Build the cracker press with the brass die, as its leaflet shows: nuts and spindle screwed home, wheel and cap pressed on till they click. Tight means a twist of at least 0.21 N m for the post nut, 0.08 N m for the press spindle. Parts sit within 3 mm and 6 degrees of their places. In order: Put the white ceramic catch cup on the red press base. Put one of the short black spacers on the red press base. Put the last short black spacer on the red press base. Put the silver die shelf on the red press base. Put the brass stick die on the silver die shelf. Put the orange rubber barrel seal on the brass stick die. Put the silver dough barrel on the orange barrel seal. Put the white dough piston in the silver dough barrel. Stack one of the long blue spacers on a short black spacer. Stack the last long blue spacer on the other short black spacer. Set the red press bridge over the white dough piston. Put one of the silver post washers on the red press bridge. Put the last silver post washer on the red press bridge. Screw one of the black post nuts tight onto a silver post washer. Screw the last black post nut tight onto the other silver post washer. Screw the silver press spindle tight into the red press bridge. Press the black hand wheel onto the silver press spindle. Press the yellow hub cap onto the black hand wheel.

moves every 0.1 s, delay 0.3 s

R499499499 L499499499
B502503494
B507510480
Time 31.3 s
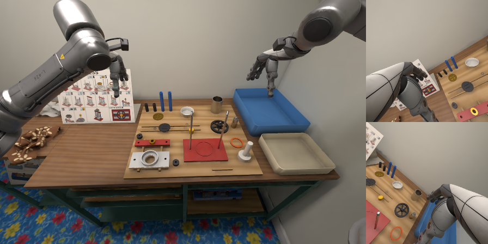C543 R568566369500600500486500599104t509490633i525612635m507613635r489613631e638539292 L443568372500600500514500401104t509510633i525388635m507387635r489387631e383565305

B512518466
B514520461
B512516469
B506508485
hold
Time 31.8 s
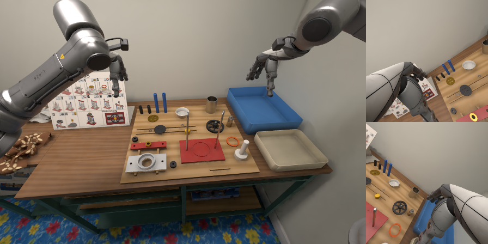C543 R568566369500600500486500599104t509490633i525612635m507613635r489613631e637539295 L442568373500600500514500401104t509510633i525388635m507387635r489387631e382565303

hold
hold
hold
hold
hold
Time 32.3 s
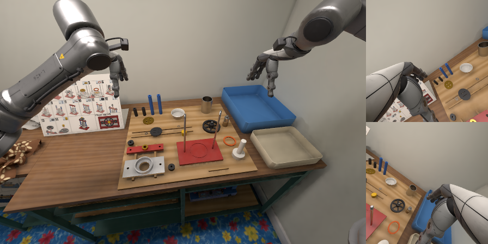C543 R568566369500600500486500599104t509490633i525612635m507613635r489613631e637539293 L442568372500600500514500401104t509510633i525388635m507387635r489387631e382565306

hold
hold
R498499499
R495500499499500502500
R490501497498501506500
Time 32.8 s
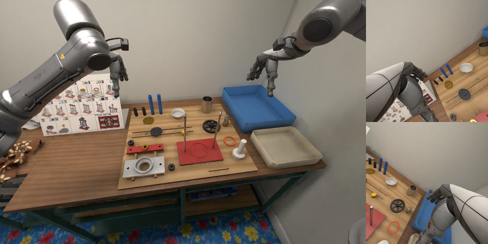C543 R568566369500600500486500599104t509490633i525612635m507613635r489613631e638539292 L443568373500600500514500401104t509510633i525388635m507387635r489387631e383565305

R485502496498502511500e500504501
R479503495497504515500e500501500
R473503494494505519500e499502502
R468501493492506524500e499507503
R464498493490509529500e500509502
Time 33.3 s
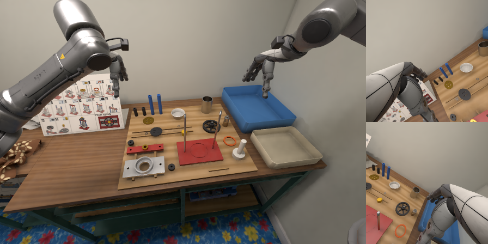C543 R563567368488599497488502599104t509490633i525612635m507613635r489613631e638540293 L443568373500600500514500401104t509510633i525388635m507387635r489387631e383565305

R462495493486511533500e500509502
R462490495483514536500e500509502
R464484498479517540500e500508501
R468479503474520544500e501510500
R475475511470524546500e502513500
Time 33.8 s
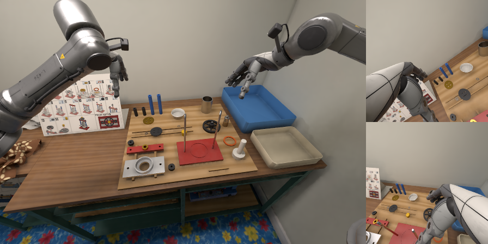C543 R543566365442580485499518598104t509490633i525612635m506613635r489613631e638542293 L443568373500600500514500401104t509510633i525388635m507387635r489387631e383565305

R485474521465527548500e501514501
R498477531461530551500e500512500
R513483543457534553500e501513499
R530494552453537554500e503514498
R546511558451540556500e501514498
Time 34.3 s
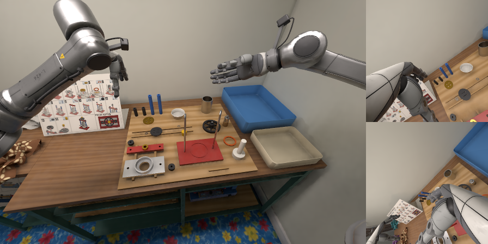C543 R528551372400504498502568573104t509490633i525612635m506613635r489613631e639547293 L443568373500600500514500401104t509510633i525388635m507387635r489387631e383565305

R562532559449543557500
R571546553451544555500
R562533541460537547500
R545509530470528539500e497496506
R531493523476521533500e495491509 Le502501501
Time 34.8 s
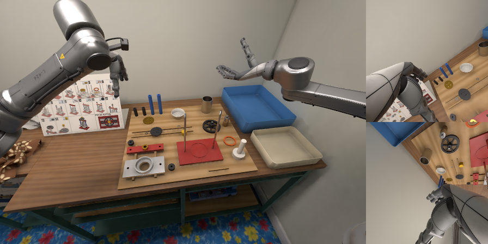C543 R549552401448456573453586518104t509490633i525612635m506613635r489613631e640553291 L443568373500600500514500401104t509510633i525388635m507387635r489387631e383565305

R524492518478518531500e493488510
R520495513477517530500e494486509
R516501508476516529500e494486508
R510505503475514528500e494486508
R505508499474513527500e494487508
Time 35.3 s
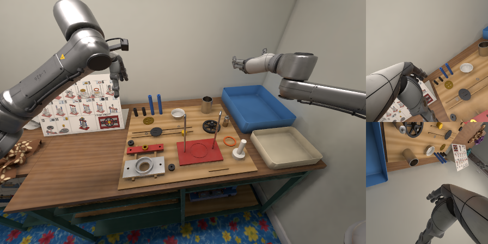C543 R576560420515499599409538514104t509490633i525612635m506613635r489613631e639550293 L442568373500600500514500401104t509510633i525388635m507387635r489387631e383565305

R505511495473513527500
R511515493472516528500
R520511492472518524500
R526503489473517518500
R523493484475512513500e496492504
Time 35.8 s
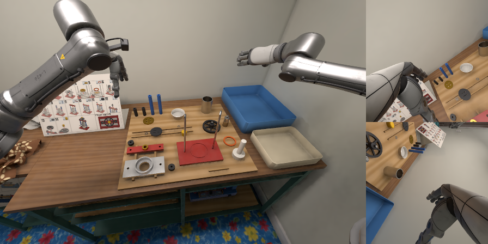C543 R582568420525554581405499530104t509490633i525612635m506613635r489613631e636543296 L443568373500600500514500401104t509510633i525388635m507387635r489387631e383565305

R515487478477506511500e496495505
R505485473478500512500e496495504
R497481470480497512500
R491478468481494512500
R488477468483491512500
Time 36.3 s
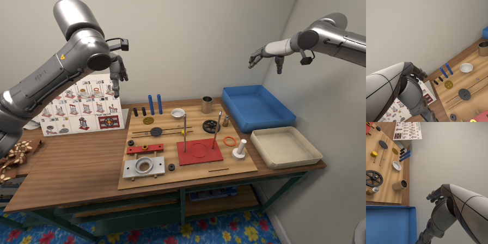C543 R593569410517589542416491553104t509490633i525612635m506613635r489613631e635537296 L442568372500600500514500401104t509510633i525388635m507387635r489387631e383565305

R487478468485489512500
R489486469486490511500
R491498471485491510500
R494510474484493508500e497502506
R496516477484495506500e497501506
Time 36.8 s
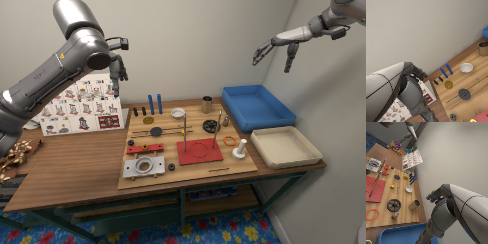C543 R587559393492599514411487543104t509490633i525612635m506613635r489613631e635533296 L442568373500600500514500401104t509510633i525388635m507387635r489387631e383565305

R497515481486496505500e497502505
R498513484489497504500
R498509488492498503500
R499504493
hold
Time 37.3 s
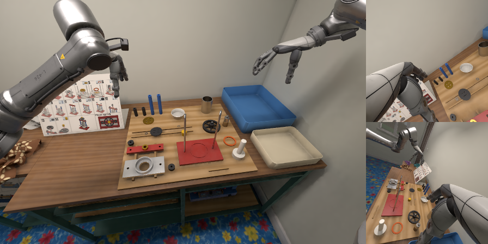C543 R584564380479597487408486538104t509490633i525612635m506613635r489613631e635534296 L442568373500600500514500401104t509510633i525388635m507387635r489387631e383565305

hold
R498499499
hold
hold
hold
R499498498
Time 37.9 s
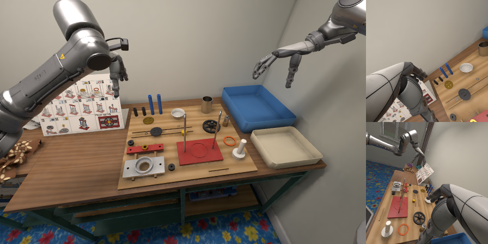C543 R584566377478596481408486537104t509490633i525612635m506613635r489613631e635535296 L442568373500600500514500401104t509510633i525388635m507387635r489387631e383565305

R499497497
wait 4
Rr500491501
Rr499460495
Ri501500500r500434467
Rr500446446
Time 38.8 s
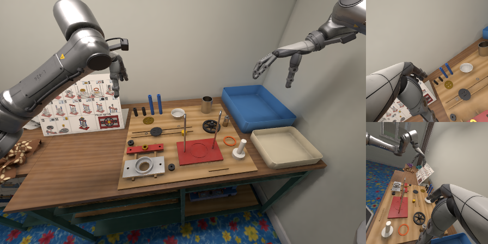C543 R584566377478596481408486537104t509490633i525612635m506613635r489613631e635534296 L442568373500600500514500401104t509510633i525388635m507387635r489387631e383565305

Rr502475453
Rr501497474
hold
Rr500500496
R494499501t500503501i500497501m500497500r500500498 L499497496501503499500e495495497
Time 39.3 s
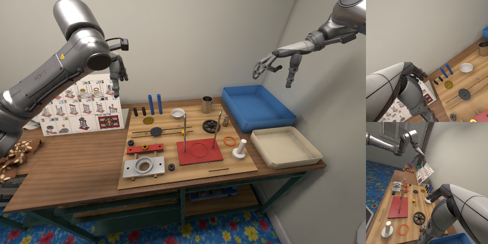C543 R584566377478596481408486537104t509490633i526612635m506613635r489543578e635534296 L442568373500600500514500401104t509510633i525388635m507387635r489387631e383565305

R485499505t500508502r500500498 L498492491501507498500e486488491
R473502510501501499500t500502500i500499500m500499500r500500499 L497492485502512497500e480491485
R462508515502502497500t500502500m500499500 L496496479503516495500e479503481
R455514519502502497500t500509502i500497501m500494501r500500498 L496502477503518494500e479513478
R454517520502502498500t500498500i500499500m500499500r500500501 L496505478502518494500e481516478
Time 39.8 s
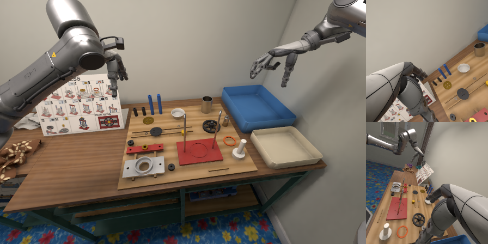C543 R580566379478596481408486537099t509495634i526610636m506610635r489543571e634535297 L442566370501600501507501400104t509510633i525388635m506387635r489387631e380563303

R455520520503502498500r500500501 L497508480501518494500e481516477
R455521520503502497500 L497509481501518494500e484517478
R455521520503503497500 L497510482501518494500
R454522519504503497500 L497512483500519494500
R455524519504503497500i500505498 L497514485500519494500
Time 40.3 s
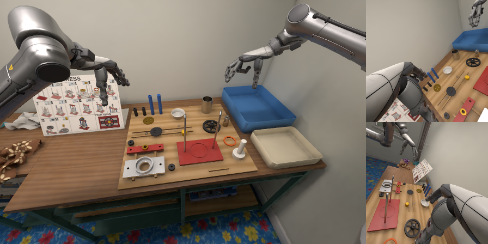C543 R558575390482597485409489540097t509494634i525605637m506609635r489543571e626538309 L442569360511599503475506403104t509510633i525388635m506387635r489387631e369567292

R456525519504503496500e469509526 L497515487500519493500
R457525519503503496500e467507524 L498518488499518493500
R457525519504503497500 L498520490499518494500
R458527518504502497500 L498519493499517495500
R459528518504502497500 L499517496499514496500
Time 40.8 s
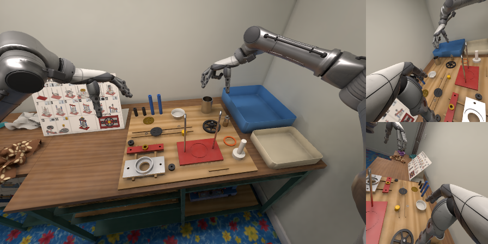C543 R534588401488599490410494544098t509492634i525604637m506609635r489543571e612543322 L441576352522598498445511417104t509510633i525388635m506387635r489387631e363577281

R459529518503503497500 L500512498499508497500
R460530518503503497500
R462532517504502497500 L500501498
R463534516504502497500e455516513 L501499498500500500500
R466537515503502497500
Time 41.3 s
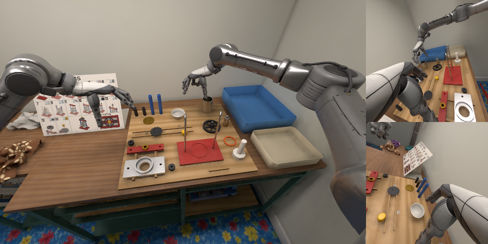C543 R513603411493600494412497547098t509492634i525604637m506609635r489543571e594550333 L441585349528596491428514432104t509510633i525388635m506387635r489387631e363584277

R469540514503502497500
R477539510503502498500
R487533505503502498500
R495522502
hold
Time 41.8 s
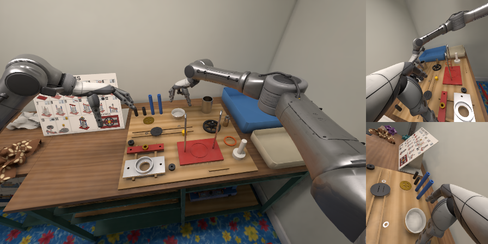C543 R494622420499600497413500550098t509493634i525604637m506609635r489543571e571559339 L441585349528596491428514432104t509510633i525388635m506387635r489387631e363584277

R501502499 L501499499
hold
hold
hold
hold
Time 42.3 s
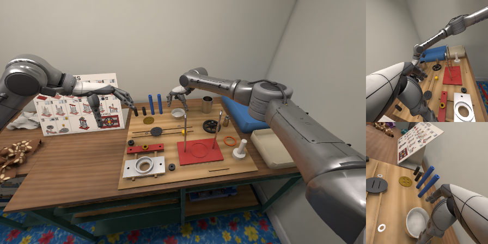C543 R492630422500600500414500551098t509492634i525604637m506609635r489543571e564564340 L441585349528596491428514432104t509510633i525388635m506387635r489387631e363584277

R503499498 L502498498
hold
hold
R501499499
hold
R501500498t500501500i501507498m500499500
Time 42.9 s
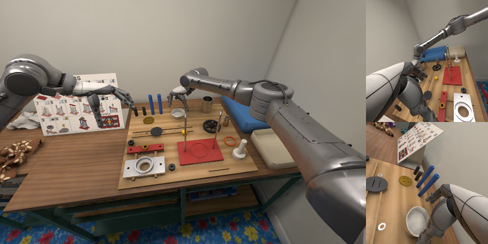C543 R492630422500600500414500551098t509492634i525605637m506609635r489543571e565565339 L441585349528596491428514432104t509510633i525388635m506387635r489387631e363584277

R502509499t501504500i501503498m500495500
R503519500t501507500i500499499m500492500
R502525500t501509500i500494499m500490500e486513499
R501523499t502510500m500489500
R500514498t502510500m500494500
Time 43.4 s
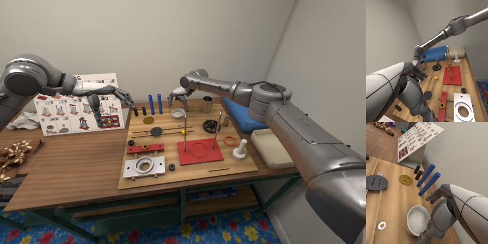C543 R493633422500600500414500551094t510496634i526605637m506606635r489543571e564566340 L441585349528596491428514432104t509510633i525388635m506387635r489387631e363584277

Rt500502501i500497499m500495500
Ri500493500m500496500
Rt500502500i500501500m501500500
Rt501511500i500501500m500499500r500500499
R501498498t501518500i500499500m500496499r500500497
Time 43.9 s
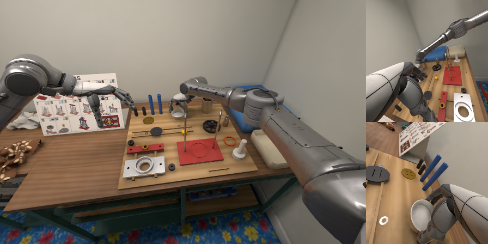C543 R493641422500600499414500551078t511501634i525598636m506594635r489543571e561570339 L441585349528596491428514432104t509510633i525388635m506387635r489387631e363584277

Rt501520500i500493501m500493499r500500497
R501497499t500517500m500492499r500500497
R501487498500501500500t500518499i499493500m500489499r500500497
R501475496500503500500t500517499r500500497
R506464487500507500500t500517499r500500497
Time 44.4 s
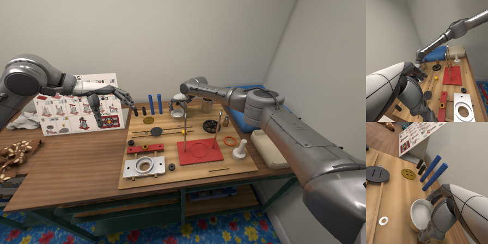C543 R493641422500600500414500551072t511507634i526596636m507593635r489543568e561570339 L441585349528596491428514432104t509510633i525388635m506387635r489387631e363584277

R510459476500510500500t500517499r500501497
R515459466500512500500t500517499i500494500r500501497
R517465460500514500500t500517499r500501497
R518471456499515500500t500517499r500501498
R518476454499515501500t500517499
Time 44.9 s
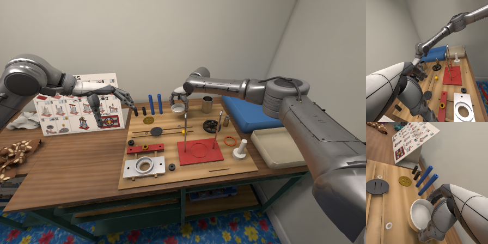C543 R495625416500600500420500560071t511507634i525596636m507593635r489544564e574561339 L441585349528596491428515432104t509510633i525388635m506387635r489387631e363584277

R519481452499516500500t500517499r500502499
R520484451499517500500t500517499e531493486
R520489450499517500500t500517499e527495486
R520493450498516500500t500517499e524498487
R520501450498516499500t500517499e519502489
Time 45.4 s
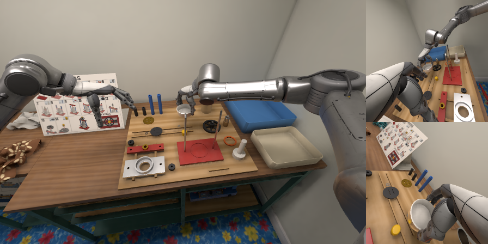C543 R503613395500600501438499578071t511507634i526596636m507593635r489546561e597552331 L441585349528596491428515432104t509510633i525388635m506387635r489387631e363584277

R520507451499516499500t500517499e516505491
R518520454499515499500t500517499
R516530460499514499500t500517499
R512539470498513499500t500517499
R508544481499511499500t500517499
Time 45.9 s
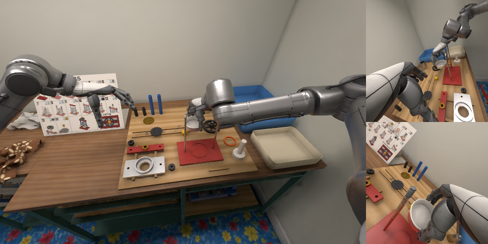C543 R514612367499600501467499594071t511507634i526596636m507593635r489547560e610552324 L441585349528596491428514432104t509510633i525388635m506387635r489387631e363584277

R504539490499508499500t500517499e494530500
R502528496t500517499e495519500
R500515498500501500500t499517499i499494500e498509500
Rt499517499
R501500499t499517499
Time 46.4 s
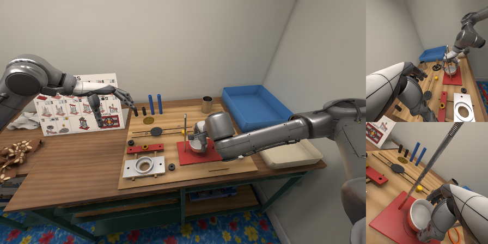C543 R519632355500600500486500599071t511507634i526596636m507593635r489547560e611567322 L441585349528596491428514432104t509510633i525388635m506387635r489387631e363584277

Rt499517499
Rt499517499
Rt499517499
Rt499517499
R499499500t499517499
Rt499517499
Rt499517499
Rt499517499
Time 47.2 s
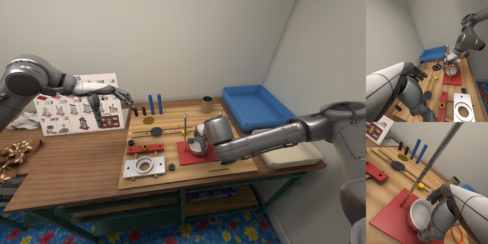C543 R519634355500600500486500599071t511507634i526596636m507593635r489547560e611570322 L441585349528596491428514432104t509510633i525388635m506387635r489387631e363584277

Rt499517499
R502499499t499517499
R505499498500500501500t499517499
R506499498500500502500t499517499
Rt499517499
Rt499517499
Rt499517499
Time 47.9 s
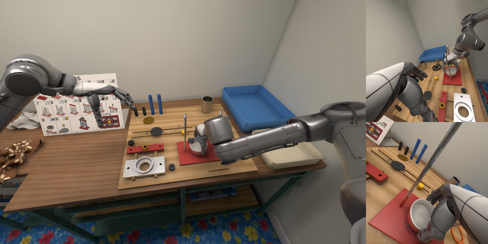C543 R519635355499600500486500599071t511507634i526596636m507593635r489547560e612570321 L441585349528596491428514432104t509510633i525388635m506387635r489387631e363584277

Rt499517499
R501500499t499517499
R501502499t498517499
R501504500t498517499
R500504500t498517499
R500504499t498517498
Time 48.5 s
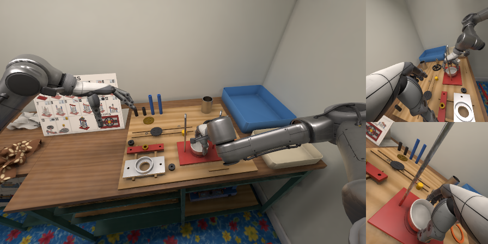C543 R520635355498600500486500599071t511507634i526596636m507593635r489547560e613570320 L441585349528596491428514432104t509510633i525388635m506387635r489387631e363584277

R500504498t498517498
R500503499t498517499
Rt498517499
Rt498517499
Rt498517499
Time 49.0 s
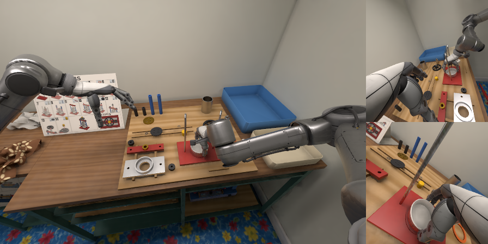C543 R520637355498600500486500599071t512507634i526596636m507593635r489547560e613572320 L441585349528596491428514432104t509510633i525388635m506387635r489387631e363584277

Rt498517499
Rt498517499 Le498494500
Rt498517499 Le489477495
Rt498517499 Le483460492
Rt498517499 L500498499500500500500e484455492
Rt498517499 Le488457493
Rt498517499 Le490459492
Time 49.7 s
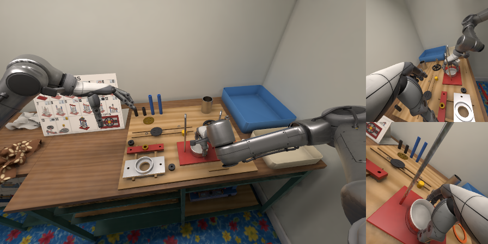C543 R520638355498600500486500599071t511507634i526596636m507593635r489547560e613572320 L441585349528596490428514432104t509510633i525388635m506387635r489387631e360580276

Rt498517499 Le492459492
Rt498517499 Le496466496
Rt498517499
Rt498517499
Rt497517499
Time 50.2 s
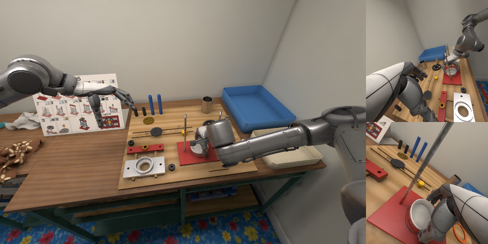C543 R520638356498600500486500599071t511507634i526596636m507593635r489547560e613572320 L441585349527596490428514432104t509510633i525388635m506387635r489387631e354558271

Rt497517499
Rt497517499m501490498
Rt497517499
Rt497517499 Lr499511501
Rt497518499 Lr499545493
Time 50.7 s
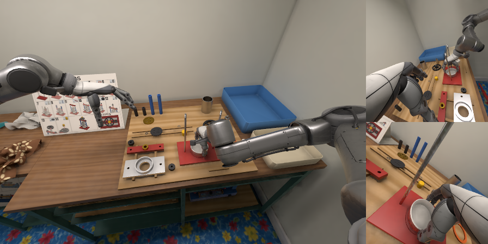C543 R520638356498600500486500599071t511507634i526596636m507593635r489547560e613572320 L441585349528596490428514432104t509510633i525388635m506387635r489387631e353553271

Rt497518499 Li501500500r500563468
Rt497517499 Lr501552444
Rt497517499 Lr502523451
Rt497517499
Rt497518499 Lr500499492
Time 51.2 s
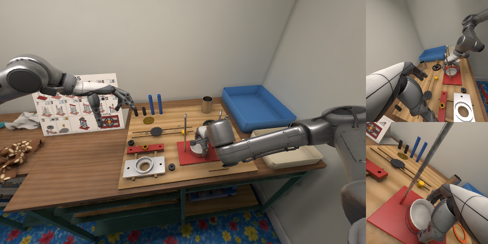C543 R520638356498600500486500599071t511507634i526596636m508593635r489547560e613572320 L441585349528596490428514432104t509510633i525388635m506387635r487446610e353553271

Rt497517499 Lt500498501i500501500
R501500499t499508500i500497500m500495500 L500491503500498501500t501494501i500504501m500504500
Rt500499500i500501500m500500501 L500478510501495501500t501491501i500507501m500507500
Rm500501500 L501472523501491502500t502490500i500510500m500510500
L501474538501488503500i500510500m500510500
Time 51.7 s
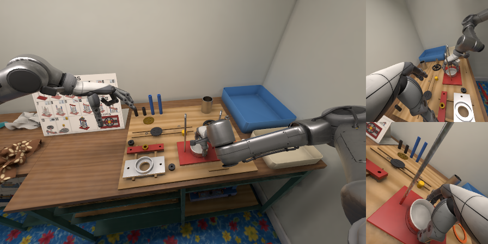C543 R520638356498600500486500599071t511507634i526596636m508593635r489547560e613572320 L441584350528596490428514432104t509509633i526389635m506388635r489456572e353553271

R500499499t500499500i500501500m500501499 L501482549501485504500i500509499m500511500
Ri500502500m500501500 L501490554501484505500t500498499i500509500m500511500
R499491499t499495500i500505500m500506500r500499501 L501498555501483505500t501495500i500510500m500511500e526496536
R497479499t499492500i500508500m500509500r500498505 L501504555501482505500t501491500i500511500m500510500
R495468498501499501500t499491500i500510500m499511500r500499506 L501510554502481506500t502490500i500511500m500510500
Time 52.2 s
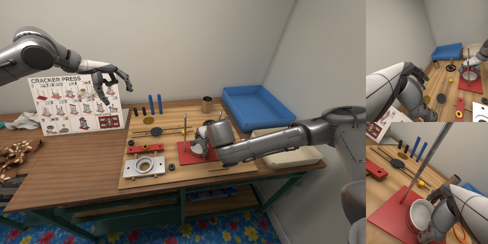C543 R520638355498600500486500599075t511505634i526597636m508595635r489547560e613572320 L441573368524597496442511419078t511498634i526404635m506403635r489456571e359548281

R495462498501498501500t499492500i499507500m499510500r500499506e501477504 L501517552501481506500t502489500i500505500m500505500
R497455499500495501500i499505499r500499505e504468502 L501523550501481506500t502490500i500504500m500504500
R499448500500492502500i500501500r500498504e508461498 L501528548501481506500t500490499i499506499m500506499r500500499
R499444500500489503500r500499503 L501534544500482506500t500501500i500501500m500501500r500501500
R500442501501488503500 L502538539500482506500t500501500m501500500
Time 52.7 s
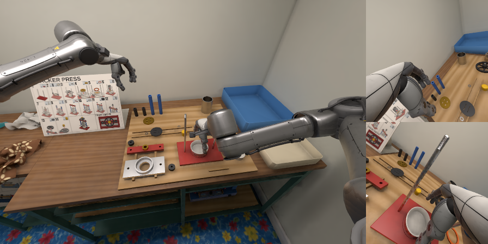C543 R518624355497600501484499599100t509493634i526610636m507609635r489545567e613565321 L441579397516599501471506405050t513484634i526418636m506417635r489456571e374548299

R502441503501487503500i500499500 L501544534500482505500t500500501m500498500
R505442505500486503500e516460481 L501549528500483505500e539521520
R510444507500486504500e518461476 L500553521499484505500t500498500
R516445509500486504500 L501553515499485504500
R525450512499486504500 L501549508500488503500
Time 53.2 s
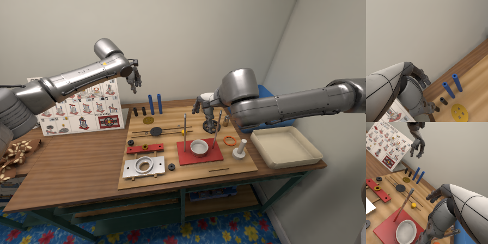C543 R518594356492600501463496593102t509492634i526610636m507610635r489543571e619544316 L440598419506600502502502400044t514480634i526420636m507419635r489457571e393556313

R533455514499485504500 L500540503500491503500
R540463515499485504500 L499526500500494502500
R546471515499485504500 L500511499
R551480515499485504500
R553488516499486504500
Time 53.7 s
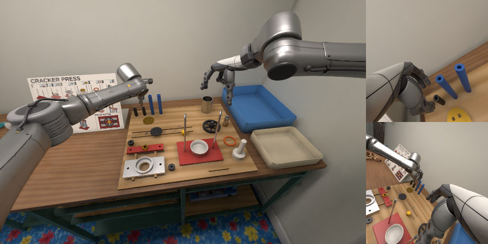C543 R528571361486599497443494582102t509492634i526610635m507610635r489543571e630527301 L441621425501600500523500403043t514479634i526419636m506419635r489457571e408567318

R554497515499486504500
R553505514498486503500
R552513513498486502500
R550521513498486502500e498513510
R544530511498487502500e496514514
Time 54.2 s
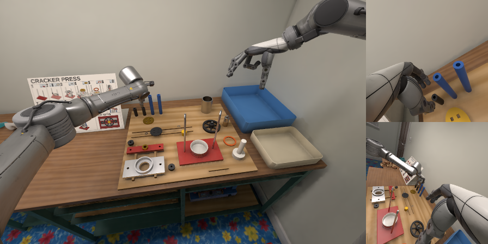C543 R558562371479597491422489562102t509492634i526610635m507610635r489543571e637526289 L441624425500600500525500403043t514479634i526419636m506419635r489457571e409569318

R537539509498488501500
R526541505498490501500
R513536502498492500500
R504523500499495499500
R500510499
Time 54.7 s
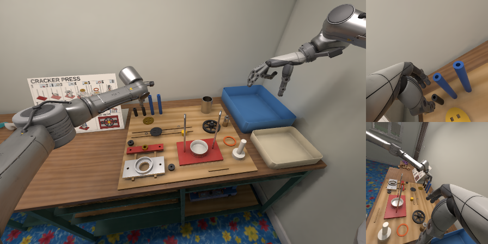C543 R581577377477596484411486542102t509492634i526610635m507610635r489543571e637533291 L440624425500600500525500403043t514479634i526419636m506419635r489457571e409569318

R499501498
hold
hold
hold
hold
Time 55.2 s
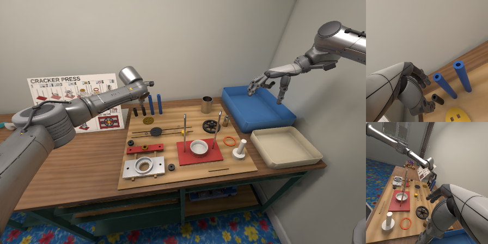C543 R584585377478596481408486537102t509492634i526610635m507610635r489543571e636538295 L440624425500600500525500403043t514479634i526419636m506419635r489457571e409569318

R498498498 L498499498
hold
L498499498
R499499499
hold
L500502499t500498500i500502500m500501500
L500512498t501495500i500506500m500505500
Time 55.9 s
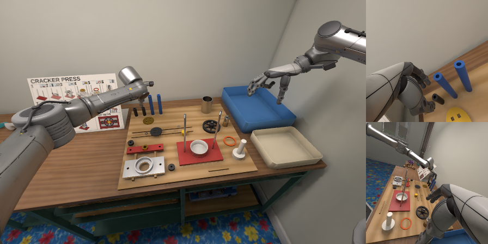C543 R584585377478596481408486537102t509492634i526610635m507610635r489543571e636538295 L440624425500600500525500403043t514479634i526419636m506419635r489457571e409569318

L500522498t501492500i500509500m500508500
L499525498t502490500i500510500m500510500
L499522498t502490500i500511500m500511500
L500512498t502490500i500506500m500511500
L499504498t501495500i500506499m500504500
Lt500503500i500504500m500501500
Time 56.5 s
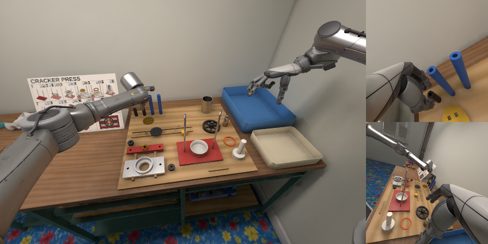C543 R584585377478596481408486537102t509492634i526610635m507610635r489543571e636538295 L440632425500600500525500403027t515471634i526428636m506427635r489457571e411574318

Lt500495498i499503499m500502499r500499499
Lt501488496i499504498m500505497r500500497
Lt501488497m500504498
Lt501491498i500503499m500503499r500500497
L499496499t501490497m500504499r500500497
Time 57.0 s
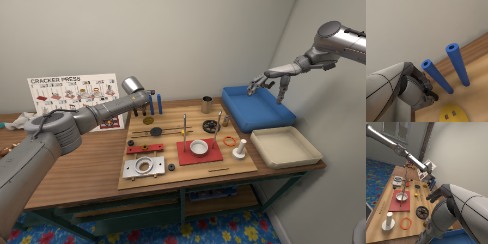C543 R583585377478596481408486537102t509492634i526610635m507610635r489543571e636538295 L440635425500600500525500403014t516467634i526437636m506435635r489457571e411576317

L499487499t500491497i499504499r500500497
L499475497500501500500t501490497m500505498r500499497e496485503
L498463491500504500500t500491498i499505499m500506498r500499497e485479501
L498456484500507500500t500490497r500499497e476478496
R498498498500500500500 L498455475500509500500t501488497i499506498m499507497r500499497e468479490
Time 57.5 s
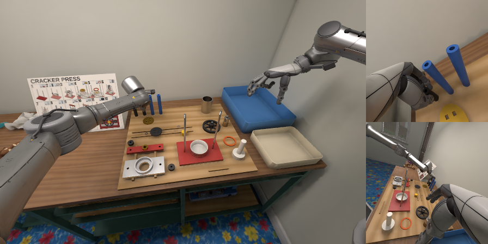C543 R583585377478596481408486537102t509492634i526610635m507610635r489543571e636538295 L440634425500600500525500403012t516464634i526436635m507435635r489457566e411575317

L500456468500510500500t501487496i499506498e466477488
R499499499 L504459463499511500500t501486496i498507498m500507497r500499498e468478486
L508461460498512499500t501485496m500508497r500498499
L513463459498512499500t501485496
L517465459499512500500t501486495
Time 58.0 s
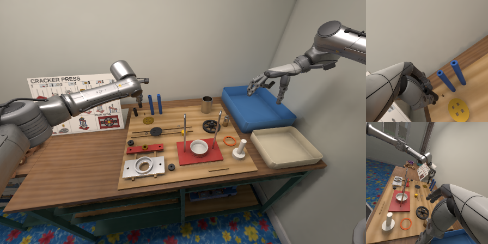C543 R583585377478596481408486537102t509492634i526610635m507610635r489543571e636538295 L440613416499600501513501401011t516464634i526437635m506436635r489455562e395563313

L522467459499513500500t501486495i499508497
L525469460498514499500t501486495
L528471461498514499500t501486495
L531473462499514500500t501485496i498507498e498483498
Re498500503 L534474463499513500500t501485496
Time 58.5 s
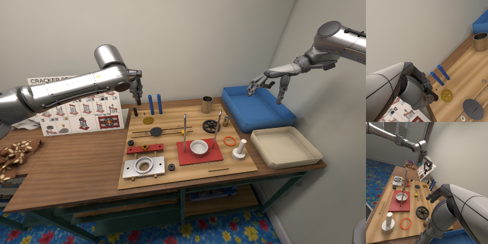C543 R584585377478596481408486537102t509492634i526610635m507610635r489543571e636538295 L448594395499600502491501400011t516463634i526437636m506436635r489453560e382554306

L537476464499513500500t501485496
L539476466499513499500t501485495i499507497
L540480467499513499500t501485495
L543481468499513499500t501485495
L545483469499512500500t500486495
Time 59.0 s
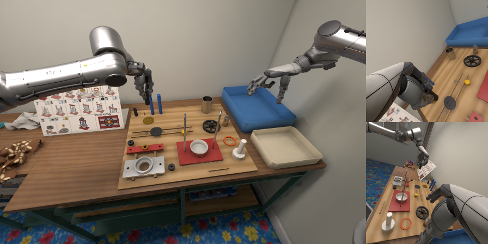C543 R584585377478596481408486537102t509492634i526610635m507610635r489543571e636538295 L464581376499600501468501405011t516464634i525437636m506436635r489453560e381545304

L546484472499511500500t500486495
L545486474499510500500t500486495
L540492478499508499500t500486496
L532497482500506499500t500486496
L518505490500504499500t500486496
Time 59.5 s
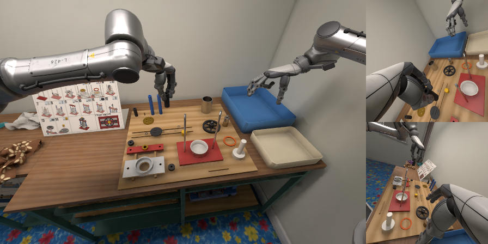C543 R583585377478596481408486537102t509492634i526610635m507610635r489543571e636538295 L485572361499600501449500414010t516463634i526437635m506436635r489453560e390540311

L506511495t500485495
L500509498t500485495
Lt500486495
Lt500486495
Lt500486496
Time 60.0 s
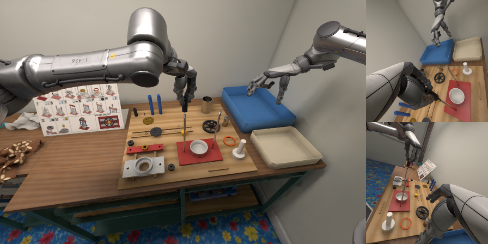C543 R583585377478596481408486537102t509492634i526610635m507610635r489543571e635538295 L501572353500600500440500420010t516464634i526437635m506436635r489453560e399540315

L499499498501500500500t500486496
L499501497503500500500t500486496
L498503497504500500500t500485495
L498505497503500499500t500485495
L499505498t500486495
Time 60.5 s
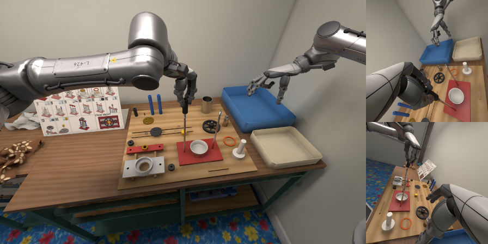C543 R583585377478596481408486537102t509492634i526610635m507610635r489543571e636538295 L501573353500600500440500420010t516464634i526437635m506436635r489453560e399540315

L500505498t500486496
L500505499t500486496
L499505499t500486496
L499505499t500486495
L499504498t500486495
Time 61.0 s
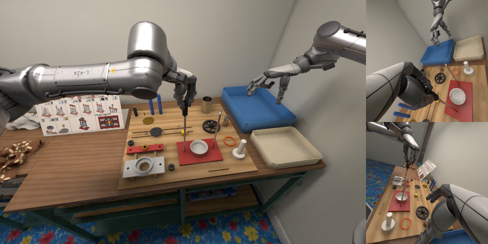C543 R583585377478596481408486537102t509492634i526610635m507610635r489543571e636538295 L501575352501600504440504420010t516463634i526437635m506436635r489453560e398543315

L499504498t500486495
L499504499t500486496
L499505499t500486496
L499504499t500486496
Lt500486495
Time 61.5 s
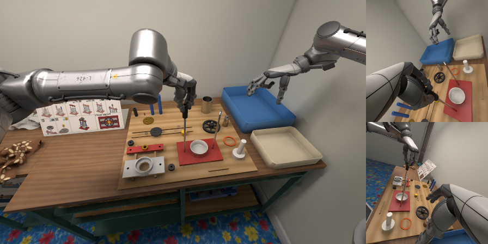C543 R583585377478596481408486537102t509492634i526610635m507610635r489543571e636538295 L501578352501600504440504420010t516463634i526437635m506436635r489453560e398545315

Lt500486495
L499499498t500486495
Lt500486496
L499504499t500488496i498506498m500506497
L499513499t499489497i498505499
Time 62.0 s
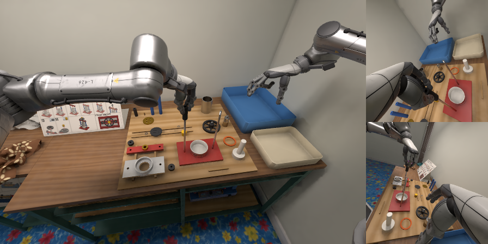C543 R583585377478596481408486537102t509492634i526610635m507610635r489543571e636538295 L501580352501600504440504420010t516463634i526437635m506436635r489453560e398547315

L498519499497500497500t499490497i499505499m500505498
L497519500494500492500t499491498
L496519501491500487500t499491497i499504498
L496520501490501485500t499491497m500504498e483528489
L496521501490501485500t499491497
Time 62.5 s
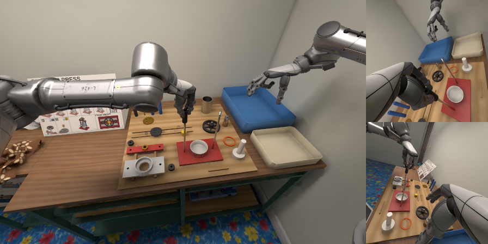C543 R583585377478596481408486537102t509492634i526610635m507610635r489543571e636538295 L501585352502600503440503420011t516464634i526437636m507436635r489453560e397550315

L496520501490501486500t499492498i499504499
L497521500492500489500t499492498
L498522500495500493500t499492498m500504499
L499524499t499492498
L499527498t499492498
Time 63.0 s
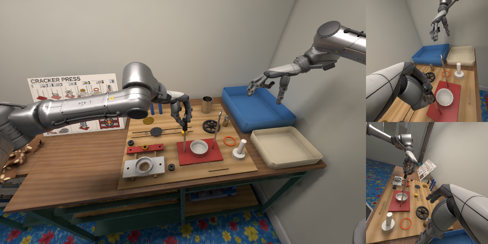C543 R583585377478596481408486537102t509492634i526610635m507610635r489543571e636538295 L501596353526595485439504421011t516464634i526437635m507436634r489453560e389565310

L499530498t499492498
L499530499t499492498
L499530499t499492498
L499530498t499492498
L499529498t499492498
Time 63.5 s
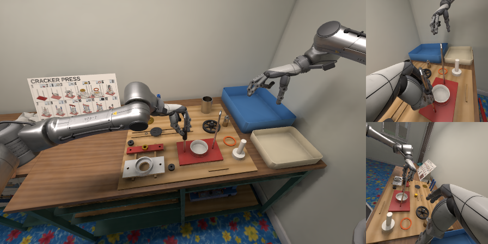C543 R583585377478596481408486537102t509492634i526610635m507610635r489543571e636538295 L501610353532593480440504420012t516464634i526437636m507436635r489453560e388576306

L499529499t499492498
L499527499t499492498
L499521499t499492498m500503499
L499513498t499492498
Lt499492497
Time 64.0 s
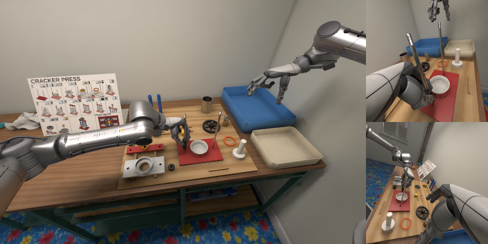C543 R583585377478596481408486537102t509492634i526610635m507610635r489543571e636538295 L501626353532593480439504420011t516464634i526436636m507436635r489453560e389587303

Lt499493498i499505498
Lt499493498
Lt499493498
L499500499t499496499i500503499m500502499
Lt500499500i500500501m500500501
Lt500501500i500499500m500499500
Lm500499500
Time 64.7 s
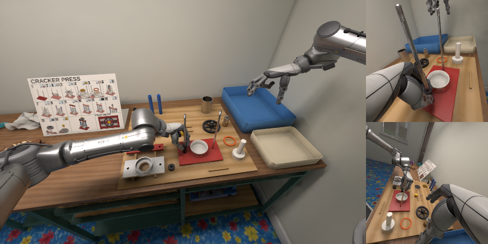C543 R583585377478596481408486537102t509492634i526610635m507610635r489543571e636538295 L500632353532593481440504420011t516464634i526436635m507436635r489453560e389591301

L496497502t500501500i499499500m500499500
L488491508t500501500i499499500m500498500
L485482510500498500500t499505500i499495500m500495500
L488474507501494500500t499508500i500491499m500492500r500502505
L489467507502490501500t498510500i500488499m500489500r500501505e494484503
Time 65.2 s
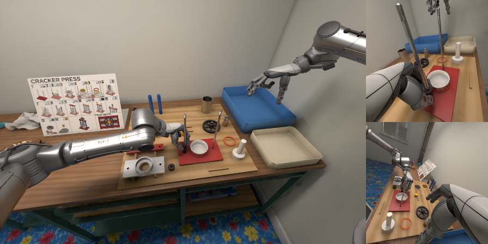C543 R583585377478596481408486537102t509492634i526610635m507610635r489543571e636538295 L500632353532593480440504420015t516465634i526434636m507434635r489453560e389591301

L485463512503486502500t498511500i500489500m500489501r500501506
L480465517503483503500t499507500i500494500r500501505
L476470521503483503500m500497500r500502505
L474478523503483504500
L473483524503483504500
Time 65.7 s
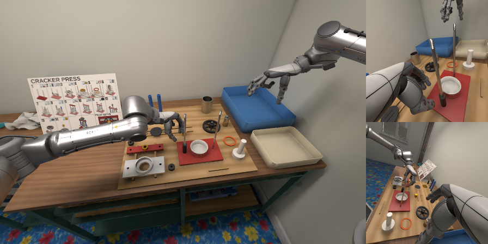C543 R583585377478596481408486537102t509492634i526610635m507610635r489543571e636538295 L493618359533594487451505413039t514476634i525421635m507422635r489454566e385583302

L474486524502482504500
L474489523502482504500
L474492523502482504500r500500501
L474494524502483504500
L475495524502483505500
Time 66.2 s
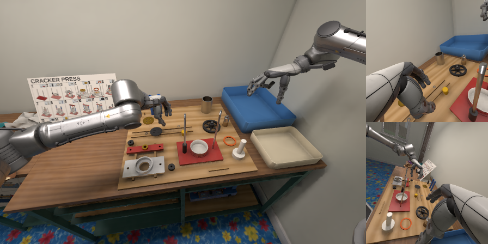C543 R583585377478596481408486537102t509492634i526610635m507610635r489543571e636538295 L481608371529596500478507403045t514480634i525419635m507419635r489456571e383577303

L475497524502482505500e508493508
L475499523501482505500
L474499524501482505500
L475501524501483505500
L475503524501482505500
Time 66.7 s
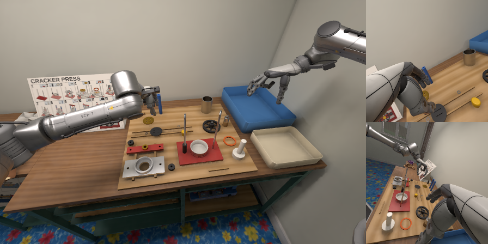C543 R583585377478596481408486537102t509492634i526610635m507610635r489543571e636538295 L466604386519597512513510401045t514480634i525419635m507419635r489456572e385574305

L474504524500482505500
L474505524500482505500
L474507525500482505500
L474508526500482505500e524496513
L473511526499482504500
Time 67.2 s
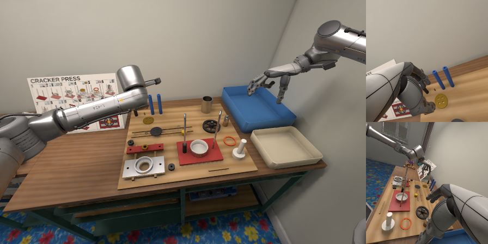C543 R583585377478596481408486537102t509492634i526610635m507610635r489543571e636538295 L452605400507598517543512410045t514480634i525419635m507419635r489456572e392572310

L472515527499482504500
L473520526499483505500
L474526526498483505500
L479529520499484504500
L487528512500488503500
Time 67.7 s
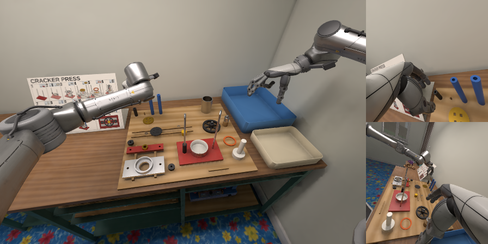C543 R583585377478596481408486537102t509492634i526610635m507610635r489543571e636538295 L437610414495599515569514429045t514480634i525419635m507419635r489456572e404571316

L494520504500492502500
L498509500
L499502498
hold
hold
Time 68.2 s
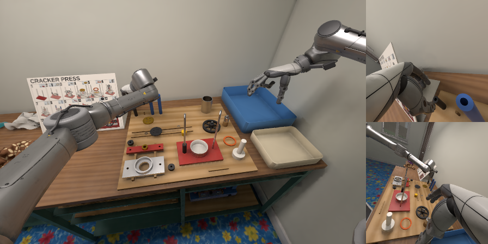C543 R583585377478596481408486537102t509492634i526610635m507610635r489543571e636538295 L428623423486599509583516447045t514480634i525419635m507419635r489456572e423574320

hold
L500511498t500498500i500502500m500501500
L500522498t501494500i500505500m500505500
L500527498t501491500i500508500m500508500
L499523498t502490500i500510500m500510500
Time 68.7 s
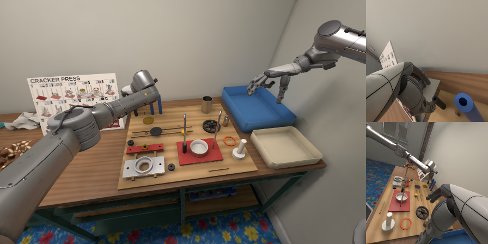C543 R583585377478596481408486537102t509492634i526610635m507610635r489543571e636538295 L428624423486599509584517448045t514480634i525419635m507419635r489456572e424575321

L499513498t502489500i500511500m500511500
L500504497t502489500i500511500m500511500
Lt500498499i500502499m500501499
Lt500494498i499502499m500502499r500500498
Lt501489496i499503498m500504497r500500497
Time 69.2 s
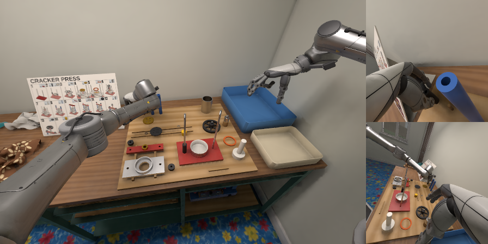C543 R583585377478596481408486537102t509492634i526610635m507610635r489543571e636538295 L428635423486599509583517448021t515468634i526430636m507431635r489456572e429580320

L499499498t501487496i499505498m500506497r500500497
Lt500492498i500504499m500505498r500500497
L499496498t500493498r500500497e504495502
L499487498t500493498r500500497
L500476497500501500500t500491497m499505498r500499497
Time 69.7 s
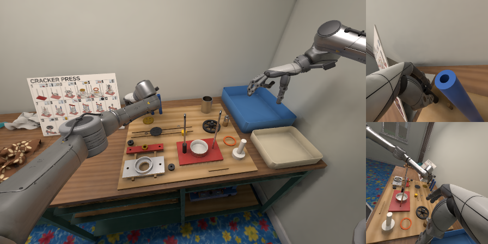C543 R583585377478596481408486537102t509492634i526610635m507610635r489543571e636538295 L428635423486599509583517448012t516463633i525436634m507434634r489456569e428581319

L506467494500504500500t500491497r500499497
L513462489500506500500t500491497r500499497
L522461483500508500500t500490497i499504499m500506498r500499497
L530463479500510500500t500489497i499505499m500507498e483488499
L535467477499511500500t500488496i499506498r500499498e488488499
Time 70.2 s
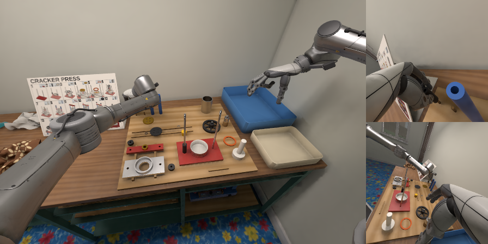C543 R583585377478596481408486537102t509492634i526610635m507610635r489543571e636538295 L429629423486599509583517447012t516463633i525436635m507434635r489456564e423576320

L538469476499512500500t500487496m500507497r500499499e492490499
L539471475499513499500t500487496m500507497e496489502
L539472474499513499500t500487496
L540473473499513500500t500487496
L541475473499513500500t500487496
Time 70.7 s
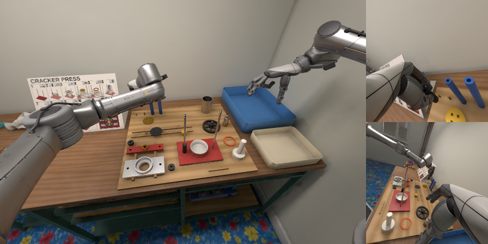C543 R583585377478596481408486537102t509492634i526610635m507610635r489543571e636538295 L445609413487598513571518432011t516463633i525437634m506434635r489454560e413571319

L542476473499514500500t500487496
L542477473499514500500t500487496
L542477473499514499500t500487496e511489505
L542478473499514499500t500487496e512488505
L542479472499514500500t500487496
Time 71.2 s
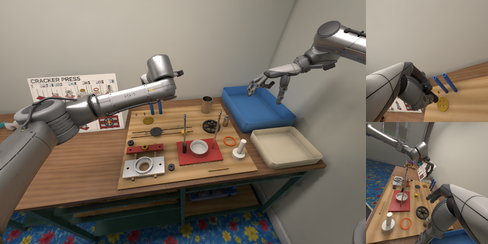C543 R583585377478596481408486537102t509492634i526610635m507610635r489543571e636538295 L467595399490598516552518417011t516463633i525437634m507435635r489454560e412567320

L543479472499514500500t500487496
L543480472499514500500t500487496
L542480472499514499500t500487496
L542481472500513499500t499489497i499504499m500506498e522489505
L542481472500513500500t500488497i499505499m500507498e524486505
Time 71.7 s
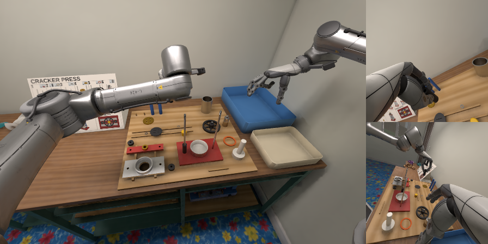C543 R583585377478596481408486537102t509492634i526610635m507610635r489543571e636538295 L489584385494598517530518406011t516463633i525437634m507435635r489454560e418561322

L542483472500513500500t499492498i499503500m500505499e525489504
L543483472499512499500t499492498i499503499m500505498e526488503
L543484472499511499500t499491498e524476503
L542487472500510500500t499491497e524476502
L537490475500509500500t499489497i500504499e526484500
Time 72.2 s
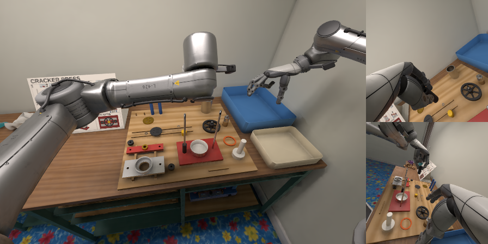C543 R583585377478596481408486537102t509492634i526610635m507610635r489543571e635538295 L512575371498598518506518402011t516464634i525437635m507435635r489454560e429555324

L529495480500507499500t499491497i500503499e520487499
L517504488500504499500t499491497e509487499
L505510495t499490497e500495500
L499508498t499489497i499504499m499506498
Lt499490497i499503499m499505498
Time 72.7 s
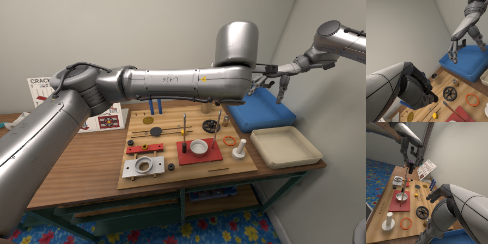C543 R583584377478596481408486537102t509492634i526610635m507610635r489543571e635538295 L533569358501598517489517402012t516464634i525437635m507435635r489454560e442545325

Lt499491497m500505498
Lt499492497
Lt499492497
L500501499498500500500t499491498
L500503499496500500500t499491498
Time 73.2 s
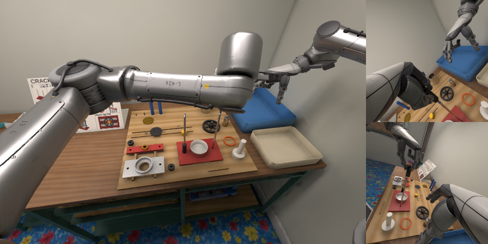C543 R583585377478596481408486537102t509492634i526610635m507610635r489543571e635538295 L535573357502598517488517402011t516464634i525437635m506435635r489454560e442544325

L500504499497500500500t499491498
L500504499t499491497
L499505498t499491497
L499505498t499491497
L499505499t499491497
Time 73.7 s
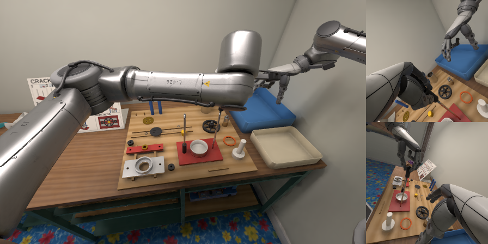C543 R583585377478596481408486537102t509492634i526610635m507610635r489543571e635538295 L535574357502599514488514402012t516464634i525437635m507435635r489454560e443545325

L499504499t499491498
L499504499t499491498
L499504498t499491498
L499505498t499491497
L499505499t499491497
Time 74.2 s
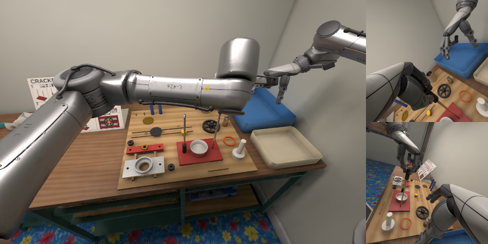C543 R583585377478596481408486537102t509492634i526610635m507610635r489543571e635538295 L535577357502599513488514402012t516464634i525437635m507435635r489454560e443547325

L499504499t499491497
Lt499491497
Lt499489497i499504498
Lt499491498i500503499
Lt499491497
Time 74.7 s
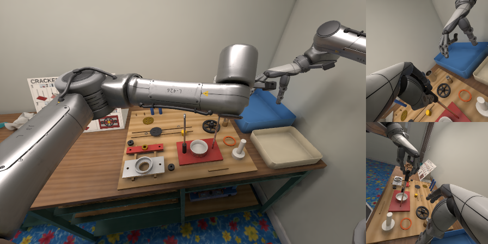C543 R583585377478596481408486537102t509492634i526610635m507610635r489543571e635538295 L535579357502599514488514402011t516464634i525437635m507435635r489454560e442548325

Lt499491497
L499499499t498492497m500504498
L499507499t498493498i499502499m500504499
L499517499499500499500t498494498m500503499
L498521499499501494500t498495499
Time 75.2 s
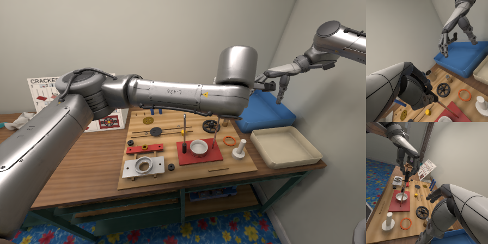C543 R583585377478596481408486537102t509492634i526610635m507610635r489543571e635538295 L535580357502599513488514402011t516464634i526437635m507435635r489454560e442549325

L496519499499502488500t498495499i500501500
L495520499498502484500t498495499r500500501e473532497
L495521499498502482500t498495498
L496521499498502483500t498495498m499502499
L496521499498502484500t499494498i499503499m499503499
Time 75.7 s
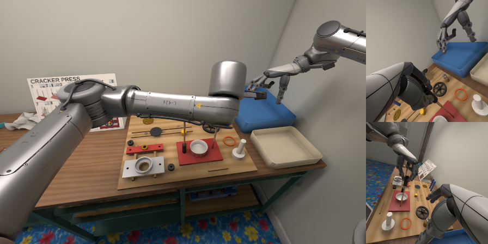C543 R583585377478596481408486537102t509492634i526610635m507610635r489543571e635538295 L535588357510599512488513402013t516465634i525437635m507435635r489454560e438557325

L497521499499502489500t499493498m500504499
L498523499500501494500t499492498i499504499
L499526499t499493498e496519494
L499529499t498494499i500503499m500503499r500500499
L499529499t499495499i500502499r500501500
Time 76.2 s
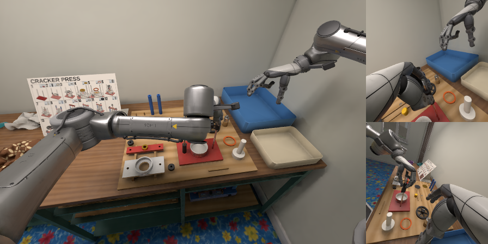C543 R583585377478596481408486537102t509492634i526610635m507610635r489543571e636538295 L535599357537593507488513402012t516464634i525437635m507435635r489454561e425576321

L499529499t499495499r500501501
L499528498t499495499
L499529499t499495499m500502500r500500501e500516493
L499529499t499495499r500500501e501514494
L499528499t499495498
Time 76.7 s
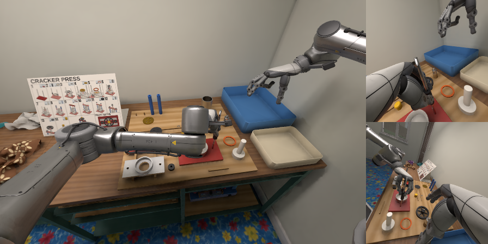C543 R583585377478596481408486537102t509492634i526610635m507610635r489543571e635538295 L535614357539592507488513402012t516465634i526437635m507435635r489455561e424586317

L499523498t499495499
L499517498t499495499
L499509499t499495499
Lt499495499
Lt499495499m499503499
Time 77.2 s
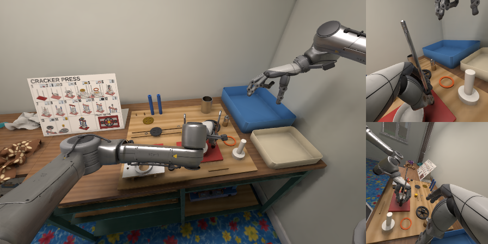C543 R583585377478596481408486537102t509492634i526610635m507610635r489543571e635538295 L535630357539592507488513402013t516465634i526437635m507434636r489455563e424595313

Lt499494498
Lt499495499
L499500499t500498500i500501500m500501500
Lt500501500i500499500m501500500
Lm501499500
L498499499t500501500i500499500m500499500
L490494500t500501500i500499500m500499500
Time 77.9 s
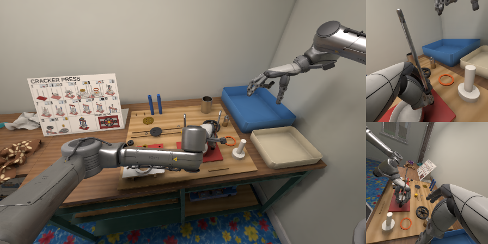C543 R583585377478596481408486537102t509492634i526610635m507610635r489543571e635538295 L535632357539592508488513402013t516464635i526436635m506434636r489455563e424596313

L481486501t500503500i500497500m500497500
L484473501500502500500t499506500i500494500m500494500r500501502e485480506
L493461500500504501500t499509500i499490500m500491500r500501505e492469512
L498452500500506501500t498510499i500489500m500490499r500501506e495463514
R499498498 L499446500500507501500t499508499i500491500m500492499r500501505e495461513
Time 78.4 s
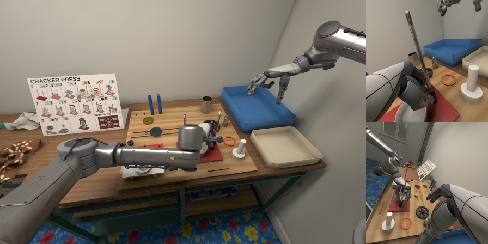C543 R583585377478596481408486537102t509492634i526610635m507610635r489543571e635538295 L532631357539592508488513402017t516466635i526432636m507433636r489455563e420595312

R492489496500502500500 L496443500500507502500t499505500r500501503e494457512
R483478493501504499500 L494442499500508502500r500500502e491457509
R470475487501506498500 L488443498501509501500e486457505
R458478483502508498500 L482445498501509501500e480457501
R451484481502509498500 L472452498500509501500
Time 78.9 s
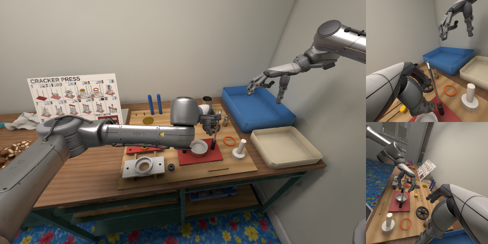C543 R582583377478596481409486538102t509492634i526610635m507610635r489543571e636537294 L528605358538593504478513403043t514479634i526419635m507419635r489457570e415576318

R449489480502509499500 L463459498500509501500
R448493480501510499500 L455470497500509502500
R448496480501511498500e496491503 L449479496501509502500
R447498480502511498500 L445488494501509501500
R447500479502511498500 L443494494500509501500
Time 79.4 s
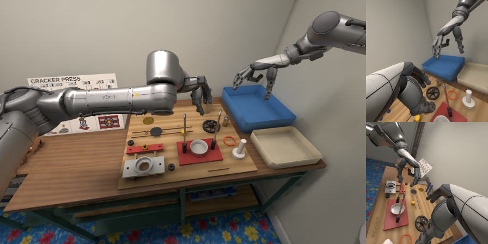C543 R561574369479597487414489550102t509492634i526610635m507610635r489543571e637530290 L517579357536593499462514409045t514480634i526419635m507419635r489456571e403556318

R447502479502511498500 L443499494500510502500
R448504480502511498500 L444503494500510502500e458491464
R448506480501511498500 L444506494500509501500
R448508480501511498500 L443507494500508501500
R448510480501511497500 L444510494500508501500
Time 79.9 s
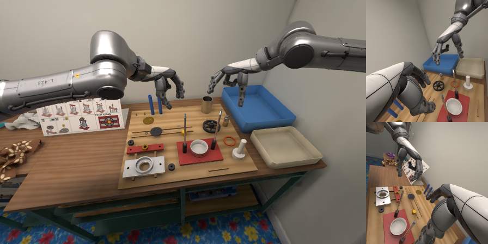C543 R534574360482598493426491566102t509492634i526610635m507610635r489543571e634527295 L489573355533594495447514417045t514480634i526419635m507419635r489456571e378549303

R449511480501512497500 L445511494501508501500
R450514481501512497500e451509545 L445514494501508502500
R451516482501512497500 L447516493500507502500
R451519481500511497500 L457517494500505501500
R453521482500511497500 L470516496500504501500
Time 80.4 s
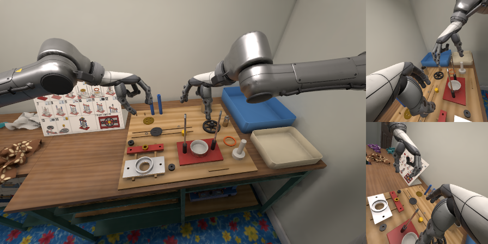C543 R507579350487599497441494580102t509492634i526610635m507610635r489543571e618532316 L460577352530595492434515426045t514480634i526419635m507419635r489456571e360548282

R456525483500511497500 L485511498
R458528483500511497500 L496504499
R461532484500510497500e436518517
R463535485501510497500e439521512
R467539487501509498500e446525507 L501499499
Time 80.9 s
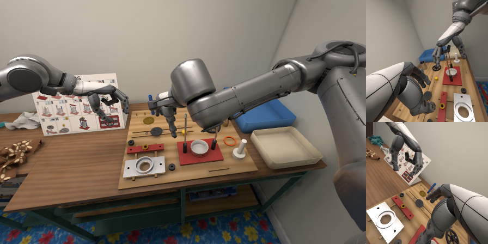C543 R482590341492600500459497591102t509492634i526610635m507610635r489543571e585538336 L441585349528596490427515433045t514480634i526419635m507419635r489456571e353549270

R472543489500509498500e452529503
R479547491499509498500e461533499
R485548494499508498500e470535497
R492541496500506499500e479529496
R497532497500504499500
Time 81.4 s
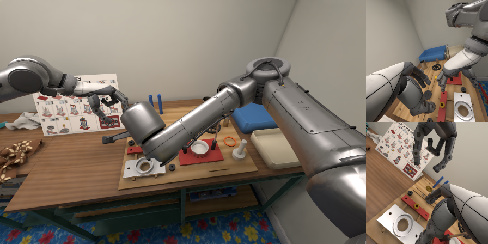C543 R463610335497600501476499597102t509492634i526610635m507610635r489543571e554550341 L441585350527596490427514433045t514480634i526419635m507419635r489456571e354549270

R500518498500502500500
hold
hold
hold
hold
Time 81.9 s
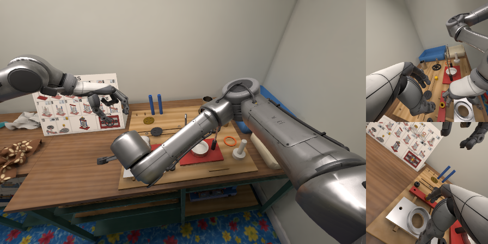C543 R459629333500600500486501599102t509492634i526610635m507610635r489543571e544563340 L441585350527596490427514433045t514480634i526419635m507419635r489456571e354549270

hold
R502499500
R503499500 L503499499
hold
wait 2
R501512499t500502500i500498500m500498500
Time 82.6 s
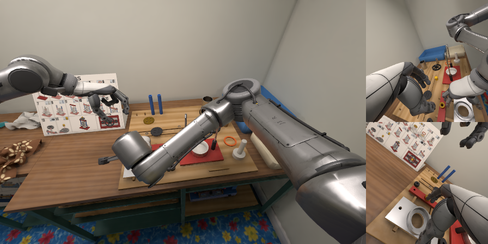C543 R459629333500600500486500599102t509492634i526610635m507610635r489543571e545563340 L441585350527596490427514433045t514480634i526419635m507419635r489456571e354549270

R501524499t501505500i500495500m500495500
R502529499t501508500i500492500m500492500e498517497 L501499500
R501525499t502509500i500491500m500490500
R501515499t502510500i500490500m500489500
Rt502510500i500490500m500489500
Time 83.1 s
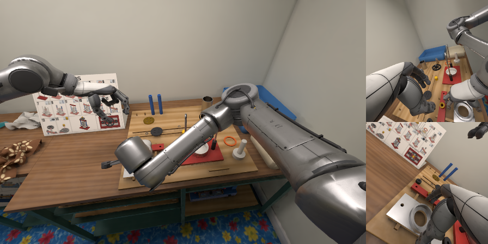C543 R459634333500600499486501599097t509495634i526607636m507608635r489543571e544567339 L441585350527596490427514433045t514480634i526419635m507419635r489456571e354549271

Rt500508500i500497500m500497500r500500499
Rt501522499i499492500m500492499r500500497
R501499499t502536496i499485500m500485498
R501497499t502537496i499483500m500483498r500500497
R501486500t503539494i498479499m499480497r500500497
R501472500t503539494i498479499r500500497
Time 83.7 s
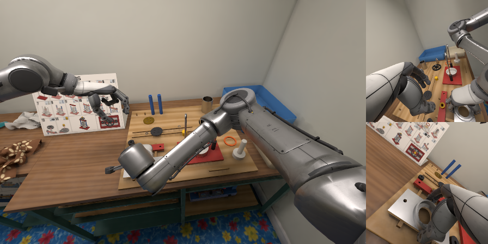C543 R459641333500600500486500599076t511505634i526597635m507597635r489544570e544571338 L441585350527596490427514433045t514480634i526419635m507419635r489456571e354549271

R503459500t503539494r500501497e502475504
R505450499t503539494r500501497e505467505
R508446501t503539494m500480497r500501497e507465504
R510445501t502539494r500501497e510465504
R514446503t502539494e515465502 Le502498503
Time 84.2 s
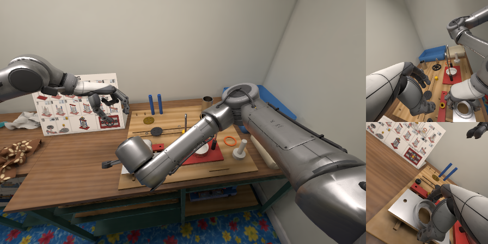C543 R459634333500600500486500599074t511506634i526596635m507596635r489544565e545565339 L441585350528596490427514433045t514480634i526419635m507419635r489456571e354549270

R517447503t502539494r500501498e520465501
R521447504t502539494r500501499e523466499
R523449505t502539494e525468497
R527451506t502539494e530468495
R530453507t502539494e534470493
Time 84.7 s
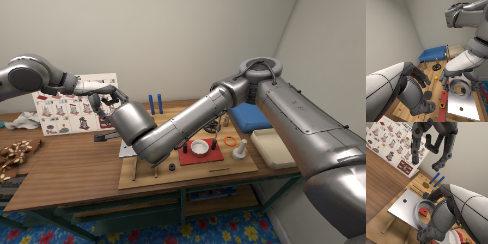C543 R465604334500600500486500599074t511506634i526596636m507596635r489546561e552547341 L441585350527596490427514433045t514480634i526419635m507419635r489456571e354548270

R534455508t502539494e538473491
R537458509t502539494e542478489
R540461511t502539494e544480486
R542466512t502539494e546483483
R544469513t502539494e548486480
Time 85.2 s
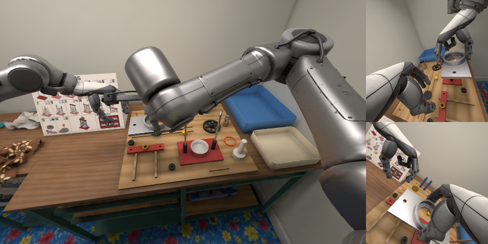C543 R479580338500600500486500599074t511506634i526596636m507596635r489546560e569531338 L441585350528596490427514433045t514480634i526419635m507419635r489456571e354548270

R546474514t502539494
R548482516t502539494
R548491518t502539494
R541505518t502539494
R531518517t502539494
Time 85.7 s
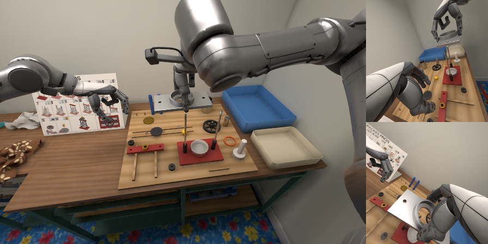C543 R501563345500600500486500599074t511506634i526596636m507596635r489546560e594522328 L441585350528596490427514433045t514480634i526419635m507419635r489456571e353548270

R516532514t502539494
R503540509t502539494
R498536503t502539494
R498525500t502539494e499514504
R500512498t502539494
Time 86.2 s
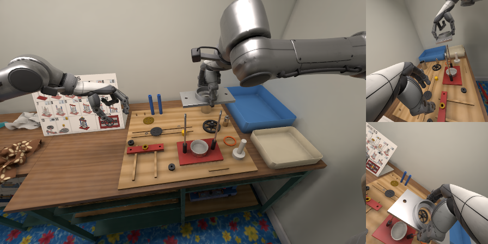C543 R519569354500600499486501599074t511506634i526596636m507596635r489546560e612530320 L441585350527596490427514433045t514480634i526419635m507419635r489456571e353549270

Rt502539494
Rt502539494
Rt502539494
Rt502539494
R500498499t502539494
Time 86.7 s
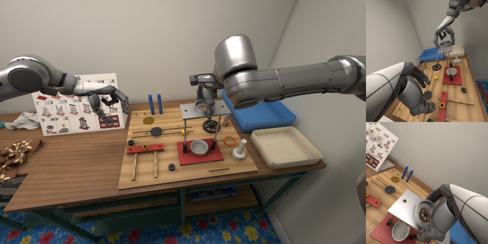C543 R519581355500600500486500599074t511506634i526596636m507596635r489546560e612536321 L441585350527596490427514433045t514480634i526419635m507419635r489456571e353548270

R499498499t502539494
Rt502539494
Rt502539494
Rt502539494
Rt502539494i499480499
Rt502539494
R500500498t502539494
R501502498499501502500t502539494
R501503499t502539494
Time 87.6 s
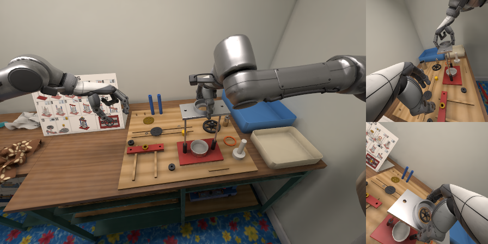C543 R519581355500600500486500599074t511506634i526596636m507596635r489546560e612536321 L441585350527596490427514433045t514480634i526419635m507419635r489456571e353548270

R501503499499500501500t502539494
R500504499t502539494
R500504499t502539494
R500504499t502539494
R501503499t502539494
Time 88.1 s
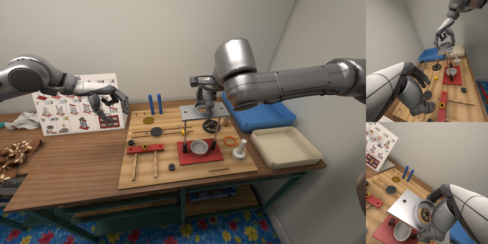C543 R519584355498600498487502599074t511506634i526596636m507596635r489546560e613538321 L441585350527596490427514433045t514480634i526419635m507419635r489456571e353548270

R501504499t502539494
R501503499t502539494
R500503499t502539494
R500503499t502539494
R500503499t502539494
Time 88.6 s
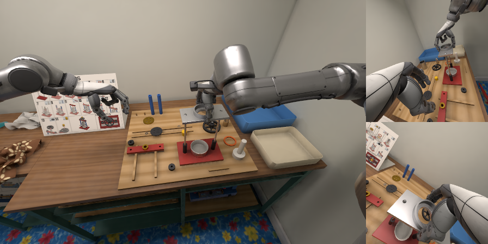C543 R519587355498600498487502599074t511506634i526596636m507596635r489546560e613540321 L441585350527596490427514433045t514480634i526419635m507419635r489456571e353548270

Rt502539494
Rt503539494
Rt503539494
R501499499t503539494
R501502499t503539494
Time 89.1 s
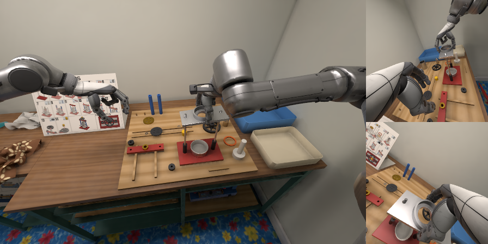C543 R519588355498600498487502599074t511506634i526596636m507596635r489546560e613541322 L441585350527596490427514433045t514480634i526419635m507419635r489456571e353548270

R500511499t503539494
R500520499t503539494
R501526499t503539494
R500527499t503539494
R500526499t503539494
R500526499t503539494e499517501
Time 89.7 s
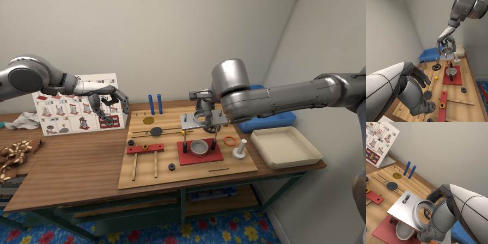C543 R519595355498600498487502599074t511506634i526596636m507596635r489546560e613545322 L441585350527596490427514433045t514480634i526419635m507419635r489456571e353548270

R500526499t503539494
R501527499t503539494
R501527499t503539494
R500526499t503539494
R500526499t503539494
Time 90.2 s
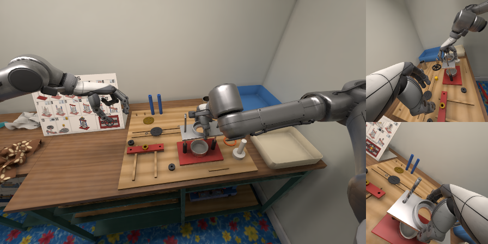C543 R519610355498600498487502599074t511506634i526596636m507596635r489546560e613555322 L441585350527596490427514433045t514480634i526419635m507419635r489456571e353548270

R500525499t503539494
R500519499t503539494e499511499
R500512499t503539494
R500505499t503539494
Rt503539494
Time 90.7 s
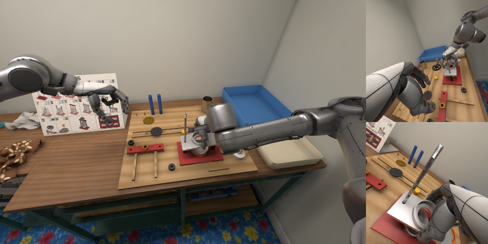C543 R519624355498600498487502599074t511506634i526596636m507596635r489546560e612566322 L441585350527596490427514433045t514480634i526419635m507419635r489456571e353548270

R501499499t503539494
Rt503539494i498480499
Rt503539494
Rt503539494 Lt499505501i498494502m499507497
Rt503539494 Lt498514501i496483502m498523484
Rt503539494 Lt496523500i493476500m499532462
Rt503539494 Lt496524498i494477497m501524455
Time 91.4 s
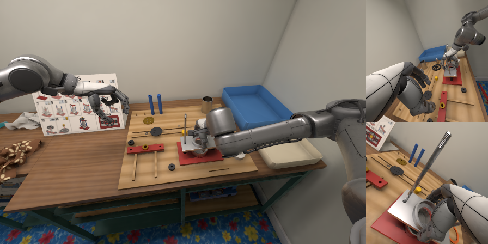C543 R519627355498600498487502599074t511506634i526596636m507596635r489546560e612568321 L441585350527596490427514433045t514480634i526418635m507419635r489456571e353549270

Rt503539494 Li495487497
Rt503539494 Lt499507498m501501485
Rt503539494 Lm500500494
Rt503539494 Lm500500496
R500500499t502526498i499487500m499487499 L501496502500499500500t501496501i500502501
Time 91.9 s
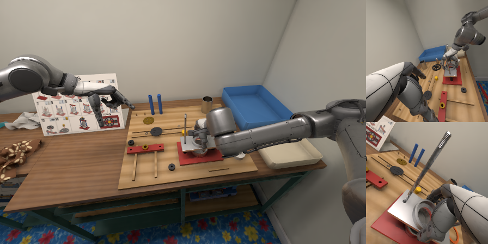C543 R519627355498600498487502599074t511506634i526596636m507596635r489546560e612568321 L441585350527596490427514433071t509508634i518389635m507453587r489456571e353549270

Rt500506500i500497500m500497500 L500486510500494501500t501492501i499506501
R501501499t500499500i500501500m500501500 L500477521500489502500t502489501i500508501
R501500499 L501477533501485503500t502489500i500509500
R501496499i500501500m500501500 L502481541501482503500t502490499i500510500
R500485499t500499500 L503486544501481503500t502491495i500510497
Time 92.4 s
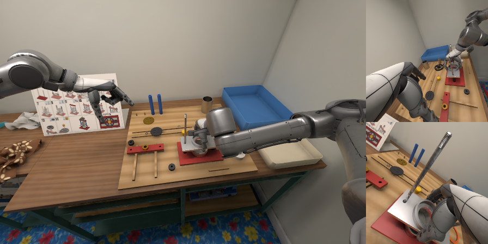C543 R519627355498600498487502599076t511505634i526597635m507597636r489546560e612568321 L441581353527596492431513428064t510504634i516393636m507453580r489456571e354548271

R500472499500499501500t500497500i500503500m500503500 L503489543501481504500t501495497i500510494
R500461499501496501500t499493500i500507500m500507500r500498504 L503493542501481504500t501495495i500504496
R500454500501492502500t499492500i499510500m500509500r500497507 L503496540501481504500t501497498i500502499
R500449501501489503500t499492500i499510500m500509500r500497507e512462493 L504500539501480504500t500491498i500507500m500500499r500500499e524498528
R501446503501488503500i499505500r500499506 L505504539501480504500t500500499i500501500m500499500r500500501
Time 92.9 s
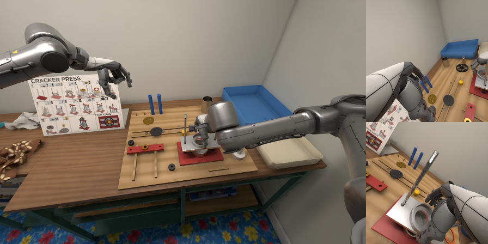C543 R519619355497600498485501599082t511502634i526600636m507600635r489546560e613564321 L442574375523597499457510410041t512489630i517410631m507453580r489456571e362544284

R504446505501487504500i500501500r500500504 L505508538500481504500t500495499i500505499m500500499r500500499
R509448507500486504500 L506513535500481504500t500491499i501510499m500500496r500500497
R517450509500485504500i500499500 L507519531500481504500t500488499i501513498
R524453511501485504500r500500501 L507525527500481504500t499506500i500494499m500500502r500500502
R532459512500485505500 L507530521499481504500i499489499
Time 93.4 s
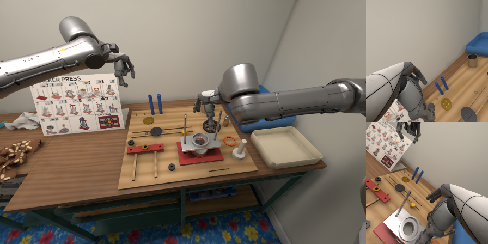C543 R519593357493600499465498594102t509492634i526610636m507610636r489543570e619546316 L443576397516599505489506401032t514482628i517415631m507453579r489456570e375544299

R539466514500485505500 L507535516499481503500
R545473515500484505500 L506538511499481503500e527519517
R547480515499484504500 L506540507499481503500t500501500e527517516
R549487515499485504500e511495480 L505542504498481503500
R550493515499485504500e507499487 L504544502498481503500
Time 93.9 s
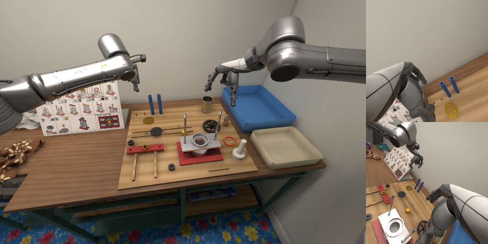C543 R535572363486599497440494580102t509492634i526610635m507610636r489543571e632532300 L446591409509599506523504403037t513486628i516412629m507453580r489456571e389550311

R551497514499484504500 L503545500498481502500
R550503512499484504500 L502547499497481502500
R548511512498485503500 L502549499497482502500
R546519511498486502500 L502547498498483502500
R541528510498487502500 L501541498498486502500
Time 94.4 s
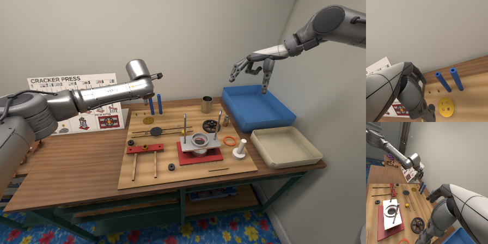C543 R561567371479597490421489560102t509492634i525610635m507610636r489543571e638529288 L448613411503600504555502416038t513486628i516412629m507453580r489456571e402560317

R532533507498489501500 L500530498499490501500
R519532503498491500500 L499515498
R508525500498494500500e494511513 L498503498500499500500
R501513499499497500500
L500498498500500500500
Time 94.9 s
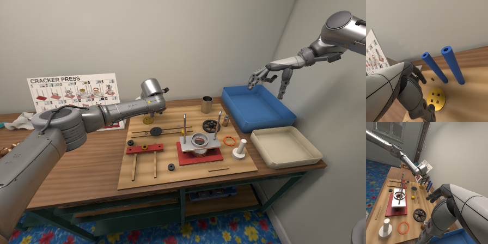C543 R582580376477596483410485541102t509492634i525610635m507610636r489543571e637537292 L449634411500600500574500433038t513486628i516412629m507453580r489456571e416573319

R499500498 L500499499
hold
hold
hold
hold
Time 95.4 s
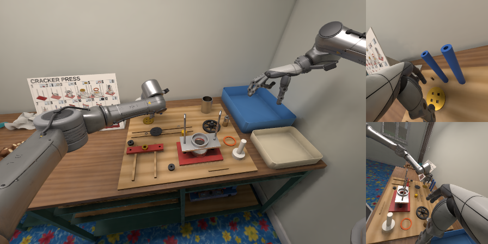C543 R584585377477596481408485537102t509492634i525610635m507610636r489543571e636540294 L449635411500600500574500433038t513486628i516412629m507453580r489456571e416574319

L498499498
R498498498 L497499498
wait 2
R499499499
hold
L500505499e506501501
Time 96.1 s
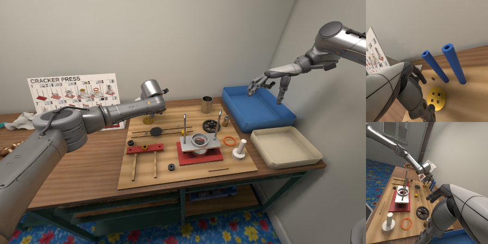C543 R583585376477596481408486537102t509492634i525610635m507610636r489543571e636540294 L448635411500600500574500433038t513486628i516412629m507453580r489456571e416574319

L499516499e508505501
L499522498e509510500
L499522498e509514499
L499516499
L499509499
L500504498
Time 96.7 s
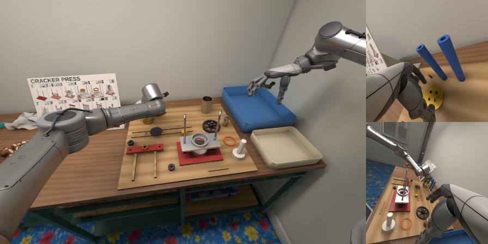C543 R583585377477596481408486537102t509492634i525610635m507610636r489543571e636540294 L448639411500600500574500433038t513486628i516412629m507453580r489456571e417576319

L499503498
hold
Li500500501
Li500501500
Li500504496
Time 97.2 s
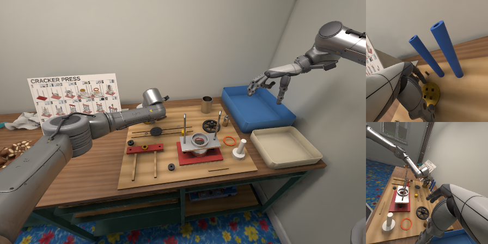C543 R583585377477596481408486537102t509492634i525610635m507610636r489543571e636540295 L448645411500600500574500433038t513487627i516412629m507453580r489456571e419579319

Li500508495
Li500505496
L499501498i500504498
Lt501494500i501503500r500500499
Lt501492500i501505500m500500498r500500498
L499500498t501491499i501505499m500500497r500500497
L499499498t501493499i501506498m500500497r500500497
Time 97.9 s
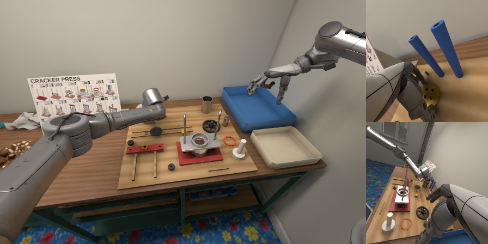C543 R583585377477596481408486537102t509492634i525610635m507610636r489543571e636540295 L448645411500600500574499433036t513487627i516417624m507453580r489456571e419579319

Lm500500497
Lt500493499i500507498r500500498
L500499499t501492499i501508498m500500498r500499498
Lt500491499i501509498m500500498r500499498
Lt501489498i502509497m500500497r500499498
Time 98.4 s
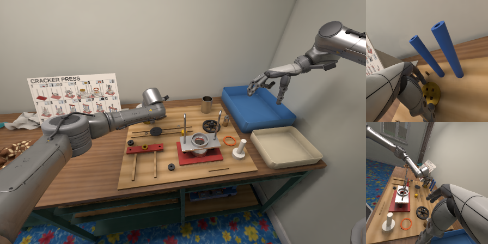C543 R583585377477596481408486537102t509492634i525610635m507610636r489543571e636540294 L448645411500600500574499433033t514485626i517417624m507453577r489456568e418578319

L499498498t501488498i502510497
Lt501488498i502511497m500500498r500500498
L499497499t501487498i501512497
Lt501486497i501513496m500499498
Lt501485497i502514496r500499499
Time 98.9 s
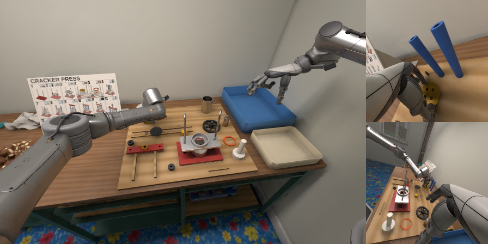C543 R583585377477596481408486537102t509492634i525610635m507610636r489543571e636540294 L448645411500600500574500433034t514485626i517417624m507453573r489455565e418578318

Lt501484497i502515496m500499498r500499498
Lt501483497
Lt501482496i502516495m500500498
L499497498t501482496r500500499
L499495498t501482496
L499492499t501482496r500499499
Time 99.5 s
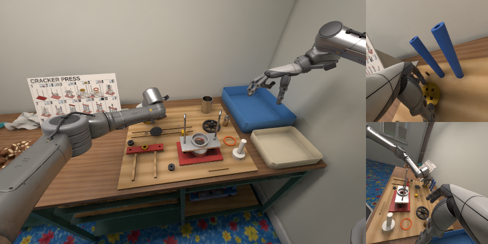C543 R583585376477596481408486537102t509492634i525610635m507610636r489543571e636540294 L448644411500600500574500433034t514485626i516417624m507451570r489454562e418578318

L500490499t501482496
L500482498500502500500t501482497
L501472498500504500500t501482497
L505460497500507500500t501482496e491477503
L511452495500509500500t501482496
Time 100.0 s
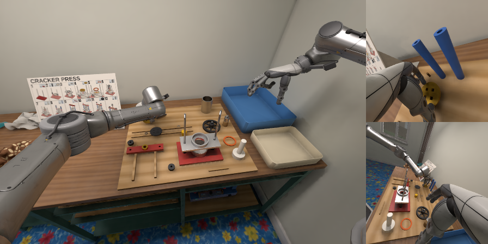C543 R583585376477596481408486537102t509492634i525610635m507610636r489543571e636540294 L448642411500600500574500433034t514485626i516417624m507452568r489453561e418577319

L518448493500511500500t501482496
L524450491499512500500t501482496
L531454488499513500500t501482496
L536458485500514499500t501482497e504476504
L540463483500515499500t501482497
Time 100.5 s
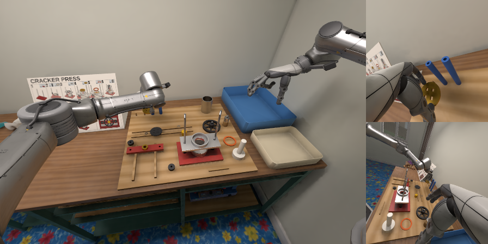C543 R583585376477596481408486537102t509492634i525610635m507610636r489543571e637540294 L453622409500600501564501423034t514485626i516417624m507452568r489453560e412566319

L543468480499515500500t501482497
L546474478499515500500t501482496
L547479476499515500500t501482496
L546484473500515499500t501482496
L546488470500515499500t501482496e515493505
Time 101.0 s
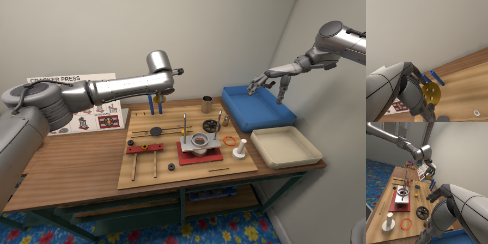C543 R583584377477596481408486537102t509492634i525610635m507610636r489543571e636540294 L473601402500600500543500410034t514485626i516417624m507452568r489453560e413554321

L545493467499515500500t501482496
L544497465499514500500t501482496
L541504462500514499500t501482497
L536509460500514499500t501482497
L530516457499513499500t501482496e508512501
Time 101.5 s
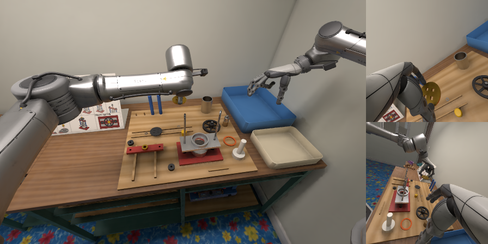C543 R583585377477596481408486537102t509492634i525610635m507610636r489543571e636540294 L497594387499600500516500401034t514485626i516417624m507452568r489453560e420551323

L524523456499513500500t501482496e505515500
L515531458499512500500t501482496e501520499
L507536464500511499500t501482496e494524497
L501536475500508499500t501482496
L499530488499504500500t501482496
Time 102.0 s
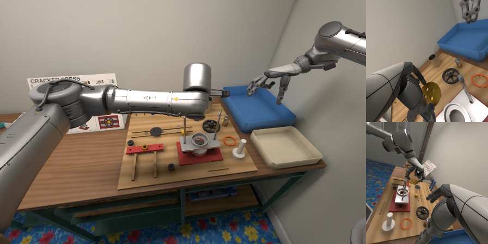C543 R583585377477596481408486537102t509492634i525610635m507610636r489543571e636540294 L515599368500600500494500400034t514485626i516417624m507452568r489453560e425556324

L499519495499502500500t501482497
L499507498t501482497
Lt500482496
Lt500482496
Lt500482496
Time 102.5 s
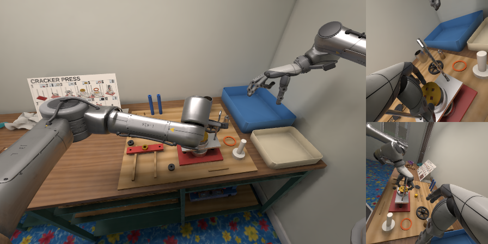C543 R583585377477596481408486537102t509492634i525610635m507610636r489543571e636540295 L518617355500600500479500402034t514485626i516417624m507452568r489453560e423567322

L499500499t500482496
L499502499t500482496
L499503499t500482496
L499503499t500482496
L499503499t500482496
L500503499t500482496
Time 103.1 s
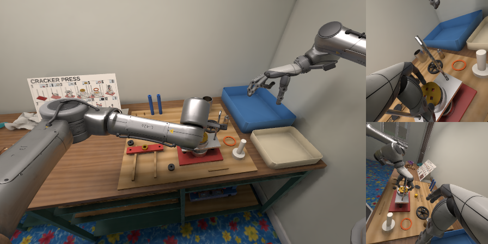C543 R583585377477596481408486537102t509492634i525610635m507610636r489543571e636540295 L518618355500600500479500402034t514485626i516417624m507452568r489453560e422567322

L500503499t500482496
L499503499t500482496
L499502499t500482496i503517495
Lt500482497
Lt500482496
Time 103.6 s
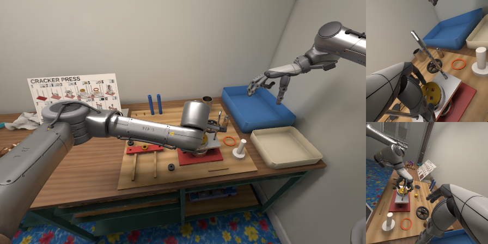C543 R583585377477596481408486537102t509492634i525610635m507610636r489543571e636540295 L518621355500600500479500402034t514485626i516417624m507452568r489453560e423569322

Lt500482496
Lt500482496
Rm499498500 Lt500482496
Rt500499500i497501500m498480497 Lt500482496
Ri494502499m498450480 L499499499t500482496
Rt500498499i492502499m500446459 Lt500482496
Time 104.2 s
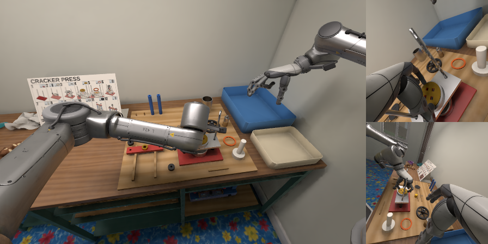C543 R583585377477596481408486537102t509492634i525610635m507610636r489543571e636540295 L518622355500600500479500402034t514485626i517417624m507452568r489453560e422570322

Ri494501499m501464456 Lt500482496
Rm502486471 Lt500482496
Rt500499500m501496489 Lt500482496
Rm500498493 Lt500482497
Rm500500495 Lt500482497
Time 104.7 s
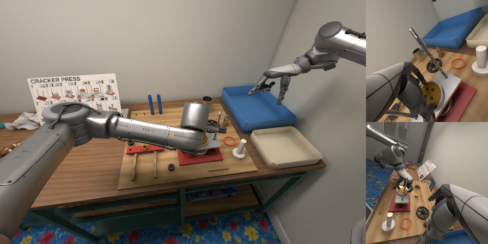C543 R583585377477596481408486537074t509490633i517612635m506549591r489543571e636540295 L518622355500600500479500402034t514485626i517417624m507452568r489453560e422570322

Lt500482496
Lt500482496i502516495
Lt500482496
Rt501503501i500496501 Lt500483497i502515496
R494503498501499499500t501506501i500492501 Lt500492499i501507498
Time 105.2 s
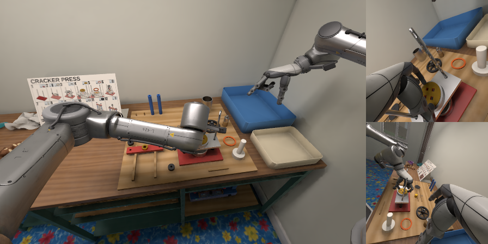C543 R583585377477596481408486537074t509490633i516612634m507547581r489543571e636540295 L518622355500600500479500402034t514485626i517417624m507452568r489453560e422570322

R488510496502498498500t502509501i500489501 L499498499t500501500i501500500
R480522494503495497500t502510500i500489500 L499497499t500501501i500499501
R474534493504493495500t502510500i500490499 L499496499t500501501
R471542492505492494500t502509498i500490495 L499489499t499502503i499495505m500501504r500502503
R471545492507491494500t502509495i500495497 L499479499t499503503i500494506m500500506r500501505e502485503
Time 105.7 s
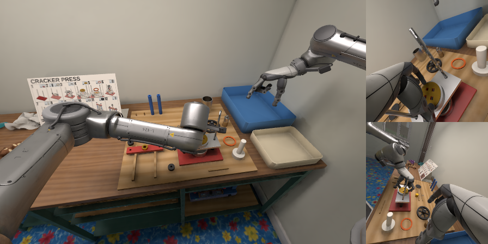C543 R580588376480596482407487535060t510498634i516602636m507547581r489543571e636540295 L518622355500600500479500402034t513485626i517417624m507452568r489453560e422570322

R473545492508490494500t501505497i500496495 L498467499500501499500t500501501m500500506r500501506e498478503
R474546492508489495500t501504496 L497458498500504498500t500501501m500500506r500501506e494476502
R477547493508489495500t500504500i500495499m500500499 L494452498501506498500m500501505r500501505e487473500
R481548494507491495500t500499500i499500500 L489450498501507497500t500501500m500501504r500502504
R486542495506493496500t500499499i500501500e492517510 L484449498500507496500
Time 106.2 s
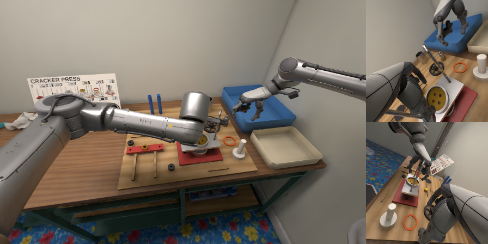C543 R566612373492599490402494518040t512511630i517589630m507547581r489543571e634548299 L517611355501600500478500403040t513488629i516410631m507452575r489455566e422564322

R492533496505494498500t500500498 L479451497500508496500m500500501
R496519498 L473454496500508496500m500500501
L467457496500508496500
L461463496500509496500
R500498498 L456468496500510496500e454489476
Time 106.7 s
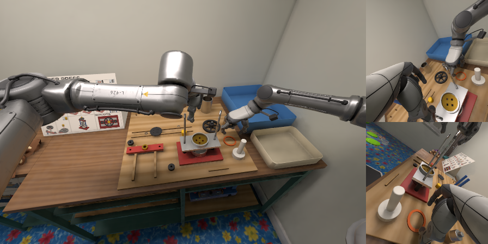C543 R560633371499600499400500504039t513513629i516588629m507547580r489543571e631557304 L512588355507600501466503406040t513488629i516410631m507453579r489457571e411550320

L452474496500509495500e452492471
L450480496499509495500
L448487495499510496500
L446492496499509496500
L445499496499509496500
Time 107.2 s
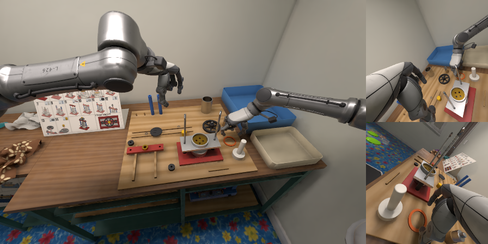C543 R560635371499600500400499503038t513513628i516588629m507547580r489543571e631559304 L489568353515599500451508413040t513488629i516410631m507453580r489457571e387543309

L445504495499509496500
L447511495498509496500
L448517496498508496500
L453525497498508496500
L459532497498507497500
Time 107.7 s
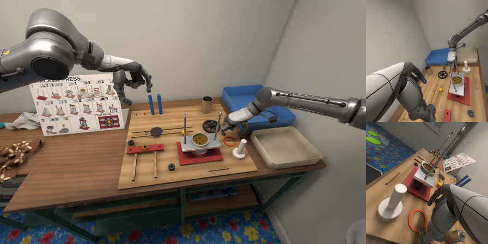C543 R560635371499600500400499503038t513513628i517588629m507547580r489543571e631559304 L462567351522597496437511423040t513488629i516410631m507453580r489457571e365545288

L471533497499506498500
L484529498499504498500
L494519499e498508497
hold
L500500499
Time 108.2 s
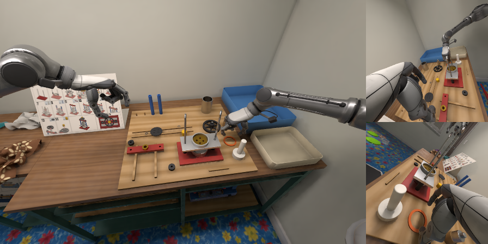C543 R560635371500600500400500503038t513513628i517588629m507547580r489543571e631559304 L442581350527596491428514432040t513488629i516410631m507453580r489457571e354552272

hold
hold
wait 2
R501500500 L501500500500501500500
hold
hold
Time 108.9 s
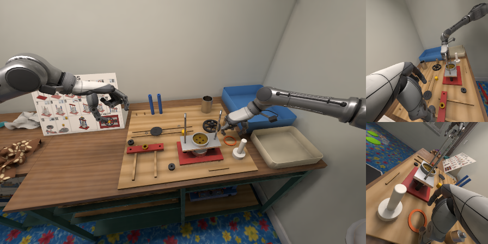C543 R560634371500600500400500503038t513513628i517588629m507547580r489543571e631558304 L441584350528596490428514432040t513488629i516410631m507453580r489457571e353553271

L500499498
hold
R500502499
R500512499
R500521499
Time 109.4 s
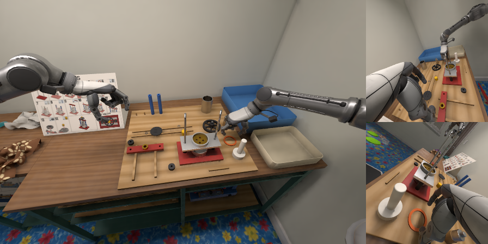C543 R560634372499600500400499503038t513513628i517588629m507547580r489543571e631559304 L441584350528596490427514433040t513488629i516410631m507453580r489457571e353554271

R500522499
R500518499
R500512499
R500506499
hold
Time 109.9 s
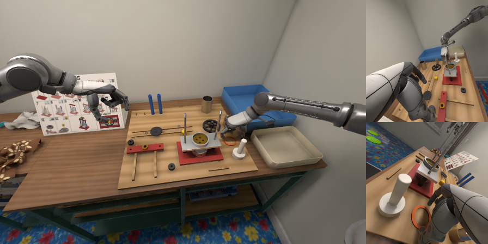C543 R560642372499600500400499503038t513513628i517588629m507547580r489543571e630563305 L441584350528596490427514433040t513488629i516410631m507453580r489457571e353554271

R500503499
hold
Ri499500500
Rt501503498
Rt502506495
Rt502509495
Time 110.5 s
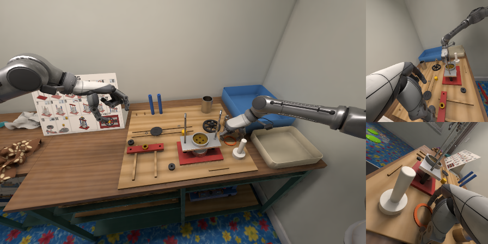C543 R560645372500600500400500503039t513513628i517588629m507547580r489543571e630565305 L441584350528596490427514433040t513488629i516410631m507453580r489457571e353554271

Rt500504501i500497500
R500501499500500499500t499502503i501492499m500500499r500501498
Rt499502503m500500497
R501501499t500503501m500500497r500500497
R501501499t500504500i501494499m500500497r500500497
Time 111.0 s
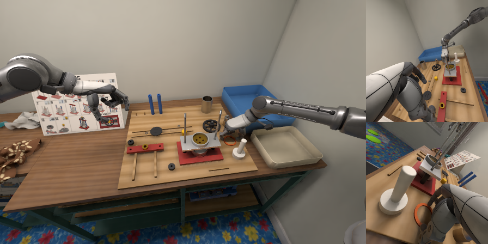C543 R560645372499600500400499503034t514518625i516588628m507547580r489543571e630565305 L441584350528596490427514433040t513488629i516410631m507453580r489457571e353554271

Rt500505499i501493498m500500497
R501501499t500506499i501492498r500501498
R501500499t500507498i501491498m500500498r500501498
Rt500508499i501490498m500500498r500501498
R501499499t500510498m500500498r500500498 L500499499
Rt500511498i501489497m500500498r500500498
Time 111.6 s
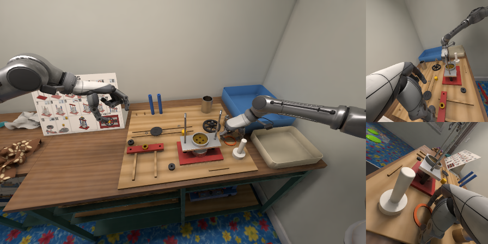C543 R560644372500600500400500503032t514518626i517585627m507547574r489544566e630564305 L441584350528596490427514433040t513488629i516410631m507453580r489457571e353554271

R500498499t500512498i501488497m500501498
Rt501513498i502487497r500501499
Rt501514497i502486497m500500498r500501499
Rt501515497i502485496m500500498r500501498
Rt501516497i501484496
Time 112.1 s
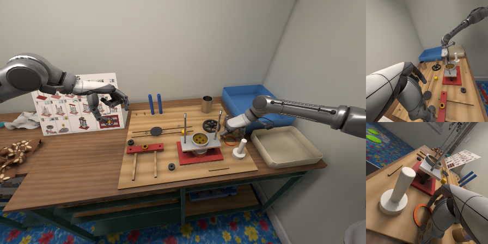C543 R560644372500600500400500503033t514517626i516584627m507548571r489545563e630564305 L441584350528596490427514433040t513488629i516410631m507453580r489457571e353554271

Rt501517497m500501499
Rt501517497r500500499
R500498499t501517497m500500499
R500496499t501517496
R500494499t501517496
R500491499t501517496
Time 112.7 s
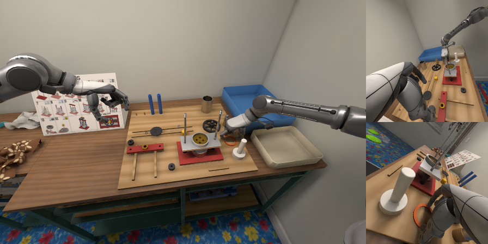C543 R560644372500600500400500503033t514517626i516584627m507549569r489546561e630564305 L441584350528596490427514433040t513488629i516410631m507453580r489457571e353554271

R499486499500501500500t501517496
R499477499500502500500t501517496e501488500
R498467499500504500500t501517496e503481498
R497456498500507500500t501517497e505476495 Le500500502
R495449497500509500500t501517497e506475494
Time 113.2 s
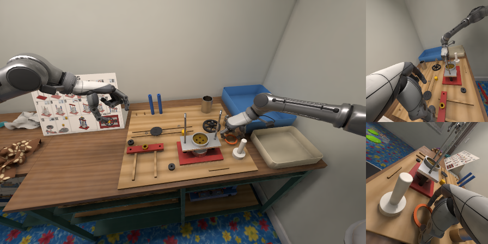C543 R560641372500600500400500503033t514517626i516584627m507548568r489546561e631562304 L441584350528596490427514433040t513488629i516410631m507453580r489457571e353554271

R491445497500509500500t501517496e504473494
R488444497500510500500t501517496
R486445496499510500500t501517496
R484446495499510501500t501517496
R481448494500511501500t501517496
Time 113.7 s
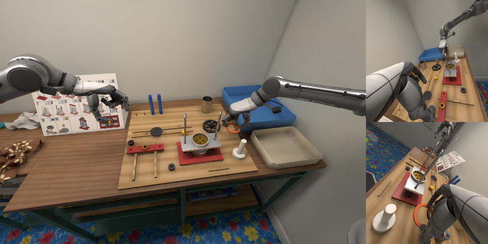C543 R558618371500600500401500516033t514517626i516584627m507548568r489546561e634549301 L441584350528596490427514433040t513488629i516410631m507453580r489457571e353553271

R478448493500512500500t501517496
R475450492500512500500t501517496e493480505
R472451492500512500500t501517497e490479508
R469453491500512500500t501516497
R467456490500512501500t501516496
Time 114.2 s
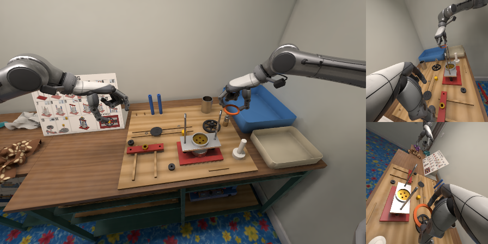C543 R549589369500600500407500535033t514517626i516585627m507548568r489546561e634538299 L441584350528596490427514433040t513488629i516410631m507453580r489457571e353553271

R464459488500512501500t501517496
R462464486500511500500t501517496
R460474484500511500500t501517497
R464489484500510500500t501516497
R473511485500509501500t501516496
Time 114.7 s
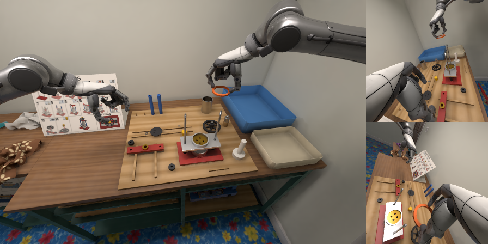C543 R532566364500600500417500556033t514517626i516585627m507548568r489546561e627528304 L441585350528596490427514433040t513488629i516410631m507453580r489457571e353553271

R484530487500509501500t501517496
R495545491500510500500t500517496
R502553493500511500500t500517497e502525506
R505556495500511501500t500516497e504529504
R506556496501510501500t500516496
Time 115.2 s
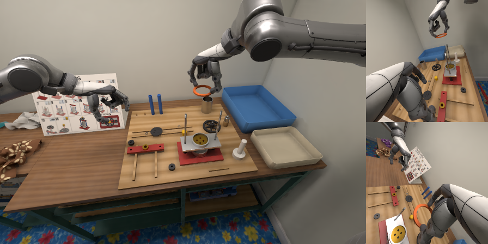C543 R516565357500600500429500570033t514517626i516585627m507548568r489546561e619527313 L441585350528596490427514433040t513488629i516410631m507453580r489457571e354553271

R506555497501510500500t500517496
R505554498500509500500t500517496
R504553499500508500500t500517496
R502548499500507500500t500516496
R501538498501505500500t500516496e495529503
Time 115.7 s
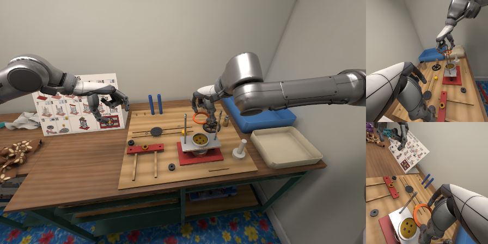C543 R518594355500600500444500583033t514517626i516584627m507548568r489546561e620543316 L441585350528596490427514433040t513488629i516410631m507453580r489457571e353553271

R501526498t500516497e497519501
R501513499500501500500t500517497e497510501
Rt500517497e498503501
Rt500517496
R500499499501500500500t500517496
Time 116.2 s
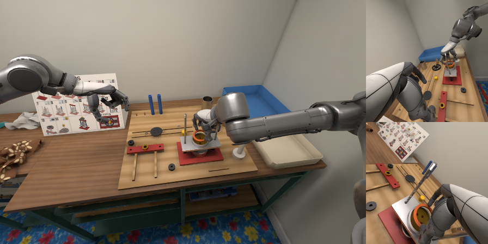C543 R519616355500600500453500588033t514517626i516584627m507548568r489546561e619559317 L441585350528596490427514433040t513488629i516410631m507453580r489457571e353553271

R500499499t500517496
Rt500517496
Rt500517496
R501501499t500517496
R501503499t500516496
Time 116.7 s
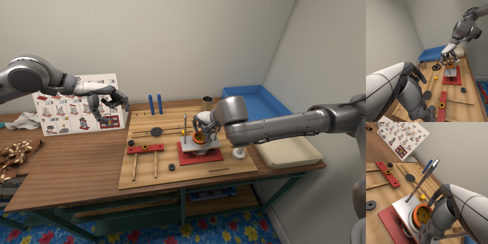C543 R519618355500600500453500588033t514517626i516584627m507548568r489546561e619561317 L441585350528596490427514433040t513488629i516410631m507453580r489457571e353553271

R501504499t500516496
R501504499t500517497
R501504499t500517497
R500504499t500517497
R500504498t500517496
R500503498t500517496
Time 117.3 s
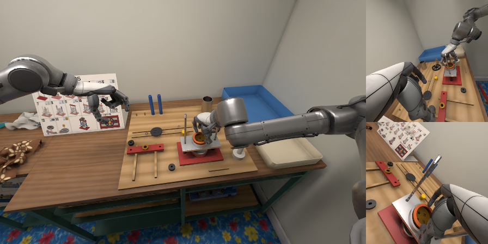C543 R519620355500600500453500588033t514517626i516584627m507548568r489546561e619562317 L441585350528596490427514433040t513488629i516410631m507453580r489457571e353553271

R500501499t500517496
Rt500516496
Rt500517496
Rt500517496
Rt500511498i502489498
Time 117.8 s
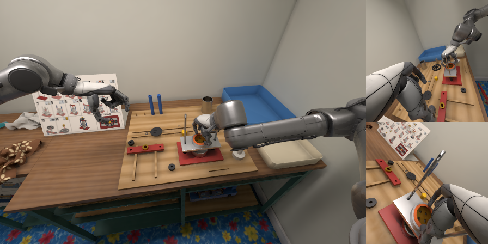C543 R519622355500600500453500588033t514517626i516584627m507548568r489546561e619563317 L441585350528596490427514433040t513488629i516410631m507453580r489457571e353553271

Rt500503500i500497500
R501498499t500499500i500500501
R501497499t500499501i500501501
R500496499t500498502
R500492499t499496503i500504503m500499503r500499503
R500488499m500499507r500499506
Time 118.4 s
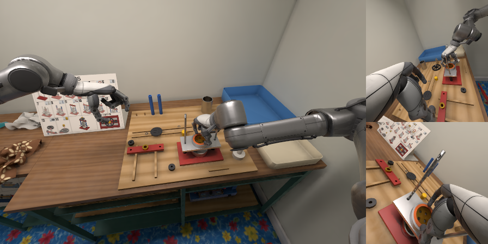C543 R519622355500600500453500588033t514517626i516585627m507548568r489546561e619563317 L441585350528596490427514433040t513488629i516410631m507453580r489457571e353553271

R501486499i500503502m500498508r500499506
R501488499t500498501m500500507r500499506
R500493499m500500505r500499505
R500497499t500499500
Rm500500502
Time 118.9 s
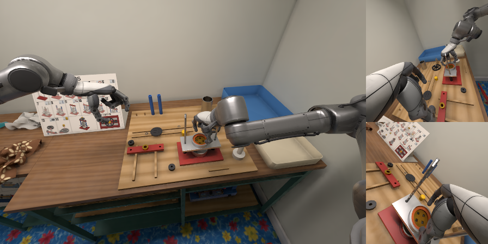C543 R519618355500600500453500588039t513513629i516589631m507547575r489545566e619560317 L441585350528596490427514433040t513488629i516410631m507453580r489457571e353553271

hold
Ri500501500
Rt499497502i501505503m500500507
Rt498491504i504509505m499506527
Rt497483504i507518504m498531547
Rt497484502i506516501m498558545
Rt498488499i505509499m499552525
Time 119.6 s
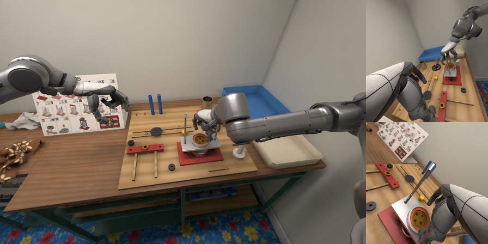C543 R519616355500600500453500588042t512511630i517592632m507547582r489544571e619559317 L441585350528596490427514433040t513488629i516410631m507453580r489457571e353553271

Rt499495499i503503499m503532504
Rm502514499
hold
hold
R501485501500502500500t501504500i500501499m501495500
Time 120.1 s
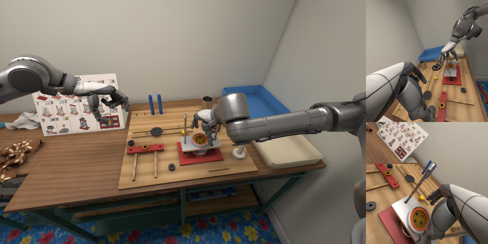C543 R519616355500600500453500588100t509491633i525609636m505605636r489544571e619559317 L441585350528596490427514433040t513488629i516410631m507453580r489457571e353553271

R501470503500505500500t501507500i500498499
R502458507500507500500t501506500i500495499m500494500
R503453513500509500500t501506500i500495499m500494500e495466504
R505452521500511500500t501513502i500499501m500492501r500500499
R506455527500512499500t500502500i500499500m500499500r500500501
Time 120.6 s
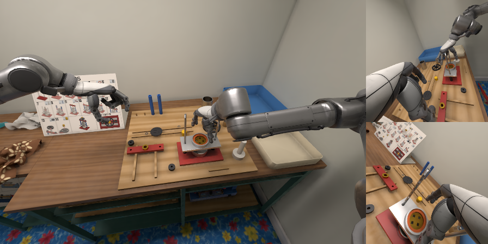C543 R519612355500600500455500589099t509493633i525607636m507609635r489544571e619556317 L441585350528596490427514433040t513488629i516410631m507453580r489457571e353553271

R508461534500512499500m500501500
R509467540500512500500m500502500
R511474544500512500500
R511479547501513500500
R512487549501514500500e481496513
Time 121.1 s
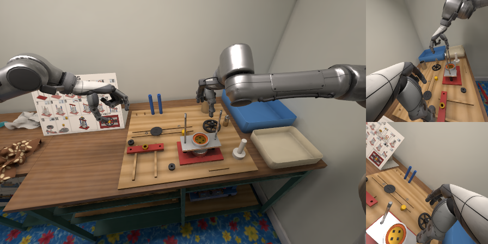C543 R522586368500600500475500597084t511502634i525602636m507602635r489544571e615540319 L441584350528596490427514433040t513488629i516410631m507453580r489457571e353553271

R512493550501514499500e479498514
R512500550502513499500e477503515
R512506550502513500500
R512512549502514500500
R512518548501514499500
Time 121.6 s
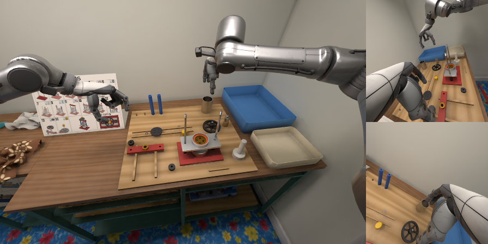C543 R528578394500600498499502600086t510500633i525602636m507602635r489544572e607536325 L441585350528596490427514433040t513488629i516410631m507453580r489457571e353553271

R511526544502513499500
R510532541502512499500
R509539535502512500500e472522512
R508543529502512500500
R506547521502511499500
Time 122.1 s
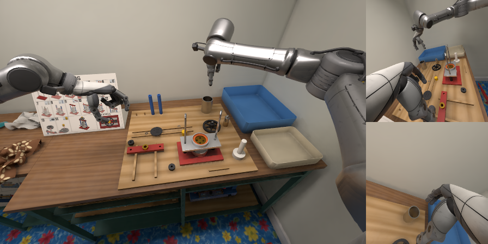C543 R534585419500600498523502597086t510500633i525602635m507602636r489544572e594542333 L441585350528596490427514433040t513488629i516410631m507453580r489457571e353553271

R504549514502510499500
R503542508502507499500
R502532503501505499500
R501517499
R500506498501501500500
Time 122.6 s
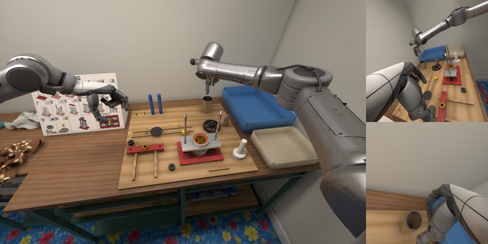C543 R537607434499600499542501591086t510500633i525602635m507602636r489544572e580554338 L441584349528596490427514433040t513488629i516410631m507453580r489457571e354553271

hold
hold
hold
hold
hold
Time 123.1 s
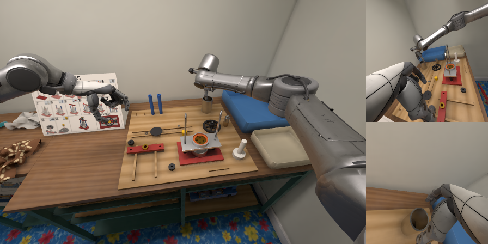C543 R537616435500600500547500589086t510500633i525602635m507602636r489544572e578559338 L441584349528596490427514433040t513488629i516410631m507453580r489457571e353553271

R502499499
hold
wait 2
R500512498t501505501i500497500m500497500e495505500
R500525499t501509501i500493500m500493500
R500529499t502511500i500491500m500490500
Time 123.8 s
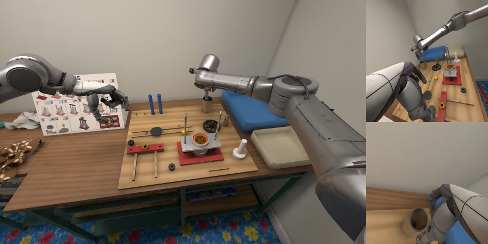C543 R537616435500600500547500589086t510500633i525602635m507602636r489544572e578559338 L441584349528596490427514433040t513488629i516410631m507453580r489457571e353553271

R500526499t502510500i500490500m500490500
R501515498t501509500i500490500m500490500
Rt500499500i500501500m500500499
Rt500505500i500501500m500500499r500500498
Rt500513499i500496500m500496499r500500497
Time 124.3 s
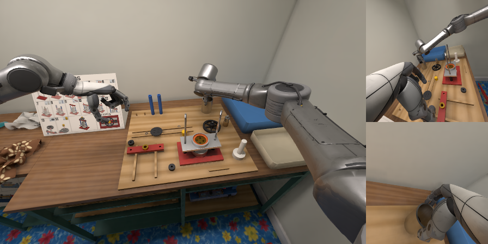C543 R537627435500600499546500589065t512511634i525592635m507592636r489544572e576565338 L441585349528596490427514433040t513488629i516410631m507453580r489457571e353553271

Rt501523497i499489499m500489499r500500497
Rt501520497r500500497
R500499499t501522496i499488499m500488498r500500497
R500497499t501522496r500500497
R499486499500498500500t501522497r500500497
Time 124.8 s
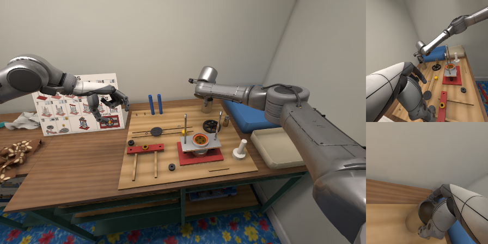C543 R537629435500600500546500589058t513515634i525589635m507589635r489544569e576566338 L441585349528596490427514433040t513488629i516410631m507453580r489457571e353553271

R497472497500495500500t501522497i499488499r500501497
R491461487500490499500t501522497r500501497e513479499
R484458476500485499500t501522496r500501497e521475496
R482463467499482498500t501522496e523479495
R483472461499481498500t501522496r500501498e524483494
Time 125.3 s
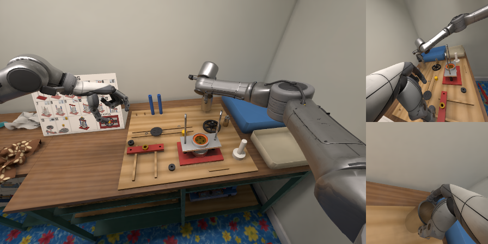C543 R536621434500600500542500591057t513515634i526589635m507588635r489545564e578563337 L441585349528596490427514433040t513488629i516410631m507453580r489457571e353553270

R485479458499481499500t501522496e526487492
R488481457499481499500t501522496r500501499e526488490
R490486456498481498500t501522496e523490490
R490487457498481498500t501522497e520490490 Le502505503
R491489456499481498500t501522497e521491489
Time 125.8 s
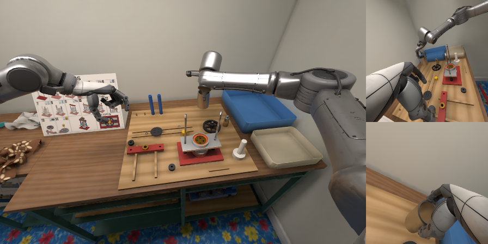C543 R527606416504600501510498599057t513515634i526588635m507588635r489546560e592552334 L441585349528596490427514433040t513488629i516410631m507453580r489457571e353553271

R492490456499482499500t501522497e519491489
R493491456499482499500t501522496e518493489
R494492455499481498500t501522496e517494489
R494493453500481498500t501522496e518493488
R494494451500481499500t501522496e518492487
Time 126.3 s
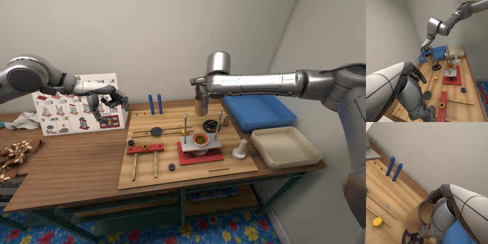C543 R522600393507600503477499597057t513515634i526588635m507588635r489546560e605547327 L441585350528596490427514433040t513488629i516410631m507453580r489457571e353554271

R494495449499481499500t501522497
R495496447499481498500t501522497
R496499450500484499500t501522497
R497503457500487499500t501522496
R499509473499492499500t501522496
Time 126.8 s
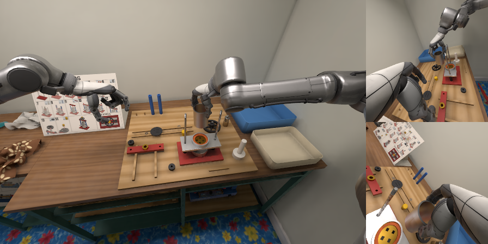C543 R519597368509599507445499583057t513515634i526588635m507588635r489546560e614543320 L441585350528596490427514433040t513488629i516410631m507453580r489457571e353554271

R499513488499496500500t501522496
R500510497t501522497
R500504498t501522497
Rt501522497
Rt501522496
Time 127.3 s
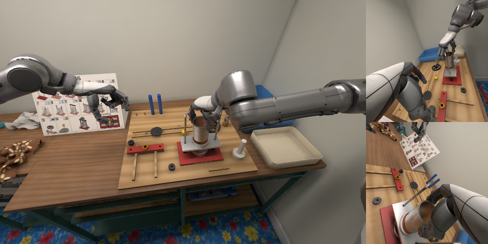C543 R518601354509599509432500573057t513515634i526588635m507588635r489546560e619545317 L441585350528596490427514433040t513488629i516410631m507453580r489457571e353554271

Rt501522496
R501500500t501522496
R501501500501500499500t501522497
R501503499t501522497
R500503498t501522497
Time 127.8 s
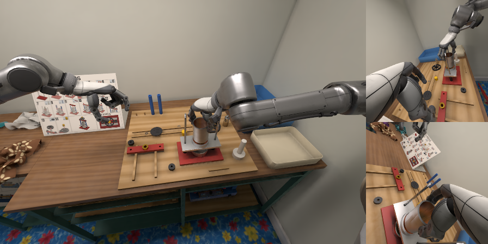C543 R518602354509599508432500573057t513515634i526588635m507588635r489546560e619546317 L441585350528596490427514433040t513488629i516410631m507453580r489457571e353554271

R500504498t501522496
R499503498t501522496
R498501497t501522496
R498500497500500501500t501522497
R500500498498500502500t501522497
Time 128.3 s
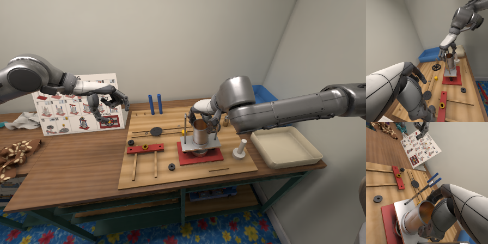C543 R518604354510599509432500573057t513515634i526588635m507588635r489546560e619547317 L441585350528596490427514433040t513488629i516410631m507453580r489457571e353554271

R503500501497500504500t501522497
R504500503496500505500t501522496e506496494
R505501503496500505500t501522496
R505501503496500504500t501522496
R504502502497500503500t501522497
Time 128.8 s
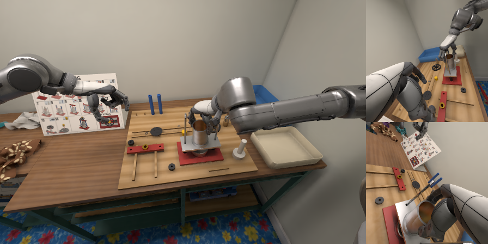C543 R518605353506600506432499573057t513515634i526588635m507588635r489546560e620548316 L441585350528596490427514433040t513488629i516410631m507453580r489457571e354554271

R503500501t501522497
Rt501522497
Rt501522496
Rt501522496
R500499499t501522496
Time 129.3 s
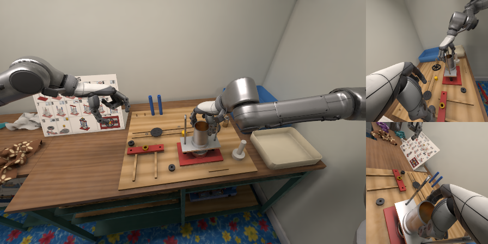C543 R519607355500600501432500573057t513515634i526588635m507588635r489546560e623548314 L441586350528596490427514433040t513488629i516410631m507453580r489457571e353555271

Rt501522497 Lt500502501i500497502m500500503
Rt501522497 Lt498507504i503492505m499497521
Rt501522497 Lt497515504i505483504m498475544
Rt502522496 Lt497518502i507485502m499448548
Rt502522496 Li506492501m501448530
Rt502522496 Lt499507499i504494499m502462508
Rt502522497 Lm501480501
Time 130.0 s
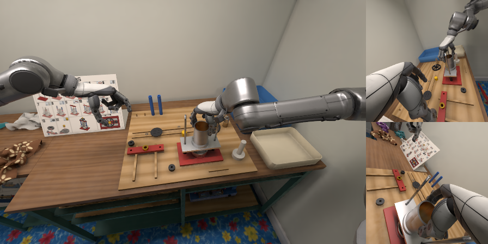C543 R519607355500600501432500573057t513515634i526588635m507588635r489546560e623548314 L441586350528596490427514433056t511497633i519400635m506449606r489457571e353555271

Rt502522497 Lt500501500
Rt502522497 Lm500496500
R500499499t501518497i499491499m500491498 L501498499t501495501i500504501m500501500
Rt500507500i500497500m500497500 L505487499501499501500t501492501i500508501m500505500
R500500499t500499500i500501500m500501500 L511474499501497501500t502490501i500510501m500509500
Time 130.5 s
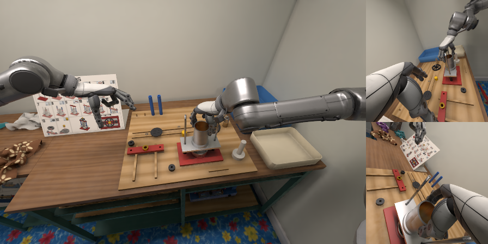C543 R519607355500600501432500573057t513515634i526588635m507588635r489546560e623548314 L441586350528596490427514433104t509511633i525387635m506388636r489457571e353555271

L524467498501496502500t502490500i500510500m500510500
R501498499i500501500m500501500 L537468498500495502500t502490500i500510500m500511500
R501488499t500499500i500501500m500501500 L547473499501495503500t502490500i500510500m500510500
R501475500t500498500i500503500m500503500 L552479499501495503500t502490500i500510500m500511500
R502464500500499501500t499493500i500506500m500506500r500499503 L554484499501494502500t502490500i500510500m500511500
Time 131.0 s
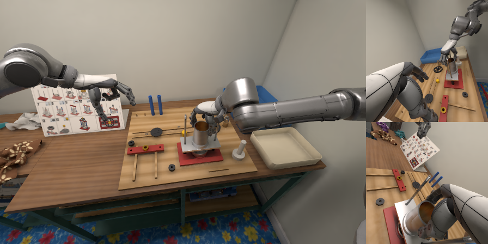C543 R519607355501600501432500573060t512513634i526589636m507589635r489546560e623549314 L444579350527596491429514431088t510501634i525397636m506395635r489457571e355551274

R506459500499497502500t499491500i500509500m500509500r500498506 L554489498501494502500t502490500i500510500m500511500
R517456504499495503500t499492500i500507500m500508500r500497507 L555493498501494503500t500498500i500504500m500505500
R529457509498493505500i500503500m500504500r500498507 L556495498501493503500t500498500i500503500m500504500
R540463513498492505500 L556498499501493503500t500499500i500503500
R546470515497491506500r500500503 L555500499502493503500t501489499i500508499m500506499r500499498e549490534
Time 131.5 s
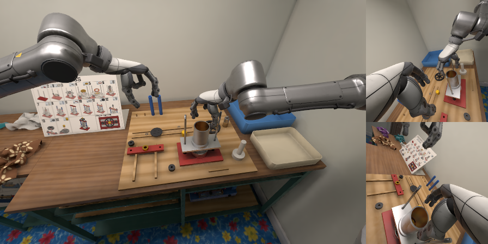C543 R520594355499600501430499572073t511507634i526597636m507596635r489545563e624540311 L472567350522597495436510424052t513483634i525415636m506414636r489457571e369546294

R550478517497491506500 L554503499502493503500t500499500i500500499m500501500r501500500
R552484518497491506500 L554505499501493503500t500501500i500498500r500500501
R552491517497490505500 L554508499500493503500
R552495517496490505500e504502494 L553510499501493503500
R552500518496490505500e501504500 L552513499501494503500
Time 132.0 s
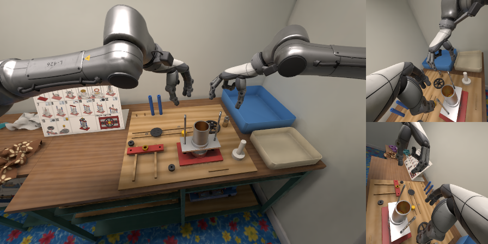C543 R540577362489599496421494561082t511502634i526600636m507600635r489543571e635529294 L502567350516599498446508416039t514476634i525422635m506420635r489456570e394541313

R551504518496490505500 L551515499501494503500
R550513517496491504500 L550519499500493503500
R547520515496492503500 L549523499500493503500
R534525511497493502500 L546526500500494503500
R519525506498495501500 L543530500501494503500e553510499
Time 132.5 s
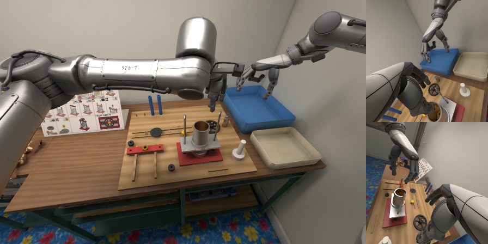C543 R565575371481598489413488548082t511502634i526600636m507600635r489543571e637530289 L527572350511599500455505411045t514480634i525419636m506419636r489457572e424539323

R506517501 L538535499501494502500e547515497
R501506499499499499500 L534540499500495502500e543520495
R499500498 L527545499500495502500e537524494
L520547499500495502500e531526493
L512541500500496501500e522516495
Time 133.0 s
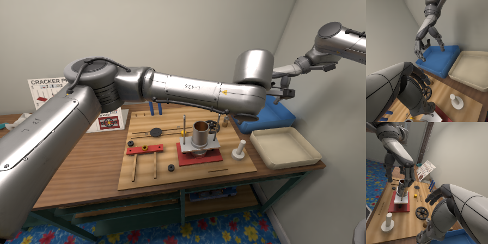C543 R583586377476595482409485538082t511502634i526600636m507600635r489543571e635537294 L554588350504600500467502406045t514480634i525419636m506419636r489457572e453543323

L505533500500498501500e513506496
L499519500500499500500e506500499
L498506499e503501500
hold
hold
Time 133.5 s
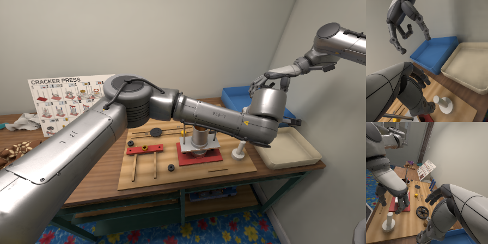C543 R583586377477595481408486537082t511502634i526600636m507600635r489543571e635537295 L564610350500600500474500403045t514480634i525419636m506419636r489457572e467551321

hold
hold
R498498499
L498499499
R498498499
hold
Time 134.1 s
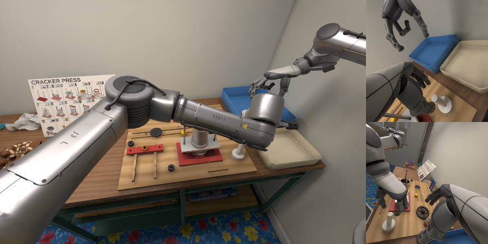C543 R583586377477595481408486537082t511502634i526600636m507600635r489543571e635538295 L564612350500600500475500403045t514480634i525419636m506419636r489457572e467551321

hold
L499510498t500499500i500502500m500502500e505498500
L498522498t501495500i500505500m500505500e505497499
L498525499t501492500i500508500m500508500e506497499
L498522499t502490500i500510500m500510500e507497499
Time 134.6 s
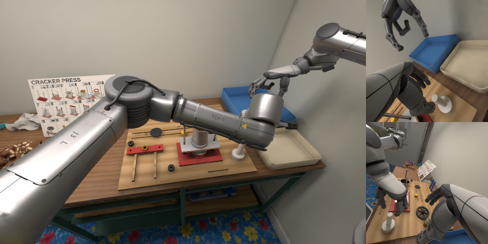C543 R583586377477595481408486537082t511502634i526600636m507600635r489543571e635538295 L564612350500600500475500403045t514480634i525419636m506419636r489457572e467551321

L499513499t502490500i500511500m500511500e506498499
Lt502490501i500511500m500511500
Lt501491501i500506500m500506500
Lt500500499i500502499m500501499
Lt501493496i499504498m500504497r500500499
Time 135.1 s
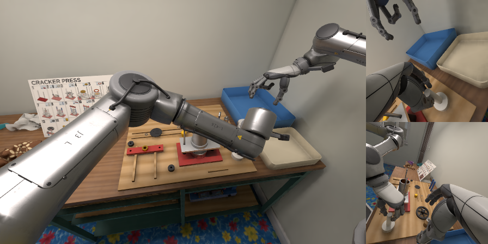C543 R583586377477595481408486537082t511502634i526600636m507600635r489543571e635537295 L563624350500600500475500403019t516468634i525432636m506433636r489457572e469549320

Lt501486494i499508497m500508496r500500497
Lt502480493i498509497m500509496
L499496499t502481494r500500497
L499486498t501482494i498509497m499509496r500500497
L498472498501500501500t501482494r500500497
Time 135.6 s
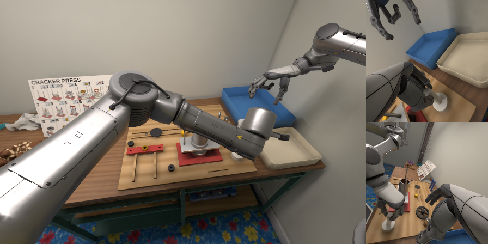C543 R583586377477595481408486537082t511502634i526600636m507600635r489543571e635538295 L563624350500600500475500403014t516466634i526436635m507435635r489457570e469549320

L496459494501501502500t501482494r500499497
R499498498 L494450489500502502500t501482494r500499497e496465498
L491447484500502502500t501482494r500499497
L487447481501503503500t501482494r500499497
L481450479501503503500t501482495
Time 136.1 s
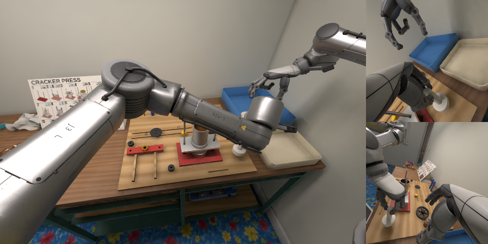C543 R583586377477595481408486537082t511502634i526600636m507600635r489543571e635537295 L563611348499600501474500404013t516465633i525436635m506436635r489456565e468543320

L475453479500503503500t501482495r500499498
L469457482500503504500t501482494r500499499e474468497
L463460488500503504500t501482494r500499499e470475498
L458466498500503504500t501482494e462485500
L453473508500502504500t501483494
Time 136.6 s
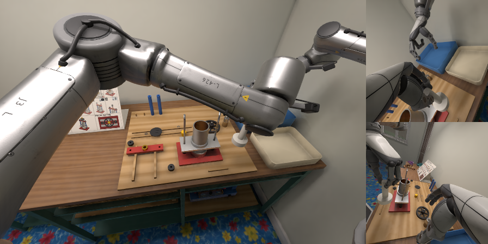C543 R583585377477595481408486537082t511502634i526600636m507600635r489543571e635537295 L553584339495600503469501405013t516465634i525436635m506436635r489454561e459524319

L453481520500502503500t500483494i499510497
L456488528500502503500t500483494
L463496531500502503500t500483494
L471504528t500482494
L483511517501501502500t500482494
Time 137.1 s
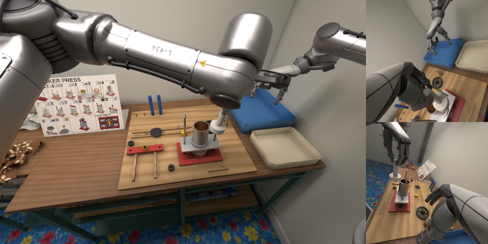C543 R583586377477595481408486537082t511502634i526600636m507600635r489543571e635537295 L533571342490599504465501406013t516465634i526436635m506436635r489454560e438515319

L493514506t500482494
L499510500t500482494
Lt500482494
Lt500483494
Lt500483494
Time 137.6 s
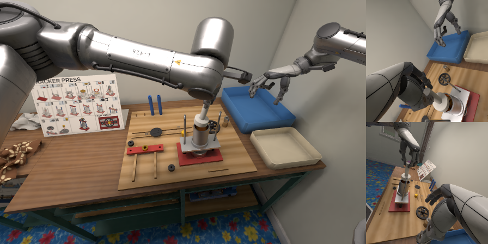C543 R583586377477595481408486537082t511502634i526600636m507600635r489543571e636537295 L521574353487599505462500407013t516465634i526436635m506436635r489454560e428519319

L498499498500500499500t500482494
L498501498500500498500t500482494
L498503498500500498500t500483494
L499504499500500498500t500483494
L499504499t500483494
L500504498t500482494i497510496
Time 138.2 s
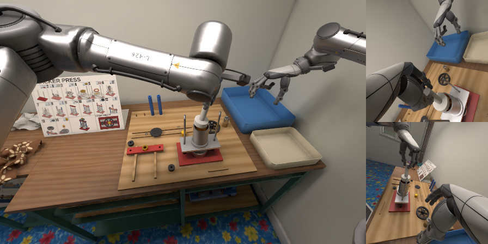C543 R583586377477595481408486537082t511502634i526600636m507600635r489543571e636537295 L520576353488599505462500407013t516465634i526436635m506436635r489454560e426521320

L500503498t500483494
L502502498t500483494
L502500497t500482494
L500499498500500498500t500482494m501508497
L496499500499500496500t500482494e492504500
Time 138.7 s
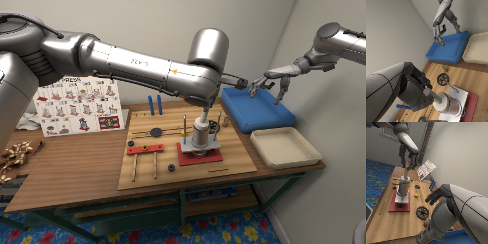C543 R583586377477595481408486537082t511502634i526600636m507600635r489543571e636537295 L521578353490599505462501407013t516465634i525436635m506436635r489454560e426523320

L493500501498500495500t500482494e488507500
L493500501498500494500t500482494e487509500
L493500501498500494500t500482494e486507499
L494500501498500495500t500482494e487507499
L495502500498500496500t500482494
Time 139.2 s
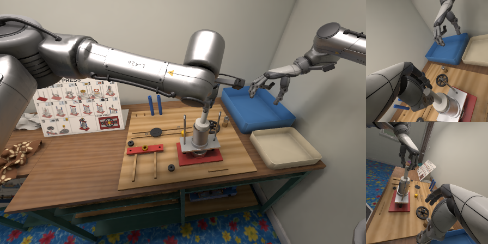C543 R583586377477595481408486537082t511502634i526600636m507600635r489543571e636537295 L520579353494600503462501407013t516465634i525436635m507436635r489454560e423525320

L496504500t500482494
L497504500t500482494
L498503499500500499500t499482494
L499502499t499482494
Lt499482494
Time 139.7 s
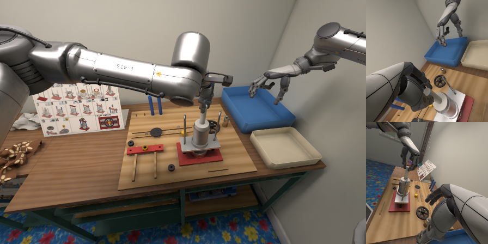C543 R583586377477595481408486537082t511502634i526600636m507600635r489543571e636537295 L518580354502600500462501407013t516465634i525436635m507435635r489454560e418528320

Lt499482494
Lt499482494
L499500498t499482494
L499509498t499482494
L499519499t499482494
L499524499t499482494
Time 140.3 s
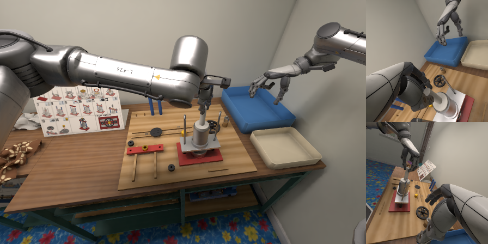C543 R583586377477595481408486537082t511502634i526600636m507600635r489543571e636537295 L518582355503600500462501407013t516465634i525436635m507435635r489454560e417529320

L499526499t499482494
L499526498t499482494
L498525498t499482494
L499519499t499482494e503514502
L499514499t499482494e501507501
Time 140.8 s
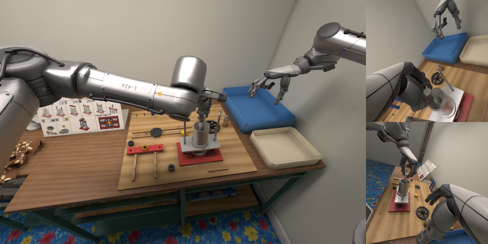C543 R583586377477595481408486537082t511502634i526600636m507600635r489543571e636537295 L518591355502600500462501407013t516465634i525436635m507435635r489454560e417536321

Lt499482494e501505501
L499501498t499482494
Lt499482494i499509497
Lt499482494
L499499499t499487496i499507498m499506498
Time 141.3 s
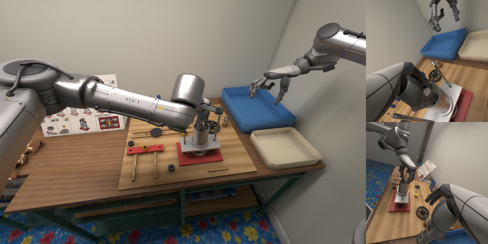C543 R583586377477595481408486537082t511502634i526600636m507600635r489543571e636537295 L518601354503600500462501407013t516465634i525436635m507435635r489454560e417543322

Lt500495499i499502499m500502499
L499500499t500501500i499500500m501500500
Li499499500m500499500
L499497499m500499500
L499486499t500500499i500499500m500499500
L498473500t500502500i500497500m500497500
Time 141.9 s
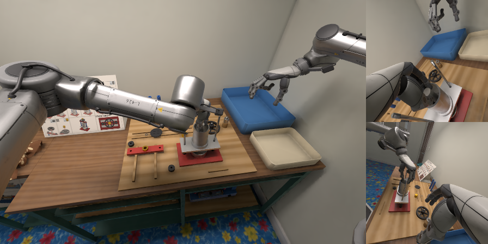C543 R583587377477595481408486537082t511502634i526600636m507600635r489543571e636538295 L518602354503600500462501407015t516467634i526435635m507435635r489454560e417544322

L494461506t499507500i500491499m500491499r500501503
L489456513500499500500t498510501i500489500m500489500r500501506e496471494
L481460525500498501500t498511500i500488500m500489500r500501506e491473492
L474467534500498501500t498511500i500489500m500490500r500501506e487482492
L469475540500498500500t499507500m500493500r500501505e487491494
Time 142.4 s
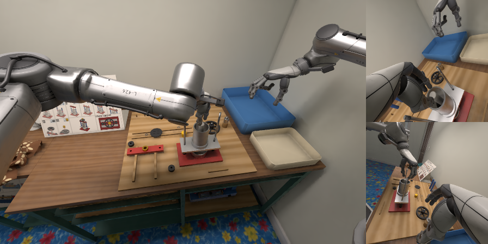C543 R583587377477595481408486537082t511502634i526600636m507600635r489543571e636538295 L517593356503600500462501407023t515470634i525431635m507430635r489454561e416538321

L467482543500498500500t499503500r500501504e488495495
L466490544501498500500
L466494545501498500500
L466499544501498500500
L466502544501497501500
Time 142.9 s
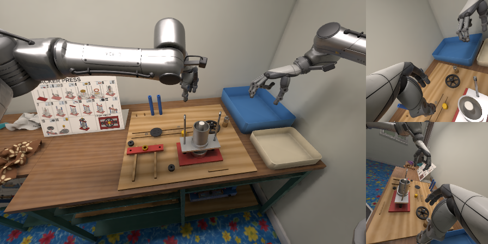C543 R583586377477596481408486537082t511502634i526600636m507600635r489543571e636537295 L504576374502600499465500406052t513484634i525415635m507415635r489456570e410527317

L466507544501497501500
L466510544e507512505
L467515543501498500500e510514506
L468519541501497500500e514518508
L470526539501497501500e518520508
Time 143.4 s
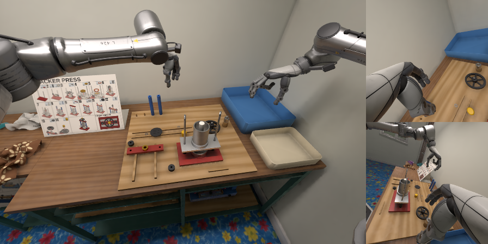C543 R584586377477596481408486537082t511502634i526600636m507600635r489543571e636537295 L486576399501600499469500405052t513484634i525415635m507415635r489456571e408531318

L472531536
L476539531501498501500
L481544524
L489541514502498501500
L495532506
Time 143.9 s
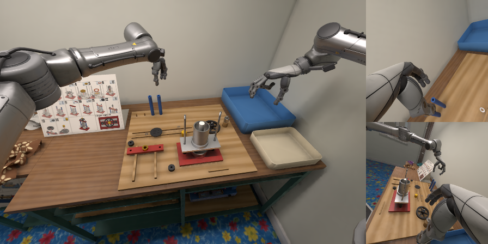C543 R584586377477596481408486537082t511502634i526600636m507600635r489543571e636537294 L472586419501600499472499404052t513484634i525415635m507415635r489456571e415539321

L498518500
hold
hold
hold
hold
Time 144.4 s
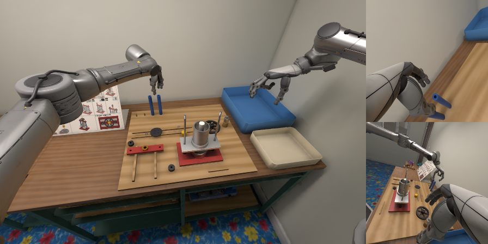C543 R584586376477596481408486537082t511502634i526600636m507600635r489543571e636537294 L465606429500600500475500403052t513484634i525415635m507415635r489456571e421551323

hold
L500499497
hold
hold
hold
L500509498t501495500i500503500m500504500
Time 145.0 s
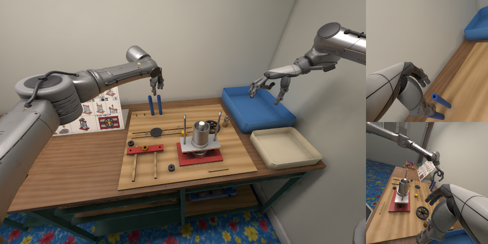C543 R584586377477595481408486537082t511502634i526600636m507600635r489543571e636537294 L465606428500600500475500403052t513484634i525415635m507415635r489456571e420551323

L500520497t501492500i500507500m500507500
L499526497t502490500i500509500m500510500
L499526498t502489500i500510500m500510500e509515502
L499523498t502490500i500511500m500511500e509513501
L499520498t502491500i500511500m500511500e510513502
L499512498t501491500i500511500m500505500
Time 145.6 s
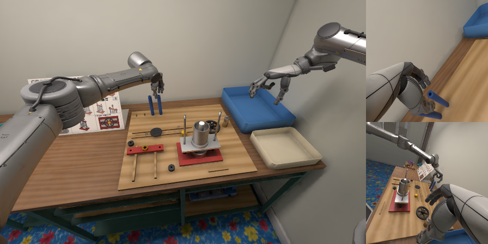C543 R584586377477595481408486537082t511502634i526600636m507600635r489543571e636537294 L465613428500600500475500403038t514476634i525422635m507422635r489456571e421556323

Lt500498500i500504500m500505500
Lt500501500i500500499m500501500
Lt500494498i499503499m499505498r500500499
Lt501485495i499506498m499506497r500500497
Lt501486495
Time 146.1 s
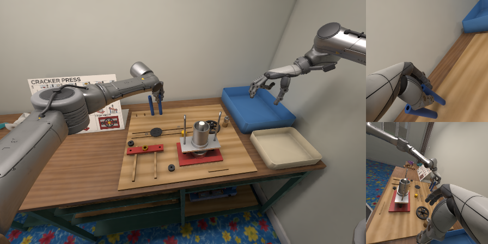C543 R584586377477595481408486537082t511502634i526600636m507600635r489543571e636537294 L465621428500600500475500403013t516465635i526435636m507435636r489456571e422560323

Lt501487496i499507498m500506498r500500497
L499497498t501488497r500500497
L499487498t500489497r500500497
L500476496t501488496m500506497r500499497
L502467489500502500500t501488496r500499497
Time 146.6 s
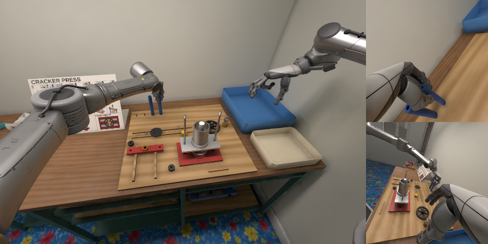C543 R584586377477595481408486537082t511502634i526600636m507600635r489543571e636537294 L465622428500600500475500403010t516463633i526436635m507437635r489456568e422560323

L505462480500503499500t500488496r500499497
Re498502503 L508461470500504499500t501487496r500499497e474476494
L511464462499505500500t501485495i498508497m499507497e474474492
L513467458499506500500t501483494i498509497m499508496r500499498
L514468457499506500500t501482494m499509496
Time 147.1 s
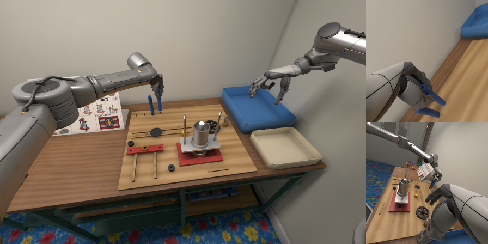C543 R584586376477595481408486537082t511502634i526600636m507600635r489543571e636537294 L466609425500600501473501404010t516464634i526436635m507437635r489455563e415553321

L515470456499506500500t501482494
L516470456498507499500t501483494
L516471456498507499500t501483494
L516472456499507500500t500483494e490480492
L518471455499507500500t500483494e492479492
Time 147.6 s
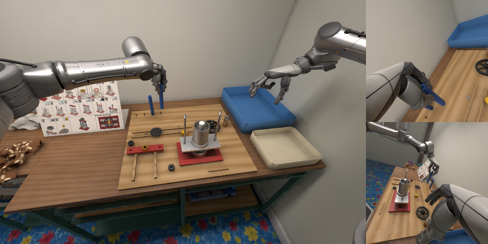C543 R584585377477595481408486537082t511502634i526600636m507600635r489543571e636537294 L473592404499600501463501407010t516463634i525436635m506438635r489454560e400540316

L518471456498507500500t500483494i498510496e495480493
L519471456499506500500t500483494m500508497e498481494
L520471457499506500500t500483494e502481496
L521470458499506500500t500483494e503481496
L522470460498506500500t500483494e506480497
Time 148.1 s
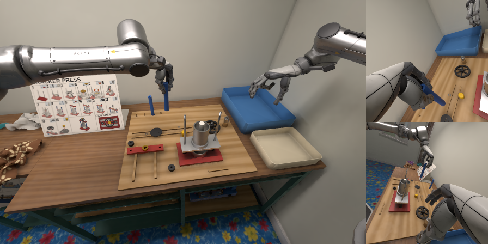C543 R584586377477595481408486537082t511502634i526600636m507600635r489543571e636537295 L483577381500600501452501412010t516463634i525436635m506438635r489454560e394530311

L523469461499506500500t500483494e509479498
L524469465499506500500t500483494e512479499
L521476474499504500500t500483494e513484501
L517485483t499483494e513490503
L510499491499501499500t499486495i499508497m500506497e508499504
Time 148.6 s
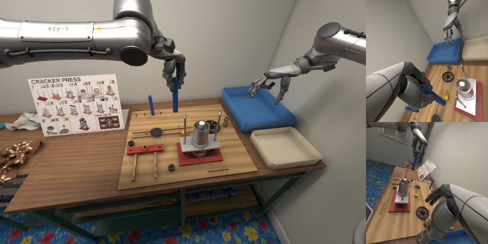C543 R584586377477595481408486537082t511502634i526600636m507600635r489543571e636537295 L494562360500600501443501418010t516463634i525437635m506438635r489454560e395519308

L503509496t498489497i499506498m500505498
L499509499t498489497
L499503499500501500500t498488496
Lt498488496
Lt498488496
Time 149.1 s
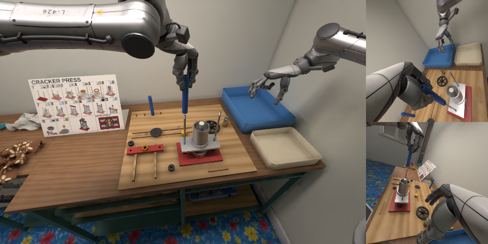C543 R583586377477595481408486537082t511502634i526600636m507600635r489543571e636538295 L501558352500600500440500420010t516463634i526437635m506438635r489454560e399516309

L499499498t498488496
L498501498501500499500t498488496
L498504498503500499500t498488496
L498505498t498488496
L499505498t498488496
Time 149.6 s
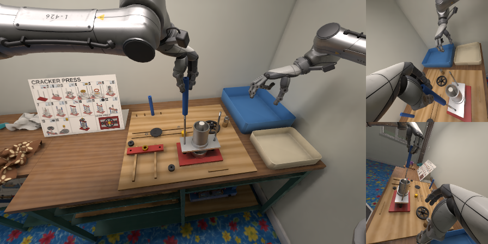C543 R584586377477595481408486537082t511502634i526600636m507600635r489543571e636537295 L501559352500600500439500421010t516463634i526436635m506437635r489454560e399516309

L499505499t498488496
L499505499t498488496
L499506499t498487496i499507498
L499499499t498485495i498508497m500507497
Lt498484495i498509497
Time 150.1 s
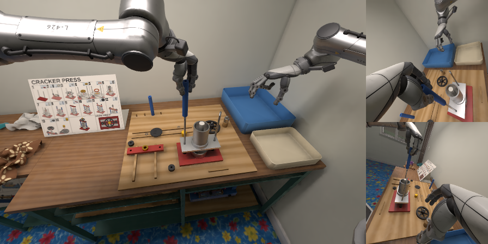C543 R584586377477595481408486537082t511502634i526600636m507600635r489543571e636537295 L501561352501600503439503421010t516463634i526436635m506438635r489454560e398518309

Lt498484495
Lt498484495
Lt498484494
Lt498484494
Lt497485495i499508497m500506497
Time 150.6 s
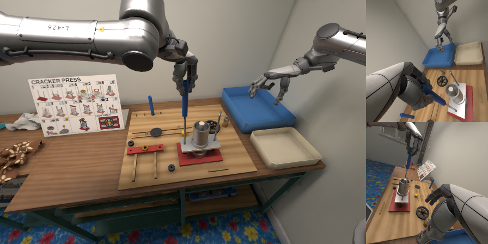C543 R584586377477595481408486537082t511502634i526600636m507600635r489543571e636538295 L501561352501600502439502421010t516463634i525437635m506438635r489454560e398518309

L499496499t497489497i499507498m500505498
L499492499t497489497
L499492498t497488496
Lt497488496
Lt497488496
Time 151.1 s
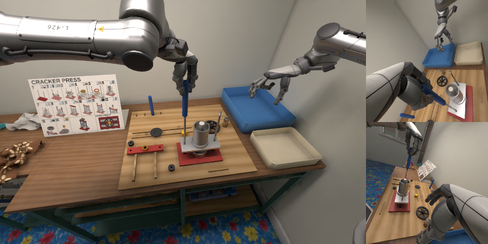C543 R584586377477595481408486537082t511502634i526600636m507600635r489543571e636537295 L501561352501600502439502421010t516463634i526437635m507437635r489454560e398518309

Lt497488496
Lt496488496
Lt496488496
Lt496488496
L498499499t496488496
Lt496488496
Lt496488496
Lt496488496
Lt496488496
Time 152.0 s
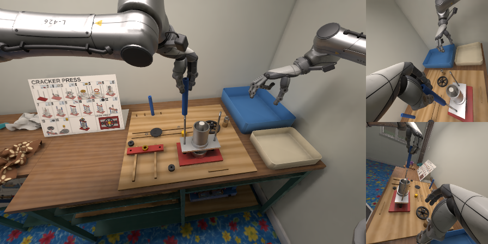C543 R584586377477595481408486537082t511502634i526600636m507600635r489543571e636537295 L501559352501600502439502421010t516464634i526437635m507437635r489454560e398517309

L499500499t496488496
L499502499500500499500t496488496
L499504499500500498500t496488496
L499505499t496488496
L499505498501500499500t496488496
L499505498t496489496
L499504499t496489496
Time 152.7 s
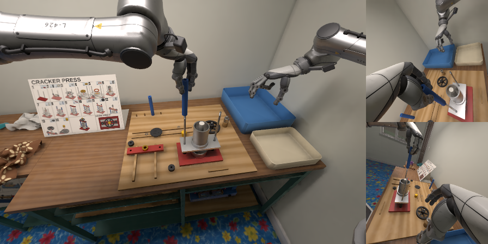C543 R584586377477595481408486537082t511502634i526600636m507600635r489543571e636537295 L501560353502600502439503421010t516464634i526437635m507437635r489454560e397518309

L499504499t496488496
L499504499t496488497
L499504498t496488497
L499505498t496488496
L499505498t496488496
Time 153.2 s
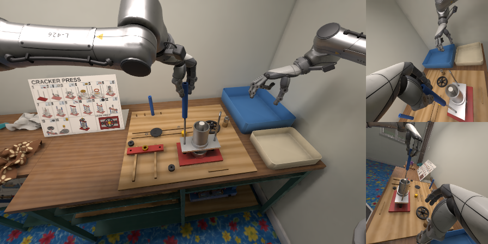C543 R584586377477595481408486537082t511502634i526600636m507600635r489543571e636537295 L501563353503600503439504421010t516464634i526437635m507437635r489454560e396521310

L499504499t496488496
L499503499t496488496i498507497
L499503499t496486495i498508497m500506497
Lt496484494i498509496m500507496
Lt496483494i498510497m500507497
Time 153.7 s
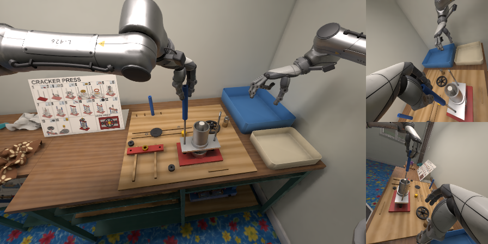C543 R584586377477596481408486537082t511502634i526600636m507600635r489543571e636538295 L501566353503600503439505421010t516463634i526437635m507438635r489454560e396522310

L499504498t496483494
L499512498t496483494
L499522498t496483494
L498531499t501482494i498508497m499509496
L498535500t501483494
L499530500t501486495i498508497m500508496e500519505
L499525498t501489497i499507498m500506498e501516504
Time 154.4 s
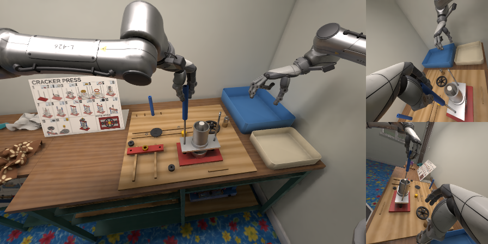C543 R584586377477596481408486537082t511502634i526600636m507600635r489543571e636538296 L501568353503600504439505421009t516463633i526437635m507437635r489454560e396525311

L499524497t501489497e501518504
L499526498t501488497i499506498e501520504
L499526499t501488497m500506497
L499526499t501488497
L499526499t501488496
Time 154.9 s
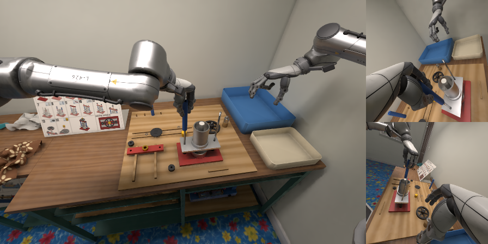C543 R584586377477596481408486537082t511502634i526600636m507600635r489543571e636538295 L501584353503600503439504421010t516463633i526437635m506438635r489454560e396535313

L499524498t501488496
L499519498t501488496
L499513499t501489496
L499507499t501489496
Lt501488496
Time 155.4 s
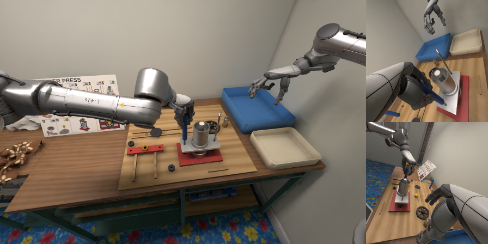C543 R584586377477595481408486537082t511502634i526600636m507600635r489543571e636538295 L501599352503600503439504421010t516463634i526436635m506437635r489454560e395545314

Lt501488496
Lt501488496
Lt500491498i499505499m500504498
Lt500497499i500502499m500502499
L499500499t500501500i500499500m500499500
hold
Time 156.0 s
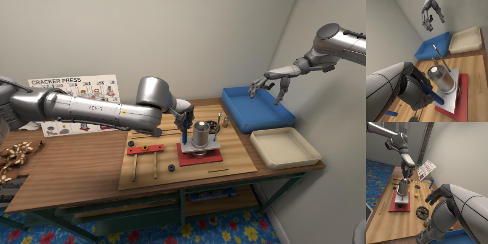C543 R584586377477595481408486537082t511502634i526600636m507600635r489543571e636538295 L501603352503600503439504421010t516463633i526436635m506438635r489454560e395549314

L500497499m500499500
L500486499t500501500i500499500m500499500
L499475499t500503500i500497500m500497500
L499468498t499508500i500491500m500491500r500501503e500473498
L499466498t498510500i499490500m500489500r500501506
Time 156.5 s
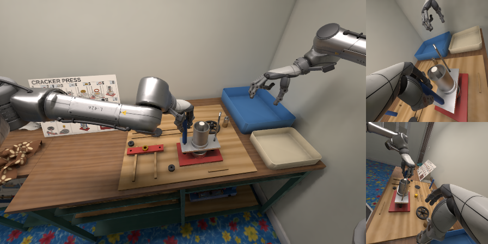C543 R584586377477595481408486537082t511502634i526600636m507600635r489543571e636538295 L501603352503600503439504421013t516465634i526435636m506436635r489454560e395549314

L499467499500499500500t498511500i499489500m500488500r500501507
L497471502t498511500i500490500m500489500r500501506
L491480512500497500500t498509500i500491500m500491500r500501505
L484490523499493500500t499505500r500501503
L476497534499490500500r500501502
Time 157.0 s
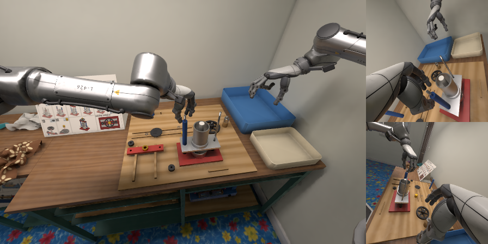C543 R584586377477595481408486537082t511502634i526600636m507600635r489543571e636537295 L501587352503600503440504420035t514475634i525424636m506424635r489455566e395536313

L471502541500488501500
L470505544500486501500e500505501
L470507544500484500500e502505502
L470508543500484500500e505507504
L470509543501483501500e507507505
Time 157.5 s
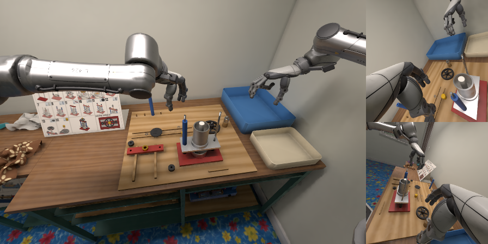C543 R584586377477596481408486537082t511502634i526600636m507600635r489543571e636538295 L492583367502600502451503413053t513484634i526415636m506415635r489457571e393534312

L469511543501483501500
L470512543500483501500
L470513543500483501500
L470514543501483501500
L471516542501483501500
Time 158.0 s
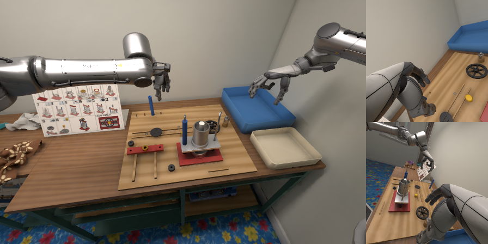C543 R584586377477596481408486537082t511502634i526600636m507600635r489543571e636537295 L478586388501600501476501403053t513484634i526415636m506415635r489457571e396536313

L471518541501484500500e526514513
L472521540501485500500e528516512
L474523537501487501500e531519511
L481524527501490501500e531520511
L488522516501493501500e522518507
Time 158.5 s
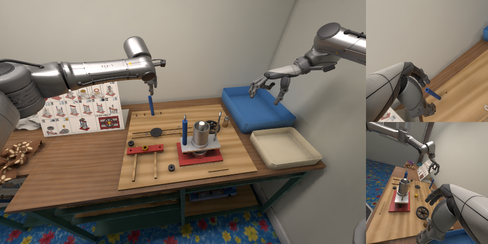C543 R584586377477596481408486537082t511502634i526600636m507600635r489543571e636537294 L461595414501600499509499400053t513484634i526415636m506415635r489457571e405543318

L494512507502496501500
hold
hold
hold
L500510498t500498500i500502500m500502500
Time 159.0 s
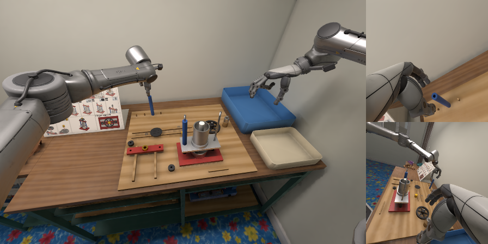C543 R584586376477595481408486537082t511502634i526600636m507600635r489543571e636537294 L452606426500600499525499403053t513484634i526415636m506415635r489457571e416550322

L501520498t501494500i500505500m500505500
L500526499500500499500t501491500i500509500m500509500
L500526499t502490501i500510500m500510500
L500525498t502490501i500511500m500511500
L499520498t502490500i500511500m500511500
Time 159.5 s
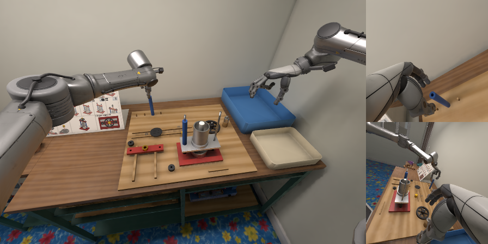C543 R584586377477595481408486537082t511502634i526600636m507600635r489543571e636537295 L452609427500600500525500403051t513483634i526416636m506416635r489457571e416552322

L499511498t502490500i500511500m500511500
Lt501496500i500506500m500505500
Li500505500m500504500
Lt501493497i499503498m500503498r500500499
Lt502485494i499506497m500506496r500500497
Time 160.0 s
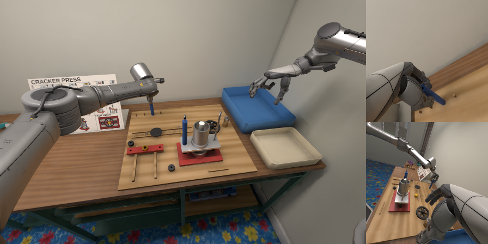C543 R584586377477595481408486537082t511502634i526600636m507600635r489543571e636537294 L453621427500600500525499403019t516468635i526432636m506432636r489457571e417560322

Lt502479492i498508496m500508495
Lt502481494i498509497r500500497
L499496498t501483495r500500497
L499487498t501483495r500500497
L500475496500501500500t501483495r500499497e499485500
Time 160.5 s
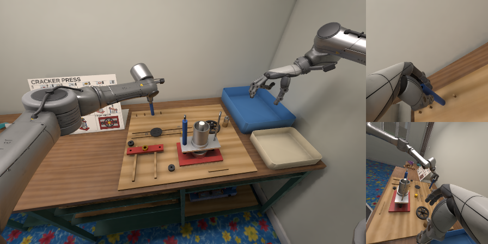C543 R584586377477595481408486537082t511502634i526600636m507600635r489543571e636537294 L453622427500600500525500403011t516463633i526436635m507436635r489457569e417560322

L506465488500504500500t501483494r500499497e491477499
L512460479500506500500t501483494r500499497
L519462470500508500500t501483494r500499497
L524464465499510500500t501483494
L528467461499511500500t501483494r500499499
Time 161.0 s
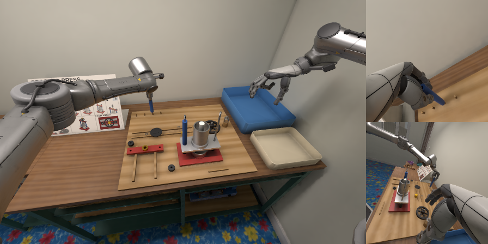C543 R584586376477595481408486537082t511502634i526600636m507600635r489543571e636537294 L454613425500600500522500403010t516463634i525436635m507436635r489456564e414554321

L530469460499512500500t501483494r500498499e489478494
L531471460499512500500t501483494
L532471460499513499500t501483494
L533473461499513499500t501483494
L534473461498513500500t501483494
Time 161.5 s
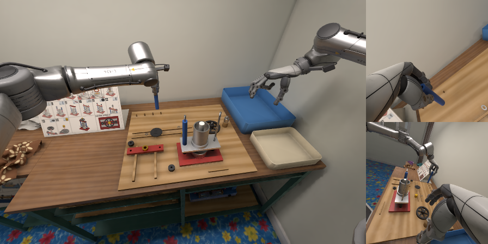C543 R584586377477595481408486537082t511502634i526600636m507600635r489543571e636537294 L467595407500600501505501400010t516463634i525436635m507436635r489454561e403542317

L535474462498513500500t501483494e507483500
L537473463499514500500t500483494e509482500
L538474464499514500500t500483494e512483501
L539474464499513499500t500483494e516485503
L540474466499513499500t500483494m500508497e518484503
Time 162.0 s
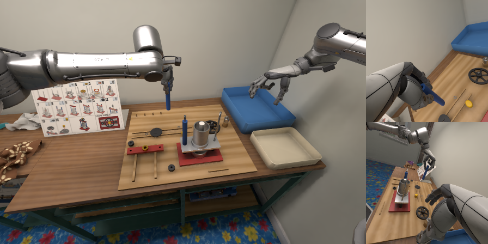C543 R584586377477595481408486537082t511502634i526600636m507600635r489543571e636537295 L485581387500600501482501402010t516463634i525436635m507436635r489453560e402533315

L540475468499513500500t500483494
L542475470500512500500t500483494
L544474472500511499500t500483494
L545475475499511499500t500483494
L545477478499510500500t500483494
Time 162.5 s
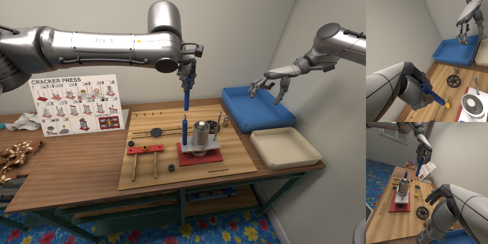C543 R584586377477595481408486537082t511502634i526600636m507600635r489543571e636537295 L506568370500600500459500409010t516463634i525436635m507436635r489453560e410523316

L541482485500508500500t500483494
L534488491501506499500t500483494
L520500495500504499500t500483494
L507509498t500483494e508506503
L500509499t500483494e502505502
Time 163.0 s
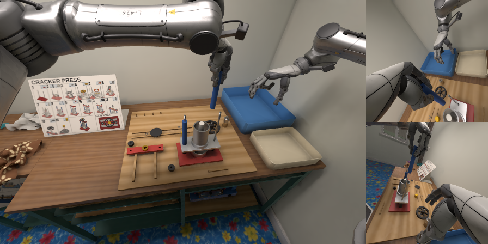C543 R583586377477595481408486537082t511502634i526600636m507600635r489543571e636537295 L527557358500600500443499418010t516463634i525436635m507436635r489453560e427516318

Lt500483494e501502501
Lt500483494
Lt500484494
Lt500484494
L498501498501500498500t500484494
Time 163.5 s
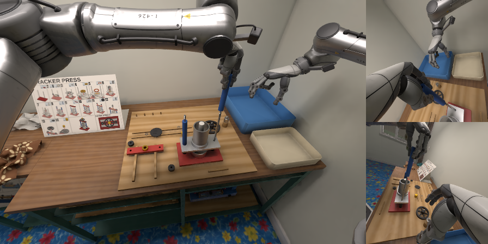C543 R583586377477596481408486537082t511502634i526600636m507600635r489543571e636537295 L535559357500600499440500420010t516463634i525436635m507436635r489453560e431517319

L497503498502500497500t500484494
L497505498t500484494
L498505498501500498500t500484494
L499505498t500484495
L499504498t500484495
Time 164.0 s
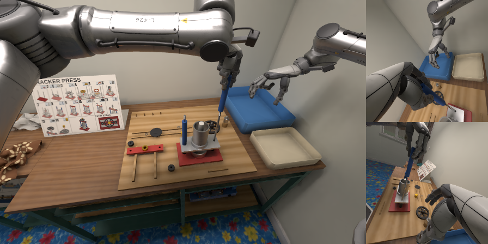C543 R583586377477595481408486537082t511502634i526600636m507600635r489543571e636537295 L534560357502600501440502420010t516463633i525436635m507436635r489453560e429518319

L499504499t500484495
L499504499t500483494
L499504499t500483494
L499504498t499483494
L499504498t499484494
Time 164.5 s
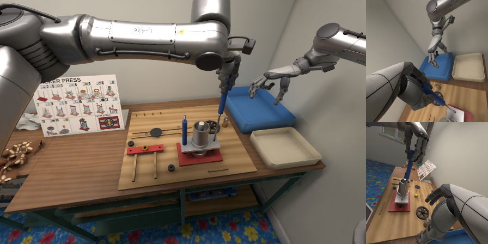C543 R583586377477595481408486537082t511502634i526600636m507600635r489543571e636537295 L534562357504600502440504420010t516463634i525436635m507436635r489453560e428521320

L499504499t499484494
L499504499t499484494
L499504499t499484495
L499503498t499484495
Lt499484495
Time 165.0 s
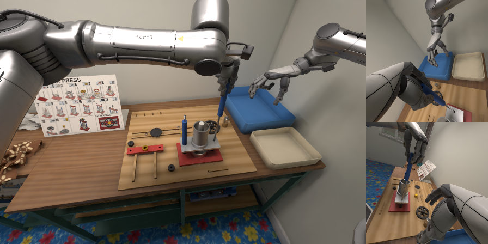C543 R583586377477595481408486537082t511502634i526600636m507600635r489543571e636537295 L534565357504600502440504420010t516463633i525436635m507436635r489453560e428523320

Lt499484495i499509497
Lt499483494m499508497
L499503499t499483494
L499510499t499484494
L499520499t499484495
L499529498t499485495
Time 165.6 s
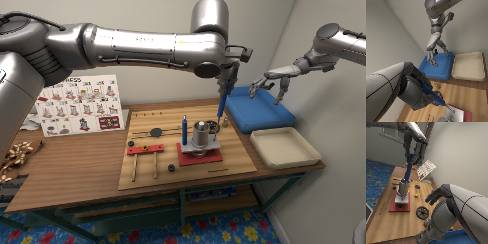C543 R583586377477595481408486537082t511502634i526600636m507600635r489543571e636538295 L534566357504600502440504420010t516463634i526437635m507436635r489453560e428523321

L499533499t499485495m500506498
L499534499t499485495
L499534499t499485495i497510497e501519504
L499534499t499485495
L499528499t499485495
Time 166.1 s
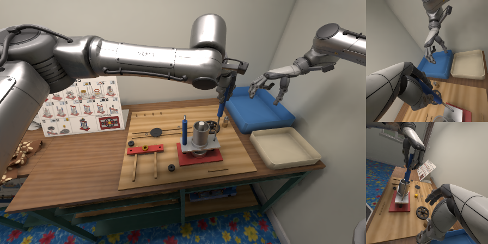C543 R583586377477596481408486537082t511502634i526600636m507600635r489543571e636538296 L535574357504600502440505420009t517462633i527437635m506438634r489453560e428529322

L499524497t499485495i498510496
L499524497t499484495
L499525498t498484495
L499526499t498484494
L500521499t498484494
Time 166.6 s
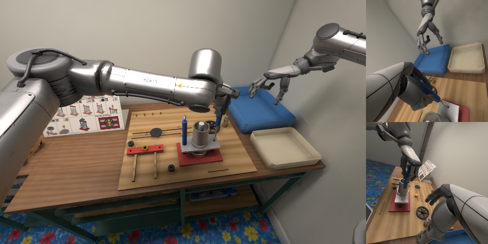C543 R583586377477595481408486537082t511502634i526600636m507600635r489543571e636537295 L534589357504600502440504420009t516463633i526437636m506438635r489453560e427538323

L500514498t498485494
L499507498t498485494e502502500
Lt498484494e503499500
Lt498485495
Lt498485495
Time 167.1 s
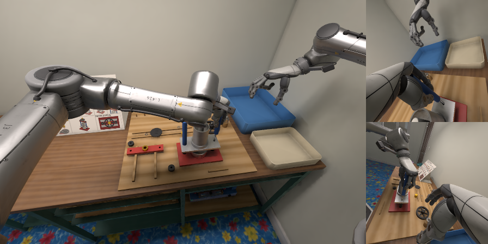C543 R583586377477595481408486537082t511502634i526600636m507600635r489543571e636537295 L535602357504600502440504420009t516463633i526437635m506438635r489453560e428547324

Lt498487496i498508497m500505498
L499500499t499494499i499503499m500502499
Lt500500499i500499500m500499500
Lt500500499
L499497499t500501500m500499500
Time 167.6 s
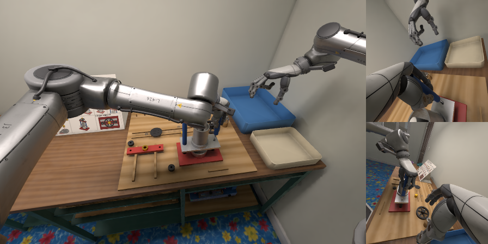C543 R583586377477595481408486537082t511502634i526600636m507600635r489543571e636537295 L534602357504600502440504420009t516463633i526437635m506438635r489453560e428546324

L499488499i500499500m500499500
L499476499t500502500i500498500m500498500
L499467498t499506500i500492500m500492500r500501502
L499464498t498510500i499490500m501489500r500503506
L498464499t498512501i499489500m501487500r500503507
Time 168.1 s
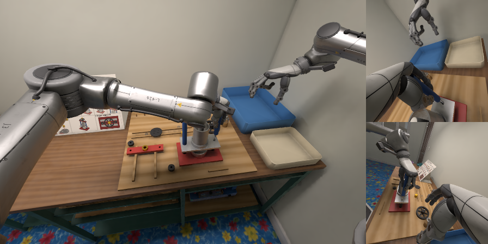C543 R583586377477595481408486537082t511502634i526600636m507600635r489543571e636537295 L534601357504600502440504420013t516465633i527435635m506436635r489453560e427545324

L496464499500499500500t498512500i499489500m501488500r500502507
L483466499500496500500t498512500i500489500m500489500r500501505e488475494
L466471499500493501500t499508500
L452478498499491501500t499503500i500496500m500496500r500500502
L445487498499490500500
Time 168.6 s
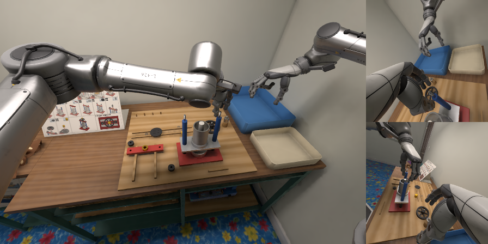C543 R583586377477595481408486537082t511502634i526600636m507600635r489543571e636537295 L534583357504600502440504420041t514478634i526421635m507421635r489456568e427534323

L442497498499489501500
L443504498499489501500
L444509498499488501500e460503483
L444514498499488501500e462505482
L445519498499488502500e464509482
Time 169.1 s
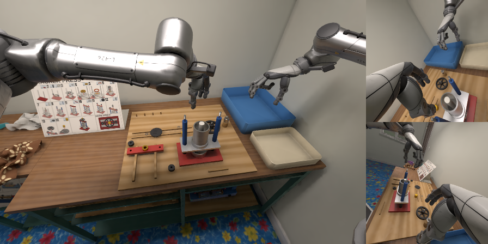C543 R583586377477595481408486537082t511502634i526600636m507600635r489543571e636537295 L510574357504600502454503411056t513485634i526413635m507413635r489457571e408528317

L447525498499487501500e468515483
L451530499499487501500e471519484
L454535499499488501500e474522485
L460540499499488501500e479525488
L464544498499488501500e483528490
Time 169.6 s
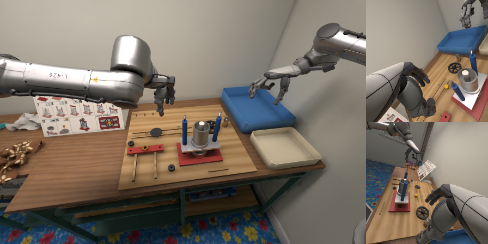C543 R584586377477595481408486537082t511502634i526600636m507600635r489543571e636538295 L481582356502600502475502403056t513485634i526413635m507413635r489457571e386532307

L470547498500488501500e488533493
L475550498500489501500e491535496
L482554498500490501500e498536498
L487553499500490500500e501536500
L492547499500492500500e505534502
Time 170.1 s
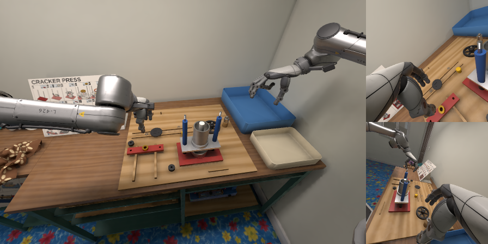C543 R584586377477595481408486537082t511502634i526600636m507600635r489543571e636538295 L462601356501600500495500400056t513485634i526413635m507413635r489457571e375545300

L496536499500494500500
L498521498
hold
L499500499
hold
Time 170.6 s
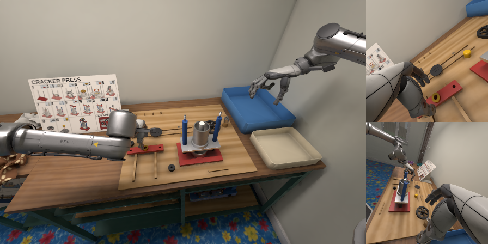C543 R584586377477595481408486537082t511502634i526600636m507600635r489543571e636537295 L455630356501600500513500401056t513485634i526413635m507413635r489457571e375562299

L499500499t500498500i500501500m500501500
L499508499t501495500i500505500m500504500
L499519500t501492500i500508500m500508500
L500525500t502490500i500510500m500510500
L500524499t502490500i500510500m500511500e505514501
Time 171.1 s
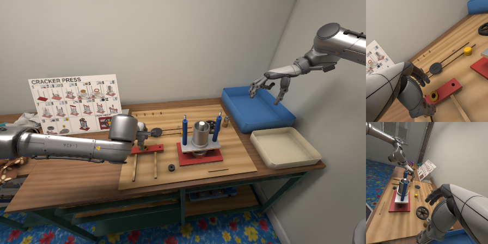C543 R584586377477595481408486537082t511502634i526600636m507600635r489543571e636538295 L455632356501600500513500401054t513484634i526414636m507414635r489457571e375564299

L499516498t501491500i500511500m500510500e504509501
L499505499t501492500i500506500m500505500
L499501499500500500500t500494499i499503499m500502499r500500499
Lt501483495i498508497m500507497r500500497
Lt502474491i498513496m500512495
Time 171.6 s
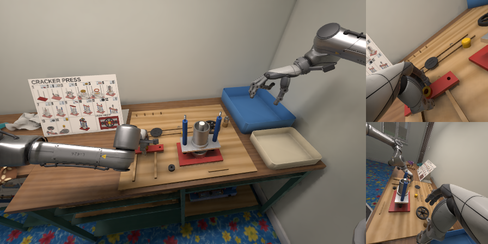C543 R584586377477595481408486537082t511502634i526600636m507600635r489543571e636537295 L455642356500600500513500401030t515473634i526427636m507427636r489457571e377571299

L499499499t502474491r500500497
L499489499t503472491i498516496m499514495r500500497
L500476500t502473491r500500497
L502460502t502473491r500499497
L504449504t502472491r500499497e502467507
L508445508t502472491r500499497e506462510
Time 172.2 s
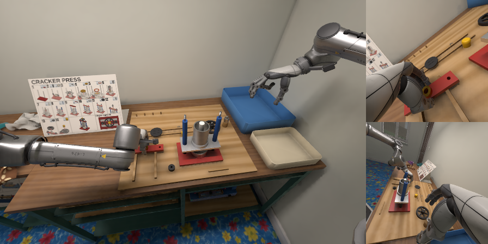C543 R584586377477595481408486537082t511502634i526600636m507600635r489543571e636537295 L455641356500600500513500401028t515471634i526427636m507427635r489457567e376570299

L511446512t502472490r500499497e511464513
L516447514t502472490
L520448516t502472490r500499498
L525452516t502472491r500498499
L529455515t502472491e529474518
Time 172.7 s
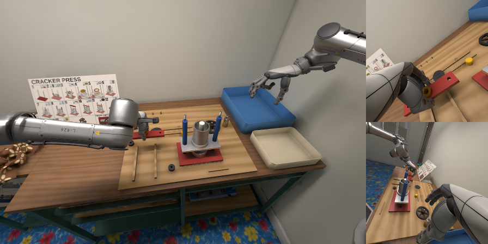C543 R584586377477595481408486537082t511502634i526600636m507600635r489543571e636537295 L458617360500600500513500401028t515472634i525428636m507428635r489455562e378554303

L534458513t502472491e535474519
L538461511t502472491e536477518
L543465506t502472491e541480518
L546469500t502472491e544482517
L548474493t502472491e545485515
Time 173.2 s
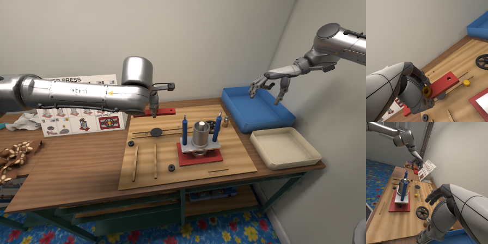C543 R584586377477596481408486537082t511502634i526600636m507600635r489543571e636537295 L472593368500600500513500401028t515472634i525428636m507427635r489453560e391539311

L549479487t502472491e545489513
L548486480t502472491e542490510
L547491475t502472491
L542499472t502472491
L535505472t502472491
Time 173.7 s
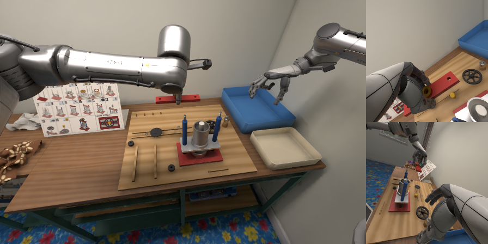C543 R584586377477595481408486537082t511502634i526600636m507600635r489543571e636537295 L497578368500600500514500401028t515472634i525428636m507428635r489453560e413530319

L521512481t502472491
L508516491t502472491
L501512497t502472490
L499504498t502472490
Lt501472491
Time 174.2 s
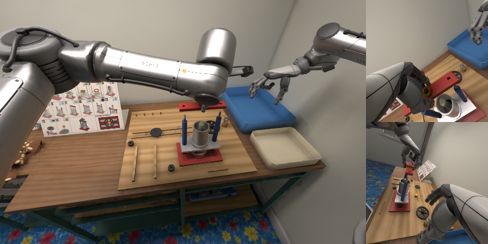C543 R583586377477595481408486537082t511502634i526600636m507600635r489543571e635537295 L517579356500600500514500401028t515472634i525428636m507428635r489453560e430529322

Lt501472491
Lt501472491i499515495
Lt501472491
Lt501472490
L498498499t501472491
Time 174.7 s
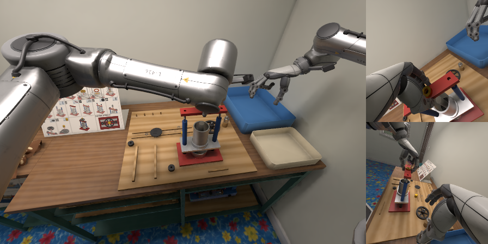C543 R583586377477595481408486537082t511502634i526600636m507600635r489543571e636537295 L518583355500600500513500401028t515472634i525428636m507428635r489453560e431531323

Lt501472491
L499498499t501472491
Lt501472491
Lt501472491
L499499499t501472491
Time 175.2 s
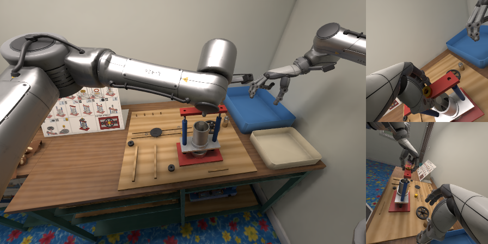C543 R583586377477595481408486537082t511502634i526600636m507600635r489543571e636537295 L518583355500600500513500401028t515472634i526428636m507428635r489453560e431531323

L498501499500499499500t501472491
L498504499t501472491
L498505499500499499500t501472491
L499504499t501472491
L499504498t501472491
L499505498t502472491
L499505499t502472491
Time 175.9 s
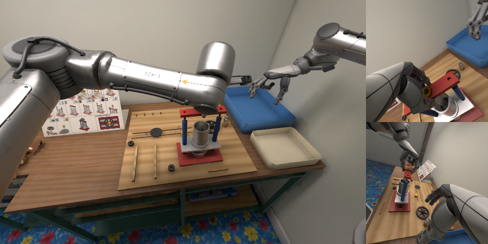C543 R583586377477595481408486537082t511502634i526600636m507600635r489543571e636537295 L518585355501600500514499401028t515472634i526428635m507428635r489453560e430532323

L499504499t502472491
L499504499t502472491
L499504498t502472491
L499504498t502472491
L499504499t502472491e502500500
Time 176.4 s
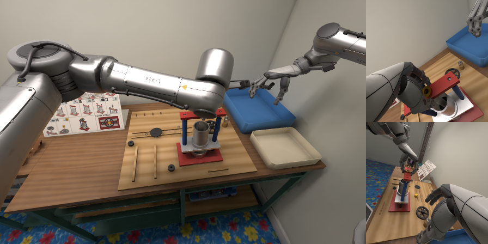C543 R583586377477595481408486537082t511502634i526600636m507600635r489543571e636537295 L518588355501600500515499401028t515472634i526428635m507428635r489453560e430534323

Lt502472491e502499500
Lt502472491
Lt502471491
Lt502471491
L499499498t502471491
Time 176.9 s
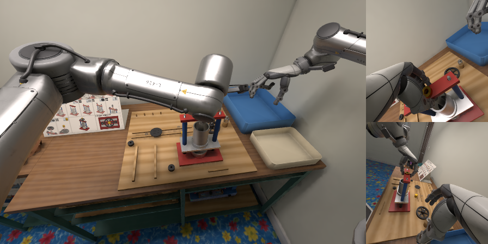C543 R583586377477595481408486537082t511502634i526600636m507600635r489543571e636537295 L517590355501600500515499401028t515472634i526428635m507428635r489453560e430535323

L499503498t502471490
L499505499t502471490
L499504499t502471490
Lt502471491
Lt502472491
Lt502471491
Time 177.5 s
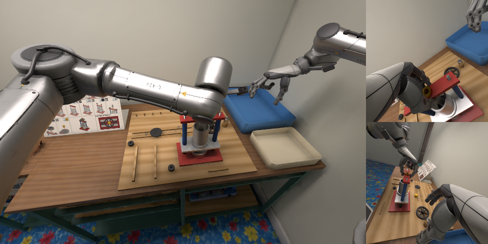C543 R583586377477595481408486537082t511502634i526600636m507600635r489543571e636537295 L517592355501600500515499401028t515472634i526428635m507428635r489453560e430536323

Lt501479494i498510497m500509497
L499500499t500494499i499503500m500503500
Lt500501500i500499500m500499500
hold
L499497498i500499500
L499485498t500500499i500499500m500499500
L499472499t500503500i500497500m500497500
L499464499500502500500t499506500i500494500m500493500r500502503
L496461500501504500500t499507500i500492500m500491500r500501505
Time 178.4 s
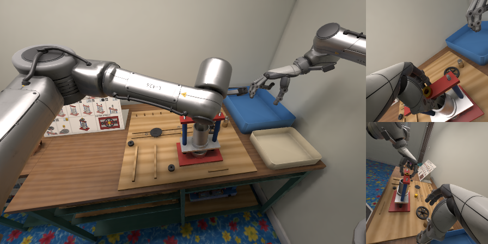C543 R583586377477595481408486537082t511502634i526600636m507600635r489543571e636537295 L517591355501600500515499401032t514475634i526426636m507426635r489453560e430536323

L487457505502508501500m500494500r500501506e484478493
L476456510503512501500m500498500r500501506e471478490
L464462516504514500500i499499500r500501505e458487488
L456474520504515499500r500502504e450500487
L451487523504516499500e446510485
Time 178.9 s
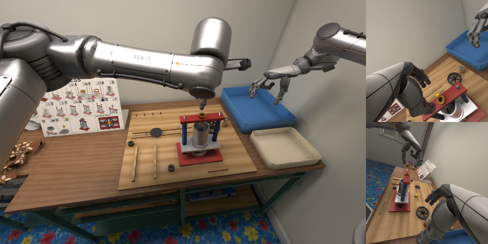C543 R583586377477595481408486537082t511502634i526600636m507600635r489543571e635537295 L515574356501600501508501400047t513481634i526418636m507417635r489454565e427526321

L449498524505517499500e445517483
L450509523505518499500
L453518522505518499500
L456526520505518498500
L460532519505518497500
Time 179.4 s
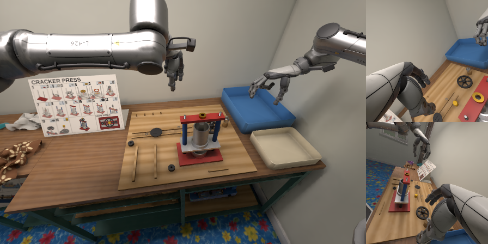C543 R583586377477595481408486537082t511502634i526600636m507600635r489543571e636537295 L493563368503600508480509402048t513482634i525417636m507417635r489457571e400526313

L464538516505518497500
L468542514504518497500
L472546512504518497500e481525485
L476548510504518496500
L479551509504518496500
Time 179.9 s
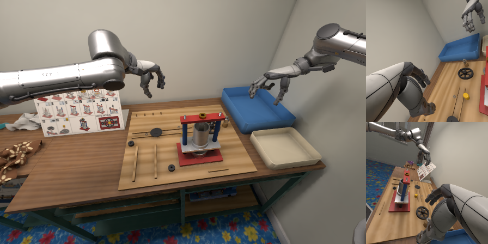C543 R584586377477595481408486537082t511502634i526600636m507600635r489543571e636538295 L470580380510598515446519418048t513482634i525417636m507417635r489457571e379542303

L482553507504517496500
L486555505503517496500
L489555504503516497500
L492555503503515497500
L494553501502514497500
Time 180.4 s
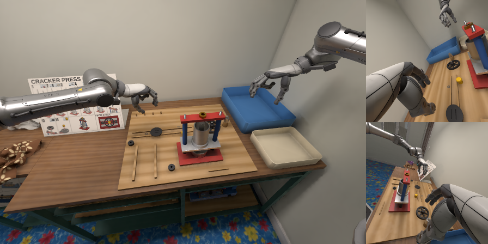C543 R584585377477596481408486537082t511502634i526600636m507600635r489543571e636537295 L460606386522596517424528441048t513482634i525417636m507417635r489457571e372554297

L496543500502511497500
L498532499501508498500
L499515499
L500504499
hold
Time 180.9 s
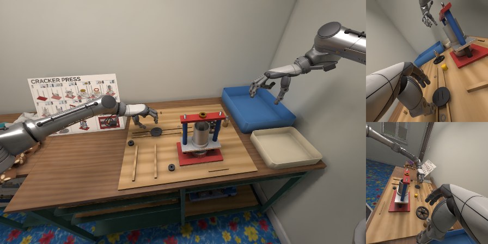C543 R584585377477596481408486537082t511502634i526600636m507600635r489543571e636537294 L457632387532594514414535462048t513482634i525417636m507417635r489457571e377575297

hold
L499508500e506502503
L499516500
L500516500
L500512499
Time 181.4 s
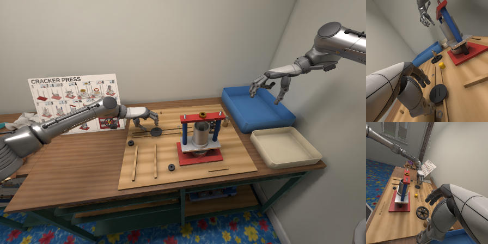C543 R584585377477595481408486537082t511502634i526600636m507600635r489543571e636537295 L457635387532594513413534464048t513482634i525417636m507417635r489457571e378579298

L499506499
L499504499
L499504499t500501501
L497504498
L494504497t499503501
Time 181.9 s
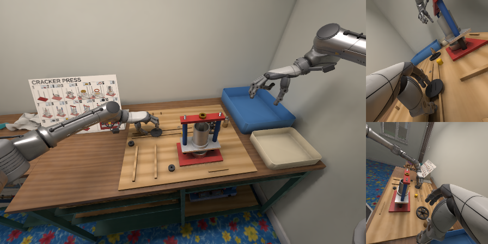C543 R584586377477595481408486537082t511502634i526600636m507600635r489543571e636538295 L457642388532594513413534464047t514480633i525417636m507417635r489457571e380583298

L491503497
L488503496t499507501
L486502495t498509501
L486502495t498511501
L487502496t498512501
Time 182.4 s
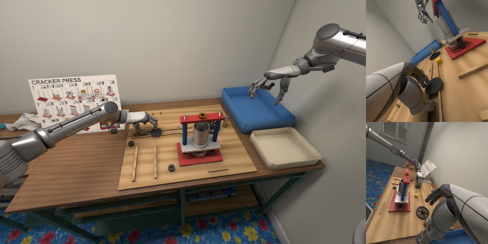C543 R584586377477595481408486537082t511502634i526600636m507600635r489543571e636538295 L454643387531594513413534464042t514475634i525417636m507417635r489457571e379583297

L490503496500500500500t498512501
L492503497t498513501
L495500498
L497497498t498513500
L497495498499501502500t498512500
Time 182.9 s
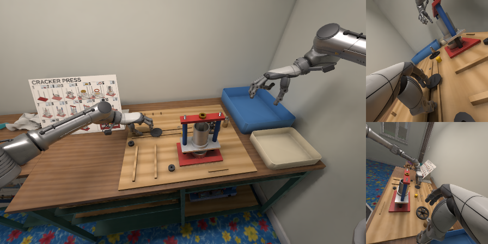C543 R584586377477595481408486537082t511502634i526600636m507600635r489543571e636538295 L449643386531594514413534464044t514478634i525417636m507417635r489457571e377584295

L496493499498503504500
L494491499497505508500t500503500e506483513
L492492499496507512500t501494500
L491493500496508514500t501491500
L491494499496508514500
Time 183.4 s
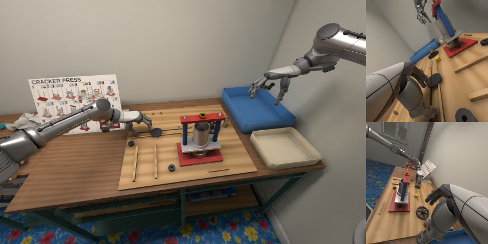C543 R584586377477595481408486537082t511502634i526600636m507600635r489543571e636538295 L447640386528596511411530466057t512491634i525417636m507417635r489457571e376582295

L492494499496506512500
L494495499497505509500
L496497499499503505500
hold
hold
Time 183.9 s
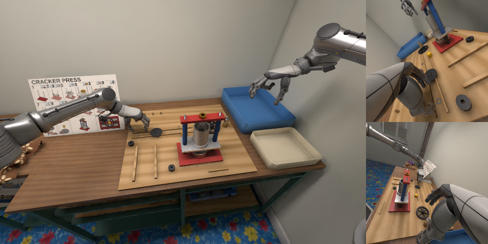C543 R584586377477595481408486537082t511502634i526600636m507600635r489543571e636537295 L442638385506600501403506476049t513482634i525417636m507417635r489457571e380572302

hold
hold
hold
L500499498
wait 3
Li500498500m500501500
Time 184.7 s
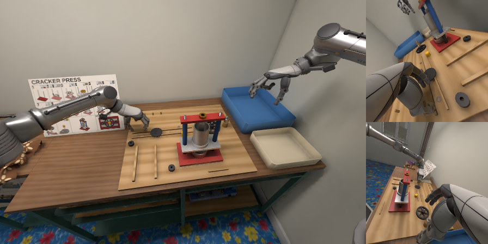C543 R584586377477595481408486537082t511502634i526600636m507600635r489543571e636537295 L441637385503600501402503478049t513482634i525417636m507417635r489457571e381570303

Lt499506501i498491501m499511494
Lt497516501i495481501m498527478
Lt496524499i494477499m499533457
Lt497521497i494481497m501520460
Lt498512498m501508474
Lt499505499i497496499m501501488
Li499499500m500501494
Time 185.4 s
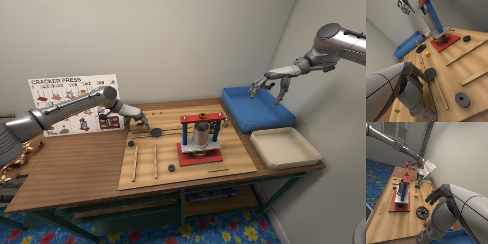C543 R584586377477595481408486537082t511502634i526600636m507600635r489543571e636537295 L441638385503600501402503478060t511498635i521398637m505446610r489457571e381570303

Lm500500496
L500500499t501496501i500508502
L499502498t501493500i500512501
L498503498t502490500i500511500
L498503498t502490500i500508500
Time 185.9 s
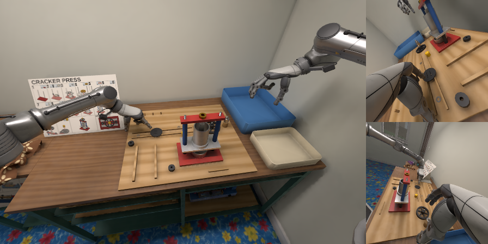C543 R584586377477595481408486537082t511502634i526600636m507600635r489543571e636537295 L441638385503600501402503478073t509510633i516388634m506453581r489457571e381570303

L498503498500499500500t502490500i500508498
L498503497t502490497i500510495
L498502497t502490493i499510491
L498502498t503490490i500509490
L498503498t502491492i500509494
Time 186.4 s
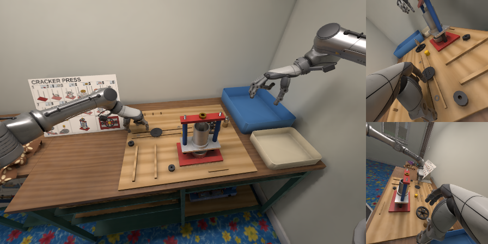C543 R584586377477595481408486537082t511502634i526600636m507600635r489543571e636537295 L441639385503600501403503478051t511496634i517404635m506453580r489457571e381571303

L499503498t502490495i501509497
L499503498t501492498i501510499
L498502498500499500500i501505500
L498502498t501497500i501505500
L498503498t500497500i500504500
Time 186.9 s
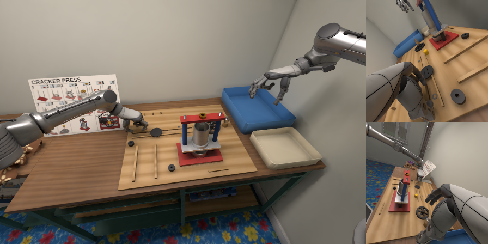C543 R584586377477595481408486537082t511502634i526600636m507600635r489543571e636537295 L440641384503600501403503477023t515478622i517423624m506453580r489457571e381572302

L498503498
L498503498t501496500i500502500
L499506498t500498500i500501500
L499511498t500495499i501506498m500500499r500500499e505505503
L499512498t500499500i500501500m500499500r501500500
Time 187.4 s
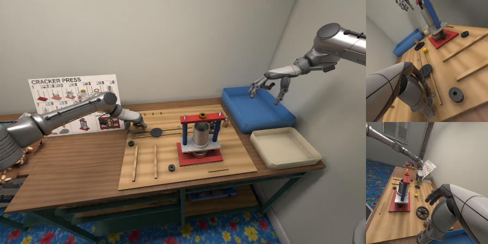C543 R584586377477595481408486537082t511502634i526600636m507600635r489543571e636538295 L439643384503600501403503476015t516473622i518429624m506453580r489457571e381573302

L500509499t500498500i500502500
L500506499i499498501m500500501r500500501
hold
hold
Lt500499501i500498501
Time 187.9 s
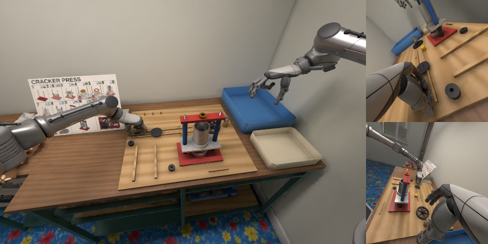C543 R584586377477595481408486537082t511502634i526600636m507600635r489543571e636537295 L439648384503600501403503476010t516469622i518432623m507453580r490457571e381575302

hold
Lt500498501i500502501
L500502499t501496501i500504501
hold
Lt501495500i501505500
Lt501495500i501505500
Lt501495500i500505500
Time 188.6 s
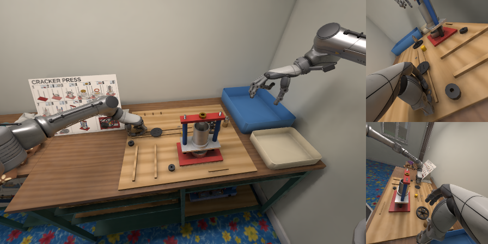C543 R584586377477595481408486537082t511502634i526600636m507600635r489543571e636538295 L439648384503600501403503476008t517467622i518433624m507453580r489457572e381575302

Lt501495500i500505500
Lt501495500i500505500
Lt501495500i501506500
Lt500499500i500501500
Lt500497498i500504498m500499499r500500498
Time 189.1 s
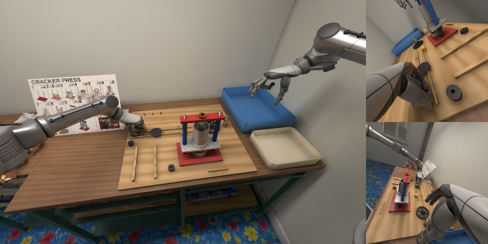C543 R584586377477595481408486537082t511502634i526600636m507600635r489543571e636537295 L440648384503600501403503476000t518460622i519436624m507453580r489457572e381575302

Lm500500497r500500497
L497503498t500497499i501505499m500500496r500500497
Lr500500497
Lm500500497r500499497
Li501506498
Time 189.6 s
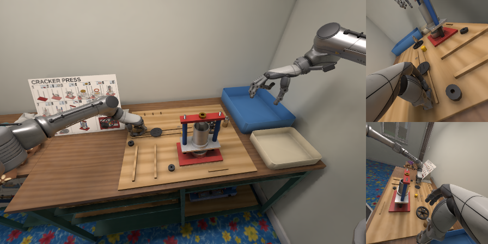C543 R584586377477595481408486537082t511502634i526600636m507600635r489543571e636537295 L440648384503600501403504476000t518458622i518435624m507453578r489457569e381575302

hold
hold
L498498498
L498493498
L499486499501499500500
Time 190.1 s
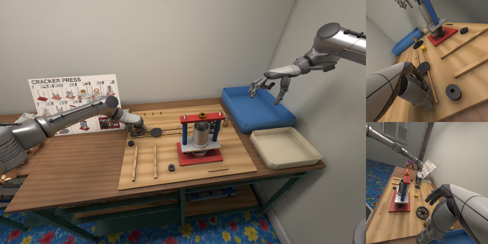C543 R584586377477595481408486537082t511502634i526600636m507600635r489543571e636537295 L440648384503600501403503476000t518458623i519435624m507453574r489456566e381575302

L500478498501498500500
L502466497502496501500
L505454496504494501500e486471494
L508447494505492501500
L512446491505490502500
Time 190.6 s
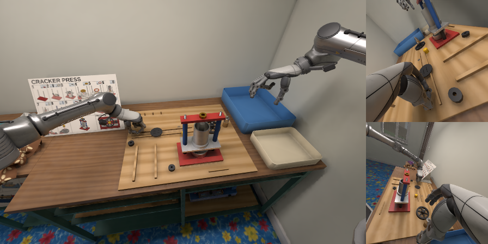C543 R584586377477595481408486537082t511502634i526600636m507600635r489543571e636537295 L440641383503600502403503474000t518459623i519436624m507453574r489456566e379572301

L517447488505490502500
L522449487505490502500
L526451485505489502500
L530455483505489502500
L534459481506489503500
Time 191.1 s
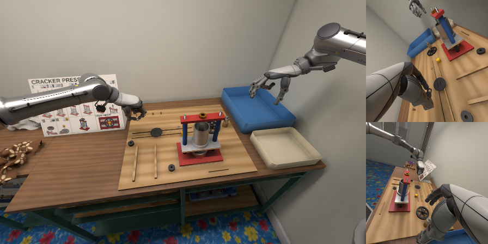C543 R584586377477595481408486537082t511502634i526600636m507600635r489543571e636537295 L445616381498599510408502461000t518459623i519436624m507453574r489456566e371555296

L537462479505489503500
L540465478505489503500e519483516
L543469477505489503500
L545473476505489504500
L546478475504489504500
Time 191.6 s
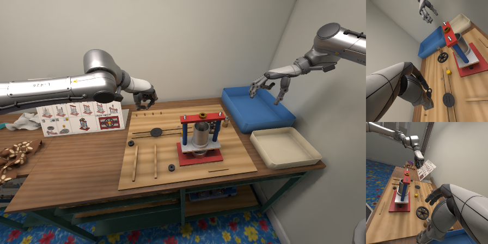C543 R584586377477595481408486537082t511502634i526600636m507600635r489543571e636538295 L463591371489597520419503441000t518459623i519436624m507453574r489456566e373544298

L548483475504490504500
L549488474504491504500
L545496475503492504500
L538504479502494503500e546493519
L523513487501496502500
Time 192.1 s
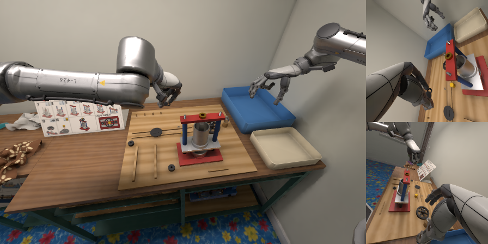C543 R584586377477595481408486537082t511502634i526600636m507600635r489543571e636538295 L488579359478594525432503427000t518459623i519436624m507453574r489456566e390536310

L508517494
L500512498
hold
hold
hold
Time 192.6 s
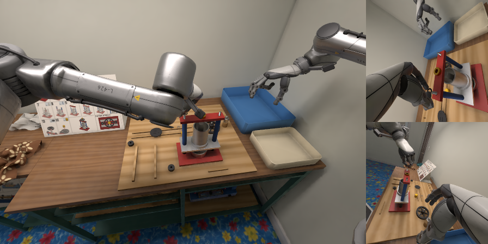C543 R583586377477595481408486537082t511502634i526600636m507600635r489543571e635537295 L501584352472593525438502421000t518459623i519436624m507453574r489456566e409534319

L499500499501500500500t501495498i500504499
L499501500
L499502500
L499503500
L499503499
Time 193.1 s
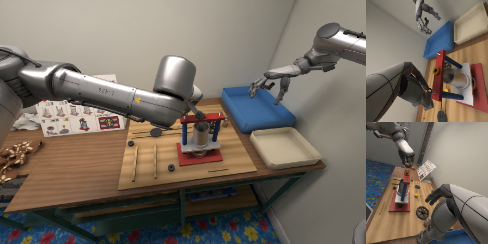C543 R584586377477595481408486537082t511502634i526600636m507600635r489543571e636537295 L501585352472593526438503422000t518459623i518436625m507453574r489456566e409535319

L499503499
L497502499
L496501500
L497501501499500498500
L498500500497500496500
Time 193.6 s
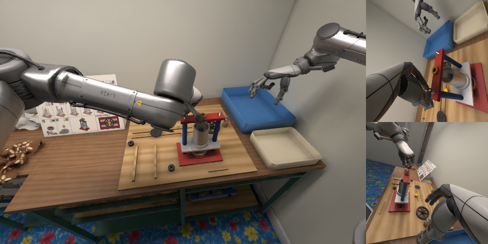C543 R583586377477595481408486537082t511502634i526600636m507600635r489543571e636537295 L501586352472593526438503422000t518458622i518436625m507453574r489456566e409537319

L498500500496500494500
L498500500495500493500
L498500500494500492500
L498500500494500492500
L498500500494499492500
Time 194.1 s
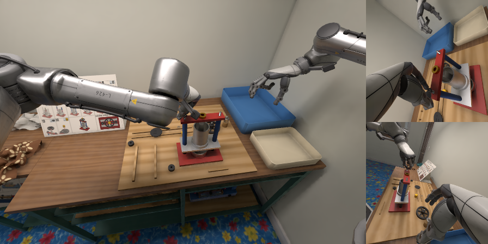C543 R584586377477595481408486537082t511502634i526600636m507600635r489543571e636537295 L500587353478595521438503422000t518458623i518436625m507453574r489456566e406539318

L498500500494499492500
L498500499495500492500
L498500499496500494500
L499500499498500496500
hold
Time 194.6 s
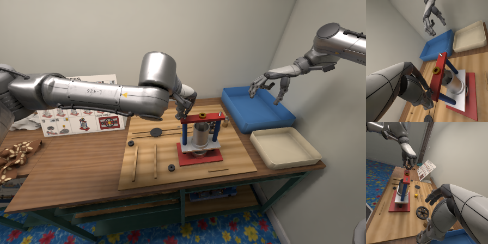C543 R584586377477595481408486537082t511502634i526600636m507600635r489543571e636537295 L500588353492599510439503421000t518459623i518436625m507453574r489456566e400543316

hold
hold
L500498499t500498499i500502499
Lt500499500i500501500
Lt500501500i500499500
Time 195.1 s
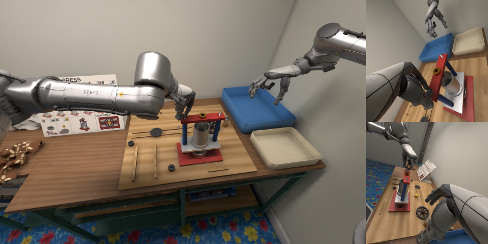C543 R584586377477595481408486537082t511502634i526600636m507600635r489543571e636537295 L500588353497600507439504421000t518459623i518436625m507453574r489456566e398546315

L499496499
L499485499t500502500i500498500
L498475500t499505500i499497500m500500502r500500502
L497469508499503499500t499508500i499495499r500501504
L496468519498505499500t498510500i499492499m500501503e499479497
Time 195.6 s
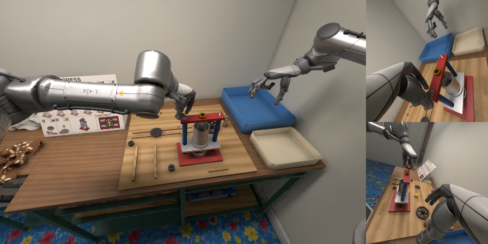C543 R584586377477595481408486537082t511502634i526600636m507600635r489543571e636537295 L500587353497600507439504421000t518459623i518435625m507453574r489456566e398545315

L493478534498507498500i500495499m500500502r500500503
L491491546498509497500m500499504
L491506550498510497500
L491518549498510497500
L491530545497511497500i500501500
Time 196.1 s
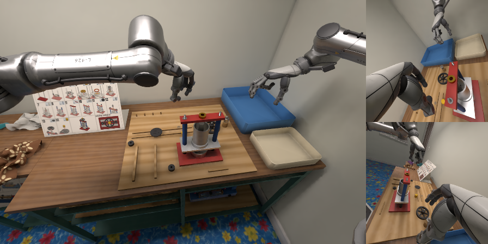C543 R584586377477596481408486537082t511502634i526600636m507600635r489543571e636537295 L498574364499600505433503426014t516470623i518427624m507454577r489456570e397536314

L492537539497511496500
L493543533497511496500
L494547528498511497500
L495550523498511498500
L496553519497511498500
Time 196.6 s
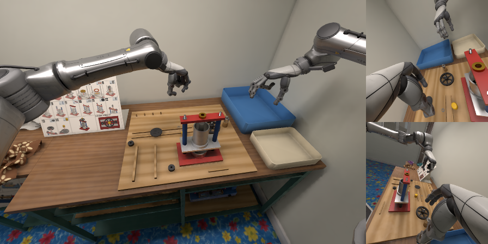C543 R584586377477596481408486537082t511502634i526600636m507600635r489543571e636537295 L495587387505600498420503441015t516471623i518428624m507453580r489456571e403546318

L497554514497511498500e533529507
L498554510497510498500e537528506
L498553507497509499500e541525504
L498552504498509499500
L499542502499507499500
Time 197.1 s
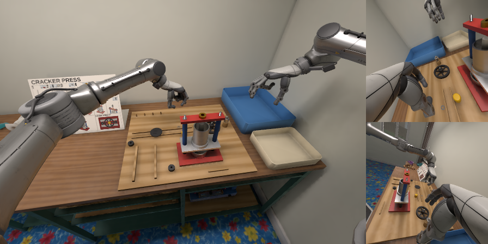C543 R584586377477596481408486537082t511502634i526600636m507600635r489543571e636537294 L493614398508599490409503459014t516471623i518428624m507453580r489456571e416562321

L500532499499505500500
L499516498
L499504497
hold
hold
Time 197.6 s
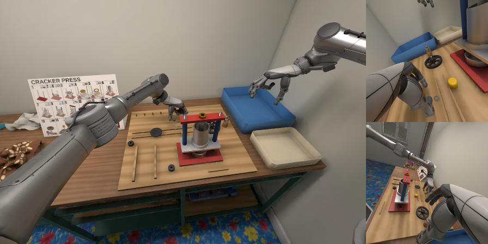C543 R584586377477596481408486537082t511502634i526600636m507600635r489543571e636537294 L493637401509598484404504471014t516471623i518428624m507453580r489456571e436573322

hold
hold
L500497496
L499497495
hold
hold
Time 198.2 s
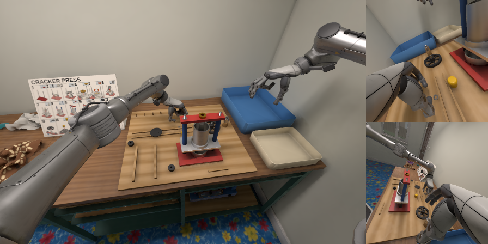C543 R583586377477595481408486537082t511502634i526600636m507600635r489543571e636537294 L493638401508598484404503471014t516471623i518428624m507453580r489456571e438573322

hold
hold
L500509495t500498500i500501500
L500519494t500494498i500505498m500500499
L500523494t501498500i500501500m500501500
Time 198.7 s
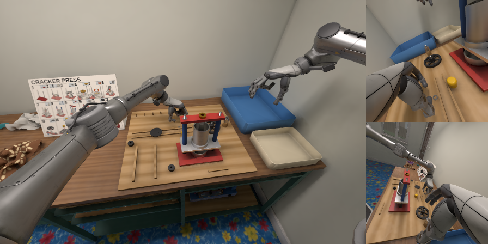C543 R583586377477595481408486537082t511502634i526600636m507600635r489543571e636537294 L493638400508598484405503470014t516471623i518428624m507453580r489456571e436573322

L500519496t500496499i500503499
L500513497t500501501i500500501m500500501
L500507496t500501500e527495500
hold
hold
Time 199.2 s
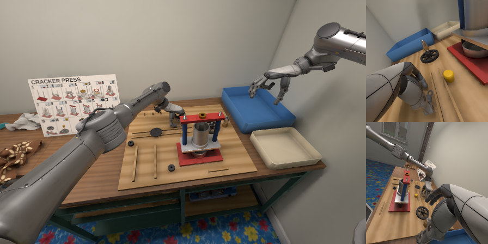C543 R584586377477596481408486537082t511502634i526600636m507600635r489543571e636537294 L493647400508598484405503470008t517467622i518431623m507454580r489456571e442577321

hold
Lt500501501
Lt500500501i500501501
Lt500497501i500504501
hold
Lt501496500i501505500
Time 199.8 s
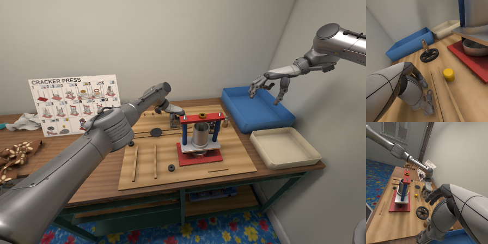C543 R583586377477595481408486537082t511502634i526600636m507600635r489543571e636538295 L494648400508598485404503471009t517468621i518431623m507453580r489456571e448576321

Lt501495500i501506500
Lt501495500
Li500505500
Lt501495500i501505500
Li501505500
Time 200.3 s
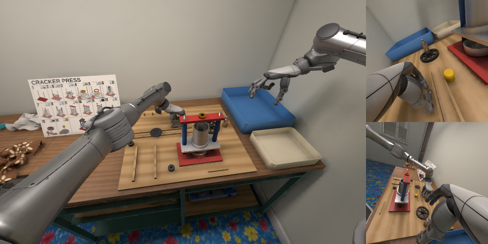C543 R583586377477595481408486537082t511502634i526600636m507600635r489543571e636538295 L494648400508598485404503471003t517463622i519435624m507453580r489456571e448576321

Lt501496500i501505500
Lt500498499i500503499m500500499
Li500504498m500500497r500500498
Lt500496498i500505498m500500496r500500497
Lr500500497
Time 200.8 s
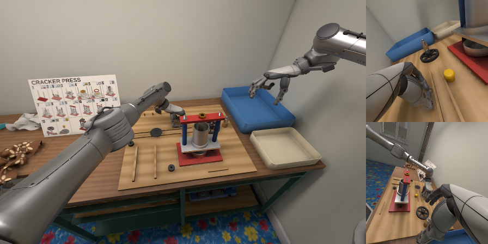C543 R583586377477595481408486537082t511502634i526600636m507600635r489543571e636537295 L494648400508598485404503471000t518459623i519436625m507453580r489456571e448576321

Lm500500497r500500497
hold
hold
hold
L497496496e492502500
L497492495
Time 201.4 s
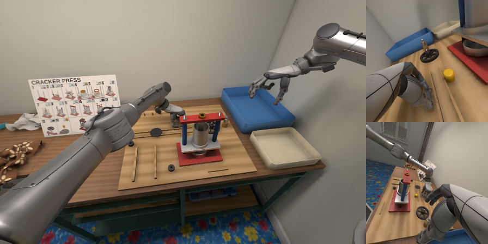C543 R583586377477595481408486537082t511502634i526600636m507600635r489543571e636537295 L494648400508598485404503471000t518459622i519436624m507453575r489456566e448576321

L497485495
L498477496501499500500
L500464497503497500500
L502452498504496501500e468479503
L504445499504496501500
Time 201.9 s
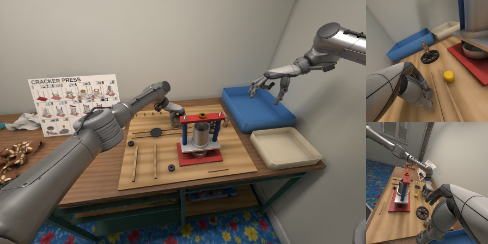C543 R583586377477595481408486537082t511502634i526600636m507600635r489543571e636537294 L493644400508599485405503470000t518459622i519437624m507453575r489456566e440576321

L507442500505495501500
L510443500505495501500
L513444499505495502500
L518446495505494502500e499467502
L522448491506494502500
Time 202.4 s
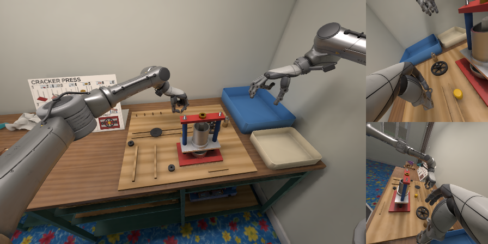C543 R584586377477595481408486537082t511502634i526600636m507600635r489543571e636537294 L496621400506600492407503464000t518459622i519437624m507453575r489456566e423565322

L526451483506494502500
L529456476506494503500
L531464468506495503500
L532471463506495503500
L532478457505494503500
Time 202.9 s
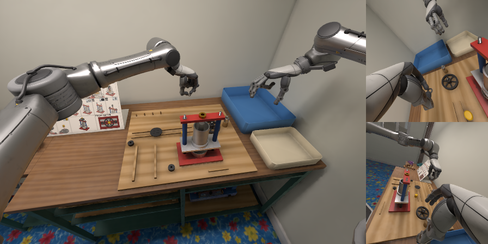C543 R584586377477595481408486537082t511502634i526600636m507600635r489543571e636537294 L506593397502600503411503455000t518459622i519437624m507453575r489456566e420548323

L532484453505495503500
L529490451504495502500e512484500
L528495450504495502500e516487501
L524501453503496503500
L519508459502497502500
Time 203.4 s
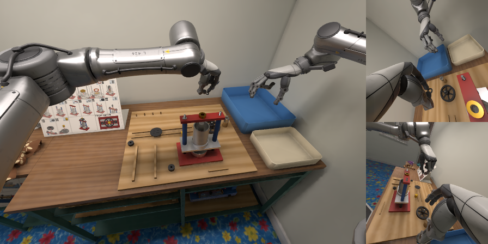C543 R583586377477595481408486537082t511502634i526600636m507600635r489543571e636537295 L524579375494599514416503445000t518459622i519437624m507453575r489456566e422536322

L511514474501498501500t500496499m500500499r500499499
L504516489
L500511496
hold
hold
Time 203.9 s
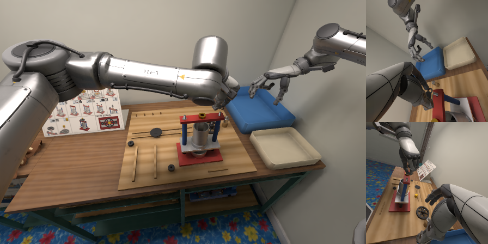C543 R583586377477595481408486537082t511502634i526600636m507600635r489543571e635538295 L534583357490598519420504440000t518459623i519437624m507453574r489456566e429534323

hold
hold
L499499500
L499500501
L499500501
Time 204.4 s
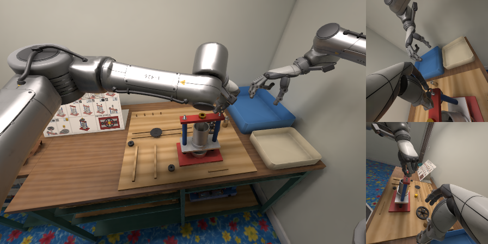C543 R583586377477595481408486537082t511502634i526600636m507600635r489543571e636537295 L534585356490598518420503440000t518459623i519437624m507453574r489455565e429536323

L499499500501500501500
hold
L499499498
hold
L498500499
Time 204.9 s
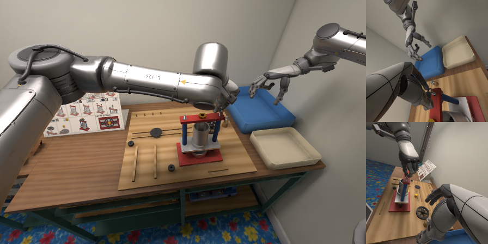C543 R583586377477595481408486537082t511502634i526600636m507600635r489543571e636537295 L534585357490598519420503440000t518459623i519437624m507453574r489455565e429536323

L498501500501500499500t499496499i501505498
L498502500
L499503500t500496499
L499503499t500496498
L499503499
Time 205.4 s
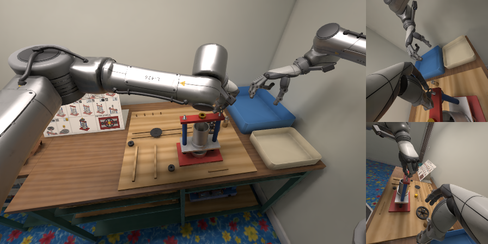C543 R583586377477595481408486537082t511502634i526600636m507600635r489543571e636537295 L534585357490598520420504440000t518460623i519437624m507453574r489455565e429536323

L498502500
L497501501499500499500
L497501501497500497500
L497501501494500495500t500497499i500502499
L497501501492500494500
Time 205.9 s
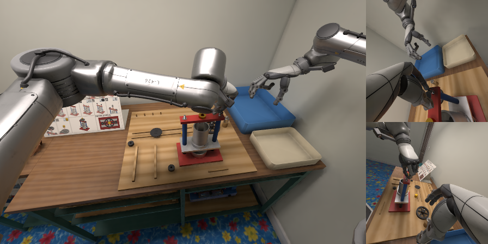C543 R583586377477595481408486537082t511502634i526600636m507600635r489543571e636537295 L534587358490598520420504440000t518459622i519439624m507453574r489455565e429538324

L497501500491500494500t500499500
L499498498503500502500
hold
Li500502500
hold
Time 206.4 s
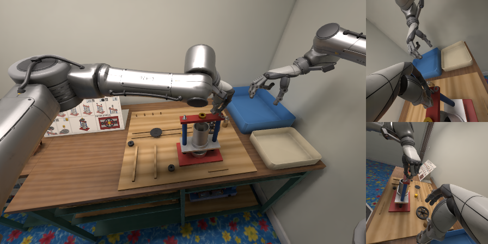C543 R583586377477595481408486537082t511502634i526600636m507600635r489543571e636537295 L533588358498600508420504440000t519456621i519440623m507453574r489455565e425541323

Lt500499500
L499498499
L499495498t499503500i500499499m500500502r500501502
L500493497499499499500t499507501i500495500m499499504r500501505
L502495497498496498500t498509501i499494501m499499504r500501506
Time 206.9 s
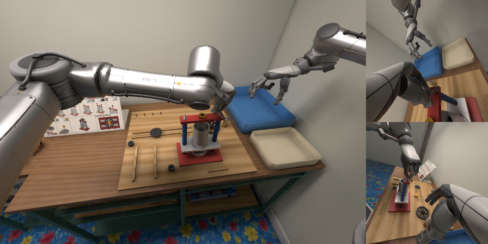C543 R583586377477595481408486537082t511502634i526600636m507600635r489543571e636537295 L533587358494599514420504440000t519455622i519440624m507453574r489455565e427540323

L504499496496494497500i499496501m500499504
L505501495494493496500
L504501495494492495500t500501500m500500502
L504500495495492495500
L503501496496494496500
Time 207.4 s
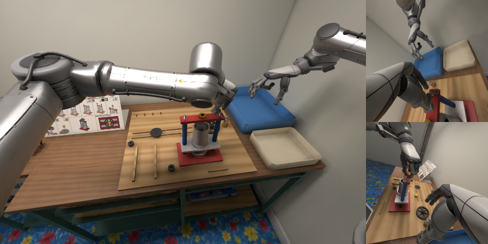C543 R583586377477595481408486537082t511502634i526600636m507600635r489543571e636537295 L535586357497599510424504435004t517464623i518435624m507452579r489456571e428539324

L501505497
L500506498499499500500
hold
L499500499
hold
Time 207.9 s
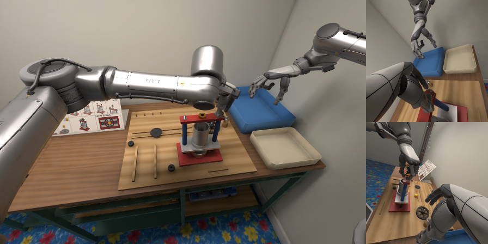C543 R583586377477595481408486537082t511502634i526600636m507600635r489543571e636537295 L537588355502600502431503428005t517464622i518434624m507453580r489456572e429543324

hold
L499502499
L498505499501500500500
L498506499
L498505499
L499504498
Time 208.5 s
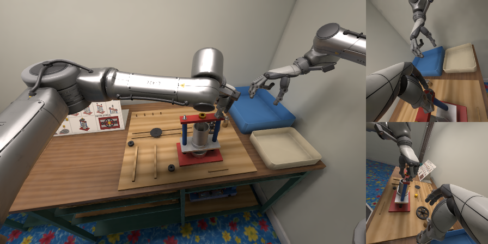C543 R583586377477595481408486537082t511502634i526600636m507600635r489543571e636537295 L537589355502600502431503427005t517464622i518434624m507453580r489456572e429544324

L499503498
hold
L499500499
hold
hold
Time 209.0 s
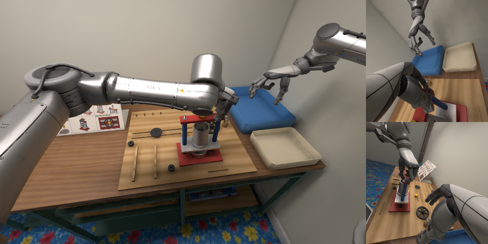C543 R583586377477595481408486537082t511502634i526600636m507600635r489543571e636537295 L537592355502600503431503427004t517464622i518434624m507453580r489456572e429546324

Lt501496500i501504500
Lt501495500i501505500
Lt501495500
Lt501495500i500505500
Lt500498499i500502499r500500499
Lt500497498i500503498m500500498r500500497
Lm500500496
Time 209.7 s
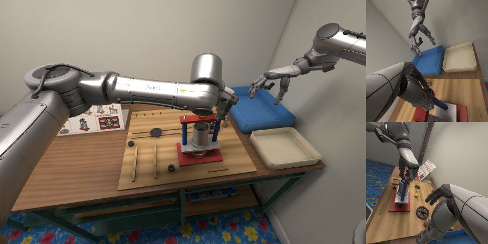C543 R583586377477595481408486537082t511502634i526600636m507600635r489543571e636538295 L537591355502600503431503427000t518461623i519437624m507453580r489456572e429546324

L499501499t501495499i501505499r500500497
Lm500500497r500499497
hold
hold
hold
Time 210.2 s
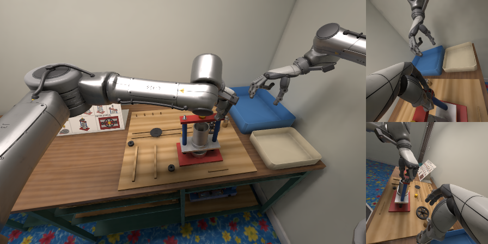C543 R583586377477595481408486537082t511502634i526600636m507600635r489543571e636538295 L537592355502600503431503427000t518461623i519437624m507453576r489456568e429546324

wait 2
L499499499
L499497498
L499493498
L499490499
L499488499
L499488499
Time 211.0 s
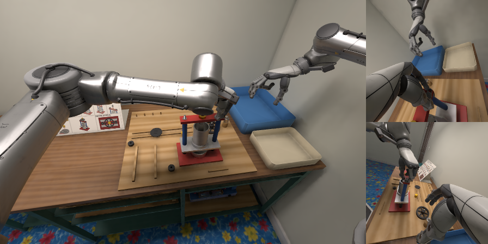C543 R583586377477595481408486537082t511502634i526600636m507600635r489543571e636538295 L537591355502600503431503427000t518461623i519437625m507452575r489455566e429546324

L499491499503499503500
L498495499506500506500e510488500
L499497499507500507500e512487500
L498497499508500508500
L498497499509500509500
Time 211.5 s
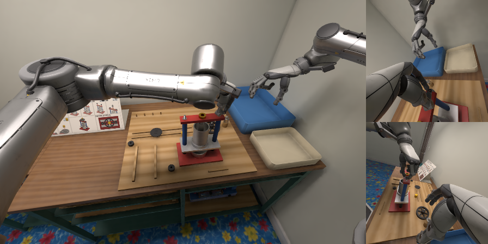C543 R583586377477595481408486537082t511502634i526600636m507600635r489543571e636537295 L536586355500600504432503427000t518460623i519437625m507452575r489455566e429542324

L498497500509500509500
L498498500508500509500
L498498499508501509500
L498499499507501507500
L499500499505500505500
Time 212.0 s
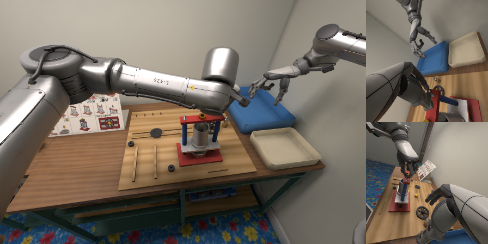C543 R583587377477595481408486537082t511502634i526600636m507600635r489543571e636538295 L535586356486597519431504428000t518460623i519437625m507452575r489455566e435535324

L499501499
L499500499501500501500
hold
hold
hold
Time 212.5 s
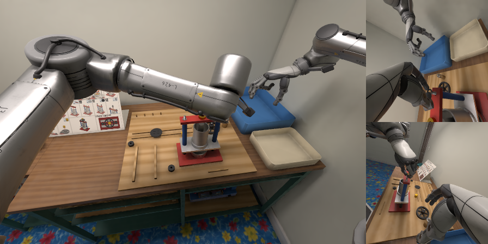C543 R583587377477595481408486537082t511502634i526600636m507600635r489543571e636538295 L534586357475593528430503428000t518460623i519437625m507452575r489455566e439532323

hold
L499499498
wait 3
L499500498
L499501498
L499502499
L499502499499500499500
L499502499
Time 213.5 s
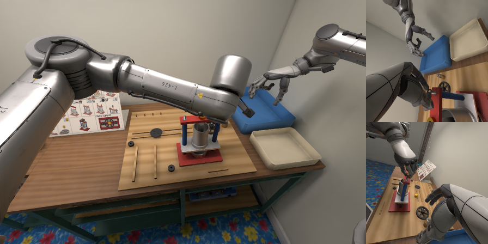C543 R583587377477595481408486537082t511502634i526600636m507600635r489543571e636538295 L534586357475593529430503429000t518460623i519437625m507452575r489455566e439532323

L499501499
L498501500
hold
L498500500
hold
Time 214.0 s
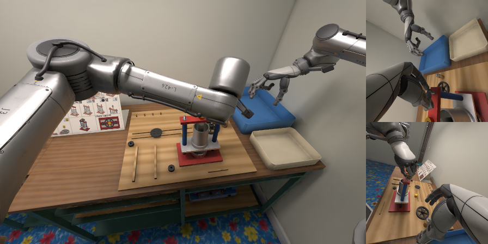C543 R583587377477595481408486537082t511502634i526600636m507600635r489543571e636538295 L534587357476593528430503428000t518460623i519437625m507452575r489455566e439533323

hold
hold
L499499499498500498500t500496499i500505497m500500499r500500499
L498499499496500495500
L498499499495500494500
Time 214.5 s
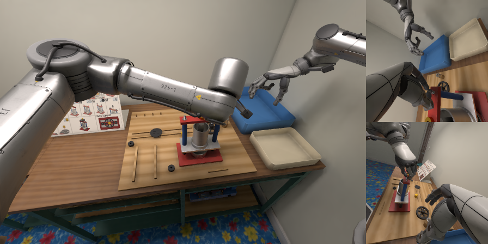C543 R583587377477595481408486537082t511502634i526600636m507600635r489543571e636538295 L534588357476593528430503428000t518460623i519437625m507452575r489455566e438534324

L498500500494500493500
L498500500494500493500
L497500500494500493500
L498501499494500493500e491508500
L498500500494499493500
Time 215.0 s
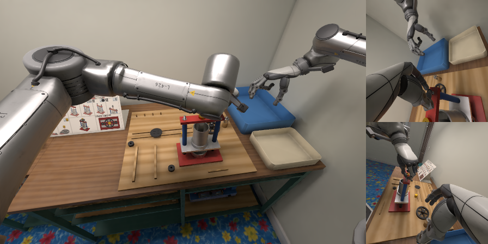C543 R583587377477595481408486537082t511502634i526600636m507600635r489543571e636538295 L534588357485597520431504428000t518461624i519438624m507452574r489455565e435537324

L498500500494499494500
L498500499495500495500
L499500499
hold
hold
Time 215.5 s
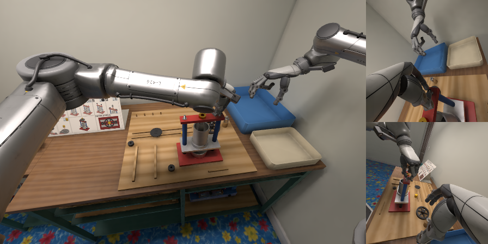C543 R583586377477595481408486537082t511502634i526600636m507600635r489543571e636537295 L534588357496600509432504427000t518460624i519438624m507453574r489455565e429540324

Ri500499500m500498500 Lt500497498i501504498
Rt501504500i500495500m500495500 L499498498t500499499i500501499
Rt501507500i500492500m500492500 L499497498t500501500i500499500
R498496498t502510500i500490500m500490500 L499495498
R492485496t502510500i500490500m500490500 L499485499t500502500i500499500
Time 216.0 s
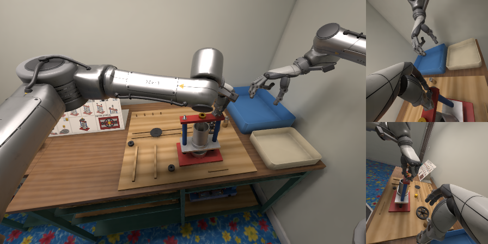C543 R583586377477595481408486537081t511502634i526599636m507599635r489543571e636537295 L534589357497600508431504427000t518461623i519438624m507453574r489455565e428541324

R484474494501499499500t501508500i500496500m500495500 L497474499500500499500t499504500i499497500m500500502r500500502
R470469489502499498500t501503500i500496500m500496500 L486469497499500498500t499505500i499494500m500501503r500501504
R458470485502499498500t500498500i500499500m500499500 L472471496499501497500t499507499i499492499m500501504r500501504
R450474482502499498500t500506499i499495499m500495499 L457477495498501496500t499507499i499493499m500500502r500501503e458492490
R447479481502499498500t500501500i500499500m500499500 L447485495498501496500i499497500m500500502r500500502e449498486
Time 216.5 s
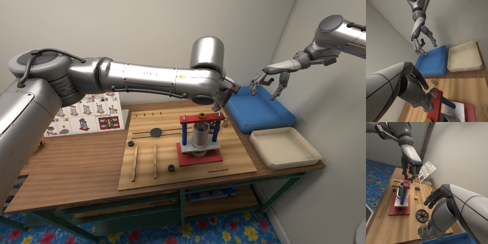C543 R579579375478596482408486537055t513515634i526586636m507586635r489543571e635536294 L533581357498600507431504427003t517464623i518435624m507453575r489456566e428538323

R447485480502498498500t500504500i500498500m500498500e492492508 L443491495497501495500i500499500m500500502e443502482
R447489480502498498500t500499500i500501500m500502500e491493511 L442495494497502495500m500500502r500500501e443506477
R447491479502499499500i500501500e489494514 L442498494496502495500
R446494478502499499500t500499500e488497516 L441501494496502495500
R447497477502498498500e485497519 L441503494496502495500
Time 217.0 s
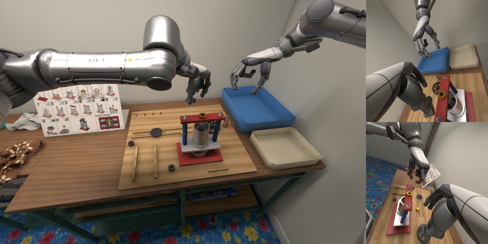C543 R556569368483597484407489534050t513518634i526583635m507583635r489543571e634530295 L512572356505600505431507428014t516471622i518427624m507453579r489456571e405535317

R447500477503498498500e482496521 L441504494497502495500
R447504477503498498500e481497522 L441506495496502494500
R448508475503498499500e478499524 L442507495496502494500
R450514475502498499500e476501525 L443509494496501495500
R453519475503498498500 L443512494497501496500
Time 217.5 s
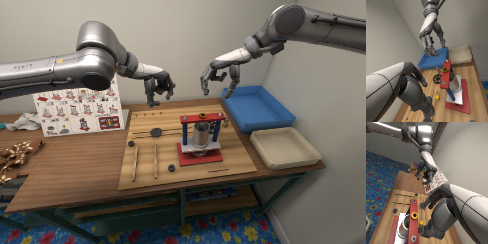C543 R525567356488599488405492531051t513517634i526584635m507585635r489543571e627527304 L479573353516599499429511431015t516471622i518427623m507453580r489457571e376539300

R456525476503498498500 L444516495497502496500
R460532476503498499500 L448518495497502496500
R467540478503499499500 L461520496497501497500
R474545481503499499500 L476520498498501498500
R481550484502498498500 L489513499
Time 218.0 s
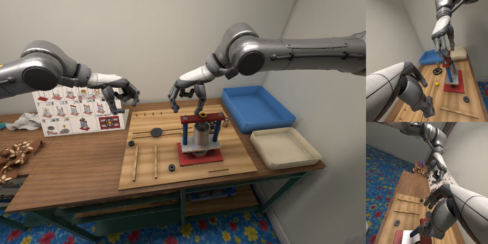C543 R500577344493599492404495527051t513517634i526584635m507585635r489543571e615527317 L450580350525597493428514432015t516471622i518427623m507453580r489457571e357543277

R487553487502498498500
R492555490503498499500
R495556492503499499500e490545508
R497557494502499499500
R499554496502499499500
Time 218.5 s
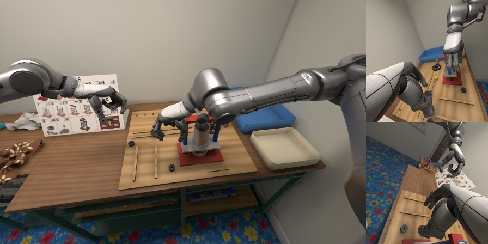C543 R488603335497600496403498524051t513517634i526584635m507585635r489543571e604542328 L441587349528596490427514433015t516471622i518427623m507453580r489457571e353546269

R500545497502499499500
R501534498502499499500
R501519499
R501506499
hold
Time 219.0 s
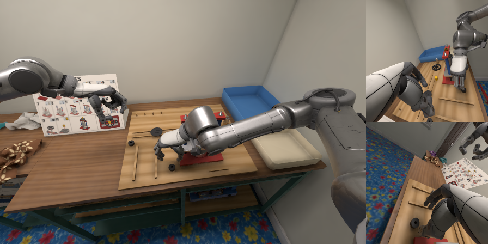C543 R487629333500600499402500521051t513517634i526584635m507585635r489543571e600564330 L441586349528596490427514433015t516471622i518427623m507453580r489457571e353546269

hold
hold
hold
R502499500 L502499500
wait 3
R501512499t501504500i500497500m500497500
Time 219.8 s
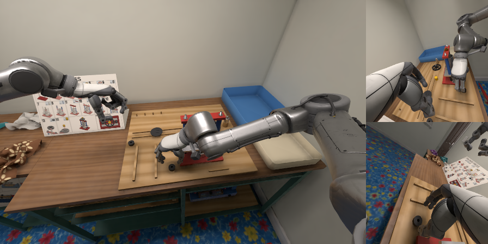C543 R487632333500600500402500521051t513517634i526584635m507585635r489543571e600568329 L441586350528596490427514433015t516471622i518427623m507453580r489457571e353546270

R501523499t501507500i500493500m500494500
R501527499t502510500i500490500m500491500
R501524499t502510500i500489500m500490500
R501515498t502510500i500489500m500489500
Rt501509500i500489500m500489500
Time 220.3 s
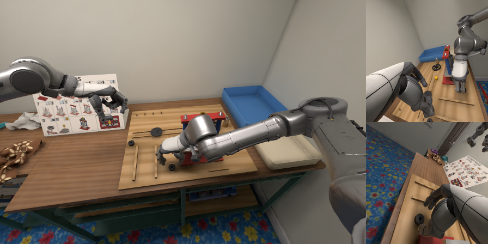C543 R487637333500600500402500521045t514521634i526581635m507582635r489543571e600572328 L441586350528596490427514433015t516471622i518427623m507453580r489457571e353546270

Ri500494500
Rt500504499i499498499m500499499
R501500500t501512496i499497498m499497497r500501497
R501498500t502518494i498494497m499495496r500500497
R501487500t501516495m499493497r500500497
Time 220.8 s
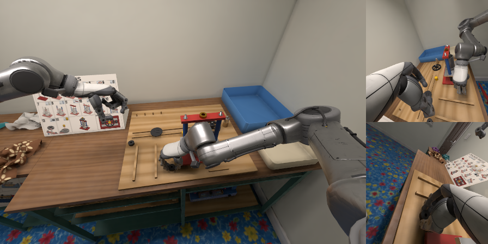C543 R487644333500600500402500521022t515530635i526567636m507569636r489543571e599577327 L441586350528596490427514433015t516471622i518427623m507453580r489457571e353546270

R500473499499501500500t501516495i499490497m500491497r500500497e500478505
R499461499498501500500t501515495r500500497e500468507
R498452500497501501500t501515495r500500497e500462507
R498448501497502501500t501516496r500501497e501458506
R498446502496503501500t501516496i498492498r500501497e498456505 L501499499
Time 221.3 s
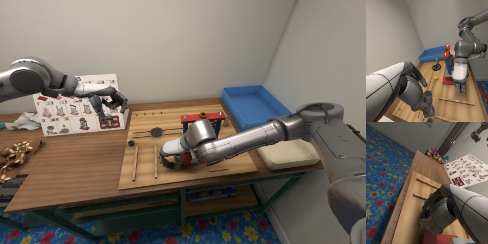C543 R488639333500600499402500522021t516532634i525568635m506570635r489544567e600573328 L441586350528596490427514433015t516471622i518427623m507453580r489457571e353546270

R497446503496503501500t501517496r500501497e499454503
R497446504496503501500t501517495r500501498e497456501
R499446506495503501500t501517495
R502446508495503501500t501517495r500502499
R508448512495503501500t501516495
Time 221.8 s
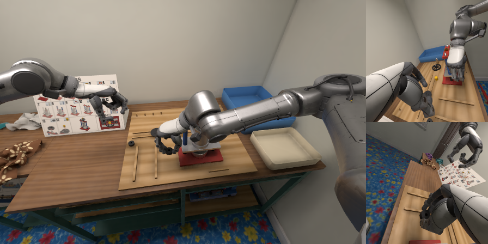C543 R486613334498600494403499526021t515531634i526567635m507570635r489545562e600552330 L441587350528596490427514433015t516471622i518427623m507453580r489457571e353546270

R514452514495503501500t501516495
R524457518496503502500t501516495
R533464520496503501500t501516495
R541474521495503501500t501516495
R546482521495503501500t501516495
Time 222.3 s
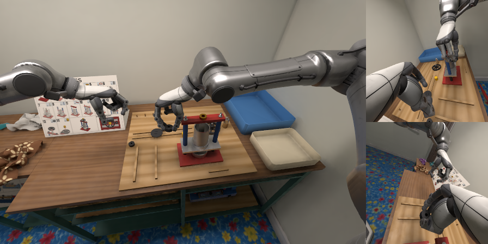C543 R488586340495599485405500531021t515532634i526567635m507570635r489547560e603533327 L441588350528596490427514433015t516471622i518427623m507453580r489457571e353547270

R550491520496503501500t501516495
R552497519496503501500t501516495
R552502518496503501500t501516495e523505478
R551506517496502501500t501516495e520506480
R546511514497502500500t500516495e516507484
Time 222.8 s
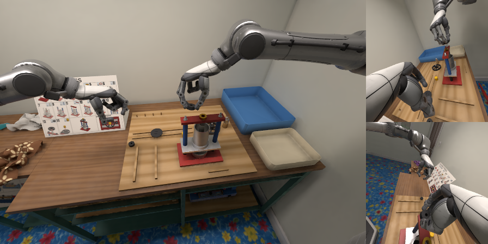C543 R509574350491597478407499537021t515532634i526567635m507570635r489547560e618529315 L441588350528596490427514433015t516471622i518427623m507453580r489457571e353547270

R538515511497502500500t500516495
R524519506t500516495
R509518502t500516495
R501511500t500516495
Rt500516495
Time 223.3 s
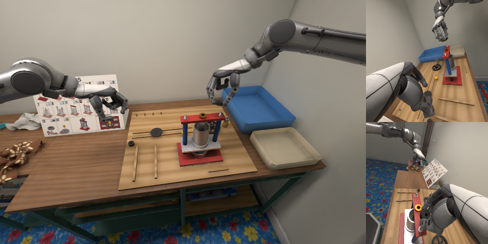C543 R532576358487595473409499540021t515532634i526567635m507570635r489547560e628531304 L441586350528596490427514433015t516471622i518427623m507453580r489457571e353546270

Rt500516495
Rt500516495
Rt500516495
Rt500516495
Rt500516495
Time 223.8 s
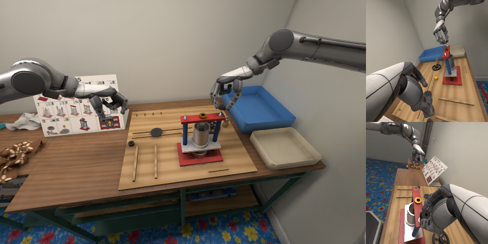C543 R536582359487595472409500541021t515532634i526567635m507570635r489547560e629533304 L441587350528596490427514433015t516471622i518427623m507453580r489457571e353546270

Rt500516495
R499499498t500516495
Rt500516495
Rt500516495
Rt500516495
R500500499499500501500t500516495
R500501498498500501500t500516495
R500502498498500501500t500516495
R500503499t500516495
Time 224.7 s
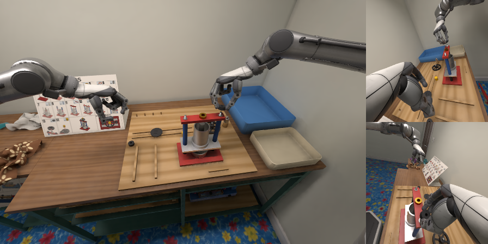C543 R536582359487595472409500541021t515532634i526567635m507570635r489547560e629533304 L441587350528596490427514433015t516471622i518427623m507453580r489457571e353546270

R500504499t500516495
R500504498t500516495
R499503496t499516495
R499501496t499516495
R499500496503500499500t499516495
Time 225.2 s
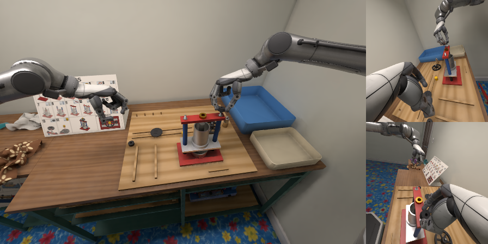C543 R536584358486594470409500541021t516532634i526567635m507570635r489547560e629534304 L441587350528596490427514433015t516471622i518427623m507453580r489457571e353546270

R498500496506500497500t499516496
R498499496508500496500t499516496
R499499496509500496500t499516496
R499500496510500496500t499517495
R499500496510500496500t499517495
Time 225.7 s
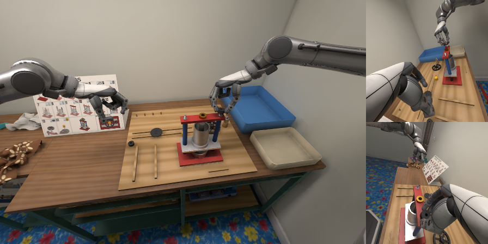C543 R535585357489596475409500541021t515531634i526567635m507569635r489547560e630534303 L441587350528596490427514433015t516471622i518427623m507453580r489457571e353546270

R499500496510500496500t499517495
R499501497509500496500t499517495
R499502498507500497500t499517495
R500503498504500499500t499517495
R500503498t499517495e499500501
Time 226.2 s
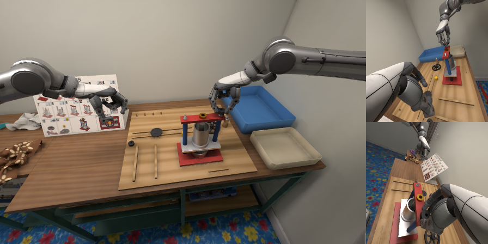C543 R535585357497600492409500541021t515531634i526567635m507569635r489547560e632532300 L441587350528596490427514433015t516471622i518427623m507453580r489457571e353546270

Rt499517495e498498502
Rt499517495
Rt499517495
Rt499517495m500493498
R500500499500504500500t499517495
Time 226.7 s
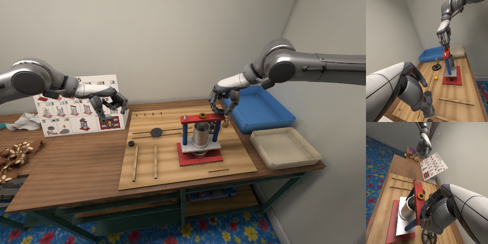C543 R535586357498600497409500541021t515531634i526567635m507569635r489547560e632531300 L441587350528596490427514433015t516471622i518427623m507453580r489457571e353546270

R500500499500511500500t499517495
R500500499500516500500t499517495
R500500499500518500500t499517495
R499500499501518500500t499517495
R499500499501518500500t499517495
R500500499500518500500t499517495
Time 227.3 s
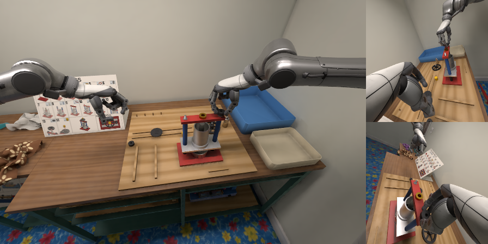C543 R535586357498600497415500553021t515531634i526567635m507569635r489547560e633531299 L441587350528596490427514433015t516471622i518427623m507453580r489457571e353546270

R500500499500518500500t499517495
R500500499500517500500t499517495
R500500499500517500500t499517495
R500500499500518500500t499517495
R500500499500518500500t498517495m499492497
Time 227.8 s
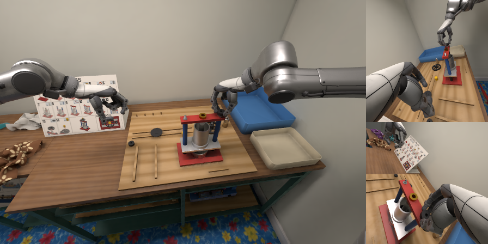C543 R535586357497600498437500578020t515531634i526566635m507569635r489547560e633532299 L441587350528596490427514433015t516471622i518427623m507453580r489457571e353546270

R500500499500514500500t498517495
Rt498517495
Rt498517495
Rt498517495
Rt498517495
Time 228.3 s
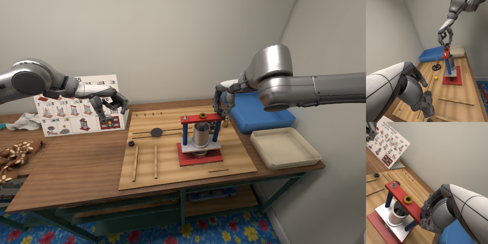C543 R535587357496600499463499593020t515531634i526566635m506569635r489547560e631534302 L441587350528596490427514433015t516471622i518427623m507453580r489457571e353546270

Rt499509498i500497499m500496499
R500499499t500501500i500500501m500499500
R500499499500492500500t500499500i500501500m500501500e501496497
R500499499501476500500
R501499499501465500500t500499500i500501500m500501500
R501499499501461501500i500501500m500501500
R501499500501460501500t499496500i500505500m500505500
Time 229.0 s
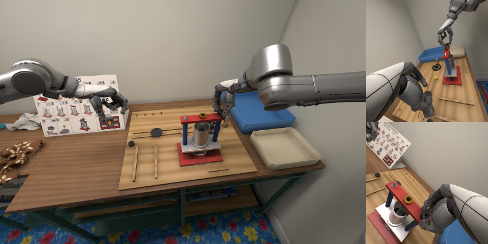C543 R535586357497600499456500590024t515529634i526568636m506570635r489547560e631533302 L441587350528596490427514433015t516471622i518427623m507453580r489457571e353546270

R500499500502460501500t499492499i499511499m500510499r500498505
R504498502502469502500t499493500i500510500m500508500
R513499506503484503500t500497500i500505500m500503500r500499506
R519500509r500499506
R520500510501500501500r500499505
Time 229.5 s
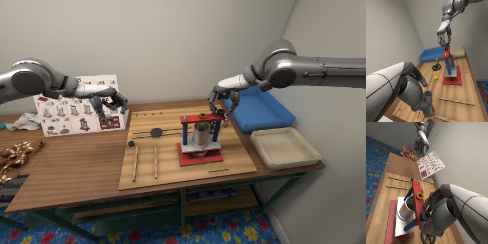C543 R535587357497600500408498540038t514523634i525576635m506578635r489546563e633531299 L441587350528596490427514433015t516471622i518427623m507453580r489457571e353546270

R519499506r500499504
R519500499i499494499
R517499491i499493499
R513499483i500492499
R505499476i501494499
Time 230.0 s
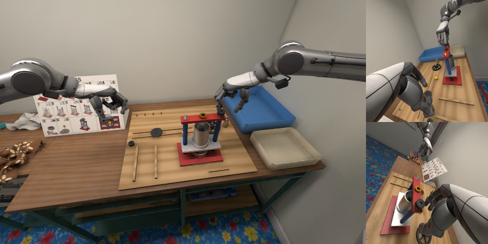C543 R544587362494600502406494533044t514522634i526584636m506579635r489544571e635532295 L441587350528596490427514433015t516471622i518427623m507453580r489457571e353546270

R495500470
R488500473i500502500
R484500480i500503501m501502501e498495501
R481501490e494499511
R480501499m501507502
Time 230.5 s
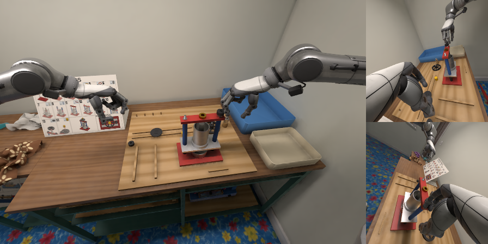C543 R547586352495600502406494533038t514522634i526576635m506576634r489544571e639529287 L441587350528596490427514433015t516471622i518427623m507453580r489457571e353546270

R482501507m501508503
R487501515m500509503
R495500522m500508502
R504500529m499504501
R511499526m499499500
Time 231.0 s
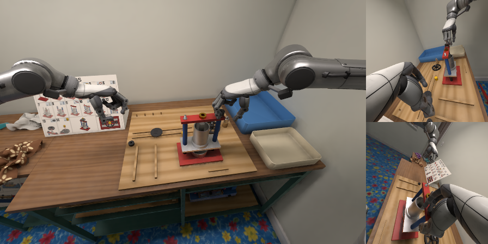C543 R538587350495600502406495533040t514522634i526579636m508578635r489544571e637529291 L441587350528596490427514433015t516471622i518427623m507453580r489457571e353546271

R516499518m499496499
R519499508
R520499499i499494499m500497499
R518499491i499493499m500498499
R513499484i500492499
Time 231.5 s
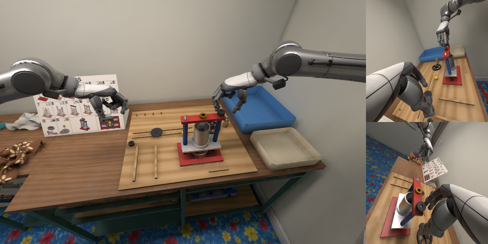C543 R542587361494600501406494533045t514522634i526584636m507582636r489544571e635532296 L441587350528596490427514433015t516471622i518427623m507453580r489457571e353546270

R505499476
R495500470
R488500473i500502500
R484500480i500503500
R482501490m501505502
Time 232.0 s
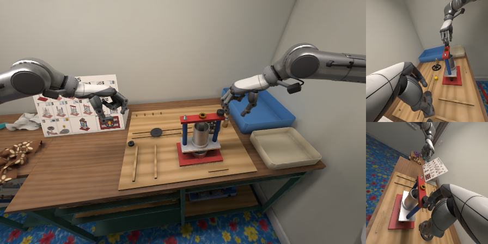C543 R548587355495600502406494533039t514522634i525576635m507579635r489544571e638530288 L441586350528596490427514433015t516471622i518427623m507453580r489457571e353546270

R480501499m501506502e491502518
R482501508m500507502e489502521
R487500515m500507502
R496500521m499506502
R505499528
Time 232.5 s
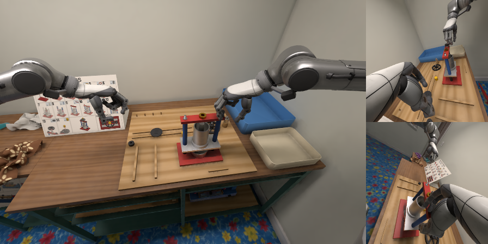C543 R540587349495600502406494533039t514522634i525579635m507576635r489544571e638530289 L441587350528596490427514433015t516471622i518427623m507453580r489457571e353547271

R512499526m499499500
R516499518i500499500m500497499
R518499508m500496499
R520499499i499494500m500497499
R518499491i499493499
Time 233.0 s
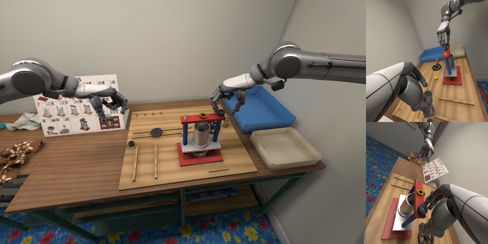C543 R540587360494600501406494533045t514522634i526583636m507583637r489544571e634531296 L441587350528596490427514433015t516471622i518427623m507453580r489457571e353546270

R513499483i500492499
R505499476i501494499
R496500470
R489500473i500502501
R484500480i500503501
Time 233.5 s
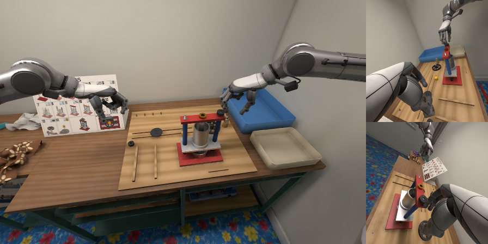C543 R548587357494600502406494533040t514522634i525576635m507580635r489544571e637530290 L441587349528596490427514433015t516471622i518427623m507453580r489457571e353546270

R481501490
R480502499m501506502
R482502507i500501500m501507502
R487501515m500509503e488502521
R495500522m499508502
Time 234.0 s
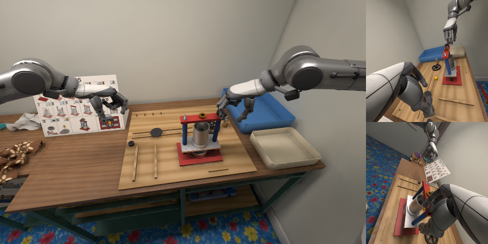C543 R543587348495600502406494533038t514522634i526578636m507574634r489544571e639529288 L441587350528596490427514433015t516471622i518427623m507453580r489457571e353546271

R504499529
R512499526m499499500
R516499517m500497499
R518499507i499496499m500496499
R520499499i499494499
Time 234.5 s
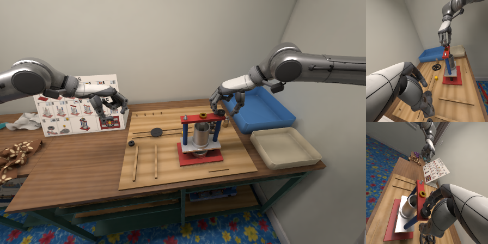C543 R539587358495600501406495533044t514522634i526582636m507584637r489544571e635531296 L441587350528596490427514433015t516471622i518427623m507453580r489457571e353546270

R518499491i499493499
R513499484i500493499
R505499476i501494499m500499500
R495500470i501498500
R488500473i500502501
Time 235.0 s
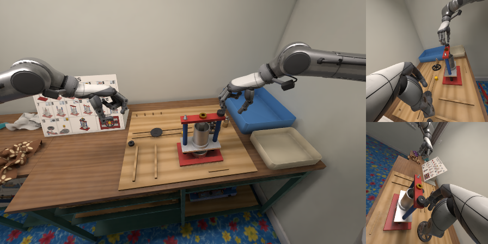C543 R548587360495600502406494533041t514522634i524579635m507580636r489544571e637531292 L441587349528596490427514433015t516471622i518427623m507453580r489457571e353546270

R484500480i500503501
R481501490m501505501
R480501499i500501500m501506501
R482501508m500507502
R487501515m500507502
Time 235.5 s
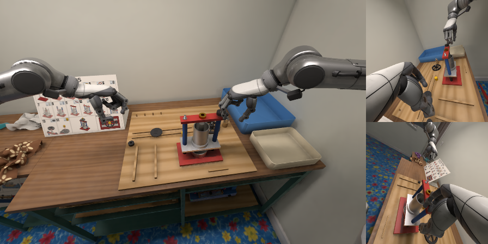C543 R544587348495600502406494533038t514522634i525578636m507574634r489544571e639529286 L441586350528596490427514433015t516471622i518427623m507453580r489457571e353546270

R493500514m499506502
R498499508m499503500
Rm499500500
Rm500497499
Rm500496499
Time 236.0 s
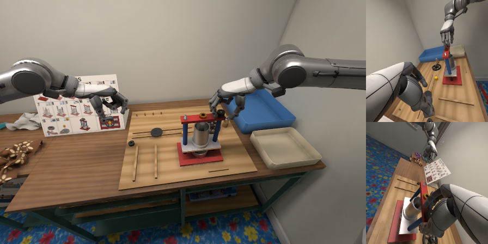C543 R537587353495600501406495533043t514522634i525579636m507583636r489544571e636532294 L441587350528596490427514433015t516471622i518427623m507453580r489457571e353546270

hold
R501500502m500496499
R505500512m500496499e496499506
R510499522m500496499
R515499522m500495499
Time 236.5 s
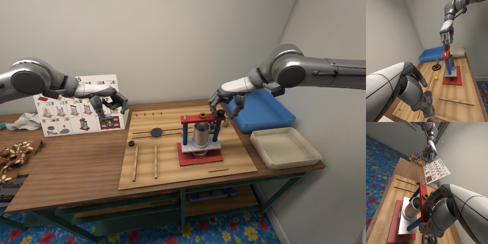C543 R537587353495600502406495533042t514522634i525579636m507582636r489544571e635532295 L441587350528596490427514433015t516471622i518427623m507453580r489457571e353546270

R518500515m500498500
R520500504i499495499m500501500
R520499495i499494499
R516499486i500493499
R509499480i500494499
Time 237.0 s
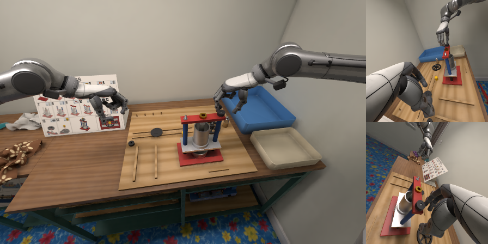C543 R543588362494600501406494533042t514522634i526584636m507577635r489544571e635532296 L441587350528596490427514433015t516471622i518427623m507453580r489457571e353546270

R500500473i501496500
R492500471i501500500
R486499477i501502500
R482501484i500503501m500504502
R480501495m500506502
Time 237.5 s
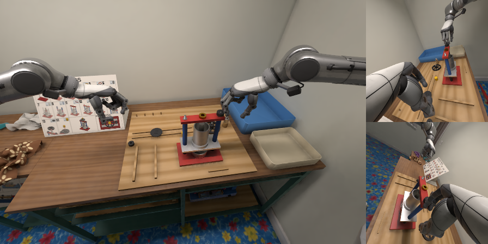C543 R548588355495600502406494533039t514522634i525576635m507579635r489544571e639530288 L441587350528596490427514433015t516471622i518427623m507453580r489457571e353546270

R480501503i500501500m500508503
R485501512m500508502
R490501517e489502519
R492499518500500498500m499505501e488502520
R491498514500500497500e487502520
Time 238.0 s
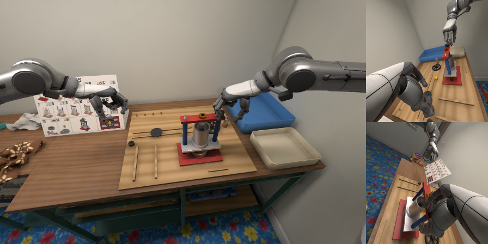C543 R539588349495600502406494533040t514522634i526579635m507577635r489544571e638531291 L441587350528596490427514433015t516471622i518427623m507453580r489457571e353547271

R494498510499501497500m500497499
R499498507499497497500m500496499
R501499503500481498500
R501499501501464499500
R500499500500454500500
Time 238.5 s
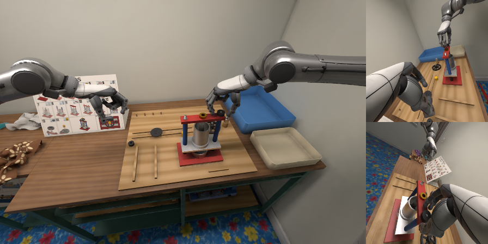C543 R535587357499600500406499533042t514522634i526579635m507582636r489544571e632531299 L441587350528596490427514433015t516471622i518427623m507453580r489457571e353546270

R499499499499452500500
R499499499500452500500
R499499499500452500500e465513535
R499499498499452499500
R500499499500455499500
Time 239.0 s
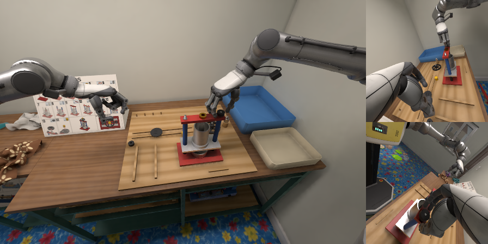C543 R535587357499600500407500464041t514522634i526579635m507580635r489544571e624537310 L441587350528596490427514433015t516471622i518427623m507453580r489457571e353546270

R500499499500472499500
R500499499500489499500
hold
R501499498500500499500
R500499499t500501500i500499500m500498500
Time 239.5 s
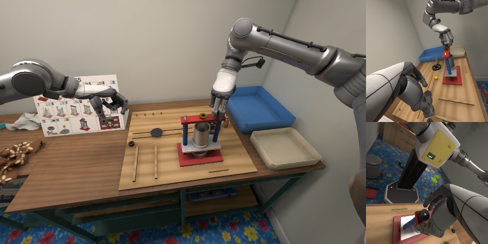C543 R536588357499600500451500413041t514522634i526579635m507580635r489544571e610543324 L441587349528596490427514433015t516471622i518427623m507453580r489457571e353546269

R499500499t501505500i500495500m500495500
R499501499t501508500i500492500m500492500
Rt502510500i500490500m500490500
Rt502511500i500490500m500489500
Rt500499500i500495500m500495500
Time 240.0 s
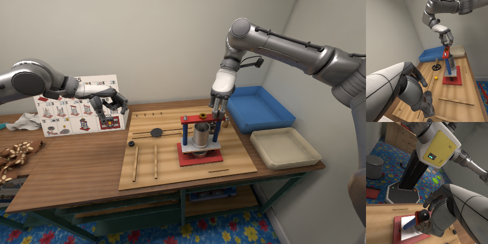C543 R535588357500600500451500413035t514525634i526576635m507576635r489544571e609543324 L441587349528596490427514433015t516471622i518427623m507453580r489457571e353546270

Rt501509497i499497498m500498498r500500498
Rt502521492i498492496m500494495r500500497
R501499499500502500500t503530488i498488495m499490494r500500497e499497500
R501499498500513500500t503530489i498487496r500500497e508496494
R501498498500525500500t503530488i497485495m499489495r500500497
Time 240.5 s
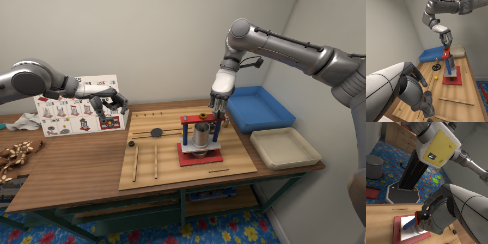C543 R535588357500600500451500413022t515530634i526569635m507567635r489544570e609543325 L441587349528596490427514433015t516471622i518427623m507453580r489457571e353546270

R501498497500531500500t503529488r500500497
R501498497500532501500t503529489r500500497
R500498497500533501500t502529489r500501497e522492480
R500498497500533501500t502530488m500491496r500501497
R500498497500533501500t502530488r500501497
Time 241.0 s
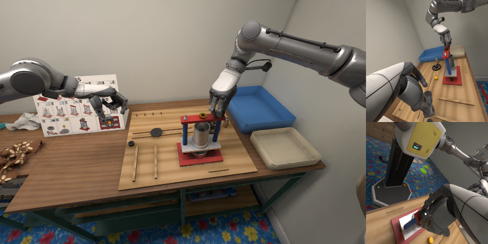C543 R535588357501600500424500435019t516532633i525569635m506566634r489544565e615540320 L441587349528596490427514433015t516471622i518427623m507453580r489457571e353546269

R500498497500532501500t502530488r500501498
R499498497500532500500t502530488
R499498497500533500500t502530488r500501499e514489481
R499498497501533501500t502530488
R499498497501532501500t502529488
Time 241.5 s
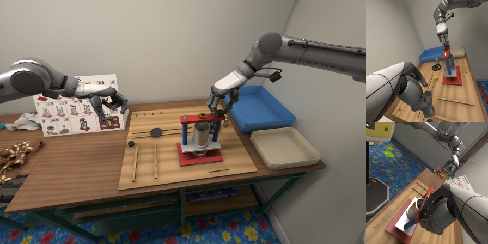C543 R535588358500600500401500489019t516532633i525569635m506566634r489545561e626536308 L441586349528596490427514433015t516471622i518427623m507453580r489457571e353546269

R499498497501532501500t501529488
R498498497500530501500t501529488
R498498497500519501500t501529488
R498498497501508500500t501529488
Rt501529488m501491496
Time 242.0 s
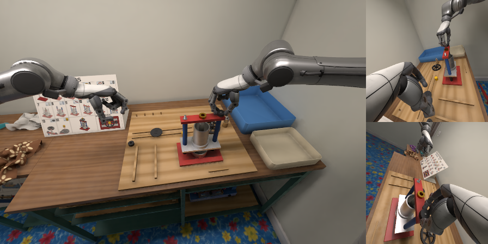C543 R536588358500600500409500541019t516532633i525569635m506566634r489546560e632531299 L441587349528596490427514433015t516471622i518427623m507453580r489457571e353546270

R497498498500500500500t501529489
Rt500529489
Rt500529489
Rt500523492i499489496m500493497
R498498497t500508498i500496499m500498499
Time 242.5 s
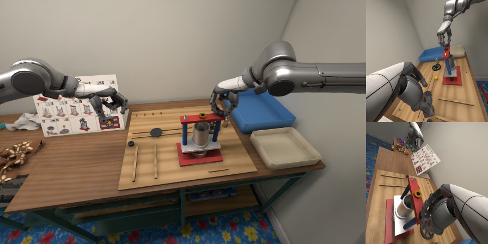C543 R535588358500600500417500556019t516532633i525569635m506566634r489546560e632532298 L441587350528596490427514433015t516471622i518427623m507453580r489457571e353546270

R498497497t500499500i500501500m500501500
hold
Ri499501500m500501500
Rt500501500i500501500
Rt500499499i500503500m500502499
Rt499494499i500507500m500507500r500499503
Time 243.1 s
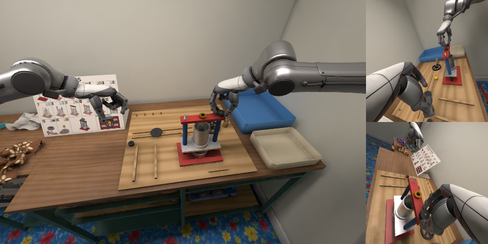C543 R535588357500600500417500556024t515529634i525570635m506568634r489546560e633531298 L441587350528596490427514433015t516471622i518427623m507453580r489457571e353546270

Rt499493500i500507501m500511501r500498506
Rm500508501r500497507
Rt500499501m500503501r500499506
R500499499500497500500r500500505
R501500499500482500500r500500503
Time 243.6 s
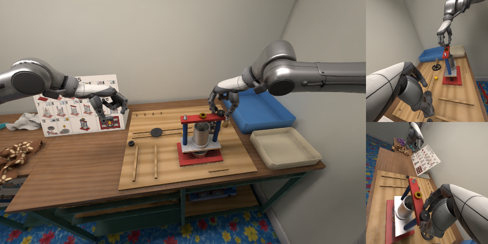C543 R535587357500600500417500556036t514524633i525577635m506576634r489545563e633531299 L441587350528596490427514433015t516471622i518427623m507453580r489457571e353546270

R501500500500465499500r500500502
R500499500500457500500
R498498499500455501500e482508525
R499499498500454500500
R499498498500454500500
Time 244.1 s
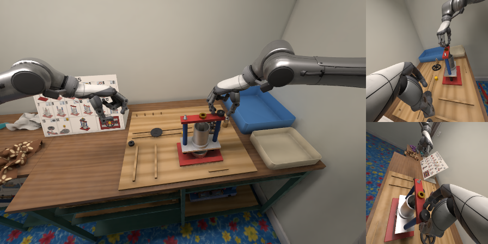C543 R536588358501600500406501534040t514523634i525578636m506579635r489543571e631532301 L441587350528596490427514433015t516471622i518427623m507453580r489457571e353546270

R499499499499455500500
R499499499499454499500e465511534
R500499499499454499500
R500499499500457499500
R500500499500473499500
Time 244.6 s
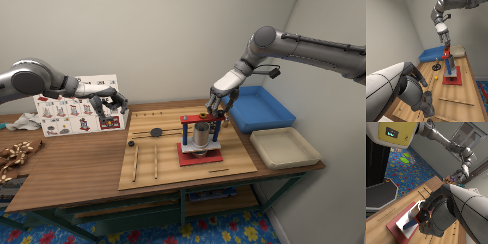C543 R535587357499600501412500453039t514523634i525578636m506579635r489544571e621538314 L441587350528596490427514433015t516471622i518427623m507453580r489457571e353546270

hold
hold
hold
R500499499
hold
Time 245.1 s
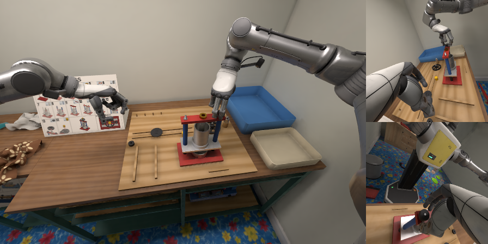C543 R535588357499600500451500413039t514523634i525578636m506579635r489544571e609541324 L441587349528596490427514433015t516471622i518427623m507453580r489457571e353546270

Rt501504500i501495500m500497500
R501500499t501507500i501492499m500493500
Rt502509500i500489499m500490500
R501500499t502510500i500489500m500489500
Ri500496500m500489500
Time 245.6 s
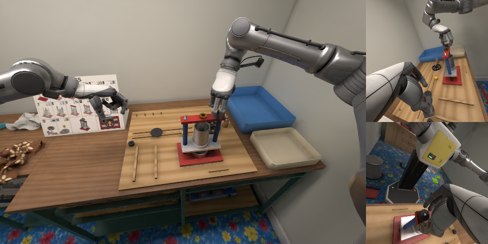C543 R535588357500600500451500413038t514524634i525577636m506578635r489544571e609541324 L441587349528596490427514433015t516471622i518427623m507453580r489457571e353546270

R501500499t501510497i499495498m500497498r500500499
Rt502523491i497489495m500493494r500500497
Rt503528489i497486495m500491494
R501499499500507500500t502522492i498489496m500492496r500500497
R501499498500520500500t501520493i498488496r500500497e513494490
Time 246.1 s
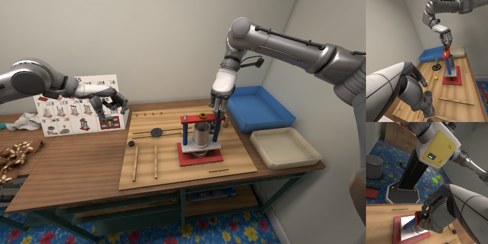C543 R535588357500600500451500413022t515530635i526569636m507567637r489544571e609541324 L441587350528596490427514433015t516471622i518427623m507453580r489457571e353546270

R501499498500530500500t502522493i498487496r500500497
R501499498500534500500t502526491i498486496m499490496r500500497
R501499498500535501500t503529489i498485495m499489495r500501497
R501499498500534501500t503530488i498484494m499488495r500501497
R501499498500534501500t503530488m500489495r500501497e521491478
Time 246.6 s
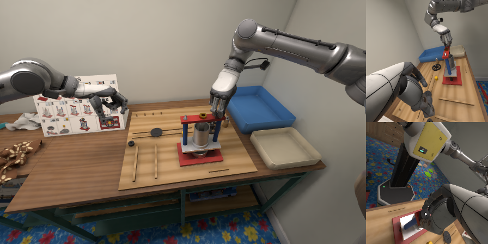C543 R535588357500600500431500428020t516532634i525569635m507567634r489544566e614539320 L441587349528596490427514433015t516471622i518427623m507453580r489457571e353546270

R500499498501535501500t503530488r500501498
R500498498501535501500t502530488
R500498498500534501500t502530488r500502499
R500499498500534500500t502530488
R500499498501534500500t502530488
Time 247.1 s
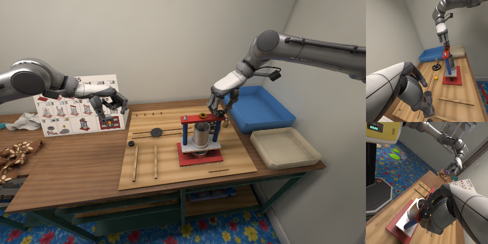C543 R536588358500600500402500483019t516532634i526569635m507567634r489545561e626535308 L441587349528596490427514433015t516471622i518427623m507453580r489457571e353546270

R500499498501535501500t502530488
R499498498501534501500t502530488e505496492
R499498498501534501500t502530488i497483494
R499499498501534500500t502530488
R499498498501527500500t502530488
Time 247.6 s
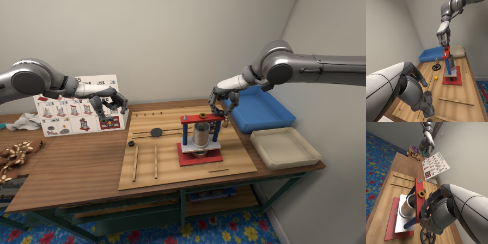C543 R536588358500600499410501544019t516533633i526569635m507567634r489547560e632531299 L441587350528596490427514433015t516471622i518427623m507453580r489457571e353546270

R498498499501514501500t502530488
Rt502530488
R499498499500500500500t502530488m499490496
Rt502530488
Rt502527490i497485495m500491497
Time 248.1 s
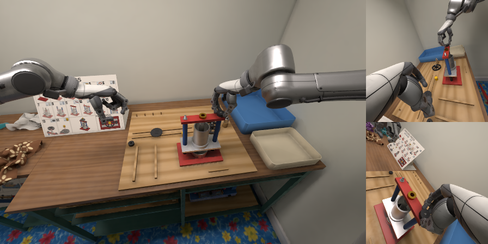C543 R536588358500600500442500581019t516532634i526569635m507567634r489547560e632532299 L441587350528596490427514433015t516471622i518427623m507453580r489457571e353546270

Rt501514496i498492498m500496498
Rt500501500i501500500m501500500
R498498499t500499500i500501500
Rm500501500
R499498498i500501500
Rt500501500i500501500m500502500
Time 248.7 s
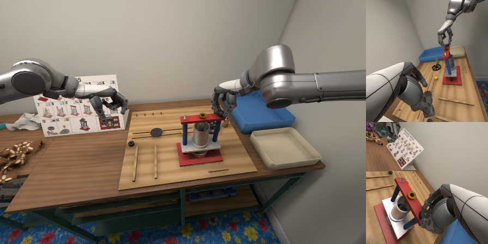C543 R536588358500600500442500581021t515531634i526570635m506568634r489547560e632532300 L441587350528596490427514433015t516471622i518427623m507453580r489457571e353546270

Rt500497500i500505500m500505500
Rt499492500i500508500m500510500r500498505
Ri500506500
Rt499496500i499503500r500499506
Rm500501500r500499506
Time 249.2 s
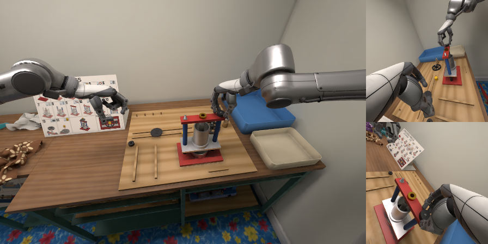C543 R535588358500600500442500581027t515529634i526572635m507571635r489547560e632531300 L441587350528596490427514433015t516471622i518427623m507453580r489457571e353546270

R500499499500489500500t500501500
R500500499500470500500r500499503
R501499499500457500500r500499502
R502499500500453500500
R501498500500453500500
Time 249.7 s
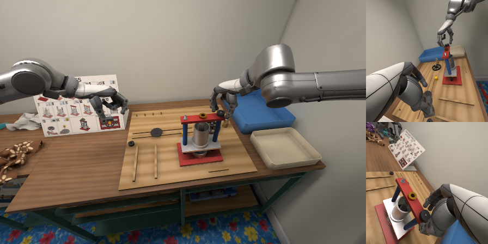C543 R535588357500600500437500578040t514522634i525578635m507579635r489544570e632531299 L441587350528596490427514433015t516471622i518427623m507453580r489457571e353546270

R499498500500451501500
R498498499499455501500
R499499498499473501500
hold
hold
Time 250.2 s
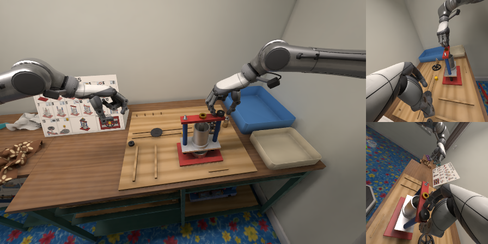C543 R536588358500600501400500505039t514523634i525578635m507579635r489543571e629532304 L441587350528596490427514433015t516471622i518427623m507453580r489457571e353546270

hold
R500499499
hold
R500500499t501504500i500497500m500497500
Rt501507500i500493500m500494500
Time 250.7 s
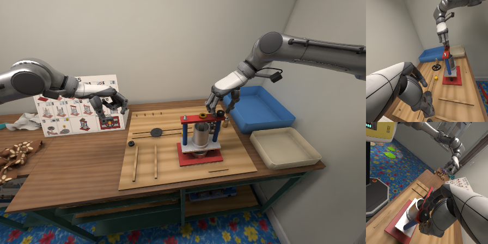C543 R535588357499600500402499482039t514523634i525578635m507579635r489543571e626534308 L441587350528596490427514433015t516471622i518427623m507453580r489457571e353546270

R500500499500499499500t502510500i500490500m500491500
R500500499t502510500i500489500m500490500
R500500499500500500500t500501500i500490500m500489500e498497501
Rt500507498i499497499m500499499r500500499
Rt502521493i498493496m500494496r500500497
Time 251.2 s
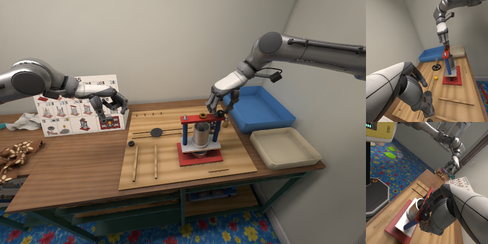C543 R535588357500600500402500481027t515529634i525572635m507573635r489543571e626534309 L441587350528596490427514433015t516471622i518427623m507453580r489457571e353546270

Rt504534487i498488495m499490494
R500499499500510500500t504533487i498486495m499488495r500500497
R499499499500524500500t503532487i498484494m500486494r500500497
R500499499501532500500t503531488m500486494r500500497
R500499499501534500500t503530489i497485495r500500497
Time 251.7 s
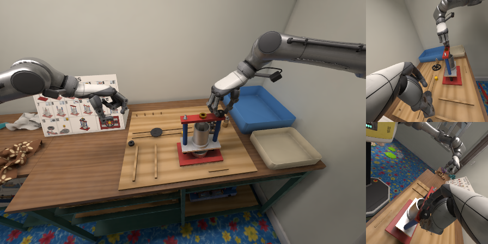C543 R536588357500600500402500481021t516532634i526568635m506569634r489543569e625533308 L441586350528596490427514433015t516471622i518427623m507453580r489457571e353546270

R500499499500535500500t503532487i496484495r500501497
R500499499500535501500t503532487r500501497
R499499499501534501500t503532487r500501497
R499499499501534500500t503532487i497484494
R499499500501524500500t503532487r500501498
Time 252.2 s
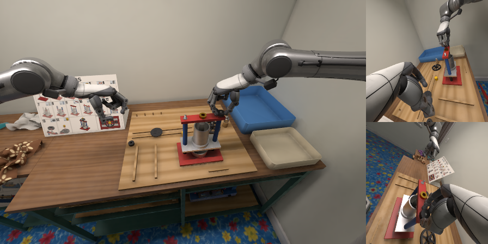C543 R536588358501600499406501535020t516532634i526568635m506569634r489544564e631529300 L441586350528596490427514433015t516471622i518427623m507453580r489457571e353546270

R500499500501511501500t503532487
Rt503532487r500502499
R500499500500500500500t503532487
Rt503532487
Rt503529489i498486495m500487495
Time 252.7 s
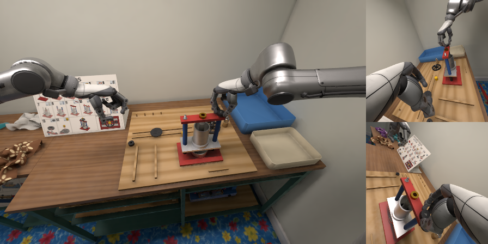C543 R535588358500600500432500573020t516532634i526568635m506569634r489545561e632530299 L441586350528596490427514433015t516471622i518427623m507453580r489457571e353546270

R500498500t501514496i499494498m500494498
Rt500499500i499500500m499500500
Ri500501500m500501500
hold
Rt500501500i500501500m500501500
Rt500500499i500502500m500502500
Rt499495500i499507500m500505500r500499502
Rt499492500i500509500m501508500r500498505
Rr500499506
Rt500498500i500503500m500503500r500499506
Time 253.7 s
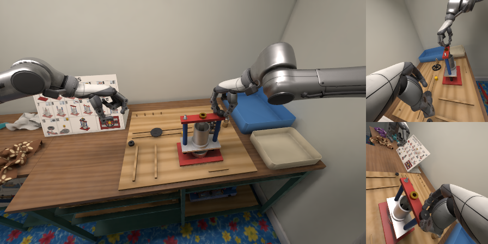C543 R535587358500600500432500573026t515529634i526570635m506571635r489547560e632530298 L441586350528596490427514433015t516471622i518427623m507453580r489457571e353546270

Rr500499505
R500499499500486500500r500498504
R501499499500468499500r500499503
R501499499500457499500
R500499499500453500500
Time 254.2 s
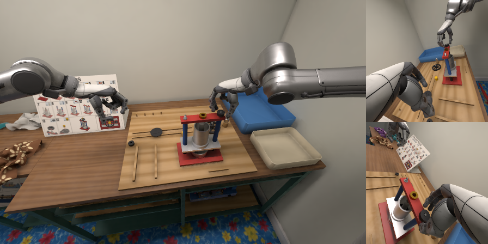C543 R535587358500600500432500573040t514522634i526579635m506579635r489545568e632530298 L441586350528596490427514433015t516471622i518427623m507453580r489457571e353546270

R499499499499451501500e483505524
R499499499499449500500
R498498499499447500500
R499499498499446500500
R499499498499452500500e466512534
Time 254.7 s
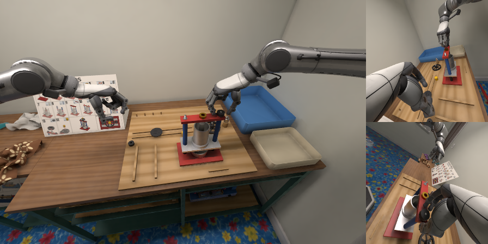C543 R536588358500600501400500509040t514523634i525579635m506579635r489544571e629530303 L441586350528596490427514433015t516471622i518427623m507453580r489457571e353546270

R499499499499471499500
hold
R501499498
hold
hold
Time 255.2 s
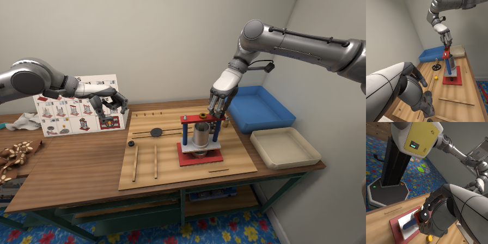C543 R535587357499600501426500433040t514523634i525579635m506579635r489544571e616536318 L441587349528596490427514433015t516471622i518427623m507453580r489457571e353546269

Ri500499500
R500500499t501504500i500496500m501497500
Rt501507500i500493500m501493500
R500500498t502510500i500490500m500490500
R500500499t502510500i500489500m500489500
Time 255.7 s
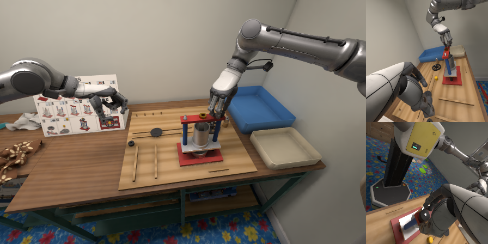C543 R535587358500600500427500432040t514523634i525579635m506579635r489544571e615536319 L441587350528596490427514433015t516471622i518427623m507453580r489457571e353546270

Rt500501500m500489500
Rt500507498i499496499m500498499
Rt502521493i498491496m499493495r500500497
Rt504533487i498486494m499488493
R501500499500510500500t504533487i498484494m499486493r500500497
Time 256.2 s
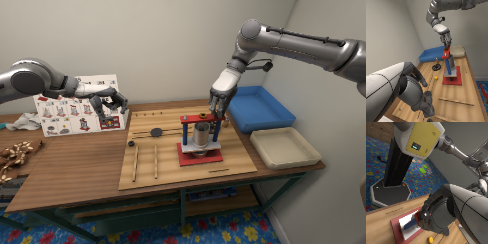C543 R535587358500600500427500432023t515530635i526569636m507569636r489544571e615536319 L441587350528596490427514433015t516471622i518427623m507453580r489457571e353546270

R500499498500523500500t503532487i497483494m499484493r500500497
R501499498500531500500t503532488r500500497
R501499498500533501500t503532487m500485494r500500497
R500499498501534501500t503532487m500486494r500501497
R500499499501534500500t503532487r500501497e517487478
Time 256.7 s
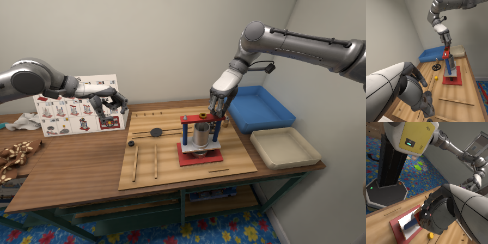C543 R535588357500600500417500444020t516532634i527568635m506568634r489544567e618535316 L441587349528596490427514433015t516471622i518427623m507453580r489457571e353546270

R500499498500534500500t503532487r500501497
R500499499500534501500t503532488i497483494
R500499499501534501500t503532487r500501498
R500499499501534500500t503532487
R500499499501533500500t503532487r500502499
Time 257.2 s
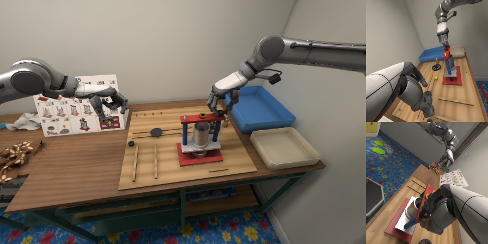C543 R536588358501600500400501503020t516532634i526568635m506568635r489545562e628530305 L441587350528596490427514433015t516471622i518427623m507453580r489457571e353546270

R499499499501533501500t503531488
R499499499501524501500t503532487
R499499499500511501500t503532487
Rt503532487
Rt503532487
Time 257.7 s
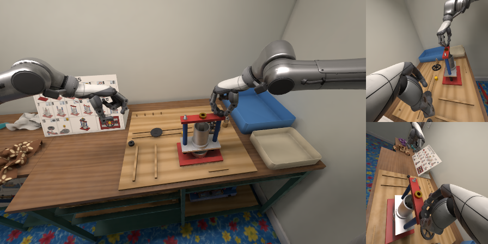C543 R536588358500600500420500560019t516532634i527568635m506568635r489547560e632528298 L441587350528596490427514433015t516471622i518427623m507453580r489457571e353546270

Rt502529489i497485495m500487495
Rt501514496i498493498m500494498
R500498499t500499500i500501500m500500499
Rm500501500
hold
Rt500500499i500501500m500501500
Rt500499500i500502500m500502500
Rt499496500i500506500m500506500r500499502
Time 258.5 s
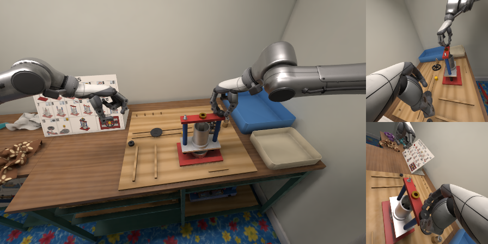C543 R536587358499600500426500567024t515529634i527569635m506569635r489547560e632528298 L441587350528596490427514433015t516471622i518427623m507453580r489457571e353546270

Rt499492500i499509500m500509500r500498505
Rt499494500i499507500m501507500r500499506
Rt500497500m501503500r500499506
Rr500499505
R500500499500487499500r500498504
R500500499500468499500r500499503
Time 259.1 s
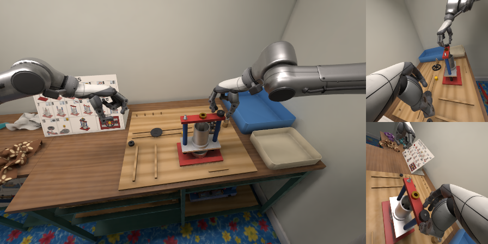C543 R536587358499600500426500567040t514522634i526579636m506579635r489545566e632528298 L441587350528596490427514433015t516471622i518427623m507453580r489457571e353546270

R500499500500456500500
R500498500500452500500e487513522
R499498498500457501500
R499498498499475501500
hold
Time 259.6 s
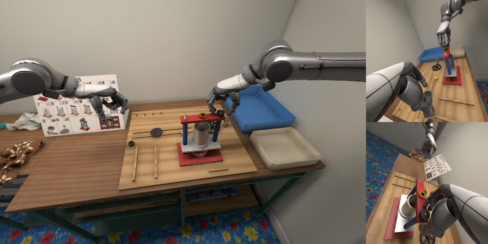C543 R536588358501600500404500526040t514522634i526579636m507579635r489544571e631527300 L441587350528596490427514433015t516471622i518427623m507453580r489457571e353546270

R500499498500499500500
R500499498
hold
hold
hold
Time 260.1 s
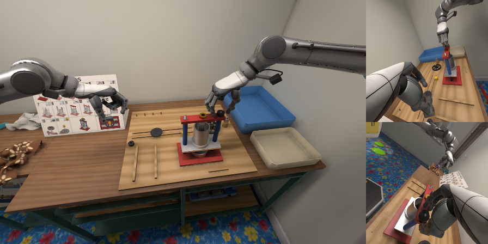C543 R535587357499600501400499495040t514522634i526579636m507579635r489544571e628532306 L441586350528596490427514433015t516471622i518427623m507453580r489457571e353546270

R501500499
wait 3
Rt500502500i500497500m500498500
R501500499t501506500i500493500m500494500
Rt501509500i500490500m500491500
Rt502510500i500489500m500490500
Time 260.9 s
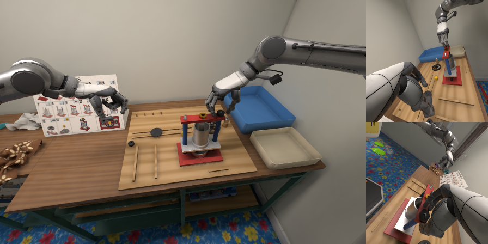C543 R536588358499600500400499495040t514522634i526579636m507579635r489544571e628532306 L441587350528596490427514433015t516471622i518427623m507453580r489457571e353546270

Rt502510500i500489499m500490500
Rt500504500i499496499m500499499
Rt501514496i498492497m500494497r500500498
Rt503526490i497487495m499488494r500500497
R500500499500505500500t503532487i497482494m499484493r500500497
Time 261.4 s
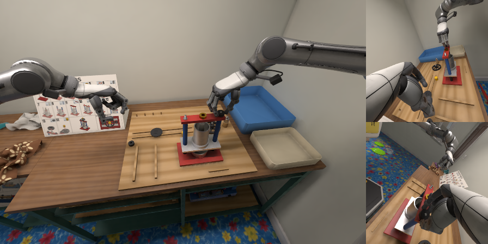C543 R536588358499600500400499495022t515531635i527569636m507569636r489544571e628532305 L441587350528596490427514433015t516471622i518427623m507453580r489457571e353546270

R500499499500517500500t503530487i497482493r500500497
R500499499500528499500t503532487i496480493m500483493r500500497
R500499499500533500500t503531487r500500497
R500499499500534500500t503531487m499484493r500500497
R500499499501533500500t503532486r500501497
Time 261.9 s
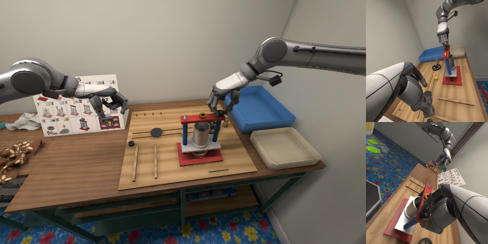C543 R536588358500600500400500506019t516533634i527569636m506568635r489544568e629531304 L441587350528596490427514433015t516471622i518427623m507453580r489457571e353546270

R500499499501528501500t503532487r500501497e502498496
R500499499501516501500t503532486
Rt503532487r500501498
Rt503533487m500486494
Rt503532487r499501499
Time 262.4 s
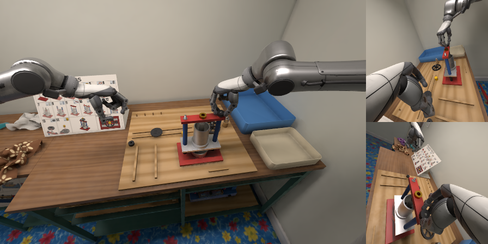C543 R536588358500600500420500559019t516532634i527568636m506567635r489545562e632529298 L441587350528596490427514433015t516471622i518427623m507453580r489457571e353546270

Rt502520493i498489496m500491496r500501500
R500498499t500504499i500498499m500498499r500500501
Rt500499500i500501500m500501500
Rr500499500
Ri499501500m500501500
Rt500500499
Rt500497500i500504500m500504500
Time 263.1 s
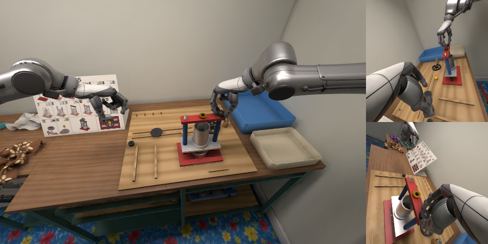C543 R536588358500600500422500563022t515531634i528569636m506568635r489546561e633529298 L441587350528596490427514433015t516471622i518427623m507453580r489457571e353546270

Rt499493500i499508500m500508500r500499504
Rt499492500i499509499m501509500r500499506
Rt499495500i499505499m501505500r500498507
Rt500499500r500499506
R501499499500493500500
R501499499500476499500r500500502
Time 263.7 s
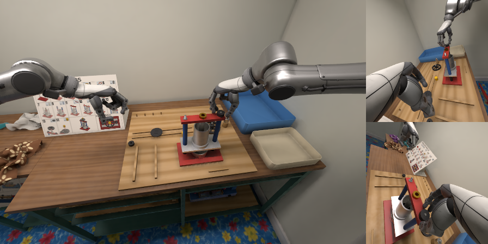C543 R536588358500600500422500563037t514524634i526577636m506577635r489544565e633529298 L441587350528596490427514433015t516471622i518427623m507453580r489457571e353546270

R501500500500461499500r500500501
R500499500500453500500
R499498499499450501500
R498498499499449500500
R499499499499449500500
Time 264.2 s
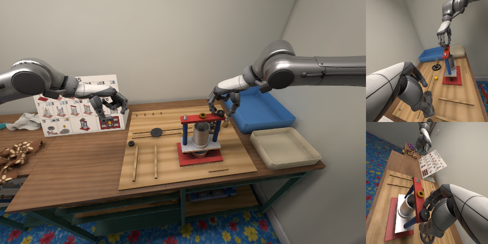C543 R536588358501600501407501536040t514523634i526579635m507579635r489543571e631528300 L441587350528596490427514433015t516471622i518427623m507453580r489457571e353546270

R499499498499449500500e466515537
R499499498499454499500
R499498499499472499500
R500499499499490499500
hold
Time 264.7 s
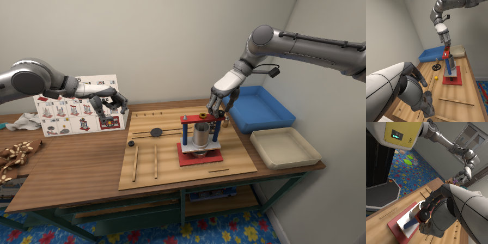C543 R536588358499600501415500448040t514523634i526579635m507579635r489543571e620535315 L441587350528596490427514433015t516471622i518427623m507453580r489457571e353546270

hold
Rt500501500m500498500
R500500499t501505500i500496500m500494500
Rt501508500i500492500m500491500
Rt502510501i500490501m500490500
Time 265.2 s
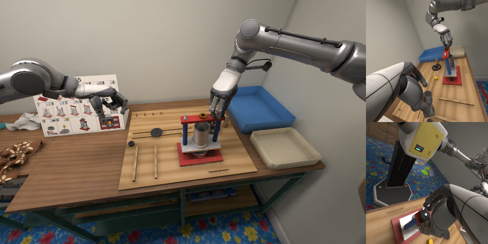C543 R536588358499600500430500428040t514523634i526579635m507579635r489543571e614537320 L441587349528596490427514433015t516471622i518427623m507453580r489457571e353546270

R501500499t502510501i500489501m500490500
Rt501504500i500490500m500500499
R501500499t501512496i499495498m500493497r500500499
Rt502524490i497490495m499488494r500500497
R501500499500503500500t504533485i497486493m499483492
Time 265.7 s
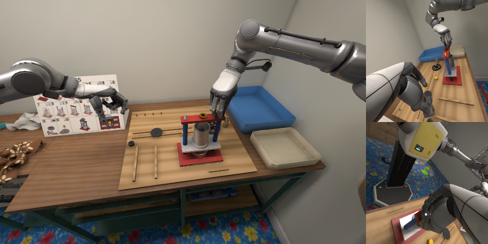C543 R536588358500600500430500428023t515531635i526570636m507569636r489543571e614537320 L441587350528596490427514433015t516471622i518427623m507453580r489457571e353546270

R501499499500515500500t502523492i498489496m499488495r500500497
R501499498501527500500t502524491i498488496m500487495r500500497e517492484
R501499498501533500500t502527489i497486495m500486494r500500497
R501499498500532501500t503530488i497485495m500485494r500501497
R501499498500524501500t503530488r500501497
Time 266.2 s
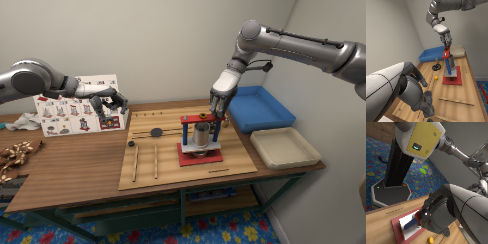C543 R536588357500600500427500431020t516533633i526570635m506568635r489543568e616537318 L441587349528596490427514433015t516471622i518427623m507453580r489457571e353546270

R501499498500516501500t503530487r500501497
R500499498500513500500t503530488m498485493r500501497
R500499498500512500500t503530488
R500498498500512500500t503530488r500501499
R500498498500512500500t503530488r500502499
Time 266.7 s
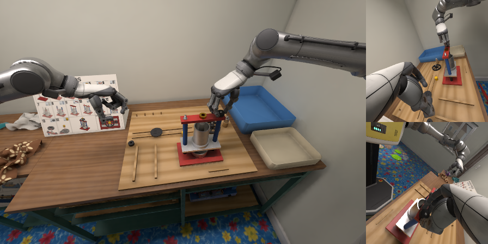C543 R536588358500600500403500475020t516533634i526569635m508568635r489544563e624533309 L441586349528596490427514433015t516471622i518427623m507453580r489457571e353546270

R500499498501513500500t503530488e505492492
R500499498501513501500t503530488
R500498498500512501500t503530488m500486494
R500498498500512500500t503530488
R500499498500512500500t503530488
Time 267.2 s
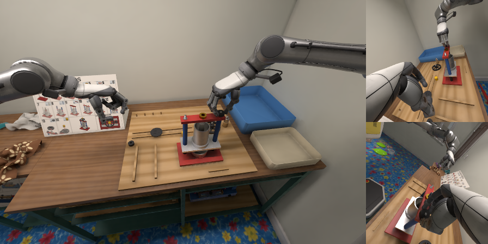C543 R536588358500600500400500496019t516533634i526569635m506568635r489547560e627530305 L441586349528596490427514433015t516471622i518427623m507453580r489457571e353546270

R500499498500513500500t503530488
R500499498501513500500t503530488
R500499498501512500500t503530488
R500499498500512500500t503530488
R500499498500513500500t503530488
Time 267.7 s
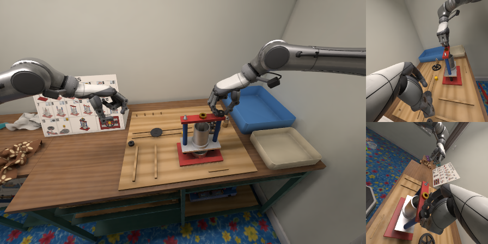C543 R536588358500600500401500517020t516533634i526569635m507568635r489547560e629529302 L441587349528596490427514433015t516471622i518427623m507453580r489457571e353546270

R500499498500513500500t502530488
R500499497500515500500t502530488
R499499498500523500500t502530488
R499499498500527501500t502530488
R499498497501519501500t503530488i496485495
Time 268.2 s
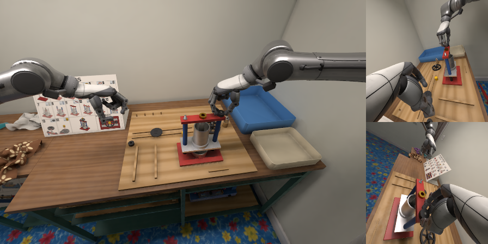C543 R536588358500600500407500536020t516533634i527569635m507568635r489547560e631528299 L441587350528596490427514433015t516471622i518427623m507453580r489457571e353546270

Rt502530488i496483494m500490496
Rt503530488
Rt503531488
Rt502522492i496488496m500493497
Rt500507498i499496499m500498499
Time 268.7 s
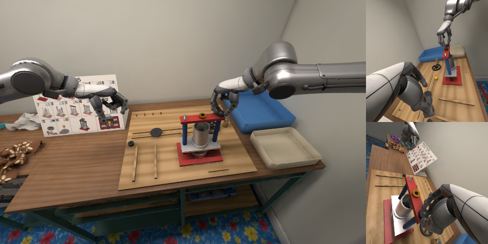C543 R536588358500600500422499562019t516533634i527570635m506565634r489547560e632528297 L441587350528596490427514433015t516471622i518427623m507453580r489457571e353546270

Rt500499500i500501500m500501500
R498498497
Ri500501500
R498498498500501500500t500500499i500501500m500501500
Rt500497500i500503500m500503500
Rt499493500i499507500m500510500r500498504
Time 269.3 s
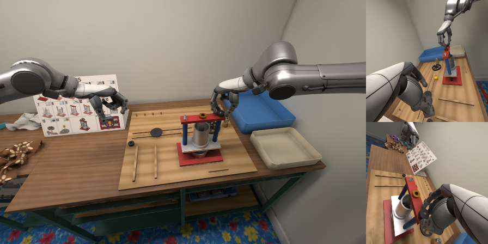C543 R536588358500600500422499563023t515530634i528572635m506567635r489547560e633528297 L441587350528596490427514433015t516471622i518427623m507453580r489457571e353546270

Rt499492500i498507500m501513500r500499505
R500499499t499495500i498504500m501509500r500499506
Ri499500500m500503500r500499506
Rm500499501r500499505
Rr500499504 Lt499503504i500497504m499500506
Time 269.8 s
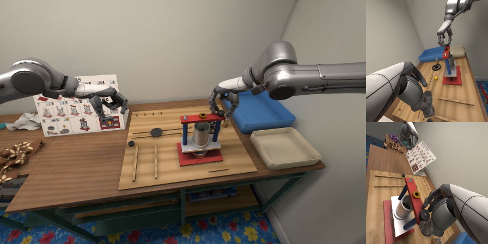C543 R536587358500600500423500563037t514524634i527578635m506577635r489545563e633528298 L441587350528596490427514433015t516471622i518427623m507453580r489457571e353546270

Rm500499500r500499502 Lt497514510i500482511m498494526
Lt494528512i502470512m498468547
Lt494532506i507468505m502444545
Rt500501500 Lm503447528
Lt498511498i504494499m500464507
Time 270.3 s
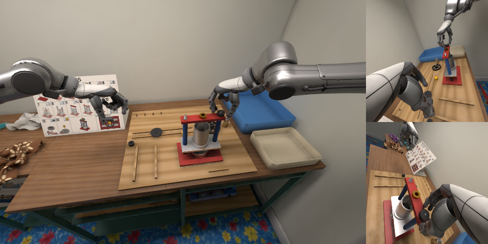C543 R536588358500600500423500563040t514522634i526578635m507579636r489544571e632528298 L441587350528596490427514433023t515476627i518420630m504454590r489457571e353546270

Lt499505499i502498500m500483501
hold
R500496499t500499500i500501500 L500501500t500497500i500505500m500503499
R500485499 L499506504501501501500t501493501i500508501m500509500
R503474500500499500500 L497515509501501503500t502490501i500509500m500511500
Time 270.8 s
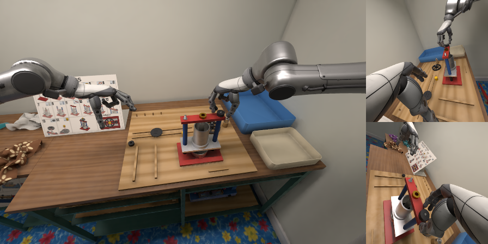C543 R536588358500600500423500563039t514523634i526578635m507579635r489544571e632528298 L441587350528596490427514433104t509509633i525387635m507390636r489457571e353546270

R512468503499497502500 L494526515502502505500t502490500i500509500m500510500
R524467508498496504500 L494536518503504506500t502490500i500510500m500510500
R538473515497494506500 L494542519503505508500t502491500i500510500m500511500
R547482519496492506500 L495543519504505509500t502491500i500511500m500511500
R552491520496492507500 L495545518505505509500t502490500i500510500m500505500
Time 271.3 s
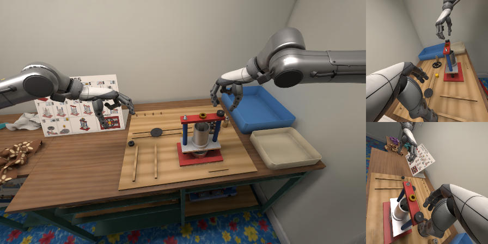C543 R538579358499600500421499562041t514522634i526579635m507579635r489544571e633525295 L440593354524597491426512434083t510499634i526399636m507400636r489457571e354550273

R553498520495491507500 L495545516505505509500t501497500i500504500m500505500
R553505521495491507500 L496545513504505508500t500497500i500503500
R550512521495491506500 L497544510504505507500t500498500i500502500
R547522519495492506500 L498537506504504506500t501486498i499509499m500506498r500500498
R540530516495492505500 L498525502503502504500t500499500i500501500m500501500r500500501e504512504
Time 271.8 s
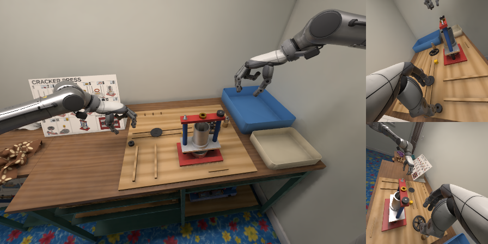C543 R561571368487599493414493551041t514522634i526579635m507579635r489544571e638525287 L436617364509600495419505442055t513485634i526414636m507413636r489457571e360561282

R526531510497494503500e492518519 L499512499t500502500i500498500m500499500r500500501e502504503
R513526504498496501500e493510514
R504513500499498500500e496506509
Re497504506
R499500499 L500499499
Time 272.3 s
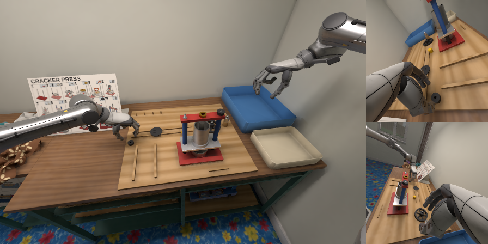C543 R583581376477596482409486539041t514522634i526579635m507579635r489544571e636532293 L434632367500600499415500447048t513481634i525417635m507417635r489457571e362567284

hold
hold
hold
L499500499
R498498498
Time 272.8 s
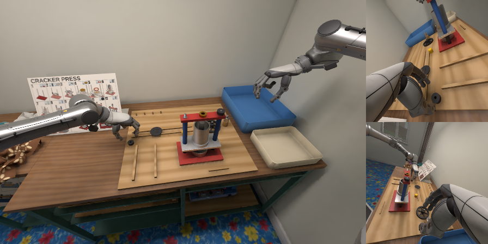C543 R584585377478596481408486537041t514522634i526579635m507579635r489544571e635533295 L435632367500600500415500447051t513483634i525416635m507416635r489457572e363567285

L499499499
hold
L499499499
hold
L499507499t501496500i500504500m500504500
L499518499t501493500i500507500m500507500
L500525499t502490500i500510500m500510500
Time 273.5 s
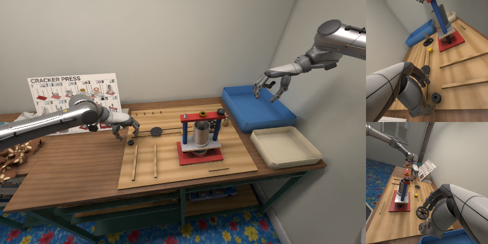C543 R584584377478596481408486537041t514522634i526579635m507579635r489544571e635533295 L434632368500600500415500447051t513483634i525416635m507416635r489457572e363567285

L499525499t502490500i500511500m500510500
L500518499t501491500i500511500m500511500
Lt501491501i500511500m500511500
Lt500502500i500501500m500501500
L499500498t500495498i499502498m500500498r500500499
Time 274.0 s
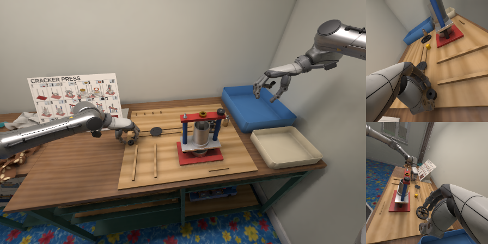C543 R584584377478596481408486537041t514522634i526579635m507579635r489544571e635533295 L434641368500600500415500447030t515473634i525427636m507426635r489457572e364572285

Lt501487495i499505497m500503497r500500497
Lt501486496
L500491499t501487496i499508498m500506498r500500497
L501477499t501487497r500500497
L507463498499498499500t501487497r500500497
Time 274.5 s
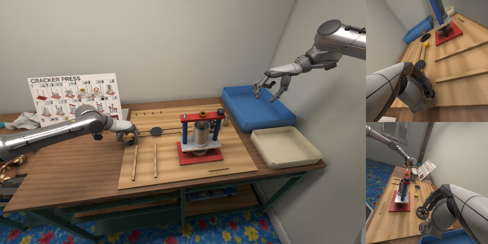C543 R584584377478596481408486537041t514522634i526579635m507579635r489544571e635533295 L434643367500600500415500447023t515471634i525431635m507431635r489457571e364573285

L515455496497496498500t501487497r500500497e500477506
L523452495496495497500t501486496i498509498m499506498r500499497
L529452494496494497500t501485496m499507498r500499497
L533455492495494497500t501485496r500499497
L536457492495493496500t501485496i499509497m500506498
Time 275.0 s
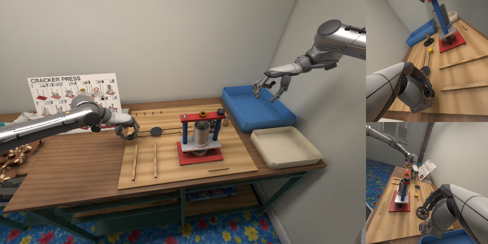C543 R584584377478596481408486537041t514522634i526579635m507579635r489544571e635533295 L438630367501600498417500444021t515469634i526431635m507432634r489457565e363567285

L538460492495493496500t501485496r500499498
L540461491495493496500t501485496
L540462491496494495500t501485496r500498499
L541464490496494495500t501485496e518486519
L542465490496493495500t501485496e519485519
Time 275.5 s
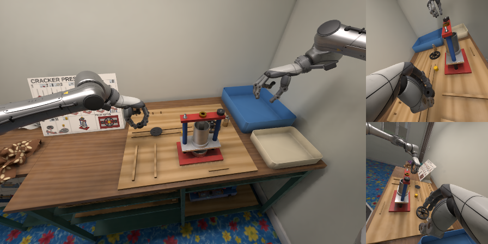C543 R584585377478596481408486537041t514522634i526579635m507579635r489544571e635533295 L453609363507599491424500436021t515469634i526432635m506432635r489455561e367558292

L544466490496493495500t501485496
L544468490496494496500t501485496
L546470490497494496500t501485496
L542475490498495496500t501485496
L536483491499496496500t501485496
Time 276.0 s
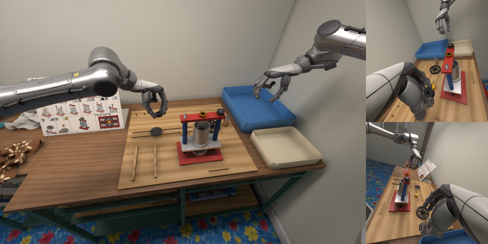C543 R584585377478596481408486537041t514522634i526579635m507579635r489544571e635533295 L479588358518597484433500426021t515469634i526432635m506432635r489453560e377550302

L524495493499498498500t501485496
L511507496499499499500t500485496
L502510498t500485496
Lt500485496
Lt500485496
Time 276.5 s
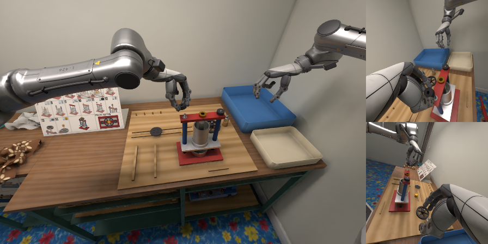C543 R584585377478596481408486537041t514522634i526579635m507579635r489544571e635533295 L499578354524595482439500421021t515469634i526432635m506432635r489453560e389546311

Lt500485496
Lt500485496
L499501499500500499500t500485496
L499502499t500485496
L499503499499500499500t500485496
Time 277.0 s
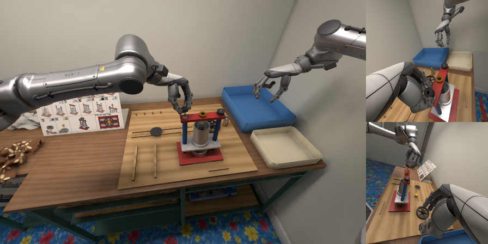C543 R584585377478596481408486537041t514522634i526579635m507579635r489544571e635533295 L500580354525595481440500420021t515469634i526432635m506432635r489453560e389548311

L499504499t500485496
L500505498t500485496
L502503497t500485496
L502501496502500501500t500485496
L502500497503500503500t500485496
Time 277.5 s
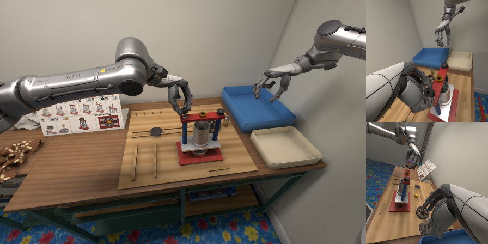C543 R584585377478596481408486537041t514522634i526579635m507579635r489544571e635533295 L500582354526595480440500420021t515469634i526432635m506432635r489453560e389550311

L502500497505500506500t500485496
L502500497506500508500t500485496
L502500496507500509500t500485496
L502500497507500509500t500485495
L502500497507500509500t500485496
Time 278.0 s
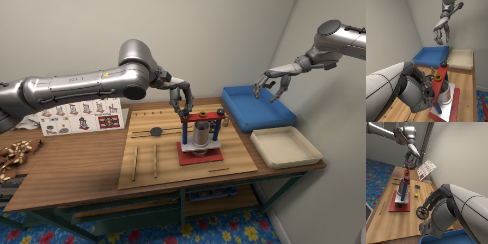C543 R584585377478596481408486537041t514522634i526579635m507579635r489544571e635533295 L501583353521596484440500420021t515469634i526432635m506432635r489453560e391549312

L501500497507500509500t500485496
L501501498505500507500t500485496
L500503498503500504500t500485496i498509497e507496503
L499503498t500485496
L499501499t500485495
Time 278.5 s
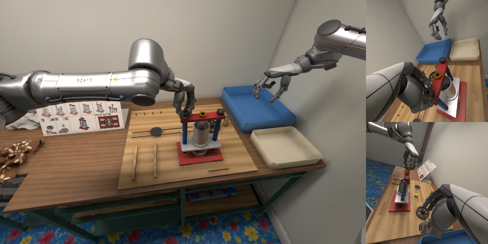C543 R584585377478596481408486537041t514522634i526579635m507579635r489544571e635533295 L501584353505600497440500420021t515469633i526432635m506432635r489453560e396544314

Lt500484496
Lt500484496
Lt500484496
L499500499500504500500t500484496
L499500499500511500500t500484495m501505498
L499500499500516500500t500484495
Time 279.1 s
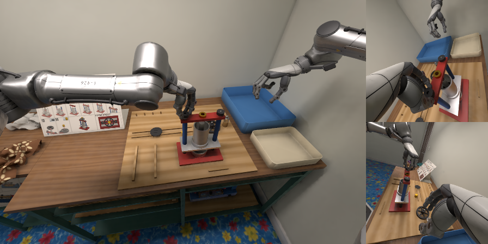C543 R584585377478596481408486537041t514522634i526579635m507579635r489544571e635533295 L501586353502600499440500420021t515470634i526432635m506432635r489453560e397543315

L499500499500518500500t500484496
L499500499500518500500t499485496
L499500498500518500500t499485496
L499500498500518500500t499485496
L499500499500518500500t499485495
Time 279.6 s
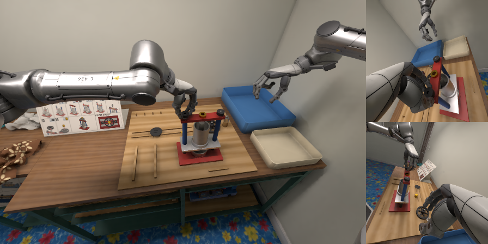C543 R584585377478596481408486537041t514522634i526579635m507579635r489544571e635533295 L501586353501600499425500434021t515469634i526432635m507432635r489453560e395543314

L499500499500518499500t499485495
L499500498500517499500t499485496
L499500498500517500500t499485496
L499499499500518501500t499485496
L499499499500513500500t499485496e508500504
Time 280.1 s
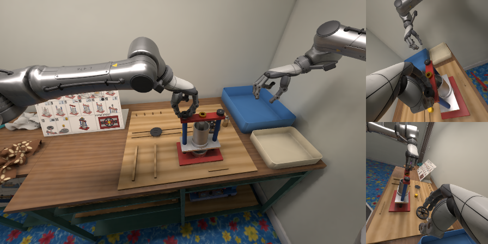C543 R584585377478596481408486537041t514522634i526579635m507579635r489544571e635533295 L501586353501600499407500463021t515469633i526432635m507432635r489453560e395544314

L499499498500506500500t499485496
Lt499485496
Lt499485496
Lt499486496
Lt500493498i499504499m500503499
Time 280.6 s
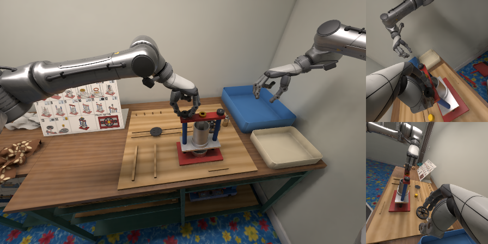C543 R584585377478596481408486537041t514522634i526579635m507579635r489544571e635533295 L501585353501600499401500486021t515469633i526432635m507432635r489453560e396543314

L499499499t500501500i500499500m500501500
Lm500499500
hold
L495499494501500498500t500501500i500499500m500499500
L490500486502500496500i500499500m500498500
L486500481502500496500t499505500i500494500m500495500r500501501
L486500479t499507500i499491499m500496498r500502505
L484500484t499505501i500493500m500500498r500503507
L481500491r500502507
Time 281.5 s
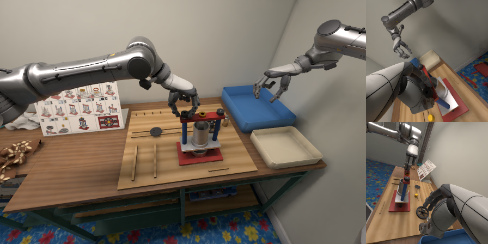C543 R583585376478596481408486537041t514522634i526579635m507579635r489544571e635533294 L500585351502600500401502486027t515471634i526429635m507426636r489453560e393544313

L480500500m500506498r500501506
L481500508m499507498
L485499518m498507499
L490500529500499500500m498505499r500500501
L498502530m498500501
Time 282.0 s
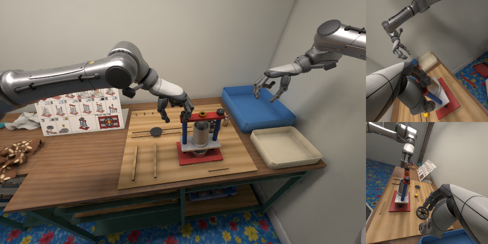C543 R584584377478596481408486537041t514522634i526579635m507579635r489544571e635533295 L492585345505600501401505487043t514478634i526421635m508416635r489457569e384546308

L505500523m499499501
L512498513m500498501e516496510
L517498505i500497500m501497501e518497511
L518499497i500496501m501498501e515499509
L517499489i500494501
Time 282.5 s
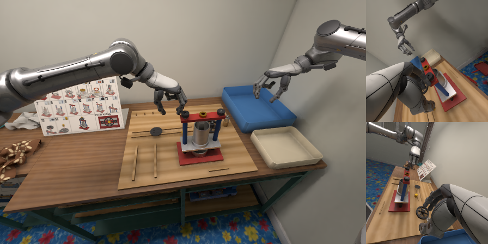C543 R584585377478596481408486537041t514522634i526579635m507579635r489544571e635533294 L489585357505600500401505487038t514477635i526423635m506423634r489457571e388547309

L513499479i501494501
L509500469i502495501
L501499468
L493499474i500502500
L486500483i500503500
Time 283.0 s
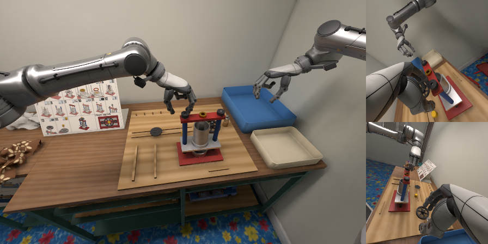C543 R584585376478596481408486537041t514522634i526579635m507579635r489544571e635533294 L497586355505600501401505486042t514477635i524417636m507421635r489457571e392546312

L481500491i500503499m500506498
L480500499m499507498
L481499508m499508498
L485499519m499507499
L489500529m498504499
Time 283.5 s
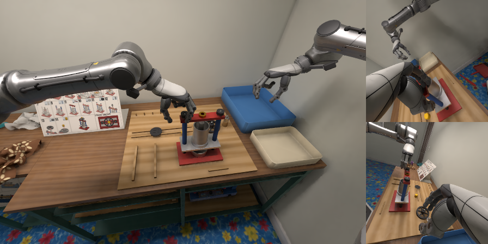C543 R583585377478596481408486537041t514522634i526579635m507579635r489544571e635533295 L494586345505600501401505487043t514477635i526420636m508416636r489457571e386546309

L498501529
L505500522m499497501e515500510
L512499513m500496502e516497510
L517498505
L518498497i500496501
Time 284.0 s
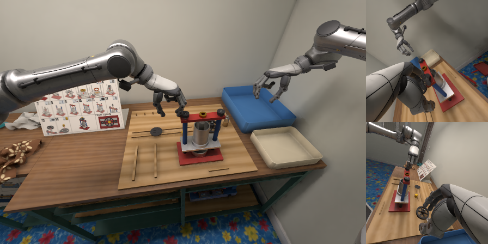C543 R584585377478596481408486537041t514522634i526579635m507579635r489544571e635533295 L489586355505600500401505487037t514477635i526423635m506425634r489457571e386547308

L517499489i501494501
L513500479i501494501
L508499470
L500499468
L493499474i500502500
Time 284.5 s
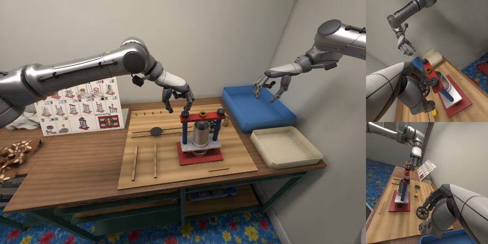C543 R584585376478596481408486537041t514522634i526579635m507579635r489544571e635533294 L496585357505600501401505486039t514477635i524422635m506421636r489457571e393546312

L486500483i500503499m501505498
L481500491m501507498
L480500499m500508498
L481499508m499508498
L485499519m499506498
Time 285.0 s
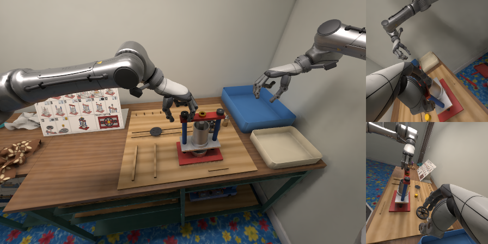C543 R583584377478596481408486537041t514522634i526579635m507579635r489544571e635533295 L496586345505600501401505486044t514477635i526419636m507415637r489457571e387545310

L490500529e507500505
L498501529m499499501
L505499522m499497501
L512498513i500497501m500497501
L516499505i500497501m500497501
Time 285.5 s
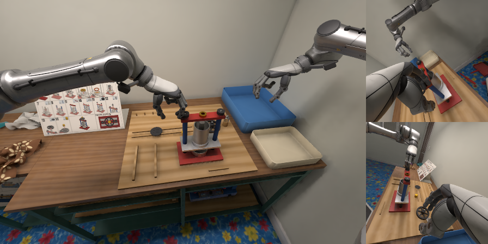C543 R584584377478596481408486537041t514522634i526579635m507579635r489544571e635533295 L489586352506600501401506487038t514477635i526421635m507426633r489457571e385546308

L518499497m500498501
L517500489i501494501
L513499479
L508499470i502496501
L500499469
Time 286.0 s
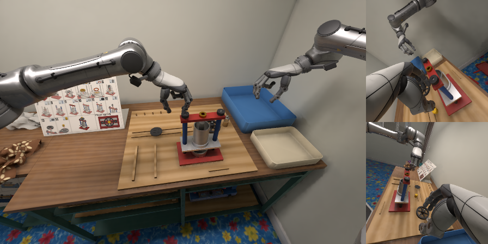C543 R584585376478596481408486537041t514522634i526579635m507579635r489544571e635533294 L494586359505600500401505486038t514477635i525424635m507422635r489457571e392546312

L493499474i500502500e489496493
L486500483i499503500
L481500490i499503499m501507498
L479499499m500508498
L481499508m499508498
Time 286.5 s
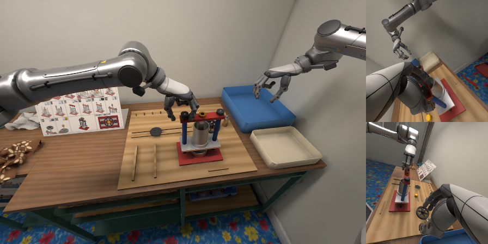C543 R583585376478596481408486537041t514522634i526579635m507579635r489544571e635533294 L498586348505600501401505486044t514477635i526418636m506416636r489457571e389545310

L485500518m499506499
L490500528
L498501529m499498501
L506500523m499497500
L512499513m500497501
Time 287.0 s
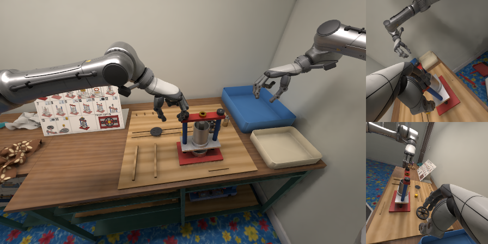C543 R584584377478596481408486537041t514522634i526579635m507579635r489544571e635533295 L489586348505600501401506487038t514477635i525421635m508426634r489457571e384545307

L516498505i501496501m500497501
L517498497
L516499490i501495501
L512500488
hold
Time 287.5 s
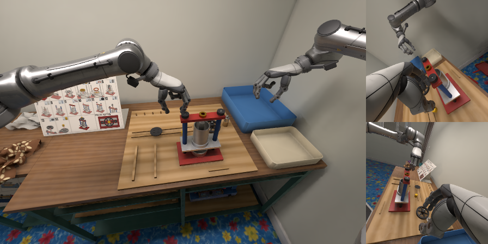C543 R584585376478596481408486537041t514522634i526579635m507579635r489544571e635533294 L493586359505600500401505487038t514477635i525424635m507422635r489457571e391546311

Li502500500
hold
Li501503500
L500499490
L502499476i499505499e495497497
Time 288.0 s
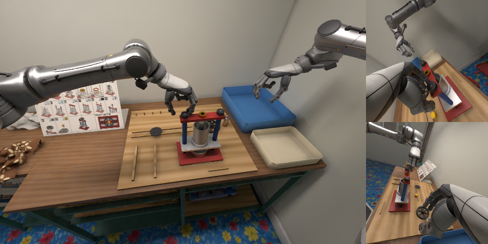C543 R584584376478596481408486537041t514522634i526579635m507579635r489544571e635533294 L498586356505600501401505486042t514477635i526417636m507421635r489457571e393546313

L499499471i499505499e490497494
L494499474e489497493
L487500483i499500500m501505499
L481499491m500507498
L479499500i500499500m500508498
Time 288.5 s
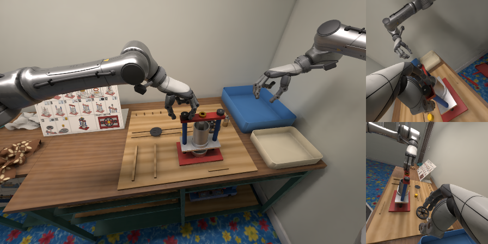C543 R583585376478596481408486537041t514522634i526579635m507579635r489544571e635533294 L498586349505600501401505486042t514477635i526421635m506416636r489457571e390545311

L481499508
L486500518m499505499
L491500528
L498501529m498498501
L505501523m499497501
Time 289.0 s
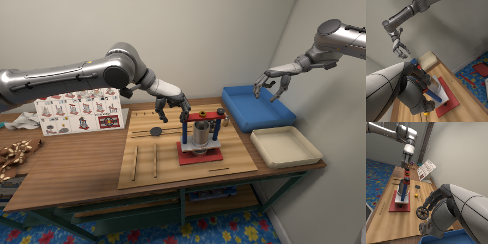C543 R584584377478596481408486537041t514522634i526579635m507579635r489544571e635533295 L490586346505600501401505487039t514477635i526421635m508423634r489457571e383545307

L512499514m500496501
L517499506i500496501
L518499498i500495501
L517499490i501493501
L513499479i501494501e502496501
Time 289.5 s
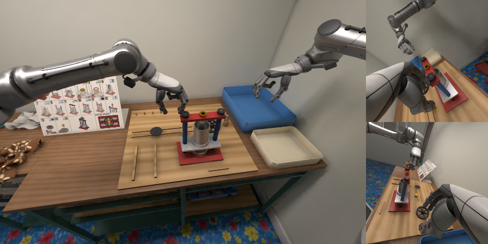C543 R584584377478596481408486537041t514522634i526579635m507579635r489544571e635533294 L490586357505600500401505487038t514477635i525423635m506423635r489457571e389546310

L509500469i502495501
L501499468i502501500
L493500474i501503500
L486500484i500503499m501505499
L481500491
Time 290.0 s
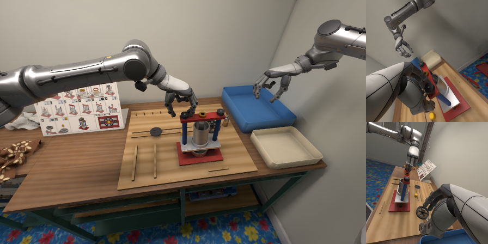C543 R584585376478596481408486537041t514522634i526579635m507579635r489544571e635533294 L498586352505600501401505486043t514477635i525417636m506420636r489457571e391545311

L480499500i499501500m500507499
L481499508m499508498
L485499518
L490500529m498503499
L498501529
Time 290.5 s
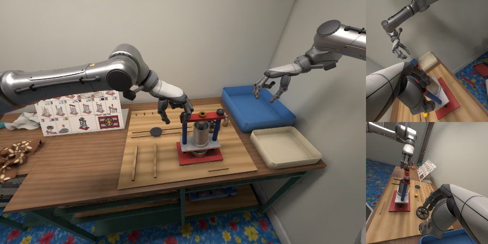C543 R583585377478596481408486537041t514522634i526579635m507579635r489544571e635533295 L492587345505600501401505487042t514477635i526420635m508418636r489457571e384545308

L505500523m499498501
L510498515m500497501
L511498510i501496500m500497501e516497510
L514499506
L519499501
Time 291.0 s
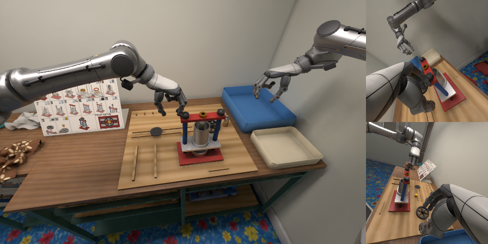C543 R584585377478596481408486537041t514522634i526579635m507579635r489544571e635533295 L489587357505600500401505487037t514477635i525424635m506424634r489457571e387547309

L521499493m500499500
L517498485i500501500
L510498481501500501500
L505498482500500504500
L502498488499490505500
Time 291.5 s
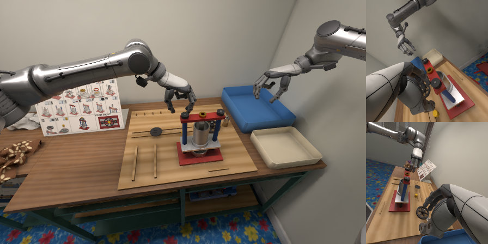C543 R584585377478596481408486537041t514522634i526579635m507579635r489544571e635533294 L498587359505600500401505486040t514477635i526420635m506421635r489457571e395546314

L500498495499474502500
L499499498500464500500
L499499498500461500500
L499499498501461500500
L500499499501461500500
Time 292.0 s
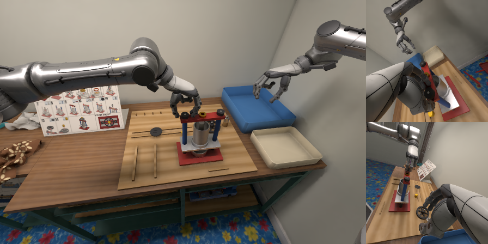C543 R584585377478596481408486537041t514522634i526579635m507579635r489544571e635533295 L501586353499600500405499469040t514477635i526421635m506421635r489457571e395542313

L500499499501470499500
L500499499501486500500
hold
hold
hold
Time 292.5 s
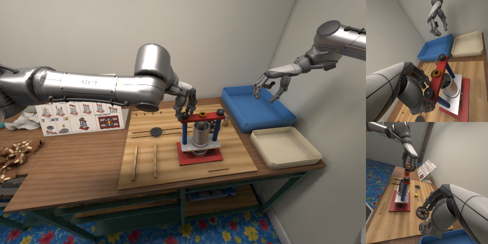C543 R584585377478596481408486537041t514522634i526579635m507579635r489544571e635533295 L501586353500600500441500419040t514477635i526421635m506421635r489457571e398540315

hold
Lt501497500i500502500m500502500
L499500499t501493500i500506500m500505500
Lt502490500i500509500m500508500
L499500499t502489500i500510500m500510500
L499500499t500500499i500510500m500511500
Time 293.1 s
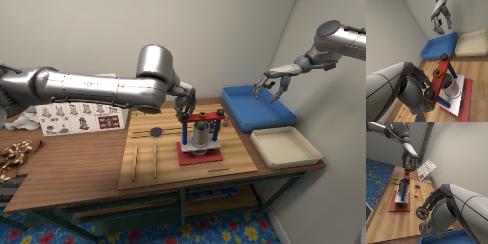C543 R584585377478596481408486537041t514522634i526579635m507579635r489544571e635533295 L501586353500600500447500415037t514476635i526422635m506422635r489457571e399540315

Lt500501499i500505500m500505500
Lt501489497i499504498m500502498
Lt503474493i498508497m500506496r500500497
L498499498500503500500t505463487i497513495m500512494
L499499499500516500500t505462485i497516494m499514494r500500497
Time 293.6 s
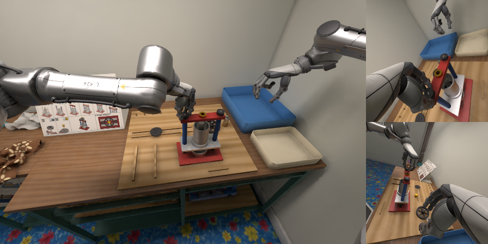C543 R584585377478596481408486537041t514522634i526579635m507579635r489544571e635533295 L501587353500600501447500415023t515473634i526433636m506433636r489457571e399540315

L500499499500528500500t504464486i497517494r500500497
L500499499500534499500t504465486r500500497
L500499499500536499500t504465486i497518493r500500497
L499499499500536500500t504465486r500499497
L500499499500535500500t504465486r500499497
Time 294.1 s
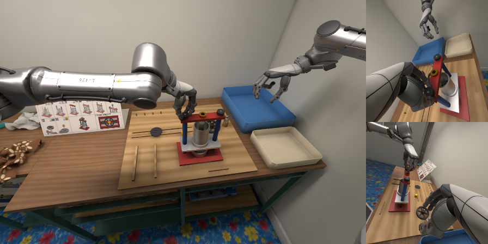C543 R584585377478596481408486537041t514522634i526579635m507579635r489544571e635533295 L501587353499600501425500433019t515468634i526432636m506433635r489456567e396541314

L500499499500535500500t504465486r500499497
L499499499499536500500t504465485
L499499499499536500500t503465485r500499498
L500499498500536500500t503466486
L500499498500536500500t503466486r500498499
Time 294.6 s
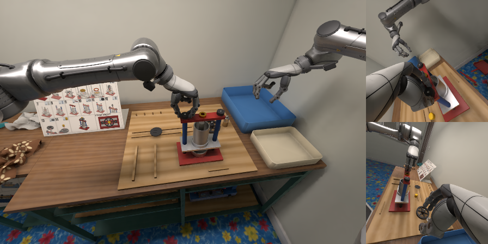C543 R584585377478596481408486537041t514522634i526579635m507579635r489544571e635533295 L501587353500600501401500486019t515468634i525432635m505433635r489455562e396541314

L500499498500532500500t503466486
L500499498500520501500t503466486
Lt503466486
L499499498500498500500t503466486
Lt502466486
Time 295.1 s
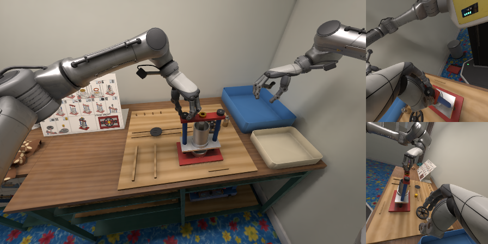C543 R584585376478596481408486537041t514522634i526579635m507579635r489544571e635533294 L501587353501600500414501551019t516468634i526431635m505433635r489453560e408547319

Lt502466486
Lt502466486
Lt502466486i497519493
Lt502466486
Lt501475492i498513496m501509496
L499498498t500493498i500504499m500503499
Lt500501500i500499500m499500500
Lm499500500
Li500499500m500499500
Lt500500499i500499500m500499500
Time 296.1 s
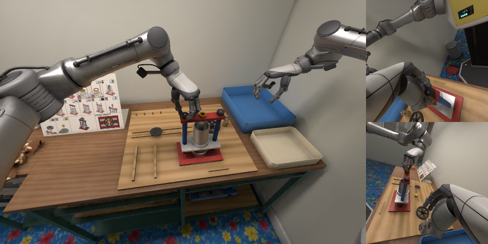C543 R584585376478596481408486537041t514522634i526579635m507579635r489544571e635533294 L501587353501600500414501551020t515468634i526431636m506433635r489453560e410548320

Lt500502500i500497500m500497500
Lt499506500i500494500m501492500r500502504
Lt499508500i500492500m501490500r500501505
Lt499505500i500495500m501494500r500501506
Lr500501506
L499499499500495500500
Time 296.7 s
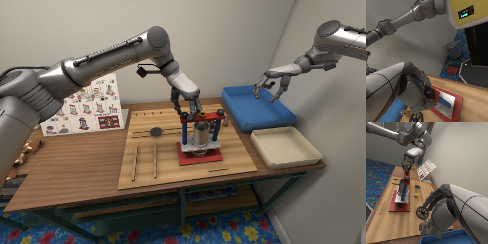C543 R584585376478596481408486537041t514522634i526579635m507579635r489544571e635533294 L501586353501600500414501551033t514474635i526425636m506426635r489454562e409548320

L499499499500477500500t500499500r500502504
L499499499500459500500r500501502
L498499498500451499500e466482484
L499498498500450498500
L499499497500450498500
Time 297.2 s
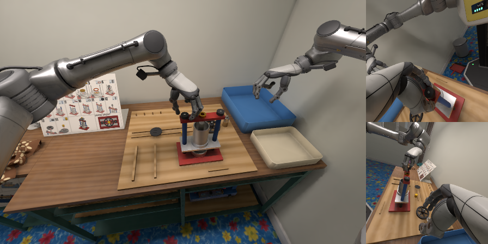C543 R583585376478596481408486537041t514522634i526579635m507579635r489544571e635533294 L501587353500600500405500531040t514478634i526421636m506422635r489456570e406547319

L500499497500450499500e491495495
L500499498501450499500
L500500499501454499500
L500499499501472499500
L500499498501490500500
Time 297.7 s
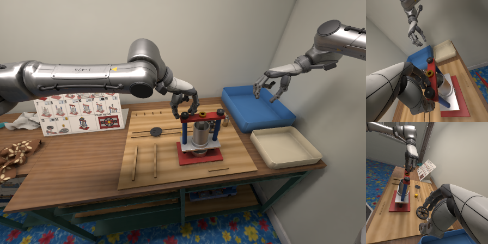C543 R584585377478596481408486537041t514522634i526579635m507579635r489544571e635533295 L501586353501600499418500443039t514477634i526421636m506422635r489457571e394539313

hold
hold
hold
Lt500499500i500501500
Lt501495500i500505500m501503500
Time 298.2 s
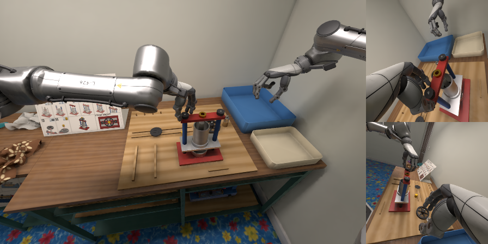C543 R584585377478596481408486537041t514522634i526579635m507579635r489544571e635533295 L501586353501600501441501419039t514477634i526421636m506422635r489457571e397539314

L499500499t501492500i500508500m501507500
Lt502490500i500510500m500510500
Lt502489500i500511500m500511500
Lt500501500i500507500m500510500
Lt500497499i499503499m500500499
Lt502482495i498509497m499505497r500500499
Lt504469489i497514494m499510494r500500497
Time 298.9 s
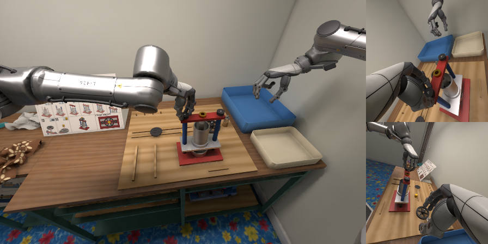C543 R584585377478596481408486537041t514522634i526579635m507579635r489544571e635533295 L501587353501600501441501419022t515470635i526431636m507431636r489457571e397539314

L499499498500508500500t505463485i497518493m499514493
L499499499500520500500t504464485r500500497
L500499499500528500500t504465486i497520493m500514494r500500497
L500499499501531500500t504465486r500500497
L499499499501532499500t504465486r500500497
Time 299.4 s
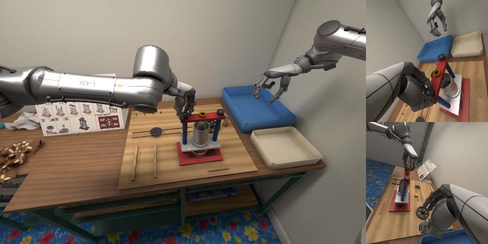C543 R584585377478596481408486537041t514522634i526579635m507579635r489544571e635533295 L501587353501600500438501422019t515468634i526432636m506433635r489457568e397539314

L499499499500532499500t504465486r500499497
L500499498500531500500t504465486r500499497
L500499498501531500500t504465486
L499499498501532500500t504465486r500499498
L499499498500532501500t504465486
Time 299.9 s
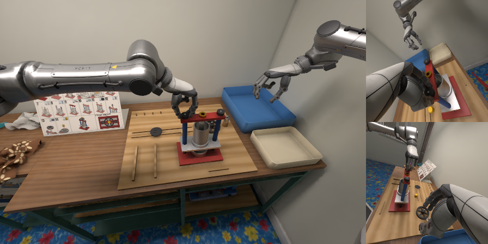C543 R584585377478596481408486537041t514522634i526579635m507579635r489544571e635533295 L501587353501600500406502466019t516468634i526432636m507433635r489456564e394539313

L499499498500532501500t504466486r500499499
L499499498500532500500t504466485r499499499
L499499498500524500500t504466486e522505509
Lt504466486
Lt504466486
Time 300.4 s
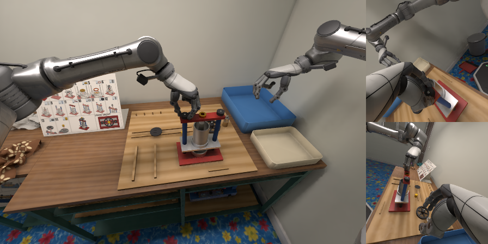C543 R584585376478596481408486537041t514522634i526579635m507579635r489544571e635533294 L501587353501600501403501523019t516468634i526432636m507433635r489455561e402544317

Lt504466486
Lt503467487
Lt501484495i498510497m499507497
L498498498t500501500i500500501m500500501
Li500499500m500499500
hold
L498499499501500500500t500500499i500499499m500499499
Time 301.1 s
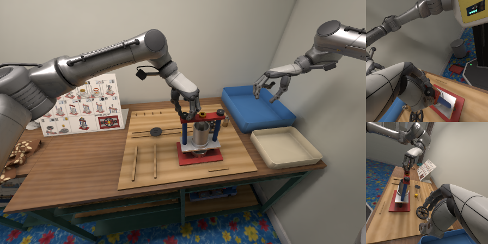C543 R583585376478596481408486537041t514522634i526579635m507579635r489544571e635533294 L501587353502600500410502543019t515468634i526431636m507433635r488454560e407545319

Li500499500m500499500
Lt499504500i500495500m501495500r500501501
Lt499506500i499492499m501491500r500502505
Lt499507500m500489499r501501506
Lt499504500m499495500r501501506
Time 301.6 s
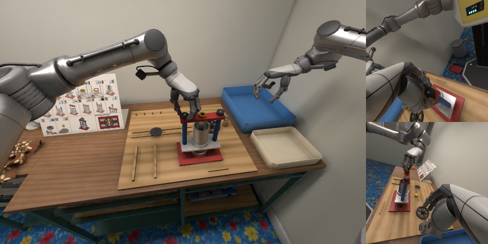C543 R583585376478596481408486537041t514522634i526579635m507579635r489544571e635533294 L501587353502600501410501543024t515470634i526429636m507431635r488454560e406545319

Li500499500r500501506
L500499499500487500500r500501505
L499499499500467500500
L498499498500454500500
L498498498500450499500
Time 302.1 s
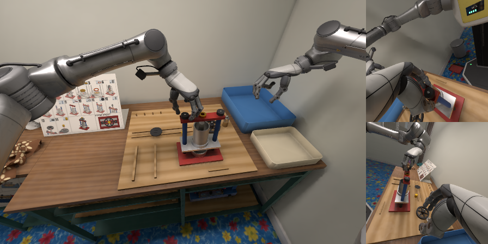C543 R584585377478596481408486537041t514522634i526579635m507579635r489544571e635533295 L501587353502600501410501543041t514478634i525421635m507421635r489456568e406545319

L499498498500449499500
L500499498500449499500
L501500498500450499500
L500500498501450499500
L500499498501462499500
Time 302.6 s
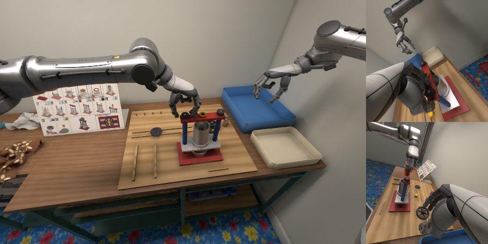C543 R584585377478596481408486537041t514522634i526579635m507579635r489544571e635533295 L501586353500600500405500468040t514478634i526421635m506421635r489457571e395537313

L500498498502482499500
L499499499
hold
hold
hold
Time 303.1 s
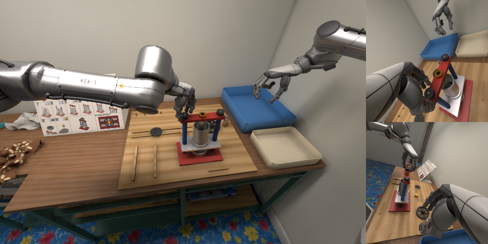C543 R584585377478596481408486537041t514522634i526579635m507579635r489544571e635533295 L501586353502600500449501414040t514478634i526421635m506421635r489457571e398536314

hold
L499499498
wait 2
Lt500499500
L499500499t501496500i500504500m500504500
Lt501493500i500507500m500507500
L500500499t502490500i500510500m500510500
Lt502489500i500511500m500510500
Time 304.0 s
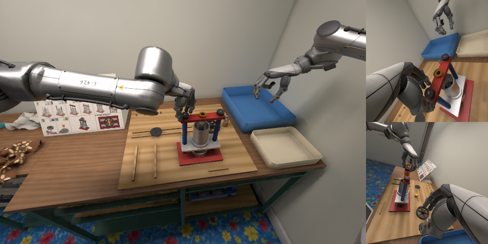C543 R584585377478596481408486537041t514522634i526579635m507579635r489544571e635533295 L501586353501600501449502414040t514478634i526421635m506421635r489457571e398536314

Lt500498500i500511500m500511500
Lt501493498i499502499m500501499
Lt502479493i498508496m500505496r500500497
Lt504466487i497513494m500510493
L499499498500508500500t504467486i498514494m500512494r500500497
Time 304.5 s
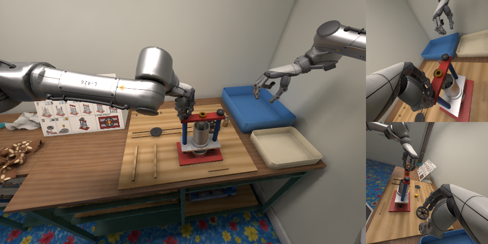C543 R584585377478596481408486537041t514522634i526579635m507579635r489544571e635533295 L501587353501600501449502414022t515470635i526431637m506433636r489457571e398536315

L499499499500520500500t504467487i498517494m499514494r500500497
L500499499500529500500t503468487i498518494r500500497
L500498499500532500500t503468487i497518494r500500497e492496495
L500498500501532500500t503468487r500499497
L500499500501532499500t503468487r500499497
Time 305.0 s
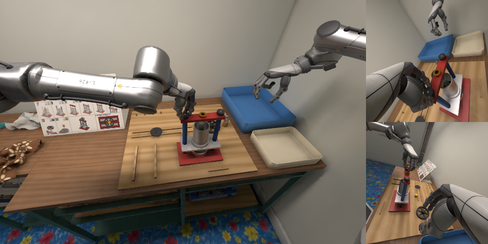C543 R584585377478596481408486537041t514522634i526579635m507579635r489544571e635533295 L501587353501600501438501422019t516467634i526431635m506433634r489456567e396536314

L499499500500531499500t503468487r500499497
L499499500500532500500t503468487r500499498
L500499499500532500500t503468487
L500499499500532500500t503468487r500498499
L500499499500533500500t503468487
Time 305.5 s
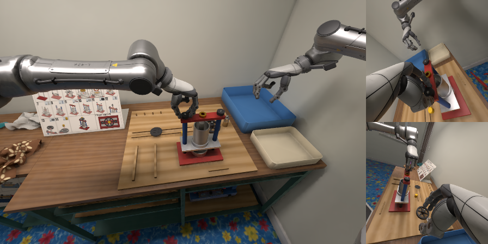C543 R584585377478596481408486537041t514522634i526579635m507579635r489544571e635533295 L501587353501600501405501468019t516467634i526432635m505433634r489455562e394535312

L500499499500533500500t503468487
L500499498500525500500t503468487
Lt502468487i497519493
L500499498500504501500t502468487
Lt502468487
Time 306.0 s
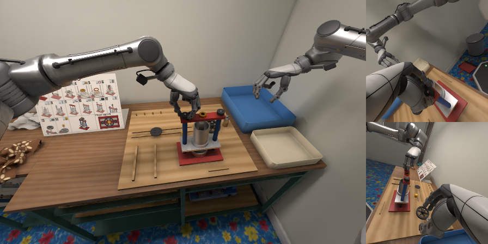C543 R584585377478596481408486537041t514522634i526579635m507579635r489544571e635533295 L501587353502600501402502519019t516467634i526431635m505433634r489453560e402542317

Lt502470488i497518494m501512494
L500498498t501485496i499509498m501506498
Lt500499500i501500500m500500501
Lt500501500i500500499m500499500
Li499499500
Lt500499500m500498500
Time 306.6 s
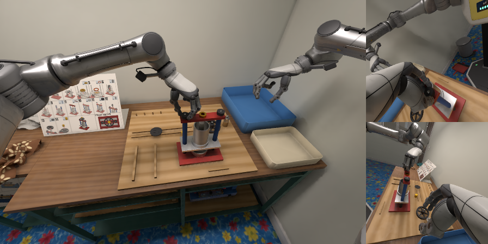C543 R584585376478596481408486537041t514522634i526579635m507579635r489544571e635533294 L501587353502600500406502534019t516468634i526430636m505433635r489453560e404543318

Lt500500499i500498500m500498500
Lt500503499i500495500m500494500r500501501
Lt499507499i500492500m501489500r500502505
Lt499507500i500494500m502492500r500501506
Lt499504501r500501506
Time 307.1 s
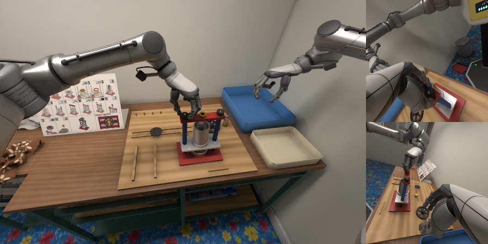C543 R584585376478596481408486537041t514522634i526579635m507579635r489544571e635533294 L501586353501600500406501535025t515471634i526429636m505431635r489453560e405543318

Lt500500501r500501505
Lr500502504
Lt500499500r500501503
L498498499
hold
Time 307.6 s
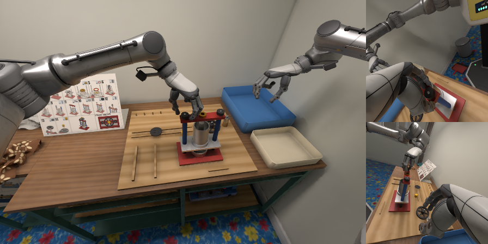C543 R584585377478596481408486537041t514522634i526579635m507579635r489544571e635533295 L501586353501600500406501535041t514478634i526421636m507421635r489455568e405543318

hold
R498499499i500501500m500501500 L499497499
R494500503501501499500t499496500i500504500m500505500 L499487499e504491501
R488503509502501498500t499493500i500508500m500508500 L498474498500499500500
R481512516503503496500t499493500m500507500 L493462498499494500500
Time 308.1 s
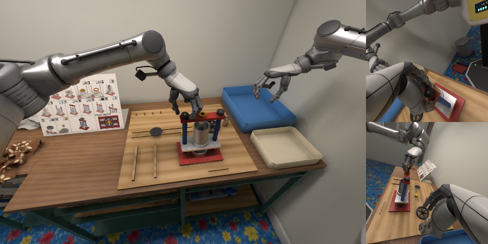C543 R584585377478596481408486537041t514522634i526579635m507579635r489544571e635533295 L501586353501600500406501535040t514477634i526421636m507421635r489456571e404543318

R475521522504504495500 L486456498497488499500
R471528525505505494500m500502500 L474457498495484498500e478477486
R470531525506505493500 L465464497495483498500
R471534523507505492500 L460473497495482498500
R474536521507506492500e483508521 L458481496495482498500
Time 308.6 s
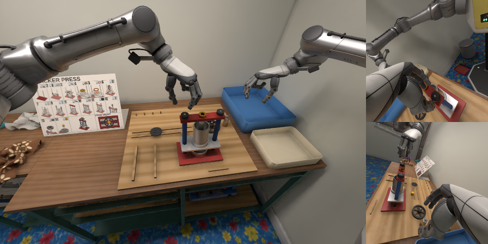C543 R578589382481597484409488540055t513515634i526587635m507587635r489544571e632535300 L499574353501600499404501530040t514477634i526421636m507421635r489456571e401535316

R476539519506505492500 L456489496495482498500
R479539516506504493500 L455494496496483497500e464498471
R486534510505504495500 L455500497496483497500e465499469
R493525505504503496500 L456504497496482497500
R497513501 L458509496496482497500
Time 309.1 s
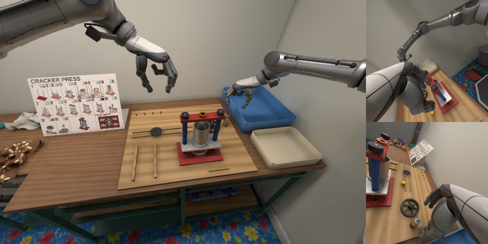C543 R564609397494600495412497548057t513514634i526587635m507588635r489544571e624540311 L478559351507599491400507494040t514477634i526421636m507421635r489456571e383528303

L458515496496483497500
L459521496497483496500
R500499499 L462528496497483496500
L468536497497483496500e480509470
L475541498498484496500
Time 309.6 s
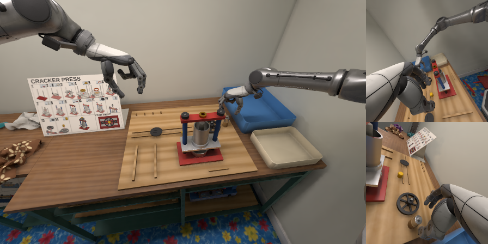C543 R560621400500600500414500551057t513514634i526587635m507588635r489544571e621543315 L456563350517598488408511462040t514477634i526421636m507421635r489456571e365529285

L484539498499487497500
L493532498499491498500
L498517498500495499500
hold
L500499499
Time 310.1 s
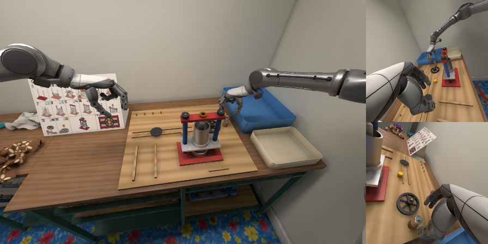C543 R560621401500600500414500551057t513514634i526587635m507588635r489544571e621543315 L441581350527596490424515436040t514477634i526421636m507421635r489456571e354535270

L501499499500500500500
R500501499t500502500i500498500m500498500
R500508500t501506500i500495500m500495500
R501515500t501509500i500491500m500492500
R501521499t502511500i500490500m500490500
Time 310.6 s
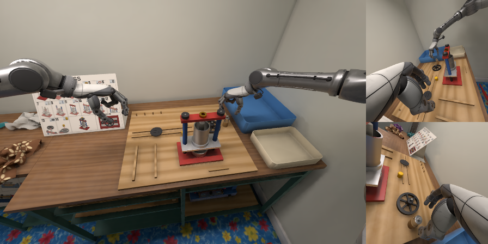C543 R560621401500600500414500551057t513514634i526587635m507588635r489544571e621543315 L441586349529595491428515433040t514477634i526421636m507421635r489456571e353536268

R500522499t502510500i500489500m500489500
R499520499t501509500i500489500m500489500
R500516499t501508501i500489500m500489500
R500509498t501509501i499494500m500490500
Rt500499500i499498500m500499500
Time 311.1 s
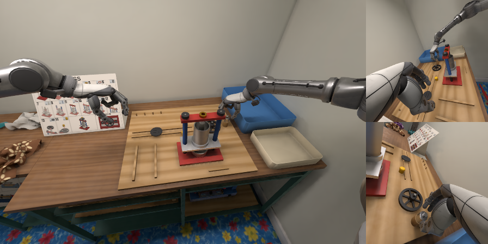C543 R560630401500600500414500551030t515528634i526573636m507574635r489544571e620548316 L441586349529595491428515433040t514477634i526421636m507421635r489456571e353536268

Rt500506497i499495498m500498498r500500499 L500499499
Rt501514495i499492497m500494496r500500497
Rt502520493i498490496m500491496r500500497
Rt501519494r500500497
R500499499t502519494i498490497r500500497
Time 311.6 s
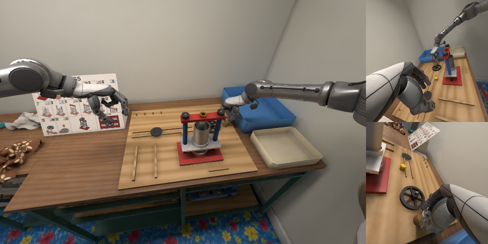C543 R560634401500600500414500551020t515531634i526567636m507568635r489544570e619551317 L441586349529595491428515433040t514477634i526421636m507421635r489456571e354536268

R500497499t501519494m499491497r500500497
R500488499t501519494r500500497e498494502
R500477499t501519494r500501497e499488501
R499468500t501519495r500501497e500486499
R497464500t501519495e499486500
R490457501500499500500t501519494r500501498e495484504
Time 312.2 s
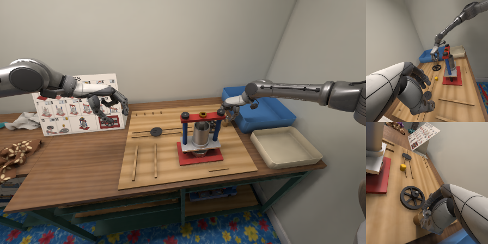C543 R560632401500600500414500551019t516532634i526567635m506567635r489544565e619550316 L441586349529595491428515433040t514477634i526421636m507421635r489456571e353536268

R483453502500498500500t501519494e491481506
R475451500500497500500t501519494r500501499
R470452496500497500500t501519494r500501499
R469455489500497500500t501519494
R468458482t501519494
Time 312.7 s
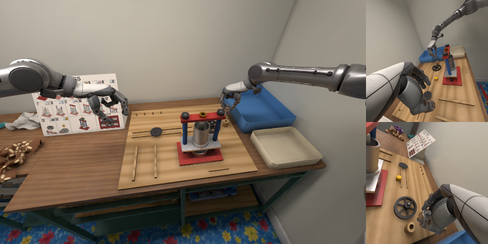C543 R556613402500600500413500550019t516532634i526567635m506567635r489545561e619540316 L441586349529595491428515433040t514477634i526421636m507421635r489456571e353536268

R469461476500498500500t501519494e495480499
R469464471500497500500t500519494e496479497
R471468466499496500500t500519494e498481495
R473471461499497500500t500519494
R475473457499497500500t500519494
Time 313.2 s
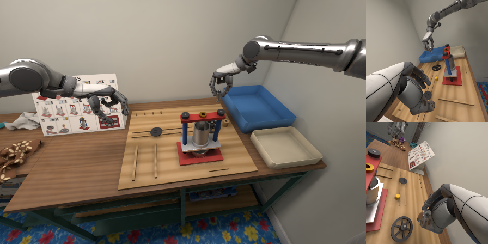C543 R540590395500600501411500546019t516532634i526567635m506567635r489546560e616529316 L441586349529595491428515433040t514477634i526421636m507421635r489456571e354536268

R477476455t500519494
R479480453499497501500t500519494
R480484452500497501500t500519494
R484490456t500519494e503490492
R488495464499498500500t500519494e502491494
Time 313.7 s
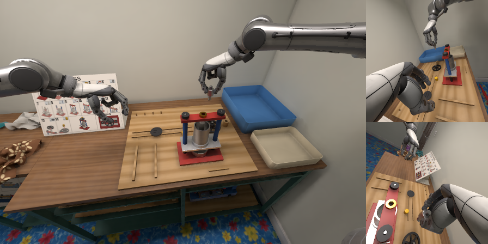C543 R526575375501600500409501541019t516532634i526567635m506567635r489546560e618520311 L441586349529595491428515433040t514477634i526421636m507421635r489456571e354536268

R494504477t500519494
R498511490t500519494
R500510497t499519494
Rt499519494
Rt499519494
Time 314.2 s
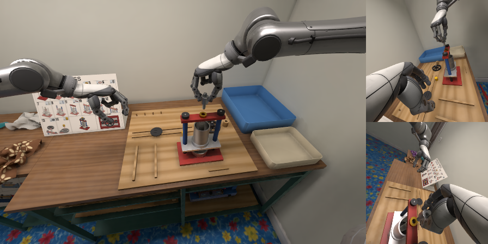C543 R518572356501600501407500538019t516532634i526567635m506567635r489546560e620515307 L441586350529595491428515433040t514477634i526421636m507421635r489456571e354536269

Rt499519494
Rt499519494
Rt499519494
R501500500t499519494
Rt499519494
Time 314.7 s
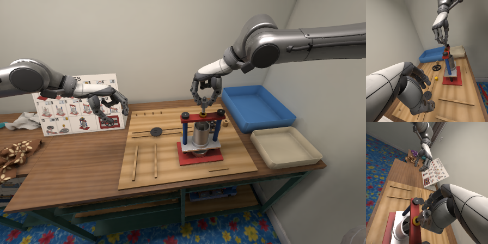C543 R518574355500600500407500538019t516532634i526567635m506567635r489546560e620517307 L441586349529595491428515433040t514477634i526421636m507421635r489456571e354536269

R501499499t499519494
Rt499519494
Rt499519494
Rt499519494
R501500499500500501500t498519494
R501502499499500502500t498519494
R501504499498500502500t498519494
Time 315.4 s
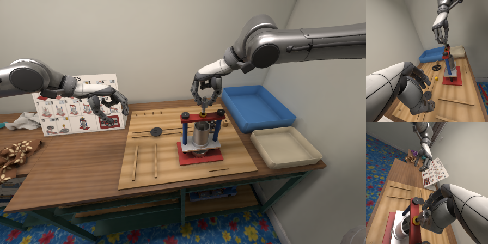C543 R518574355500600500407500538019t516532634i526567635m506567635r489546560e621517307 L441586350529595491428515433040t514477634i526421636m507421635r489456571e354536269

R501505500t498519494
R500505499t498519494
R500505499t498519494
R500504499t498519494
R500504499t498519494
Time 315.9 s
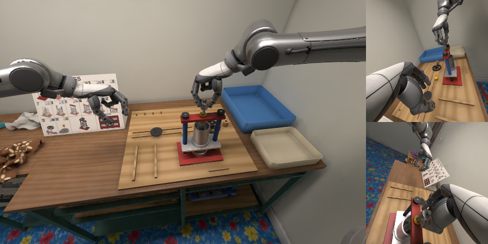C543 R519577355498600498407499538019t516532634i526567635m506567635r489546560e621518307 L441586350529595491428515433040t514477634i526421636m507421635r489456571e354536269

R500504498t498519494
Rt498519494
R501500499t498519494
Rt497519494
Rt497519494
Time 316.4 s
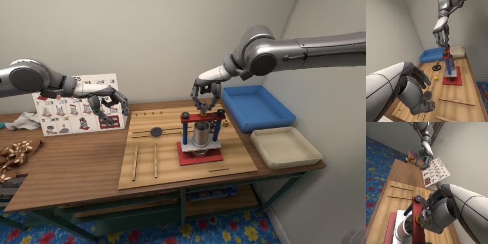C543 R518579355498600498407499538019t516532634i526567635m506567635r489546560e621519308 L441586350529595491428515433040t514477634i526421636m507421635r489456571e354536269

R501500499500501500500t497519494
R501501499500508500500t497519494
R501501499500514500500t497519494
R501500499500517500500t497519494
R500500499500518500500t497519494
R500500499500518500500t497519494
R501500499500518500500t497519494e498499502
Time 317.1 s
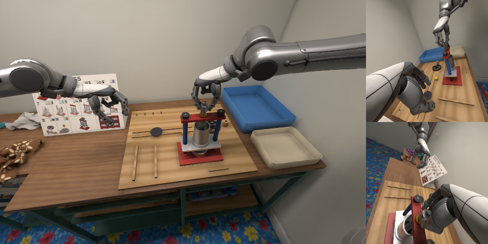C543 R519579355498600498412499547019t516532634i526567635m506567635r489546560e622519307 L441586350529595491428515433040t514477634i526421636m507421635r489456571e354536269

R501501499500518500500t497519494i499490497
R501500499500518500500t497519494
R501500499500517500500t497519493
R500501499500517500500t496519494
R500500499500518500500t496519494
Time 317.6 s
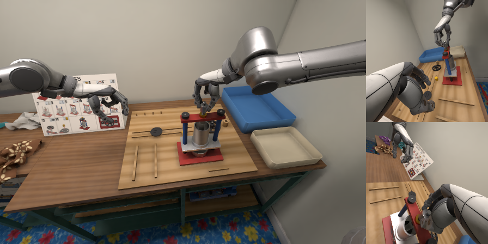C543 R519579355497600499429499571019t516532634i526567635m506567635r489546560e621519307 L441586350529595491428515433040t514477634i526421636m507421635r489456571e354536269

R501500499500517500500t496519494m500492497
R501500499501510500500t496519494
R500500499t496519494
Rt496519494
Rt496519494
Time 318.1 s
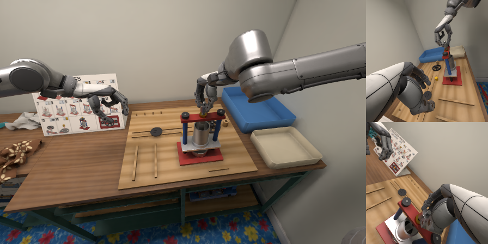C543 R519579355497600500459499591018t516532634i527566635m506567635r489546560e618519311 L441586350529595491428515433040t514477634i526421636m507421635r489456571e354536269

Rt497514496i498493498m500494498
R501500499499500500500t499505499i499498500m500498500
R501500499499498500500t500499500i500501500m500501500
R501500499500484500500e505500494
R501500499501469500500i500501500m500501500
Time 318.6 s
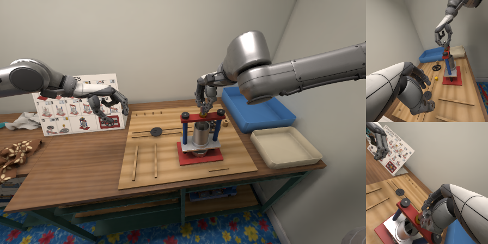C543 R519579355497600500461498592019t515532634i527566636m506567635r489546560e618519311 L441586350529595491428515433040t514477634i526421636m507421635r489456571e354536269

R501499499502462500500t500499500i500501500m500501500
R501499499502460501500t500497500i500503500m500503500
R501499500501460501500t499494500i500508500m500508500r500499503
R502498501501463500500t499492500i499511499m500510500r500498506
R507495503501476499500t499495500i499508500m500507500r500498508
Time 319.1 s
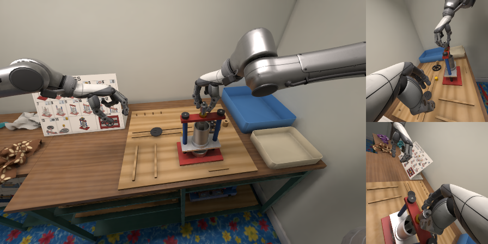C543 R519580355498600500426499567023t515530634i527569636m506570635r489546560e621519307 L441586350529595491428515433040t514477634i526421636m507421635r489456571e354536269

R514493507500491498500i499503500r500498507
R517495509r500499505
R517498508e502499497
R517500504i499494499
R518499498i499492499
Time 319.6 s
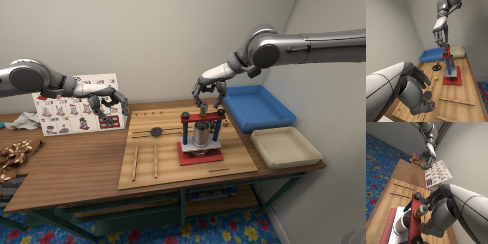C543 R522579357499600500405499530042t514522634i526581636m506579635r489544568e622519306 L441586350529595491428515433040t514477634i526421636m507421635r489456571e354536268

R520499492i500492499
R519499486i500494499
R506500470i500499500
R490500458i500502500
R480500470
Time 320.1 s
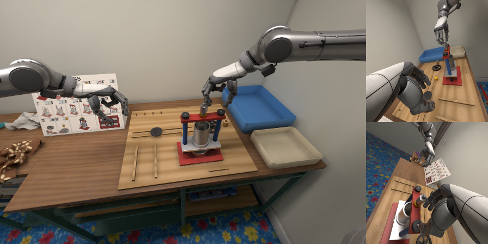C543 R532578358500600500405500530040t514522634i525577635m506579635r489543571e626519301 L441586349529595491428515433040t514477634i526421636m507421635r489456571e354536268

R477501490i500502500
R479501503m501502500
R483501507m501504501e485497517
R488500511m500505501
R493499516m499505501
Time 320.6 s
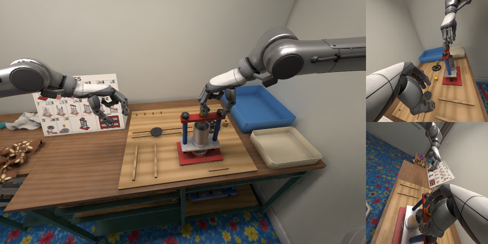C543 R526578346500600500405500530039t514522634i525579635m507576634r489543571e628518299 L441586350529595491428515433040t514477634i526421636m507421635r489456571e354536269

R501500525m499504501
R508500529m498499500
R513500523m499497500
R516499513501500500500m500497500
R517499504i500494500
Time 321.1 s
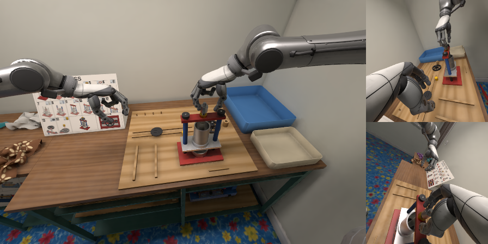C543 R522579355500600499404500530043t514522634i526580635m507583636r489543571e623518305 L441586350529595491428515433040t514477634i526421636m507421635r489456571e354536269

R518499498i500493500
R520499493i500492499
R519500487
R506500470i500499500e510496484
R491500457i500502500e506493487
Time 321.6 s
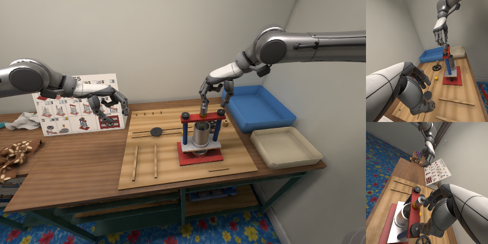C543 R530579359500600500404500530041t514522634i525579636m507580636r489543571e625520303 L441586349529595491428515433040t514477634i526421636m507421635r489456571e354536268

R481499469
R477501490i500502500
R479501504
R483500507m500501500
R489499510
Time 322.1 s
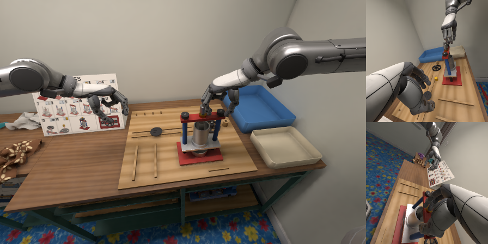C543 R528579346500600501405500530040t514522634i525578635m507579636r489543571e629518297 L441586350529595491428515433040t514477634i526421636m507421635r489456571e353536269

R493499516m499503500
R501499524m498502500
R508500529
R514500523m498496499
R516499514m500498499
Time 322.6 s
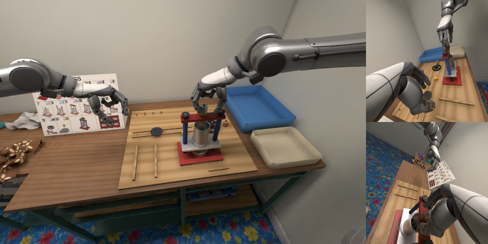C543 R521579351500600500404500529042t514522634i525579635m508583636r489543571e624518305 L441586350529595491428515433040t514477634i526421636m507421635r489456571e354536269

R518499504i499494500m501499500
R518499497
R520500492i500493499
R519500487e511498485
R506499470i501500500e510495484
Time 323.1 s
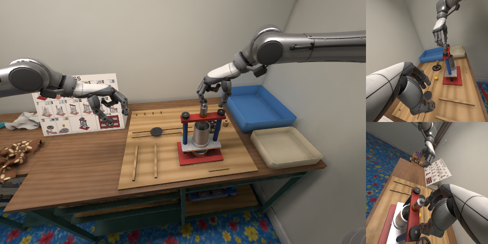C543 R528579359500600500405500530043t514522634i525582636m507580635r489543571e624520305 L441586349529595491428515433040t514477634i526421636m507421635r489456571e354536268

R491499457i500502501e507495488
R481499469e497497502
R478501490i500501500
R479501504
R483500507
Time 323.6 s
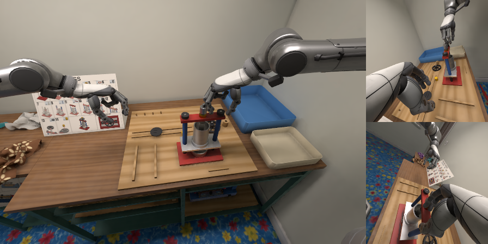C543 R530580347500600501405500530040t514522634i526578636m507579635r489543571e630519296 L441586350529595491428515433040t514477634i526421636m507421635r489456571e353536269

R488499510
R493499516m499503501
R501499524m498502500
R508500529m498498499
R514500523m498496499
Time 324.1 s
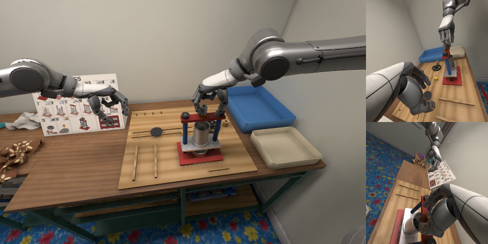C543 R521580349500600500404500529041t514522634i526579635m508581636r489543571e625518304 L441586350529595491428515433040t514477634i526421636m507421635r489456571e354536269

R517499513m500498500
R518499504
R518499497i499493499e507498491
R520500492i500492499
R519500486i500494499
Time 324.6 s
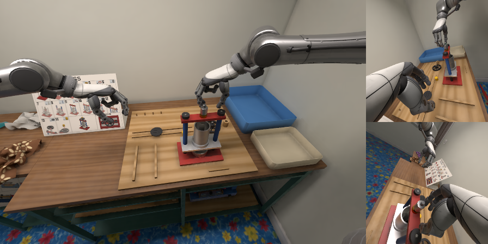C543 R526580359500600500404500529043t514522634i526584636m506579635r489543571e623520306 L441586349529595491428515433040t514477634i526421636m507421635r489456571e354536268

R506499470i501500500
R491499458i500502501
R481500470
R478500490i500501500m501502500
R479500503
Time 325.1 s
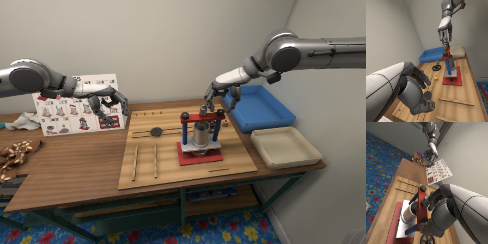C543 R532580351500600501405499530040t514522634i526577635m506579635r489543571e629520298 L441586349529595491428515433040t514477634i526421636m507421635r489456571e353536269

R483500507
R488500511m499504501e487498514
R493500514m499505501
R497499512
Rm498499500
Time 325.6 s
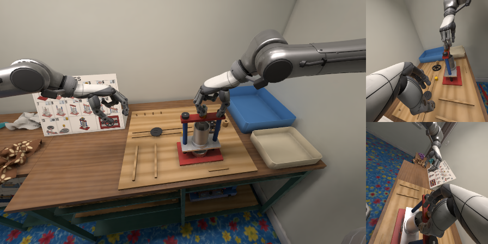C543 R522581348500600500404500529039t514522634i526579635m508576634r489543571e626519303 L441586350529595491428515433040t514477634i526421636m507421635r489456571e354536269

hold
R502499498m499497500
R502499500
R505500512m500495499
R509501523m500494499
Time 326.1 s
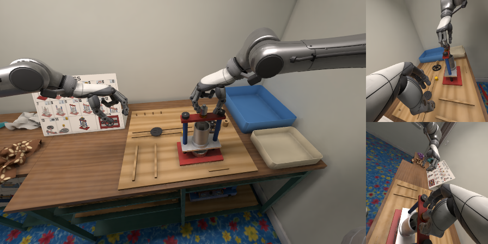C543 R521580351500600500404500529042t514522634i526579635m506583636r489543571e623519305 L441586350529595491428515433040t514477634i526421636m507421635r489456571e354536269

R513501522m500493499
R516501514m501498500
R517500505i499494500m501501500
R518500497i499493499
R520500492i499492499
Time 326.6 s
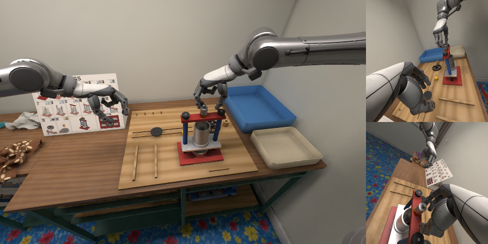C543 R524581359500600500404500529042t514522634i527584636m506577635r489543571e623520306 L441586350529595491428515433040t514477634i526421636m507421635r489456571e354536268

R519500486m500501500
R506499471i500499500
R491499458i501502500e505494489
R481499469
R477501489i500502500
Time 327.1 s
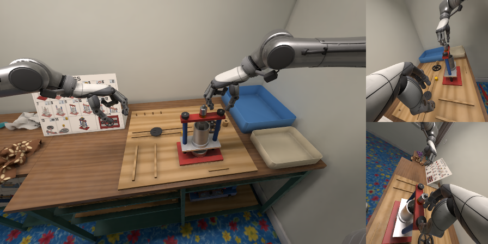C543 R533581356500600500405499530039t514522634i525576635m507579635r489543571e628521300 L441586349529595491428515433040t514477634i526421636m507421635r489456571e353536269

R479501503
R483500507
R488500511
R492499515m499503501
R492501517m498502500
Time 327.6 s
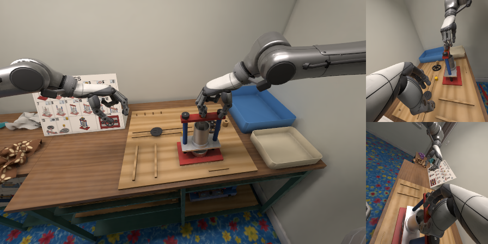C543 R524582347500600500404500529039t514522634i525579635m508577635r489543571e627519301 L441586350529595491428515433040t514477634i526421636m507421635r489456571e354536269

R492502515
R495503510m499499500
R499501506m500499500
R501500502
hold
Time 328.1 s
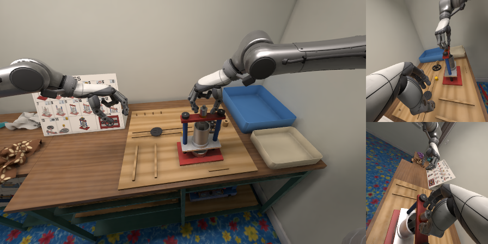C543 R519582354500600500404500529041t514522634i525579635m506581635r489543571e621520308 L441586350529595491428515433040t514477634i526421636m507421635r489456571e354536268

R501500500
hold
Rt500502500m500498500
Rt501505500i500496500m500495500
R500500498t501508500i500493500m500492500
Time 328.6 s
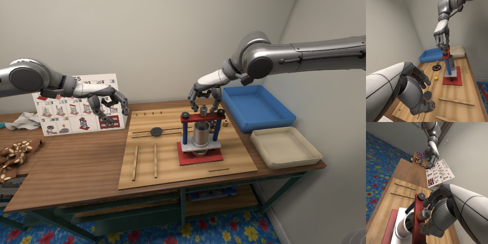C543 R519583356500600500404500530041t514522634i525579635m506580635r489543571e621521309 L441586350529595491428515433040t514477634i526421636m507421635r489456571e354536269

Rt502510500i500490500m500490500
Rt502510500i500489500m500489500
Rt502509500i500489500
Rt500503499i500501500m500500499
Rt501511496i499498498m500497497r500501497
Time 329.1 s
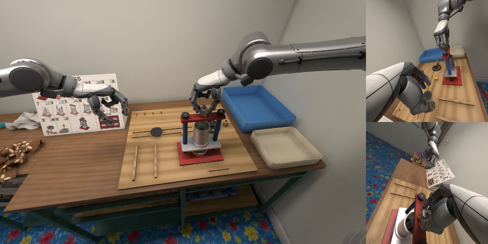C543 R519583355500600500404500530023t515531634i525570635m506570636r489543571e621521309 L441586350529595491428515433040t514477634i526421636m507421635r489456571e354536269

R501500499500502500500t502519493i498495497m500493496r500500497
R500500499500514500500t501518493i499493497r500500497
R500499499500526500500t502519494i499490497m500490496r500500497
R500499499500533500500t501518494r500500497e499497500
R500499499500534500500t501518495r500500497
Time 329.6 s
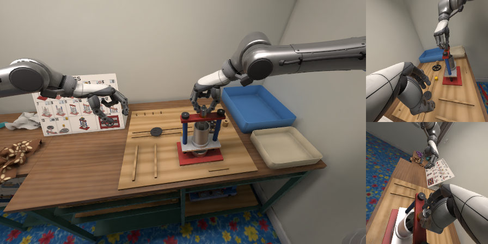C543 R519583355500600500406500533019t516533634i525569635m507568635r489544568e621521309 L441586350529595491428515433040t514477634i526421636m507421635r489456571e354536269

R499498499501534500500t501519495r500501497
R500499499501534500500t502519495r500501497
R500499499500534500500t502519494m499491497r500501497
R500499499500534500500t502520494r500501498
R499499500500534499500t502519494e474493519
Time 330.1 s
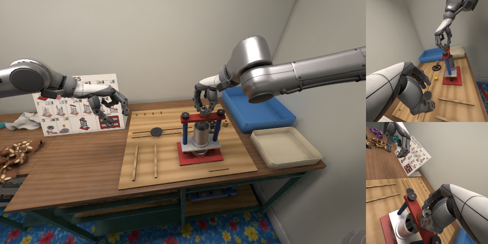C543 R519584355500600500440500580019t516533634i526568635m507567635r489544563e620521309 L441586350529595491428515433040t514477634i526421636m507421635r489456571e354536269

R500499500500533499500t502519494m500492497r500502499
R500499500500534499500t502520494
R500499500500534499500t502520493
R500499500500535499500t502520493e463489518
R500499500500532499500t502520493i498492498
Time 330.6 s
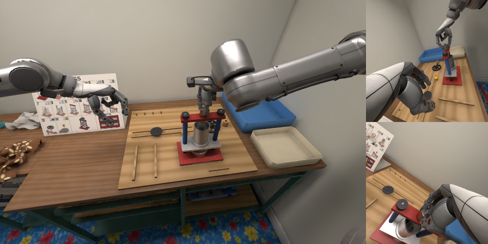C543 R519583355499600500498500600018t516533634i526568635m506567635r489546560e610519318 L441586350529595491428515433040t514477634i526421636m507421635r489456571e354536269

R500498500500520499500t502521493i498493498m500493497
R500499500500508499500t502521493
R500499500t502521493
Rt502521493
Rt502516496i498495499m500495498
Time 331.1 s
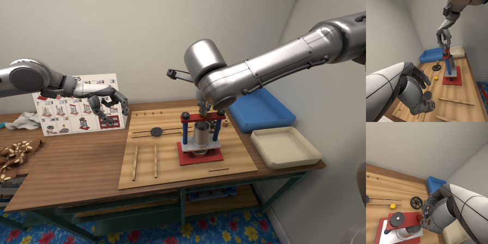C543 R519583355499600500545500589019t515532634i526567635m507566635r489547560e596515325 L441586350529595491428515433040t514477634i526421636m507421635r489456571e354536269

R501498500t501505499i499498500m500498500
Rt500499500i501500500m500501500
Ri500501500
hold
Rt500500499i500502500m500501500
Rt500498500i500503500m500503500
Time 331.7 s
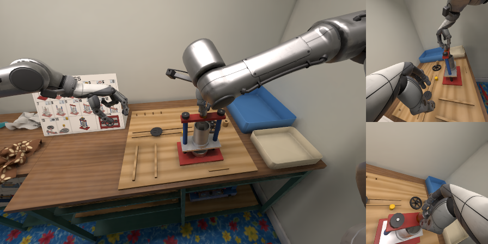C543 R519583356500600500546500589022t515530635i526568635m507568635r489547560e595515325 L441586350529595491428515433040t514477634i526421636m507421635r489456571e354536269

Rt499495500i500507500m500508500r500499503
Rt499493500i500508500m500509500r500497506
Rt499495500m500507500r500497507
Rt500498500i500503500r500498507
hold
Rr500500503
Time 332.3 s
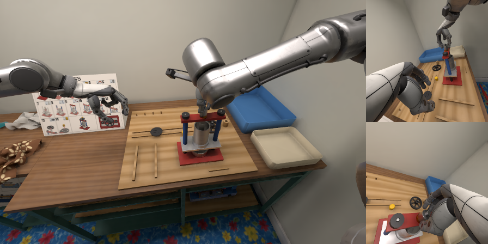C543 R519583356500600500546500589034t514525634i526575635m507575635r489545563e595514325 L441586349529595491428515433040t514477634i526421636m507421635r489456571e354536269

R500499499500489500500
R500499499500470500500i500501500
R502499499500456500500e542513481
R503499498500450501500
R502499498500449501500e544512473
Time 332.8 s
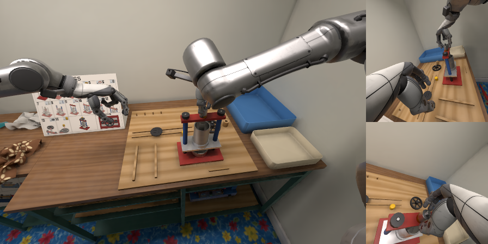C543 R519583356500600500540500592040t514522634i526578635m507579635r489543571e596515325 L441586349529595491428515433040t514477634i526421636m507421635r489456571e354536269

R501499499500450501500
R501499500500450502500
R501499500500450502500
R501498500500451502500
R501498500500453501500
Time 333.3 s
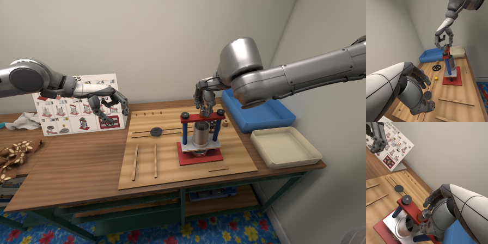C543 R518583355502600499456501590040t514522634i526579635m507579635r489543571e616520313 L441586350529595491428515433040t514477634i526421636m507421635r489456571e353536269

R500498500500461502500
R499498499500478502500
hold
hold
hold
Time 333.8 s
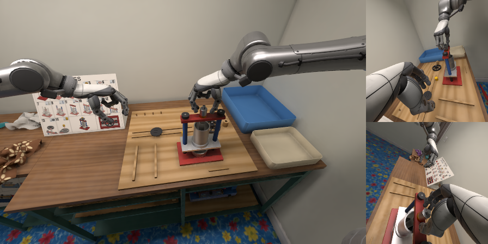C543 R519583356501600500404501527040t514522634i526579635m507579635r489543571e620521309 L441586350529595491428515433040t514477634i526421636m507421635r489456571e354536269

hold
Rt500502500i500499500m500499500
Rt501505500i500496500m500496500
R500500499t501508500i500492500m500492500
R500500498t502510500i500490500m500490500
Rt502511500i500490500m500489500
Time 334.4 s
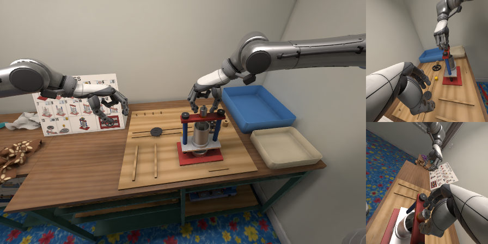C543 R519583355500600500402500521040t514523634i526579635m507578635r489543571e620521310 L441586350529595491428515433040t514477634i526421636m507421635r489456571e354536269

Rt501507500i500492500m500496500
Rt500505498i499499499m500499498
Rt501513495i498497498m500496497r500500497
Rt501517494i498495497m500493496
R500499499500509500500t501512496i499496498m500495498r500500497
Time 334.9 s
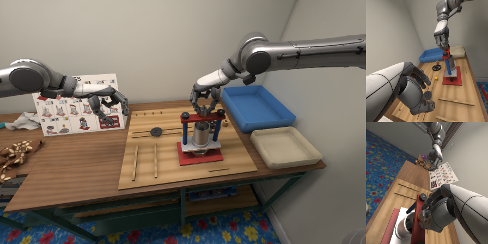C543 R519583355500600500402500521020t515532635i527568636m507568636r489543571e620521310 L441586350529595491428515433040t514477634i526421636m507421635r489456571e354536269

R500499499500521500500t500511497r500500497
R500499499500527500500t500510497i499495499r500500497
R500499498500528500500t501513496i499494499m499494498r500500497
R500499498501529500500t501515495i499493498r500501497
R500499499501529500500t501514495r500501497
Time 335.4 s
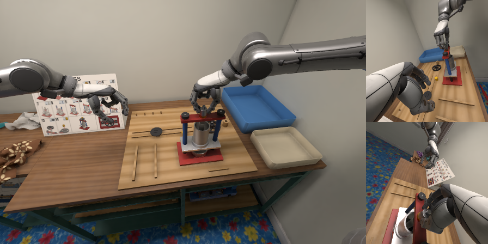C543 R519584355500600500405500530020t516533634i526569635m507569635r489544568e621520308 L441586349529595491428515433040t514477634i526421636m507421635r489456571e354536268

R500499499501529501500t501514495r500501497
R499499499500528500500t501516495i498492498m500493497r500501498
R499499500500519500500t500514496i498494498m500494497
Rt501516495i498493498m500494497r500502499
Rt501517495m500495498
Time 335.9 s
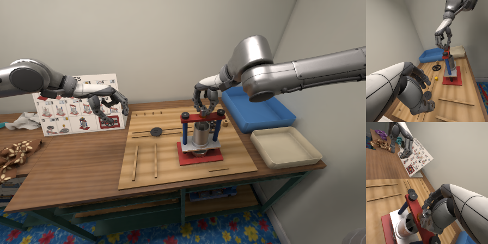C543 R519583355500600500436500577019t516533633i527568635m506568635r489545562e620521309 L441586350529595491428515433040t514477634i526421636m507421635r489456571e354536269

Rt501517495i498493498
R499499499500501500500t501517495
R499499499500510500500t500517495e493496505
R499499499500522500500t500517495
R499499499500529499500t500517495
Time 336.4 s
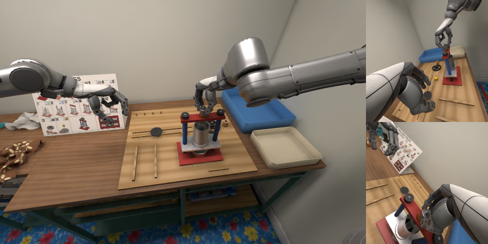C543 R519583355500600500450500587019t516533633i526568635m506567634r489547560e618522311 L441586350529595491428515433040t514477634i526421636m507421635r489456571e353536269

R499499499500529499500t500517495
R499499499500520499500t500517495
Rt500518495
Rt500518495
R500499499500501500500t500518495
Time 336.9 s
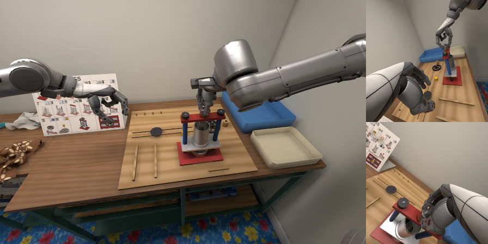C543 R519583355499600500488500599019t516532634i526568635m506567634r489547560e612520317 L441586350529595491428515433040t514477634i526421636m507421635r489456571e354536269

Rt500517494
Rt500517494
Rt500515495i499494498m500496498
Rt500506498i499497499m500498499 L500499499
Rt500500501i500501500m500501500
Rt500499500
Ri500501500m500501500
R501499499t500500499i500501500m500501500
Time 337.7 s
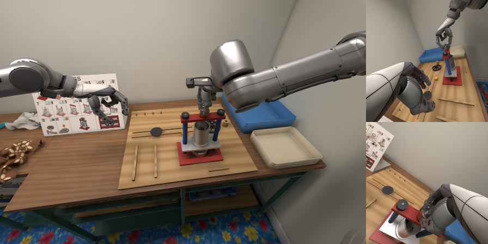C543 R519583355500600500492500600021t515531634i526569635m506568634r489547560e610519318 L441586350529595491428515433040t514477634i526421636m507421635r489456571e354536269

Rt500499500i500502500m500502500
Rt499494500i500506500m500506500r500499502
Rt499492500i500508500m500508500r500498506
Rt499494500m500507501r500497507
Rr500498507
R500499499500498500500r500499505
R500499499500484500500m501501500
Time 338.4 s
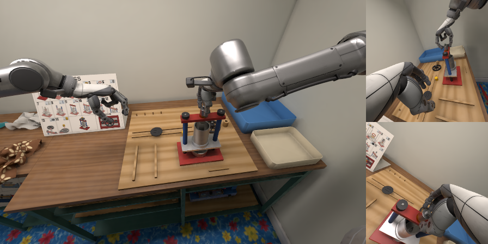C543 R519583355500600500492500600036t514524634i526577635m506576634r489545564e610519318 L441586350529595491428515433040t514477634i526421636m507421635r489456571e354536269

R501499499500466500500e525505482
R502499499500455500500r500500501
R502499499500453501500
R501499499500453501500
R501499499499454501500
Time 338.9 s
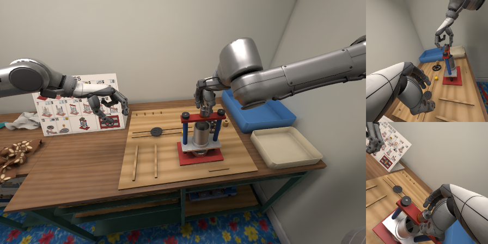C543 R519583355501600500460501592040t514522634i526578635m507579635r489544571e615520314 L441586349529595491428515433040t514477634i526421636m507421635r489456571e354536268

R500498500500455501500
R500498500500455501500
R499498499500466502500
R499498499499483502500
hold
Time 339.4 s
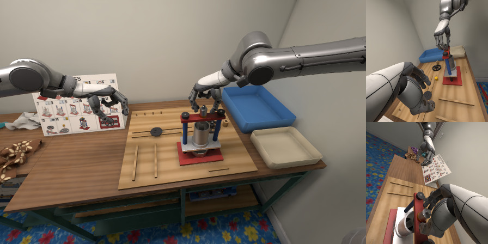C543 R519583355501600500408501539040t514522634i526578635m507579635r489544571e621520308 L441586350529595491428515433040t514477634i526421636m507421635r489456571e354536269

R500499498
hold
hold
Rt500502500m500498500
Rt501505500i500496500m500495500
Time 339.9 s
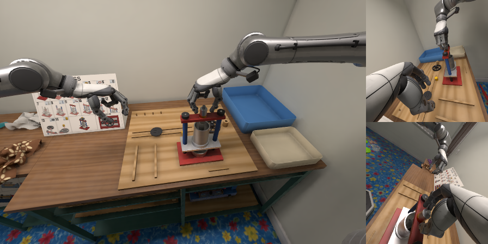C543 R519583355500600500400500509040t514522634i526578635m507579635r489544571e619522311 L441586349529595491428515433040t514477634i526421636m507421635r489456571e354536269

Rt501508500i500492500m500492500e497496501
R500500499t502510500i500490500m500490500
Rt502510500i500490500m500489500
Ri500490500m500495500
Rt500500499i499501500m499499499
R501500498t501508497i498498498m499496497r500500498
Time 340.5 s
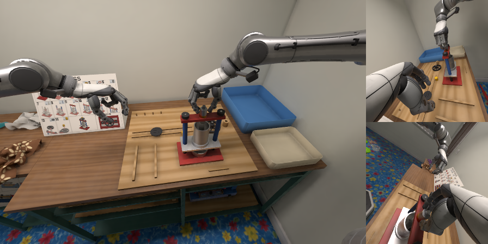C543 R519583355500600500400500509024t515530634i526571635m507571635r489544571e619521311 L441586350529595491428515433040t514477634i526421636m507421635r489456571e354536269

R501500498500503500500t501516494i498495497m499493496r500500497
R501500499500514499500t502520494i499492497m500491496r500500497
R501499499500525499500t501518495i499492498r500500497
R501499499501531500500t501517495r500500497
R500499499501532501500t501517495i498492498r500500497
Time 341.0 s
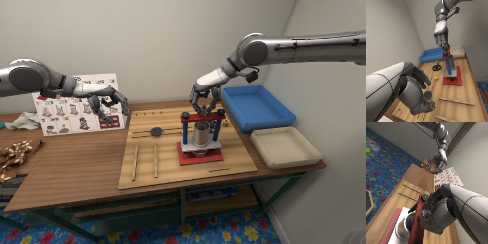C543 R519583355500600500401500511020t516532634i525568635m506568635r489544569e619520311 L441586350529595491428515433040t514477634i526421636m507421635r489456571e354536268

R500499498501532501500t501517495i498491497r500500497
R500499498501532500500t501517494m499492497r500501497
R500499498500532500500t501517495r500501497
R500499499500532500500t501517494
R500499499501532500500t501517495m500491497r500501498
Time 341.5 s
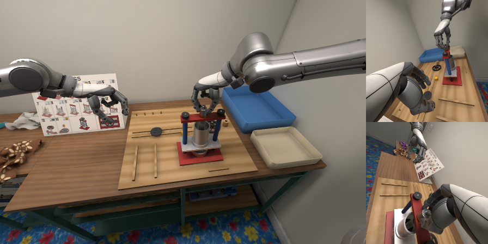C543 R519583355500600500419500559019t516533634i526568635m507567635r489544565e621518308 L441586350529595491428515433040t514477634i526421636m507421635r489456571e354536269

R500499499501532500500t501517495
R500500499500532500500t501518494m500492497r500501499e475495518
R500500499500529499500t501518495r500501499
R499499499500518499500t501518494m500493497
Rt501518494
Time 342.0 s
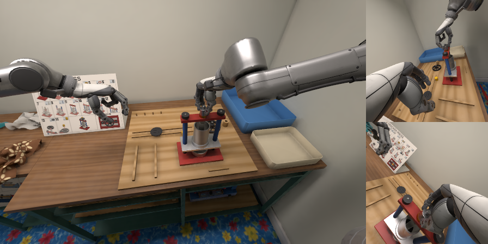C543 R519583355499600500465500594019t516533634i526568635m507567635r489545561e616519313 L441586350529595491428515433040t514477634i526421636m507421635r489456571e354536269

Rt501518494
Rt501518494
Rt500513496i498494498m500495498
R500499499500501500500t500504499i500498499m500499499
Rt500499500i500501500m500501500
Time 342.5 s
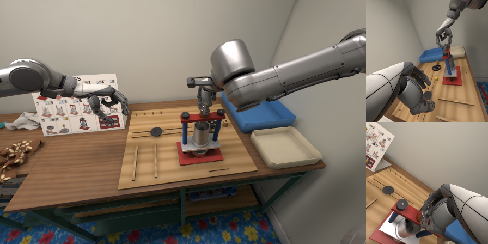C543 R519583355500600500491500600019t516532634i526567635m507567635r489546560e609517317 L441586350529595491428515433040t514477634i526421636m507421635r489456571e354536269

R500498499
Ri500501500m500501500
Rt500499500i500501500m500501500
Rt500497500i500503500m500503500
Rt499493500i500507500m500510500r500499504
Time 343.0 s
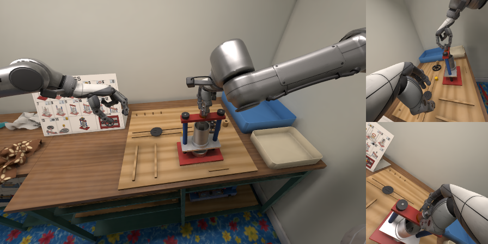C543 R519583355500600500492500600022t515530634i526569635m507568635r489546560e609517317 L441586350529595491428515433040t514477634i526421636m507421635r489456571e354536269

Ri499508500r500499506
Rr500499506
Rr500499506
Rt501504500i500499500m500498500r500498506
R501500499t501507501i500495501m500495501
R501501499t502510501i500492501m500491501
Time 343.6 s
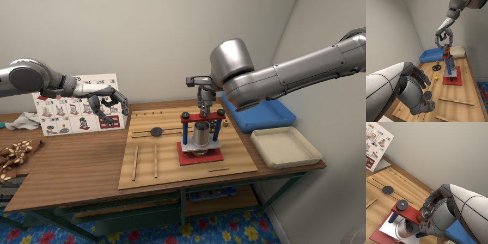C543 R519583355500600500492500600038t514523634i526577635m507578635r489545566e609517317 L441586350529595491428515433040t514477634i526421636m507421635r489456571e354536269

Rt502511500i500490500m500490500
Rt502510500i500489500m500489500
Rt500499499i500494500m500494500
Rt501509497i499497498m500497498r500500499
Rt503522492i498492496m499492495r500500497
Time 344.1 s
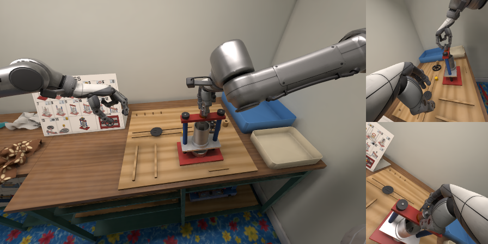C543 R519583355500600500492500600023t515531635i526570636m507570636r489543572e609517317 L441586350529595491428515433040t514477634i526421636m507421635r489456571e354536269

Rt504534487i498487495m499488493
Rt504534487i498486495m499487494r500500497
R500498499500503500500t504533487i497485495r500500497
R500499499500514500500t504532487r500500497
R500499500500525500500t503532488r500500497
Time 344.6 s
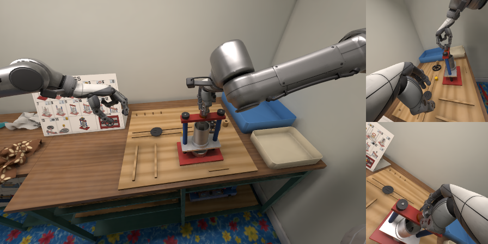C543 R519583355500600500492500600019t516532634i526568635m507567635r489543570e609517317 L441586350529595491428515433040t514477634i526421636m507421635r489456571e354536269

R500499500500530500500t503532487m500487494r500501497e469490515
R499499500500528499500t503532487r500501497
R498499500501518499500t503532487m500490495r500501497
Rt503532487i497484494m499492496r500501498
R497499500500502500500t503532487r500501498
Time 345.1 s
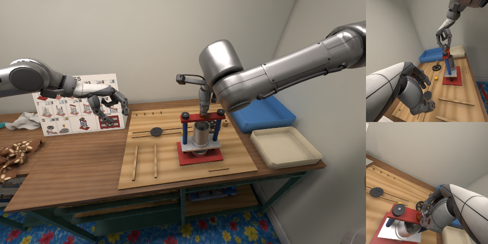C543 R519584355499600500521501598017t516533634i526568635m506564634r489543564e602515321 L441586350529595491428515433040t514477634i526421636m507421635r489456571e354536269

Rt503532487r500501499
Rt503532487i496483494m500494498r500502499
R499499499500500500500t503531487
Rt503531487
Rt503531487
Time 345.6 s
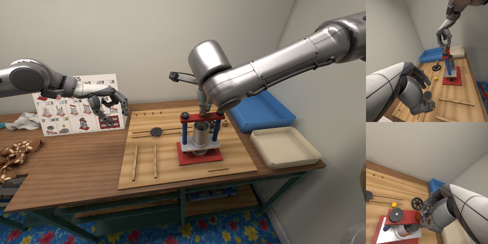C543 R519584355500600500536500593015t516534634i527569635m506562633r489545561e597514324 L441586350529595491428515433040t514477634i526421636m507421635r489456571e353536269

Rt503531488m500495498
R500499499500500500500t503531488
Rt503531487i497481493
Rt503531487
Rt502531487m500496498
R500499499500500500500t502531487
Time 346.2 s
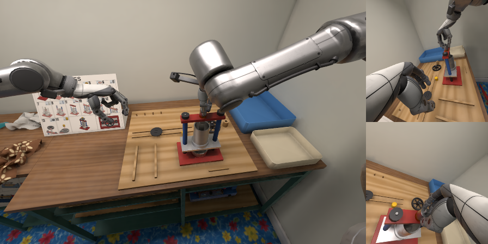C543 R520584355501600500535500594015t516534634i526569636m506562633r489547560e598514323 L441586350529595491428515433040t514477634i526421636m507421635r489456571e354536269

Rt502531487
Rt502530488
Rt502530488
Rt502530488
Rt501516495i498490497m500498499
Rt500500499i500499500m500499500
Rt500499500i500501500m500501500
hold
Rt500501500i500501500m500501500
Rt500500499i500501500m500502500
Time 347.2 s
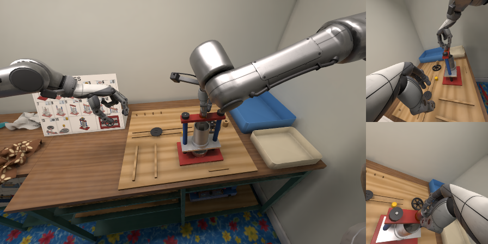C543 R520584355501600500534500594017t516533634i526571636m506562634r489547560e598514323 L441586350529595491428515433040t514477634i526421636m507421635r489456571e354536269

Rt499496499i500505499m500506500
Rt499491500i499507500m500513501r500498505
Rt498490500i499508500m500515501
Rt499494500i500504500m500509501r500499506
Ri500501500r500499506
Ri500498500r500499505
Rr500499504
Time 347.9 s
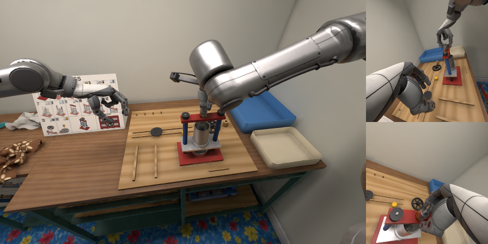C543 R520583355501600500534500594036t514525634i526579636m506575634r489545564e598513323 L441586350529595491428515433040t514477634i526421636m507421635r489456571e354536269

Ri500499500
hold
hold
R499487500500502501500t499497501i500504500m500504501
R498475502
R500470504501499500500t500498500
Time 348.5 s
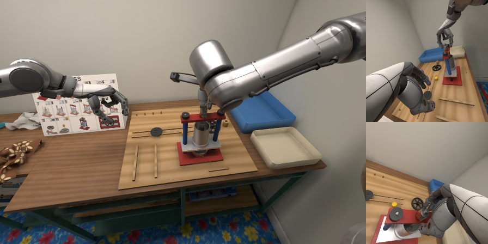C543 R520583355501600500534500594040t514522634i526578636m506579635r489544571e598513323 L441586350529595491428515433040t514477634i526421636m507421635r489456571e354536269

R504474509501495500500
R512481523500491500500
R519491536500487500500
R523502541500484500500e525515491
R523512541501482501500e524518492
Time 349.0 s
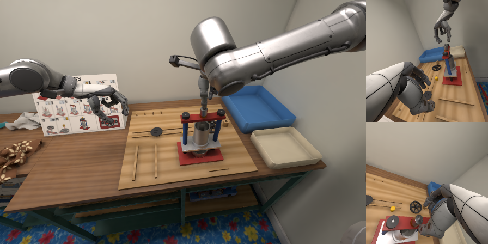C543 R520573357500600500533500594047t513519634i526582636m506583636r489544571e600509320 L441586350529595491428515433040t514477634i526421636m507421635r489456571e354536269

R520518537501482501500
R518523533501482501500
R516528529501482501500
R514532526502482501500
R512534522502482501500
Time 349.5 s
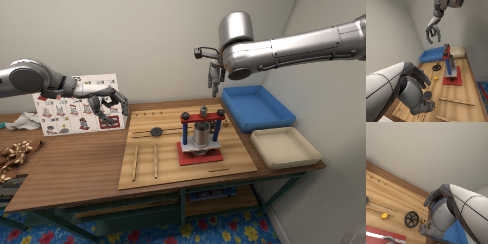C543 R530575377500600499505501600047t513519634i526582636m506583636r489544571e611516315 L441586350529595491428515433040t514477634i526421636m507421635r489456571e354536269

R511536519501482501500
R509539516501482501500e504521503
R507542514501482501500e501521505
R506544511501482501500e498521507
R504546508501482501500
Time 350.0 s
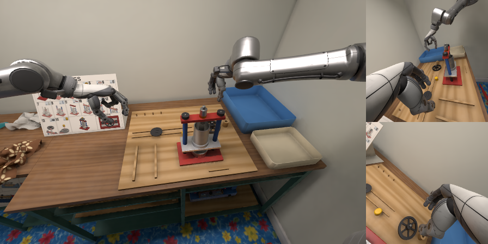C543 R537592391500600500472500596047t513519634i526582636m506583636r489544571e617528315 L441586349529595491428515433040t514477634i526421636m507421635r489456571e354536268

R503548506501482500500
R503549504500484500500
R501543502500487501500
R500532500501491501500
R500516499501495500500
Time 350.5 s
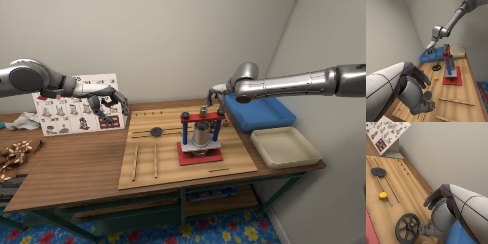C543 R539615397500600500442499582047t513519634i526582636m506583636r489544571e616538318 L441586349529595491428515433040t514477634i526421636m507421635r489456571e354536268

R500505498
hold
hold
hold
hold
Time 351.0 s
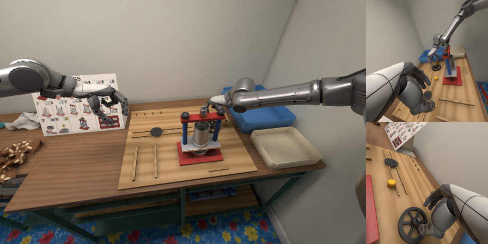C543 R540629398499600501431499572047t513519634i526582636m506583636r489544571e614544321 L441586349529595491428515433040t514477634i526421636m507421635r489456571e354536268

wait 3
R500511498t501504501i500496500m500496500
R501522497499500499500t501507501i500492500m500492500e493510506
R501527497t502510500i500490500m500490500
R501523499t502510500i500489500m500489500
R500515498t502511500i500489500m500489500
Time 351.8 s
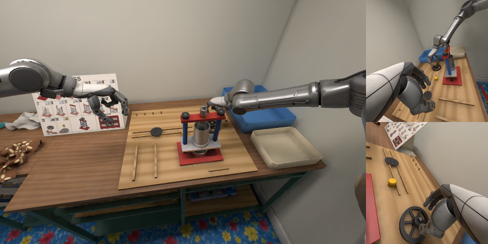C543 R540632398499600500431499572043t514521634i526580636m506580636r489544571e614546321 L441586349529595491428515433040t514477634i526421636m507421635r489456571e354536269

Ri500494500m500494500
Rt500502499i500498499m500498499
Rt501512496i499494498m500494497r500500498
Rt502522492i498489496m500489494r500500497
Rt503530489i497486495m500486493r500500497
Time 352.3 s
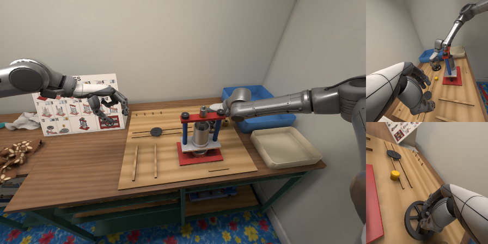C543 R540640398500600500431500572021t515531635i526568636m506568637r489544571e613551322 L441586349529595491428515433040t514477634i526421636m507421635r489456571e354536268

Rt503529489r500500497
R500497499t503529489i498486495m499486494r500500497
R500486499500499501500t503529489r500500497
R500472499t503528489r500500497
R500458498498498502500t503528489r500501497
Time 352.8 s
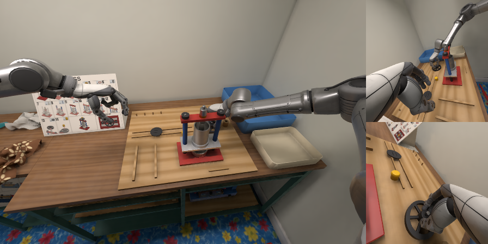C543 R540641397500600500431500572018t516533634i525567635m507567635r489544567e613551322 L441586349529595491428515433040t514477634i526421636m507421635r489456571e354536268

R499449496497496502500t503528490r500501497
R497444494496495503500t503528490r500501497
R495444491496494503500t503528490
R493444488495494504500t503528489r500501499e501477494
R493445486495494504500t503528489r499502499e501479494
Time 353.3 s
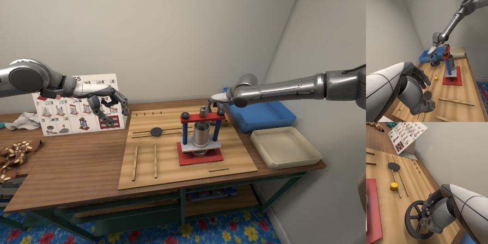C543 R540625397497600498428500570018t516533634i527567635m506567635r489545563e614540320 L441586349529595491428515433040t514477634i526421636m507421635r489456571e354536268

R491446483495494504500t503528489e501482494
R489447479495494504500t503528490i497485495
R487450475494494503500t503528490
R486453473494494503500t503528490
R483456469494494503500t503528490
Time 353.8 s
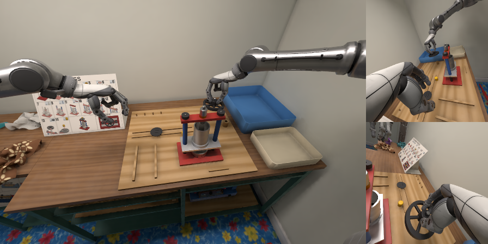C543 R536595389491599489421500561018t516533634i527567635m506567635r489547560e617528315 L441586349529595491428515433040t514477634i526421636m507421635r489456571e354536268

R482459465495494503500t503528490e499486495
R480464461495494503500t503528489e499485494
R479471459495495503500t503528489e499487495
R480482462495496503500t503528489e499492497
R483494468496496502500t503528490
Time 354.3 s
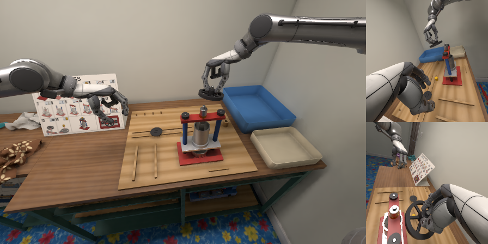C543 R527572373487597479415500553018t516533634i527566636m506567635r488547560e618520311 L441586349529595491428515433040t514477634i526421636m507421635r489456571e354536268

R490506480t502528490
R496513491t502528490
R499510497499500501500t502528489
Rt503528489
Rt502528489
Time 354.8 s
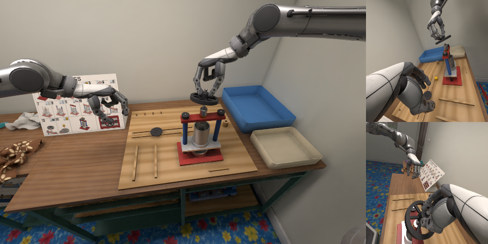C543 R519568358486595473412500547018t516533634i527566636m506567635r488547560e619516308 L441586350529595491428515433040t514477634i526421636m507421635r489456571e354536269

Rt502528489
R501499499t502528489
R503500498499500501500t502528489i496485494
R504500498499500502500t502528489
R503499498t502527489
Rt502528489
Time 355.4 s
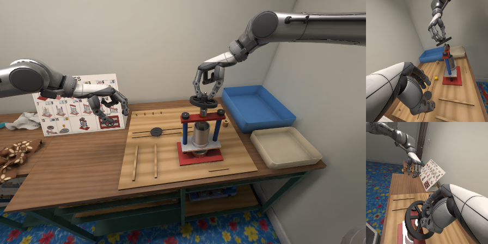C543 R519570358485595472412500547017t516533634i527566636m506567635r488547560e619517308 L441586349529595491428515433040t514477634i526421636m507421635r489456571e354536269

Rt502528489
Rt502528490
Rt502528490
R500501498t502528489
R500504498t502528489
R500505499t502528489
R500504499t502528489
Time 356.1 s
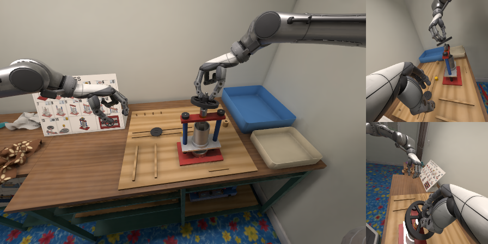C543 R520570358484594472412499547018t516533634i525567635m506567635r488547560e620518308 L441586349529595491428515433040t514477634i526421636m507421635r489456571e354536269

R499503497t502528489
R499502495t502528489
R499500495502499499500t502528489
R498499496505499498500t501528489
R498499495507500497500t501528489
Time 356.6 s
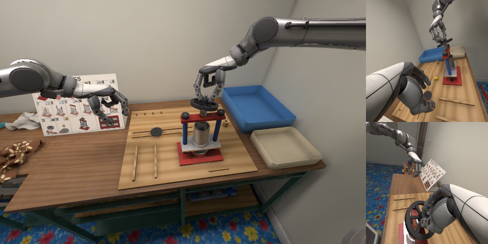C543 R519572357484594472412499547018t516533634i525567635m506567635r488547560e620519308 L441586349529595491428515433040t514477634i526421636m507421635r489456571e354536268

R498499495509500496500t501528490
R498499495509500495500t501528490
R498499495509500495500t501528490e498492498
R498500495509500496500t501528489e498492498
R498500496509500496500t501528489
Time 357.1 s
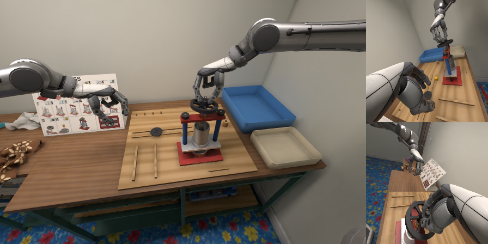C543 R519573356488597481411498547018t516533634i525566635m506567635r488547560e621517307 L441586349529595491428515433040t514477634i526421636m507421635r489456571e354536268

R499501497508500496500t501528490
R499502497506500497500t501528490
Rt501528490
R500500499t501528490
Rt501528490
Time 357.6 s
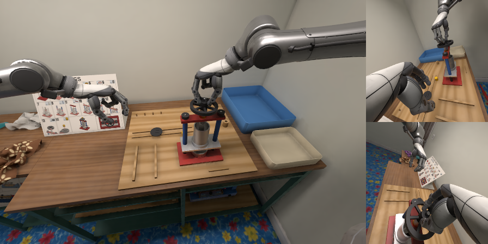C543 R518574355497600496411499546018t516533634i525566635m506567635r488547560e621514305 L441586350529595491428515433040t514477634i526421636m507421635r489456571e354536269

Rt500528490
Rt500528490
R500500499t500528490
R500501499t500528490
R500502498t500528490
R500503499t500528490m501487495
R500505499t500528490
R500505499t500528490
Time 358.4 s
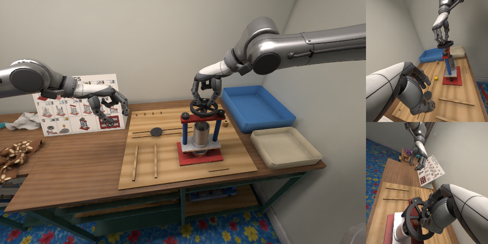C543 R518575355498600499411499546018t516532634i525566635m506567635r488547560e621514305 L441586350529595491428515433040t514477634i526421636m507421635r489456571e354536269

R500505499t500528489i498486495
Rt500528489
Rt500528489
Rt500528490
Rt500528490
R500502498t500529490
R500500498t500529490
R500498498t500528490
R500497498t500529489
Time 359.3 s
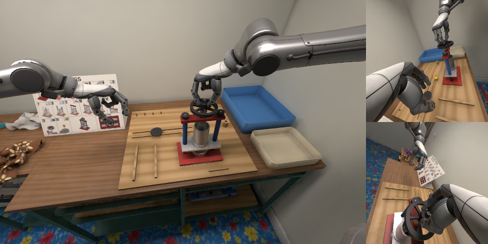C543 R518576356498600499412498547018t516532634i526566635m507567635r488547560e621514306 L441586350529595491428515433040t514477634i526421636m507421635r489456571e354537269

R500497498t500529489
Rt500529489m499487494
Rt500529490
Rt500528490
Rt500522493i498489497m499490496 L501497499t500502500i500499500m500498501
Rt500507498i499496499m500496499 L507489502500502501500t499505500i500496500m500495501
R500498499t500499500i500500499m501500500 L516481507501504502500i500496500
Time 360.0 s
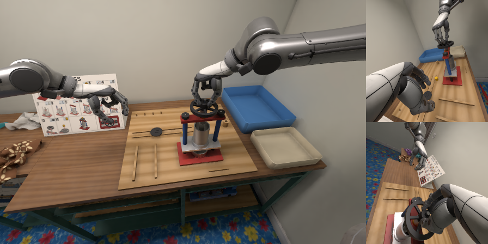C543 R518575355498600499412499547018t516532634i526566635m507567636r488547560e621514305 L441586349529595491428515433040t514477634i526421636m507421635r489456571e354536268

R500498499i500501500m501501500 L530484516501507503500m500497500
R500496498t500500499i500501500 L543493523502509504500t500501500
R501486499t500500499i500501500m500501499 L550503526502511504500e536507554
R502475500t500498500i500503500m500502499 L550510526503511504500e539508551
R505468500t499494500i500507500m500507499r500499503 L549516525504512505500e542511548
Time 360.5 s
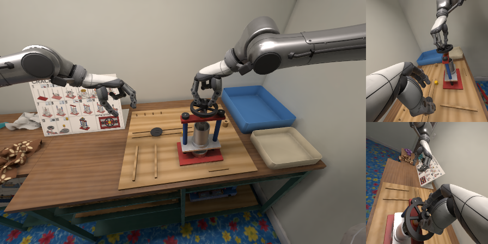C543 R518575355498600499411499546022t515530634i526567635m507569636r488547560e621514306 L450581355525596489422514439049t513482634i526417636m507417636r489456571e358536276

R511467502499499501500t499492500i500510500m500509500r501497507 L547521524504512505500e544513544
R527474508498499503500t499493500i499509500m500509500r501497507 L545526523504512505500
R543482513498498504500r500498507 L544529523505512504500
R552492516497498504500e519509481 L542534521505513504500
R554499517496498504500i500501500r500500503e516511485 L539538519505513504500
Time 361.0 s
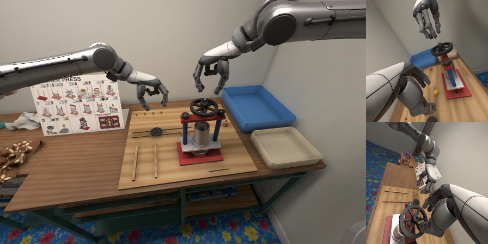C543 R522561356496600498411498546037t514524634i526576635m507577635r489545565e622510302 L475588368514598489410508458049t513482634i526417636m507416636r489456571e379540302

R554505518496498504500m499500500e513512489 L533542517505512504500
R553510517496498504500 L528545515505511503500
R551514517496498504500 L523549511506511503500
R549517516496498504500 L517551508505510503500e532529507
R548521516497498504500 L509544504504508502500e525524505
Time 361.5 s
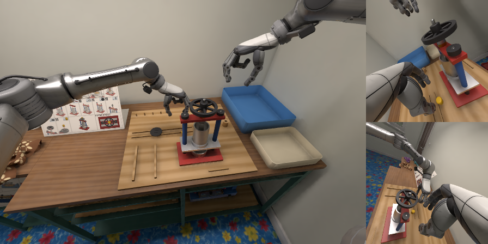C543 R549560365488599492410492543044t514521634i525580635m507581635r489544571e631515292 L495608379505600494402503480049t513482634i526417636m507416636r489456571e403551318

R546526515497498503500 L504533501503505501500
R541532513496497503500 L500518500502503500500
R535536511497497503500 L499506499
R523535507498499502500e496514514 L499500499501500500500
R511529503498499501500 L499498498
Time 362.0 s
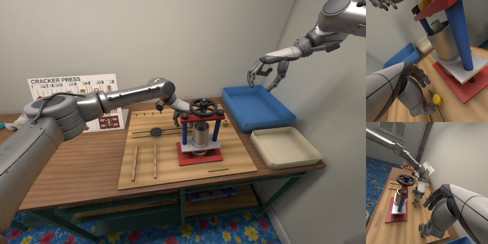C543 R575571373480597485409487540044t514521634i525580635m506581635r489544571e634522290 L502630383501600499400501495049t513482634i526417636m507416636r489456571e417564321

R503515500
R500504499
hold
hold
hold
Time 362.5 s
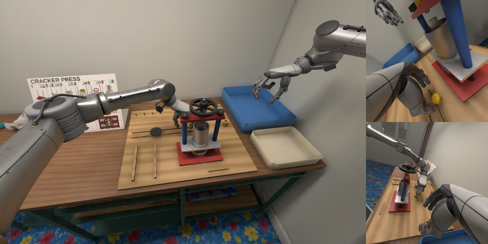C543 R583585376477595481408485538044t514521634i525580635m506581635r489544571e634529295 L501630383501600500400501496049t513482634i526417636m507416636r489456571e417565321

hold
hold
R498498499
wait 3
L498511499t500499500i500501500m500501500
L497523499t501492499i500504500m500504499r500500499
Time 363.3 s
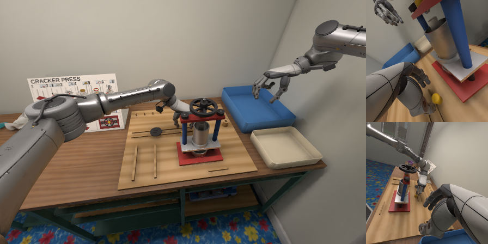C543 R583585377477595481408486538044t514521634i525580635m506581635r489544571e634529295 L501630383501600500400501495049t513482634i526417636m507416636r489456571e417565321

L497528499500500501500t500498500i500502500m500502500r500500501
L499523498t500494499i500503499m500503499r500501500
L500513498t500501500i500501500m500501500r500500501
L499504498t500501500i500499500
Li500499500
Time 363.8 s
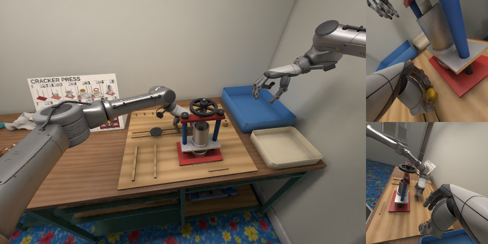C543 R583585377477595481408486538044t514521634i525580635m506581635r489544571e634529295 L501640383500600500400500495042t514478634i526420636m507419635r489457571e418570320

hold
Lt500499500i500502500m500501500
Lt501496500i500505500m500505500
L499500499t501492500i500508500m500508500
Lt502490500i500510500m500510500
Lt502490500i500511500m500511500
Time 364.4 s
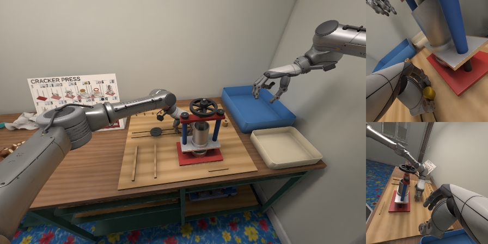C543 R583585377477595481408486538044t514521634i525580635m506581635r489544571e634529295 L501642383500600500400500495042t514478634i526420635m507420635r489457572e419573320

Lt501491500i500511500m500511500
Lt500501500i499500500m500500499
Lt501488496i498504498m500503497r500500498
Lt503476491i498509496m500508495r500500497
Lt503470488i498514494m499513494r500500497
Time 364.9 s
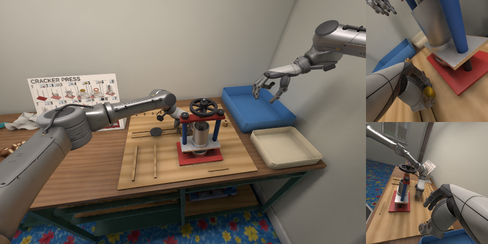C543 R583585377477595481408486538044t514521634i525580635m506581635r489544571e634529295 L501642383500600500400500495020t515469635i526432636m507433636r489457572e419573320

L500496499t503473489i498515494r500500497
L500485499499498500500t502473490i497517495m499515494r500500497e502491502
L500471499499497499500t502473490i497517495r500500497e497481503
L499457498498494499500t502473489r500500497
L499448498496492500500t502472489r500499497
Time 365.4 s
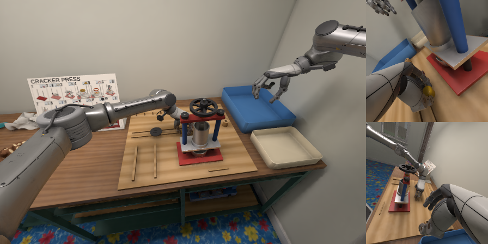C543 R583585377477595481408486538044t514521634i525580635m506581635r489544571e634529295 L501642383500600500400500495018t516466633i526431635m506432635r489457569e419573320

L500443497495490499500t502472489r500499497
L502443496495489499500t502472489r500499497e495467501
L502444495494488499500t502472489e497466501
L502443494494487498500t502472489r500499498e496465499
L503444492494487498500t502472489
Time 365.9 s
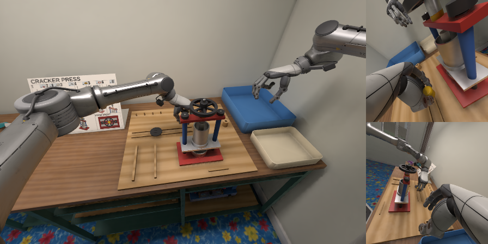C543 R583585377477595481408486538044t514521634i525580635m506581635r489544571e634529295 L501620382501600495401500483017t516466633i525432636m506433635r489456563e414559321

L504443490494487498500t502473489r500498499
L505444488494487497500t502473489m500513494
L507446485495487497500t502473489e497468494
L509448482495487497500t501473489i498517494e499465493
L512449478495488497500t501473490
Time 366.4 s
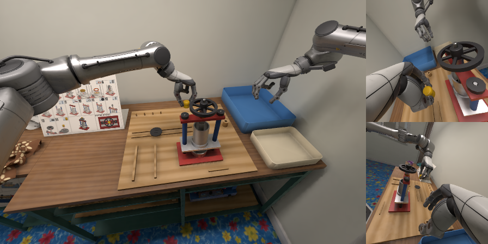C543 R583585377477595481408486538044t514521634i525580635m506581635r489544571e634529295 L503590379506599485408500461017t516466633i525432636m506433635r489454560e410540320

L515456471495489497500t501473490
L518463467496490497500t501473489
L518481466497491497500t501473489
L516499471497493498500t501473489e500489496
L510513482498496498500t501473490e500499500
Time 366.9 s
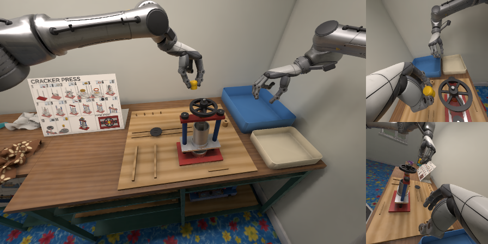C543 R583585377477595481408486538044t514521634i525580635m506581635r489544571e634529295 L509564369515597479420500441017t516466633i527432636m506433635r489453560e407522315

L503518492t501473490e500505502
L499513497t501473490e500508503
Lt501473490
Lt501473490
L500499498t501473490
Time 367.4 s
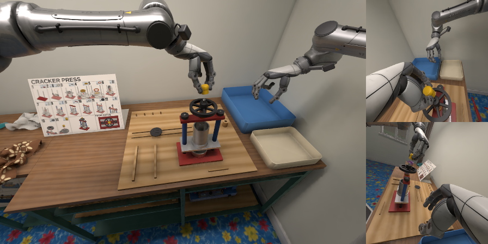C543 R583586377477595481408486538044t514521634i525580635m506581635r489544571e633529295 L517563357521595477426500432017t516466633i527432636m506433635r489453560e406517313

Lt501473490
L499502499498500500500t501473490
L498503499497501500500t501473490
L498504498t501473490m500513495
L498505498t501473490
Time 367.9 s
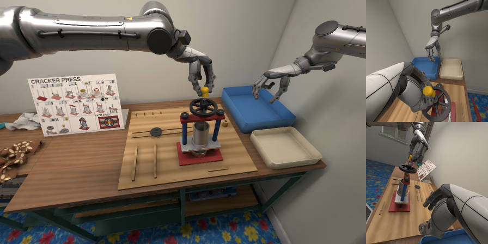C543 R583585377477595481408486538044t514521634i525580635m506581635r489544571e633529295 L517565357521595477426500432017t516466633i527432635m506433635r489453560e406518313

L499505497t501473490
L501503497t501472489
L501502497501500501500t501472489
L501501497502500502500t501473489
L502500496504500504500t501473490
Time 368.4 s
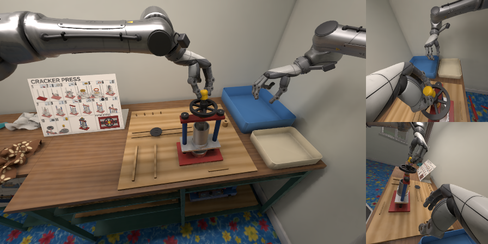C543 R583586377477595481408486538044t514521634i525580635m506581635r489544571e634529295 L516567356521594474426498433017t516466633i527432635m507433635r489453560e406519314

L502499495506500506500t501473490
L502499495508500508500t501473490
L502499496509500508500t501473490
L501499496508500507500t501473490
L501500496508500507500t501472489
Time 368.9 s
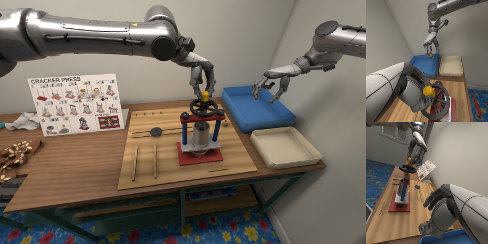C543 R583586377477595481408486538044t514521634i525580635m506581635r489544571e634529295 L517568356516596478426498433017t516466633i527432635m507433635r489453560e408517313

L500502497507500506500t501472489
L500502497506500505500t501473489
L500501498t501473489
Lt501473489
Lt501473490
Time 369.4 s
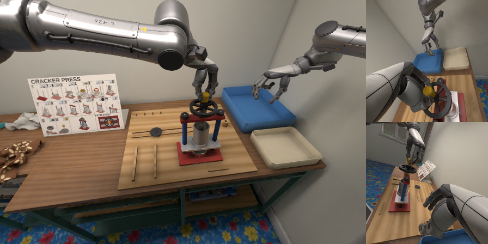C543 R583586377477595481408486538044t514521634i525580635m506581635r489544571e633529295 L517569355502600494426497432017t516466633i527432635m507433635r489453560e413511312

Lt501473490
Lt501473490
L499500499t501473490e503498500
L499502499t501473490e503499500
L499502499t501473489e502503502
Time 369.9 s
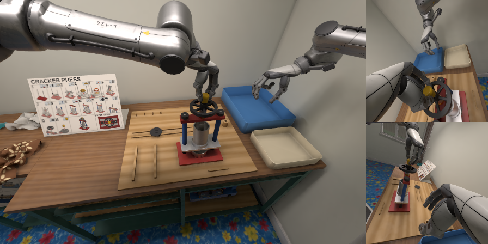C543 R583586377477595481408486538044t514521634i525580635m506581635r489544571e633529295 L518570355500600497426498432017t516466633i527432635m507433635r489453560e414510312

L499503499t501472490
L499504499t501472490
L499505499t501472490
L499506499t501472490
L499507499t501472489
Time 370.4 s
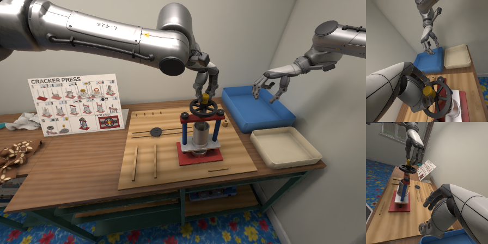C543 R583585377477595481408486538044t514521634i525580635m506581635r489544571e634529295 L518570356500600497426498432017t516467633i527433635m507434635r489453560e414510312

Lt501471489m499511495
Lt501471489
Lt501471489
Lt501471489
Lt501471489
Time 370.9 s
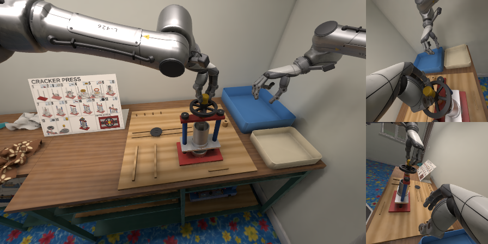C543 R583585377477595481408486538044t514521634i525580635m506581635r489544571e634529296 L518571356500600497426498432017t516467634i526434635m506434634r489453560e414510313

L499503499t501471489
L499501499t501471489
L499499499t501471489
L499497499t501471489
L499497499t501471489
Lt501471489
Lt501471489
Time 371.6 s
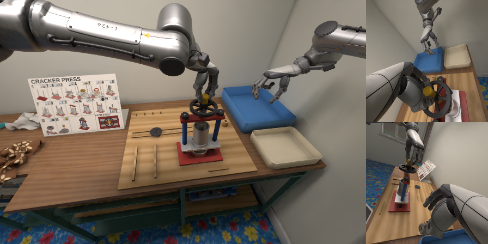C543 R583586377477595481408486538044t514521634i525580635m506581635r489544571e633529296 L518570355500600497426498432017t516467634i526434635m506435634r489453560e414510313

Lt501471489
Lt500476492i497513496m500508497
Lt500491498i499505499m500503499
L499498499t500501500i500500499m500500499
Li500499500m500499500
L499497498
L499488498t500500499i500499500m500499500
L499479498t500502500i500498500m500498500
L498474498t499505499i500494499m500493499r500501503
L495476498t499508500i499491500m500490500r500501505
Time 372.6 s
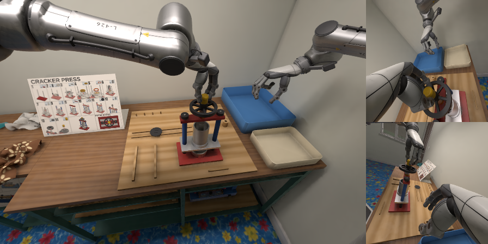C543 R583585377477595481408486538044t514521634i525580635m506581635r489544571e633529295 L517570355500600497426498432022t515470634i527431636m506432635r489453560e413510312

L483480497t498509500i499489500m500488500r500501506e490490491
L470484497501500500500t498510500i499489500m501489500r500501506
L459487495t498510500i500489500m501489500r500501505
L454490495501500500500t498511500i500490500m500489500r500502504
L452493495501500500500t498511500i500490500m500489500
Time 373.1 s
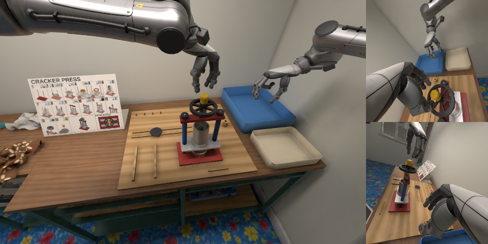C543 R583586377477595481408486538044t514521634i525580635m506581635r489544571e633529295 L515559355500600497426498432040t514478634i526421635m506421635r489454565e411504309

L454497495501500501500t498511500i500490500m500489500e466502480
L464502495501500501500t499508500i500491500m500491500r500500501
L475504496t499505500
L487504498
hold
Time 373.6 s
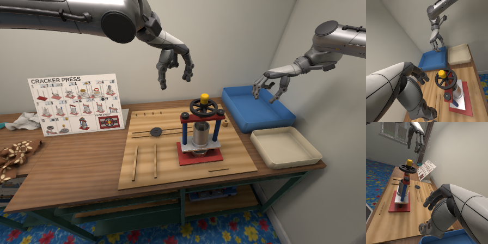C543 R583585377477595481408486538044t514521634i525580635m506581635r489544571e634529295 L492555353500600500426500432075t511495634i526404635m507403635r489457571e392504299

hold
hold
hold
hold
hold
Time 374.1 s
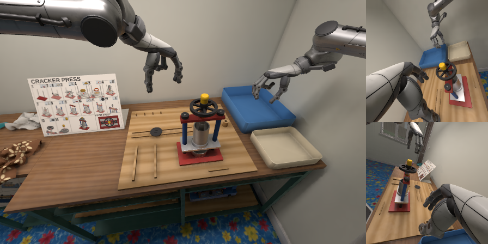C543 R584586377477595481408486538044t514521634i525580635m506581635r489544571e634529295 L485556353500600500426500432085t510500634i526399635m507398635r489456571e387505296

hold
hold
hold
hold
hold
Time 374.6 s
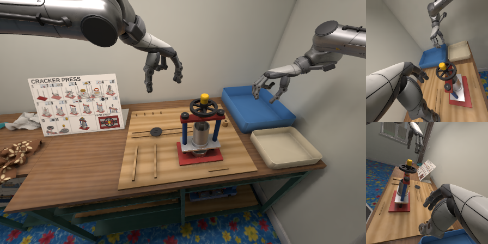C543 R583585377477595481408486538044t514521634i525580635m506581635r489544571e634529295 L485556353500600500426500432085t510500634i526399635m507398635r489456571e387505296

hold
hold
hold
hold
hold
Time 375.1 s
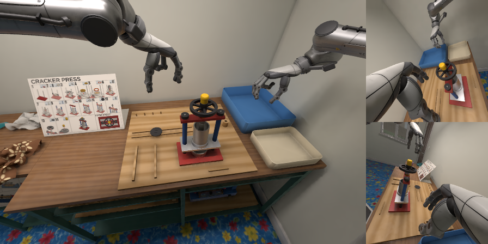C543 R583585377477595481408486538044t514521634i525580635m506581635r489544571e634529295 L485556353500600500426500432085t510500634i526399635m507398635r489456571e387505296

done
